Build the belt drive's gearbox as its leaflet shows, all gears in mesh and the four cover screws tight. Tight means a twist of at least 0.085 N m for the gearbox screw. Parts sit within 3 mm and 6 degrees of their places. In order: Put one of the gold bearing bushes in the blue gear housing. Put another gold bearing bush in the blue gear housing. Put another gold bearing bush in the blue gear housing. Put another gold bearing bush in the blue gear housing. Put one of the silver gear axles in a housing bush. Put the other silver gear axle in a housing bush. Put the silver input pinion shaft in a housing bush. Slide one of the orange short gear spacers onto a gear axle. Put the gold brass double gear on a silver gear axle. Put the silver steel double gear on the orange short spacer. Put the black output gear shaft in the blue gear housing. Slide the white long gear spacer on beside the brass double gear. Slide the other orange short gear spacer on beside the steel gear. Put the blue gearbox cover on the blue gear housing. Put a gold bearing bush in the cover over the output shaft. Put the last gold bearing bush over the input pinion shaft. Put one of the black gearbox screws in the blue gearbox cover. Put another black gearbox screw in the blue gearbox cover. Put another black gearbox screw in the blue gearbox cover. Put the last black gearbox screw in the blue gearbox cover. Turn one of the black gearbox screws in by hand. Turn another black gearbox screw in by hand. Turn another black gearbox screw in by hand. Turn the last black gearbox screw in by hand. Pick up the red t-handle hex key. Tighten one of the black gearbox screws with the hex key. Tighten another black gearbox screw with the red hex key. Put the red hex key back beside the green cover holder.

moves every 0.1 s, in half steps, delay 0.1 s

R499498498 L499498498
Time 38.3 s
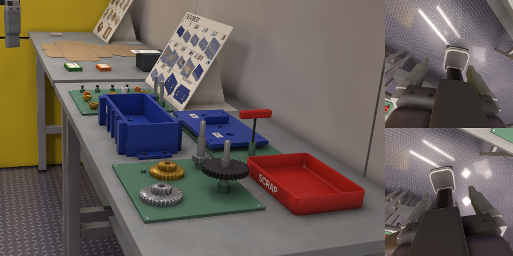C517 R397543532499600499577500436094e375430496 L350557608501600500577500436094e323445575

B503500498
B510501492
B519502483
B529502475
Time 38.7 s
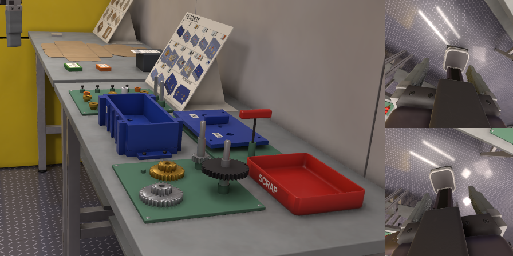C517 R399542533499600500576500435094e377430497 L353556609501600501576500434094e325445576

B539502468
B547503462
B552503457
B557503452
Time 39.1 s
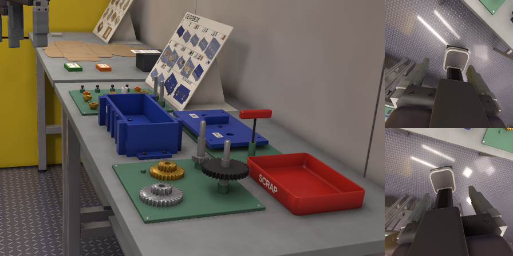C517 R414542539499600499568500427094e386430504 L376557620501600500568500427094e342445588

B561503449
B563503447
B564503446
B563503448
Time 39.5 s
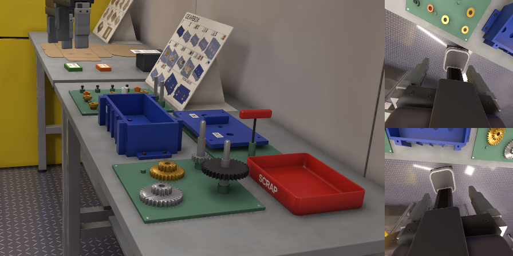C517 R436542545499600500556500417094e403430514 L412557631501600500556500417094e373445604

B560503451
B556503454
B550503458
B543502464
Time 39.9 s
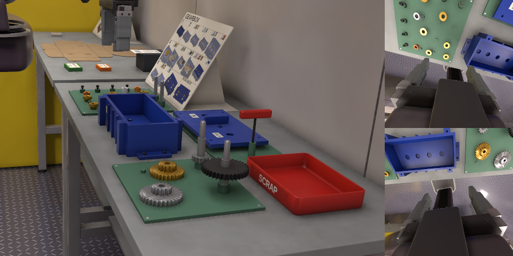C517 R459543547499600500543500410094e421430521 L448557635500600500543500410094e405445615

B534502471
B526502478
B516502486
B506501495
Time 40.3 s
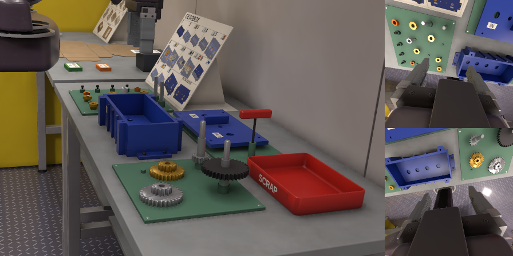C517 R471543546499600500536500407094e433430524 L467557635500600500535500407094e425444619

hold
hold
hold
hold
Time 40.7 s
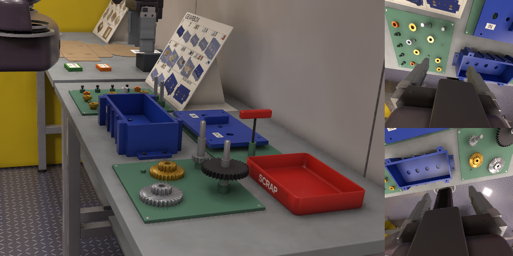C517 R470542546499600500535500406094e434430525 L467557635501600500535500406094e427444620

hold
hold
hold
hold
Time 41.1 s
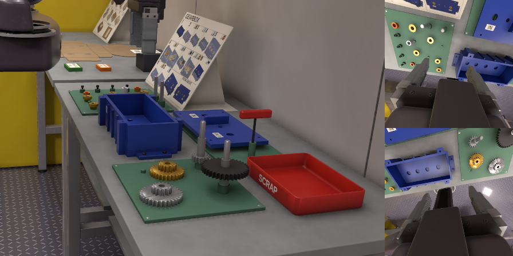C517 R471543546499600500535500406094e434430525 L468557635501600500535500406094e427445620

hold
hold
hold
hold
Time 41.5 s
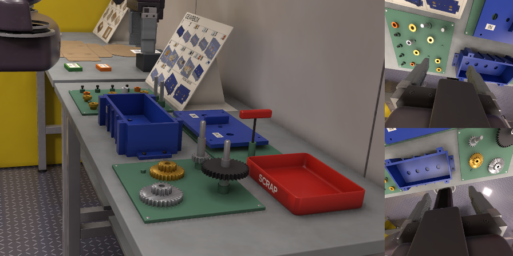C517 R471543546499600500535500406094e434430525 L468557635501600500535500406094e427445620

hold
hold
hold
hold
hold
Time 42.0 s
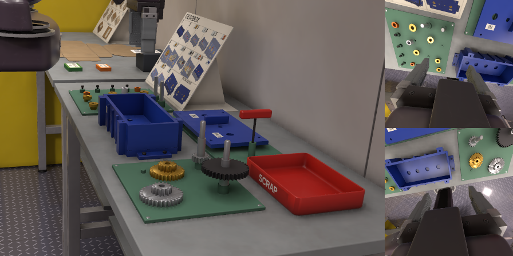C517 R471543546499600500535500406094e434430525 L468557635501600500535500406094e427445620

L497496500
L496496498
hold
hold
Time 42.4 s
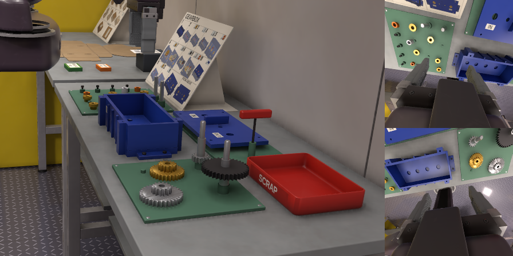C517 R471543546499600500535500406094e434430525 L467557635501600500535500406094e427445620

hold
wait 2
R499500498 L499500498
R497508500e500510500 L499508498e500510500
R497524500e500526500 L497524500e500526500
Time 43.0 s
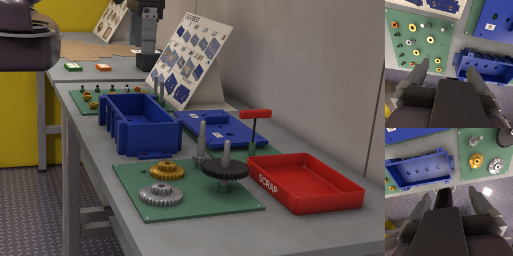C517 R471543546499600500535500406094e434430525 L468557635501600500535500406094e427445620

R499538498e501540502 L497538500e501540502
R499548498e505544504 L497548500e504546502
R497548500e505544504 L499548498e504546502
R497542500e501542502 L499542498e503544500
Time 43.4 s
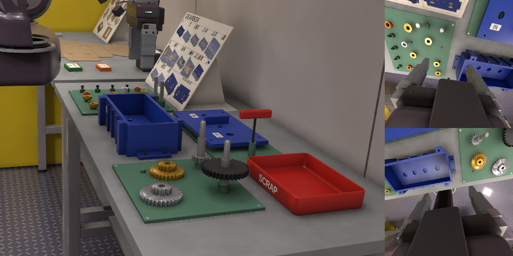C517 R471553546499600500535500406094e435438525 L467567635501600500535500406094e428452620

R499538498e500540500 L497540500e500540500
R499534498e499540498 L497534500e497538500
R497522500e491534494 L497522500e493530498
hold
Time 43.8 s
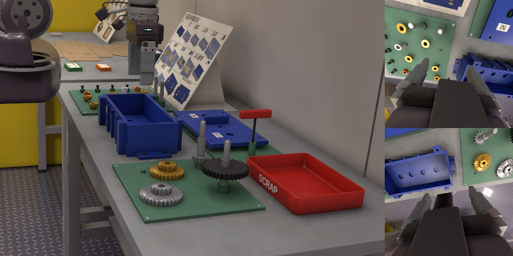C517 R471561546499600500535500406094e435447525 L468575635501600500535500406094e428462620

hold
R499500498
hold
hold
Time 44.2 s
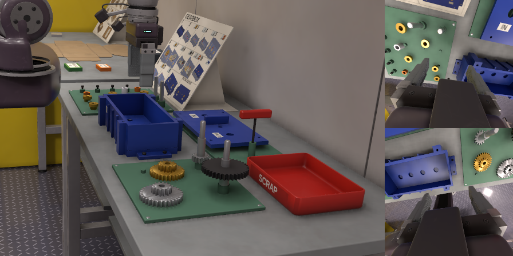C517 R471561546499600500535500406094e434449525 L467575635501600500535500406094e427463620

R514500489500506500460 L480504500500498500460
R534500479500514500460 L457512503500494500460
R564506461500520500460 L433532508500488500460
R588512448499520498472 L416552512500482500484
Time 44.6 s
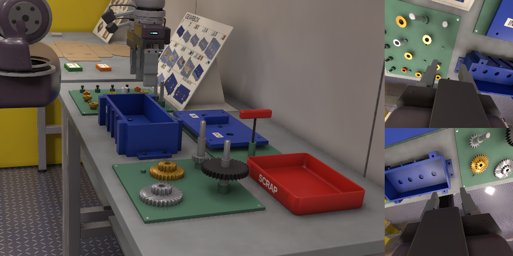C517 R477562543498600500529501404041e437450525 L461578636501600500538500408053e426463620

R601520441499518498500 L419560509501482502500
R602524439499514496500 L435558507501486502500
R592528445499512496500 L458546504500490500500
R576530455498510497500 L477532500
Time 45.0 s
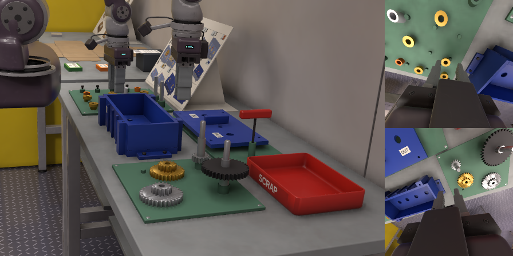C517 R498566531499600501517501401026e452455522 L446591638500600500549500413039e425467626

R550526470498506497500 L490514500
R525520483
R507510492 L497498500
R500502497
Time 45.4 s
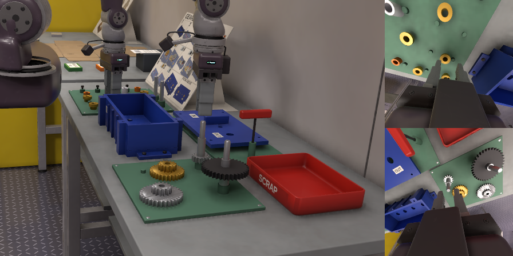C517 R508572526499600500513500401026e462462520 L444594638500600500550500413039e427470628

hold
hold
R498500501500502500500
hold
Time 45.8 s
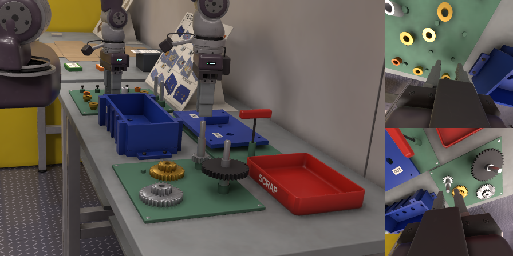C517 R508572526500600500513500401026e463462520 L444594638500600500550500413039e427470628

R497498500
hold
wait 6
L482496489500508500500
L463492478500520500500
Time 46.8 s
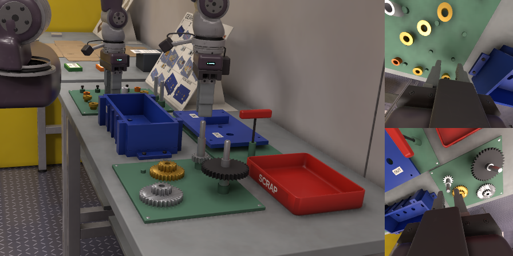C517 R508572526500600500512500401026e463462520 L444594638500600500550500413039e427470628

L451488472500538500500
L446488468498550501500
L458500474498540501500
Re500498500 L476512485500520500500e494510495
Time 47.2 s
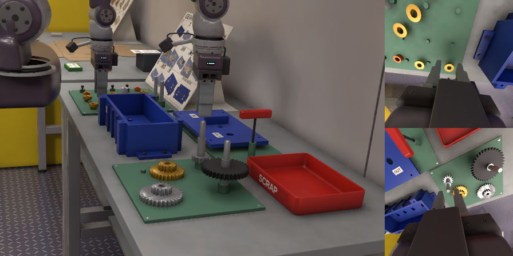C517 R508572526500600500512500401026e463462520 L435592633500600500526500403039e423466626

L488510494500508500500
hold
L497498500
hold
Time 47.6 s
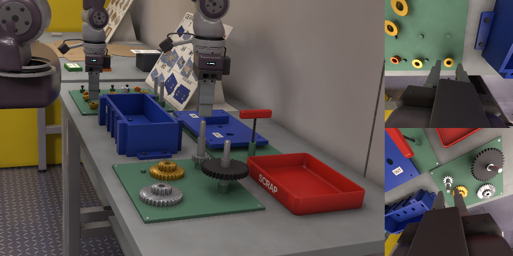C517 R508572526500600500512500401026e463462520 L432594631500600500516500401039e422468625

hold
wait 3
L499504498500496500500
L499508498500490500500e513508507
L498516501500484500500e520514513
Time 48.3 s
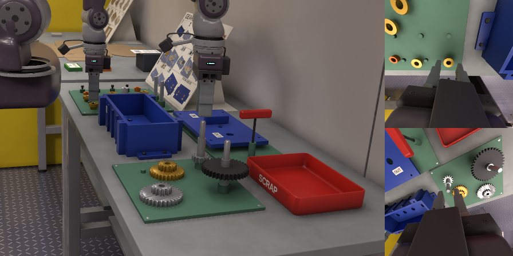C517 R508572526500600500512500401026e463462520 L432595631500600500519500402039e422468625

L498522501500484500500
L497520500500490500500
L497514500
L499508498
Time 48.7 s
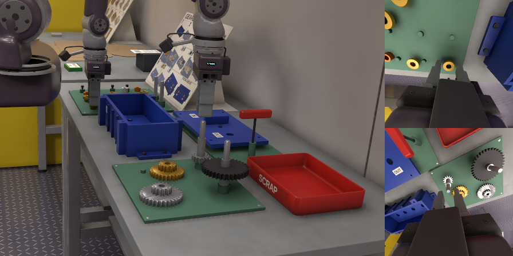C517 R508572526500600500512500401026e463462520 L432599631499600500528500404039e426472627

hold
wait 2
L498498501
hold
hold
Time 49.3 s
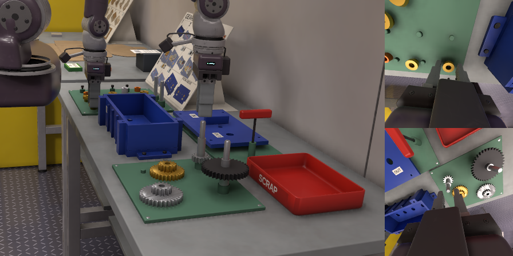C517 R508572526500600500512500401026e463462520 L432600631500600500528500404039e426473628

hold
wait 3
L497498500500500500462
hold
hold
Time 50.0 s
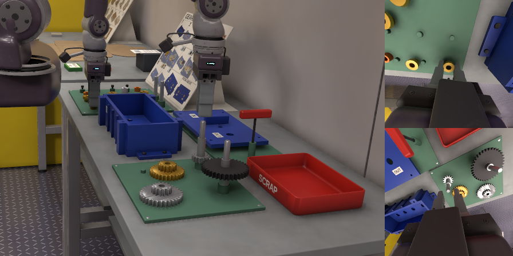C517 R508572526500600500512500401026e463462520 L432600631500600500528500404027e426473628

hold
L499488498
L499470498e473474485
L504444489500506500500e455456464
L518420471500518500500
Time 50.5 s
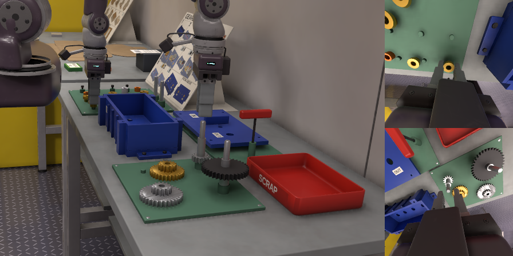C517 R508572526500600500512500401026e463462520 L432597631500600500527500404027e424470626

L534418446500532500500
L551436418498544501500
L564456403498552501500
L568474398497554500500
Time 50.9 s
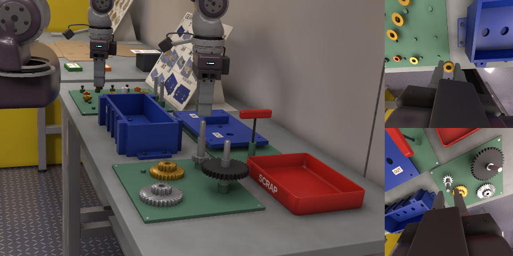C517 R508572526500600500512500401026e463462520 L439581619500600501505501400027e415459612

L568488395496550498500
L569498392494544499500
L569506392497540500500
L569514392497536500500
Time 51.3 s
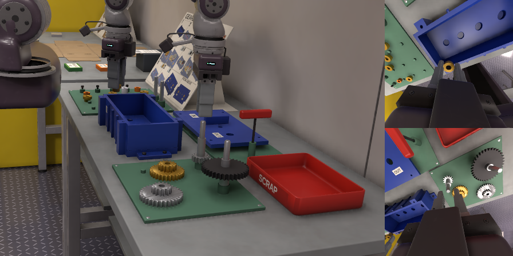C517 R508572526500600500512500401026e463462520 L454577597499600501469501405027e420460599

L567526393496530498500
L567536396496528498500
L558546408496522498500
L546556425498516497500
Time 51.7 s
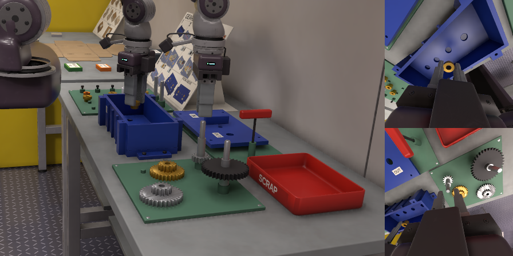C517 R508572526500600500512500401026e463462520 L469583574499600501447500415027e431469586

L530554450498510497500
L513542475499506498500
L504524492
L500510500
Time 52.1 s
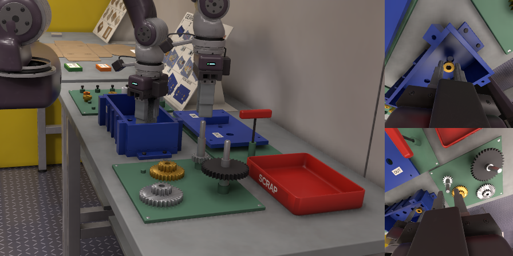C517 R508572525500600500512500401026e463462520 L477594562499600501440500420027e439480578

hold
hold
L497498500
hold
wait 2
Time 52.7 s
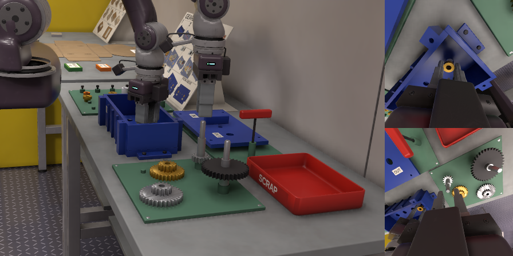C517 R508572526500600500512500401026e463462520 L477595562500600500440500420027e440481577

hold
hold
hold
L497498502
hold
hold
L498498501
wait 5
L496506498
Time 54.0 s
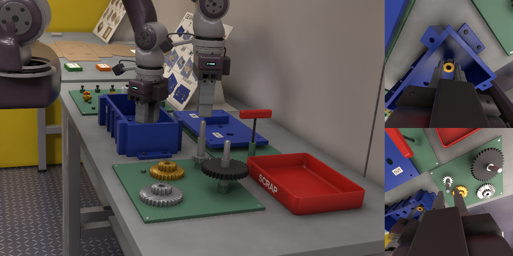C517 R508572526500600500512500401026e463462520 L477595562500600500440500420027e440481577

L496512495499500498500
L498514497
L497514500
L496512501
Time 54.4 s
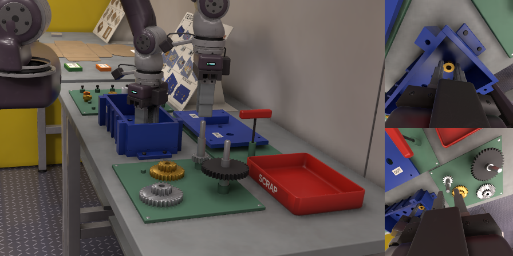C517 R508572525500600500512500401026e463462520 L477598561500600500440500420027e440483577

L498510501
L498506501
hold
hold
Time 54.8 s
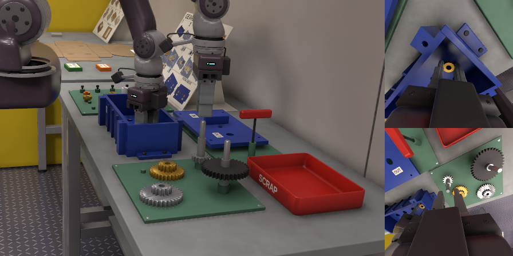C517 R508572526500600500512500401026e463462520 L477600561500600500440500420027e441485576

L498500501500500500511
L498498501
hold
L496492501
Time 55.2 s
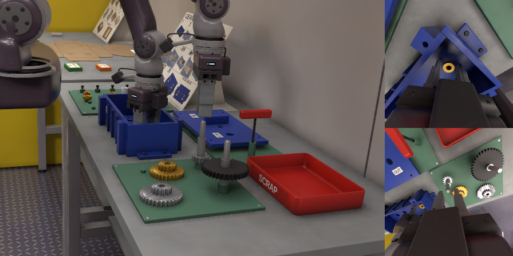C517 R508572526500600500512500401026e463462520 L477600561500600500440500420038e441485576

L497478502
L496458508500498500500
L493436533500490500500
L490424563500482500500
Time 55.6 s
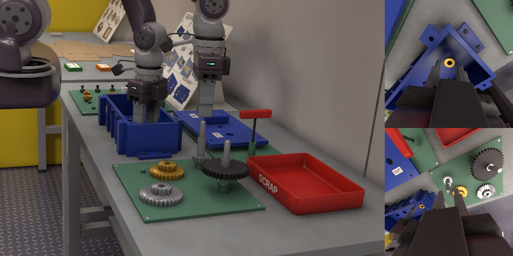C517 R508572525500600500512500401026e463462520 L476594563500600500441500419038e439481578

L486432591500472500500
L483448609501464502500
L481464617501458502500
L481476620501454502500
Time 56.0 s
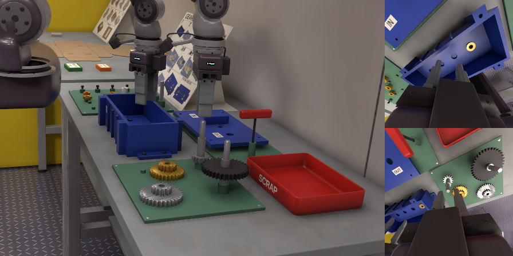C517 R508572526500600500512500401026e463462520 L474580583501600499461500408038e433469590

L481484623501450502500
L479492624501448502500
L479498624503448500500
L479504624503448500500
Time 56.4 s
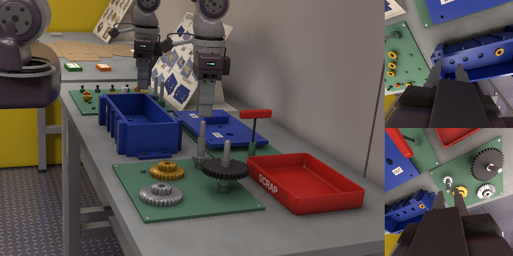C517 R508572526500600500512500401026e463462520 L470578610500600498497498400038e429465605

L481510623503450500500
L481518623503450500500
L481526620503454500500
L482534615503458500500
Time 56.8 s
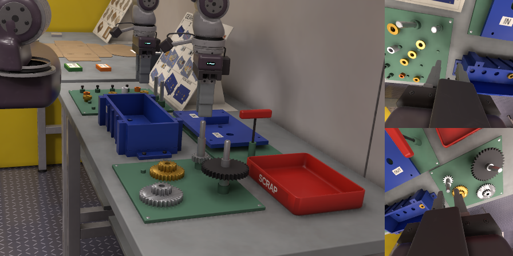C517 R508572526500600500512500401026e463462520 L466581637501600499535498406038e428466620

L484544598503466500500
L487550575503474500500
R499498498 L491544544503486500500
L495530519503494500500
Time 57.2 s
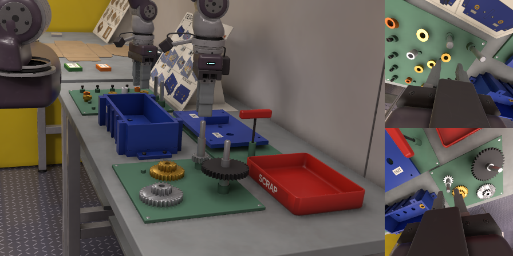C517 R508572526500600500512500401026e463462520 L464590656500600499555499417038e430475633

L498516507
hold
hold
hold
hold
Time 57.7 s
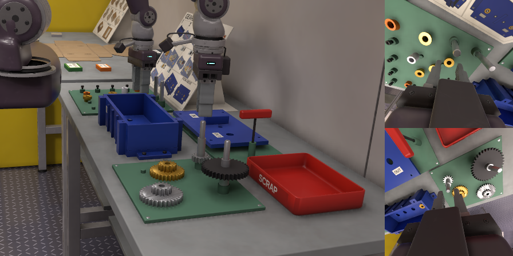C517 R508572526500600500512500401026e463462520 L463594658500600500556500417038e432478636

hold
L499498498
hold
L499498498
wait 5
L499504498500506500500
L498510497500512500500
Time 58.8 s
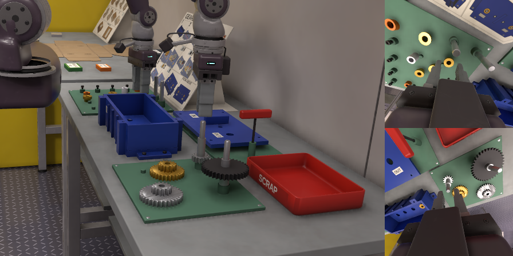C517 R508572526500600500512500401026e463462520 L464594657500600500556500417038e432478636

L498516497500516500500
L497520500500516500500
L497520500500510500500
L497516500
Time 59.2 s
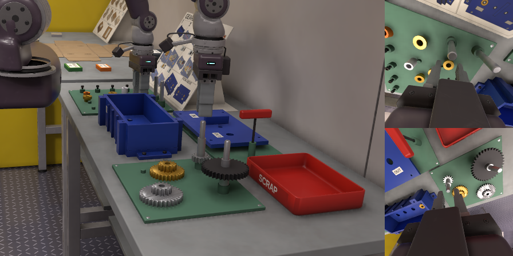C517 R508572526500600500512500401026e463462520 L463598657500600500546500411038e433481637

L499508498
hold
hold
hold
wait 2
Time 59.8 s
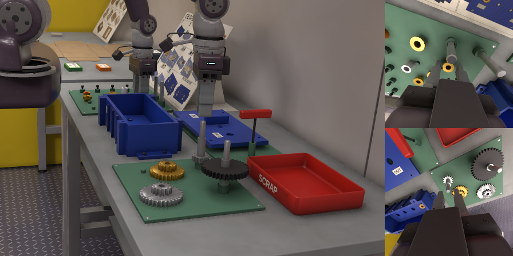C517 R508572526500600500512500401026e463462520 L463600657500600500546500411038e434482637

hold
L497498500500500500462
hold
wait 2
L499488498
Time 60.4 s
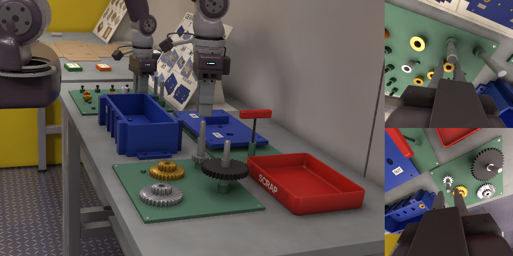C517 R508572526500600500512500401026e463462520 L463600657500600500546500411027e434482637

L499470498
L501446484500504500500
L501422459500512500500
L504418429500520500500
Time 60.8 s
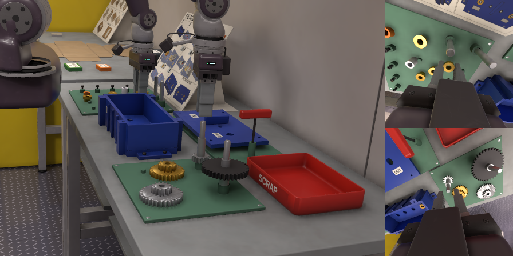C517 R508572526500600500512500401026e463462520 L464593656500600500545500411027e432477635

L506436402498528501500
L509458387498534501500
L512474380498538501500
L509486377497540500500
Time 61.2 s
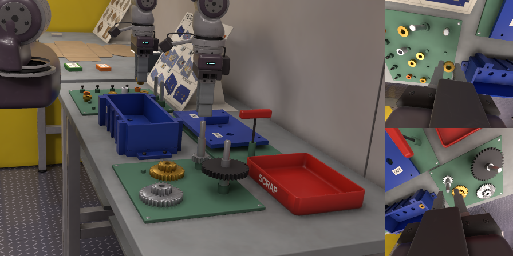C517 R508572526500600500512500401026e463462520 L465579636500600501526501403027e427466620

L509496377497540500500
L509504377497542500500
L508514376497542500500
L509524377497540500500
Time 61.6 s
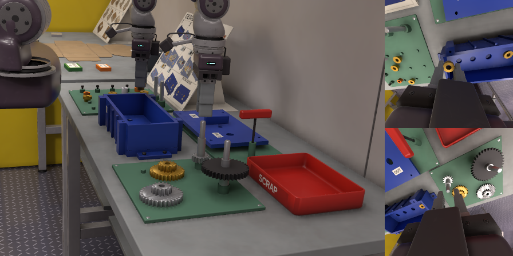C517 R508572526500600500512500401026e463462520 L468578609500600501496501400027e428464606

L509534380497540500500
L507544394497534500500
L506554415497526500500
L503552442497518500500
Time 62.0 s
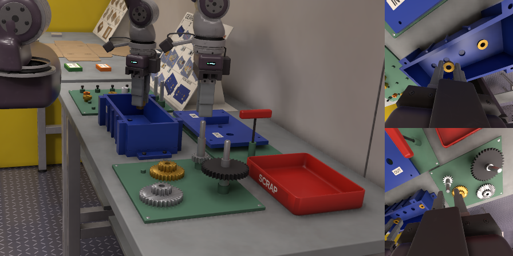C517 R508572525500600500512500401026e463462520 L470586584500600501468501405027e433470591

L501540472497510500500
L498524491
hold
L497500500
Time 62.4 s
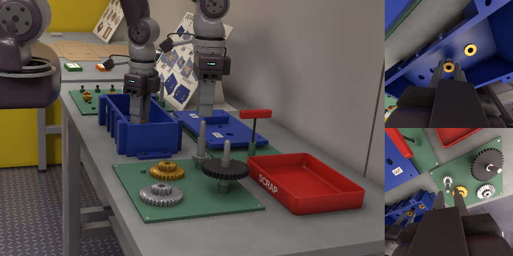C517 R508572525500600500512500401026e463462520 L471595576500600500460500409027e438477585

hold
hold
hold
hold
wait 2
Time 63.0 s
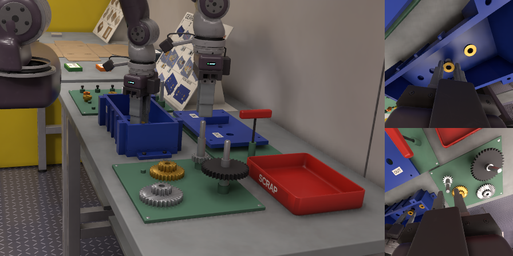C517 R508572525500600500512500401026e463462520 L471595576500600500460500409027e438477585

hold
L497498502
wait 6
L498506501
L498514501
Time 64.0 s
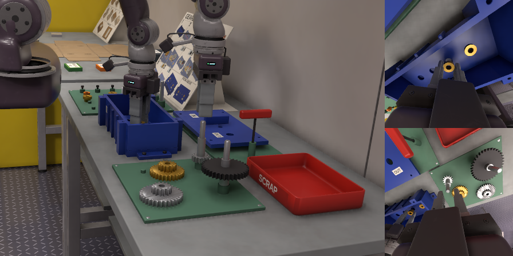C517 R508572525500600500512500401026e463462520 L471595576500600500460500409027e438477585

L498516501499500498500
L497514500
L497512500
L498510501
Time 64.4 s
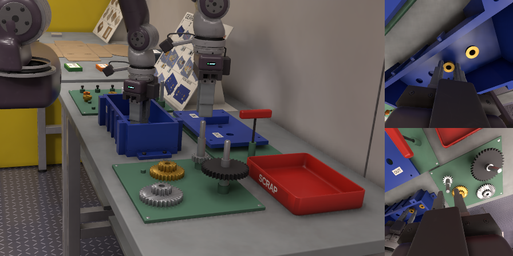C517 R508572525500600500512500401026e463462520 L471599576500600500460500409027e439480585

L498506501
hold
hold
L497500500500500500511
L497498500
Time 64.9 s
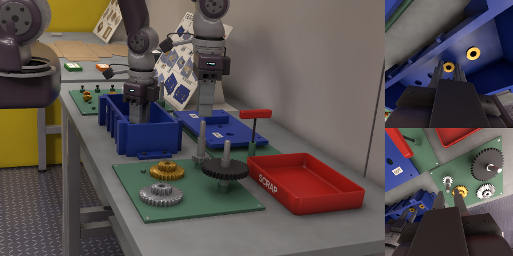C517 R508572525500600500512500401026e463462520 L471600576500600500460500409027e440481585

hold
L498492501
L497476502
L495456506
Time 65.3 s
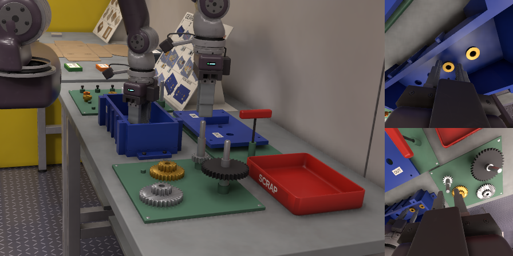C517 R508572525500600500512500401026e463462520 L471600576500600500459500409038e440481585

L481432525500492500500
L466418548500484500500
L448432577500476500500
L436456597501468502500
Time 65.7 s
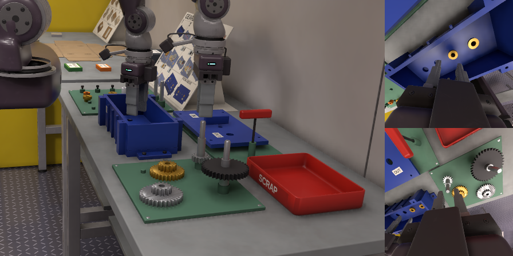C517 R508572525499600500512500401026e463462520 L468586581501600500465500406038e432469590

L430476606501458502500
L428488610501452502500
L427498609501448502500
L427504609502444503500
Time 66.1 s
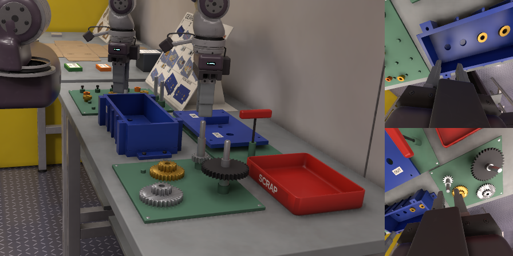C517 R508572526500600500512500401026e463462520 L454580604501600499494499400038e420461603

L427512609502440503500
L427518609502436503500
L429524607504434502500
L432530605504436502500
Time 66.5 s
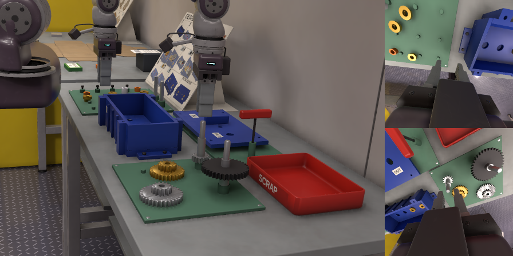C517 R508572526500600500512500401026e463462520 L438582627501600498538498407038e414460617

L438536593501444502500
L447538576503454500500
L465534550504470502500
L481528525502486503500
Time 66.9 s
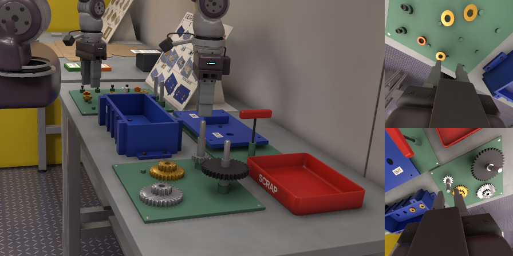C517 R508572526500600500512500401026e463462520 L425590648501600498572498431038e411466634

L492516509
hold
hold
hold
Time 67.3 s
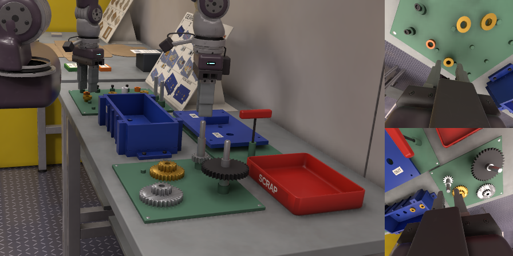C517 R508572526500600500512500401026e463462520 L423594651500600499577499436038e412469638

hold
hold
hold
hold
hold
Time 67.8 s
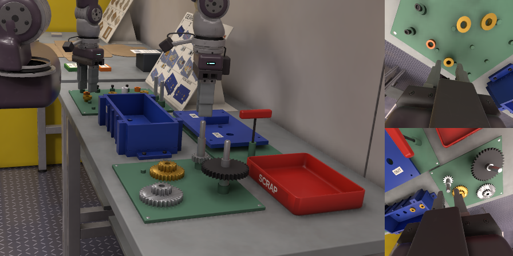C517 R508572526500600500512500401026e463462520 L423594651500600499577500436038e412469638

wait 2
L499512498502500499500
L499524498
L500526500
L497520500
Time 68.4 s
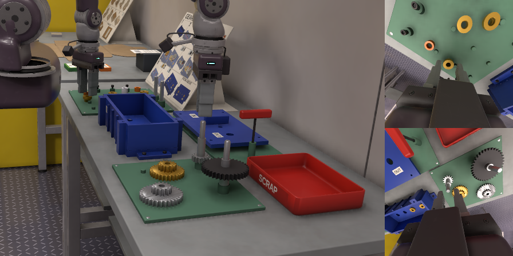C517 R508572526500600500512500401026e463462520 L423598651500600500577500436038e413471639

L497510500
hold
L499500498
hold
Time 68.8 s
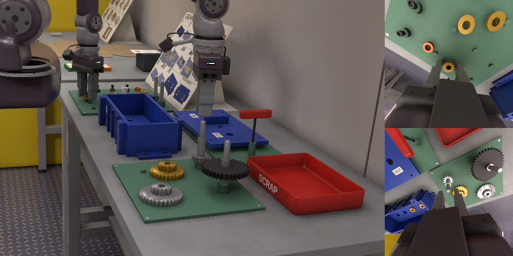C517 R508572526500600500512500401026e463462520 L423600651500600500577500436038e415474641

L499498498
hold
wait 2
L497498500500500500462
hold
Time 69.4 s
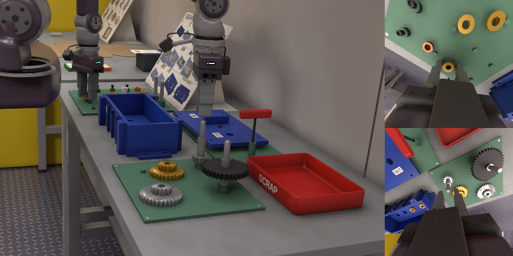C517 R508572526500600500512500401026e463462520 L423600651500600500577500436038e415474641

hold
hold
L499490498
L500472497
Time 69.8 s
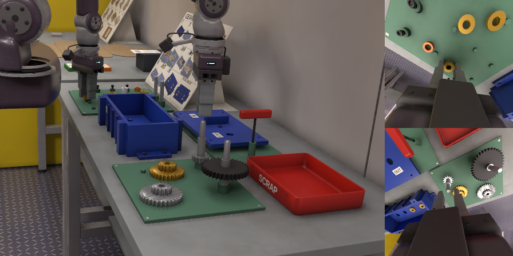C517 R508572526500600500512500401026e463462520 L423600651500600500577500436027e415474641

L511450484500508500500
L525428463500520500500
L538424441500532500500
L552436423498544501500
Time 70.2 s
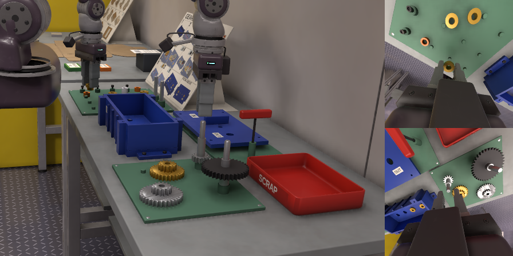C517 R508572526500600500512500401026e463462520 L427587646500600501570501428027e412465632

L560454411497550500500
L564470406497552500500
L564480403497554500500
L568488401496552498500
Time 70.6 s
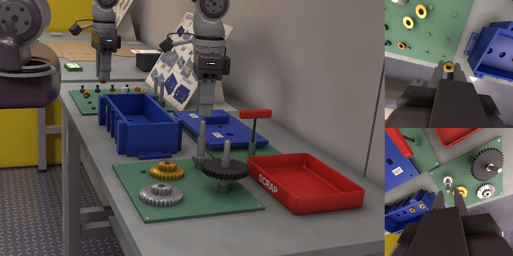C517 R508572526500600500512500401026e463462520 L441578626500600502538502408027e412458616

L568500401494548499500
L568508401496546501500
L566520405497542500500
L562536407496536498500
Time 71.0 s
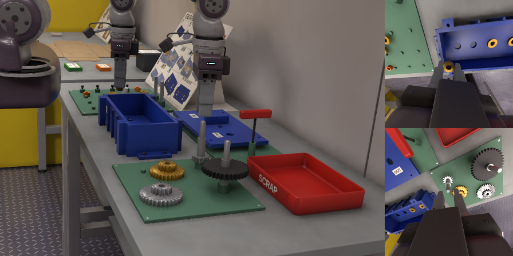C517 R508572526500600500512500401026e463462520 L456579605499600501503501400027e420460604

L552550420496528498500
L534562446498518497500
L518558471498508497500
L507542490
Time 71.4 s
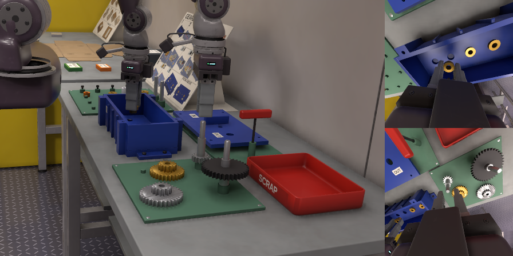C517 R508572525500600500512500401026e463462520 L466591590499600501485501401027e433470595

L500524497499502498500
L497510500
L496502501500500500500
hold
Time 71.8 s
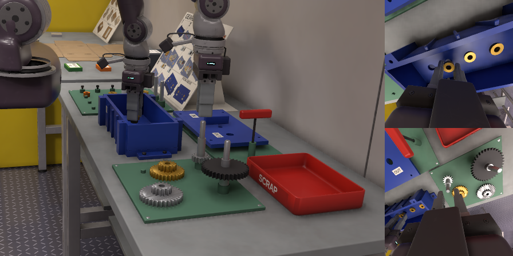C517 R508572525500600500512500401026e463462520 L466595589500600500484500401027e437475594

L498498501
hold
hold
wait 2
L496506501
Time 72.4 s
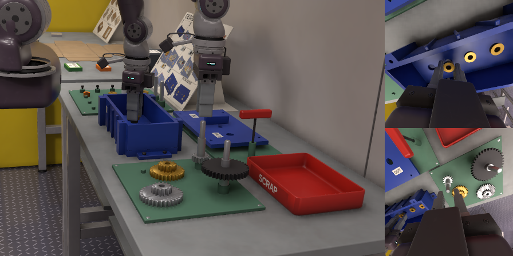C517 R508572526500600500512500401026e463462520 L466595589500600500484500401027e437475594

L496514501
L497516502
L498514501
L498512501
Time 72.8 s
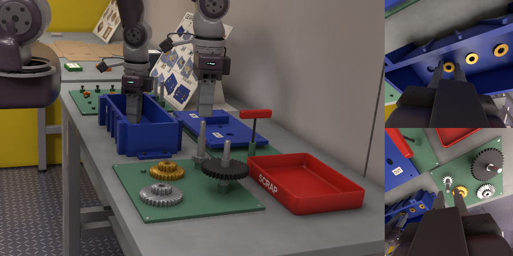C517 R508572526500600500512500401026e463462520 L466598589500600500484500401027e438477593

L498510501
L498506501
hold
hold
L497500500500500500511
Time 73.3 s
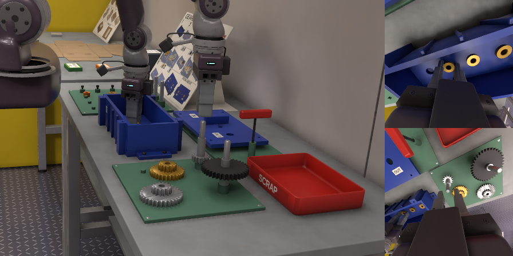C517 R508572525500600500512500401026e463462520 L466600590500600500484500401027e439479593

hold
L497498500
L498492501
L497476502
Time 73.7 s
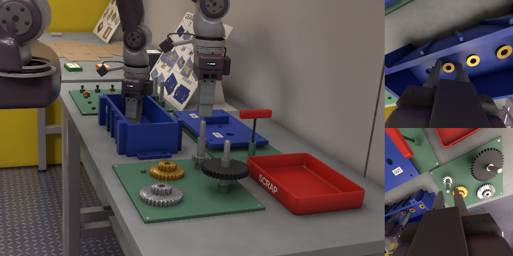C517 R508572526500600500512500401026e463462520 L466600589500600500484500401038e439479593

L496456508
L493428528500496500500
L487408553500490500500
L482420582500484500500
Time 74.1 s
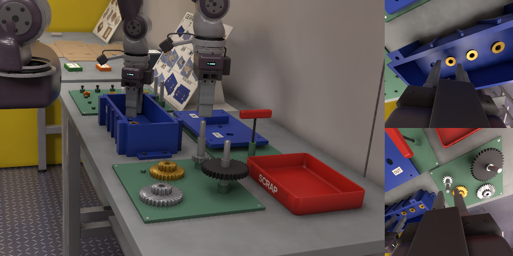C517 R508572525500600500512500401026e463462520 L466591592500600500485500401038e434471596

L475448605500478500500
L474474621501476502500
L473496626501474502500
L472514625501474502500
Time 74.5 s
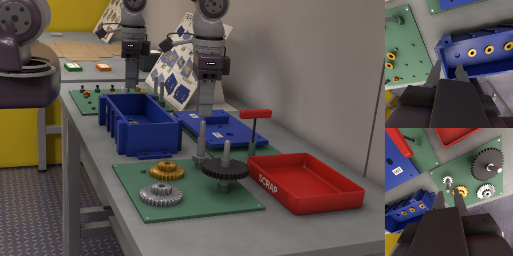C517 R508572526500600500512500401026e463462520 L461578613501600499500499400038e424462608

L472524625503476500500
L472532622504476502500
L473540616504476502500
L475542605503476500500
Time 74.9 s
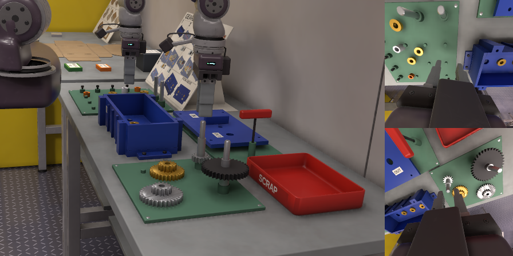C517 R508572526500600500512500401026e463462520 L456583641500600499518499402038e424466624

L479542591503480500500
L486534561503486500500
L491524532503490500500
L495512514
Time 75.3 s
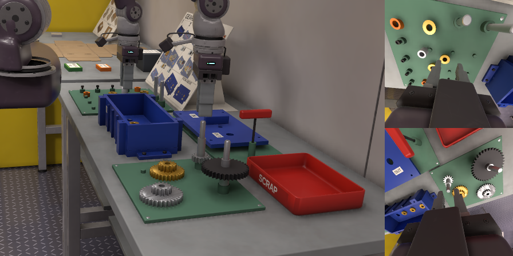C517 R508572526500600500512500401026e463462520 L452592660500600499532499405038e425474638

hold
hold
L497500500502500499500
hold
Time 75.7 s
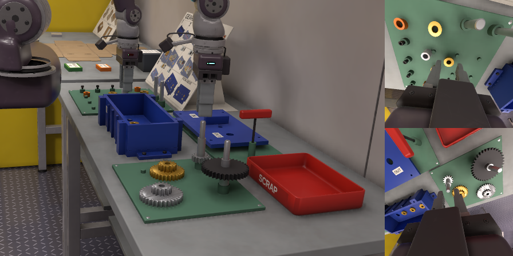C517 R508572526500600500512500401026e463462520 L451594661500600500534500406038e425476639

L500498500
hold
hold
hold
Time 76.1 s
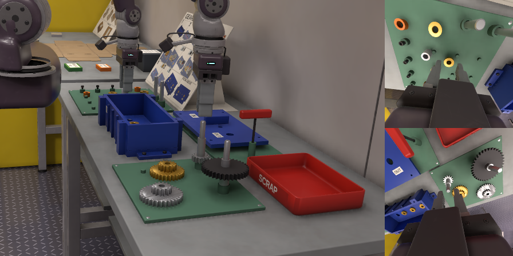C517 R508572526500600500512500401026e463462520 L451594661500600500534500406038e425476639

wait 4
L497512500
L497524500
L499526498
L498520497
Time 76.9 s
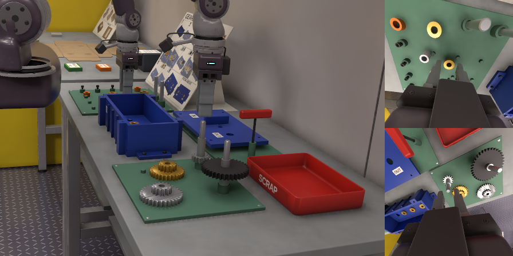C517 R508572526500600500512500401026e463462520 L451597662500600500534500406038e426478640

L499510498
hold
hold
hold
hold
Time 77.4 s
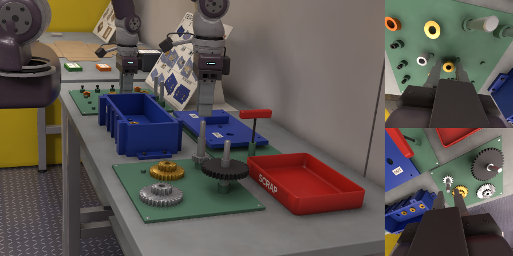C517 R508572526500600500512500401026e463462520 L451600661500600500534500406038e428480641

hold
L497498500500500500462
hold
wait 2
L499488498
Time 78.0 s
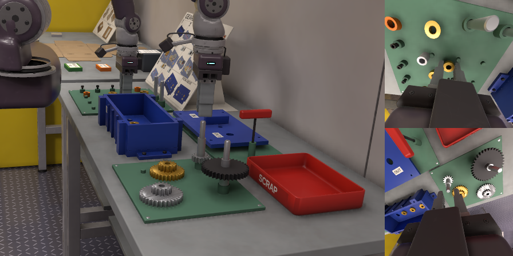C517 R508572526500600500512500401026e463462520 L451600661500600500534500406027e428480641

L499470498
L502448483500506500500
L506426455500514500500
L510420427498520501500
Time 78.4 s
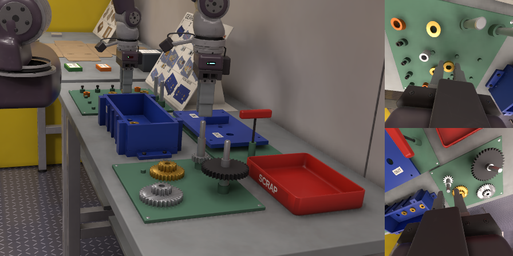C517 R508572526500600500512500401026e463462520 L452593660500600500532500405027e425475638

L513428405498528501500
L516444392498536501500
L518460385498540501500
L517476381497542500500
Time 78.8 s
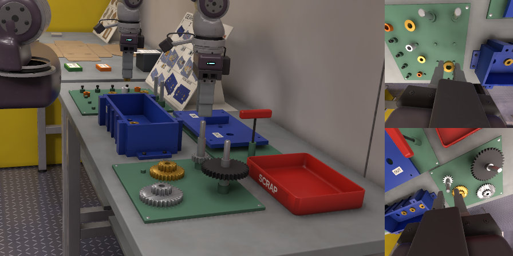C517 R508572526500600500512500401026e463462520 L455578641500600501513501401027e421463622

L516490379496544501500
L517512384496544501500
L516540389497542500500
L512562413497532500500
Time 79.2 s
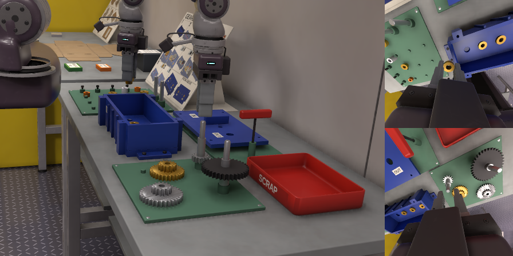C517 R508572526500600500512500401026e463462520 L459576615500600501480501402027e422461608

L507576447496520498500
L501570474496510498500
L498550491499504498500
L496526498
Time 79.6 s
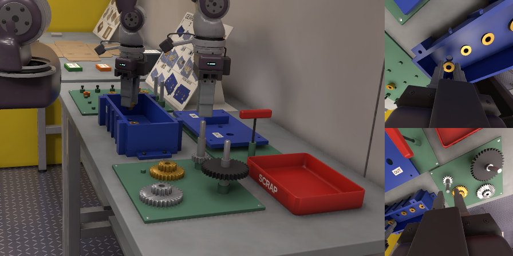C517 R508572525500600500512500401026e463462520 L461592602499600500464500407027e433471602

hold
L497500500
hold
hold
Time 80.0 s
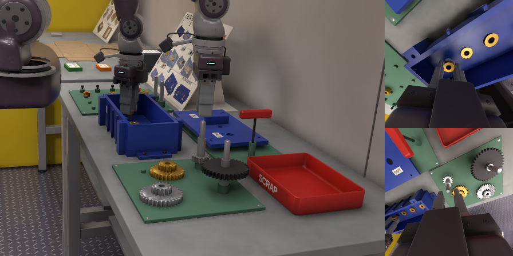C517 R508572525500600500512500401026e463462520 L461595602500600500464500407027e435473602

hold
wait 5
L497506502
L497514502
L498516501
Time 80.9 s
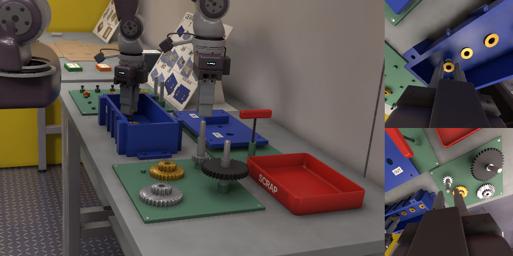C517 R508572526500600500512500401026e463462520 L461596602500600500463500407027e435474602

L498514501
L497514500
L497512500
hold
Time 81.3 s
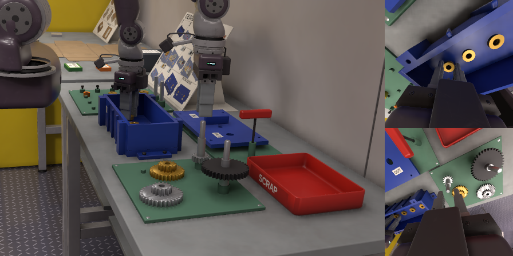C517 R508572526500600500512500401026e463462520 L461600602500600500464500407027e437477602

hold
L498500501500500500512
L498498501
hold
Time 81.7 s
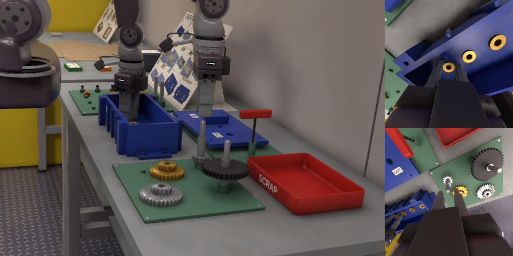C517 R508572526500600500512500401026e463462520 L461600602500600500463500407039e438477602

L497494500
L497478500
L500456503499498498500
L503426513500490500500
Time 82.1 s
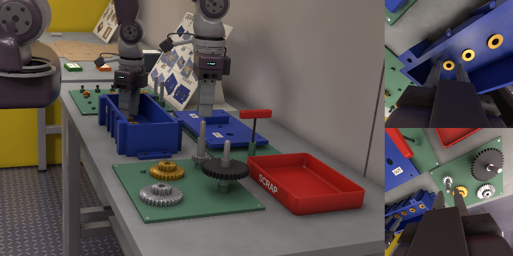C517 R508572526500600500512500401026e463462520 L461597602500600500464500407039e436476602

L508402527500480500500
L518400549500466500500
L527414572501454502500
L537440595500446503500
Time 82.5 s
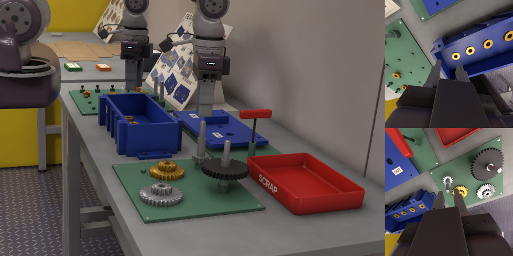C517 R508572525500600500512500401026e463462520 L464577610501600500482500402039e425463605

L543464608501440502500
L545488614501442502500
L543506613503448500500
L536522600503458500500
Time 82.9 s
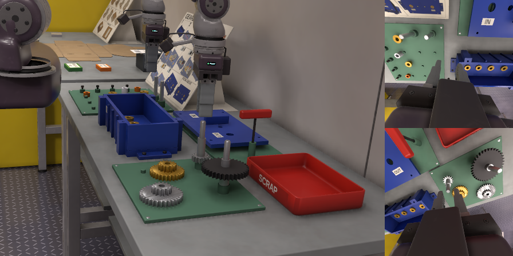C517 R508572526500600500512500401026e463462520 L474571633499600499525499403039e426463616

L530528583502470499500
L520526555502482499500
L510522530
L504512512503498498500
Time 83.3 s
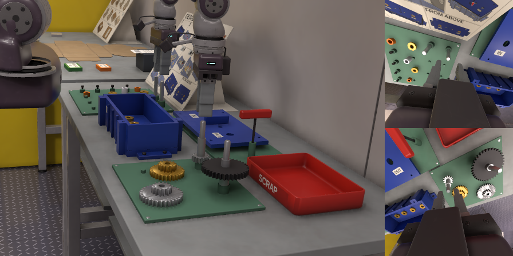C517 R508572526500600500512500401026e463462520 L480576649499600499543499410039e433472626

hold
hold
hold
hold
hold
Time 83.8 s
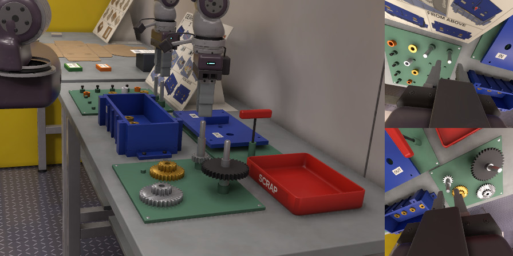C517 R508572526500600500512500401026e463462520 L480577649500600500543500410039e434473627

L500514500500500500486
L502530499
L502544499
L500552500
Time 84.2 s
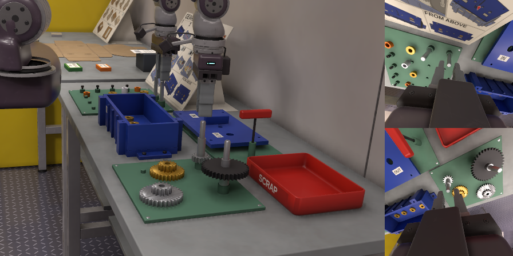C517 R508572526500600500512500401026e463462520 L481582649500600500543500410025e436475628

L499544498
L497528500
L497512500
hold
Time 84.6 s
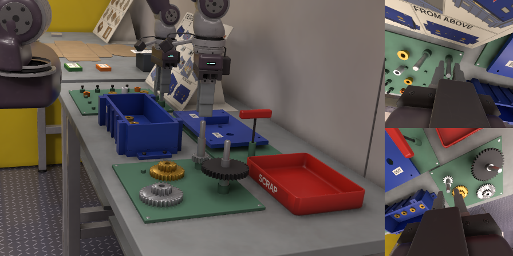C517 R508572526500600500512500401026e463462520 L481591650500600500543500410025e439481629

hold
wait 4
L497498500500500500476
hold
hold
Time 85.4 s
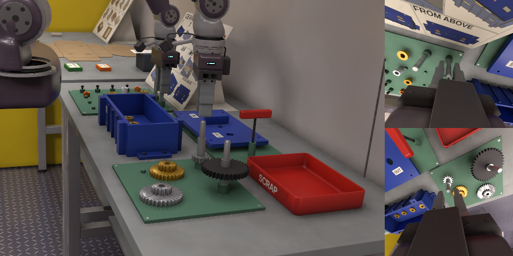C517 R508572526500600500512500401026e463462520 L481591649500600500543500410020e439481629

hold
L499488498
L499470498
L499446498
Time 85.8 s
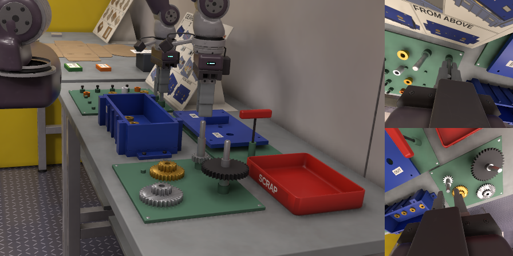C517 R508572526500600500512500401026e463462520 L481590649500600500543500410011e439481629

L497424492500502500500
L493420468500508500500
L489432430500516500500
L486448400498524501500
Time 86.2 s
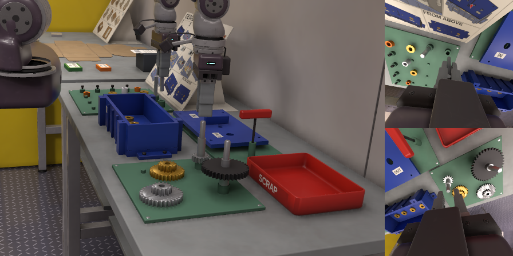C517 R508572526500600500512500401026e463462520 L480576646501600500541500409011e433471625

L484466384498530501500
L481482379498534501500
L479494377498536501500
L481502376498536501500
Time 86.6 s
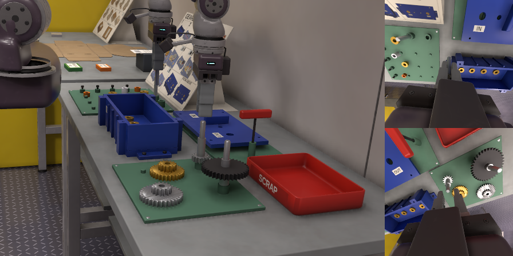C517 R508572526500600500512500401026e463462520 L477568622501600501520501402011e427463612

L482510378498538501500
L482520381498538501500
L480530382496538501500
L481542393496534501500
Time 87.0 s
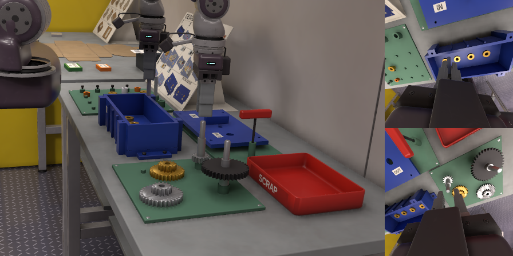C517 R508572526500600500512500401026e463462520 L474571596500600502492502400011e426463599

L486552415497526500500
L489552443497518500500
L494540472497510500500
L496524491
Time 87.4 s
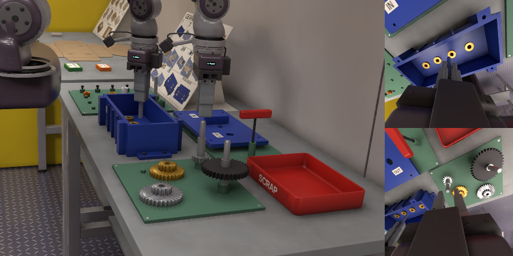C517 R508572525500600500512500401026e463462520 L471581577500600501472500404011e431468588

hold
hold
hold
L498500501
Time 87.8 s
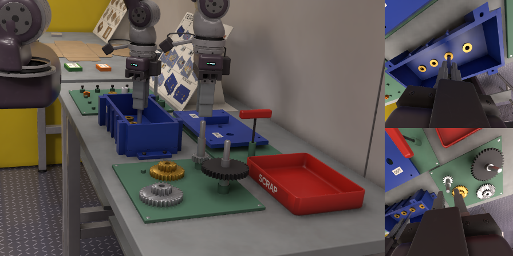C517 R508572526500600500512500401026e463462520 L471584576500600500471500404011e432470587

L498500501
hold
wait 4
L497498502
hold
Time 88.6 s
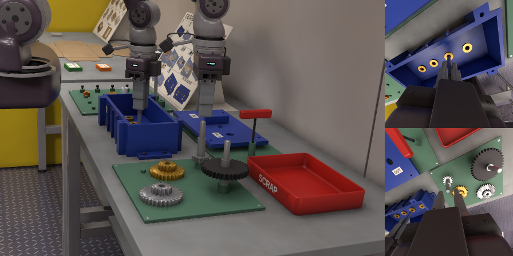C517 R508572525500600500512500401026e463462520 L471584576500600500471500404011e432470587

hold
hold
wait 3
L497506500
L497514500
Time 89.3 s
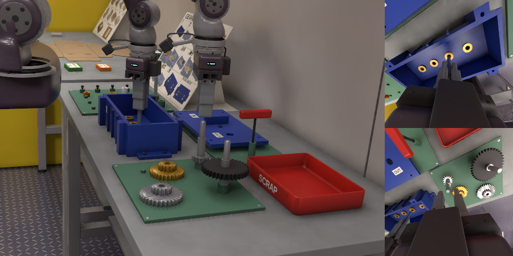C517 R508572525500600500512500401026e463462520 L471585576500600500471500404011e432470587

L498516501502500499500
L498516501
L497516500
L496514501
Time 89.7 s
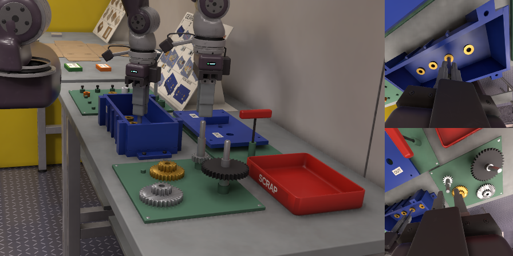C517 R508572525500600500512500401026e463462520 L471589576500600501471501404011e434473586

L498512501
L498512501
hold
hold
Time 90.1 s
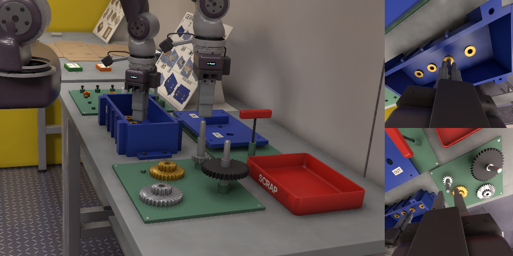C517 R508572525500600500512500401026e463462520 L471592576500600501471501404011e436475586

L498498501500500500513
hold
L498496501
L498494501
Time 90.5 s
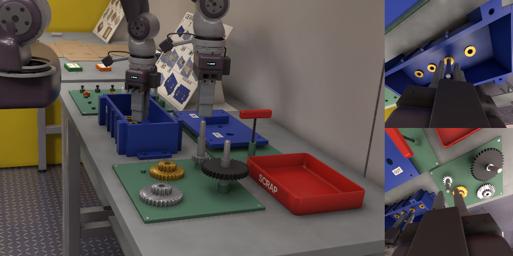C517 R508572525500600500512500401026e463462520 L471592576500600501471501404024e436475586

L497480502
L497460502
L498434507500498500500
L497416520500494500500
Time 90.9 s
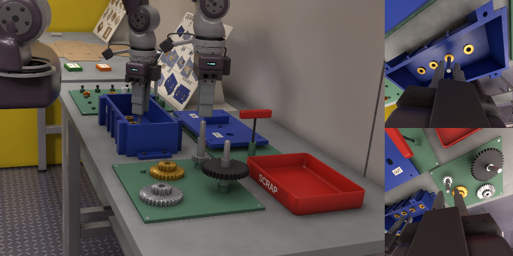C517 R508572525500600500512500401026e463462520 L471585576500600501471501404024e433472587

L500418553500484500500
L501436587501474502500
L503458606501466502500
L503476616500462500500
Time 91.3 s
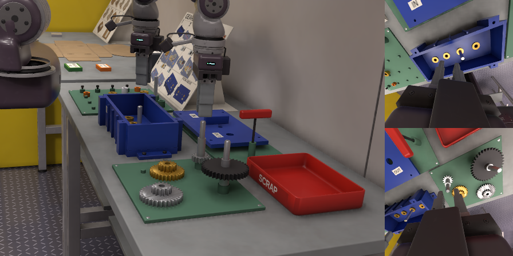C517 R508572525500600500512500401026e463462520 L472570590500600500485500401024e425462595

L503488619500462500500
L501494620501462502500
L503502619503462500500
L504508620503464500500
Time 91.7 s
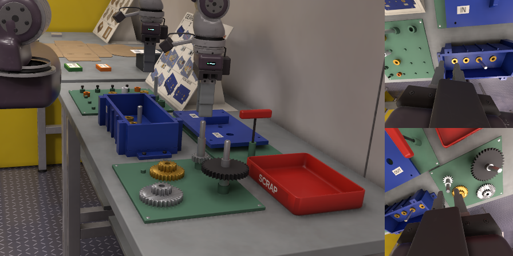C517 R508572526500600500512500401026e463462520 L473567615500600499514499401024e424461607

L502512622503464500500
L501516620503466500500
L501520617503468500500
L503522613503470500500
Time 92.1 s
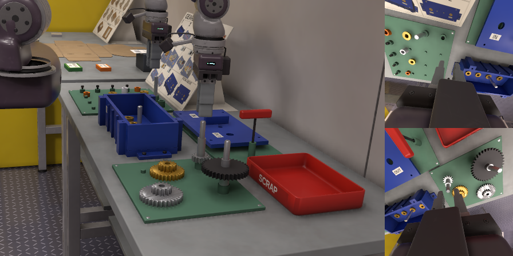C517 R508572526500600500512500401026e463462520 L474570642500600499539499408024e427465620

L502524602503474500500
L500524583503482498500
L499520558503488498500
L500516533502492499500
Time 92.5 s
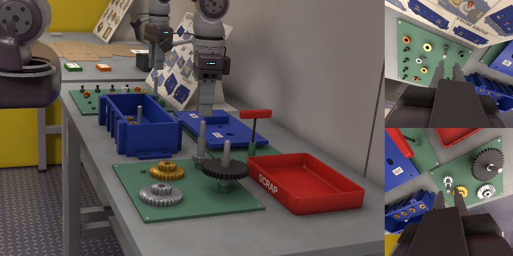C517 R508572526500600500512500401026e463462520 L475576662500600499554499416024e430472632

L500508513
hold
L497500500
hold
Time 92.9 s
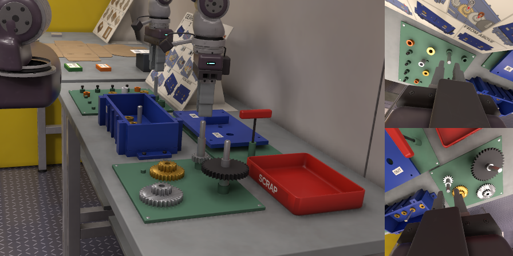C517 R508572526500600500512500401026e463462520 L475577665500600500556500417024e431475635

hold
hold
L500498497
hold
hold
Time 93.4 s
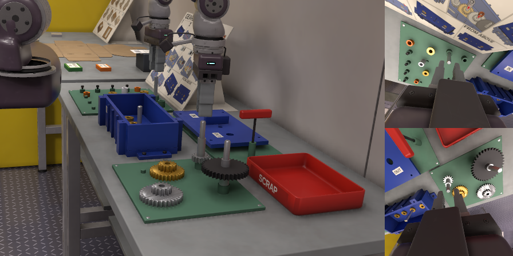C517 R508572526500600500512500401026e463462520 L475577665500600500556500417024e431475635

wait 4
L499512498
L497528500
L498544501
L498552501
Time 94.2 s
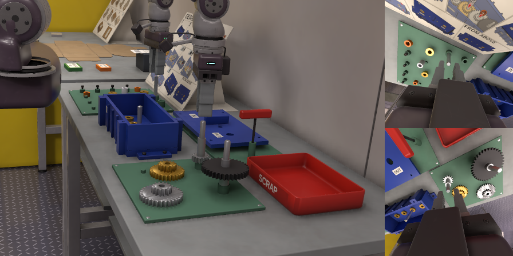C517 R508572526500600500512500401026e463462520 L475581664500600500556500417024e432476636

L499544498
L499526498
L497510500
L497502500502502499500
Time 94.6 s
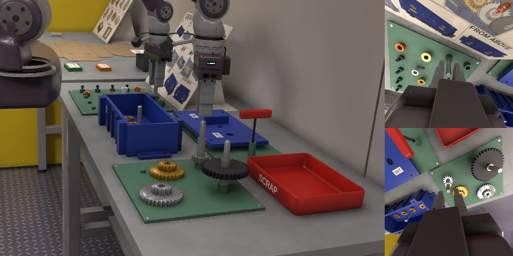C517 R508572526500600500512500401026e463462520 L475590665500600500556500417024e435482638

hold
hold
hold
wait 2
L499498498500500500476
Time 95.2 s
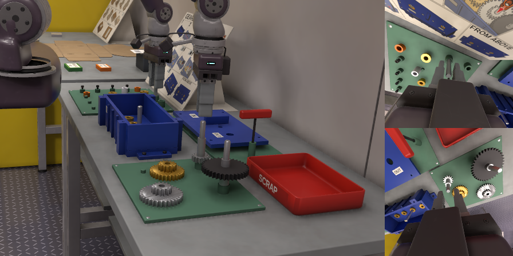C517 R508572526500600500512500401026e463462520 L475591665500600500555500417024e435482638

hold
hold
hold
L497486500
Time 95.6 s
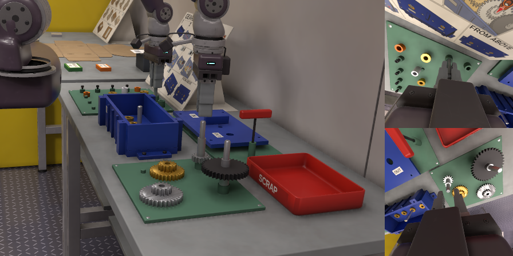C517 R508572526500600500512500401026e463462520 L475591665500600500555500417011e435482638

L497468500
L499440496
L499408488
L495400464500508503500
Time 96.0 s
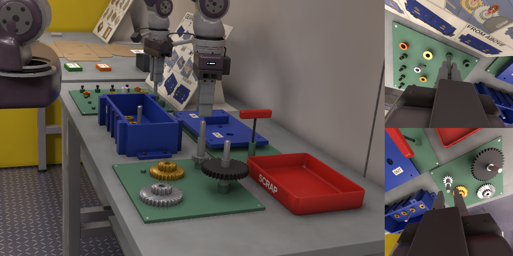C517 R508572526500600500512500401026e463462520 L475584664501600500555500417012e433478636

L490412427500516503500
L485438398498522501500
L485464381498528501500
L482484375498532501500
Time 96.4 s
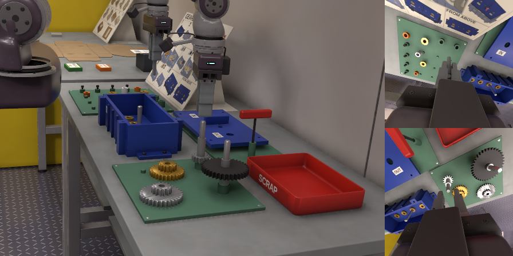C517 R508572526500600500512500401026e463462520 L473566650500600501546501411012e425465624

L483498372498534501500
L483510372497536500500
L482520375496538501500
L482532378497540502500
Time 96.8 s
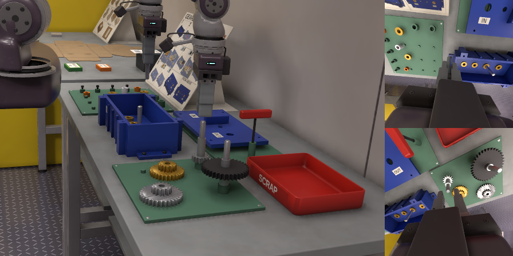C517 R508572526500600500512500401026e463462520 L470565623500600502522502403012e421459611

L483542382498540501500
L484552394497536500500
L486560415496530501500
L490556444497520500500
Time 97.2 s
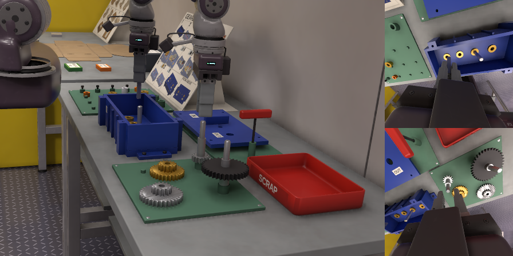C517 R508572526500600500512500401026e463462520 L467574597500600502494502400012e424462599

L494544472497510500500
L494526489
L496510498
hold
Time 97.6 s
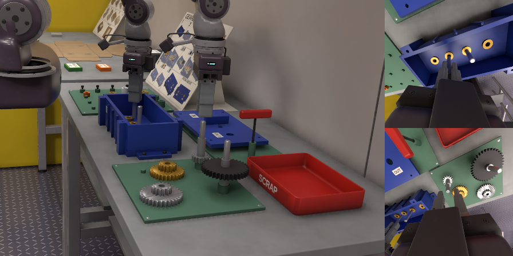C517 R508572526500600500512500401026e463462520 L466584589499600500484500401012e430468595

hold
hold
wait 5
L496500501
hold
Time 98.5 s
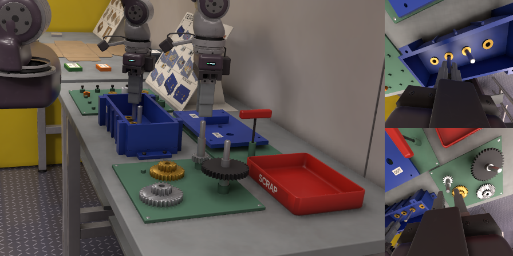C517 R508572526500600500512500401026e463462520 L466584589499600500484500401012e430468595

hold
L498496501
hold
hold
hold
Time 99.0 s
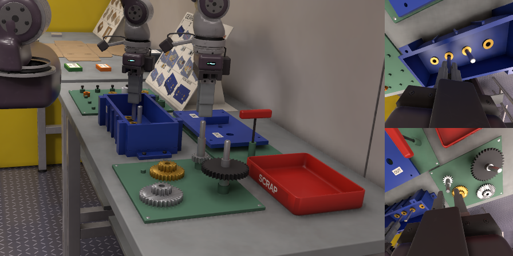C517 R508572526500600500512500401026e463462520 L466584589499600500484500401012e430468595

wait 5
R497512502 L497508500
R498526504500498500500 L497516500500500497500
R498542504 L498518501
R498550504 L498516501
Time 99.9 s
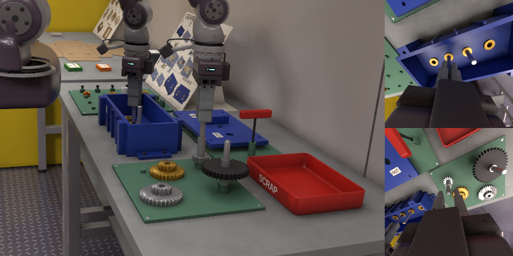C517 R508576526500600500513500401026e465464520 L466587589500600500484500401012e431469595

R498540501 L498514501
R498524501 L497514500
R496510501 L497514500
L498512501
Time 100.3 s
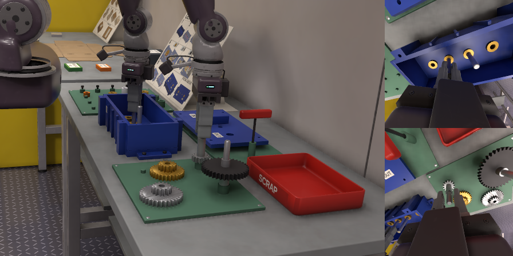C517 R508585526499600500513500401026e470469521 L466591589500600500484500401012e433472594

hold
hold
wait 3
R498496501
hold
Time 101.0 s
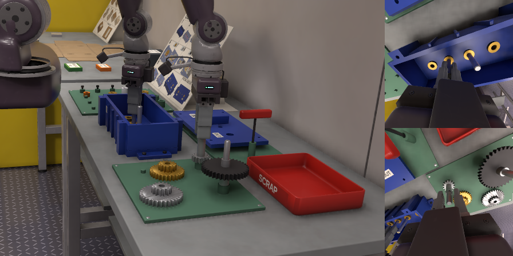C517 R508585526499600500513500401026e470469521 L466592589500600500484500401012e434473594

hold
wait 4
R497498502500500500474 L497500500500500500513
R497494502
R497476500 L498498501
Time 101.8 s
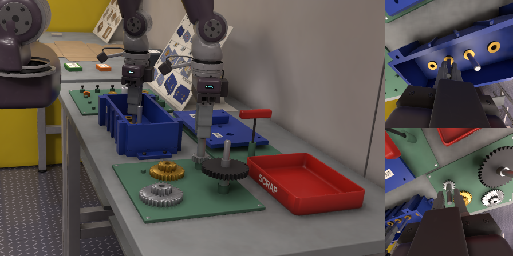C517 R508584526499600500513500401026e470469521 L466592589500600500484500401024e434473594

R496454501 L498492501
R490430507500498500500 L496478501
R483416521500492500500 L496462501
R463418554500482500500 L493444508500498500500
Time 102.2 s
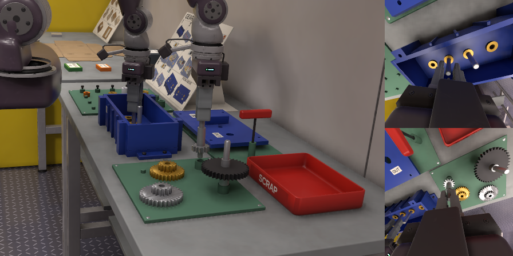C517 R507573527500600500514500401012e464463521 L466589589500600500484500401025e433471594

R444430585500472500500 L487436520500494500500
R434444601500464500500 L468450550500480500500
R429458607500458500500 L449470579500464500500
R427470611501456502500 L440490596500452500500
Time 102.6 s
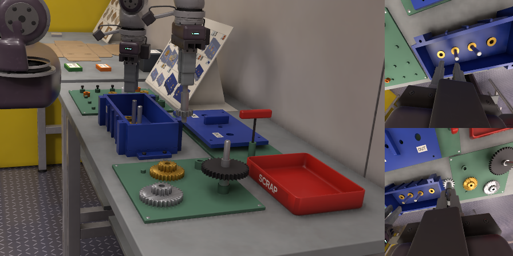C517 R495559545501600499536499407012e450454526 L462577597501600500495500400025e424463598

R427478611501456502500 L436502601501442502500
R427486611501456502500 L435510603501432502500
R427494611503456500500 L434516601501428502500
R425504613503456500500 L435520600501426502500
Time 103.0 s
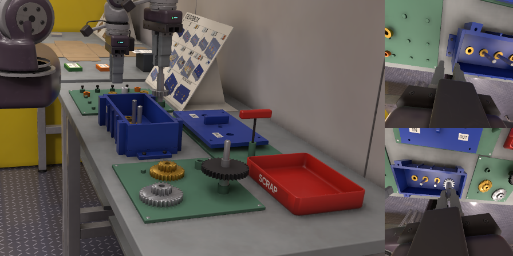C517 R480556569501600499565499424012e441452534 L448578619501600499540499408025e416460610

R424516611501458502500 L435524600501422502500
R429534605502462503500 L438526600504422502500
R436552597502466503500 L436530601504424502500
R452570572503476500500 L437532599502428503500
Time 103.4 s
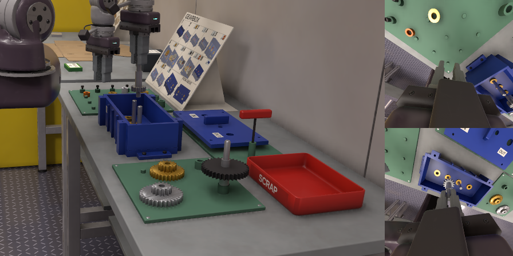C517 R465562593500600499585499447012e437456547 L435584642501600499583499445025e413462623

R467578545503486500500 L439534595502434503500
R483562521503492500500 L446532584504446502500
R494542505 L452530569504458502500
R498518497 L467524545503474500500
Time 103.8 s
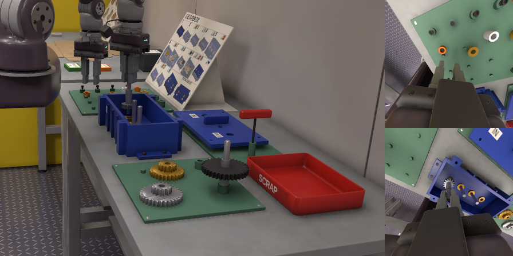C517 R459576602500600500589500455012e438465560 L423591662501600499599499487025e409468639

L481518525503488500500
L490510510
L496502501501498502500
hold
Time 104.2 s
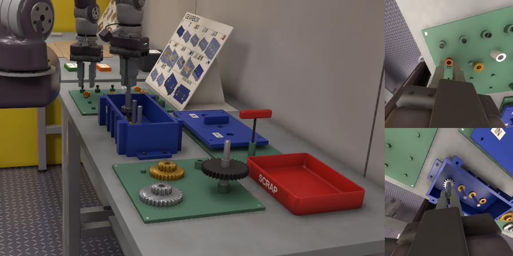C517 R459578602500600501590500455012e439467561 L419595667501600499600499496025e407472645

R499500498
hold
hold
L500498497
L502498496
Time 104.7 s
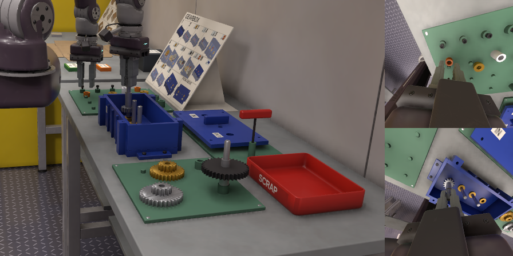C517 R459578602500600500590500455012e439467561 L419595667500600500600500496025e407472645

hold
hold
hold
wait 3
R502508493 L499512498502500499507
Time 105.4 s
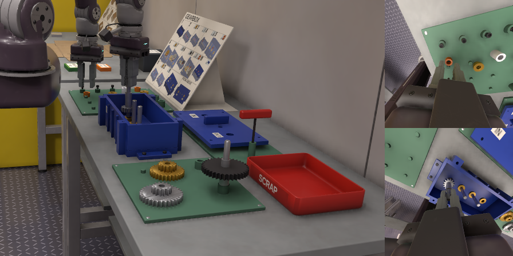C517 R459578602500600500590500455012e439467561 L419595667500600500600500496025e407472645

R504518489 L499526498
R502524489 L499528498
R503530490 L500522500
R502534493 L502512499
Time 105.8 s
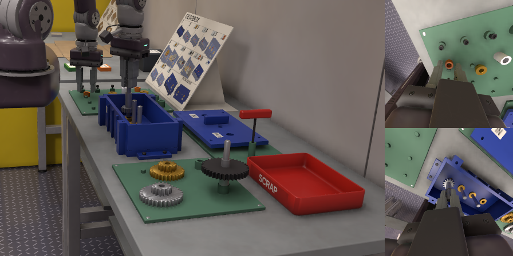C517 R459579601500600501590501455012e440467561 L419599667501600500600499496032e409476648

R502532493 L502502499
R502538493
R504534495
R504528495
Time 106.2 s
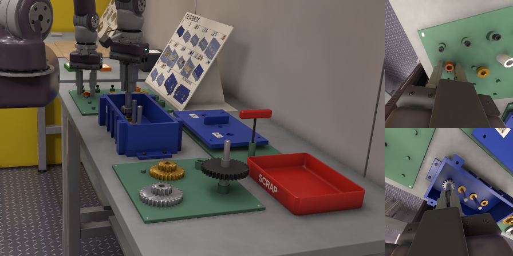C517 R459582601500600501590501456011e441469563 L419601667501600500600499496032e409477649

R502522493
hold
hold
hold
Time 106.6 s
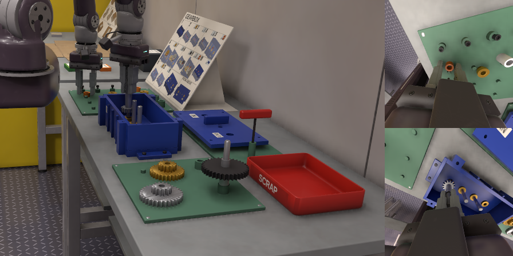C517 R459582601500600502590501455012e441469563 L419601667501600500600499496032e409477649

hold
L504500499
L506500501
hold
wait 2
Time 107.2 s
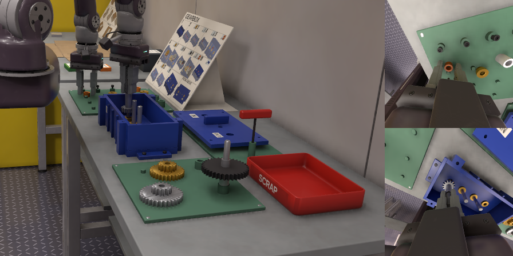C517 R459582601500600501590501455012e441469563 L419601667501600500600499496032e409477649

R502514493
R502504493
R502492493
R502480493
R500474497
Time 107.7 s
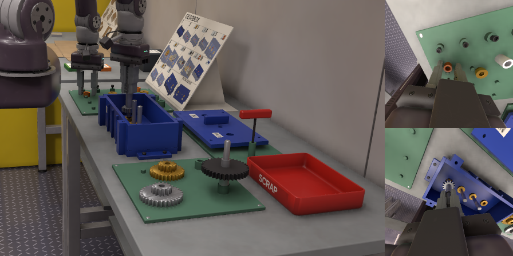C517 R459582600500600500590500455012e440469562 L420601667501600500600499496032e409477649

R499480498
R499490498
R499496498
hold
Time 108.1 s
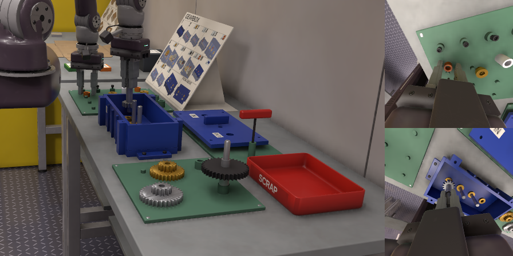C517 R459578600500600500590500455012e439467561 L420601667501600500600499496032e409477649

hold
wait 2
R499498496
R498498494
hold
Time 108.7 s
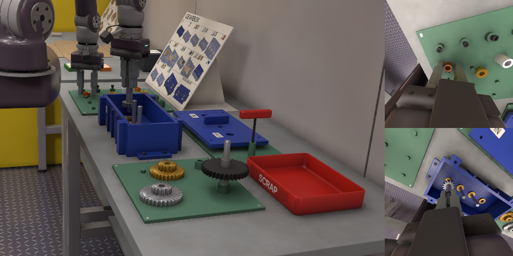C517 R459578600500600500590500455012e439467561 L420601667501600500600499496032e409477649

hold
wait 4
R500504497
R498512497
R498514497
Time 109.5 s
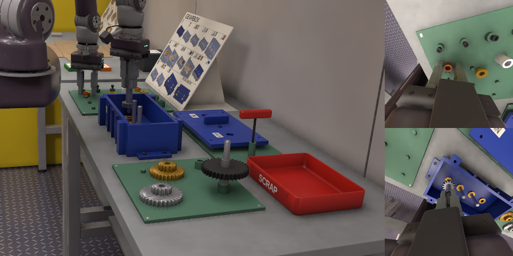C517 R459579600500600500590500455012e440467561 L420601667501600500600499496032e409477649

R499512498
R499512498
R498512497
R498512497
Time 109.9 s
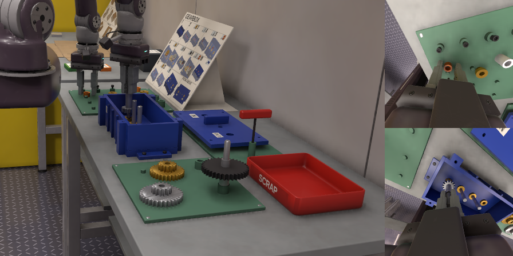C517 R459583600500600500589500455012e440469563 L420601667501600500600499496032e409477649

R499510498
R500504497
hold
hold
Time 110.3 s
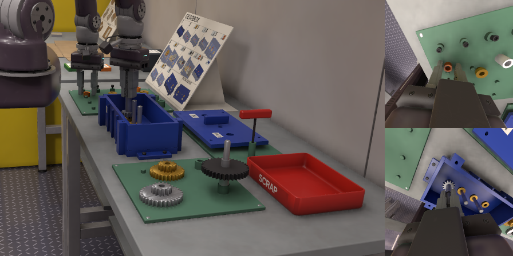C517 R459585600500600500590500455012e441470564 L420601667501600500600499496032e409477649

R498498497500500500514 L499498498500502500469
R498496497 L499494498
L500480497
R499492498 L501460492
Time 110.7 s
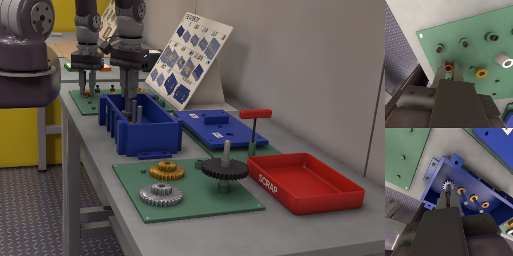C517 R459585600500600500590500455012e441470564 L420601667501600500600499495020e409477649

R498476497 L511436474501508502500
R498460494 L523418455501518502500
R502444489500502500500 L536420432500528500500
R507438477500506500500 L546434415497538500500
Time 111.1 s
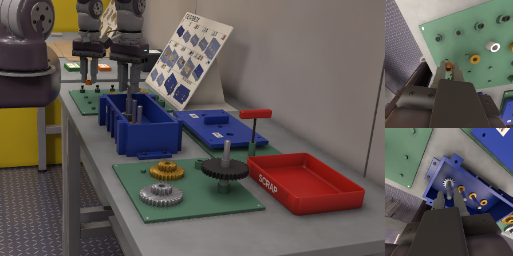C517 R459580600500600500590500456026e440467561 L423588662500600501599500489020e407466638

R519452443500514500500 L553446404497546500500
R531476409498524501500 L555456400497548500500
R539496390498530501500 L556464399497550500500
R541510383499536498500 L557470396497552500500
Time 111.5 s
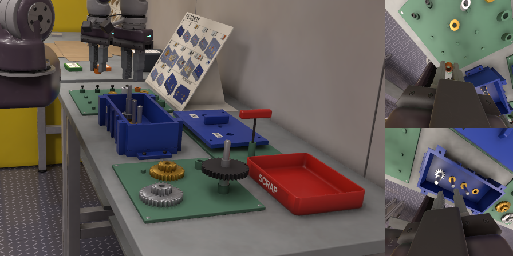C517 R463571588500600501584500446026e439460550 L434576643500600502591501458020e407457621

R539518380499540498500 L558474395496554501500
R540524381497542500500 L560478394496554501500
R540528384497544500500 L560484394496550498500
R539532382497546500500 L559490392496548498500
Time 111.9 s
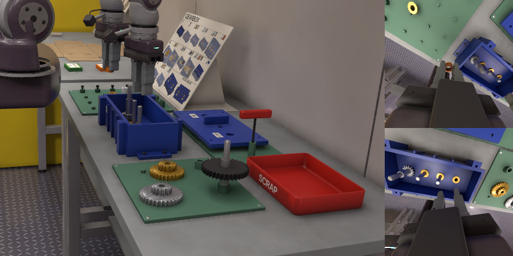C517 R472574563500600501565501424026e444457539 L447570620499600502567502426020e409455609

R539532382499546498500 L560496394497544500500
R540536384499548498500 L560500394497540500500
R538538385497550500500 L560508394497536500500
R538540388496548498500 L557518396497534500500
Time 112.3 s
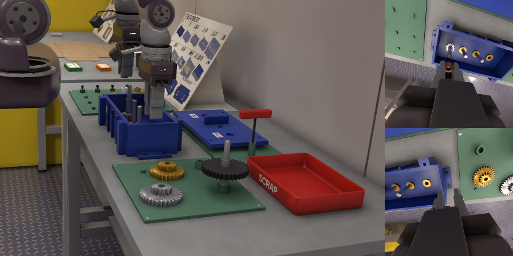C517 R481581539500600502535502406026e454460528 L460569597500600502539502408020e416457600

R534540399496542498500 L548530411496526498500
R524536416497534500500 L536536432496518498500
R515528443497522500500 L521534461497512500500
R507520470496512498500 L508528484
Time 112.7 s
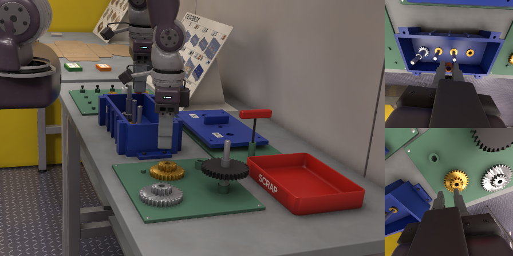C517 R488590517499600501504501400026e464467516 L471575578499600501520501402020e427465590

R502510489 L499516496
R499502496499502498500
R499498498
hold
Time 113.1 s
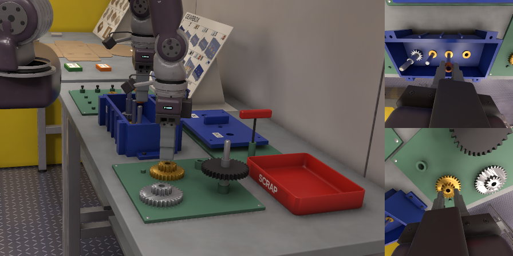C517 R490593513500600500498500400026e467469513 L472579576500600500518500402020e430468588

hold
hold
R498498504 L497500502
R496498505 L494498502
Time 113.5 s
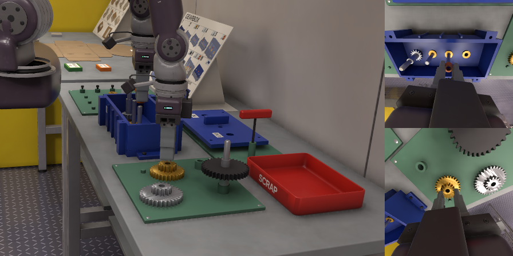C517 R490593513500600500498500400026e467469513 L472579576500600500518500402020e430468588

L494498502
hold
hold
hold
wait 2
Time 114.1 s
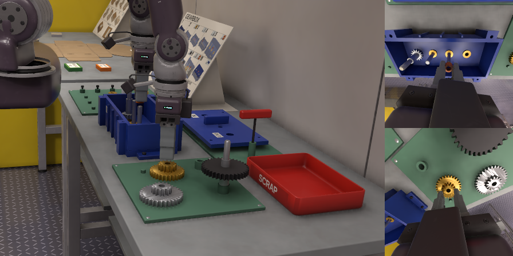C517 R490593514500600500498500400026e467469514 L471579576500600500518500402020e429467588

L497506502499500498500
L497514502
L498516501
L500512500
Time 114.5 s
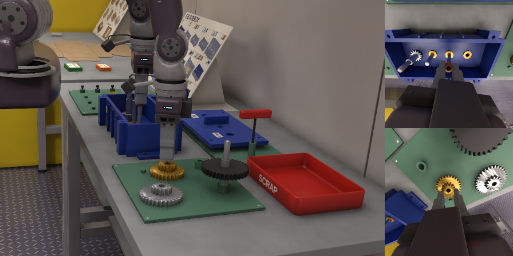C517 R490593514500600500498500400026e467469514 L471581576500600500518500402020e430468588

L498506501
hold
hold
hold
R500512503500506500524 L498512501
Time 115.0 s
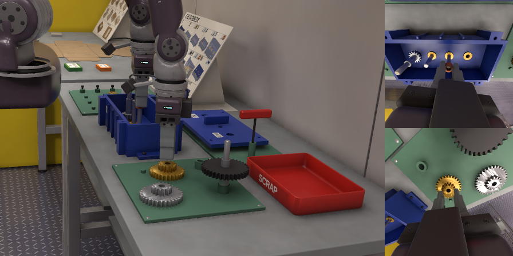C517 R490593514500600500498500400026e467469514 L472582576500600500518500402020e431469588

R501526504500510500500 L498528501
R501528502500508500500 L498540501
R500524500 L497548500
R496514501 L497544500
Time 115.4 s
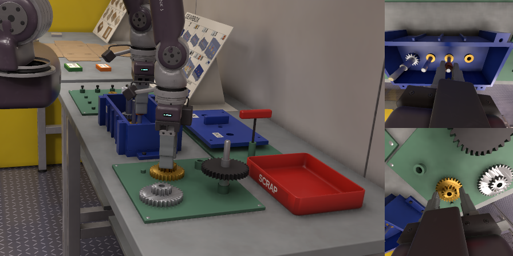C517 R490597514500600500493500400050e470473514 L472588576500600500518500402020e434473587

L497534500
L497522502
L497514502
hold
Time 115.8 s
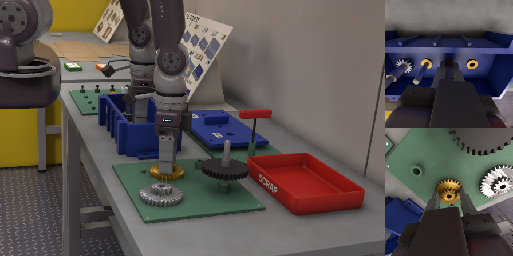C517 R490599514500600500493500400050e471475514 L472596576500600500518500402020e438479586

hold
hold
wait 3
R498498501500500500460 L498498501500500500512
R498498501500500500460
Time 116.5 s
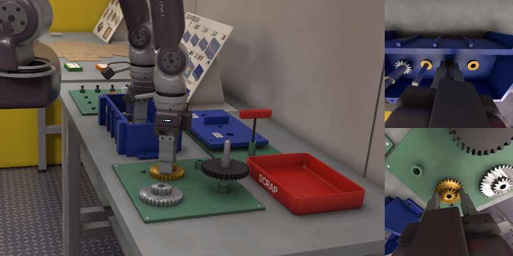C517 R490599514500600500493500400050e471475514 L472597576500600500518500402020e438479586

R498498501500500500462 L498496501
R497494502 L498492501
R498476504 L497478500
R496454511499496498500 L496458501
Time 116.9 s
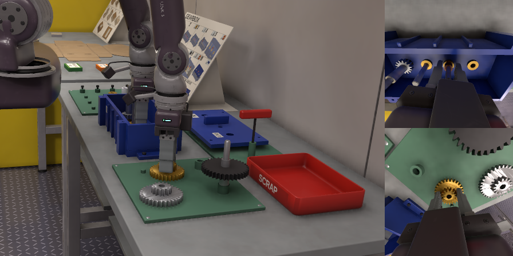C517 R490599514500600500493500400039e471474514 L472597576500600500518500402032e438479586

R484430538499484498500 L494428505
R472414569500470500500 L494406515500498500500
R466422594500460500500 L487410545500490500500
R461440610501450502500 L479430579500482500500
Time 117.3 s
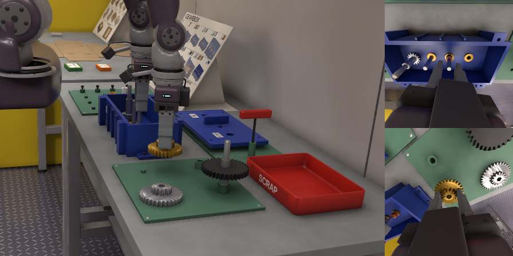C517 R487586522500600499505499400039e460464519 L471582577501600500518500402032e431469589

R458458620501446502500 L476456604501478502500
R458468623503444500500 L473476616501476502500
R455476622503444500500 L471492620501476502500
R453482624503444500500 L468500623501476502500
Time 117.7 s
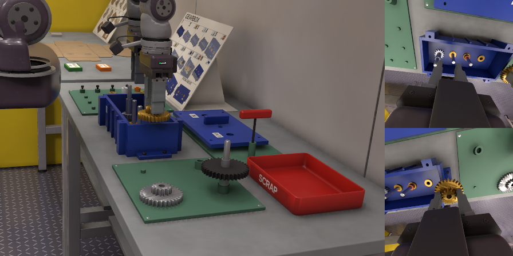C517 R479577546500600499543499410039e449458531 L467571598501600499533499406032e422460600

R453488624501448502500 L468508623501476502500
R455494622503452500500 L469514621503478500500
R461500613503460500500 L471518620503478500500
R466506597503468500500 L471522620503478500500
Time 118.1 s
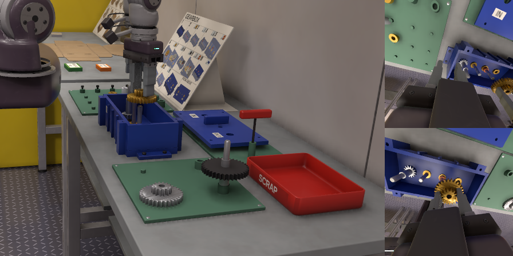C517 R469575573501600499574499433039e443459544 L461573625501600499549498413032e420460613

R474510565503478500500 L468526620504478502500
R485508537503488500500 L470530619504480502500
R494504515 L472534615503480500500
L472538612503480500500
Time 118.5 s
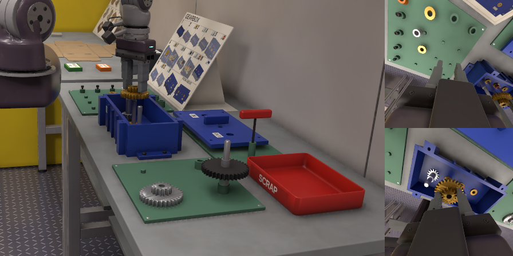C517 R464577588500600500585499447039e441463553 L455579651500600499562499422032e420465628

R499496498 L474542598503480500500
L478542580503484500500
L486536551503488500500
L492526526
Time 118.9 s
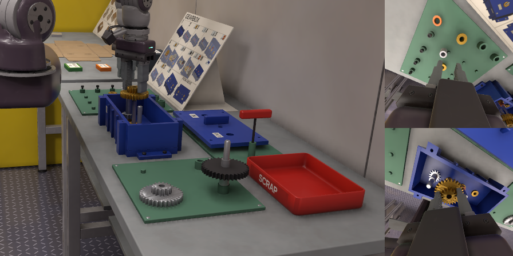C517 R464577589500600500585500447039e441464554 L449588673500600498572499431032e421474643

L494514509
hold
R499496498
hold
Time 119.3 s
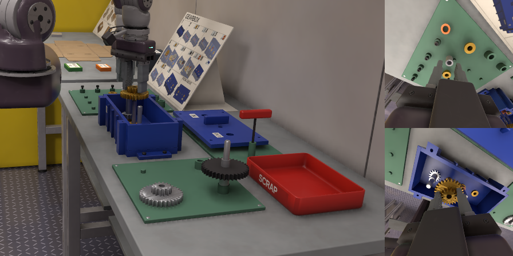C517 R464577589500600500585500447039e441464554 L449592677500600499574499433032e421478646

hold
hold
R499496496 L499498496
R500496493 L500496493
hold
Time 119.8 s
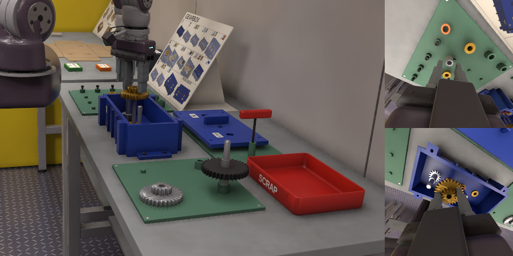C517 R464578589500600500585500447039e441464554 L449592677500600499574499433032e422478646

hold
hold
hold
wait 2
R499504498
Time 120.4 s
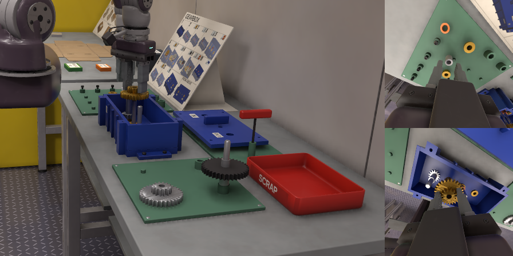C517 R464578588500600500585500447039e442464554 L449591676500600499574499433032e422477646

R497512500
R497512500
R499508498
hold
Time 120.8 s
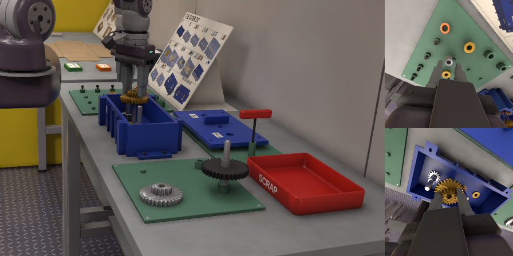C517 R464580589500600500585500447039e442465555 L449591676500600499574499433032e422477646

R499498496
hold
hold
R499510498
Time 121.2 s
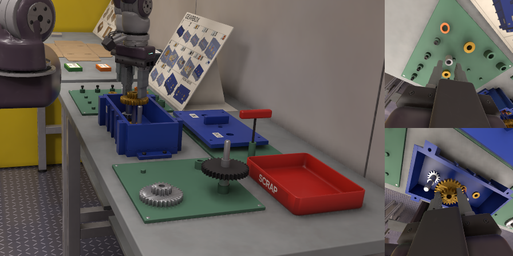C517 R464581588500600500585500447039e443466556 L449591676500600500574499433032e422477646

R499524498
R499534498
R499540498
R498534497
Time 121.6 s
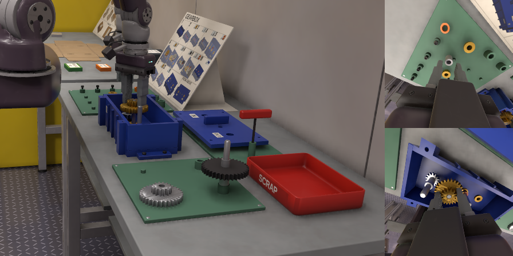C517 R464588589500600500585500447039e444469558 L449591676500600500574499433032e422477646

R498522497
R498516497
R498514497
R499510498
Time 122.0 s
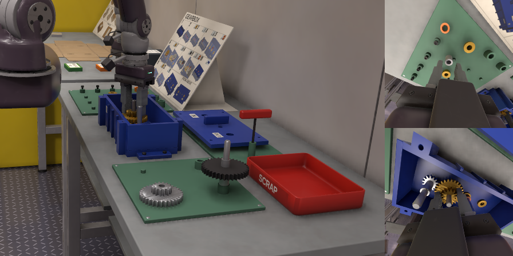C517 R464594588500600500585500447039e447474562 L449591676500600500574499433032e422477646

R499508498
R499504498
hold
hold
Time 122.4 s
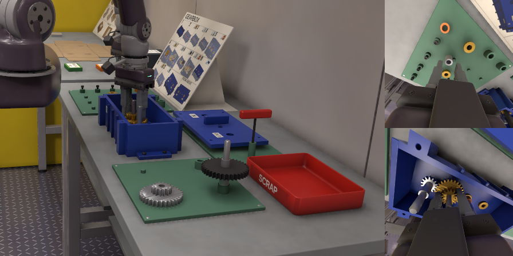C517 R464596589500600500585500447039e447475563 L449591676500600500574499433032e422477646

R499502498500500500511
R499500498
hold
R498494497
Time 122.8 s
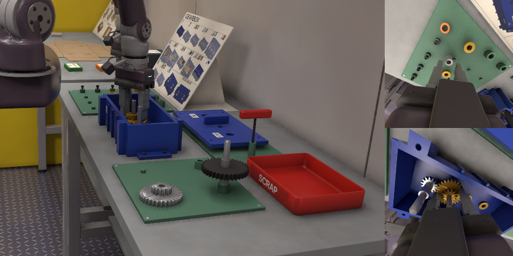C517 R464596589500600500585500447050e447475563 L449591676500600499574499433032e422477646

R498478497
R499458496
R502434486500504500500
R505420471500508500500
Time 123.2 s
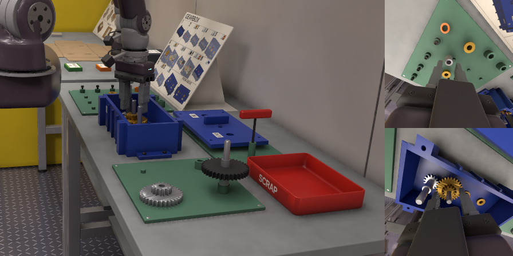C517 R464589588500600500585500447050e446472561 L449591676500600499574499433032e422477646

R514430436500516500500e492442440 Le499500498
R523450402498526501500
R527470384498536501500 L500498497
R527488377498540501500
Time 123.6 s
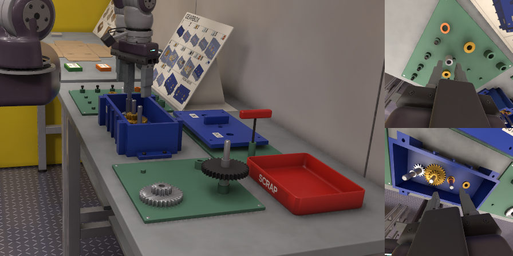C517 R468576573500600501575500434050e443460547 L449591676500600499574499433032e421477646

R528500375497544500500
R527506374497548500500
R527512374497552500500
R528516375497554500500
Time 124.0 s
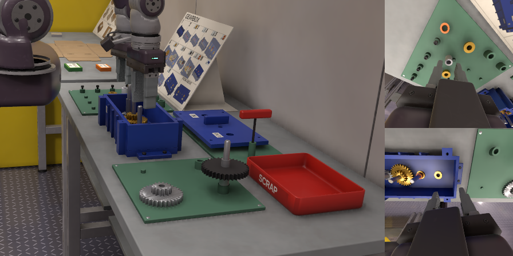C517 R474576547500600501549501413050e446456533 L449591676500600499574499433032e422478646

R528518375497556500500
R525522375497556500500
R525526375497554500500
R525526375497552500500
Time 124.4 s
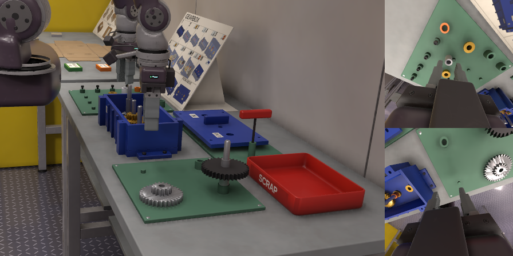C517 R480581520500600502509502400050e453458519 L449591676500600499574499433032e422478646

R525528378496550498500
R525532381494546499500
R521532393496538501500
R518530411497530500500
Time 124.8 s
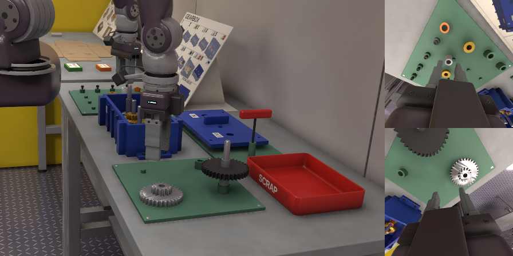C517 R486587495500600501474501403050e460464503 L449591676500600500574499433032e422478646

R511524439496520498500
R505518464497512500500
R501510484
R499502496
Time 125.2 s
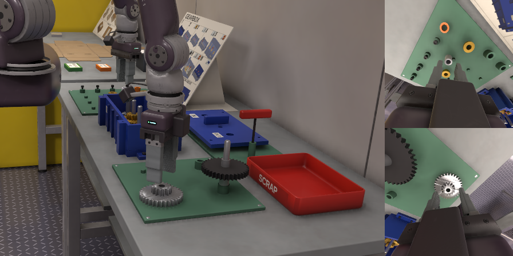C517 R489592484500600501461501408050e464470494 L449591676500600500574500433032e422478646

hold
hold
hold
hold
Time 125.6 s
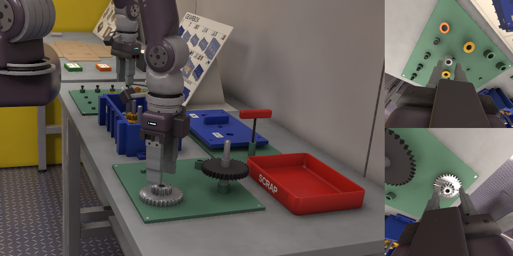C517 R489592484500600500461500408050e465470493 L449591676500600500574500433032e422478646

R498500501
hold
hold
R497498500
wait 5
R498504501499494498500
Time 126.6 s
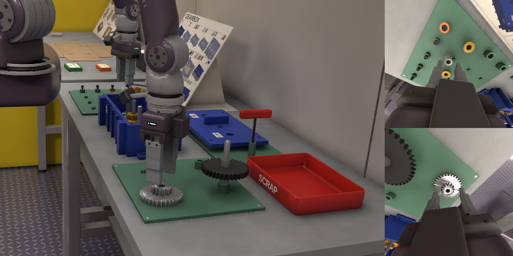C517 R489593484500600500461500408050e465470494 L449591676500600500574500433032e422478646

R500512503499490498500
R500522503500488500500
R501526502500488500500
R500524500
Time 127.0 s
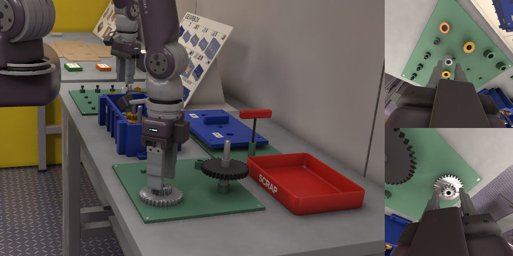C517 R489596485500600500468500405050e466472493 L449591676500600500574500433032e422478646

R500516500500498500500
R499506498
R497500500
hold
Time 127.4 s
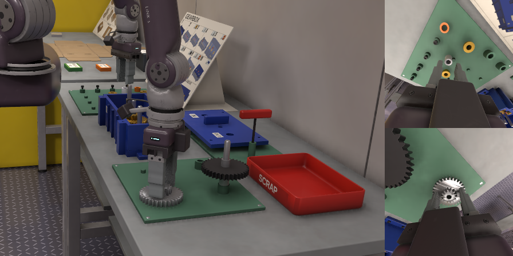C517 R489600485500600500470500405050e469476493 L449591676500600500574500433032e422478646

hold
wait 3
R497498500500500500460
R497498500500500500460
R499500498500500500461
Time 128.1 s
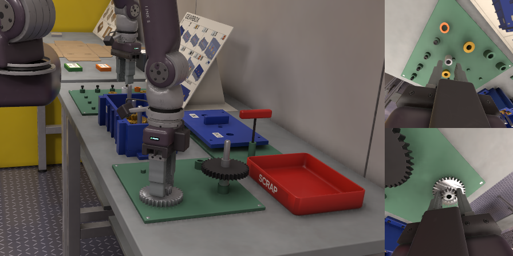C517 R489599485500600500470500405039e469476493 L449591676500600500574500433032e422478646

hold
R500488500
R498468501
R495442519499492498500
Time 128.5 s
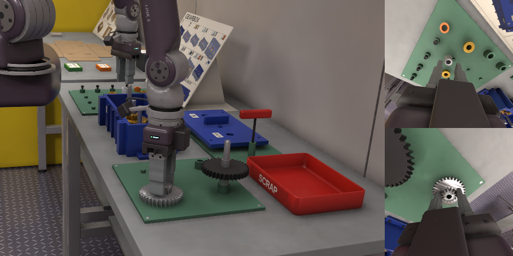C517 R489598485500600500470500405039e469475493 L449591676500600500574500433032e422478646

R486416551500482500500
R480414583500474500500
R474432608502464499500
R473452619503456500500
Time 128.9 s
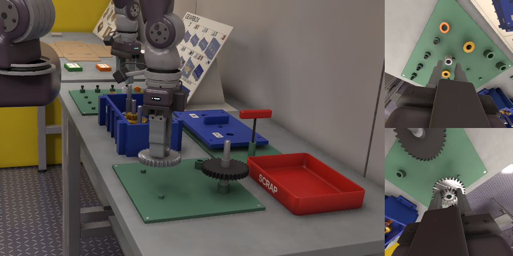C517 R486582498501600499485499401039e459463503 L449591676500600500574500433032e421478646

R472464622501452502500
R472472625501450502500
R469480627503446500500
R467484628503446500500
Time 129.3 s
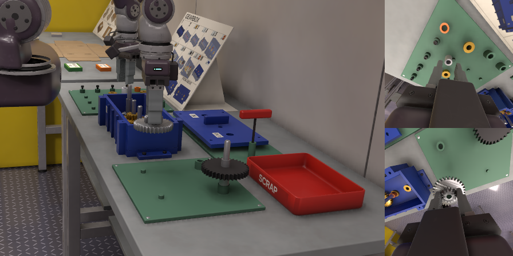C517 R480576524500600498522498402039e450456518 L449591676500600500574500433032e422478646

R469488627503446500500
R470492629503446500500
R470498629504450502500
R471502620504456502500
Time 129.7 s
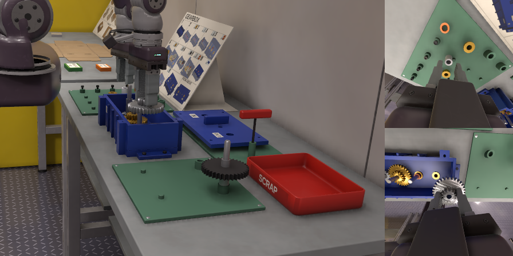C517 R474574552501600499559498419039e445456532 L449591676500600500574500433032e422478646

R473504606501462502500
R479506584503472500500
R486508554503484500500
R492506526503492500500
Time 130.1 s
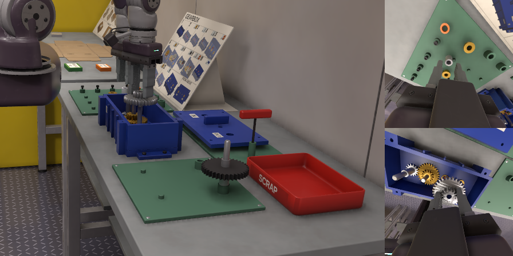C517 R469576573500600499577499436039e444459545 L449592676500600500574500433032e421478646

R498502507
R500498500
hold
hold
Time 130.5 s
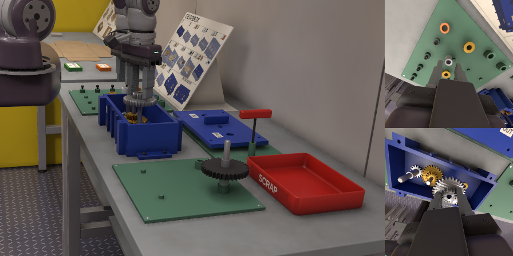C517 R469578575500600500578500437039e445461547 L449591676500600500574500433032e421478646

hold
hold
hold
hold
hold
R499494496
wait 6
R499504498500498500500
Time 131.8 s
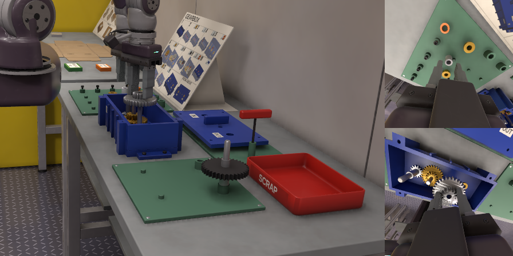C517 R469577575500600500578500437039e444461547 L449591676500600499574499433032e421478646

R499512498
R498512497
R498510497
hold
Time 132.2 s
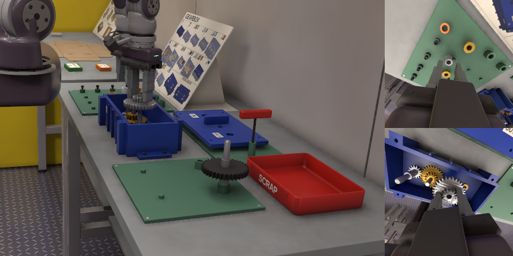C517 R469580575500600500579500438039e446462548 L449591676500600499574499433032e421478646

hold
hold
R499512498
R499526498
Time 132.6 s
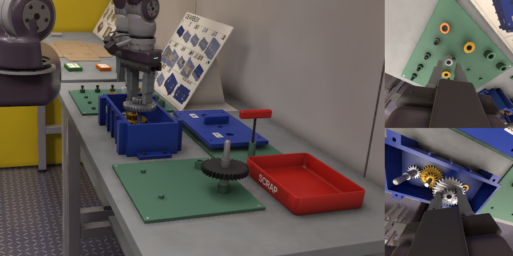C517 R469581575500600500579500438039e446463549 L449591676500600500574499433032e421478646

R499532498
R499528498
R498522497
R499516498
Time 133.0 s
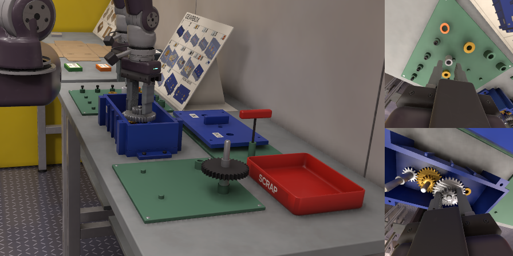C517 R469588575500600500579500438039e449468553 L449591676500600500574500433032e421478646

R498514497
R499510496
hold
R498500497
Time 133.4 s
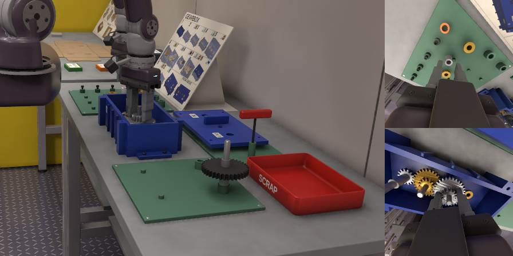C517 R469592575500600500579500438039e451470554 L449591676500600500574499433032e421478646

hold
hold
R499502498500500500511
hold
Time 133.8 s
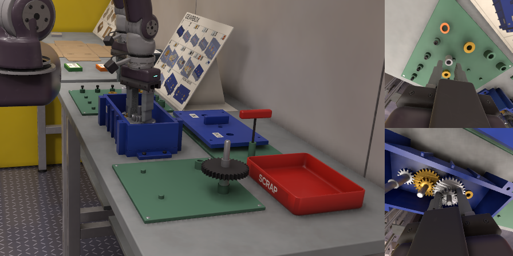C517 R469592575500600500579500438039e451470554 L449591676500600500574500433032e422478646

R499500498
R500494497
R499478496
R500460493
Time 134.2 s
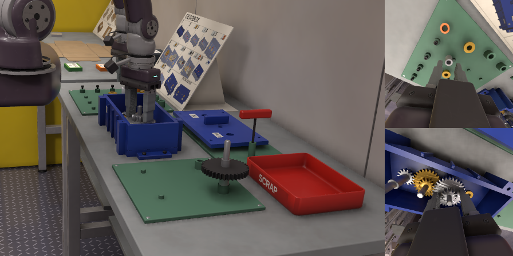C517 R469592575500600500579500438050e451470554 L449592676500600499574499433032e422478646

R508434481500506500500
R520416464500514500500
R535424438500526500500
R551440416500536500500
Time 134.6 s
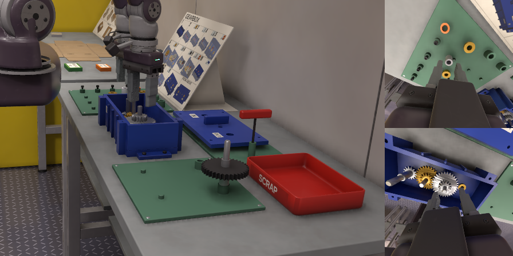C517 R471579572501600500575500434050e446461546 L449591676500600499574499433032e421478646

R560458404498542501500
R562470397497546500500
R564478396497548500500
R564484393497546500500
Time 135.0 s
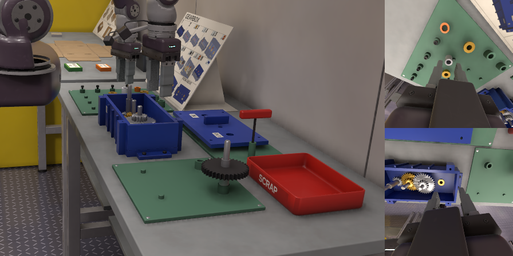C517 R483569552500600501552501415050e447456531 L449591676500600499574499433032e422478646

R564490393497544500500
R564494393497544500500
R564500393497542500500
R564502393498540497500
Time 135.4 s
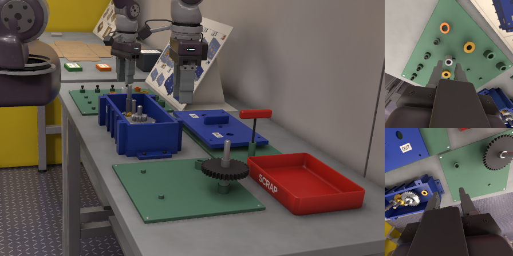C517 R498567530499600501521501402050e453456521 L449591676500600499574499433032e421478646

R563506394498536497500
R561508395497532500500
R555512408497526500500
R546514422496520498500
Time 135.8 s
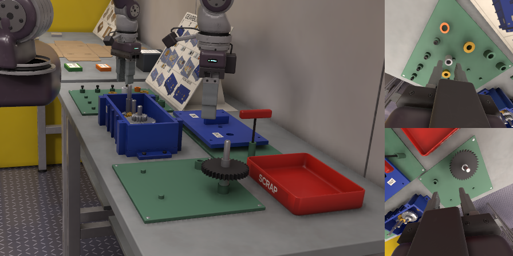C517 R512568508499600501494501400050e462462511 L449591676500600500574499433032e421478646

R530514447498514497500
R517512469499508498500
R507506487
hold
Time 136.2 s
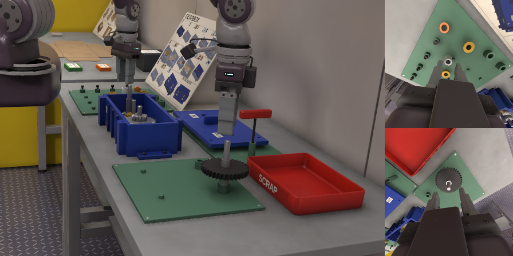C517 R519571496500600501483501402050e468467504 L449591676500600500574500433032e421478646

R497500500
hold
hold
hold
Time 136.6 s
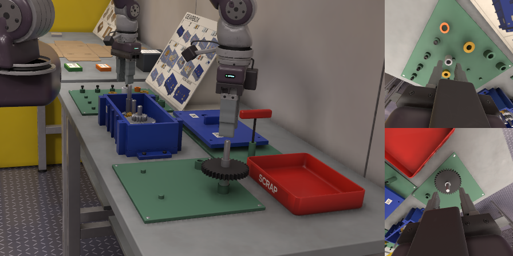C517 R519572495500600500482500402050e469467504 L449591676500600500574500433032e421478646

hold
hold
hold
hold
R498498501
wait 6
R498512501500500500476
R500528503
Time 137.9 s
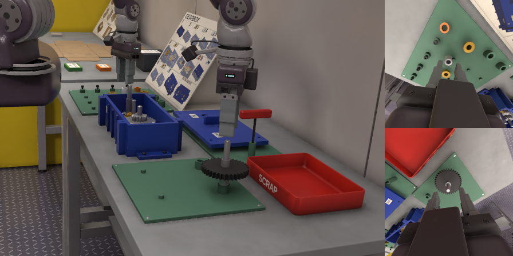C517 R519572496500600500482500402050e469467504 L449591676500600500574500433032e421478646

R501544502
R500552500
R500544500
R499526498
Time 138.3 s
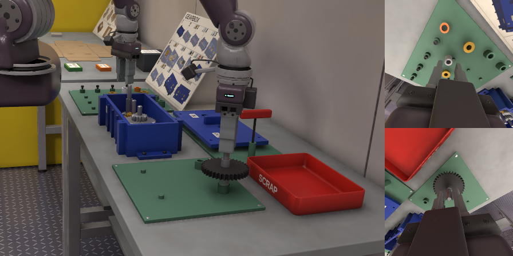C517 R520582496499600500482500402026e473472504 L449591676500600500574500433032e421478646

R497510500
hold
hold
hold
hold
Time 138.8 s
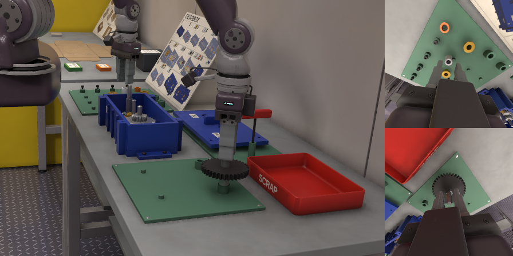C517 R520585496500600500482500402026e474475504 L449591676500600500574500433032e421478646

hold
hold
R497498500500500500474
hold
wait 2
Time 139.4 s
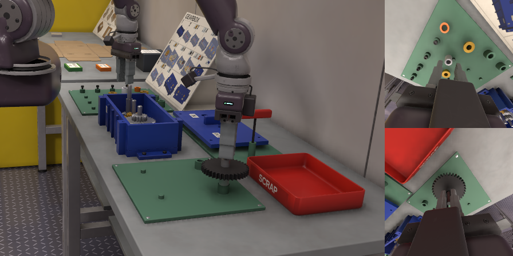C517 R520585496500600500482500402012e474474504 L449591676500600500574500433032e421478646

R497488500
R497468500
R494432505499498498500
R485396517499494498500
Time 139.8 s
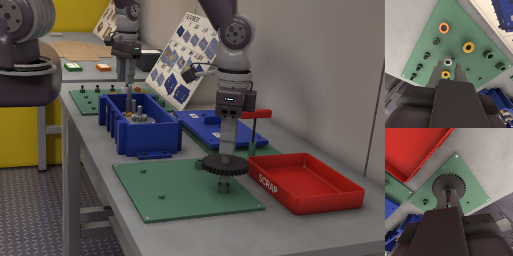C517 R520581496500600500483500402012e473473504 L449591676500600500574500433032e421478646

R470382540500488500500
R453394566500482500500
R438424587500474500500
R430452599500466500500
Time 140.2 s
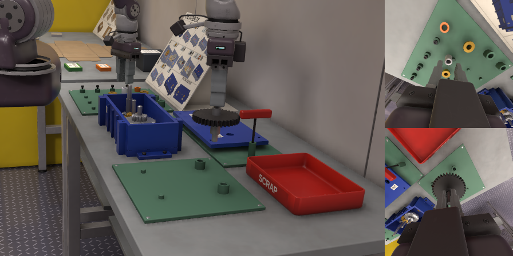C517 R512559507501600499493499400012e460459510 L449591676500600500574500433032e421477646

R426476607500460500500
R424494608501458502500
R421508608501456502500
R425520605501452502500
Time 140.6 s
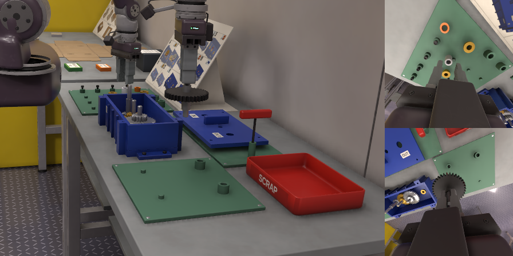C517 R496556530501600499523499403012e446452519 L449591676500600500574500433032e421478646

R428534603501450502500
R431546601501452502500
R435556590501458502500
R448562570501466502500
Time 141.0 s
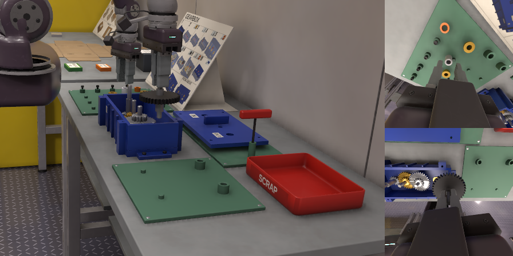C517 R481566552501600499556498417012e443453529 L449591676500600500574500433032e422478646

R462558546501476502500
R480540523503488500500
R492522506503494500500
R497506500
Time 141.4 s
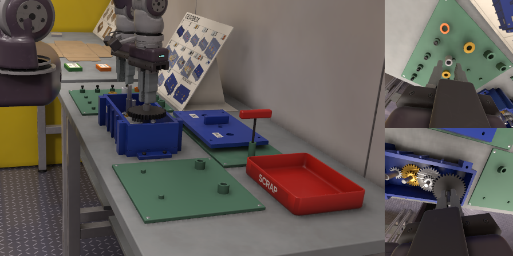C517 R475578561501600500568499427012e447459539 L449591676500600500574500433032e421478646

R499498498500500500500
hold
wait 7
R499494496
hold
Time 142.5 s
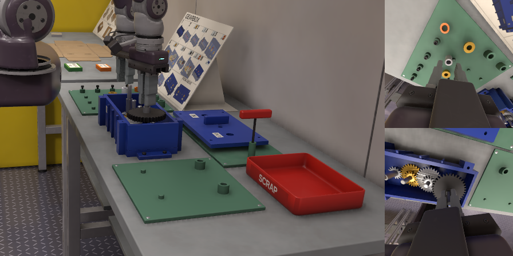C517 R475579561500600500568500427012e447460539 L449591676500600500574500433032e421478646

hold
hold
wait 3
R497502500500502500500 L499506498
R497508502 L500516500
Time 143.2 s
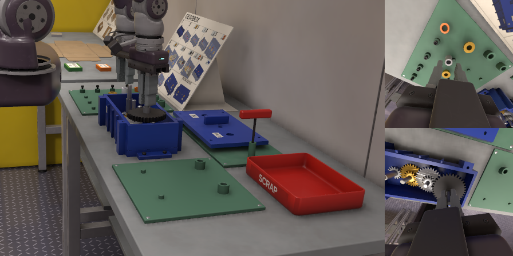C517 R475579561501600500568500427012e448460539 L449592676500600500574500433032e421478646

R498510501500502500500 L500528500
R499508498 L497534500
R498510497 L499526498
R499510498 L498516497
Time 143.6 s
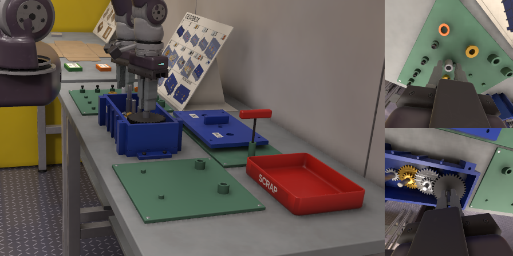C517 R475582561500600500567499426012e449462541 L449598676500600499574500433032e423482648

R499508498 L499506498
R499506498
hold
hold
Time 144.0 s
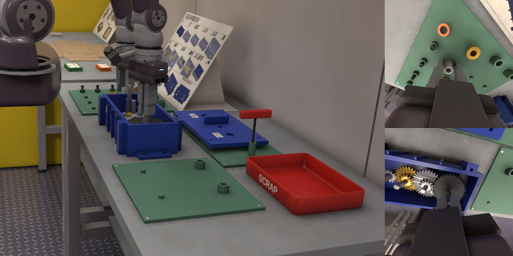C517 R475585561500600500567500426012e451464542 L449600677500600500574500433032e424484649

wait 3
R499498498500500500514 L499498498502500499469
L499494498
L498480497
R498494497 L500460493
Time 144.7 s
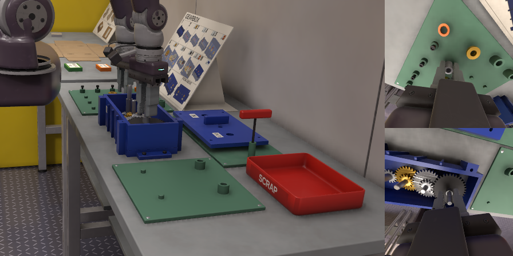C517 R475585561500600500567500426026e451464542 L449600677501600500574500433020e424483648

R498478497 L504438472500506500500
R500458497 L509424446500514500500
R513434497500504500500 L512424417500522503500
R533424500500510500500 L516434399498526501500
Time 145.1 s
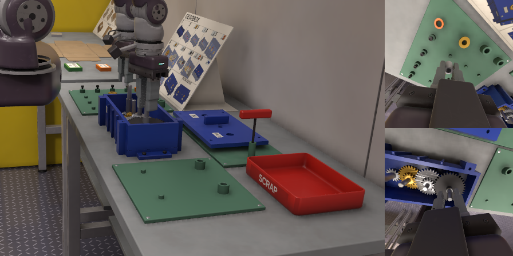C517 R475580561500600500567499426026e448461540 L450588671501600501571500429020e421473641

R568446506500518500500 L522444390498530501500
R601480511500524500500 L522454387498534501500
R615514513500526500500 L524460386497538500500
R615536513500528500500 L523464385496540501500
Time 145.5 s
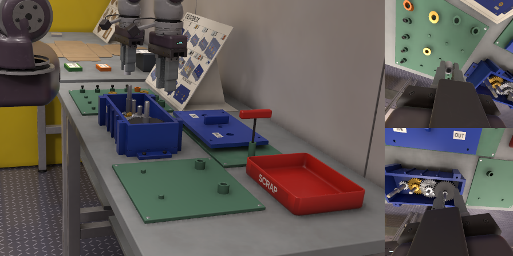C517 R489569563500600500558500418026e451459537 L454575648500600502553501415020e419463624

R613550512500526497500 L520468381497542502500
R607558511500522497500 L520472381497542500500
R593560510500518497500 L520478381497544500500
R573556507500512497500 L522486380496544501500
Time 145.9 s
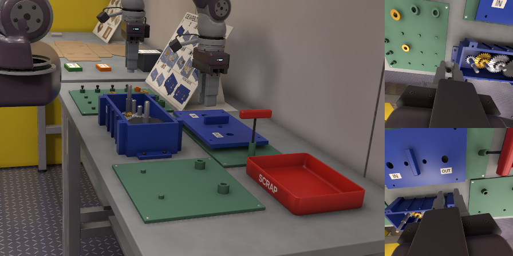C517 R514579566499600500542500409026e469474542 L460568622500600502525502403020e416458611

R549542505500506497500 L522496380496542501500
R527530502502504496500 L519510387497540500500
R508514501 L514532413497532500500
R500504500 L508548444497520500500
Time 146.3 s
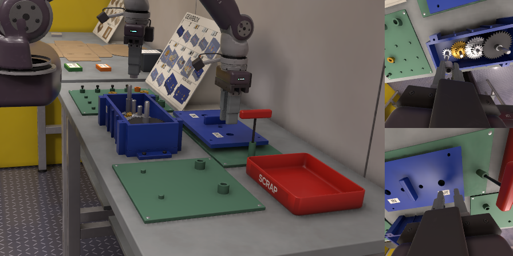C517 R525589567500600500536500407026e477486544 L465568597500600501493501400020e419458599

L504544472
L501532492
L499516498499502498500
hold
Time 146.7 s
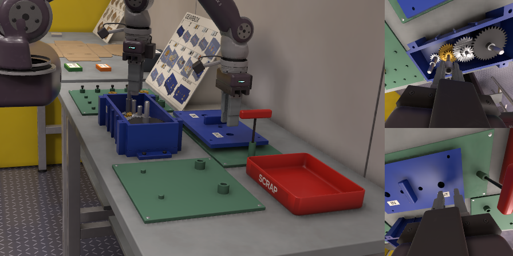C517 R526590567501600500536500407026e478487544 L466577589500600500485500401020e425464595

hold
hold
hold
hold
R498498501 L498500501
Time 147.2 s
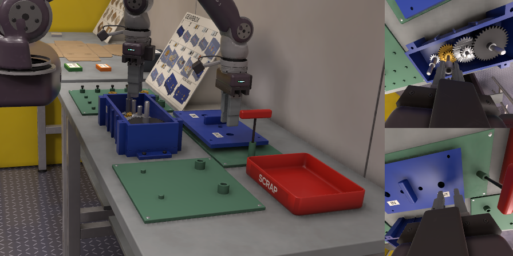C517 R526590567501600500536500407026e478487544 L466577589500600500484500401020e425464595

L497500502
R497498502
hold
hold
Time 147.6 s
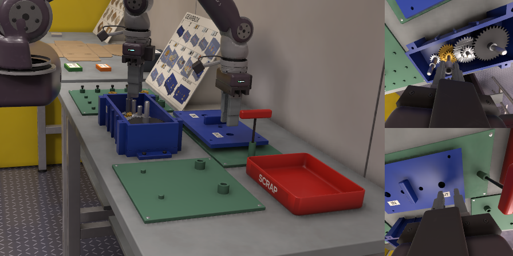C517 R526590568501600500536500407026e478487544 L466578589500600500484500401020e425464595

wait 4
L497506500
L499514498
L499516498
L500512500
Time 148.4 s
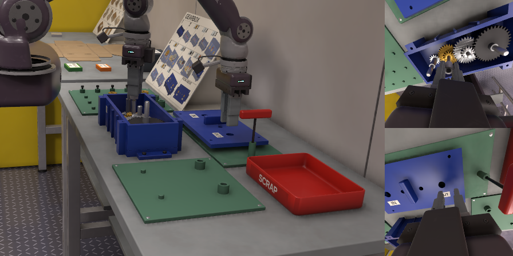C517 R526590568501600500536500407026e478487544 L466579589500600500484500401020e427465595

L498506501
hold
L497498500
hold
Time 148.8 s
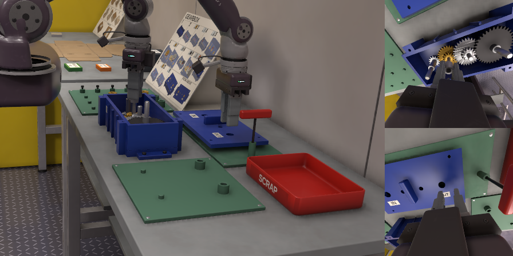C517 R526590568501600500536500407026e478487544 L466581589500600500484500401020e428466595

L497500500
L497510500
L499524498
L500530500
L498528501
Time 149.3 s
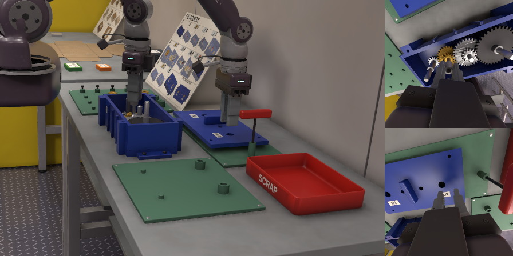C517 R526590568501600500536500407026e478487544 L466584589500600500484500401020e429468595

L497520500
L497514500
hold
hold
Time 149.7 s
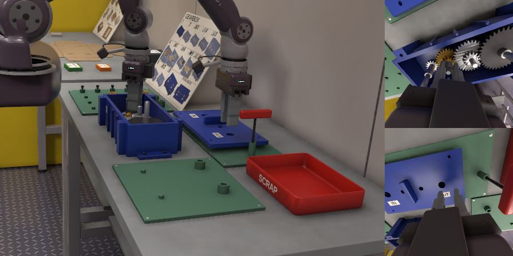C517 R526590568501600500536500407026e478487544 L466589589500600500484500401020e432471594

hold
L499498498500500500511
hold
L498496501
L498492501
L497478500
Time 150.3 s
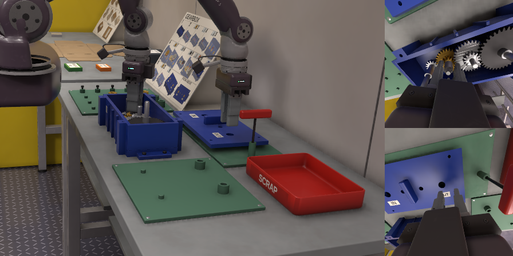C517 R526590568501600500536500407026e478487544 L466589589500600500484500401031e432471594

L497458500
L498434507500496500500
L497420522500492500500
L492432559498480501500
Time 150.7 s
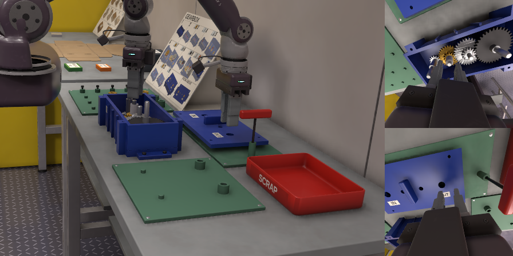C517 R526590568501600500536500407026e478487544 L466578590501600500486500401031e427465595

L490454596500468503500
L489480614501460502500
L487498621501458502500
L488510623503458500500
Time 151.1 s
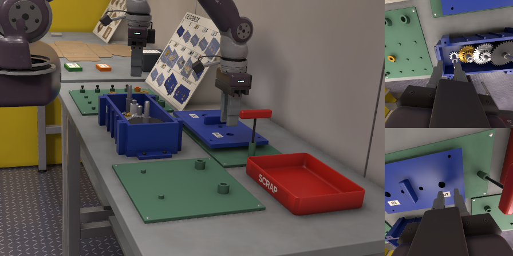C517 R526590568501600500536500407026e478487544 L465570611500600499510499401031e420459605

R499498498 L486516624503456500500
L485522622503458500500
L487526621503460500500
L488530620503464500500
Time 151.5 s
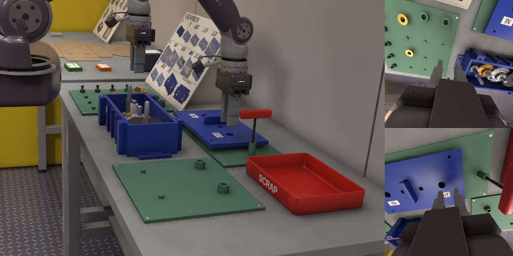C517 R526590568501600500536500407026e478487544 L462574638500600499541499409031e421462619

L488534623503466500500
L487536621503468500500
L487538618503470500500
L487540618504472499500
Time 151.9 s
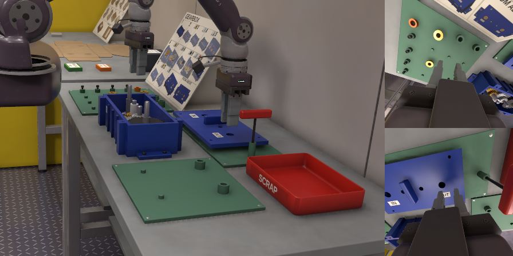C517 R526590568501600500536500407026e478487544 L460581665500600498562499422031e424470634

L487542615504474499500
L488542603503478500500
L492538584503484500500
L494530558503490500500
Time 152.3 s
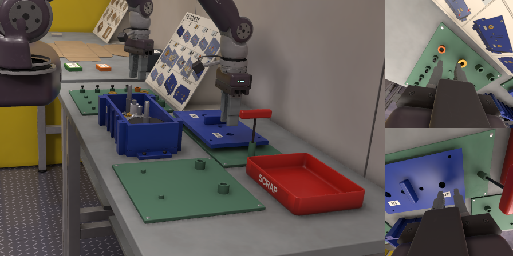C517 R526590568501600500536500407026e478487544 L458591688500600498575499434031e425483650

L494520532504494499500
L497510512504496499500
hold
hold
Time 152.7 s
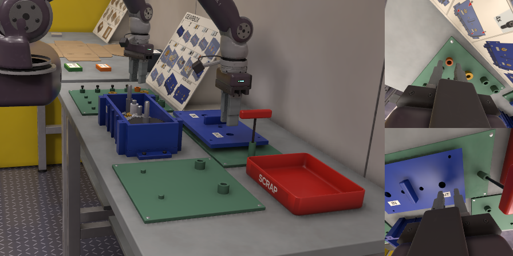C517 R526590568501600500536500407026e478487544 L457595695500600500578500437031e425489655

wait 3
L498498497
hold
L499498496
hold
hold
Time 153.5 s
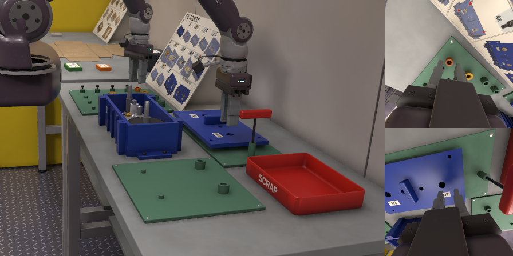C517 R526590568501600500536500407026e478487544 L457595695500600500578500437031e425489655

hold
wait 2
L499510498
L499524498
L499526498
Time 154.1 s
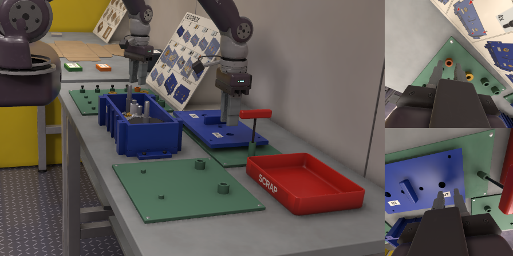C517 R526590568501600500536500407026e478487544 L457597694500600500578500437031e426490655

L500522500
L499512498
hold
hold
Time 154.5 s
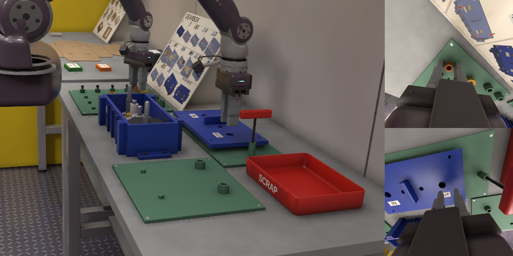C517 R526590568501600500536500407026e478487544 L457601695500600500578500437031e427494657

hold
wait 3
L499496498500500500469
hold
hold
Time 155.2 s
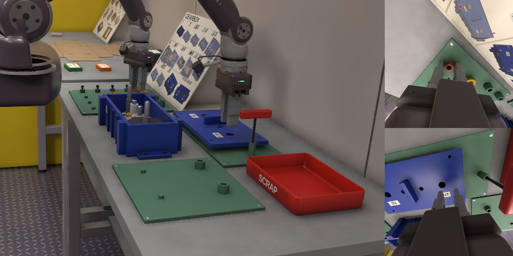C517 R526590568501600500536500407026e478487544 L457601695500600500578500437020e427493657

hold
L499488496
L500470493500502500500
L502448473500506500500
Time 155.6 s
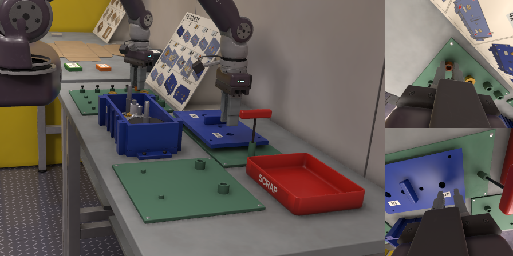C517 R526590568501600500536500407026e478487544 L457599694500600500578500437020e427493656

L505432438500510500500
R498498497500500500500 L510430407500516500500
L512442390498522501500
L511456383497526502500
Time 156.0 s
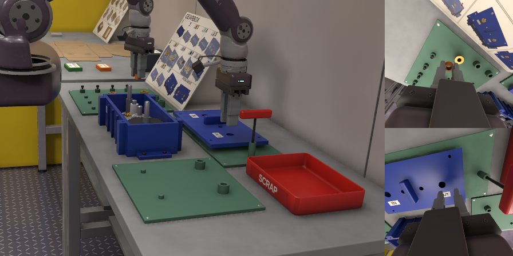C517 R526590568500600500536500407026e478487544 L459586680500600501571501430020e425480647

L512466377496530501500
L514472376497532500500
L511476373497534500500
L511480373497536500500
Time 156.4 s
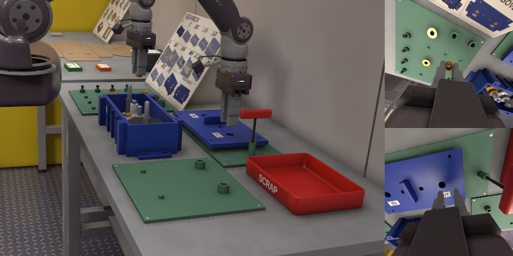C517 R526590568500600500536500407026e478487544 L462579653500600501553501415020e425469631

L511486373497538500500
L514488373497540500500
L514490376497540500500
L512494375497542500500
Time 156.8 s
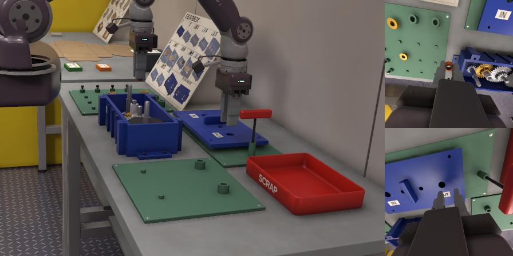C517 R526590568500600500536500407026e478487544 L465576626500600501526501404020e424464616

L513496372497542500500
L513498372497542500500
L513500372496542501500
L510504382496538501500
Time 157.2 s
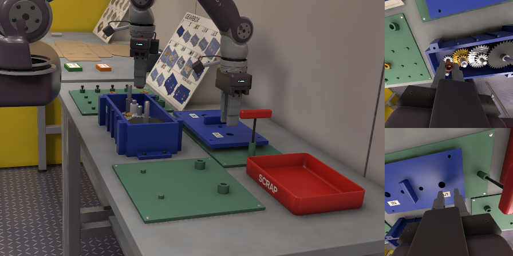C517 R526590568500600500536500407026e478487544 L468576598500600501495501400020e425463602

L510506394497534500500
L508508418497526500500
L506510448497516500500
L502508473497508500500
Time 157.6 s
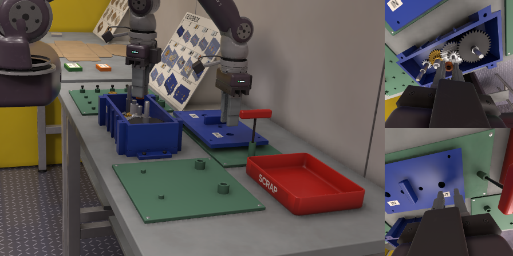C517 R526590568500600500536500407026e478487544 L471577578500600500473500404020e428466590

L500504490
hold
hold
L497498500
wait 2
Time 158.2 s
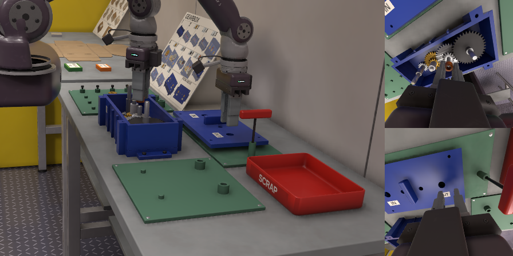C517 R526590568500600500536500407026e478487544 L471578576500600499471499404020e429467588

L496498501
hold
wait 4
L498508501
L500516500502500499500
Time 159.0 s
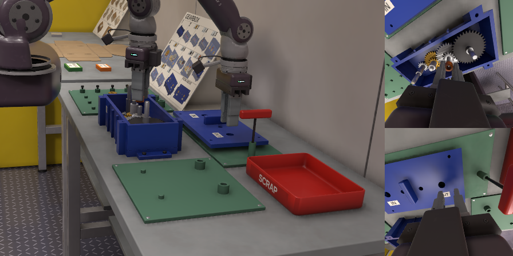C517 R526590568500600500536500407026e478487544 L471578576500600499471499404020e429467588

L500518500
L500516500
L498514501
L497514500
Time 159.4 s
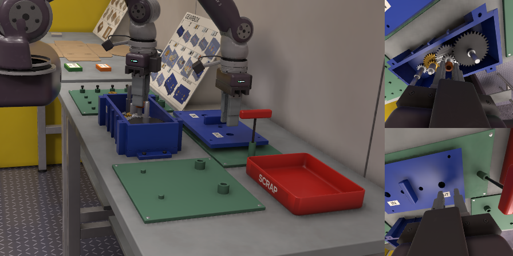C517 R526590568500600500536500407026e478487544 L471582576500600500471500404020e431469588

L497514500
L497514500
L498512501
L498510501
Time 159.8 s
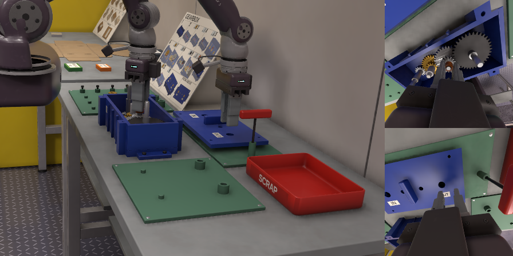C517 R526590568500600500536500407026e478487544 L471586576500600500471500404020e432471587

L497506500
hold
hold
R499498498500500500504 L497498500500500500512
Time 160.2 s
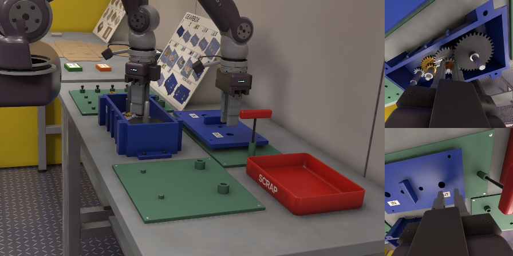C517 R526590568500600500536500407026e478487544 L471587576500600500471500404020e433472587

hold
R498498501
R496498505 L498492501
R493496518500498500500 L498478504
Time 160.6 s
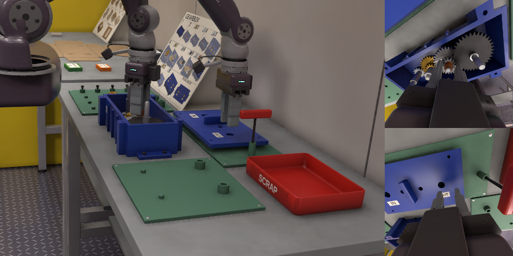C517 R526590568500600500536500407030e478487544 L471587576500600500471500404032e433472587

R490494536500496500500 L496460508500498500500
R483490566 L488436527500492500500
R476488591500504500500 L480420553500486500500
R475492592 L470434583500476500500
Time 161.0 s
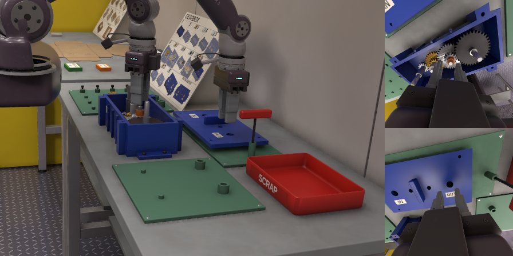C517 R524589576500600500537500407030e476488549 L470579578501600500473500404032e428466590

R479498581 L463460604501468502500
R486506554 L459484612501462502500
R494512525 L458502613501458502500
R496508508 L458514613501456502500
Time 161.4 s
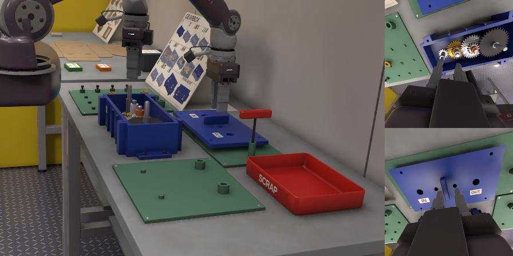C517 R520589593500600499535499406030e474493558 L463569600501600499495499400032e418458601

R498502501 L459520612501456502500
L459528612503454500500
L459534612504454502500
L460538609504456502500
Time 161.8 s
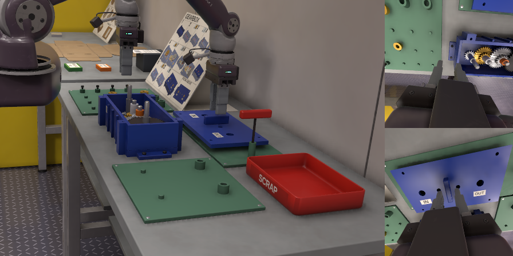C517 R520590594500600500535500406030e474494559 L455574624501600498529498404032e416459613

L461540608503456500500
L461544608503458500500
L462548605503460500500
L466548591504468502500
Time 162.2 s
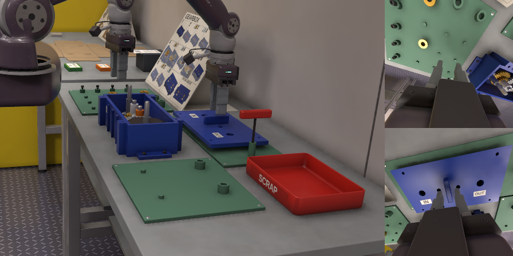C517 R520590594500600500535500406030e474494559 L446583649500600498558498419032e418465628

L473544573504474502500
L481532547504482499500
L488522527504490499500
L493510510503496500500
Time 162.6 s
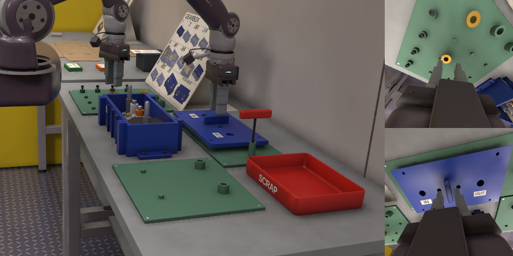C517 R520590594500600500535500406030e474494559 L441592665500600499573499432032e418473641

hold
hold
hold
hold
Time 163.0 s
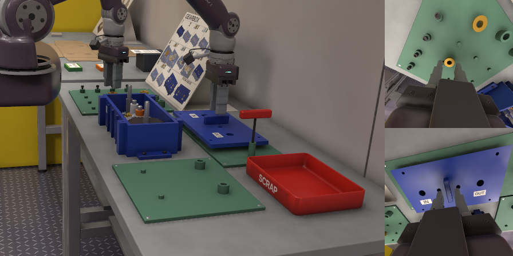C517 R520590594500600500535500406030e474494559 L440594667500600500574500433032e418475642

hold
R499498496 L500498497
L502498496
R499498496
hold
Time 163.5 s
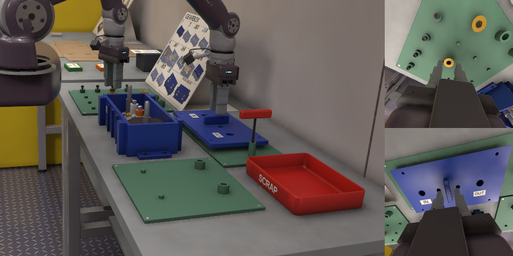C517 R520590594500600500535500406030e474494558 L440594666500600500574500433032e419475642

hold
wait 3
R497514500
R496530501 L499498498
R496534501
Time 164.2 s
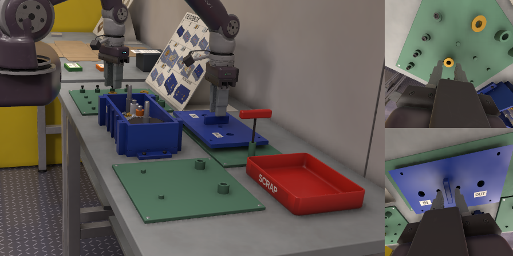C517 R519593594500600500535500406030e474495559 L440594666500600500574500433032e419475642

R499528498
R499516498
hold
hold
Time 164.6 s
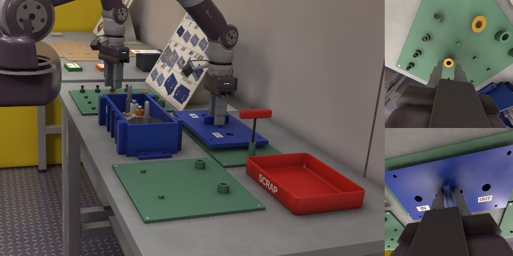C517 R519598594500600500535500406030e475499560 L440594667500600500574500433032e419475642

R498498497
hold
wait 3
R499498498500500500470
hold
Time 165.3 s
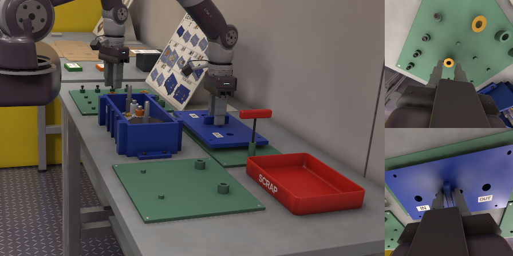C517 R519598594500600500535500406030e475499560 L440594667500600500574500433032e419475642

hold
hold
R498488497
R498470497
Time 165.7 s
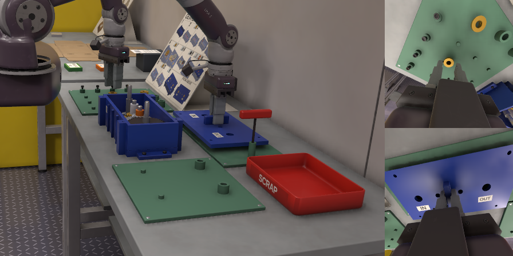C517 R519598594500600500535500406014e475499560 L440594667500600500574500433032e419475642

R491440494
R477414493502502499500
R456402488502504499500
R439410486499504498500
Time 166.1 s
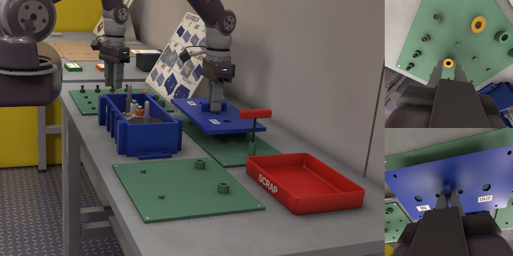C517 R516586593500600501534501406014e472490558 L441594667500600500574500433032e418474642

R429428483499504498500
R421442479500504500500
R416452479500504503500
R412458477498504501500
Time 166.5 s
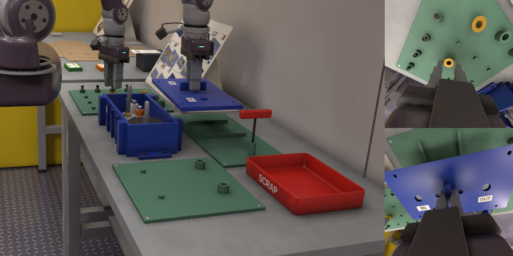C517 R500573590501600501531501405014e460473553 L440594667500600500574500433032e419475642

R410466478
R407472478
R407480478498496501500
R413486478498492501500
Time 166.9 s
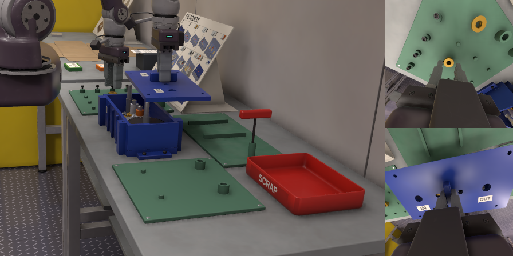C517 R480568585501600501529500404014e448462548 L440594667500600500574500433032e419475642

R428494482498490501500
R453500488498492501500
R477500493
R492496496
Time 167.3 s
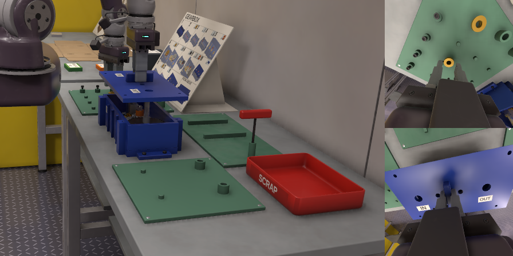C517 R467569582500600500535500406014e440458546 L440594667500600500574500433032e419475642

hold
hold
hold
R498490497
hold
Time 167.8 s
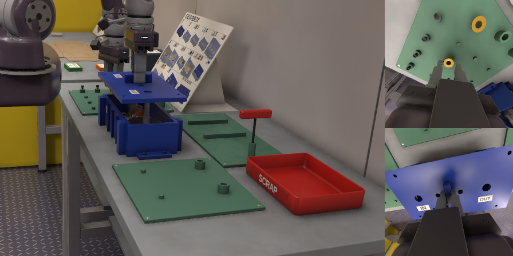C517 R467570582500600500535500406014e440459546 L440594667500600500574500433032e419475642

hold
hold
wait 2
R499502498
R499512498500498500500
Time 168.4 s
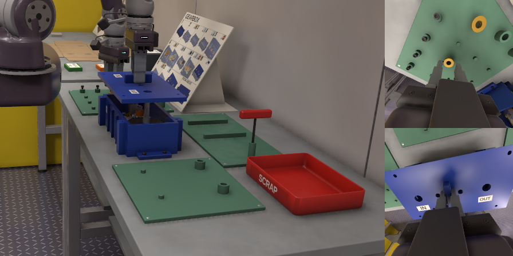C517 R467570582500600500535500406014e440458546 L440594667500600500574500433032e419475642

R498512497
R499508498
R498512497
R498514497
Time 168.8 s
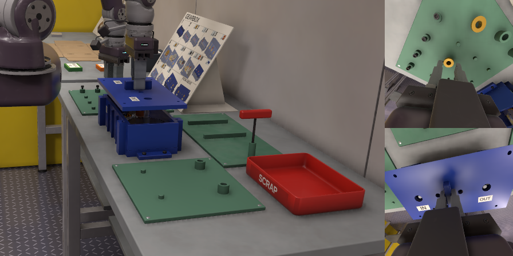C517 R467575582500600500536500407014e441461548 L441594667500600500574500433032e419475642

R498514497
R498510497
R498502497
hold
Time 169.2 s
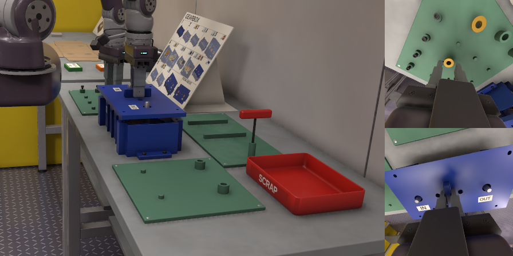C517 R467579582500600500536500407014e443463550 L441594667500600500574500433032e419475642

hold
hold
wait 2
R499496498 L498510497500500500507
R499502498 L498522497
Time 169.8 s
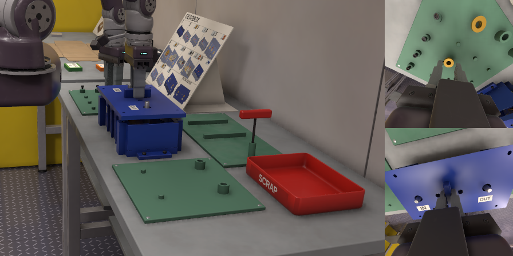C517 R467579582500600500536500407014e443464551 L441594667500600500574500433032e419475642

R499506498500502500500 L498524497
R499506498 L498522497
R498504497 L498512497
R498500497
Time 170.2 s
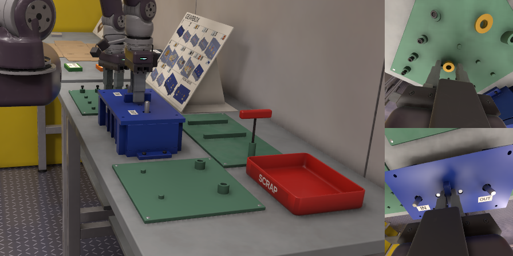C517 R467583582500600500535500406014e444465552 L440600667500600500574500433039e421479644

R498500497
hold
hold
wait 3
R498506497500500500516 L499496498500502500462
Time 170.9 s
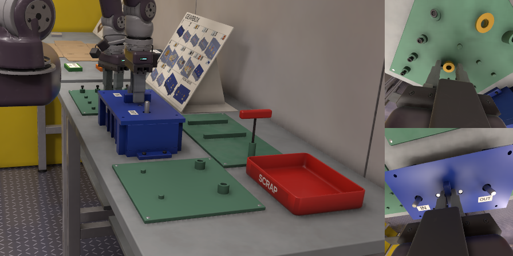C517 R467583582500600500535500406014e445466553 L440600666500600500574500433039e421479644

L499494498
R499500498 L499480496
R500494497 L502460489500502500500
R500476497 L510438464500510500500
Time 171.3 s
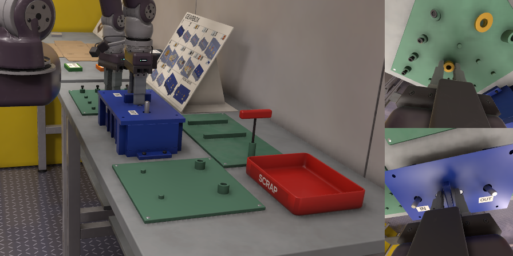C517 R467583582500600500535500406030e445466553 L440598666500600500574500432026e420478644

R500456493 L520424437500520500500
R508430474502504499500 L527426414500528500500
R517414449500508500500 L530436401498534501500
R528424421500514500500 L534448393498540501500
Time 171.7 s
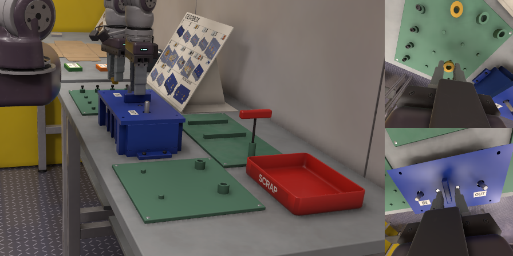C517 R467574580500600500534500406030e442461547 L444584654500600501564501423026e417466631

R538446398498518501500 L536456392497542500500
R544464383498518501500 L538462388497544500500
R545478378497518500500 L537468386497546500500
R544488376496520498500 L537472386497546500500
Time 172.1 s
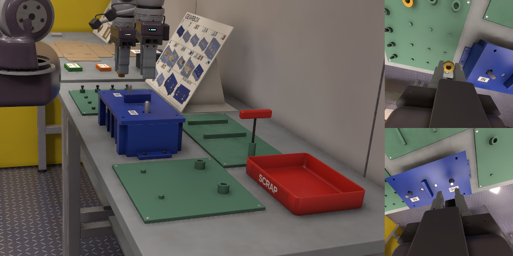C517 R475561560500600502523502403030e438452531 L452574631500600501537501407026e416459615

R543494379497520500500 L537476386497544500500
R545500378497520500500 L538478385497544500500
R545506375496522498500 L540480384497542500500
R544510376494522499500 L540486384496540501500
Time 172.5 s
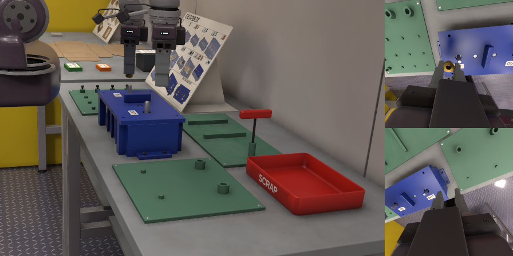C517 R485560534500600502508502400030e440451521 L461568606500600502504502400026e417457603

R542514380496524501500 L540490384496538501500
R539516392497524500500 L538494385497536500500
R534520406496522498500 L537498386497532500500
R521518436496516498500 L531506399497526500500
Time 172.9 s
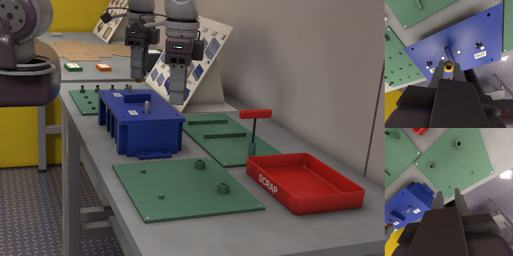C517 R495563509499600502491502400030e448454511 L470566581500600501475501403026e422460592

R510514464496510498500 L527512417496522498500
R503508485 L517516447498514497500
L507516472499506498500
L502510489
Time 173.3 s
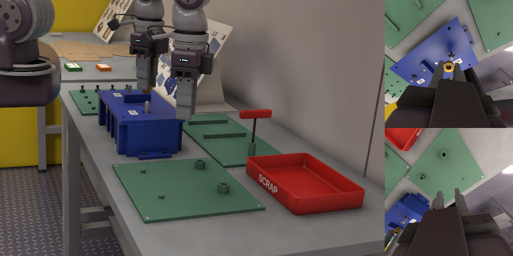C517 R498567499500600501483501401030e452457507 L476568563500600501460501408026e427465583

hold
hold
hold
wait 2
R496496505 L496498505
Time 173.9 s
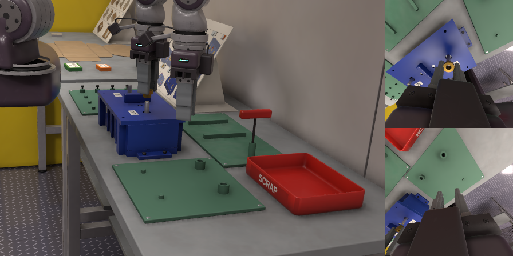C517 R498567499500600500483500402030e452457507 L476570561500600500460500409026e428467582

hold
hold
hold
hold
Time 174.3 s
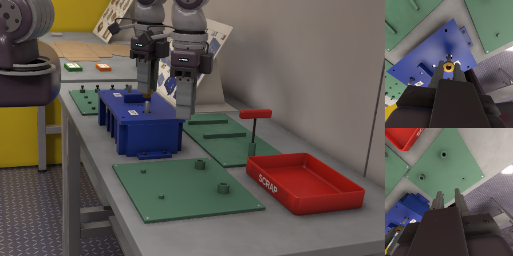C517 R498567500500600500483500401030e452457508 L476570562500600500460500408026e428467582

hold
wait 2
L498508501
L499516498
L499516498
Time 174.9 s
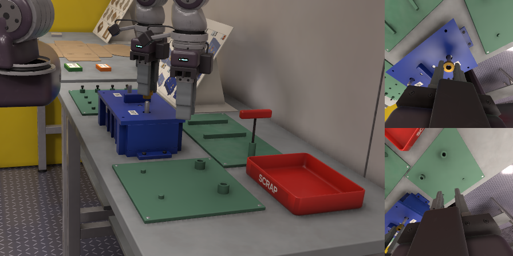C517 R498567500500600500483500401030e452457508 L476571561500600500460500408026e429467582

L498512501
L497506502
hold
hold
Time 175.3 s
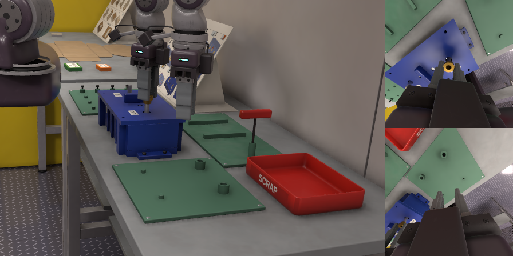C517 R498567500500600500483500401030e452457508 L477574561500600500460500408026e430469581

L497512500
L497526500
L498528501
L498524501
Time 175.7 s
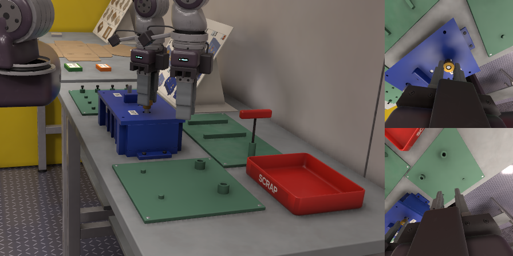C517 R498567500500600500483500401030e452457508 L476578561500600500460500409026e431470581

L498520501
L497516500499502498500
hold
hold
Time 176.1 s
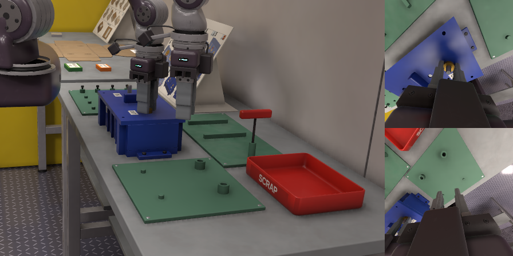C517 R498567500500600500483500401030e452457508 L477582561500600500459500409026e433473580

hold
L498498501500500500512
hold
L497496500
L496492501
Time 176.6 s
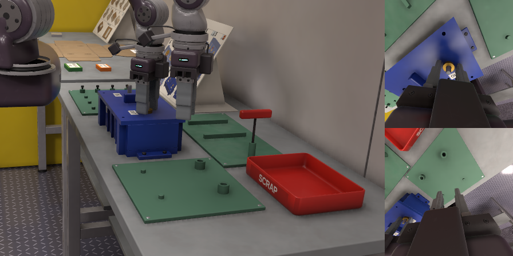C517 R498567500500600500483500401030e452457508 L477582561500600500459500409038e433473580

L497476502
L498458507500498500500
L494442532500492500500
L492438562500484500500
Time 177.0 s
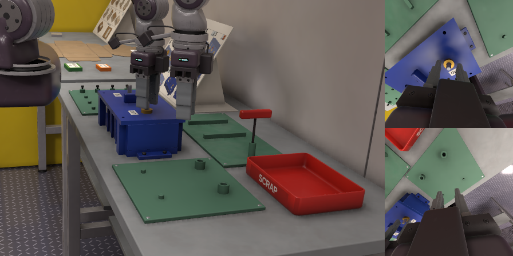C517 R498567500500600500483500401030e452457508 L477577562500600500459500409038e431470581

L489456594500474500500
L486478617500468500500
L484496628501464502500
L483508629501460502500
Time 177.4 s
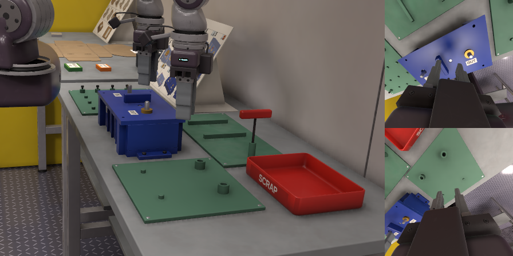C517 R498567500500600500483500401030e452457508 L475567580501600499476499403038e425462592

L484516628501460502500
L484520628503460500500
L484524628503458500500
L483528626503458500500
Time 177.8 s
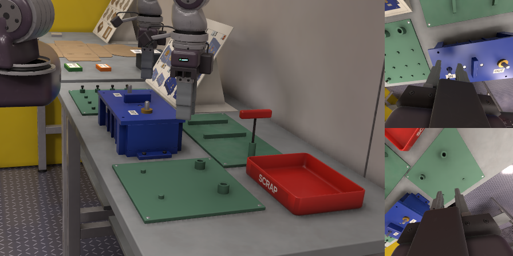C517 R498567500500600500483500401030e452457508 L472571608500600499506499400038e425462606

L485532625503460500500
L485534625503462500500
L485536625503464500500
L485536625503464500500
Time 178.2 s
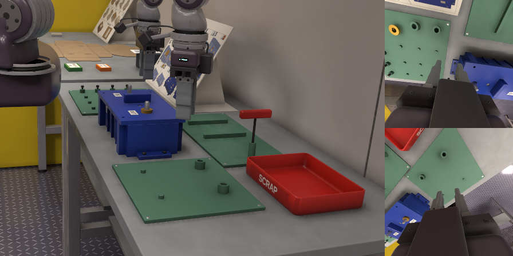C517 R498567500500600500483500401030e452457508 L469577636500600498535499407038e428467620

L486540624504466499500
L485542619504470499500
L487542608503474500500
L488538593502478499500
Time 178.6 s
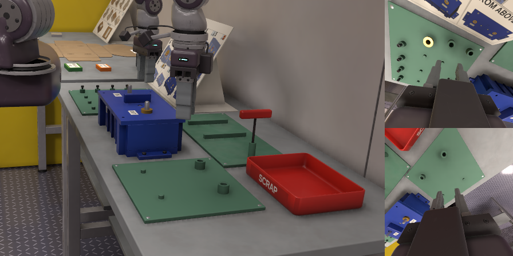C517 R498566500500600500483500401030e452457508 L466586662500600499557499418038e430476636

L490530563502484499500
L495522536503490500500
L498510517
L498502504
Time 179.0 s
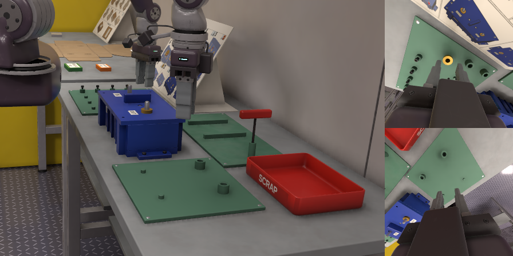C517 R498566500500600500483500401030e452457508 L465593677500600499567499426038e430484646

hold
hold
hold
hold
hold
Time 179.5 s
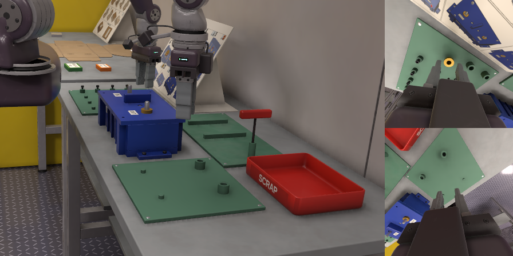C517 R498566500500600500483500401030e452457508 L465594678500600500567500426038e430485646

L498498497
hold
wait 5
L500512500
L498526501
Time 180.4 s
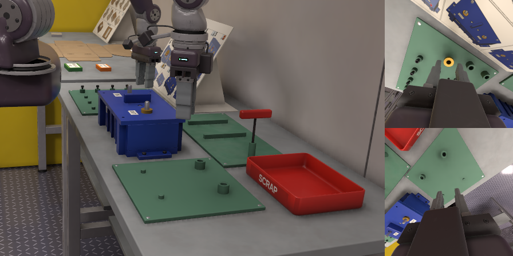C517 R498566500500600500483500401030e452457508 L465594677500600500567500426038e430485646

L498528501
L498520501
L499512498
L499502498
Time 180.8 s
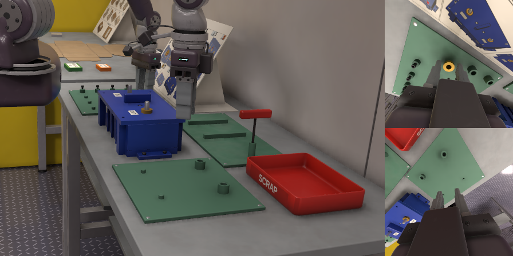C517 R498566500500600500483500401030e452457508 L465599678500600499567500426038e432489647

hold
hold
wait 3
L497498500502500499462
hold
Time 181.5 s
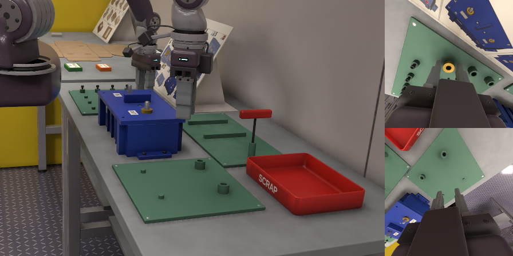C517 R498566500500600500483500401030e452457508 L465600678500600500567500426038e432489648

hold
hold
L500488497500502500500
L500470493
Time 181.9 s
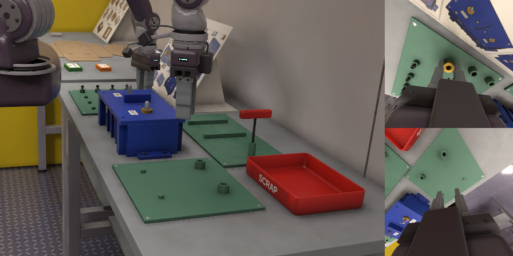C517 R498566500500600500483500401030e452457508 L465600678500600500567500426027e432489647

L497450472500506500500
L494434439500512500500
L492432410498518501500
L493438395498522501500
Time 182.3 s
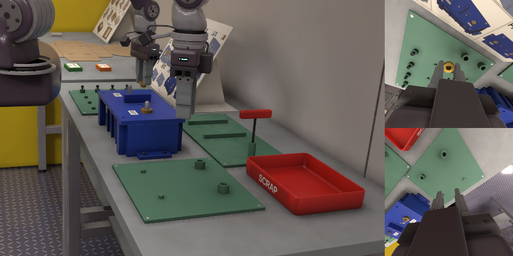C517 R498566500500600500483500401030e452457508 L464588669501600501562500422027e429480641

L492446388498526501500
L491454383497530500500
L492460380497532500500
L491464379497534502500
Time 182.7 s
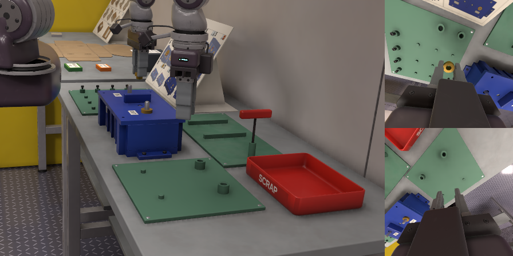C517 R498567500500600500483500401030e452457508 L463577644501600501545501411027e425467625

L491468379497536502500
L491472379497540500500
L491478386497540500500
L492484398497536502500
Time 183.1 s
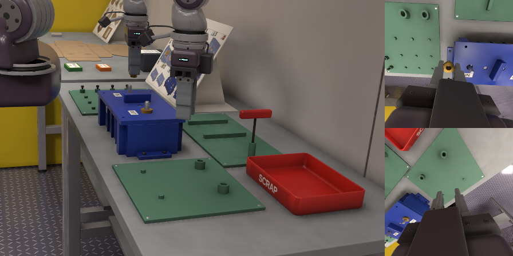C517 R498567500500600500483500401030e452457508 L462571617501600502518501402027e419460610

L495492421497528502500
L497500450497518500500
L496504475497510500500
L497502490
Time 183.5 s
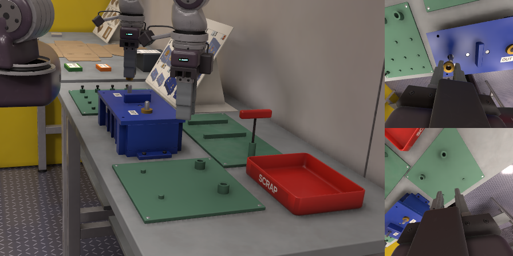C517 R498567500500600500483500401030e452457508 L461570603500600501500501400027e417458602

hold
hold
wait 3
L497498502
hold
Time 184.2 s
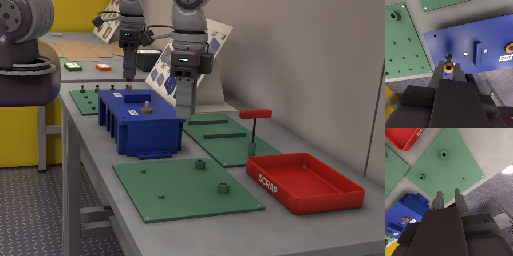C517 R498567500500600500483500401030e452457508 L461570602500600500499500400027e418458602

hold
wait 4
L500508500
L500516500
L500516500
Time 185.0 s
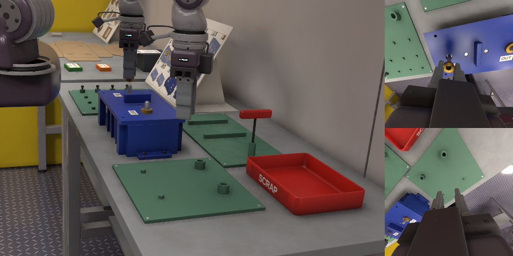C517 R498567500500600500483500401030e452457508 L461571602500600500499500400027e418459602

L498512501
hold
hold
hold
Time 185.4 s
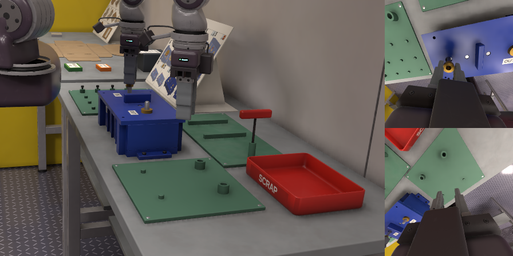C517 R498567500500600500483500401030e452457508 L461574602500600500499500400027e421460602

L497514500
L498528501
L498528501
L498524501
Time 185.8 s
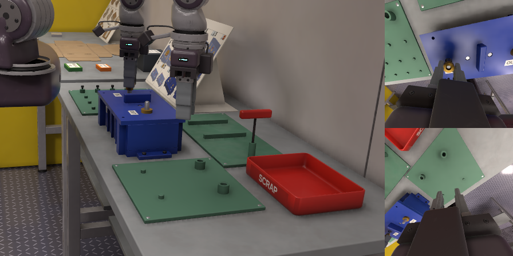C517 R498567500500600500483500401030e452457508 L461577602500600500499500400027e423462602

L497520500
L497514500
L498506501
hold
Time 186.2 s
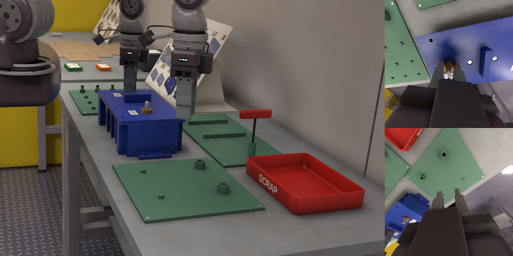C517 R498567500500600500483500401030e452457508 L462582602500600500499500400027e426465602

hold
L497498500499500498511
hold
L497496500500500500500
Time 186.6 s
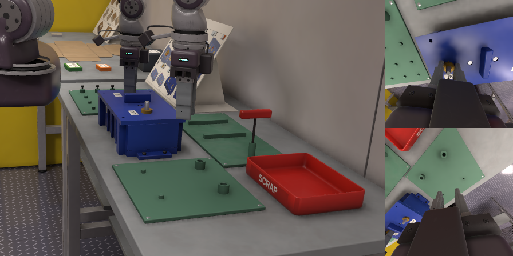C517 R498567500500600500483500401030e452457508 L462582602500600500499500400035e426465602

L498492501
L497480502
L496462508500498500500
L495438526500490500500
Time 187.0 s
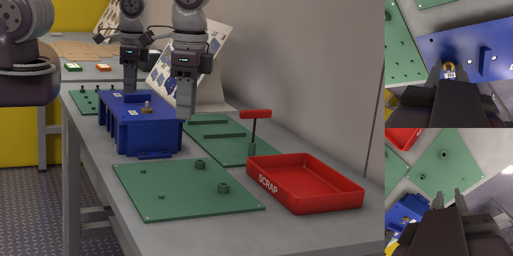C517 R498567500500600500483500401030e452457508 L462580602500600500499500400038e424464602

L490424550500482500500
L485438579500470500500
L483464603501462502500
L482488615501458502500
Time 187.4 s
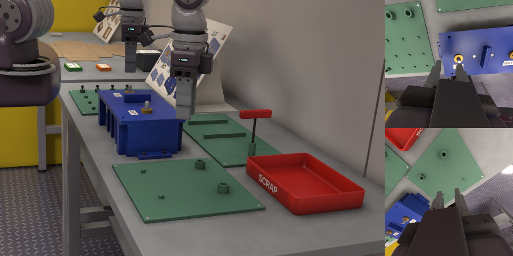C517 R498567500500600500483500401030e452457508 L460566612501600499512499401038e415456607

L481506617501458502500
L483520616501460502500
L482528615503460500500
L481534613503462500500
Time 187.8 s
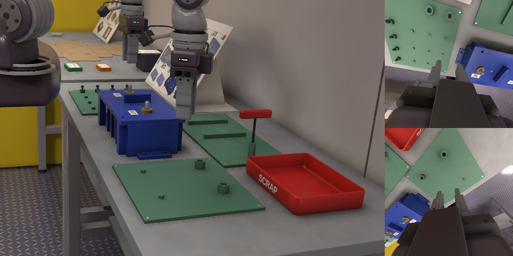C517 R498567500500600500483500401030e452457508 L457567638500600498542498409038e415458618

L481538610503466500500
L481544610503470500500
L483548609503472500500
L483552606503474500500
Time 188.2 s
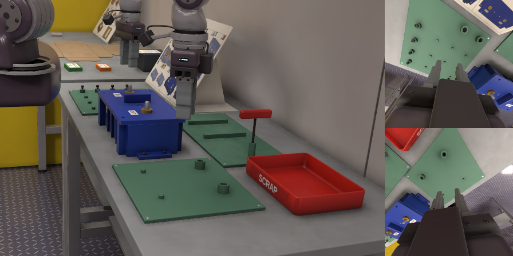C517 R498567500500600500483500401030e452457508 L453575662500600498564499423038e418465633

L483554603503476500500
L484552591504480499500
L487546573504484499500
L491534547503490500500
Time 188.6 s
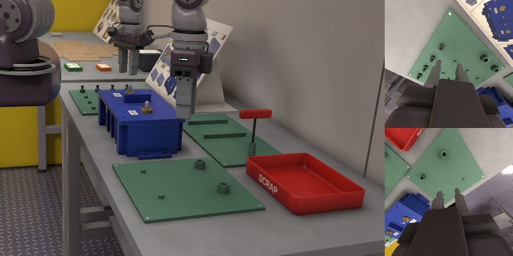C517 R498566500500600500483500401030e452457508 L450587684500600499577499436038e420477649

L494524525503494500500
L496512511
hold
hold
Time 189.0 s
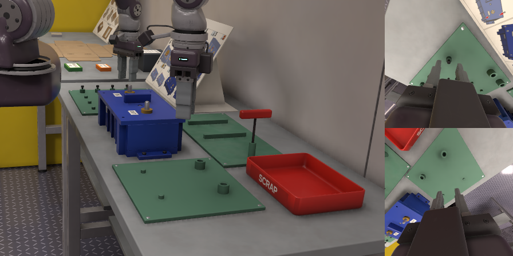C517 R498566500500600500483500401030e452457508 L449592691500600500580500440038e421483654

hold
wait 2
L500498497
hold
hold
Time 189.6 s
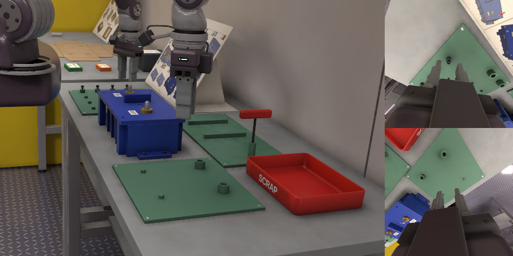C517 R498566500500600500483500401030e452457508 L449592691500600500580500440038e421483654

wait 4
L497510500500500500482
L497522500
L498524501
L497520500
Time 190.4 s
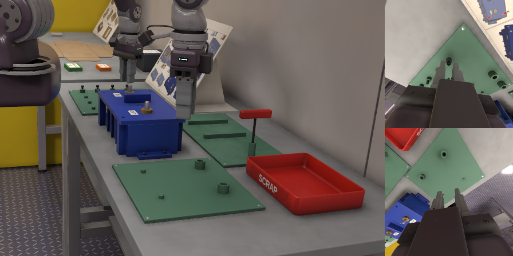C517 R498566500500600500483500401030e452457508 L449595691500600500580500440020e421485654

L498512497
L499502498
hold
hold
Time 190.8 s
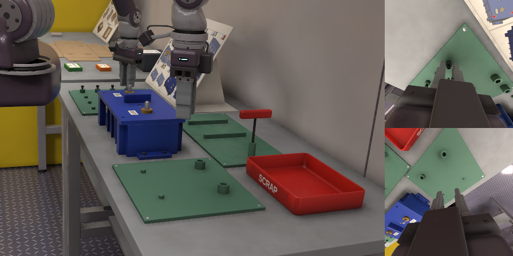C517 R498566500500600500483500401030e452457508 L449598691500600500580500440020e422487655

hold
hold
hold
L499498498500500500480
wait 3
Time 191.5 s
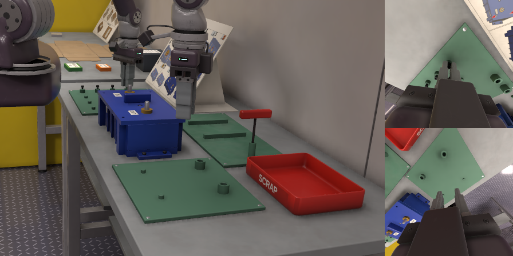C517 R498566500500600500483500401030e452457508 L449598691500600500580500440009e422487655

L497488500
L497468500
L501444492500496500500
L504420479500490500500
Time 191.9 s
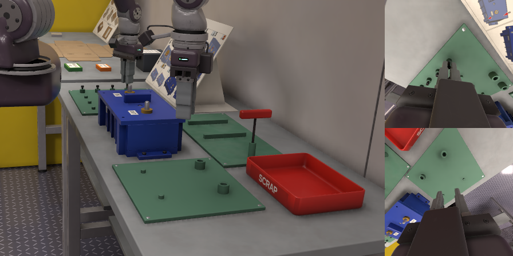C517 R498566500500600500483500401030e452457508 L449593691500600500580500440009e421485654

L514414456500486500500
L526426422498484501500
L532444397498484501500
L537458386498488501500
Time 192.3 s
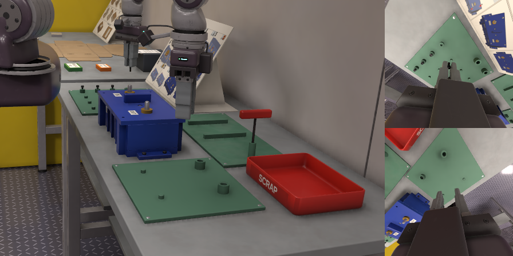C517 R498566500500600500483500402030e452457508 L453577679500600501586500449009e419472644

L539468382497490500500
L539476380497492500500
L539482380497494500500
L539486380497496500500
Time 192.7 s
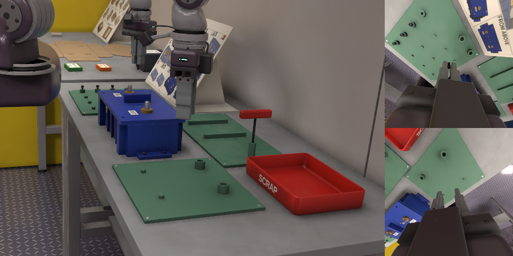C517 R498566500500600500483500401030e452457508 L462571653500600501590501456009e421464628

L540488381497496500500
L541490378
L541492378497498500500
L541496378497496500500
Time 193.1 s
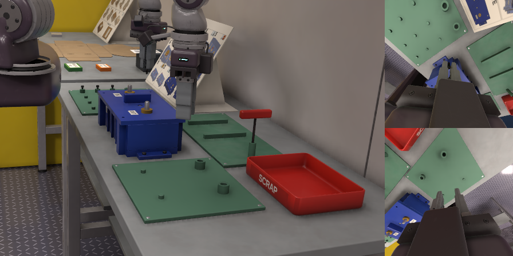C517 R498567500500600500483500401030e452457508 L471569627500600501591501458009e424462615

L541498378499494498500
L541498378498494497500
L540500381496494498500
L540502381497492500500
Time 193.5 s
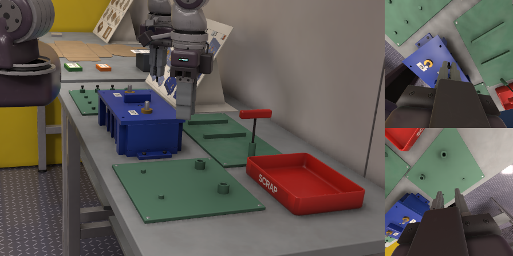C517 R498567500500600500483500401030e452457508 L481568600500600501592500462009e428464602

L539506380499488498500
L541508378499486498500
L537510386497486500500
L534510399496486498500
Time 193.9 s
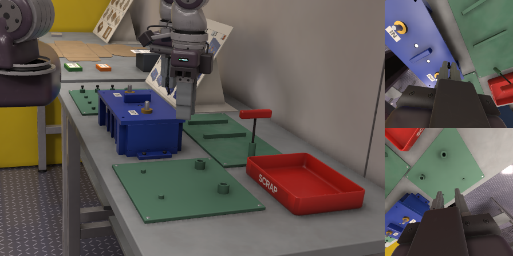C517 R498567500500600500483500401030e452457508 L490570574499600501595501470009e435470589

L525512423498488497500
L515512451499492498500
L508508474499496498500
hold
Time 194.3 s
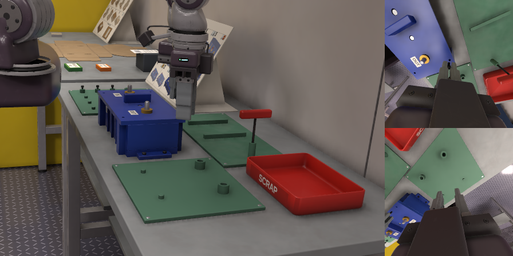C517 R498567500500600500483500401030e452457508 L495572559499600500597501477009e440477580

hold
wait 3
L497498502
hold
hold
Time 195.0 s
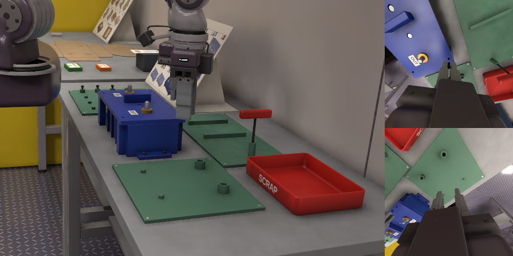C517 R498567500500600500483500401030e452457508 L495573559500600500597500478009e440478580

hold
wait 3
L497510502
L497520502
L498520501
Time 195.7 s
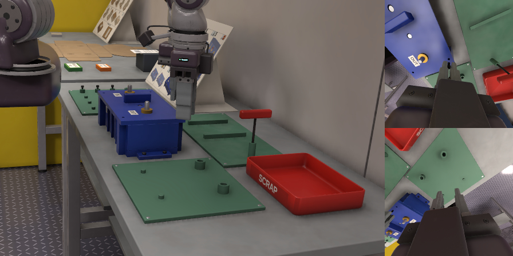C517 R498567500500600500483500401030e452457508 L495574559500600500597500478009e441478580

L498516501
L497512500
L496510501
hold
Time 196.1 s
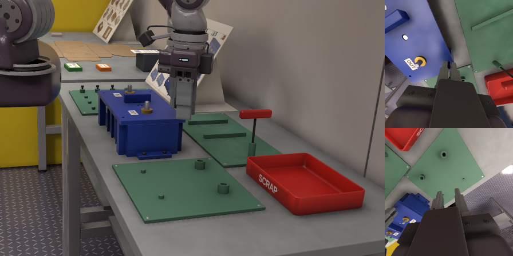C517 R498567500500600500483500401030e452457508 L495578559500600500597500478009e442480579

hold
L498498501
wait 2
L498502501
L498508501
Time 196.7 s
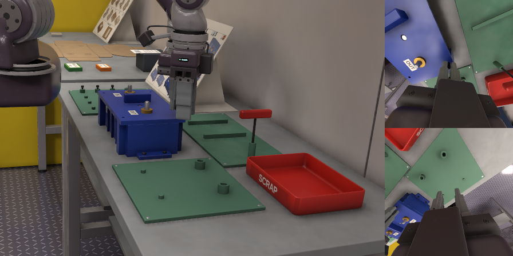C517 R498567500500600500483500401030e452457508 L495579559500600500597500478009e442481579

L497510500
L496510501499504498500
L497506502499528498500
L496500501500556500500
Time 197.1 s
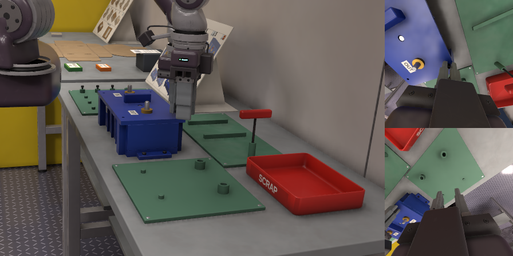C517 R498567500500600500483500401030e452457508 L495581559500600500597500476009e443482579

L496500501501584502500
L497500500500602503500
L497500500498610501500
L497500500500612500500
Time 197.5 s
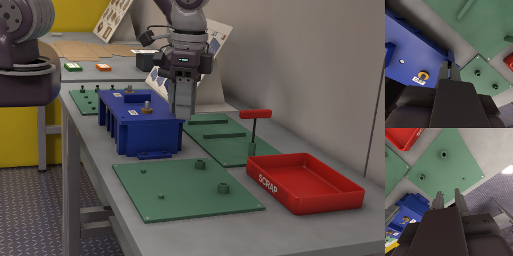C517 R498567500500600500483500401030e452457508 L495581559500600500568500426009e443482579

L497500500500610500500
L497500500498610501500
L497500500498610501500
L497500500500610500500
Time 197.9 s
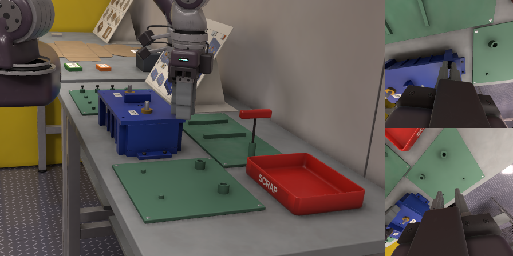C517 R498567500500600500483500401030e452457508 L495581559500600500489500401009e443482579

L497500500500610500500
L497500500500610500500
L497500500498610501500
L497500500498612501500
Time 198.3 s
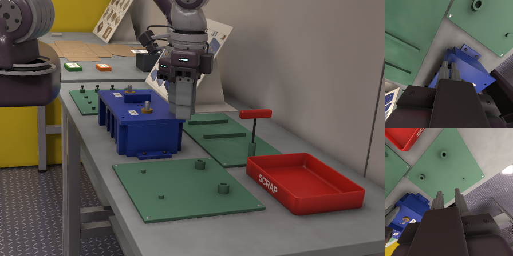C517 R498567500500600500483500401030e452457508 L495581559501600500419500442009e443482579

L496500498500610500500
L496500498500610500500
L496500498498610501500
L496500498498610501500
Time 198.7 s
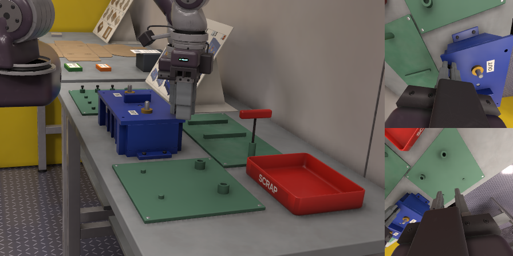C517 R498567500500600500483500401030e452457508 L495581559500600500403500523009e443482579

L496500498498610501500
L496500498498610501500
L494502499498610501500
L494500499497604500500
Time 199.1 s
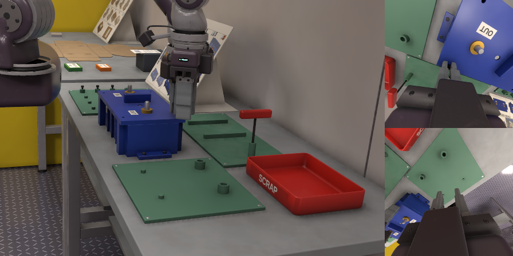C517 R498567500500600500483500401030e452457508 L495581559500600500453500588009e443482579

L494496499498564501500
L494492499500522500500
hold
hold
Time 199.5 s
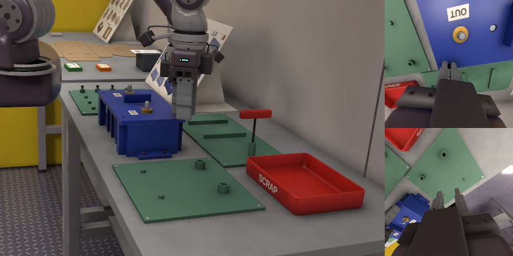C517 R498567500500600500483500401030e452457508 L495581559500600500501500600009e442482579

R496498501 L494490499498498501511
hold
L496490501
L497492502500498500500
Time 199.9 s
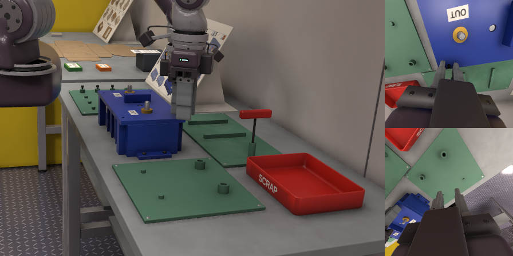C517 R498567500500600500483500401030e452457508 L495580559500600500501500600020e442481579

L496480508500488500500
L488464517500474500500
L465456547500450500500
L444456578500430500500
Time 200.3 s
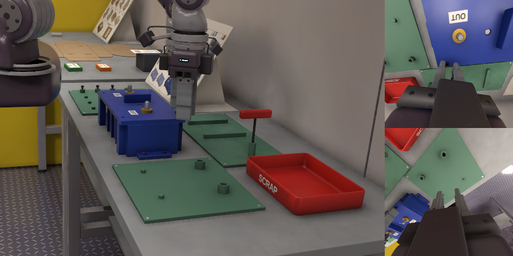C517 R498567500500600500483500401030e452457508 L494576561500600500491500600020e440478580

L430468596500418500500
L426484604501410502500
L425496605502406503500
L426502604501406502500
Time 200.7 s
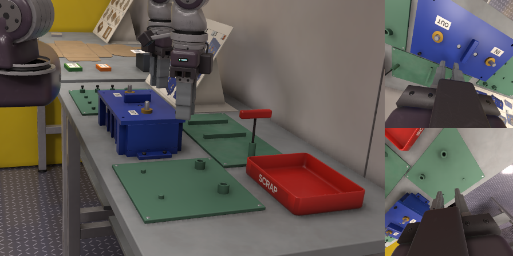C517 R498567500500600500483500401030e452457508 L480570580501600499436502577020e430466592

L425508605501402502500
L425512605502398503500
L425514603502396503500
L426516601502394503500
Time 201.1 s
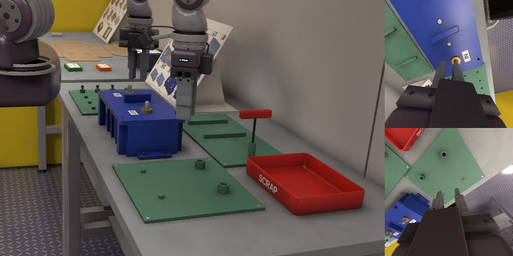C517 R498567500500600500483500401030e452457508 L465571603501600499401501513020e420460603

L428518600502394503500
L430518596504394502500
L433520594504394502500
L434522591501394502500
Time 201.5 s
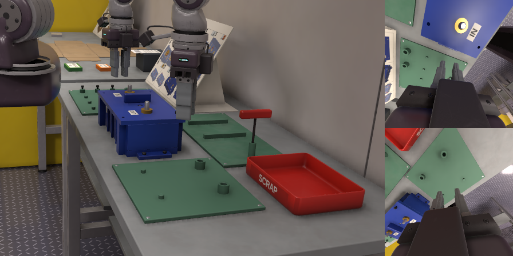C517 R498567500500600500483500401030e452457508 L450575625501600499422500438020e414459614

L434522591501394502500
L435522590502394503500
L436524591504394505500
L435526593502394503500
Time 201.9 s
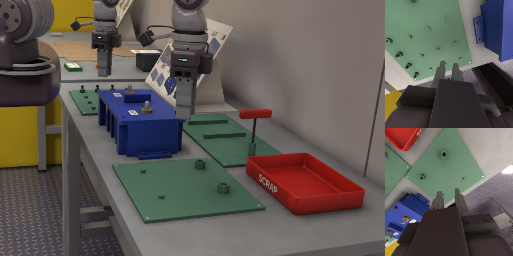C517 R498567500500600500483500401030e452457508 L436580645501600498491498400020e411461626

L433528594504394502500
L435530593504396502500
L440532586502406503500
L446530574502418503500
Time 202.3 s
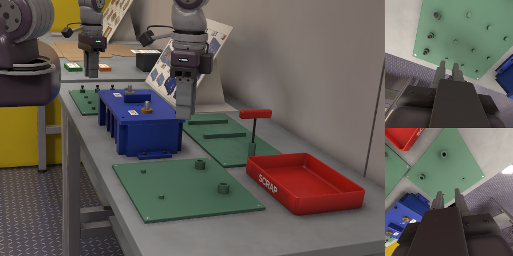C517 R498567500500600500483500401030e452457508 L422587665501600499565498424020e406467640

L462524552502442503500
L477516530502466503500
L488508514503484500500
hold
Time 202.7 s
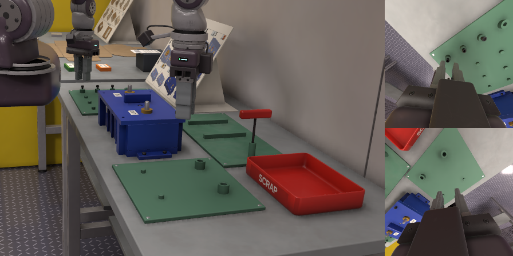C517 R498567500500600500483500401030e452457508 L413592677500600499592499461020e402472649

hold
hold
hold
hold
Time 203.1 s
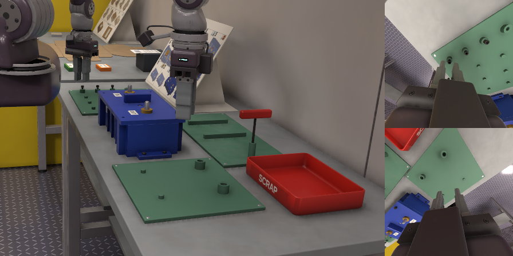C517 R498567500500600500483500401030e452457508 L413593678500600500593499463020e402473650

L502498499
hold
hold
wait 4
L499510498
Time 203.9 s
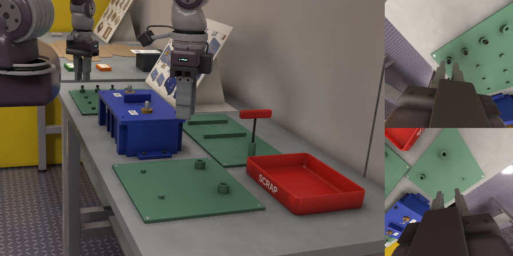C517 R498567500500600500483500401030e452457508 L413593678500600500593500463020e402473650

L499522498500502500500
L499524498
L498520497
hold
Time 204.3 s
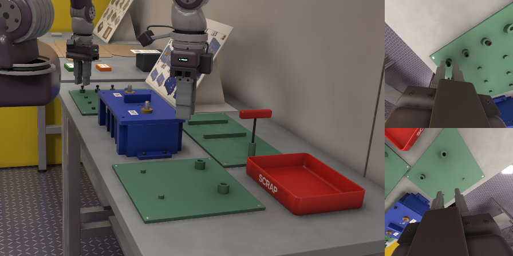C517 R498567500500600500483500401030e452457508 L413596678500600500592500462020e403475652

hold
L499498498
hold
hold
hold
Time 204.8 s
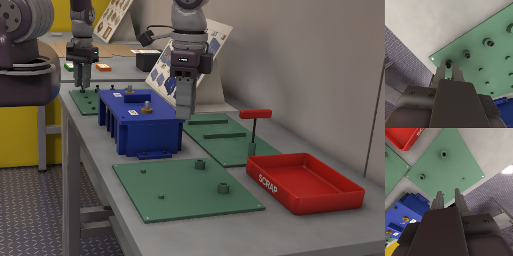C517 R498567500500600500483500401030e452457508 L413598678500600500592500462020e403476652

hold
hold
L497498500500500500480
hold
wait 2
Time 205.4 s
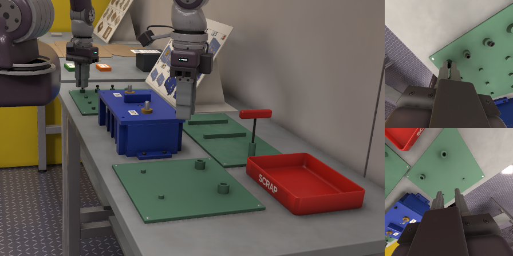C517 R498567500500600500483500401030e452457508 L413598678500600500592500462009e403476652

L499488498
L499470498
L502446493500496500500
L507420482500490500500
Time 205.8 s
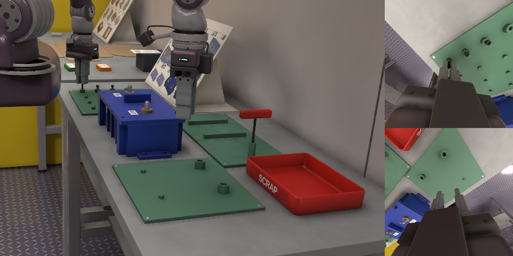C517 R498567500500600500483500401030e452457508 L413594678500600500593500462009e402474651

L514414456500486500500
L526428422498488501500
L536444399498492501500
L542458387
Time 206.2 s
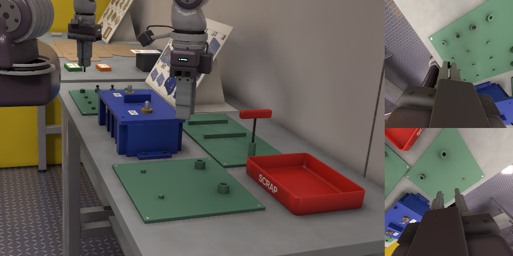C517 R498567500500600500483500402030e452457508 L418577665500600501596501471009e400461636

L543472384497504500500
Re500502500 L541478383496510498500e504474436
Re500504500 L543482382496514498500e510476447
Re500504500 L545486380496518498500e512482450
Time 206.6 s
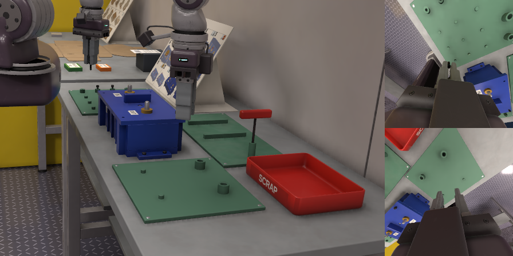C517 R498567500500600500483500401030e452457508 L428571640499600502594501467009e401454619

L545490380496520498500
L545492380496522498500
L545494380494520499500
Re506494498 L545496380494518499500e513504477
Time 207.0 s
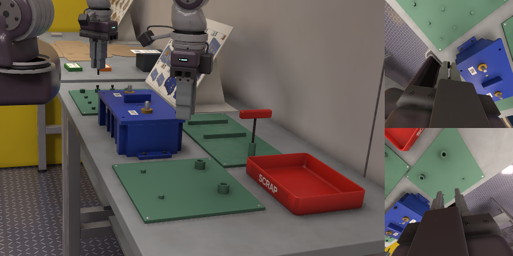C517 R498567500500600500483500401030e452457508 L438569614500600502588501453009e403451608

L544498383496514498500
L545500380497510500500
L546502379
L545504380
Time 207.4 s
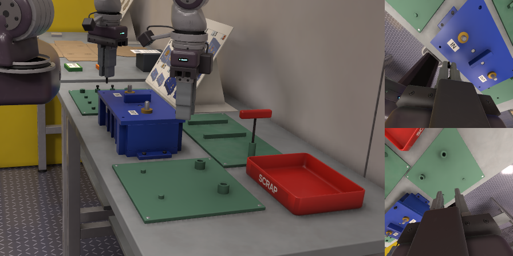C517 R498567500500600500483500401030e453457508 L448569588500600502584502445009e409454597

L545506380496496498500
L543508382496490498500
L541510388496486498500
L538512401497486500500
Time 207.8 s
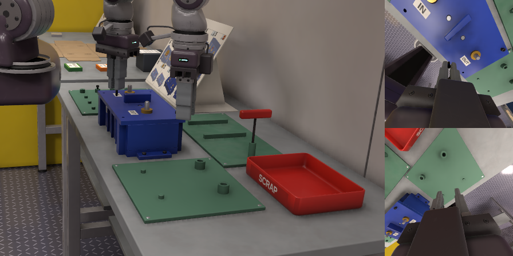C517 R498567500500600500483500401030e453457508 L458570562500600501586501449009e418459584

L529512423497488500500
L516512452496492498500
L506508475498494497500
L501504492
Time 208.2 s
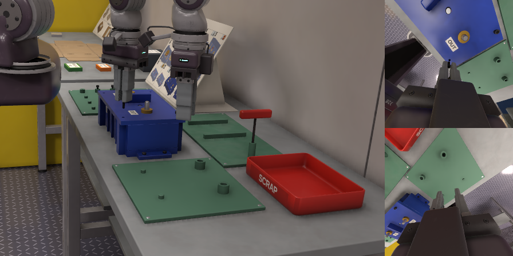C517 R498567500500600500483500401030e453457508 L464573548500600500590500456009e423465575

hold
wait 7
L497498502
hold
hold
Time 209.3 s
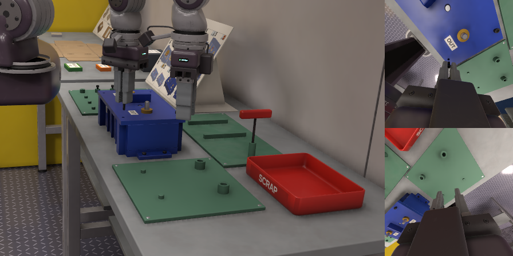C517 R498567500500600500483500401030e453457508 L464573547500600500590500457009e424466574

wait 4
Re493508500 L496508501e500512500
L496518501
L497518500
L497514500
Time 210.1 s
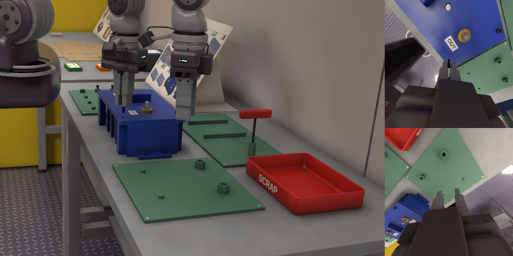C517 R498567500500600500483500401030e452458508 L464575547500600500590500457009e424468574

L497512500
L498508501
L498504501
hold
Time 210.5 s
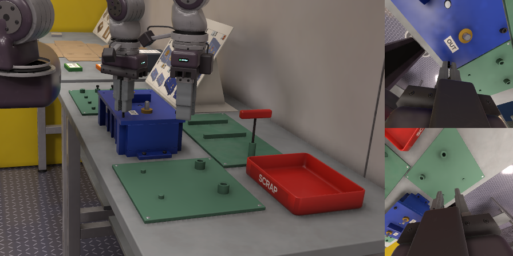C517 R498567500500600500483500401030e452458508 L464578547500600500590500457009e425469573

hold
hold
L497504502
L497510502
L498510501
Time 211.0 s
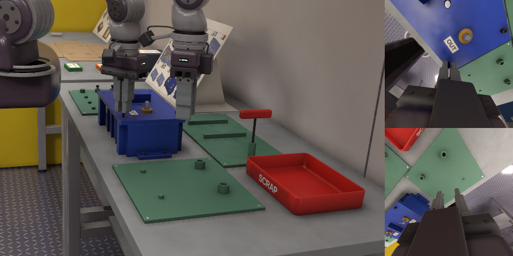C517 R498567500500600500483500401030e452458508 L464579547500600500590500457009e425470573

L497508500500506500500
L496506501498528501500
L497502502498556501500
L497502502500584500500
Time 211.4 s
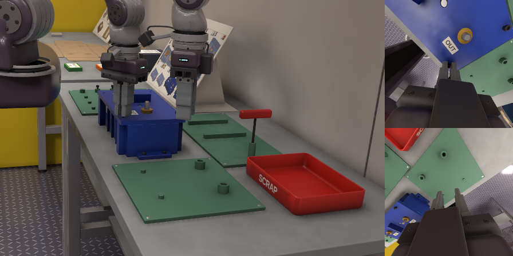C517 R498567500500600500483500401030e452458508 L464581547500600500586500449009e426471572

L497502502500602500500
L497502502498610501500
L497502502500612503500
L497502502500610500500
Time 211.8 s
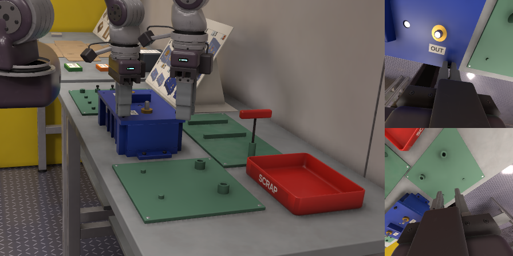C517 R498567500500600500483500401030e452458508 L464581547500600500530500405009e426471573

L497502502500612500500
L498502501500612500500
L498502501498612501500
L498502501498614501500
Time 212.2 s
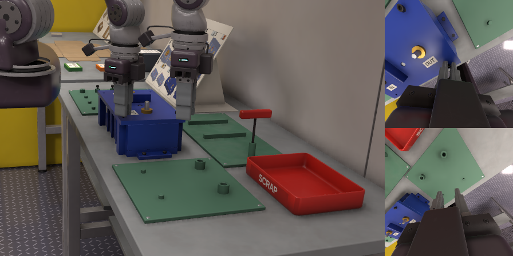C517 R498567500500600500483500401030e452458508 L464581547500600500449500414009e426471573

L498502501500612500500
L497502500500612500500
L497502500498610501500
L497502500498612501500
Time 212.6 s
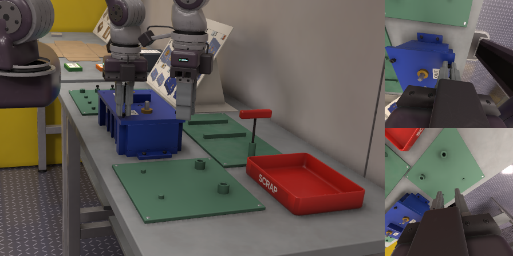C517 R498567500500600500483500401030e452458508 L464581548500600500402500482009e426471573

L497502500498612501500
L497502500500612500500
L497502500498612501500
L497502500498612501500
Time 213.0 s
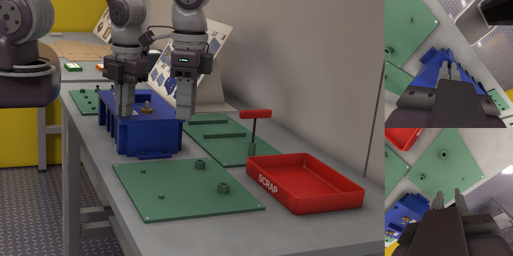C517 R498567500500600500483500401030e452458508 L464581548500600500422499562009e426471572

L497502500497612500500
L496502498497612500500
L494502499498604501500
L496498501498564501500
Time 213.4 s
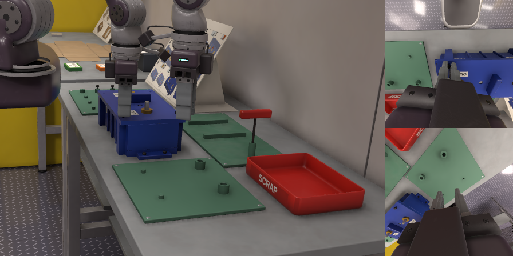C517 R498567500500600500483500401030e452458508 L464581547500600500495500600009e426471572

L496494501498524501500
hold
L496494501500500500500
hold
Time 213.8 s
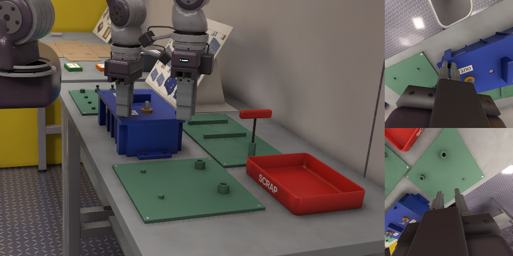C517 R498567500500600500483500401030e452458508 L464581547500600500524500597009e426471573

hold
L496492501500500500511
hold
L496490501
L497492502500498500500
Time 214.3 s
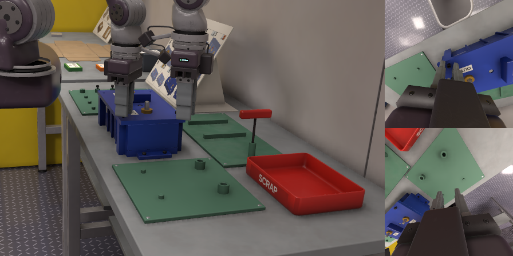C517 R498567500500600500483500401030e452457508 L464580547500600500524500597020e426471573

L498478504500490500500
L496458511500476500500
L488436540500452500500
L479424571500428500500
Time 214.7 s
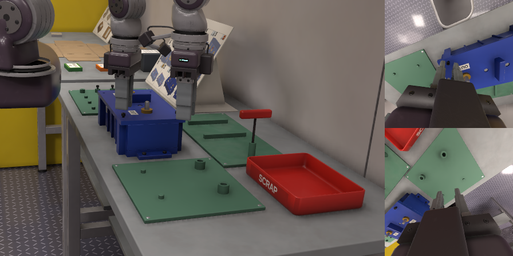C517 R498567500500600500483500401030e452458508 L464575548500600500515500599020e424468575

L468440600502412499500
L463464616503404500500
L461484623501398502500
L462498625502392503500
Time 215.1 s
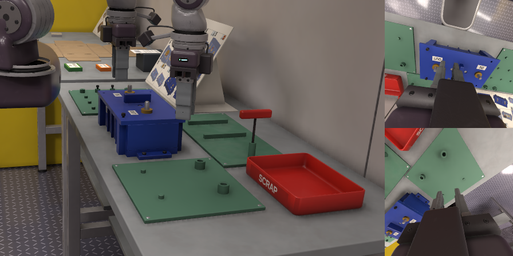C517 R498567500500600500483500401030e452458508 L458563568500600499454501589020e413457589

L462506622504392502500
L463512619504392502500
L463516614504392502500
L464518611506390501500
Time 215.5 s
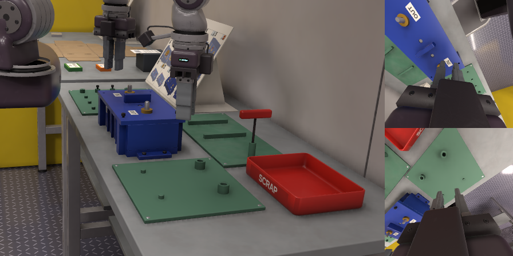C517 R498567500500600500483500401030e452458508 L451564595500600498404500527020e406453600

L465522610506390501500
L466524607504392502500
L466526607504392502500
L466528607504390502500
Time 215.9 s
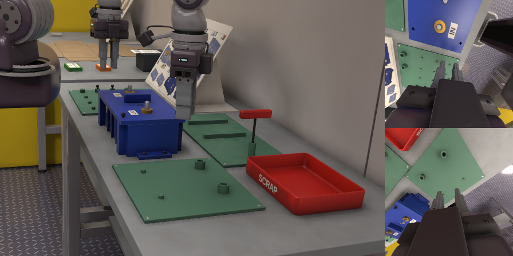C517 R498567500500600500483500401030e452458508 L444569618500600498415499447020e406454609

L467530608504390502500
L468532610506390501500
L467534611506392501500
L465538615504390502500
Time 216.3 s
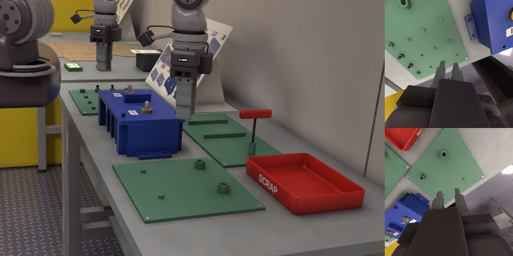C517 R498567500500600500483500401030e452458508 L437575642500600498482499402020e408458622

L464542618504392502500
L463544616504396502500
L466542607504406502500
L471538590504422502500
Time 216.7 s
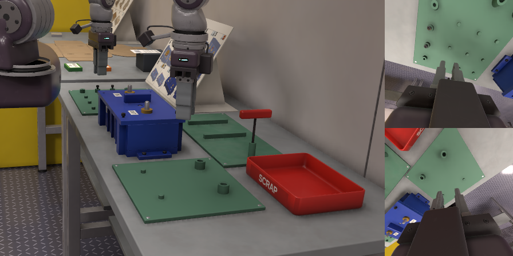C517 R498567500500600500483500401030e452458508 L429584667500600498559499419020e409467640

L479530561504446502500
L487522535503468500500
L494510515503486500500
L498502504503496500500
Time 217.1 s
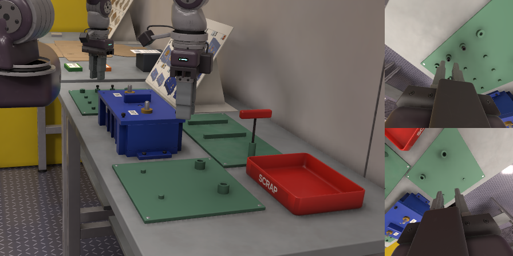C517 R498567500500600500483500401030e452458508 L425591682500600499588500452020e408475650

hold
hold
hold
hold
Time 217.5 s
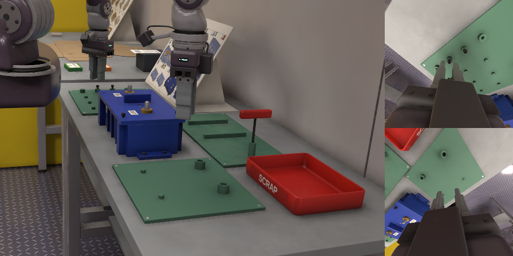C517 R498567500500600500483500401030e452458508 L425592682500600500588500453020e408475651

hold
L498498497
hold
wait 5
L499512498
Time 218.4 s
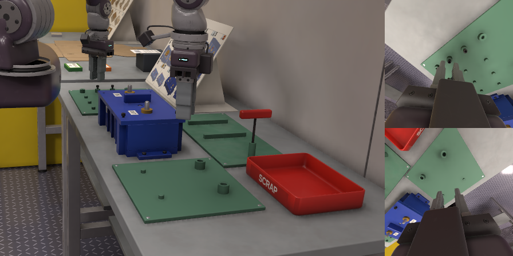C517 R498567500500600500483500401030e452458508 L425592682500600500588500453020e408475650

L502524499
L502526499
L499522498
L497510500
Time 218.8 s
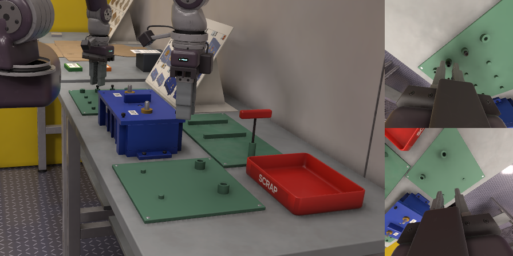C517 R498567500500600500483500401030e452458508 L425597682499600500588500453020e410478652

L497502500
hold
hold
L499498498
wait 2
L499498498500502500480
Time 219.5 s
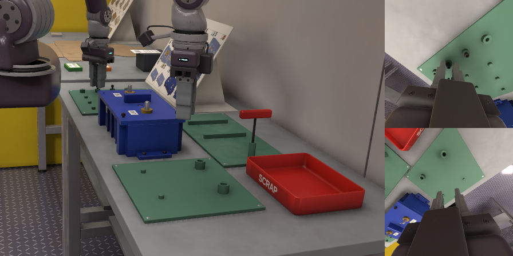C517 R498567500500600500483500401030e452458508 L425598682500600500588500453020e410479653

hold
hold
hold
L497488500
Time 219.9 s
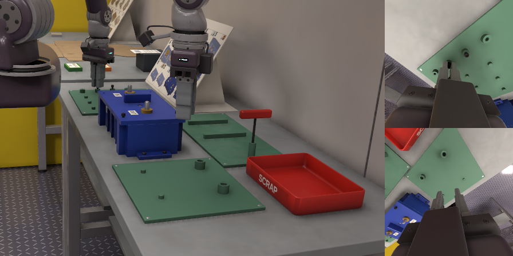C517 R498567500500600500483500401030e452458508 L425598682500600500588500453009e410479653

L497470500
L500448493500494500500
L502428483500482500500
L507424457500472500500
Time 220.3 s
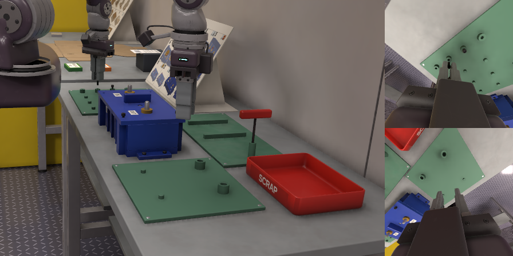C517 R498567500500600500483500401030e452458508 L425590681500600500590500456009e408475650

L516432419498464501500
L523448395498462501500
L524462383497464500500
L525470378497468500500
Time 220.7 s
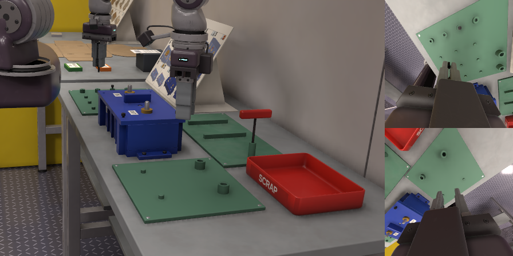C517 R498567500500600500483500401030e452458508 L430577663499600501598501481009e406462635

L525476378497472500500
L523482379498478497500
L525488378498482497500
Re500502500 L525490378497486500500e506486448
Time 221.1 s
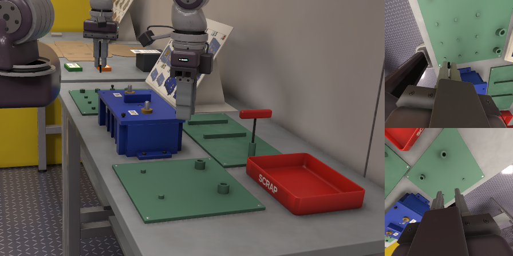C517 R498567500500600500483500401030e452458508 L435572637500600502600500500009e405456618

L527494377496488501500
L524498383494490499500
L519502397496492498500
L515506421496492498500
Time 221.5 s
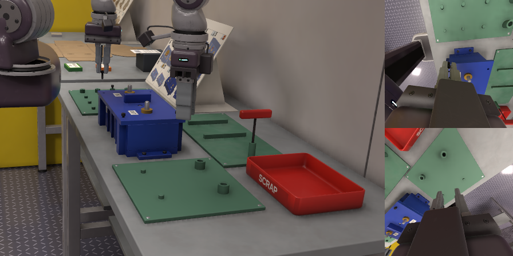C517 R498567500500600500483500401030e452458508 L441571611499600502600501509009e406454607

L510510450496494498500
L506510475497496500500
L501504492
hold
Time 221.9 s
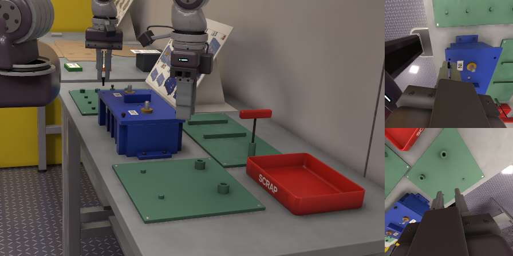C517 R498567500500600500483500401030e452458508 L444573601500600501599500513009e409455602

L497498500499500498500
hold
hold
L498500501
hold
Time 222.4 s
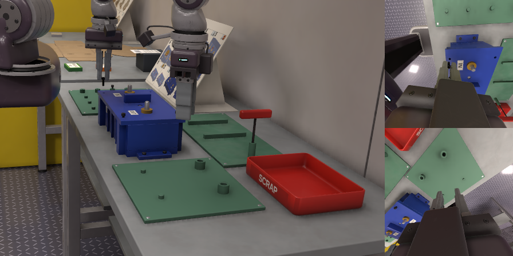C517 R498567500500600500483500401030e452458508 L443573601500600500599500513009e409455602

hold
hold
L498510501
L501520502
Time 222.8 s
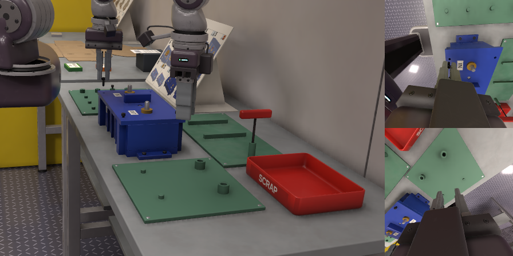C517 R498567500500600500483500401030e452458508 L444573601500600500599500513009e409455602

L501520502
L501516502
L500514500
L497510500
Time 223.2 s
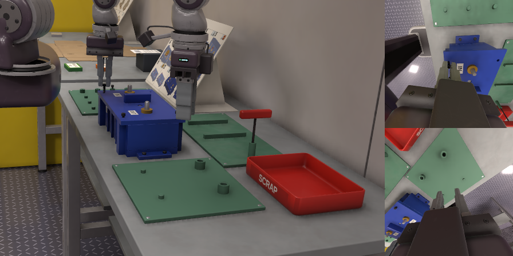C517 R498567500500600500483500401030e452458508 L444578602500600500599500513009e413458602

hold
L498500501
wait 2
L497504500
L497510500
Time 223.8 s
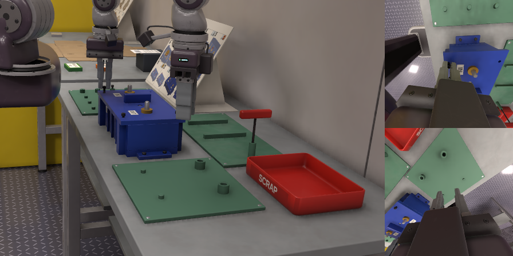C517 R498567500500600500483500401030e452458508 L444579602500600500599500513009e415459602

L498512501
L498510501500504500500
L498504501500528500500
L500504503499556498500
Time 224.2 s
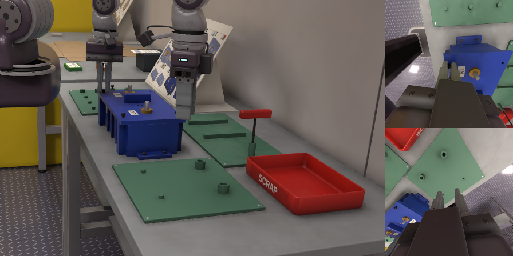C517 R498567500500600500483500401030e452458508 L444581601500600500599500512009e417460602

L500504503499584498500
L500504503500602500500
L500504503500610500500
L500504503500612500500
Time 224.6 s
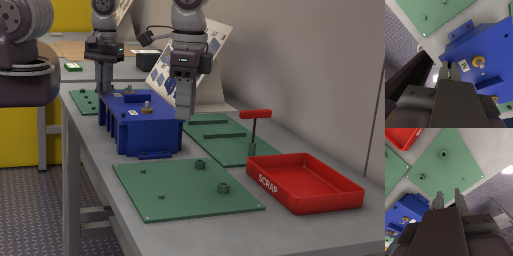C517 R498567500500600500483500401030e452458508 L444581601500600500589500455009e416460602

L501504502500612500500
L501504502500614500500
L501504502500612500500
L501504502500612500500
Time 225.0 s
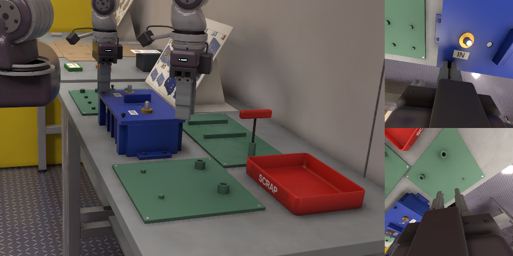C517 R498567500500600500483500401030e452458508 L444581601500600500524500403009e417460602

L501504502498612501500
L501504502498612501500
L501504502499612498500
L501504502499612498500
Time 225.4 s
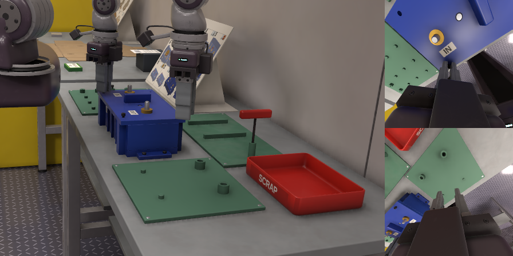C517 R498567500500600500483500401030e452458508 L444581602499600500443499418009e417460602

L501504502499612498500
L501504502500612500500
L501504502500610500500
L501504502499612498500
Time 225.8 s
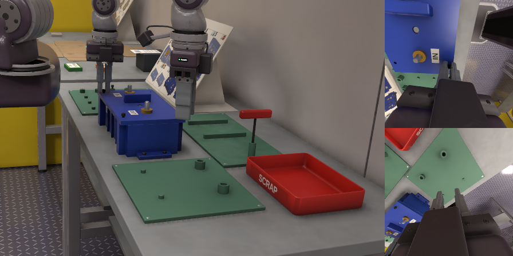C517 R498567500500600500483500401030e452458508 L444581602499600500401500488009e417460602

L501504502499612498500
L501504502499612498500
L501504502499612498500
L501502502500604500500
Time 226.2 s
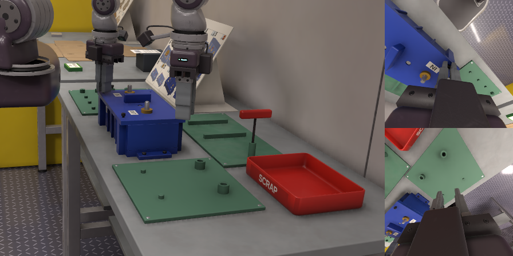C517 R498567500500600500483500401030e452458508 L444581602500600500425500566009e417460602

L501498502500566500500
L501496502
L501494502499504498500
hold
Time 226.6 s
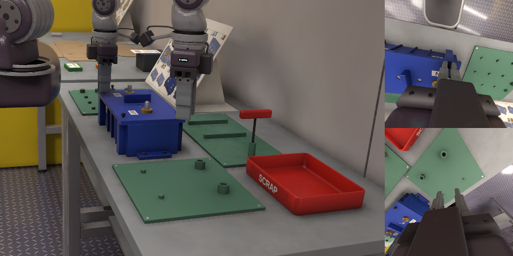C517 R498567500500600500483500401030e452458508 L444581601500600500466500594009e417460602

hold
R497482502500486500488 L501494502500500500511
R495464504500466500500 L501492502
R490442510500440500500 L498492501
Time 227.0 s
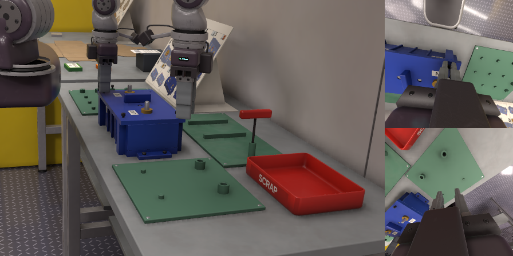C517 R498565500500600500487500401020e451457508 L444581602499600500466500594017e417460602

R481426522500418500500 L496494501502498499500
R469432539498406501500 L496480505502484499500
R459450552498400501500 L497464512500464500500
R452474559498398501500 L495454534500436500500
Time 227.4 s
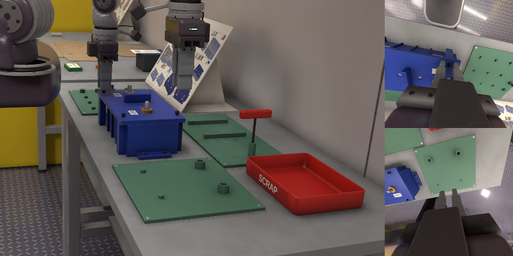C517 R495552504501600500543500410018e440451511 L444579602500600501461499592020e415458602

R450494563498398501500 L492454556500412500500
R453510564501398502500 L491466570500398500500
R453520561501398502500 L492482579501394502500
R455528560501398502500 L493494583501394502500
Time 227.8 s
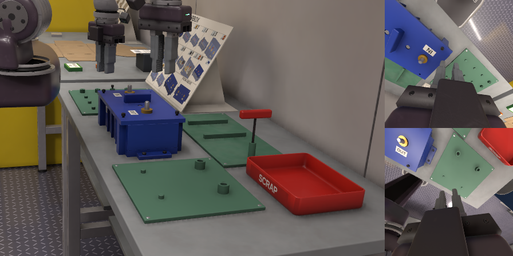C517 R485550518501600500594499465018e430449515 L443569613501600499415501553020e407453607

R458532557501398502500 L493500583504394502500
R458536554500398500500 L492506584504392502500
R460540553500398500500 L490512586504392502500
R462542552500400500500 L490516586503394500500
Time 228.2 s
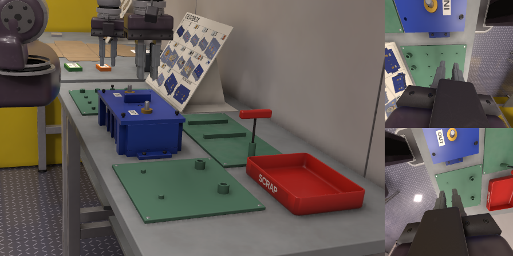C517 R475557530500600500591500541018e428449518 L442569631500600499403500474020e407454615

R460546550501400502500 L492518589503394500500
R462550546501398502500 L492522592502394503500
R466552544503400500500 L491526590502394503500
R471550537503412500500e540510542 L491530590503394500500e507516530
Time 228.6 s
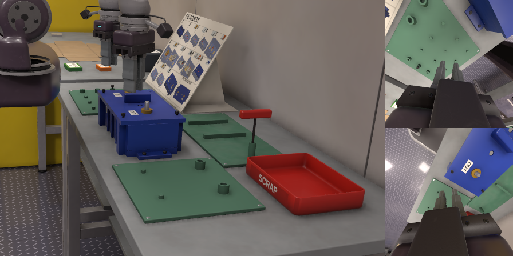C517 R467567540500600499537501593018e432452523 L440573651500600499452499412020e410458626

R475546529502424499500e541512544 L490534593503392500500
R483536518502446499500 L492540594501392502500
R492524509503468500500 L492544592504396502500
R497512502503486500500 L492544582504404502500
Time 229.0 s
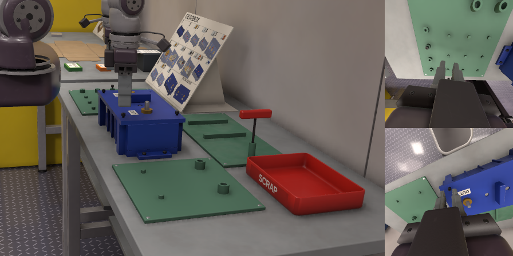C517 R462576547500600499481501598018e440455531 L438581671500600498531498405020e412467640

R498504497500496500500 L493544566503418500500
L494538542503442500500
L496528521503464500500
L498514507503484500500
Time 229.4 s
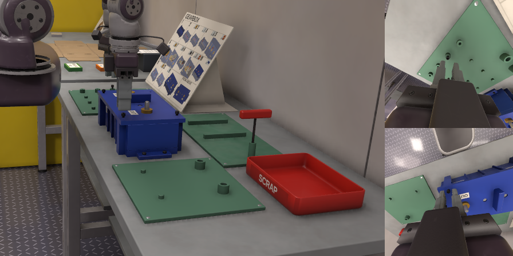C517 R462578547500600500475500597018e441456532 L437590686500600499580500440020e414477651

hold
L500498497502500499500
hold
R499498498
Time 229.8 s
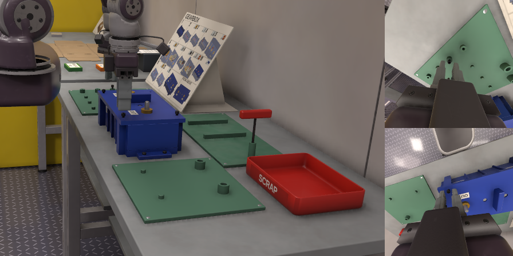C517 R462578547500600500475500597018e441456532 L437592687500600500584500446020e415479652

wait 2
R499500496 L498498497
hold
R499500496
hold
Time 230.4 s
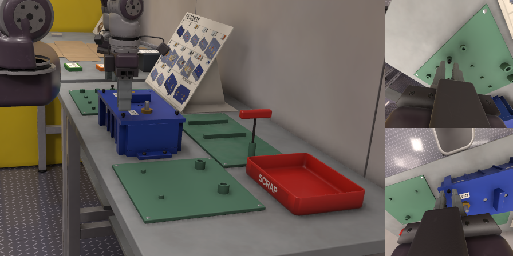C517 R462578547500600500475500597018e441456532 L437592687500600500584500446020e415479652

R498498497
hold
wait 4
L500510497
L502522496
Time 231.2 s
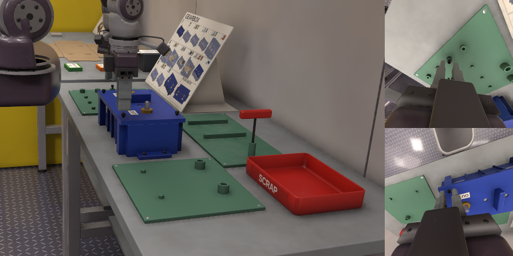C517 R462578547500600500475500597018e441456532 L437592687500600500584500446020e415479652

L500524497
L499520498
L498510497
hold
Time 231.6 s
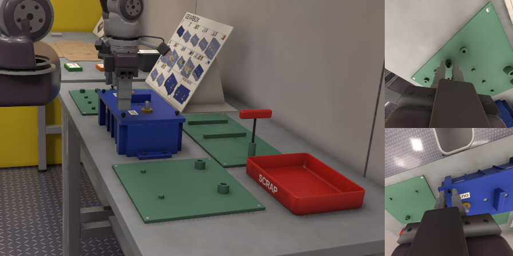C517 R462578547500600500475500597018e441456532 L437597687500600500584500446020e416482654

hold
L499498498
hold
hold
hold
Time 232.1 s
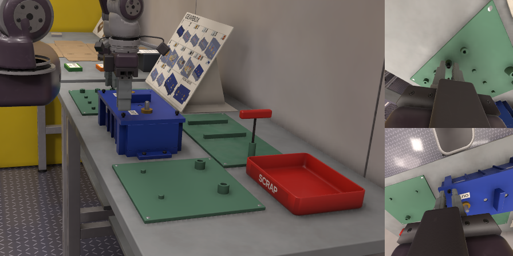C517 R462578547500600500475500597018e441456532 L437598687500600500584500446020e416483654

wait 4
L499498498500500500480
hold
hold
hold
L498486497
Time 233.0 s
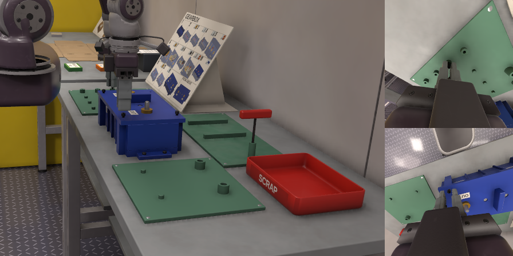C517 R462578547500600500475500597018e441456532 L437598687500600500584500446009e416483654

L498468497
L502448493500494500500
L508428484500484500500
L520424460500474500500
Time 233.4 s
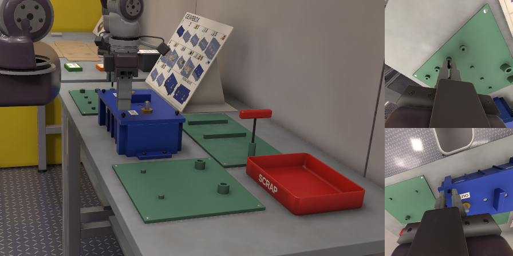C517 R462578547500600500475500597018e441456532 L437592686500600500585500447009e415478651

L534432426500466500500
L546446402498464501500
L551460393498466501500
L555470390497466500500
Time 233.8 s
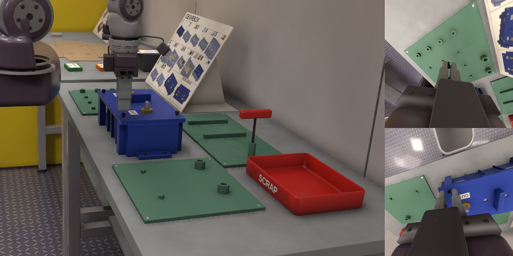C517 R462578547500600500475500597018e441456532 L444577672500600501595500468009e415467638

L555478388499468498500
L553482389499470498500
L555484388497470500500
L557488386497470500500
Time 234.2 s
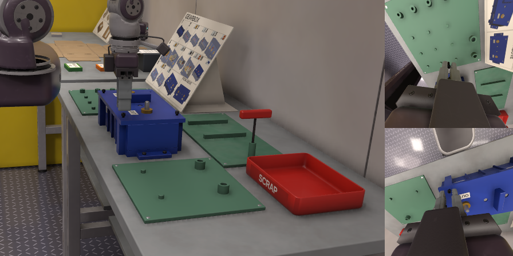C517 R462578547500600500475500597018e441456532 L457572648500600502600500492009e418462624

L557494386499470498500
L551498393498472497500
L546502405498474497500
L534506426499480498500
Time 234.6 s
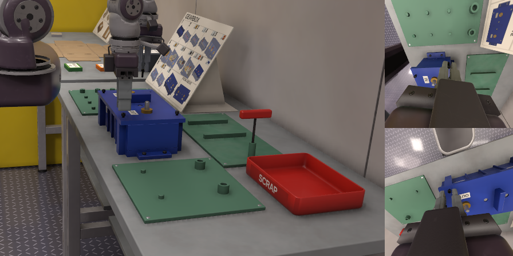C517 R462578547500600500475500597018e441456532 L469571625500600501599500514009e423462612

L522510453499486498500
L512508476497490500500
L503504490
hold
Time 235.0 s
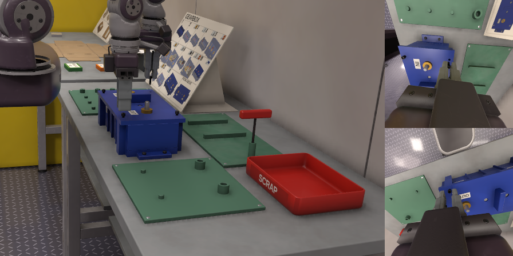C517 R462578547500600500475500597018e441456532 L475573613500600501597500526009e428464607

hold
L499498498
hold
hold
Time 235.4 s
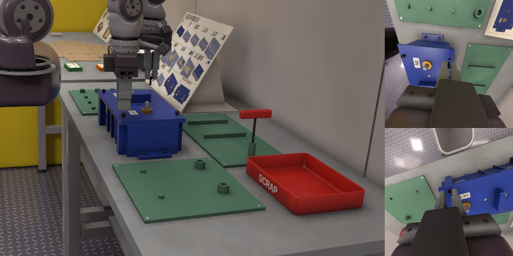C517 R462578547500600500475500597018e441456532 L475573613500600500597500526009e428464607

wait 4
L496498501
hold
hold
hold
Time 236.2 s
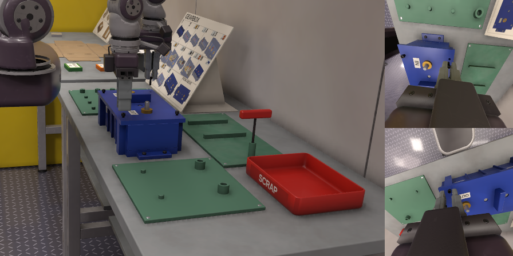C517 R462578547500600500475500597018e441456532 L474573613500600500597500526009e428464607

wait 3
L500508500
L501518502
L501520502
L502516499500500497500
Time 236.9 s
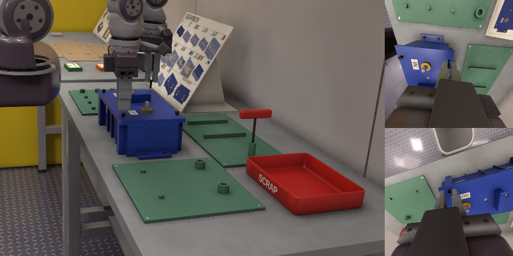C517 R462578547500600500475500597018e441456532 L475576613499600500597501526009e429466608

L499514498
L497510500
hold
hold
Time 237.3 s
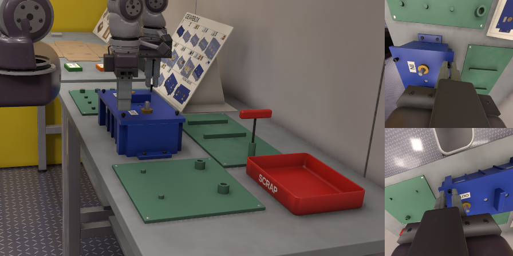C517 R462578547500600500475500597018e441456532 L475579613500600500597500526009e431468608

hold
L497504500
L497510500
L497510500
L499508498500506500500
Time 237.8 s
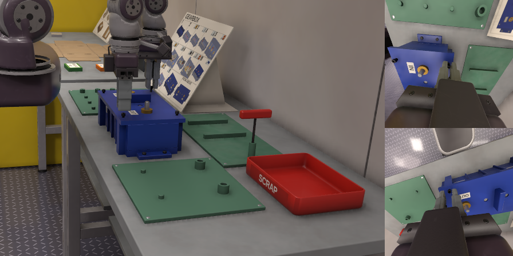C517 R462578547500600500475500597018e441456532 L475580613500600500597500526009e432468608

L499506498500528500500
L503500500500556500500
L503500500500584500500
L503500500499602498500
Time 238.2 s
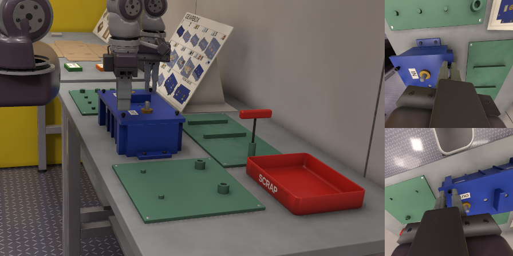C517 R462578547500600500475500597018e441456532 L475581613500600500600500504009e432469608

L503500500499610498500
L503500500500612500500
L503500500500612500500
L503500500499612498500
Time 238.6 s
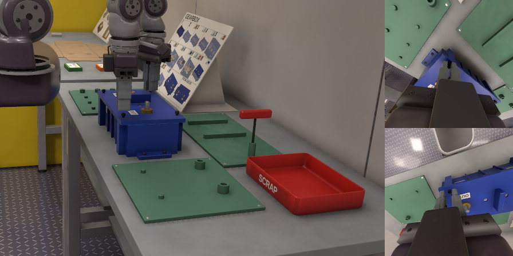C517 R462578547500600500475500597018e441456532 L475581613500600500572500431009e432469608

L503500500499612498500
L503500500500610500500
L503500500500612500500
L503500500499612498500
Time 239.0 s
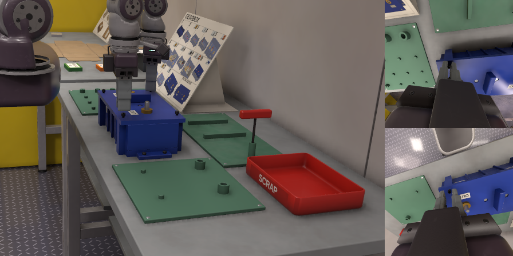C517 R462578547500600500475500597018e441456532 L475581613500600500496500400009e432469608

L503500500499612498500
L503500500499612498500
L503500500500612500500
L503500500502612499500
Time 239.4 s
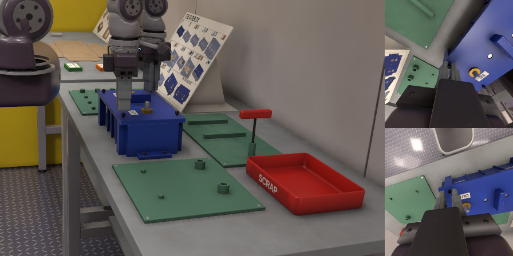C517 R462578547500600500475500597018e441456532 L475581613500600500422499437009e433469608

L503500500499612498500
L503500500499612498500
L503500500499612498500
L503500500499612498500
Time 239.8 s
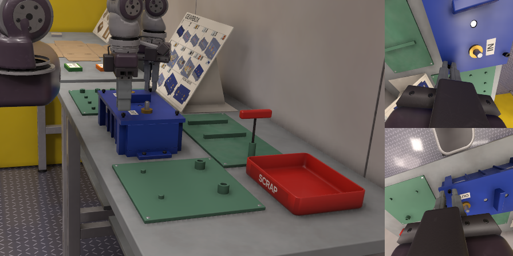C517 R462578547500600500475500597018e441456532 L475581613499600500401499517009e433469608

L503500500499612498500
L503500500499604498500
L503496500500564497500
L503492500500522497500
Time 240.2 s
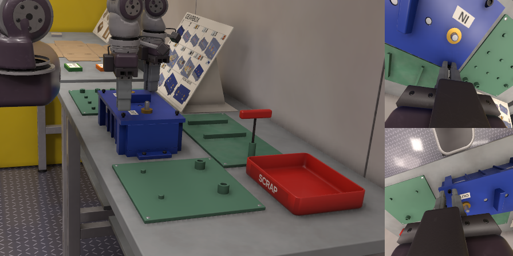C517 R462578547500600500475500597018e441456532 L475581613499600500446499584009e433469608

hold
hold
hold
L497498500500500500500
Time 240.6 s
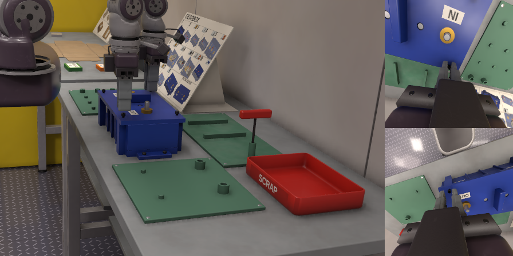C517 R462578547500600500475500597018e441456532 L475581613500600500454500589009e432469608

hold
hold
hold
R498508501 L497498500500500500510
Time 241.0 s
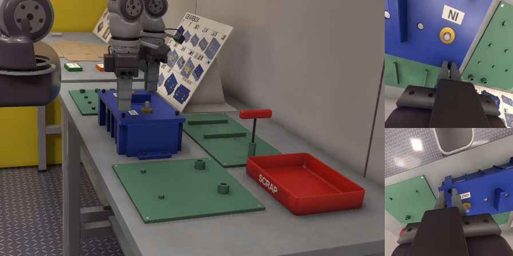C517 R462578547500600500475500597018e441456532 L475581613499600500454500589009e432469608

R500518503 L499498498500496500509
R500520503 L500496500502474499500
R498516501 L503494500502446499500
R497508500 L501494502500420500500
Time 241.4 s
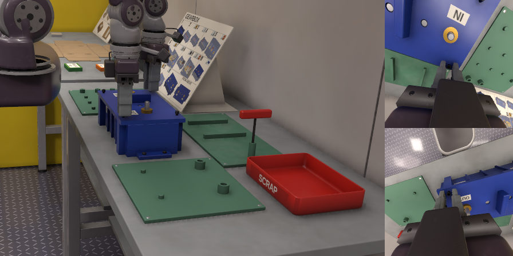C517 R463582547500600500475500597018e444458534 L475581613500600501442499581018e432469608

L500498500500402500500
L497500500502394499500
L497500500502394499500
L497498500502394499500
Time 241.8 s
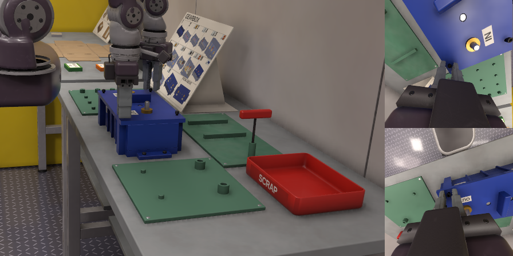C517 R462583547500600500475500597018e444459535 L475581614500600500402500520018e432469608

L499498498500392500500
L499500498500394500500
L497500500500394500500
L497500500502394499500
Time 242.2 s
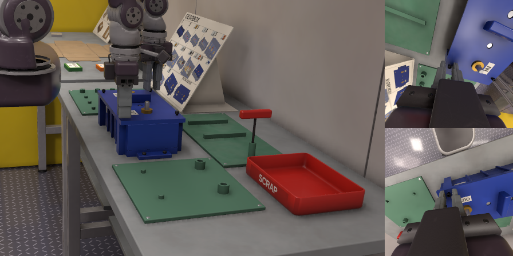C517 R462583547500600500475500597018e444459535 L475581613500600500418500442018e432469608

L497498500502394499500
L499498498500394500500
L499500498500394500500
L499500498500392500500
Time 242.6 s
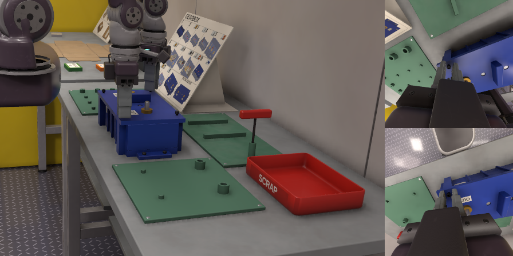C517 R462583547500600500475500597018e444459535 L475581613500600500486500401018e432469608

L497500500500394500500
L498498501502394499500
L497498500502394499500
L499500498500394500500
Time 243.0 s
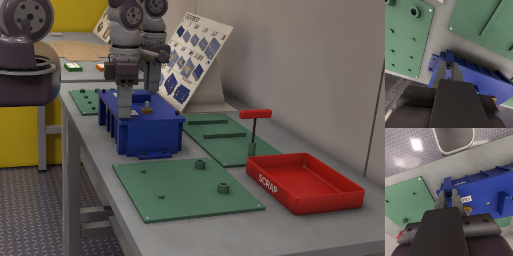C517 R462583547500600500475500597018e444459535 L475581613500600500563500422018e432469608

L499500498500394500500
L500500500502392499500
L497498500502394499500
L497498500502394499500
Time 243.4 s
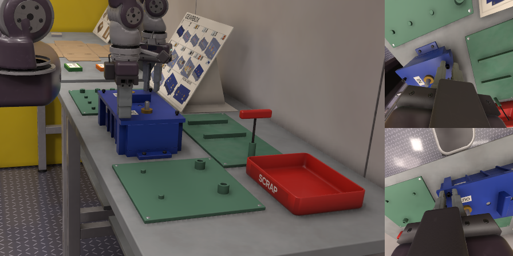C517 R462583547500600500475500597018e444459535 L475581613500600500600500493018e433469608

L497500500502394499500
L499500498502394499500
L500498500500394497500
L498498501500394497500
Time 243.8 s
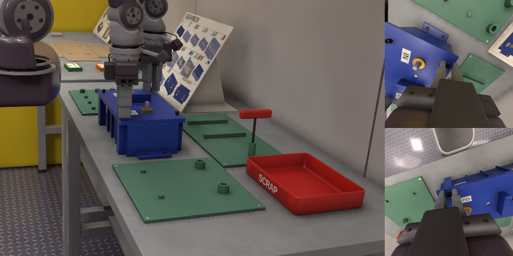C517 R462583547500600500475500597018e444459535 L475582613500600501574500567018e433469608

L497500500500400500500
L497500500500438500500
hold
L499498498500498500500
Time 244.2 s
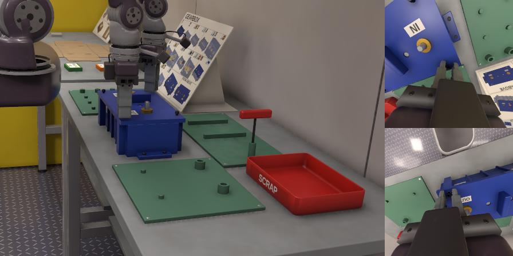C517 R462583547500600500475500597018e444459535 L475582613500600500525500597018e433469608

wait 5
R498498501
hold
hold
R497500500
R497500500500514500482 L497498500500514500482
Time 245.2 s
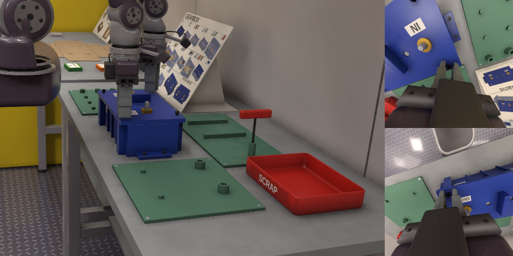C517 R462583547500600500475500597018e444459535 L475582613500600500525500597018e433469608

R497498500500540500500 L497498500500540500500
R497498502502568499500 L498498501500568500500
R497498502503592500500 L498498501500592500500
R498498504501604502500 L498498501500602500500
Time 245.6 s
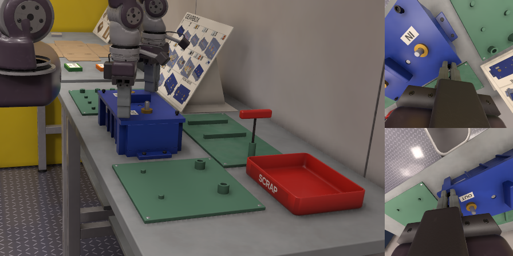C517 R462583547500600500503500600009e444459535 L475582613500600500552500586009e433469608

R498498504501608502500 L500498503498606501500
R498498504502608499500 L500498503497606500500
R498498504502608499500 L500498503499606498500
R498498504501608502500 L501498504500608500500
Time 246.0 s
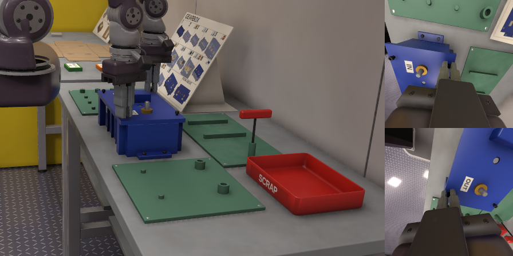C517 R462583547500600500574500567009e444459535 L475582613500600500597500523009e433469608

R499498506501606502500 L501498504500608500500
R499498506503606500500 L502498503499606498500
R499498506503608500500 L504498505499606498500
R501498504503608500500 L505498504499606498500
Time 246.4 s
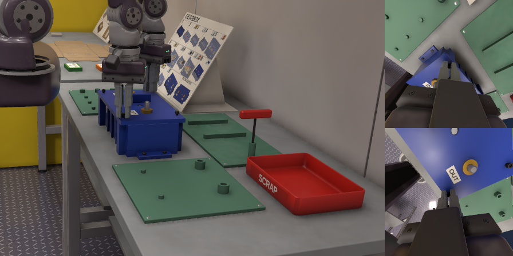C517 R462583547500600500600500492009e445459535 L474582613500600500583500444009e433469608

R501498504503608500500 L505498504500606497500
R501498504503608500500 L505498504500606497500
R501498504503608500500 L506498501499606498500
R501498504503606500500 L506498501499606498500
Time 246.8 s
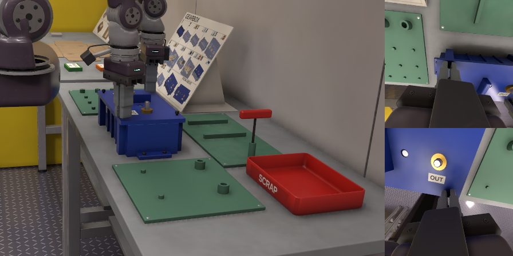C517 R462583547500600500562500421009e445459535 L474582613500600500516500401009e433469608

R501498504503606500500 L506498501500606497500
R501498504503608500500 L506498498500606497500
R502498503503608500500 L506498498499606498500
R502498503503608500500 L506498498499608498500
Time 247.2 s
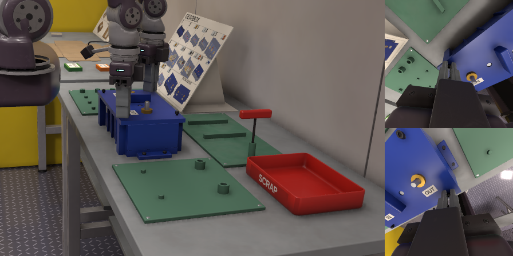C517 R462583547500600500486500401009e445459535 L474582614499600500439500420009e433469608

R502498503503608500500 L505498496499606498500
R502498503502608499500 L505498496499606498500
R501498502502608499500 L502498496497606500500
R501496502503608500500 L502498496497606500500
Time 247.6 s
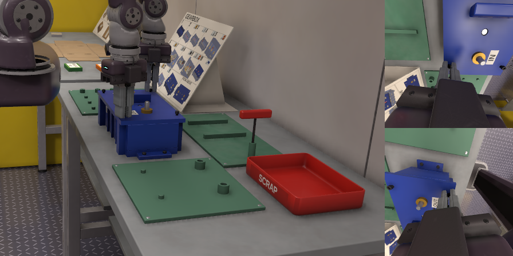C517 R462583547500600499418499443009e445459535 L475582614499600501400500490009e433469608

R501496502503606500500 L502498496499606498500
R501496502502606499500 L502498496499606498500
R501496502502608499500 L500498497497606500500
R501496502502584499500 L500498497497582500500
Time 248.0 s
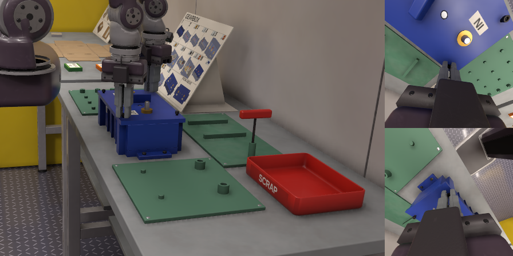C517 R462583547499600500402499521009e446459535 L475582614500600501425499566009e433469608

R500496503502540499500 L499496498499540498500
hold
hold
R500496503499474498510 L499496498500472500510
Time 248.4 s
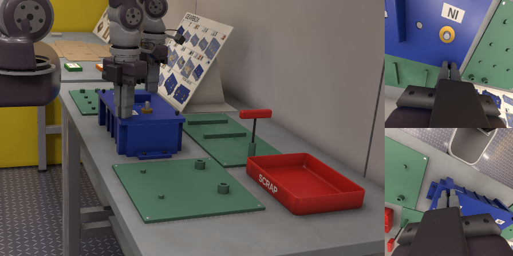C517 R462583547500600500417500556009e446459535 L475582614500600500455500589009e433469608

R500496503499442498508 L499496498500442500508
R500496503502418499500 L499498498500418500500
R500496503502400499500 L497500500500400500500
R501496502500394497500 L497500500502394499500
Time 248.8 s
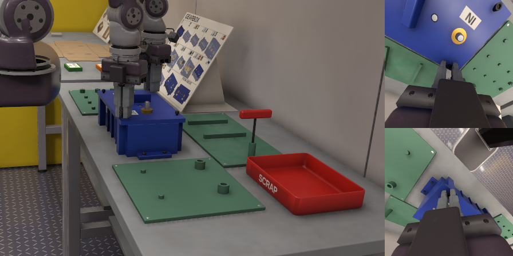C517 R462583547500600500402500521009e446459536 L475582613500600500424500565017e433469608

R497498500499394498500 L497498500502394499500
R496500498500392500500 L497498500500394500500
R499498498500392500500 L497498500500394500500
R500498500499394498500 L499498498500392500500
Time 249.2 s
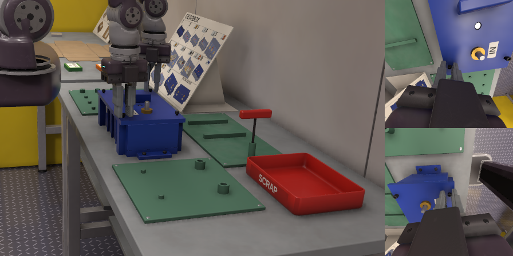C517 R462583547500600500418500443017e446458535 L475582613500600500400500490017e433469608

R498498501499394498500 L499498498500392500500
R497498500497392500500 L497498500502394499500
R497498500497394500500 L497498500502394499500
R499500498500394500500e498502497 L497500500500394500500
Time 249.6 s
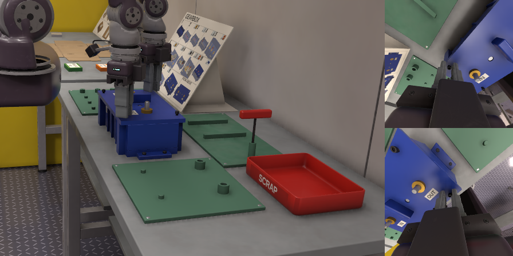C517 R462583547500600500486500401017e445458535 L475582613500600500440500420017e433469608

R499500498500394500500 L498500501500394500500
R497498500499394498500 L500498500500394500500
R497498500499392498500 L499496498500394500500
R499500498497394500500 L497498500500394500500
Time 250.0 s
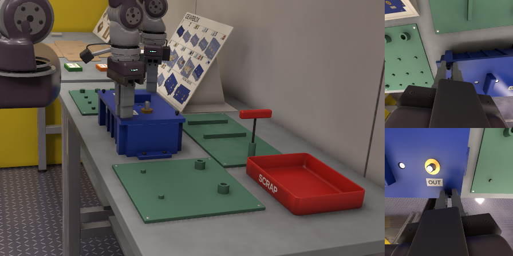C517 R462583547500600501562500422017e445459535 L475582613500600500517500401017e432470608

R499498498499394498500 L497498500500394500500
R497498500500392500500 L499500498502392499500
R497498500499392498500 L499500498502392499500
R499500498499394498500 L497498500500394500500
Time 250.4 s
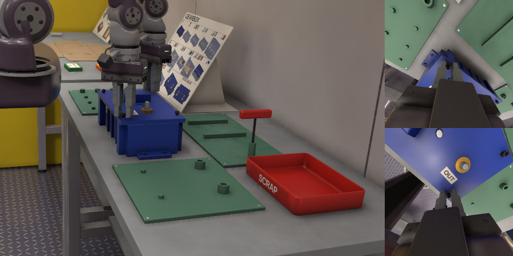C517 R462583547500600501600500492017e445459535 L475582613500600500583500445017e432470608

R499500498499394498500 L497498500500394500500
R498498501499394498500 L500498500502394499500
R498498501499394498500 L500498500502394499500
R499498498499394498500 L497498500502394499500
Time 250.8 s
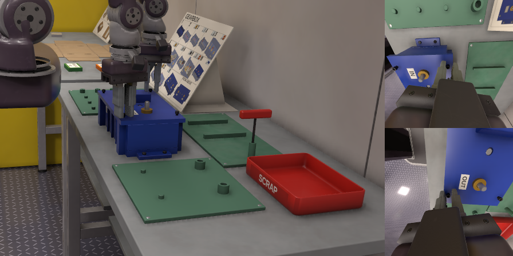C517 R462583547500600500574500567017e445459535 L475582613500600500597500523017e433470608

R499498498499394498500 L497498500502394499500
R497498500499394498500 L497498500500392500500
R497500500500402500500 L497498500500400500500
R499500498500438500500 L499498498502440499500
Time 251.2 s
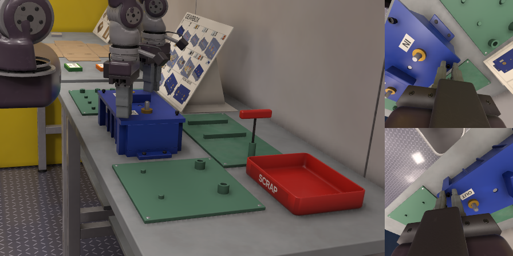C517 R462583547500600500502500600017e445459535 L475582613500600500550500587017e432470608

R500498500 L499498498502480499500
hold
R497498500
R497498500500504500483 L498500501500506500483
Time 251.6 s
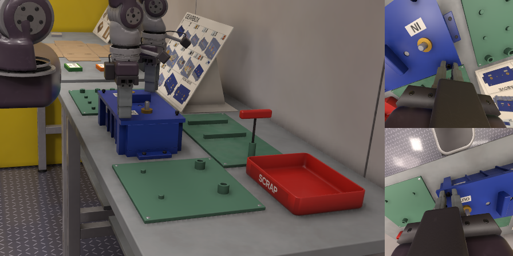C517 R463583547500600500474500597017e445459535 L475582613500600501524499597017e432470608

R497498500500528500500 L498500501500528500500
R500498503500556500500 L499498498500554500500
R500498503500580500500 L498498501499580498500
R500498503502598499500 L498498501497598500500
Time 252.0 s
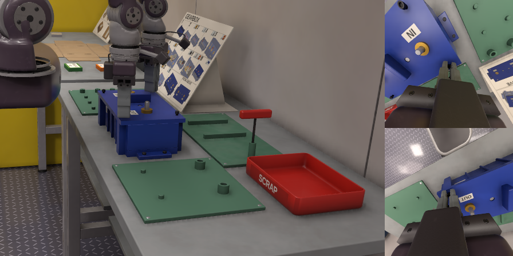C517 R462583547500600500496500600009e445459535 L475582613500600501544499590009e432470608

R498498504503606500500 L498498501498606501500
R498498504503608500500 L500498503500608500500
R498498504502608499500 L500498503500608500500
R498498504500608500500 L500498503500606500500
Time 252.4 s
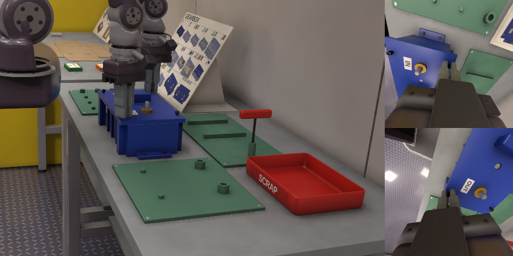C517 R462583547500600500567500575009e445459535 L475582613500600500595500532009e432470608

R499498506501608502500 L502498503499606498500
R499498506503608500500 L502498503499608498500
R499498506503608500500 L502498503500608500500
R501498504503608500500 L504498502500606500500
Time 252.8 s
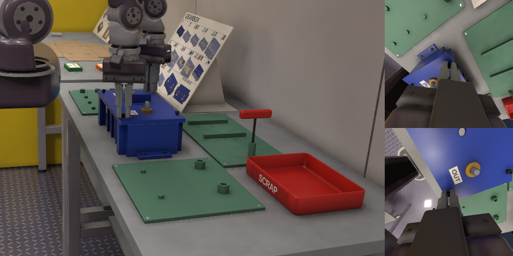C517 R462583547500600499600500502009e445459535 L474582613500600500588500453009e432470608

R501498504503608500500 L504498502499606498500
R501498504503608500500 L504498502499606498500
R501498504503608500500 L504498502499606498500
R501498504502608499500 L506498501499608498500
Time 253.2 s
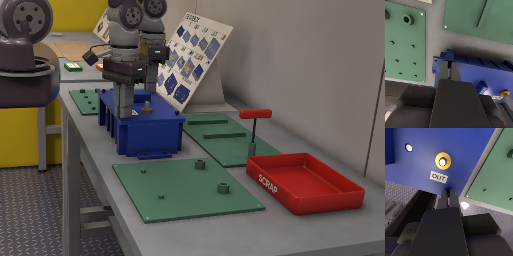C517 R462583547500600499570500429009e445459535 L474582613500600500527500404009e432470608

R501498504502608499500 L506498501499606498500
R501498504503608500500 L504498499499606498500
R502498503503608500500 L504496499499606498500
R502498503503608498500 L504496499499608498500
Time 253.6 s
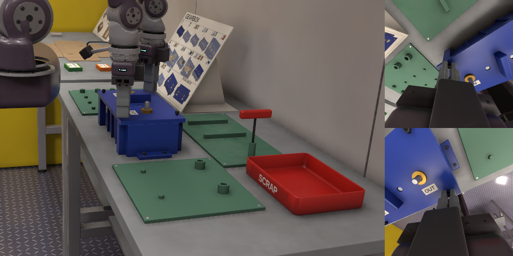C517 R462583547500600499496499400009e445459535 L474582614499600500448499415009e433470608

R502498503503608498500 L503496498499608498500
R502498503503608500500 L503496498499606498500
R501498502503608500500 L503496498499608498500
R501498502502608499500 L503496498499608498500
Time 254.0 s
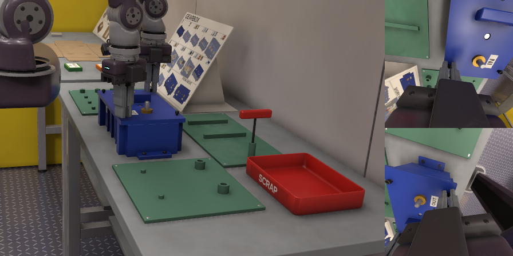C517 R462583547499600500424499435009e445459535 L475582614499600500402499480009e433470608

R501498502502608499500 L502496496499606498500
R501498502502608499500 L500496497497606500500
R501498502502606499500 L500496497497606500500
R501498502502600499500 L500496497499598498500
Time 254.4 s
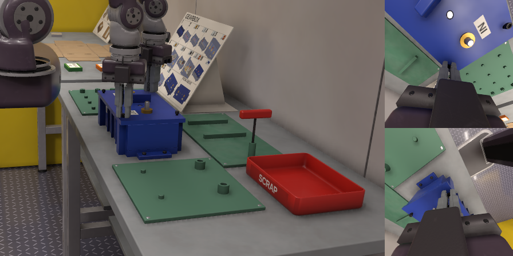C517 R462583547499600500401499511009e445459535 L475582614499600501419499558009e433470608

R500498503502564499500 L500496497499562498500
hold
R500498503502504499500
L499496498500500500500
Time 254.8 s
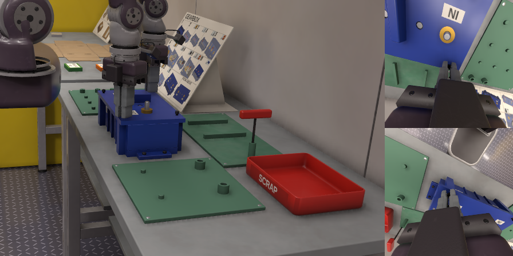C517 R462583547500600500417500556009e445459535 L475582613500600501454499589009e433470608

hold
hold
R497498500500500500500
hold
hold
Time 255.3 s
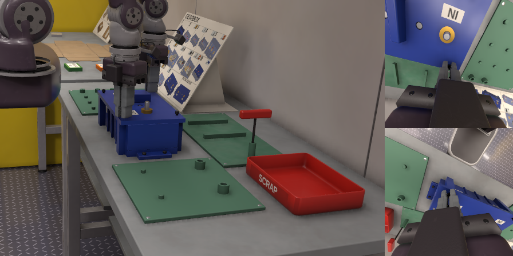C517 R462583547500600500417500556009e445459535 L475582613500600501455499589009e433470608

hold
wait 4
R497498500500496500510 L499496498499496498510
R498498501502472499508 L499496498499472498508
R498498501502444499500 L497498500500444500500
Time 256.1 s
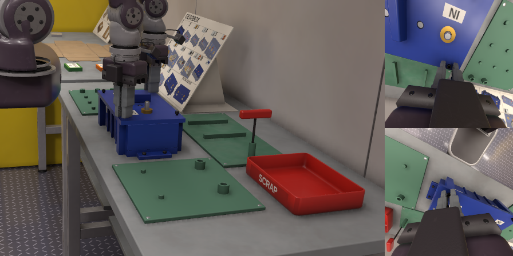C517 R462583547500600500415500552018e445459535 L475582613500600500451500587019e433470608

R500498500499420498500 L497500500500420500500
R500498500499402498500 L499498498502402499500
R498498501500396500500 L499498498502394499500
R497498500500396500500 L497498500500394500500
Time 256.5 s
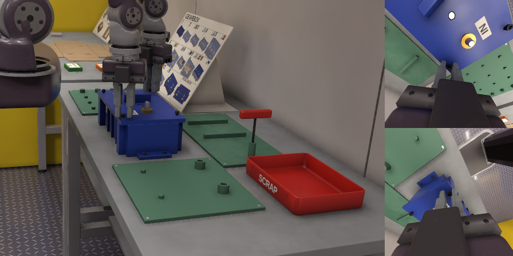C517 R462583547500600500400500491017e445459535 L475582613500600500408500540017e432469608

R499498498499392498500 L497498500500394500500
R499498498499392498500 L497498500500394500500
R497500500499394498500 L497500500500394500500
R497500500497394500500 L500500500501394502500
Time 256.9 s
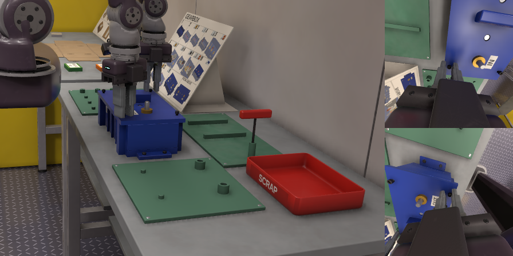C517 R462583547500600500439501421017e445459535 L475582613500600500408500460017e432469608

R497498500497394500500 L500498500501394502500
R500498500500394500500 L497498500502394499500
R499498498500394500500 L497498500502392499500
R499498498499394498500 L499498498500392500500
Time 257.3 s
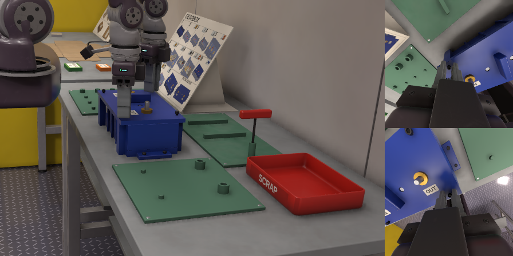C517 R462583547500600500516500401017e445459535 L475582613500600500466500406017e433470608

R497498500499392498500 L499498498500394500500
R497500500497392500500 L497498500500394500500
R497500500497394500500 L497498500502394499500
R499498498500394500500 L497498500502394499500
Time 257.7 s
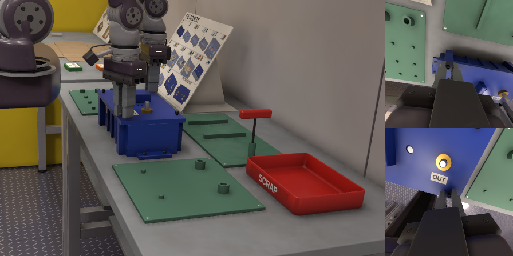C517 R462583547500600500583500444017e445459535 L475582613500600500546500411017e433470608

R499498498500394500500 L499498498500394500500
R499498498499394498500 L500498500500394500500
R497498500499394498500 L498500501502394499500
R498498501499394498500 L497500500502392499500
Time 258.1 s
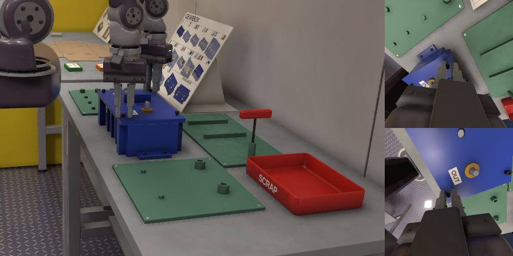C517 R462583547500600500598500522017e445459535 L475582613500600500596500472017e433470608

R498500501499394498500 L497498500502394499500
R499500498499394498500 L499498498502394499500
R499498498500394500500 L499498498502394499500
R499498498500394500500 L497498500500394500500
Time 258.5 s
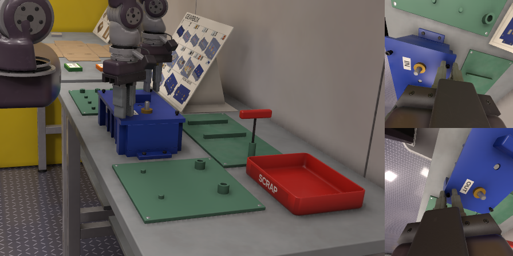C517 R462583547500600500551500586017e445459535 L475582613500600500586500552017e433470608

R497498500499394498500 L497498500500394500500
R497498500499400498500 L498498501502400499500
R497498500500438500500 L500498500502440499500
L499498498500480500500
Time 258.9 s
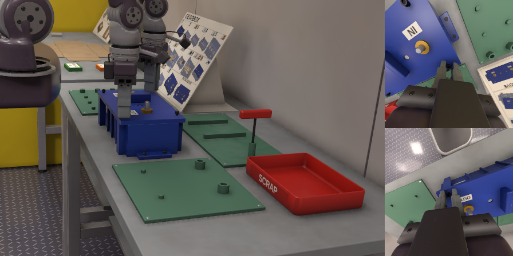C517 R462583547500600500478500598017e445458535 L475582613500600500528500596017e432470608

hold
hold
R499500498500528500483 L497498500500528500483
R499500498500558500500 L497498500500558500500
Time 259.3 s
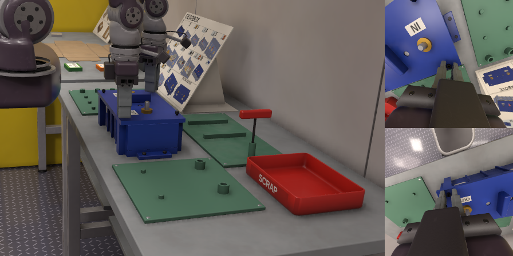C517 R462583547500600500478500597017e445458535 L475582613500600500527500596016e433470608

R497498500500582500500 L498500501499582498500
R498498501502598499500 L498498501499598498500
R498498501502606499500 L498498501500606500500
R498498501501608502500 L500498503500608500500
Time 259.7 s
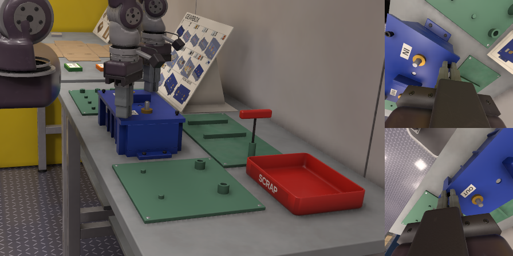C517 R462583547500600500542500591009e445458535 L475582613500600500580500560009e432470608

R498498504501606502500 L500498503500606500500
R498498504500606500500 L501498504500606500500
R500498503500608500500 L502498503500608500500
R500498503503606500500 L502498503499606498500
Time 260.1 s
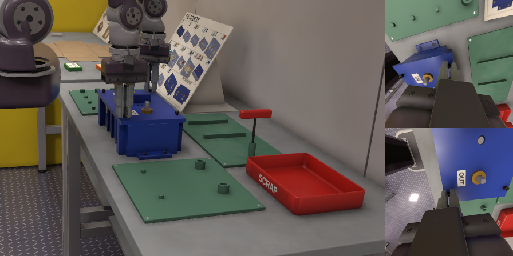C517 R462583547500600499595500531009e445459535 L475582613500600500598500482009e432470608

R500498503503606500500 L502498503499606498500
R501498504503606500500 L504498502500608500500
R501498504501606502500 L504498502500608500500
R501498504503606500500 L504498502499606498500
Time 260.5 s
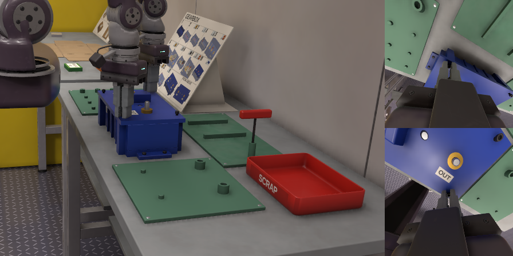C517 R462583547500600500588500452009e445459535 L474582613499600500554500416009e432470608

R501498504502606499500 L506498501499606498500
R502498503502606499500 L506498501500606497500
R502498503503606500500 L506498501500608497500
R502498503503606500500 L504498499499608498500
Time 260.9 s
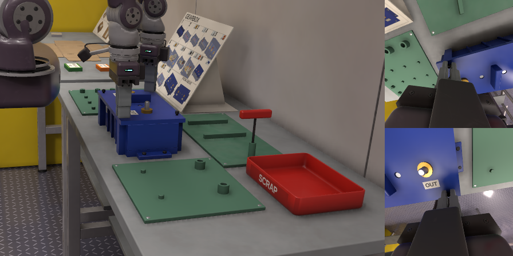C517 R462583547500600499525499403009e445459535 L474582613500600500476500403009e432470608

R501498502502608499500 L504498499499608498500
R501498502502606499500 L504498499499606498500
R501496502503606500500 L503498498499606498500
R501496502503606500500 L503498498499606498500
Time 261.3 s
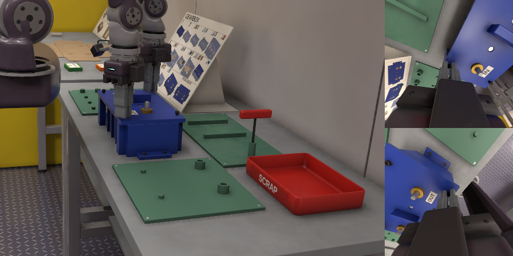C517 R462583547500600499447499415009e445459535 L474582614500600500413500451009e433470608

R501496502502606499500 L503498498499608498500
R501496502502606499500 L503498498499608498500
R501496502502606499500 L502498496499606498500
R500496500502606499500 L500498497499606498500
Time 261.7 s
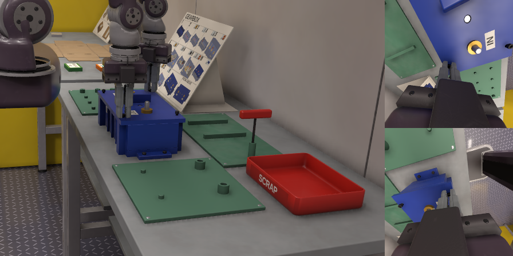C517 R462583547499600500402499481009e446459535 L475582614500600500405500530009e433470608

R500496500502608499500 L500498497499608498500
R500496500502600499500 L500498497499600498500
R500496500500560500500 L500498497500562500500
R500496500500520500500 L499498498500520500500
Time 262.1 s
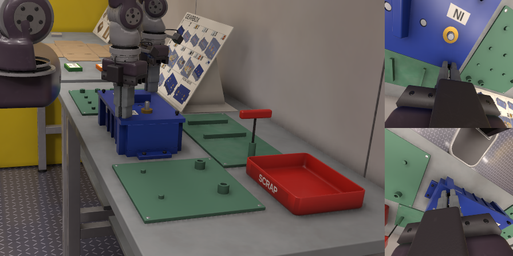C517 R462583547500600500415500553009e446459535 L475582613500600501451500587009e433470608

hold
hold
R500496500500470497510 L499498498499472498510
R500496500500440497508 L499498498499442498508
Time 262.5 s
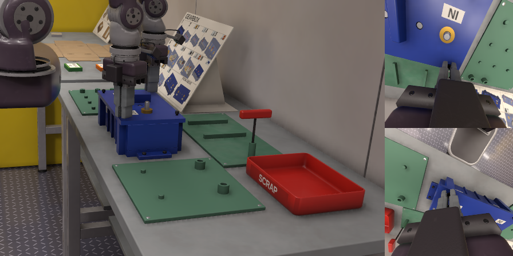C517 R462583547500600500416500554009e446459535 L475582613500600501452499588009e433470608

R498496501500418500500 L499498498500418500500
R496500498498402501500 L499498498500402500500
R496500498499394498500 L499498498500394500500
R497498500499394498500 L497498500500394500500
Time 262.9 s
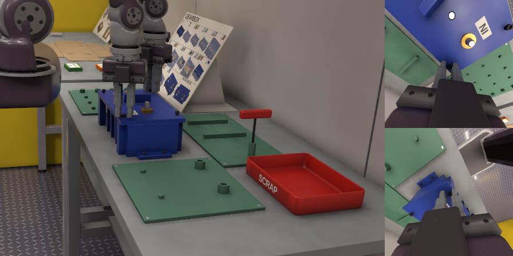C517 R462583547500600500400500491017e446458535 L475582613500600500408500540017e433470608

R497498500500392500500 L497498500500394500500
R499498498500392500500 L497498500500392500500
R499500498499394498500 L499498498503394500500
R497500500497394500500 L499498498503394500500
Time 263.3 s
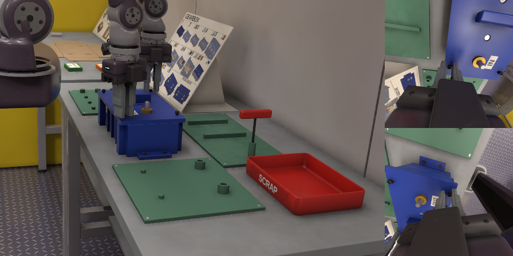C517 R462583547500600500438501421017e446458535 L475582613500600500408500460017e432469608

R497498500497392500500e496500498 L498498501500392500500
R500498500500394500500 L498498501500394500500
R499498498500394500500 L497498500500394500500
R497498500499394498500 L499498498502394499500
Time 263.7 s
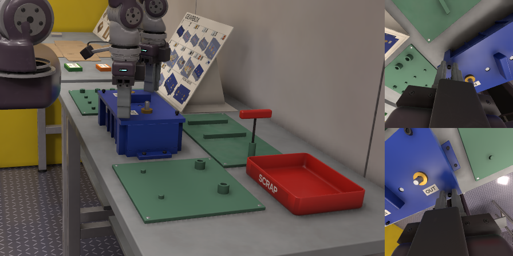C517 R462583547500600500515500401017e445459535 L475582613500600500466500406017e432470608

R497500500499392498500 L499500498502392499500
R499500498497394500500 L497498500500394500500
R500498500497394500500 L498498501499394498500
R498498501499392498500 L500498500502394499500
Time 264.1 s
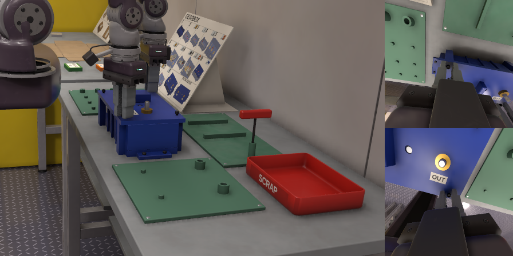C517 R462583547500600500583500444017e445459535 L475582613500600500546500411017e432470608

R497498500500394500500 L497500500500394500500
R499498498500394500500 L497498500500394500500
R499498498499394498500 L497498500502394499500
R497498500499394498500 L499498498502394499500
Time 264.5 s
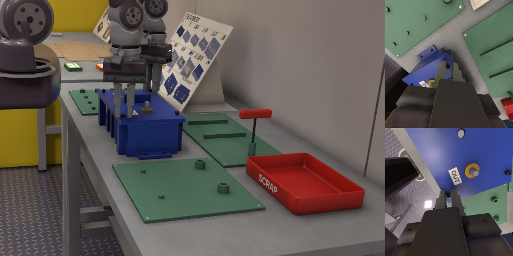C517 R462583547500600500598500522017e446458535 L475582613500600500596500472017e432470608

R497498500499394498500 L499498498500394500500
R499500498499394498500 L497498500500394500500
R500500500499392498500 L497500500502392499500
R498498501500394500500 L499500498502394499500
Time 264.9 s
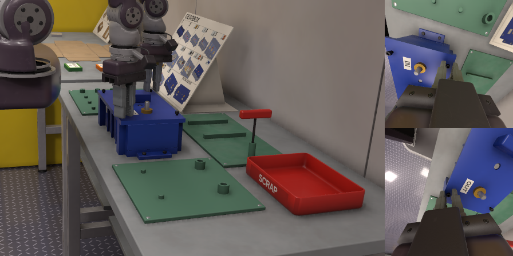C517 R462583547500600500551500586017e445458535 L475582613500600500586500551017e432470608

R497498500500394500500 L499498498502394499500
R499498498499402498500 L497498500502400499500
R499498498499438498500 L497498500500438500500
hold
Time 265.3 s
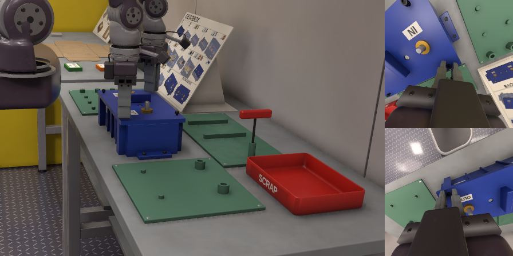C517 R462583547500600500479500598017e446458535 L475582613500600500528500596017e432470608

hold
hold
R497498500500528500483 L497498500502528499483
R497498500500558500500 L497498500500558500500
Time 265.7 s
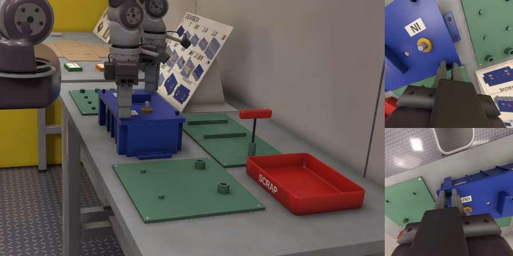C517 R462583547500600500478500598017e446458535 L475582613500600500527500596015e432470608

R497500500503582500500 L498498501500582500500
R498500501503598500500 L498498501499598498500
R498500501500606500500 L498498501499606498500
R498498501500606500500 L500498503500606500500
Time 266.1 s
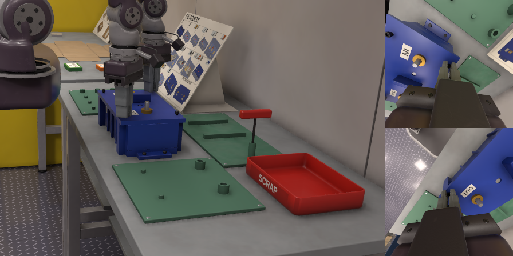C517 R462583547500600500542500591009e445458535 L475582613501600500581499559009e432470608

R500498503501606502500 L500498503501606502500
R498498504501608502500 L500498503500606500500
R500498503502608499500 L502498503500608500500
R500498503502606499500 L502498503500608500500
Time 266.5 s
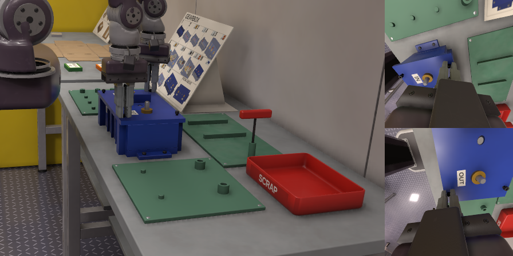C517 R462583547500600500595500531009e445458535 L475582613500600500598500482009e432470608

R500498503503606500500 L502498503500606500500
R500498503503606500500 L504498502500606500500
R501498504501606502500 L504498502499606498500
R501498504501606502500 L504498502499606498500
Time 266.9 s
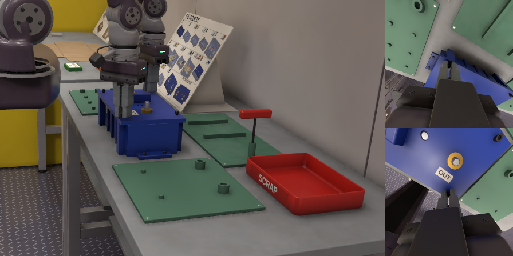C517 R462583547500600500588500452009e445459535 L474582613500600500554500416009e432470608

R501498504503608500500 L504498502499608498500
R501498504504606499500 L506498501500606497500
R502498503502606499500 L504498499500606497500
R501498502502606499500 L504498499499606498500
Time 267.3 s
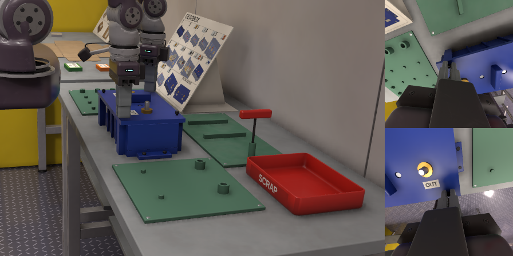C517 R462583547500600500525500403009e445459535 L474582613500600500476500403009e432470608

R501498502503606500500 L504498499500606500500
R501498502503606500500 L504498499502606499500
R501498502502606499500 L503498498499608498500
R501498502502606499500 L503498498499608498500
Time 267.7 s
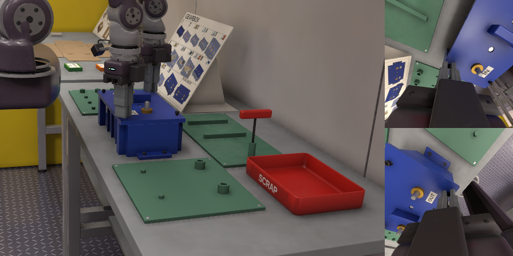C517 R462583547500600500447500415009e445459535 L475582614499600500413500451009e432470608

R501498502502608499500 L503498498499606498500
R501498502502608499500 L503496498499606498500
R501498502502606499500 L503496498499606498500
R500498500503606500500 L502496499499606498500
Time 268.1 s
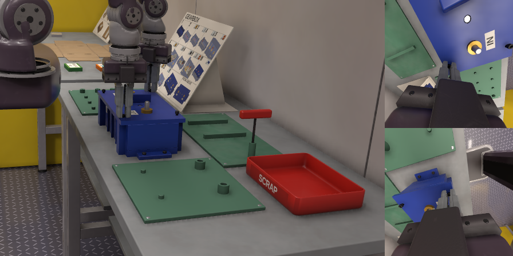C517 R462583547500600499402500482009e445459535 L475582614500600500405500531009e432470608

R500498500503606500500 L500496497499606498500
R500498500502598499500 L500496497499600498500
R500498500500560497500 L500496497500562500500
hold
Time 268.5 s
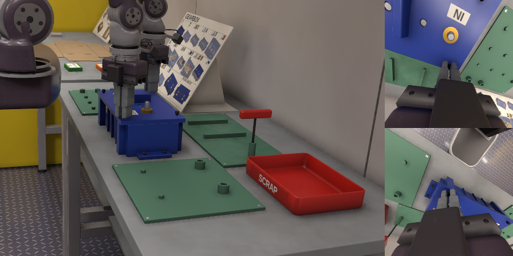C517 R462583547500600500415500553009e445459535 L475582613500600500451500587009e432470608

R500498500500502500500
hold
hold
R498498501502472499510 L500496500499472498510
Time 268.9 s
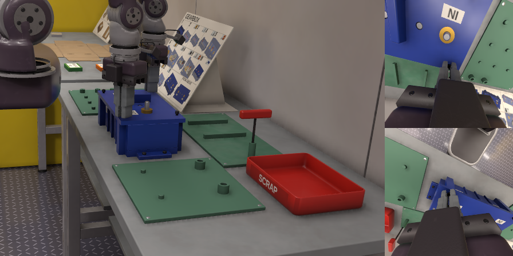C517 R462583547500600500417500556009e445459535 L475582613500600501455499589009e432470608

R498498501502442499508 L499496498499442498508
R497498500499418498500 L499498498500418500500
R499498498499402498500 L499500498500402500500
R499498498500394500500 L497498500500394500500
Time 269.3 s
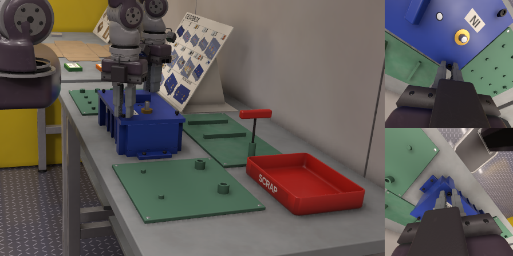C517 R462583547500600500401500512017e445459535 L475582613500600500418500558017e432470608

R497498500500394500500 L497498500500394500500
R497500500499394498500 L499498498502394499500
R497500500499394498500 L497498500502394499500
R499498498499392498500 L497498500500392500500
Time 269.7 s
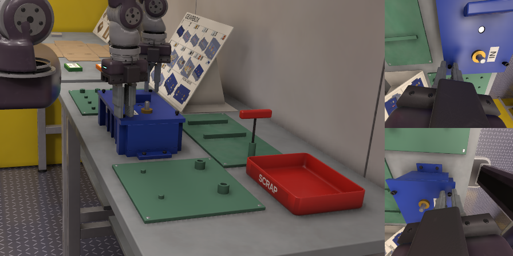C517 R462583547500600500423500436017e445459535 L475582613501600500402501480017e432470608

R499498498497392500500 L498500501500392500500
R498498501497394500500 L500500500500394500500
R498498501500394500500 L499498498500394500500
R499498498500394500500 L497498500500394500500
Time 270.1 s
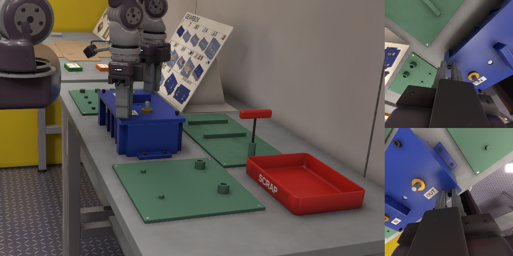C517 R462583547500600500495500400017e445459535 L475582613500600500448500415017e432470608

R498498497499394498500 L497498500500394500500
R497498500499392498500 L499498498500394500500
R497500500499392498500 L499498498502392499500
R500500500497394500500 L497498500502392499500
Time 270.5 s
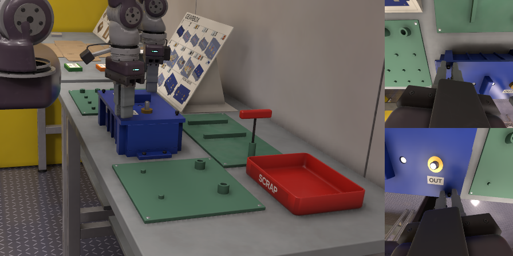C517 R462583547500600501569500428017e445459535 L475582613500600500526500403017e432470608

R499498498497394500500 L497498500500392500500
R497498500499392498500 L498498501500394500500
R497498500500394500500 L500498500500394500500
R497498500500394500500 L499498498500394500500
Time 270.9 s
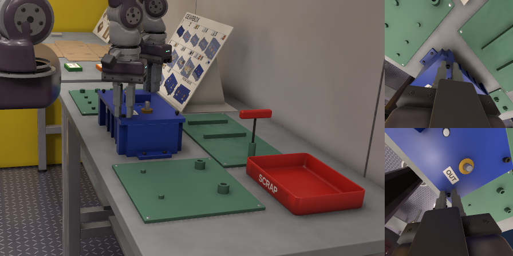C517 R462583547500600500600500502017e445459535 L475582613500600500588500453017e432470608

R499500498499394498500 L497500500502394499500
R499500498499392498500 L497500500502394499500
R498498501499394498500 L497498500502394499500
R497498500499394498500 L497498500502394499500
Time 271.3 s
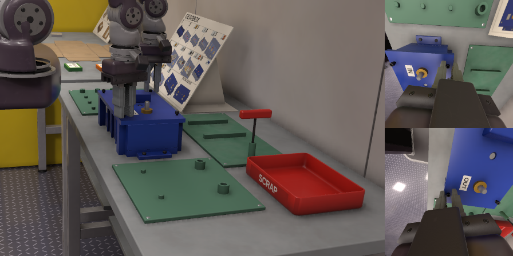C517 R462583547500600500567500574017e445459535 L475582613500600500595500533017e432470608

R499498498499394498500 L499498498500394500500
R499498498500394500500 L499498498499394498500
R498500501500402500500 L498498501502400499500
R498500501499440498500 L497498500502438499500
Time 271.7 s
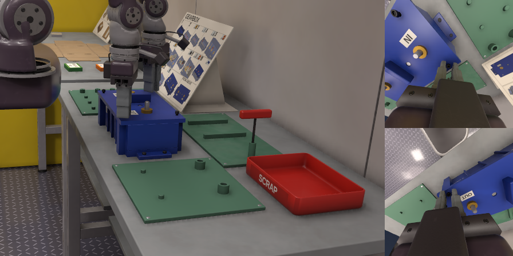C517 R462583547500600500493500600017e445458535 L475582613500600500542500591017e432470608

hold
R499498498500498500500 L497498500500498500500
hold
hold
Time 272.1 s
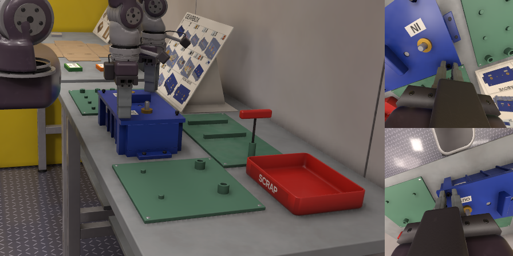C517 R462583547500600500476500597017e445459535 L475582613500600500524500597017e432470608

R497498500500526500483 L500500500500528500483
R497498500502556499500 L499500498500558500500
R497498500502582499500 L498498501500582500500
R498498501501600502500 L498498501500600500500
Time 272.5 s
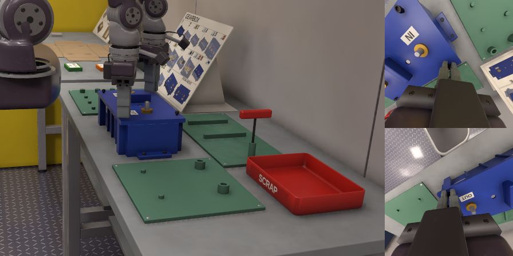C517 R462583547501600500504500600009e445458535 L475582613500600501551499586009e432470608

R498498501501606502500 L498498501499606498500
R498498501501606502500 L500498503497608500500
R500498503500606500500 L500498503498606501500
R500498503500608500500 L500498503500606500500
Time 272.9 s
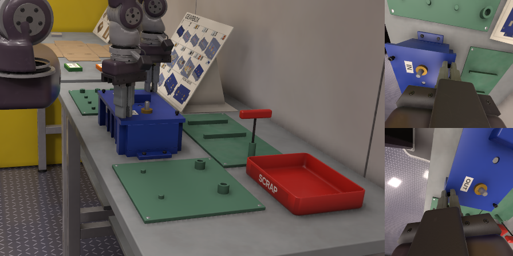C517 R462583547500600500575500566009e445459535 L475582613500600499597500522009e432470608

R500498503503606500500 L502498503502606499500
R500498503503606500500 L502498503500608500500
R500498503501606502500 L502498503499608498500
R500498503501606502500 L504498502499606498500
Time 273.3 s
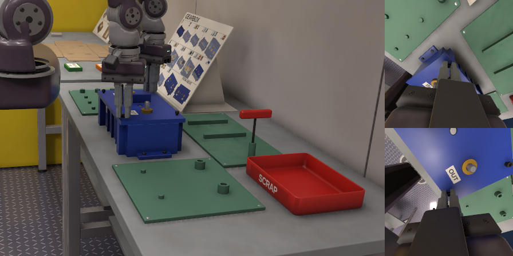C517 R462583547500600500600500490009e445459535 L474582613500600500583500444009e432470608

R501498504502606499500 L504498502502606499500
R501498504502606499500 L504498502502608499500
R501498504503606500500 L504498502499608498500
R501498504503606500500 L503498500499606498500
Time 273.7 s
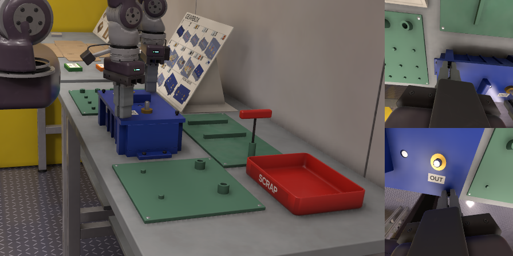C517 R462583547500600499561499421009e445459535 L475582613500600500516500401008e432470608

R502498503503606500500 L503498500499606498500
R501498502503606500500 L503498500500608500500
R501498502502606499500 L503498500500608500500
R501498502502606499500 L503498500499606498500
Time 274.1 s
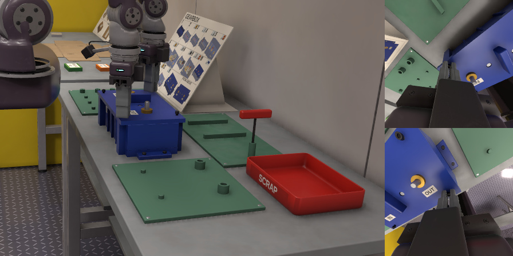C517 R462583547499600500484500401009e446459535 L475582613499600500439500421008e432470608

R501498502502606499500 L502498499499608498500
R501498502502606499500 L502498499499606498500
R501498502503606500500 L502498499499606498500
R501498502503606500500 L502498499499606498500
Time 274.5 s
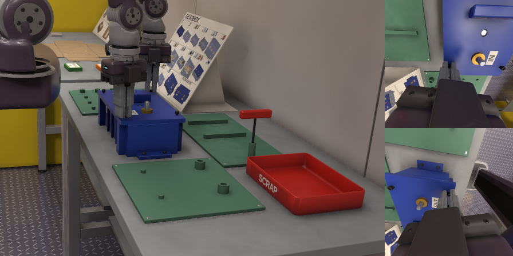C517 R462583547500600500417500444009e445459535 L475582613499600500400499490008e432470608

R501498502502606499500 L502498499499606498500
R500498500500606500500 L502498499499606498500
R500498500502606499500 L502498499499608498500
R500498500502598499500 L502498499499600498500
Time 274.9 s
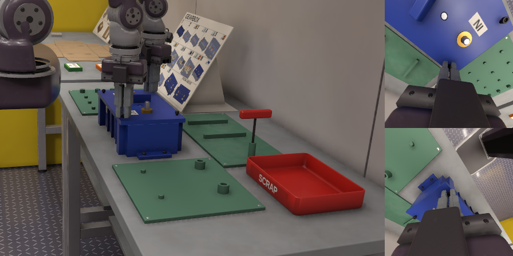C517 R462583547500600500402500522009e446459535 L475582613500600500425500566008e432470608

R500498500500562500500 L502496499499562498500
R500498500500522500500
hold
hold
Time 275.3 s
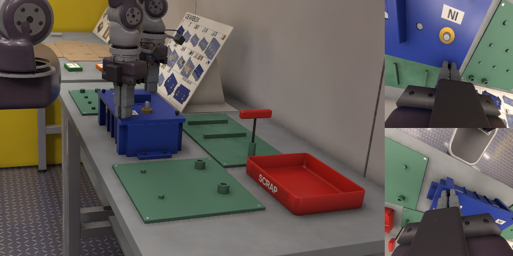C517 R462583547500600500418500557009e446459535 L475582613500600500455500589008e432470608

R498496501502498499510 L502496499502500499510
hold
R498494501500500500500 L502494499
R497492500 L497492500
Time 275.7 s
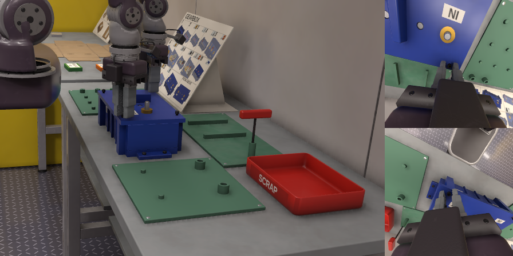C517 R462582547500600500417500556019e445458535 L475582613500600501455499589018e432470608

R497482500500496500500 L496482501500494500500
R499472498500484500500 L497472500500484500500
R502470499500452500500 L494470499500452500500
R504474502499420498500 L490474497500420500500
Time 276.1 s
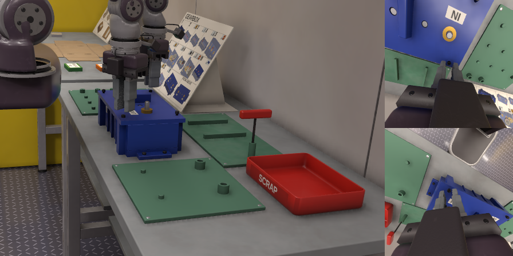C517 R463578547500600500412500547019e442456533 L475577613500600500446500584018e430468608

R508478504499406498500 L486478495500404500500
R514482505497402500500 L482482493502400499500
R518484507497400500500 L478484491502398499500
R520486507500398500500 L478486491500398500500
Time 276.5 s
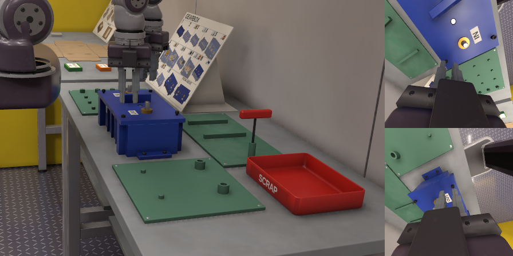C517 R465574548500600500403500477019e440454531 L472573612501600500404501526018e426464607

R520488507500398500500 L476488491500398500500
R520490507499400498500 L474490489500398500500
R520492507499400498500 L476492491500400500500
R522492509499398498500 L474492492500400500500
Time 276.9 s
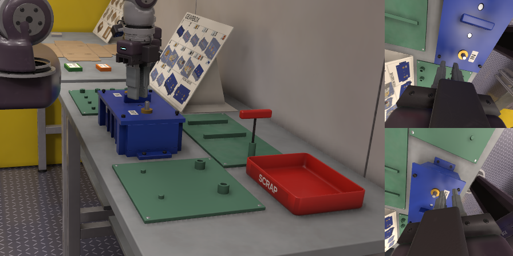C517 R470572550500600500446501416019e441454531 L467571610501600500413501451018e422461606

R520494507497398500500 L473494491500400500500
R522494509499398498500 L474494489500398500500
R522496509499398498500 L476496491498398501500
R522498509499400498500 L473498491498400501500
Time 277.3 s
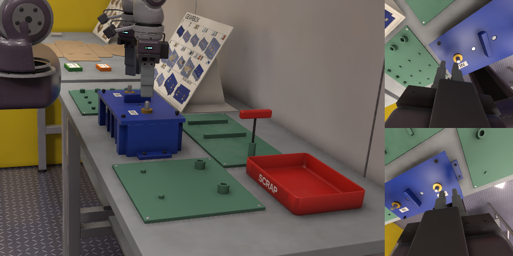C517 R476570552500600500521500402019e443454531 L462570608501600501472501404018e417459605

R523498507499400498500 L473498491500400500500
R522498506499398498500 L474498489500398500500
R522498509499398498500 L474500489500400500500
R522500509499398498500 L476500491500400500500
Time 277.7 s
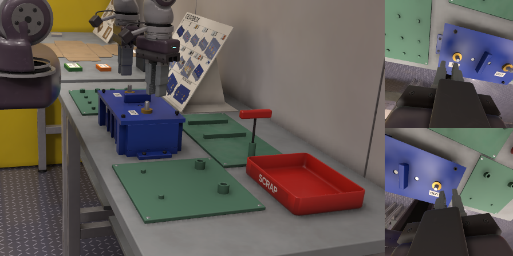C517 R481571554500600500584500445019e446456533 L456570606501600500547500412018e414458604

R520502507497400500500 L474502492500400500500
R522502509499398498500 L473504491500400500500
R522504509499398498500 L474506489500400500500
R520506507499398498500 L476506491500400500500
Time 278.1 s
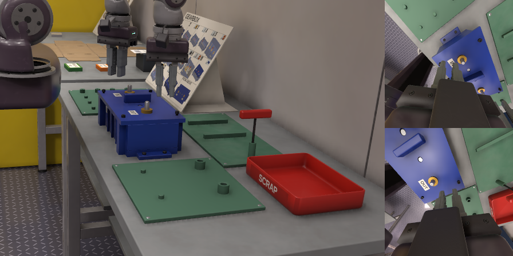C517 R486571556500600500598500520019e449458534 L451571604500600500595500469018e411457603

R520508507499400498500 L477506493500402500500
R520510507499398498500 L477510493500400500500
R518514507500398500500 L478514491500400500500
R515516506500400500500 L481516492500402500500
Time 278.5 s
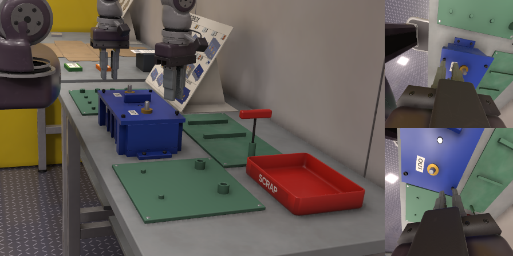C517 R491574558500600500556500583019e454461536 L446573603500600500590500544018e409457603

R510516503500410497500 L486516495502410499500
R504514502500424497500 L490514497502424499500
R500510500500444500500 L493510498500446500500
R498506501500466500500 L496506498500466500500
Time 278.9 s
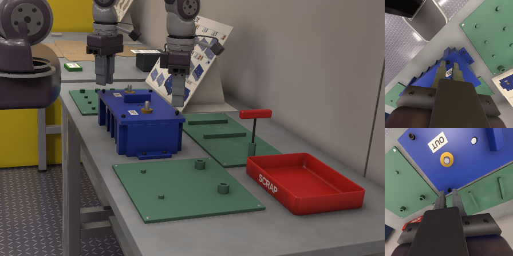C517 R493577559500600500495500600019e457464538 L444577602500600500547500588018e411458602

R498502501500484500500 L499504498500484500500
hold
R499498498
hold
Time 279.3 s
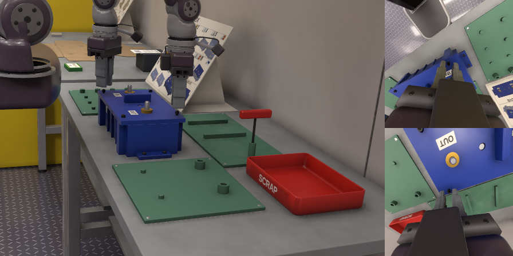C517 R493578559500600500484500599019e458464538 L444578602500600500537500593018e412459602

hold
hold
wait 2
R496508501 L497506500
R496518501 L497516500
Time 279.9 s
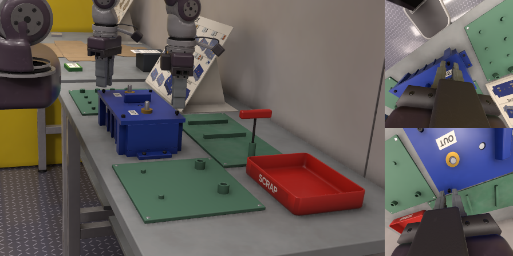C517 R493578559500600500484500599019e458464538 L444578602500600500537500593018e412459602

R498520501 L499518498
R498518501 L499514498
R497510500 L497508500
hold
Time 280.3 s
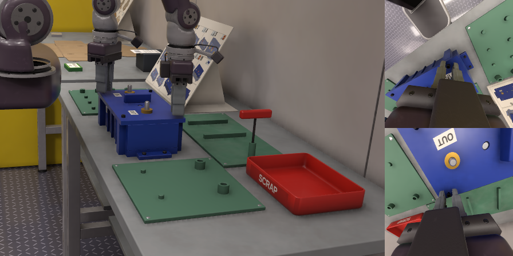C517 R493583559499600500484500599019e460467540 L444582602500600500537500593018e415461602

hold
hold
R500498500502528499481 L499498498500528500482
R500498500502558499500 L499498498500558500500
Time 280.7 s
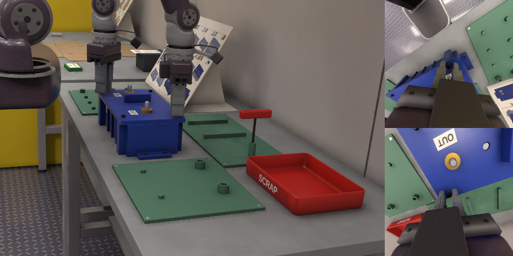C517 R493583559500600500487500599019e460467540 L444582602500600500540500592017e415461602

R497498500500582500500 L500498500499580498500
R498498501500598500500 L500498500499598498500
R498498501503604500500 L500498500500606500500
R498498501503606500500 L500498500500606500500
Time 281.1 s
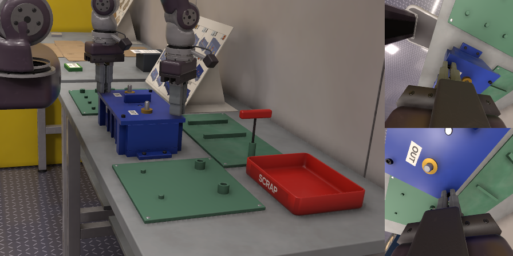C517 R493583559500600500551500586009e460467540 L444582601500600500588500548009e415461602

R498498501501606502500 L500498500499606498500
R498498501500606500500 L500498500500606500500
R498498501502606499500 L500498500500606500500
R498498501503606500500 L500498500498608501500
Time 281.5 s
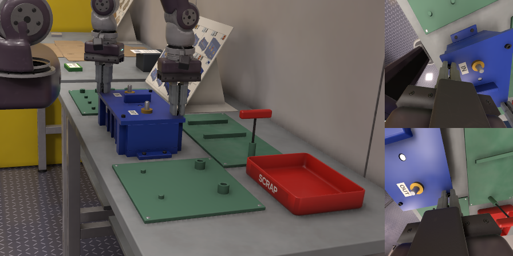C517 R493583559500600500597500522009e460467540 L444582601500600501595500469009e415461602

R498498501503608500500 L500498500498608501500
R498498501503606500500 L500498500500606500500
R498498501503606500500 L500498500499606498500
R498498501503606500500 L500498500499606498500
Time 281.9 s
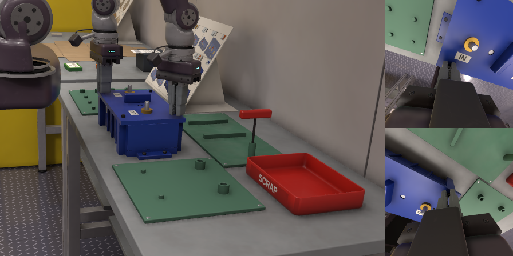C517 R493583559501600500583500444009e460467540 L444582601500600500542500409009e416461602

R498498501503606500500 L500498500500606500500
R498498501503606500500 L500498500500606500500
R498498501501606502500 L500498500500606500500
R498498501503606500500 L500498500499606498500
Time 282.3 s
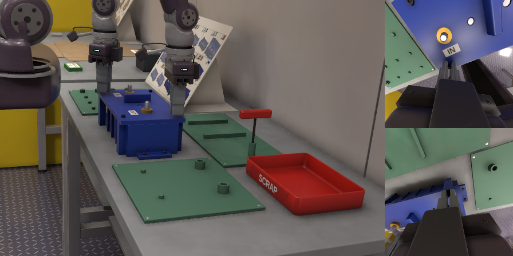C517 R493583559501600500516500401009e459467540 L444582601500600500463500407009e416461602

R498498501503606500500e504498502 L500498500499608498500
R500498500503606500500 L500498500500608497500
R500498500502606499500 L500498500502606499500
R500498500502606499500 L500498500500604500500e494502499
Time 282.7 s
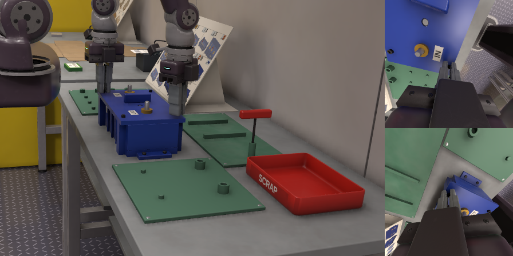C517 R493583559500600500439500421009e460467540 L444582601500600500407500464009e417460602

R500498500503608500500 L500498500500606500500
R500498500503606500500 L500498500499606498500
R498498501502606499500 L500498500499608498500
R498498501500606500500 L500498500500606500500
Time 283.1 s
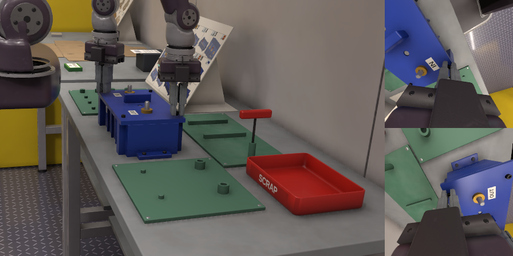C517 R493583559500600500401500490009e460467540 L444582601500600499410500543009e416461602

R498498501503608500500 L500498500500606500500
R497498500502600499500 L500498500499600498500
R497498500500562500500 L500498500499562498500
hold
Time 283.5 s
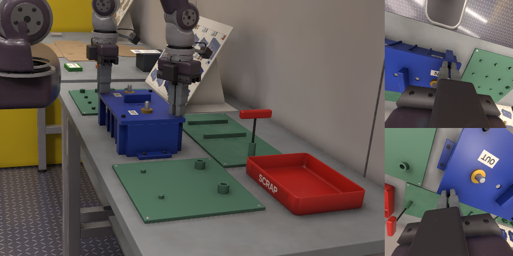C517 R493583559500600500420500561009e460467540 L444582601500600500463500593009e416461602

hold
L500498500500500497500
hold
hold
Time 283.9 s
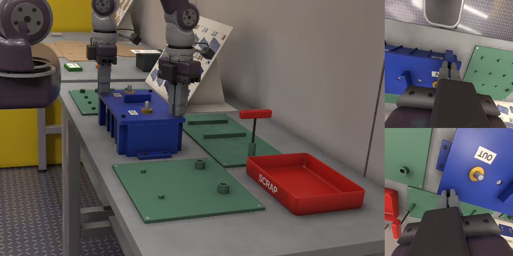C517 R493583559500600500422500563009e460467540 L444582601500600500467500594009e416461602

R497498500500474500510 L500498500500472500510
R497498500500444500508e503496500 L500498500500442500508
R498498501500418500500 L497498500500416500500e498502501
R500498500500400500500e503500500 L497498500500400500500
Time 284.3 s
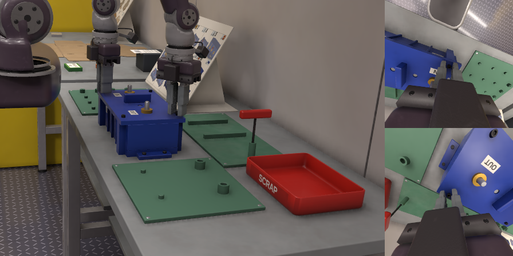C517 R493583559500600500408500539017e460467540 L444582602500600500441500581017e416460602

R499498498499394498500 L494498499500394500500
R497498500499394498500 L497498500502394499500
R497498500497394500500 L497500500502394499500
R499498498498394501500 L499498498500392500500
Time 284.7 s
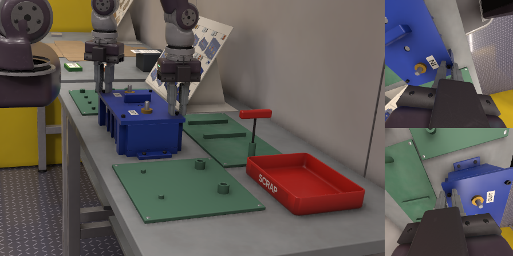C517 R493583559501600500408501460017e460467540 L444582602501600500401501514017e416460602

R499498498500392500500 L499498498500392500500
R497498500499394498500 L500500500500394500500
R497498500499394498500 L497500500500394500500
R498498501497392500500 L497498500500392500500
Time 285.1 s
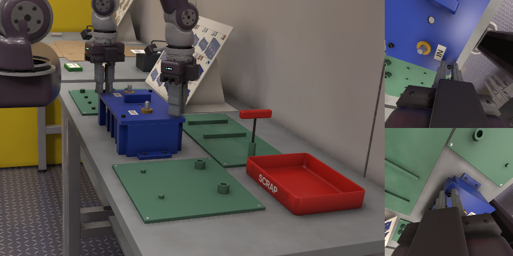C517 R493583559501600500466500406017e460467540 L444582602501600500422501437017e416460602

R500498500497392500500 L497498500500392500500
R499498498498394501500 L497498500500394500500e497504500
R499498498500394500500 L499498498500394500500
R497498500499394498500 L499498498500394500500
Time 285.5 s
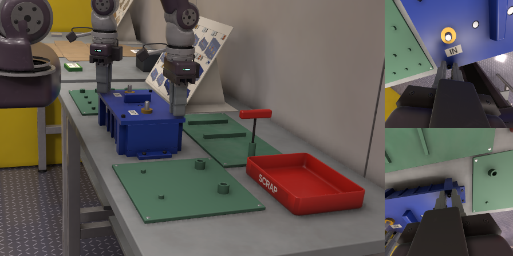C517 R493583559500600500546500411017e460467540 L444582602501600500493500400017e416460602

R497498500499394498500 L497498500500394500500
R497500500497394500500 L498500501500392500500
R500498500497392500500 L498500501500392500500
R500498500499392498500 L499498498500394500500
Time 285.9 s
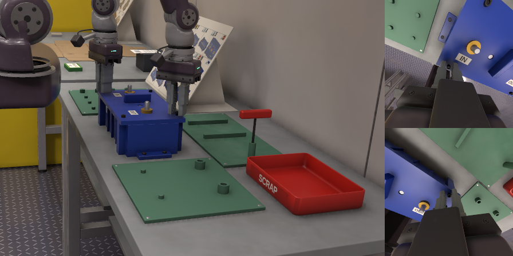C517 R493583559500600500596500473017e460467539 L444582602500600500568500427017e416460602

R497498500500394500500 L499498498500394500500
R496498498497394500500 L497498500502394499500
R499498498499394498500 L497498500502394499500
R497498500499394498500e507496502 L497500500500394500500e498500501
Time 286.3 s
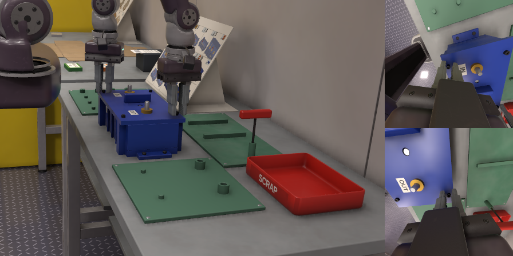C517 R493583559500600500586500552017e460467540 L444582602500600500600500500017e416460602

R497498500499394498500 L499500498500394500500
R498500501499394498500 L499498498502394499500
R499500498498394501500 L499498498502392499500
R499498498500400500500 L499498498502400499500
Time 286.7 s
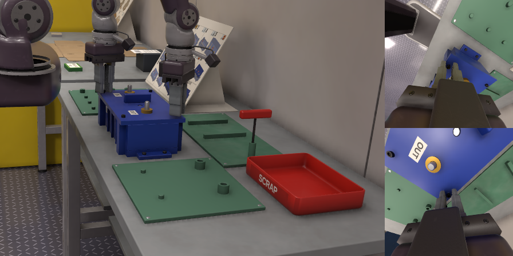C517 R493583559500600500521500598017e460467540 L444582601500600500569500573017e416461602

R499498498500438500500 L498498501500440500500
R497498500 L498498501500480500500
hold
hold
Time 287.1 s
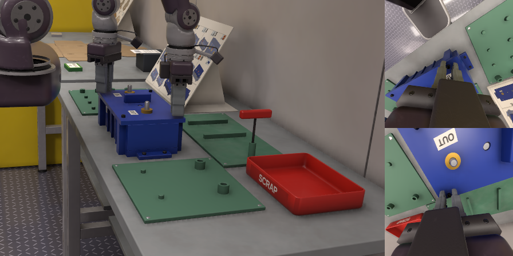C517 R493583559500600500484500599017e460467540 L444582602500600500537500593017e416461602

R499498498502528499483 L499498498499528498483
R499498498502558499500 L499498498499558498500
R498498501500582500500 L497498500500582500500
R498498501500598500500 L498498501500598500500
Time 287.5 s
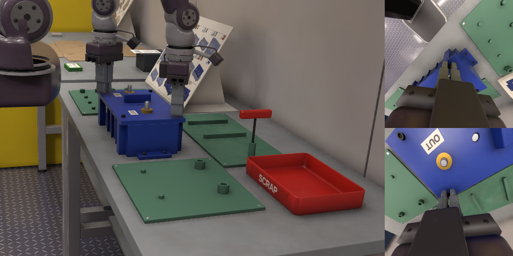C517 R493583559500600501513499599009e460467540 L444582601500600500562500578009e416460602

R498498501502606499500 L498498501500606500500
R498498501503608500500 L498498501500608500500
R498498501503606500500 L498498501500608500500
R498498501501606502500 L498498501500606500500
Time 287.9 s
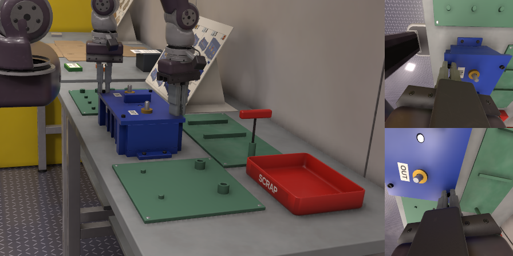C517 R493583559500600501580499559009e460467540 L444582601500600500600500509009e416460602

R498498501501606502500 L498498501500606500500
R498498501503606500500 L498498501500608500500
R498498501502606499500 L500498500500608500500
R498498501501608502500 L500498500500608500500
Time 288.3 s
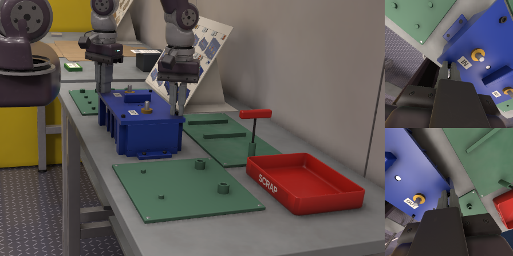C517 R493583559501600500598499482009e460467540 L444582601501600500575500433009e416460602

R498498501503606500500 L500498500500606500500
R498498501503606500500 L500498500500606500500e494502502
R498498501503606500500 L500498500500606500500
R498498501503608500500 L500498500500606500500
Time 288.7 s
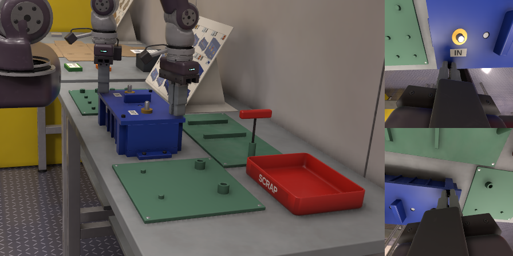C517 R493583559500600500555500416009e460467540 L444582601500600500503500400009e416460602

R498498501503608500500 L500498500500606500500
R498498501503606500500 L500498500500608500500
R498498501503606500500 L500498500500608500500
R498498501503606500500 L500498500500606500500
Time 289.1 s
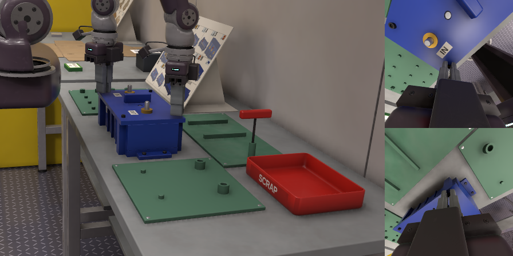C517 R493583559500600500476500403009e460467540 L444582602500600500429500430009e416461602

R498498501503606500500 L500498500499606498500
R498498501502608499500 L500498500499608498500
R498498501502606499500e502496503 L499498498500606500500
R498498501503606500500 L499498498500606500500e499502498
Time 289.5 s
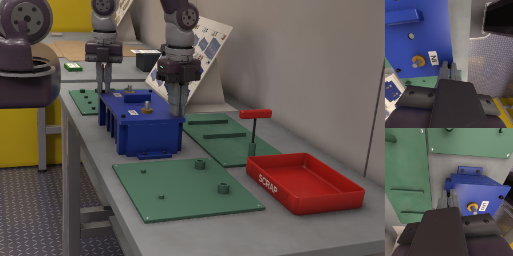C517 R493583559501600499413500451009e460467540 L444582602500600500400501504009e416460602

R498496501503606500500e502498499 L499498498500606500500
R498496501502608499500 L499498498500606500500e496502501
R498496501502606499500 L499498498498606501500
R498496501502598499500 L499498498497600500500
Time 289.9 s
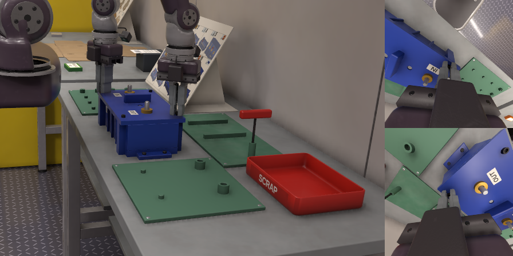C517 R493583559500600499405500531009e460467540 L444582602500600500434500575009e416460602

R498496501502562499500 L499498498499562498500
hold
hold
L497498500500500500500
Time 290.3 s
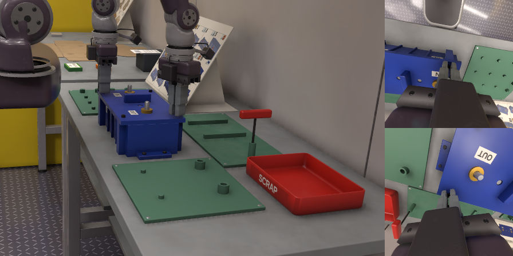C517 R493583559500600500423500564009e460467540 L444582602500600500467500594009e416461602

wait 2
R498496501500472500510 L499498498500472500510
R498496501500442500508 L499498498500442500508
R497498500500418500500 L497498500500418500500
R498500497500402500500 L497498500500402500500
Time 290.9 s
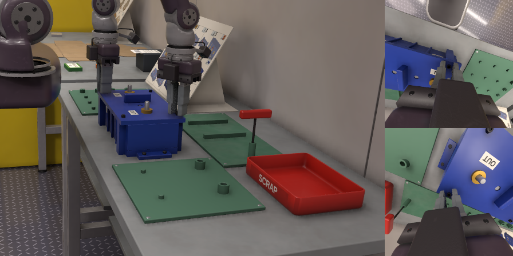C517 R493583559500600500411500546017e460467540 L444582601500600500448500585017e416461602

R498498497500394500500 L497498500502394499500
R497498500499392498500 L497498500502392499500
R497498500499392498500 L499498498500394500500
R498498501497394500500e505498504 L498500501500394500500
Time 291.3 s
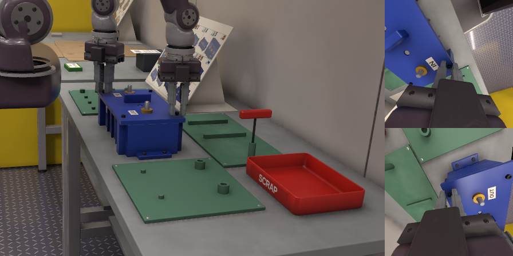C517 R493583559501600500405501470017e459467539 L444582601501600500403501523017e416460602

R500498500497394500500 L498500501500392500500e501502502
R500500500498392501500 L499498498500392500500
R496498498498394501500 L499498498500394500500
R496496498499394498500 L497498500500394500500
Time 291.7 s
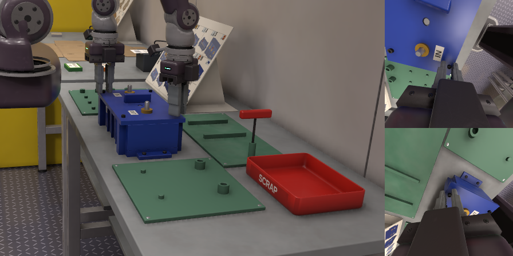C517 R493583559500600500457500410017e460467540 L444582602500600500417500445017e416461602

R499498498499394498500 L497498500500394500500
R500500500500394500500 L499498498500394500500
R498500501498394501500 L499500498500394500500
R497498500497394500500 L497500500500394500500
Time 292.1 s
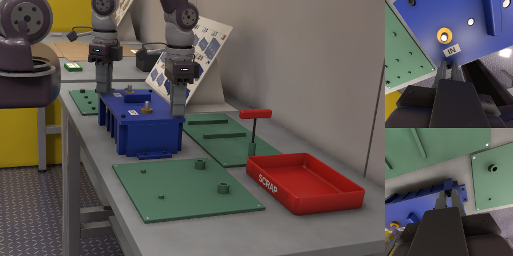C517 R493583559501600501536500407017e460467539 L444582602501600500483500401017e416460602

R497498500499392498500 L497498500500392500500
R497498500499394498500 L497498500500394500500
R499498498499394498500 L497498500500394500500
R499498498499392498500e507496502 L499498498500392500500e498500501
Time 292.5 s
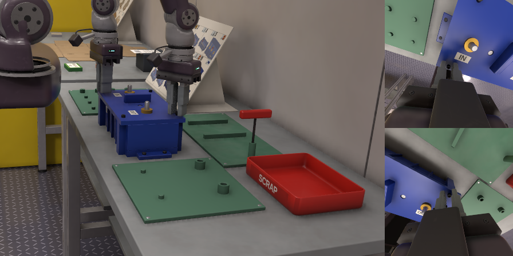C517 R493583559500600500593500463017e459467540 L444582602501600500560499420017e416460602

R499498498497394500500 L499498498500394500500
R498498501497394500500 L499500498500394500500
R497500500499394498500 L497500500500394500500
R497498500500392500500 L497498500502392499500
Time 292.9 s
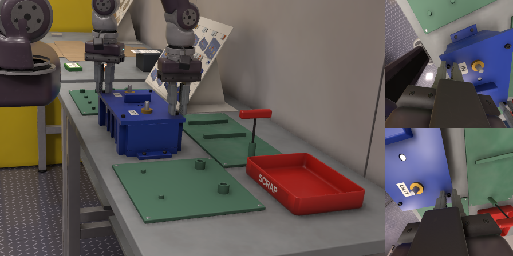C517 R493583559500600500591500542017e460467540 L444582601500600500599500489017e416460602

R497498500500394500500 L497498500502394499500
R499498498499394498500 L497498500500394500500
R499498498499394498500 L498498501500394500500
R498498501499400498500 L500498500500400500500
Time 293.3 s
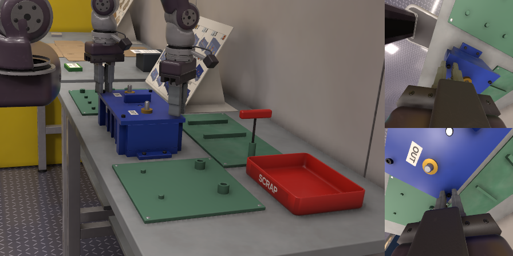C517 R493583559500600500531500595017e460467540 L444582601500600500576500565017e416460602

R498498501499438498500 L499498498500438500500
R499498498500480500500
hold
hold
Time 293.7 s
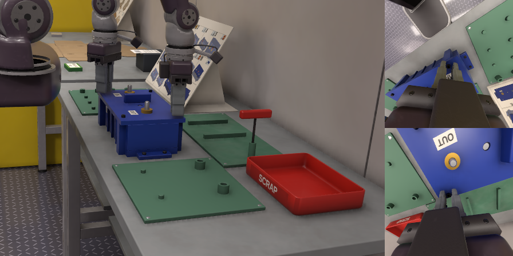C517 R493583559500600500483500599017e460467540 L444582602500600499537500593017e416460602

R497498500500528500483 L497500500500528500483
R497498500500558500500 L497500500500558500500
R498498501502582499500 L497498500500580500500
R498498501503598500500 L498498501500598500500
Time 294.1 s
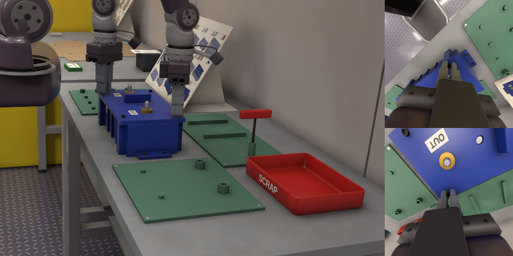C517 R493583559500600500505500600009e460467540 L444582601500600500556500583009e416460602

R498498501501606502500 L498498501500606500500
R498498501501608502500 L498498501500606500500
R498498501502606499500 L498498501500606500500
R498498501502606499500 L498498501500606500500
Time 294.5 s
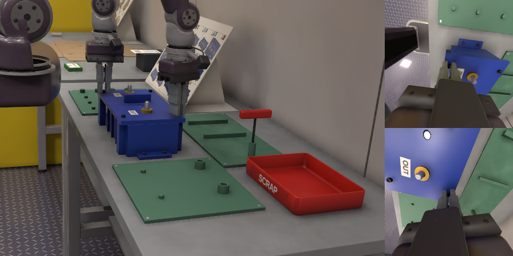C517 R493583559500600500574500567009e460467540 L444582601500600500598500520009e416460602

R498498501501606502500 L500498500500608500500
R498498501501606502500 L500498500498606501500
R498498501503608500500 L500498500498606501500
R498498501503606500500 L500498500500606500500
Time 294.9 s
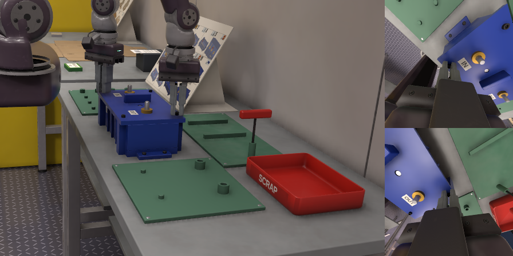C517 R493583559500600500600500492009e460467540 L444582601500600500581500442009e417460602

R498498501503606500500 L500498500499608498500e493500498
R498498501502606499500 L500498500499606498500
R498498501502606499500 L500498500500606500500
R498498501503606500500 L500498500500608500500
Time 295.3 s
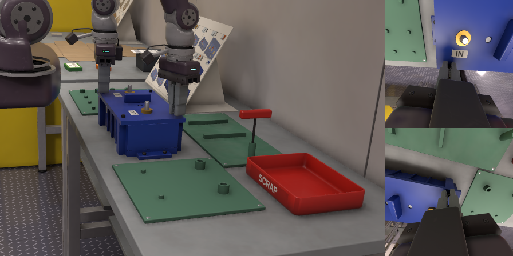C517 R493583559501600500562499422009e460467540 L444582601500600500513500401009e416460602

R498498501503606500500 L500498500500606500500
R498498501503606500500 L500498500499606498500
R498498501503606500500 L500498500499606498500
R498498501503608500500 L500498500500606500500
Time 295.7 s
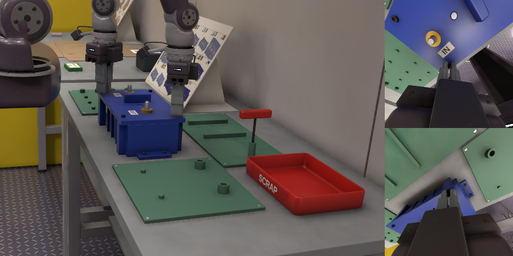C517 R493583559500600500486500401009e460467540 L444582602500600500436500423009e416460602

R498498501503606500500 L500498500500606500500
R498498501503606500500 L500498500499608498500
R498498501502608499500 L500498500499606498500
R498498501502608499500e504494502 L500498500500606500500e498500501
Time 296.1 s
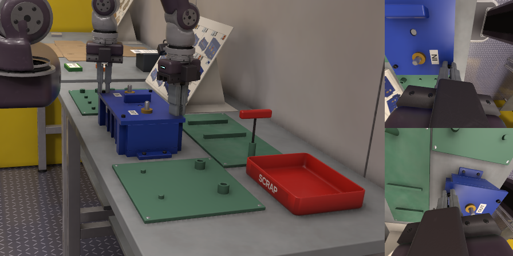C517 R493583559500600500418500443009e460467540 L444582602500600500400500494009e417460602

R498498501503606500500 L500498500500606500500
R498498501503606500500 L500498500499606498500
R498498501502606499500 L500498500499608498500
R498498501502600499500 L500498500499600498500
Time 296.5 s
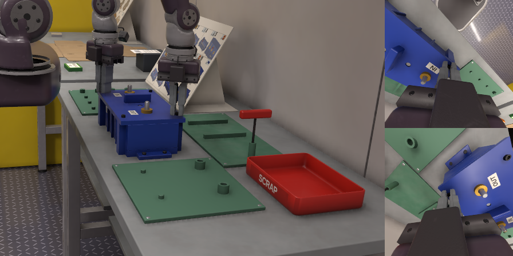C517 R493583559500600500402500521009e460467540 L444582601500600500427500568009e417460602

R498498501500560500500 L500498500499560498500
R498498501500520500500
L500496500500502500500
hold
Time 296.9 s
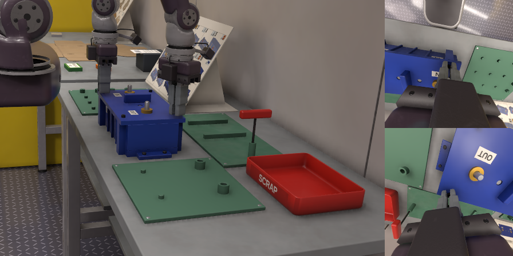C517 R493583559500600500423500564009e460467540 L444582601500600500466500594009e417460602

hold
R498498501500472500510 L500496500500472497510
R498498501500442500508 L500496500500442497508
R497498500500416500500 L497498500502418499500
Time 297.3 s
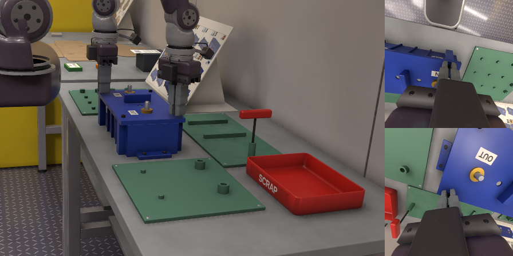C517 R493583559500600500418500557013e460467540 L444582601500600500459500591010e417460602

R497498500500400500500 L496500501500400500500
R499498498500396500500 L497498500500394500500
R499498498499394498500 L497498500500392500500
R497498500499392498500 L497500500500394500500
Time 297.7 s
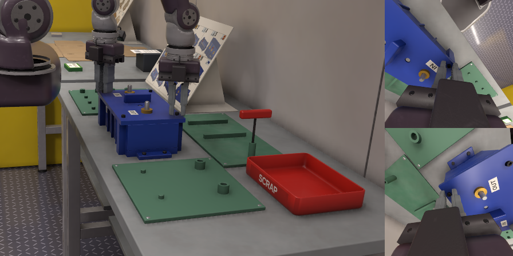C517 R493583559500600500400500490017e460467540 L444582602501600500409501543017e416460602

R497498500497394500500 L497500500500394500500
R499498498498394501500 L499498498501394502500
R499498498500392500500 L499498498501392502500
R497498500499392498500 L499498498502392499500
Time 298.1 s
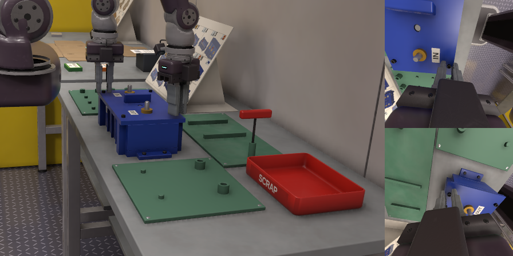C517 R493583559500600500439500421017e460467540 L444582602500600500407500463017e417460602

R497498500497394500500 L497498500502394499500
R497498500497394500500 L497498500500394500500
R500500500500394500500 L499500498500392500500
R500500500500394500500 L499500498500394500500
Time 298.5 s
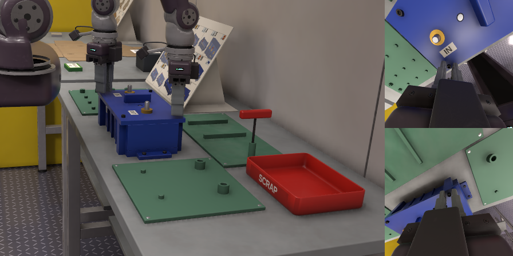C517 R493583559501600500517500401017e460467540 L444582602500600500463500407017e416460602

R499498498499394498500 L497498500500394500500
R497498500499392498500 L497498500502392499500
R497498500497392500500 L497498500502392499500
R497498500497394500500 L497498500500394500500
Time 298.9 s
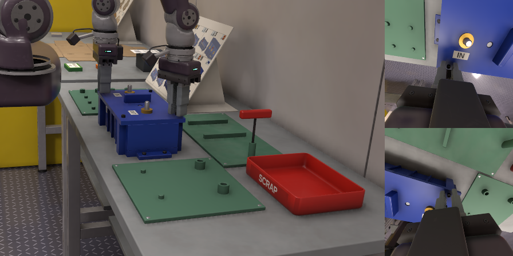C517 R493583559500600501583500445017e460467540 L444582602500600500543500410017e416460602

R497498500499394498500 L500498500500394500500
R499498498499394498500 L500500500500394500500
R499498498499392498500 L497500500502394499500
R497498500498392501500 L497498500502392499500
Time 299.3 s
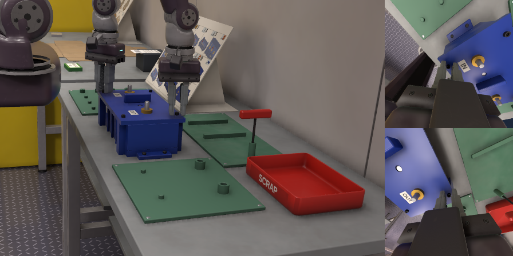C517 R493583559500600500597499522017e460467540 L444582602500600500595500469017e417460602

R497498500498394501500 L497498500500394497500
R500498500499394498500 L499498498500394497500
R499498498499394498500 L499498498500394500500
R497498500499394498500 L497498500500394500500
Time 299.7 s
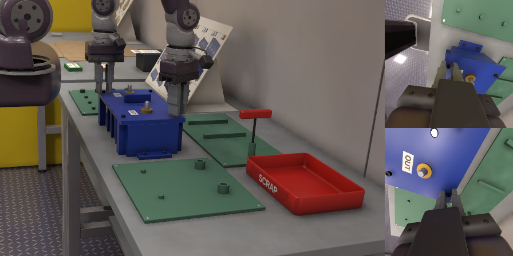C517 R493583559500600500550500587017e460467540 L444582602501600500587499549017e416460602

R497498500500400500500 L497500500500400500500
R497498500500440500500 L499500498500440500500
R499498498500480500500 L499498498500480500500
hold
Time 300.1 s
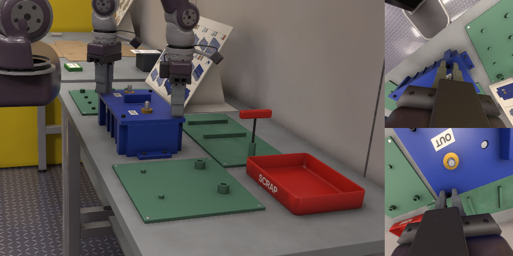C517 R493583559500600500485500599017e460467540 L444582601500600500538500592017e417460602

hold
R498498501500528500483 L498500501500528500483
R498498501500558500500 L498500501500558500500
R497500500502582499500 L497498500500582500500
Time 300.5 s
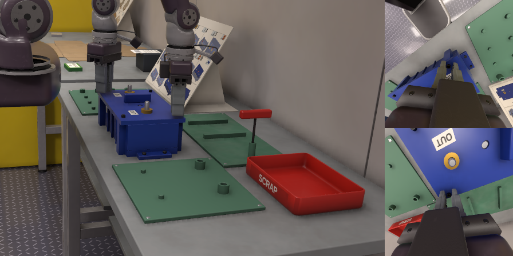C517 R493583559500600500492500600015e460467540 L444582602500600500545500589013e417460602

R498500501502598499500 L498498501500598500500
R498500501501606502500 L498498501500606500500
R498500501501606502500 L498498501500606500500
R498498501502608499500 L498498501500608500500
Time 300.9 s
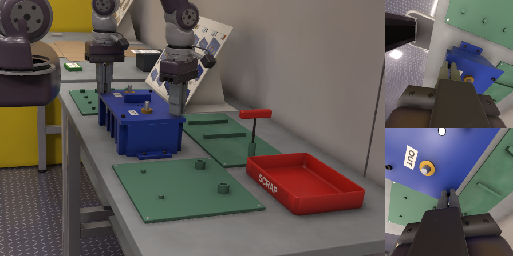C517 R493583559500600500558500581009e460467540 L444582601500600500592500539009e417460602

R498498501502606499500 L498498501500606500500e493502500
R498498501503606500500e504498502 L498498501498606501500e491502502
R498498501503606500500 L500498500498606501500
R498498501503606500500 L500498500500606500500
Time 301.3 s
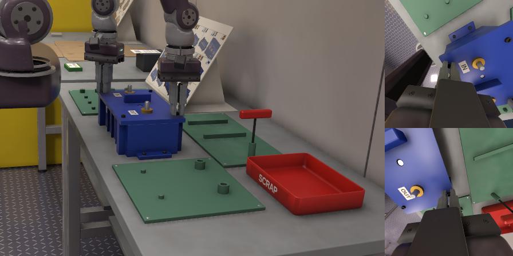C517 R493583559501600500599499512009e460467540 L444582601500600500591500459008e415461602

R498498501503606500500 L500498500500608500500
R498498501503606500500 L500498500500606500500
R498498501501606502500 L500498500500606500500
R498498501501606502500 L500498500499606498500
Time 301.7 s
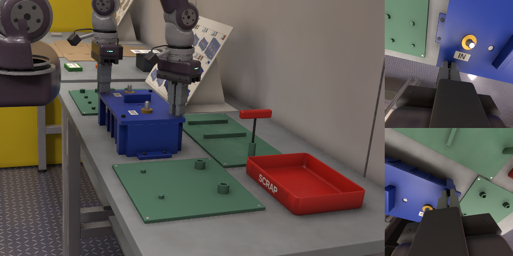C517 R493583559501600500577500436009e460467540 L444582601500600500533500406008e416461602

R498498501503606500500 L500498500499606498500
R498498501502606499500 L500498500500606500500
R498498501502606499500 L500498500500606500500
R498498501503606500500 L500498500500606500500
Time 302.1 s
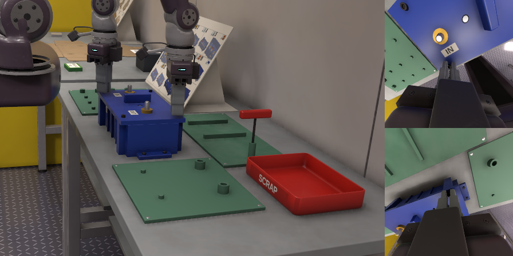C517 R493583559500600499506499400009e460467540 L444582601500600500454500411008e416460602

R498498501503606500500 L500498500500606500500
R498498501503608500500 L500498500500608500500
R498498501502606499500 L500498500499606498500
R498498501502606499500 L500498500499606498500
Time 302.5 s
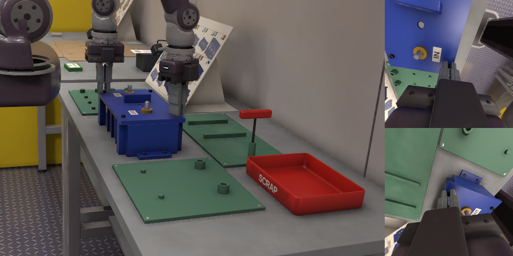C517 R493583559500600500431500427009e460467540 L444582601500600500404500473008e417460602

R498498501503608500500 L500498500500608500500
R498498501503608500500 L500498500500608500500
R498498501502606499500 L500498500500606500500
R498498501502606499500 L500498500499606498500
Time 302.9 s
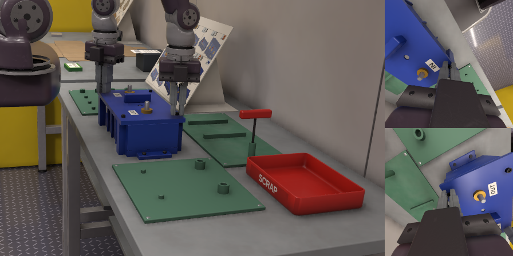C517 R493583559500600500400500501009e460467540 L444582601500600500415500552008e417460602

R498498501502600499500 L500498500499600498500
R498498501502562499500 L500498500500562500500
L500498500500522500500
R498498501500502500500
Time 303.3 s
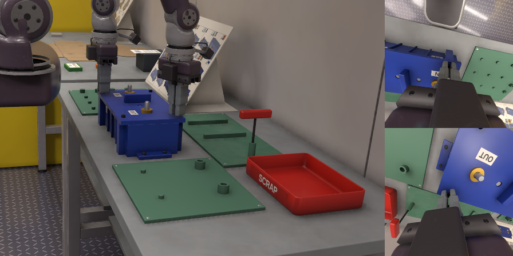C517 R493583559500600500422500563009e460467540 L444582601500600500465500594008e417460602

hold
hold
R498498501500472500510 L500498500499472498510
R498498501500442500508 L500498500500440497509
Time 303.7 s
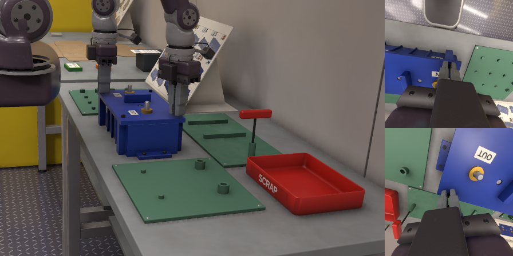C517 R493583559500600500421500562011e460467540 L444582601500600500465500594008e417460602

R497498500500416500500 L498498501502416499500
R498498497500400500500 L497498500500402500500
R498498497499394498500 L496498498500394500500
R497498500499394498500 L497498500500394500500
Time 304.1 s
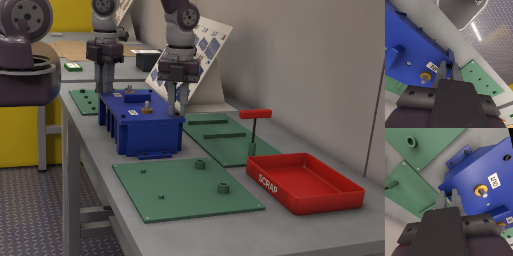C517 R493583559500600500400500500017e460467540 L444582602501600500415501552017e417460602

R498498501498394501500 L497500500500392500500
R500498500498394501500 L499500498500394500500
R499500498499394498500 L499498498501394502500
R497498500499394498500 L499498498503394500500
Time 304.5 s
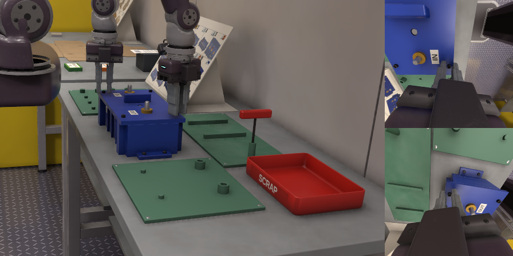C517 R493583559500600500432500427017e460467540 L444582602500600500404500473017e417460602

R497498500498394501500 L497498500502394499500
R499498498498394501500 L497498500499394498500
R499498498499392498500 L498498501500392500500
R497498500499394498500 L498500501500394500500
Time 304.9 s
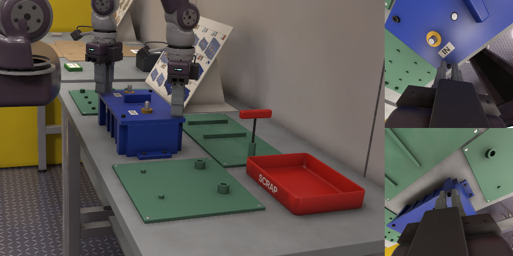C517 R493583559500600500506500400017e460467540 L444582602500600500454500411017e417460602

R497498500497394500500 L499500498500394500500
R497498500498394501500 L499498498500394500500
R498500501500394500500 L497498500502394499500
R500500500499394498500 L497498500502392499500
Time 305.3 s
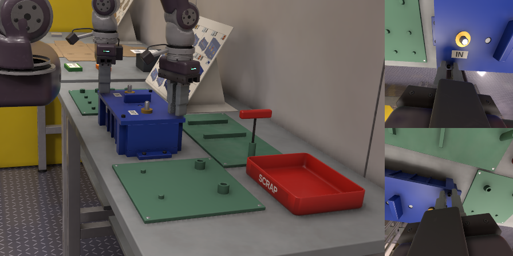C517 R493583559500600500577500436017e460467540 L444582602500600500533500406017e417460602

R499498498499394498500 L499498498500392500500
R497498500499394498500 L499498498500394500500
R497498500499394498500 L497500500500394500500
R499498498497392500500 L497500500502394499500
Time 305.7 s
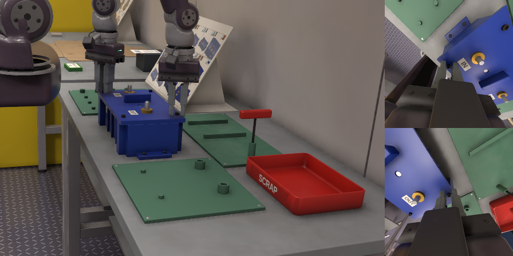C517 R493583559501600501599499512017e460467540 L444582601500600500592500460017e417460602

R499498498497392500500 L497498500502394499500
R498498501500394500500 L499498498499394498500
R497498500500394500500 L499498498499394498500
R499498498499394498500 L497498500502394499500e493504500
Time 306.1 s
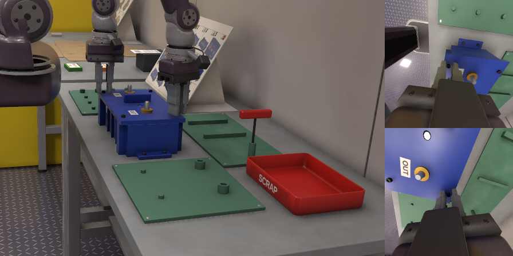C517 R493583559500600501559500581017e460467540 L444582601500600500592500539017e417460602

R499498498499394498500e504496502 L497498500502392499500e490502500
R497498500499402498500 L497498500500400500500
R497498500500438500500 L500500500500440500500
L500500500500480500500
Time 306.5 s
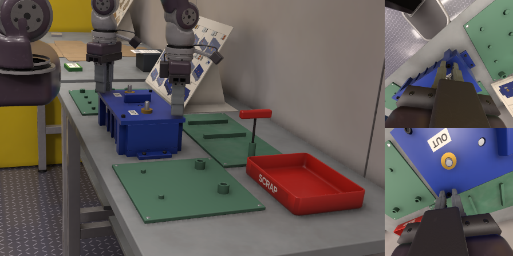C517 R493583559500600500488500599017e460466540 L444582602500600500540500592017e415460602

R500498500500498500500
hold
R497498500500506500483 L497500500500506500483
R497500500500528500500 L497500500500528500500
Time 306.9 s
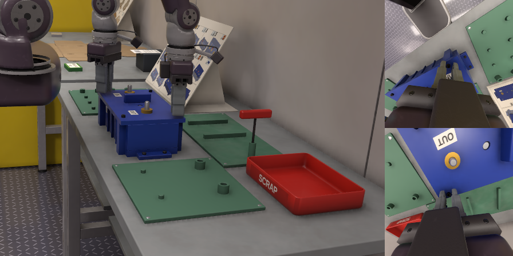C517 R493583559500600500484500599015e460467540 L444582602500600500537500593013e416460602

R497500500500554500500 L498500501500554500500
R497500500500580500500 L498500501500580500500
R497500500502598499500 L498500501500598500500
R498500501502606499500 L498500501500606500500
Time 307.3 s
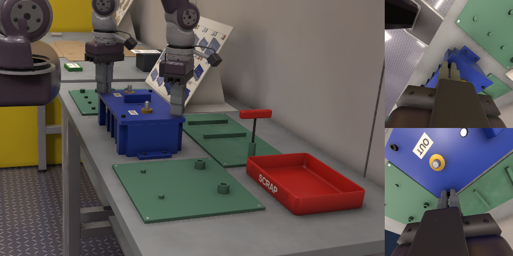C517 R493583559500600500532500595009e460467540 L444582601500600500576500566008e416461602

R498500501501606502500 L498500501500608500500
R498500501501606502500 L498498501500608500500
R498500501503606500500 L498498501498606501500
R498500501503606500500 L498498501498606501500
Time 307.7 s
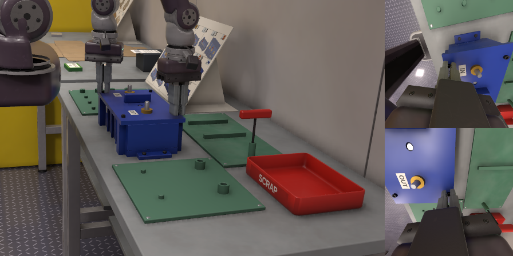C517 R493583559500600500591500542009e460467540 L444582601500600500599500489008e416460602

R498500501503606500500 L498498501500606500500
R498498501500606500500 L498498501500606500500
R498498501500608500500 L500498500500606500500
R500498503503608500500 L500498500500608500500
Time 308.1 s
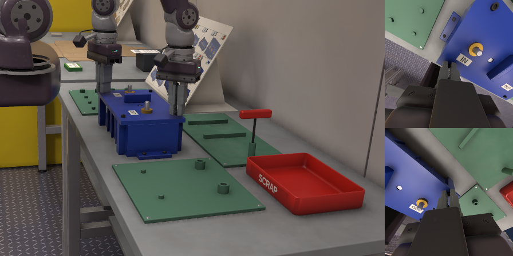C517 R493583559500600499593499462009e460467540 L444582601500600500560500420008e416460602

R500498503504606499500 L500498500500606500500
R500498503503606500500 L500498500500606500500
R500498503503606500500 L500498500500606500500
R498498501502606499500 L500498500500606500500
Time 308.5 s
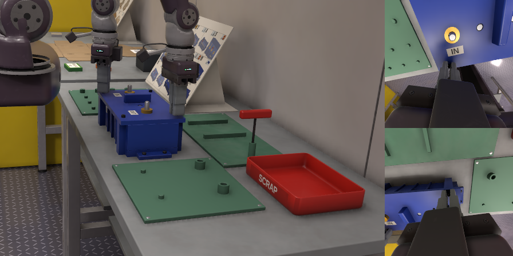C517 R493583559500600499536499407009e460467540 L444582601500600500483500402008e416460602

R500498500502606499500 L500498500500608500500
R500498500503606500500 L500498500500606500500
R500498500504606499500 L500498500500606500500
R500498500502606499500 L500498500500606500500e493502500
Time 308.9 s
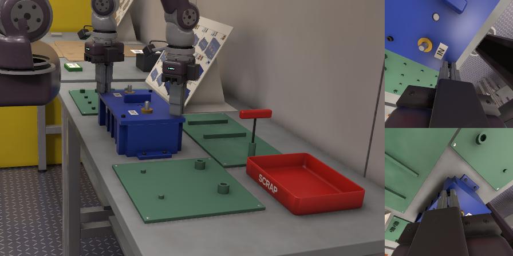C517 R493583559500600500456500410009e460467540 L444582602500600501416500446008e417460602

R500498500502606499500e501498502 L500498500498606501500e491502502
R500498500502606499500 L500498500498606501500
R500498500502606499500 L499498498499606498500
R500498500502606499500 L499498498499606498500
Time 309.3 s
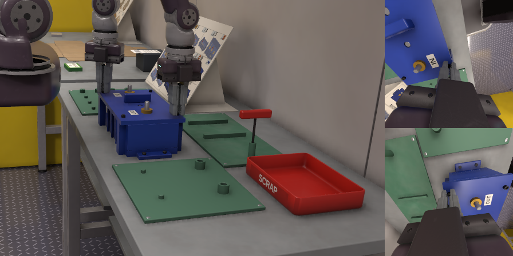C517 R493583559500600500405500470009e460467540 L444582602500600500403500524008e416461602

R499498498502606499500 L499498498500608500500
R499498498503608500500 L499498498500608500500
R497498500503600500500 L499498498500600500500
R497498500500562500500 L499498498500560500500
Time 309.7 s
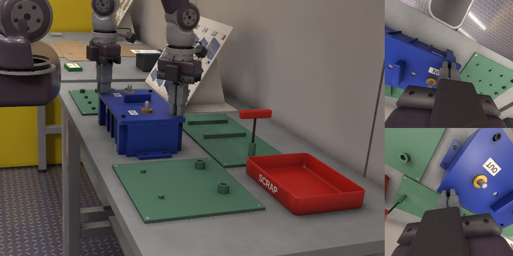C517 R493583559500600500413499549009e460467540 L444582602500600501450500587008e416460602

R497498500 L497498500499520498500
hold
hold
hold
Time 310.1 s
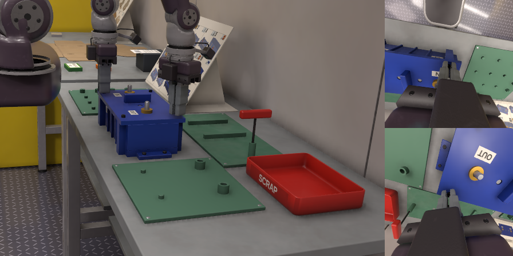C517 R493583559500600500423500563009e460467540 L444582602501600500467500594008e416460602

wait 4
R496496501500500500532 L497496500500500500510
hold
R496494501 L497494500
R499492498500498500500 L497494500500498500500
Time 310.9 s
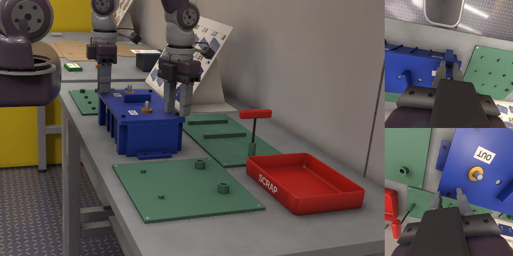C517 R493583559500600500423500563041e460467540 L444581602501600500466500594018e416460602

R502486499500486500500 L498484501500484500500
R506476498500468500500 L501470504501466502500
R520462493499442498500 L498454514500440500500
R534452489499422498500 L495442526500416500500
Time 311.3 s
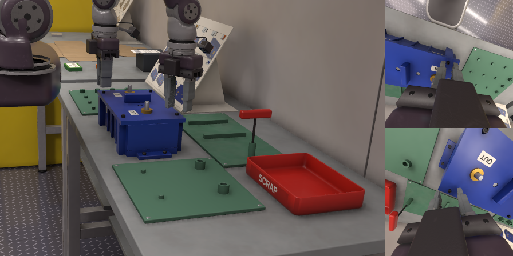C517 R494579559500600500412500548041e459465539 L444577602500600500449500586018e413458602

R547452486500414500500 L495442539500404500500
R558460483500412500500e507500490 L495452549501400502500e468476514
R564468481497410500500e508508491 L494462555501398502500e478482514
R567474482497408500500 L494468558501398502500
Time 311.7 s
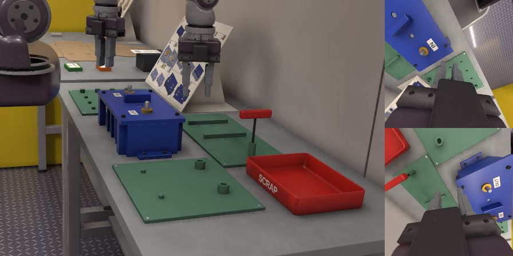C517 R506569556500600501401500484041e460463535 L443565612501600499405501530018e403452605

R568480481499408498500 L492474562501398502500
R568486481499410498500 L490480563501398502500
R568494481499408498500 L490484563501398502500
R570502479499406498500 L493488566504398502500
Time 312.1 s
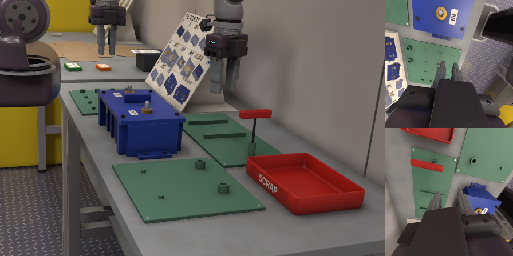C517 R521566552500600500435500424041e466468533 L441560625501600499411500454018e399450609

R568514481499406498500 L492492569504398502500
R562526483499408498500 L492494569501398502500
R546536488499414498500 L492498569501396502500
R528540491499426498500 L492502569503398500500
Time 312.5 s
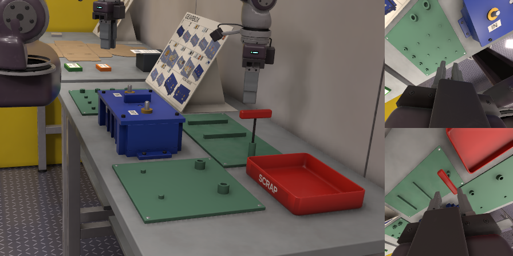C517 R536570548499600501500501400041e476477531 L440558640501600499469499405018e400450613

R512532496499448498500 L491508570503398500500
R502520499499468498500 L491514570501400502500
R498510501500484497500 L491520560501410502500
L492526549503424500500
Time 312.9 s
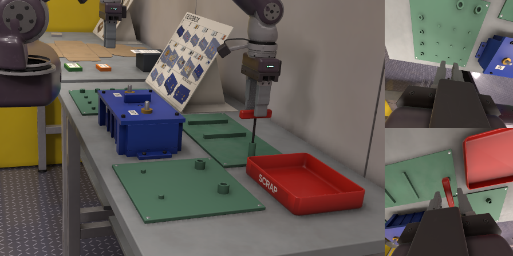C517 R539576547500600500534500406041e481483531 L439560656500600499543499410018e403453621

L495524529503446500500
L497518512503468500500
L498510504502484499500
hold
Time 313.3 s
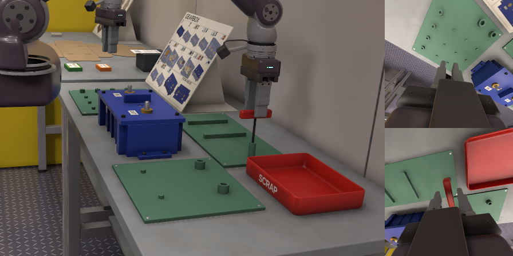C517 R539577547500600500535500406041e481483531 L438565661500600500572500431018e406456627

L499500498500500500500
hold
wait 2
R499498498
R500498497
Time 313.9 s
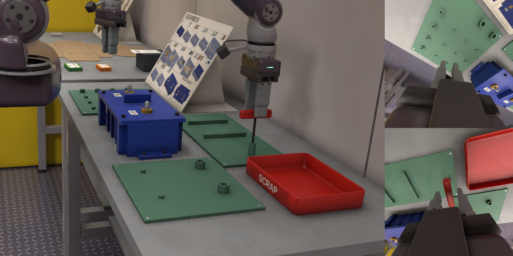C517 R539577547500600500535500406041e481483531 L438565661500600500573500432018e406456628

hold
hold
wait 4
R497518500
R498538501
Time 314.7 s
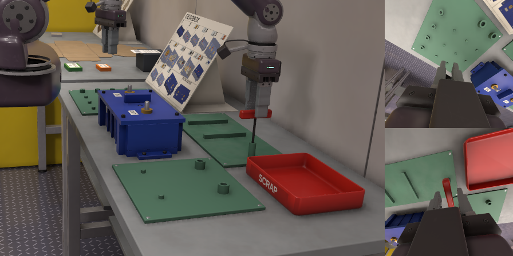C517 R539577547500600500535500406041e481484531 L438565661500600500573500432018e406456628

R500556500498500501500
R499564498
R499554498
R499536498
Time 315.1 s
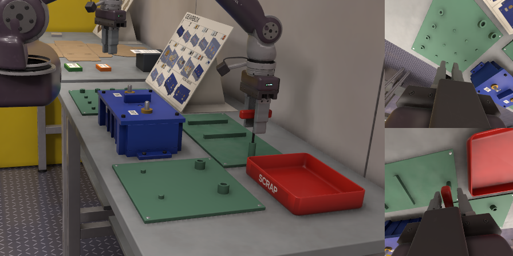C517 R539588547499600500535500406041e484491532 L438565661500600500573500432018e406456628

R497516500 L497498500
hold
hold
hold
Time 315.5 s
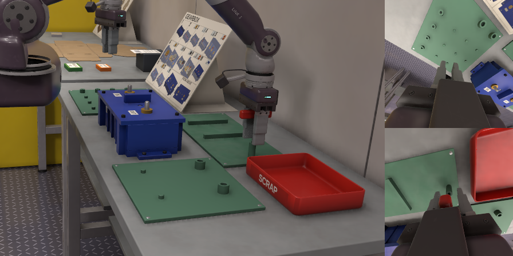C517 R539593547500600500535500406041e485494533 L438565661500600500573500432018e406456628

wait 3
R499498498502500499460
hold
R497498500500500500500
hold
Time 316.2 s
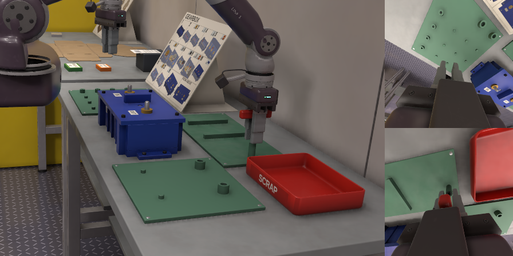C517 R539593547500600500535500406020e485494533 L438565661500600500573500432018e406456628

R499488498
R499470498
R496440498500496500500
R496406498500488500500
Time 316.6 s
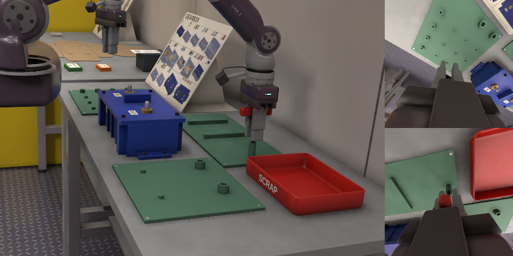C517 R539591547500600500535500406020e484492532 L438565661500600500573500432018e406456628

R484390502498464501500
R465392507498428501500
R443412514498402501500
R422436519497396502500
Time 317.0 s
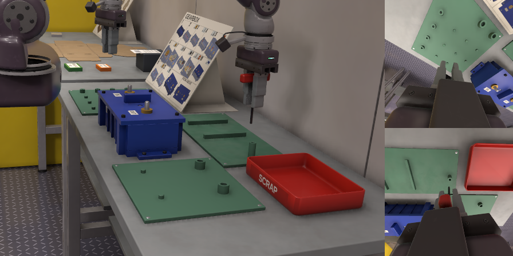C517 R536569548501600500561499421020e477477531 L438565661500600500573500432018e406456628

R409460522497396502500
R401480522500394503500
R400494524500394503500
R403504524498394501500e449462509 Le500502500
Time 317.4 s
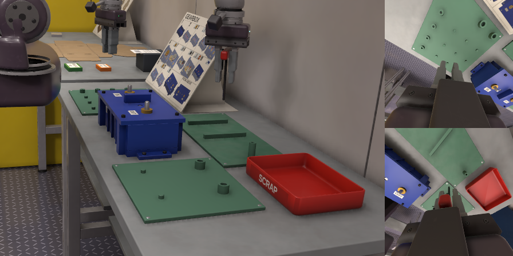C517 R517560553501600500599499489020e462464532 L438565661500600500573500432018e406456628

R409512522498400501500
R422518519498412501500
R443520514500432503500
R463518508500454503500
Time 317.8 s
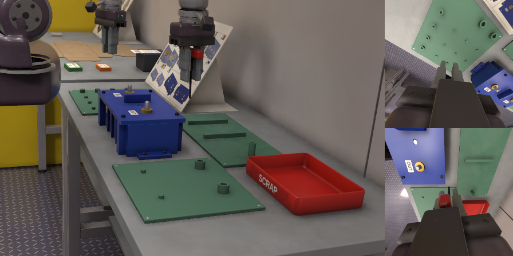C517 R498562558501600500581499558020e452458534 L438565661500600500573500432018e406456628

R481514502501474502500
hold
hold
hold
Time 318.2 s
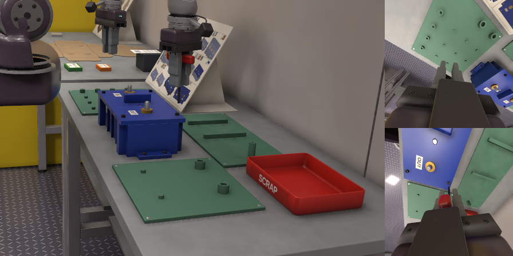C517 R493565559500600500566500575020e451458534 L438566662500600500573500432018e406456628

hold
R497498500
hold
hold
hold
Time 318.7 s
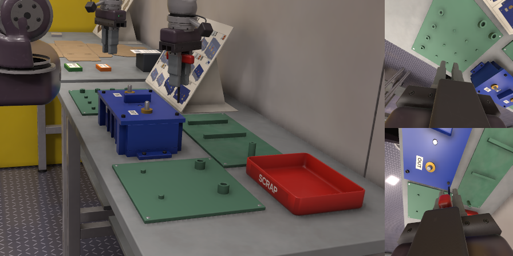C517 R493565559500600500566500575020e451458534 L438565661500600500573500432018e406456628

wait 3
R499510498
R498520497
R498524497
R496524498
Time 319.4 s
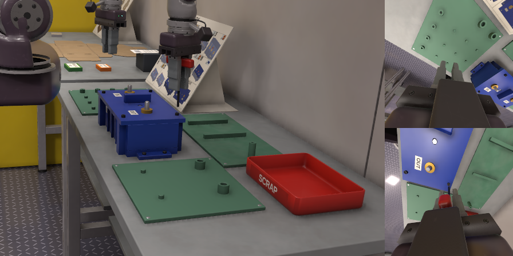C517 R493568559500600500566500575020e452459535 L438565661500600500573500432018e406456628

R497520500
R499512498
R499504498499510498500
R499504498499520498500
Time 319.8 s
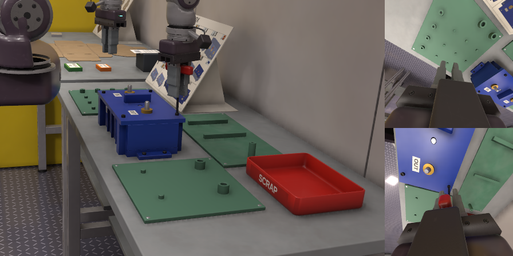C517 R493572559500600500567500575020e454461536 L438565662500600500573500432018e406456628

R500504497500528500500
R500504497501534502500
R500504497500536500500
R499500498502538499500
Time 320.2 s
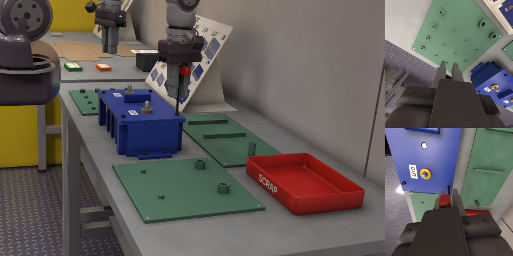C517 R493572559500600500582500558020e454461536 L438566662500600500573500432018e406456628

R498498497502538499500
R499498498500538500500
R499498498500536500500
R499498498500536500500
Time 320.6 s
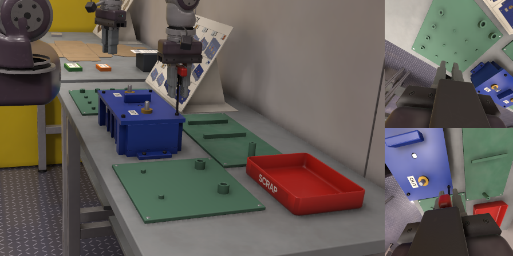C517 R493572559500600500595500532020e454461536 L438566662500600500573500432018e406456628

R499498498500538500500
R499498498500536500500
R499498498500498500500
hold
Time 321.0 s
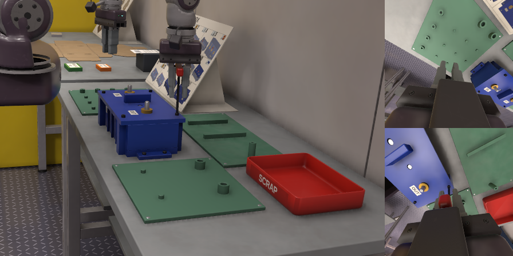C517 R493572559500600500600500509020e454461537 L438565661500600500573500432018e406456628

hold
hold
hold
R497480500
R492460503500496500500
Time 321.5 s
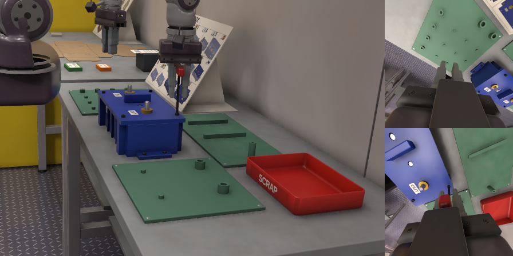C517 R493572559500600500599500516020e454461537 L438565661500600500573500432018e406456628

R475440517500482500500
R454428532500468500500
R432440549500450500500
R417462563500434503500
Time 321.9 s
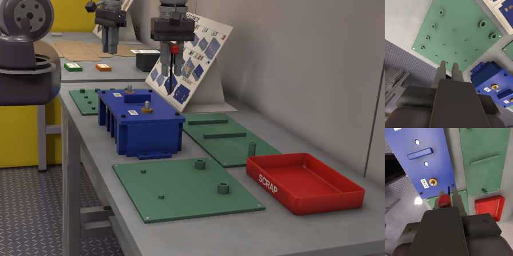C517 R486559565502600500594498533020e445455535 L438565661500600500573500432018e406456628

R414482568500426503500
R417496566500424503500
R417504566500424503500
R414510566502424503500
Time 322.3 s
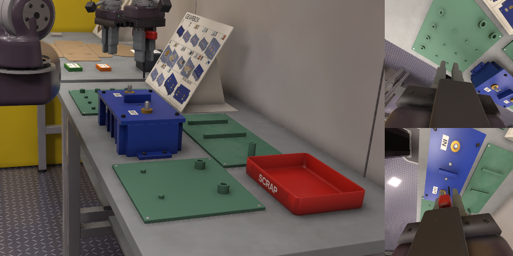C517 R468556579501600499563500578020e436452538 L438566662500600500573500432018e406456628

R411516568502426503500
R411522568501430502500
R421526561501442502500
R434528548502458503500
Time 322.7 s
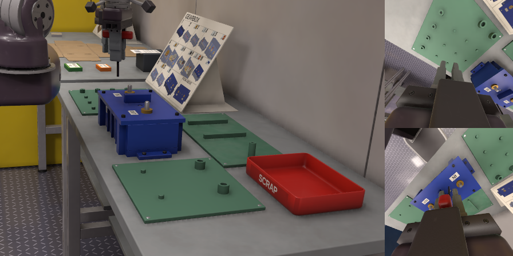C517 R450560594501600499514501599020e430454546 L438565662500600500573500432018e406456628

R454524532502476503500
R475518517501488502500
R489510506
hold
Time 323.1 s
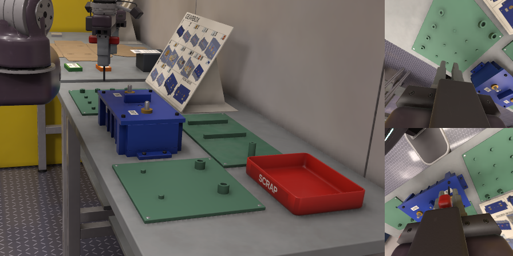C517 R442565600500600499497501600020e428458553 L438566662500600500573500432018e406456628

hold
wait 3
R499498496
hold
hold
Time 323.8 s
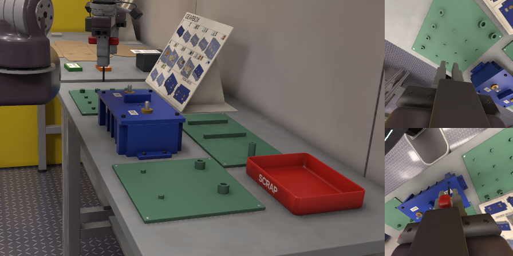C517 R442565600500600500497500600020e427458553 L438566662500600500573500432018e406456628

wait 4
R500510497
R500522497
R500528497
R500528497
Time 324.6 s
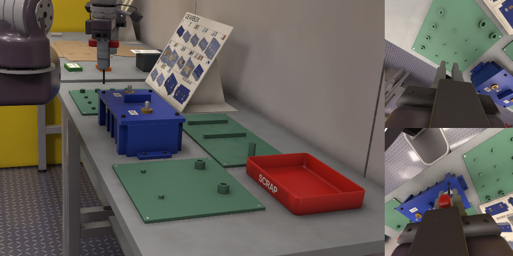C517 R442567600500600500497500600020e428459555 L438566662500600500573500432018e406456628

R499520498
R499512498
R500506497503508500500
R500506497503518500500
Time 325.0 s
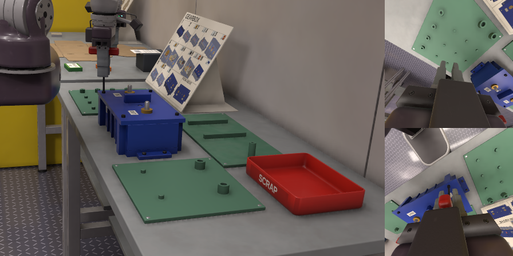C517 R442572600500600499497501600020e429461557 L438565662500600500573500432018e406456628

R500506497500528500500
R500506497500536500500
R499502498500538500500
R499502498500538500500
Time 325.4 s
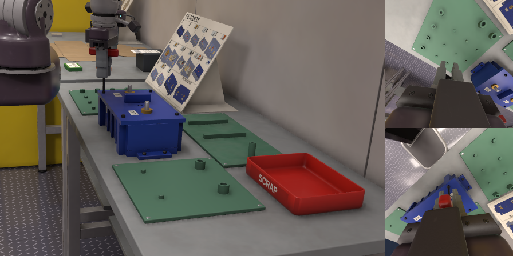C517 R442572600500600500517500599020e429461557 L438566662500600500573500432018e406456628

R499502498500536500500
R499502498501536502500
R499502498501538502500
R499502498501538502500
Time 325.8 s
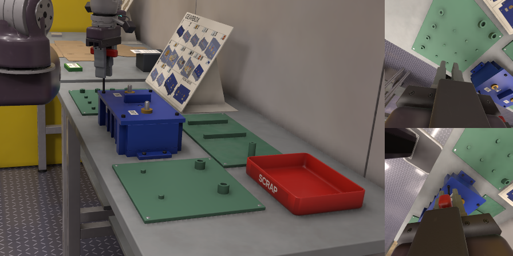C517 R442572601500600500544500590020e429462557 L438565662500600500573500432018e406456628

R499502498500538500500
R499500498500538500500
R499502498501538502500
R499502498501538502500
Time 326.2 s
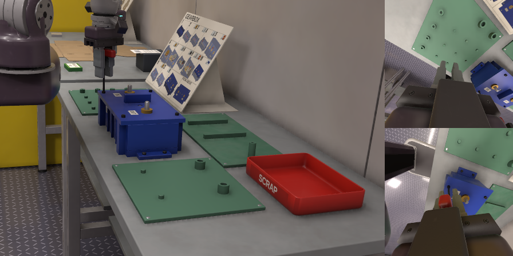C517 R442572601500600500568500574020e429462558 L438565662500600500573500432018e406456628

R499502498502538499500
R499500498502536499500
R499500498501538502500
R499500498501538502500
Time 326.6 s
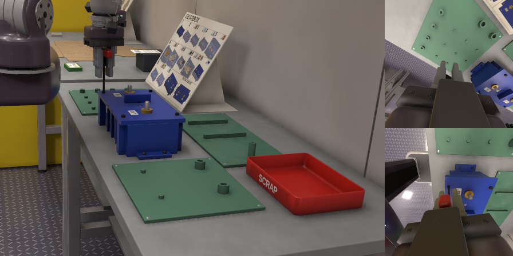C517 R442572601501600500585500552020e429462557 L438565662500600500573500432018e406456628

R499498498500494500500
hold
hold
hold
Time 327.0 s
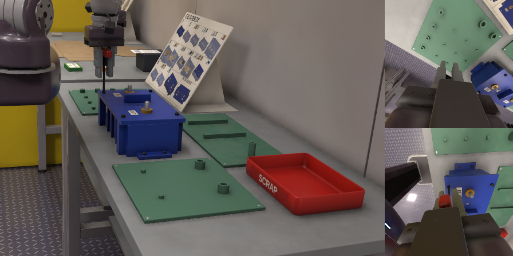C517 R442572601500600500588500548020e429462557 L438566662500600500573500432018e406456628

hold
R501482494502498499500
R503464488
R514450459500492500500
R524446429500482500500
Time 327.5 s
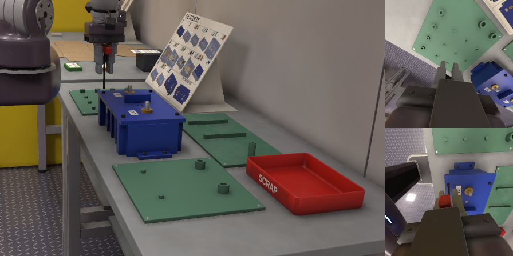C517 R443569600501600500587499549020e428459555 L438566662500600500573500432018e406456628

R532458407499470498500
R537474396497460500500
R538488395497456500500
R536498399496458498500
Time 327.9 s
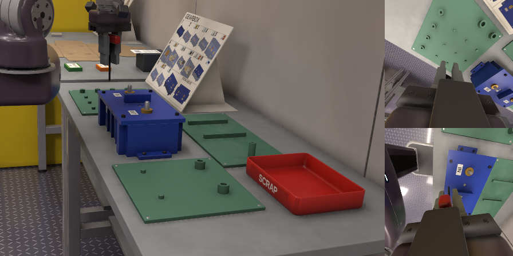C517 R449560582500600502575499566020e428452538 L438565661500600500573500432018e406456628

R538506398498464497500
R540510394498474497500e502490460
R536514402e509492473
R528518418496504498500
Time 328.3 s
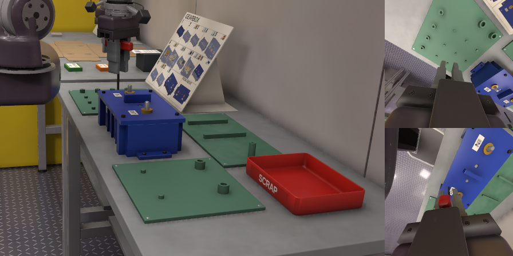C517 R458561560500600502555498584020e428449527 L438565662500600500573499432018e406456628

R519518445496508498500
R511514469497508500500
R503510485
R501502494499502498500
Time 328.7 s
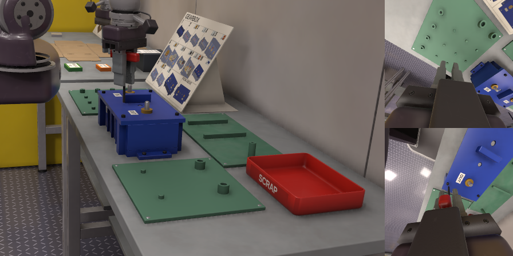C517 R462564548500600501558499581020e431449525 L438565661500600500573500432018e407456628

hold
hold
hold
R499500498
hold
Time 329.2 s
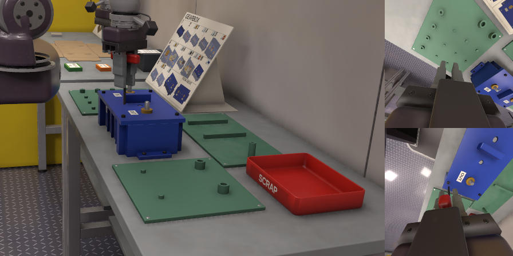C517 R462565547500600500559500581020e431449525 L438565661500600500573500432018e407456628

hold
hold
R497508500
R497520500
R499526498
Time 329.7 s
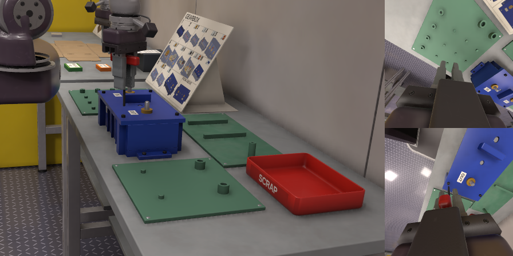C517 R462566547500600500559500581020e432450525 L438565661500600500573500432018e407456628

R499526498
R497518500
R497512500
R499506498502510499500
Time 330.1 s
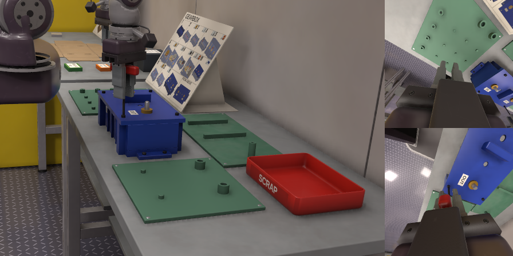C517 R462571547500600500559500581020e436452528 L438565661500600500573500432018e407456628

R499502498502520499500
R499500498500528500500
R499500498501534502500
R499500498501536502500
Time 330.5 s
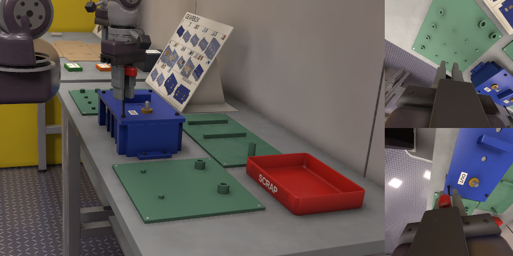C517 R462572547501600500571499570020e436452529 L438565661500600500573500432018e407456628

R499500498500536500500
R499500498500536500500
R499500498501538502500
R499500498501538502500
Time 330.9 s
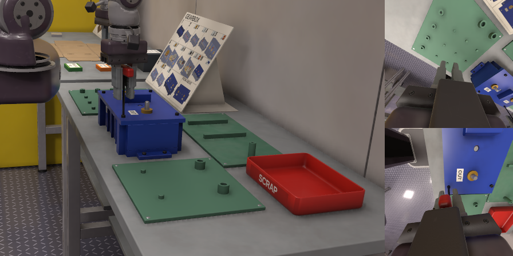C517 R462572547501600500588499547020e436452529 L438565661500600500573500432018e407456628

R499500498500536500500
R499500498500536500500
R499500498500538500500
R499500498501538502500
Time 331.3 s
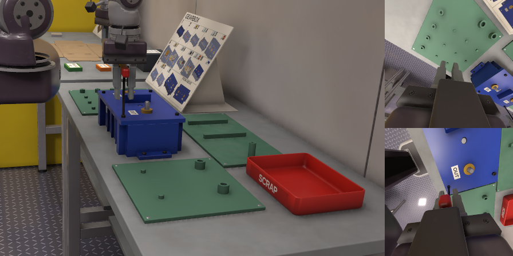C517 R462572547501600500598499520020e436452529 L438565662500600500573500432018e407456628

R499500498501536502500
R499500498500536500500
R499500498500536500500
R499500498500536500500
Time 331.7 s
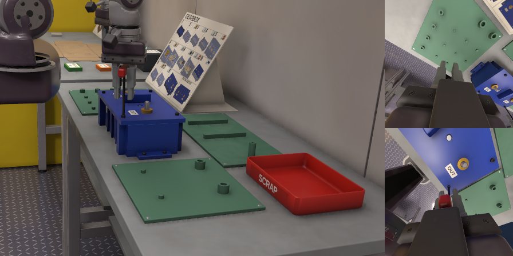C517 R462572547500600500600500492020e436452529 L438565661500600500573500432018e407456628

R499500498500536500500
R499498498500496500500
hold
hold
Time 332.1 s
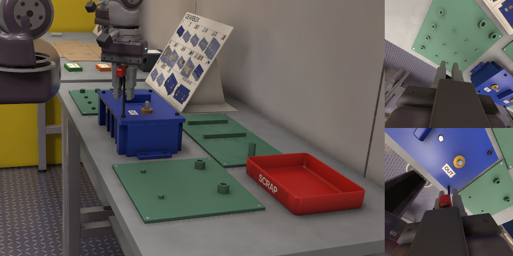C517 R462572547500600500599500483020e436452529 L438565661500600500573500432018e407456628

hold
hold
R499480498
R499458506500494500500
R503438530500476500500
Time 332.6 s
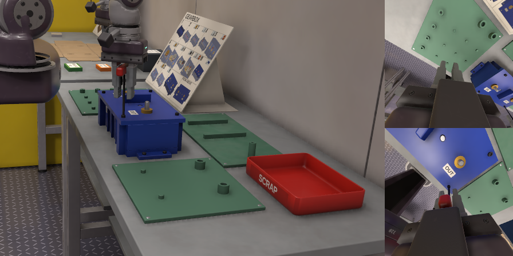C517 R462570547500600500599500483020e435451528 L438566662500600500573500432018e407456628

R508428560500454500500e477478500 Le500502500
R512442581500436500500
R516466593500426500500
R517486598500422500500
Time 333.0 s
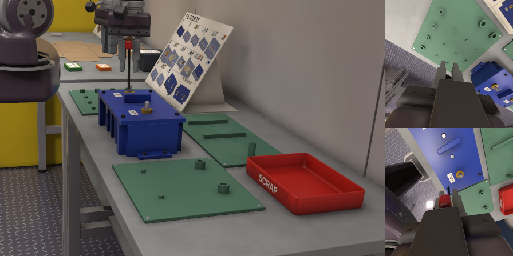C517 R464557559501600500599499515020e430447528 L438565661500600500573500432018e407456628

R517496598501420502500
R514504597501420502500
R514508600502420499500
R516516606502424499500
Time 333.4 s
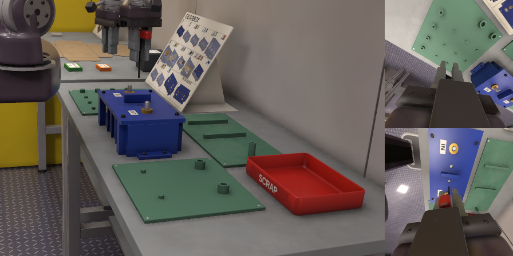C517 R468556580500600499573501568020e436451540 L438565662500600500573500432018e407456628

R518522609503430500500
R516528601503444500500
R514530585504462499500
R508526557504478499500
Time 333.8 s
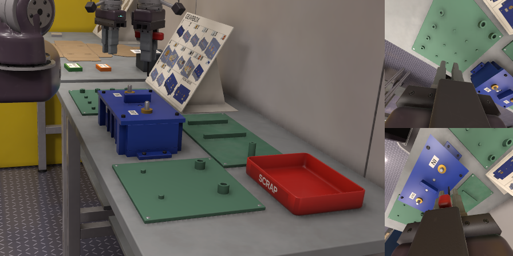C517 R472560603500600499530501595020e442461556 L438566662500600500573500432018e407456628

R503518530
R500510510502498499500
hold
R499500498
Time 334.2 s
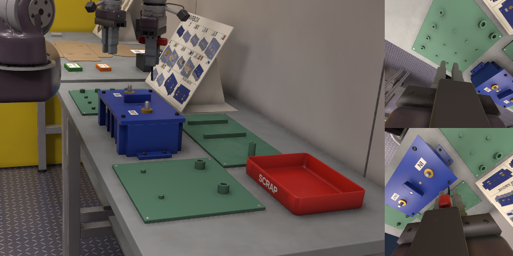C517 R473565612500600500521500598020e444467563 L438565662500600500573500432018e406456628

hold
hold
hold
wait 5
R498508497
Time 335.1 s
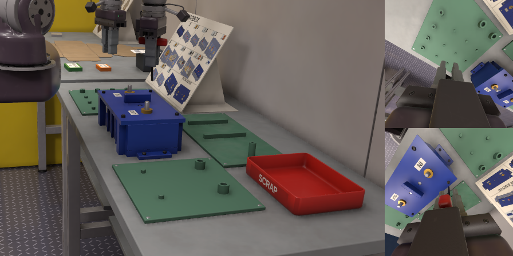C517 R473565612500600500521500598020e444467563 L438566662500600500573500432018e407456628

R498520497
R498526497
R497524500
R498518497
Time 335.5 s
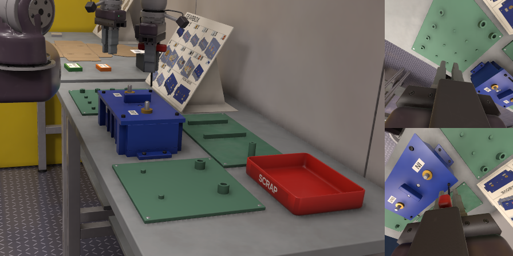C517 R473570612500600500521500598020e445469564 L438566662500600500573500432018e407456628

R498512497
R498506497502508499500
R499504498500520500500
R499504498501528502500
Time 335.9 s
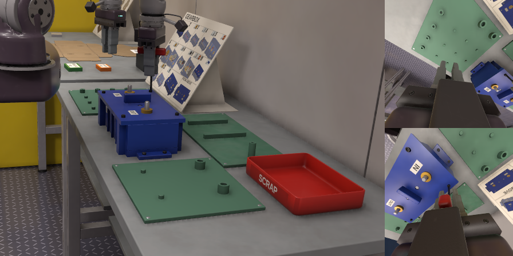C517 R473572612501600501525499597020e445470565 L438565661500600500573500432018e407456628

R499504498501534502500
R498504497501538502500
R498504497500538500500
R498504497500538500500
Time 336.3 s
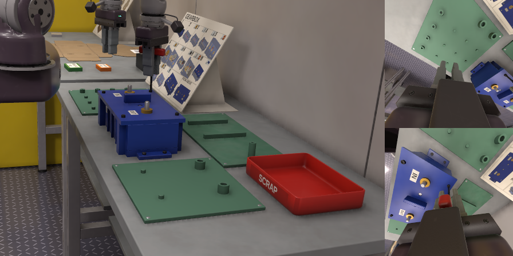C517 R473572612500600500549499587020e445470565 L438566662500600500573500432018e407456628

R499504498501538502500
R499504496501538502500
R499502496500536500500
R499502496500536500500
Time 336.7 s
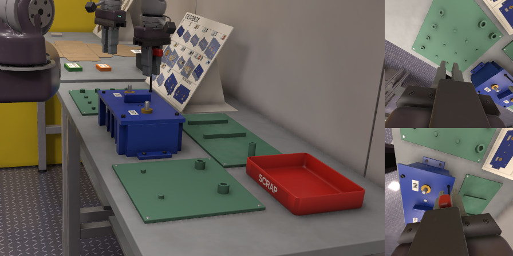C517 R473572612500600501572499570020e446471565 L438566662500600500573500432018e407456628

R499502496500538500500
R499502496500538500500
R500502497500538500500
R500502497498538501500
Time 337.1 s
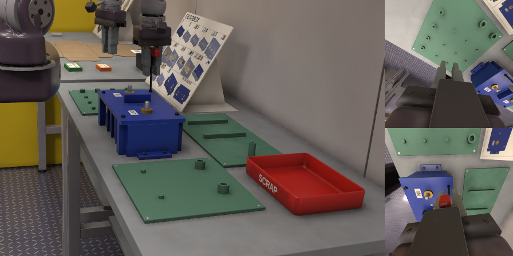C517 R473572612500600501588499547020e445471565 L438566662500600500573500432018e407456628

R499502496500538500500
R499502496500538500500
R499502496500536500500
R499502496500538500500
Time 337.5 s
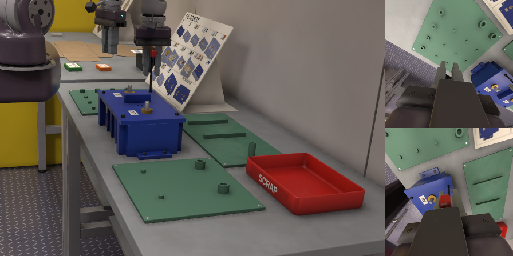C517 R473572612500600500598500520020e445471565 L438566662500600500573500432018e407456628

R499502496500538500500
R500498497500536500500
R499496496500538500500
R499496496500538500500
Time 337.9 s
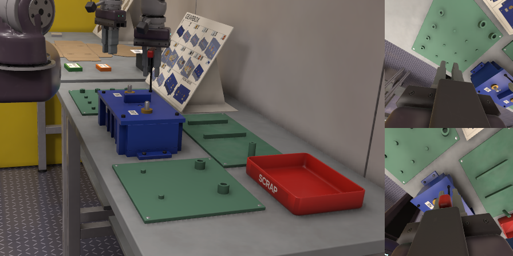C517 R473572612500600500600500491020e446471565 L438566662500600500573500432018e407456628

R499496496500536500500
R500496497500536500500
R500496497500536500500
R498496497500528500500
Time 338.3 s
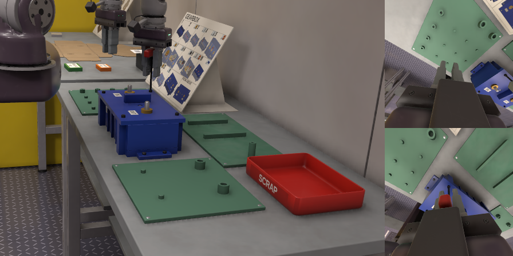C517 R473572612500600500593500464020e446471565 L438566662500600500573500432018e406456628

R499498498500498500500
hold
hold
hold
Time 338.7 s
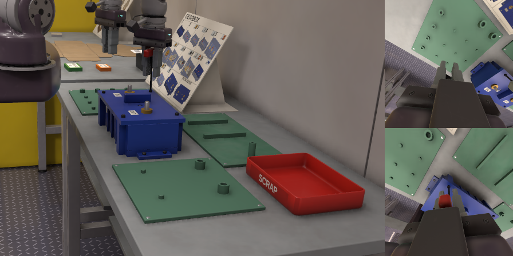C517 R473572612500600500592500462020e446471565 L438565662500600500573500432018e406456628

hold
R501478494
R506456488502504499500
R529442465500512500500
R555440440498520501500
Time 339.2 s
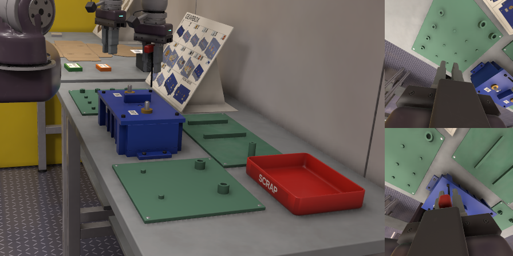C517 R474568612500600501592500461020e445468563 L438566662500600500573500432018e407456628

R576458422500528500500
R586480412500532500500
R590496406497534500500
R591506405497536500500
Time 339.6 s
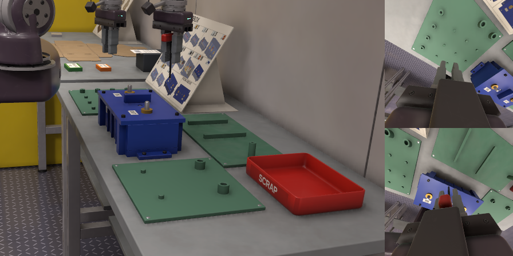C517 R489559597499600501583501444020e450463553 L438565661500600500573500432018e407456628

R591514405499536498500
R590520406499534498500
R590524406499534498500
R588528408499532498500
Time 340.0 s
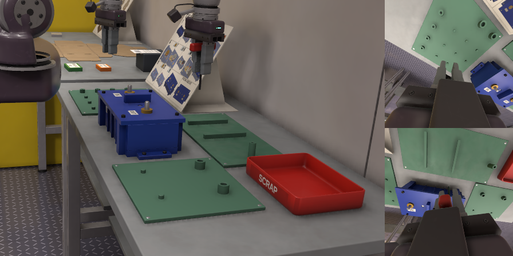C517 R509562577499600501565501424020e461466544 L438566662500600500573500432018e406456628

R588532408499530498500
R585536410499528498500
R576536419500526497500
R565534430499520496500
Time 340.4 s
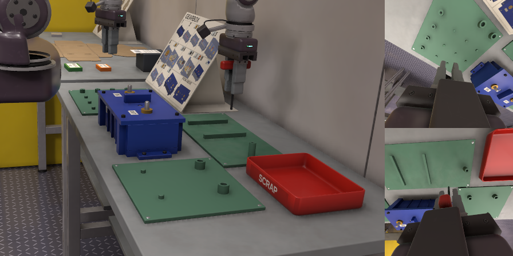C517 R528569558499600501546501411020e474474536 L438565661500600500573500432018e406456628

R544528452498514497500
R525522473499508498500
R509512488
hold
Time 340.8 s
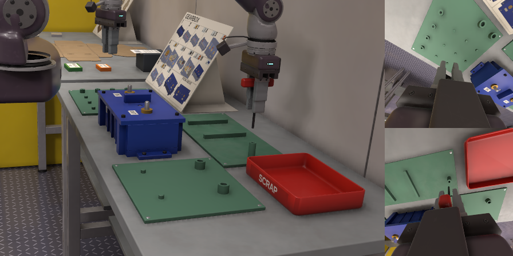C517 R539575547500600501535501406020e481482531 L438565661500600500573500432018e406456628

hold
hold
R499498498
hold
hold
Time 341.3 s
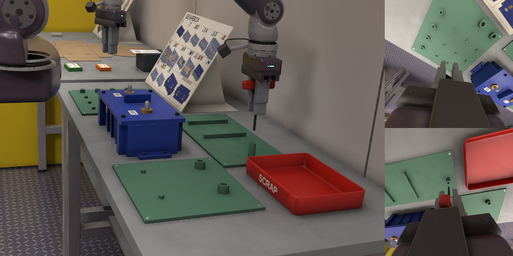C517 R539576547500600501535500406020e481482531 L438565661500600500573500432018e406456628

hold
hold
hold
hold
R498498501
hold
R497498500
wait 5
R497512500e501518502 Le495510494
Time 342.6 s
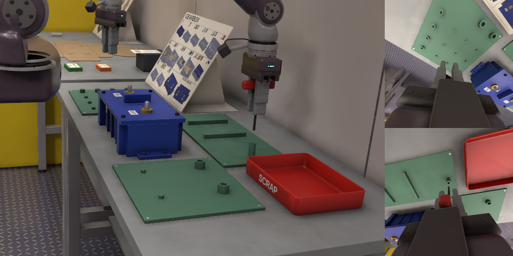C517 R539576547500600501535500406020e481482531 L438565661500600500573500432018e406456628

R498526501
R498532501
R500530500
R499524498
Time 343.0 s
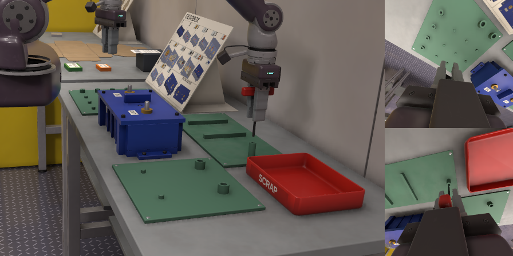C517 R539581547500600500535500406020e482486532 L438565661500600500573500432018e405457627

R499514498
R497506500
hold
hold
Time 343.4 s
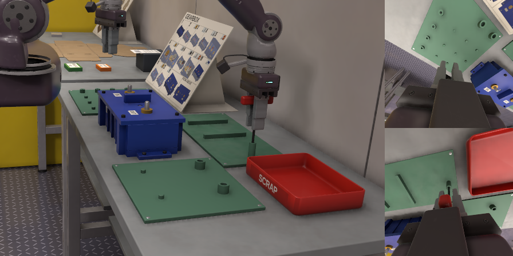C517 R539585547500600501535500406020e483488532 L438565661500600500573500432018e406457627

hold
R499510498
R499524498
R497530500
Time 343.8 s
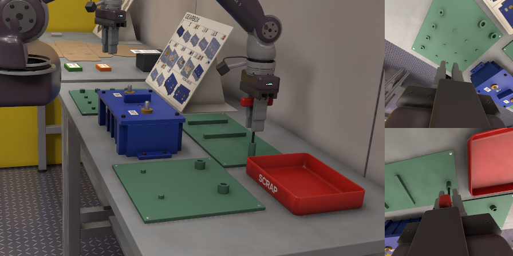C517 R539587547500600500535500406020e483489532 L438565661500600500573500432018e406457627

R497532500
R498524501
R500512500
R497504500500500500500
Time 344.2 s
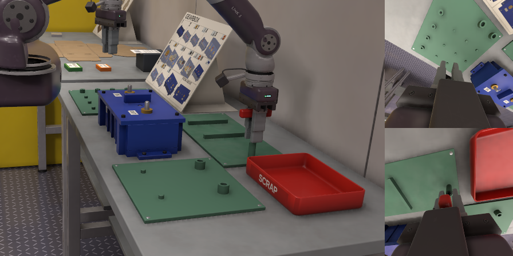C517 R539593547500600500535500406020e485493533 L438565661500600500573500432018e406457627

hold
hold
R499498498500500500520
hold
hold
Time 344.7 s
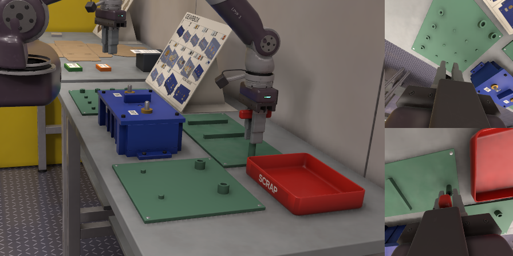C517 R539593547500600500535500406034e485494533 L438565661500600500573500432018e406457627

R497492500
R497474500
R496454498
R490424493500502500500
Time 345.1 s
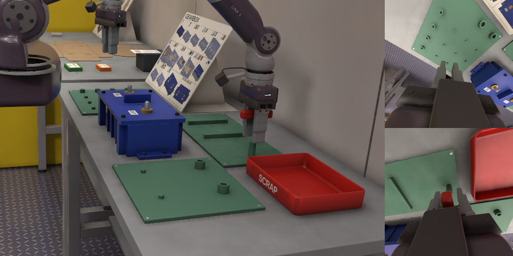C517 R539591547500600500535500406040e485492533 L438565661500600500573500432018e406457627

R477400483500504500500
R451402462500510500500
R423418443500516503500
R409438431500520503500
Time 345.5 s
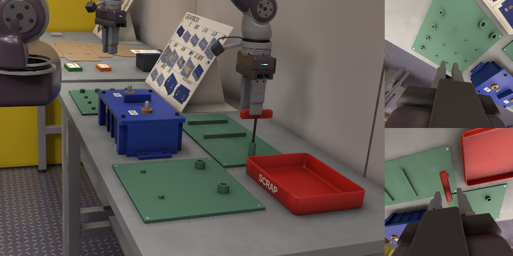C517 R533573543501600500531500405040e476477529 L438566661500600500573500432018e406457627

R404454427500524503500
R407470430500522503500
R418484439500518503500
R443498458500514503500
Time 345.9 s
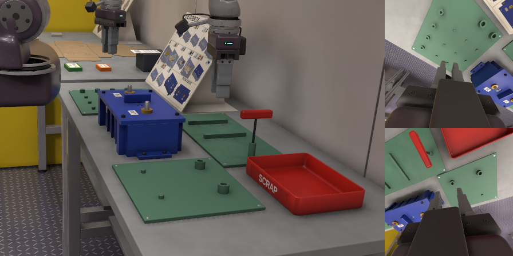C517 R514562529501600501516501401040e460461520 L438565661500600500573500432018e406457627

R466508475498508501500
R483508488498504501500
R494502495
hold
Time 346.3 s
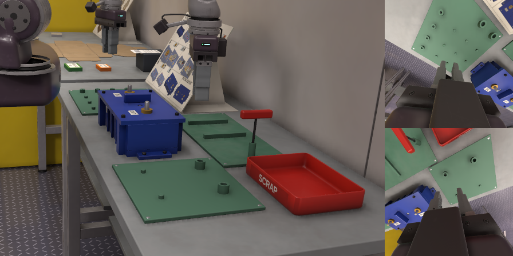C517 R505563523501600500509500400040e454458518 L438565661500600500573500432018e406457627

hold
hold
hold
hold
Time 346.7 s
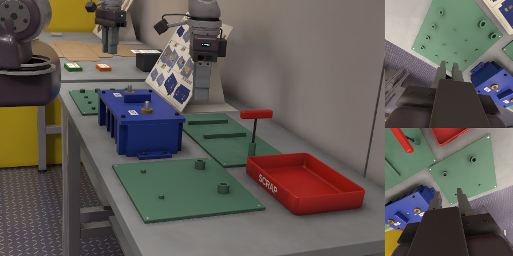C517 R505563522500600500509500400040e454458518 L438565661500600500573500432018e406457627

hold
hold
hold
hold
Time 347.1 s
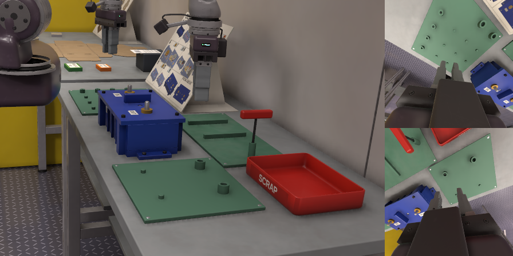C517 R505563522500600500509500400040e454458518 L438565661500600500573500432018e406457627

done
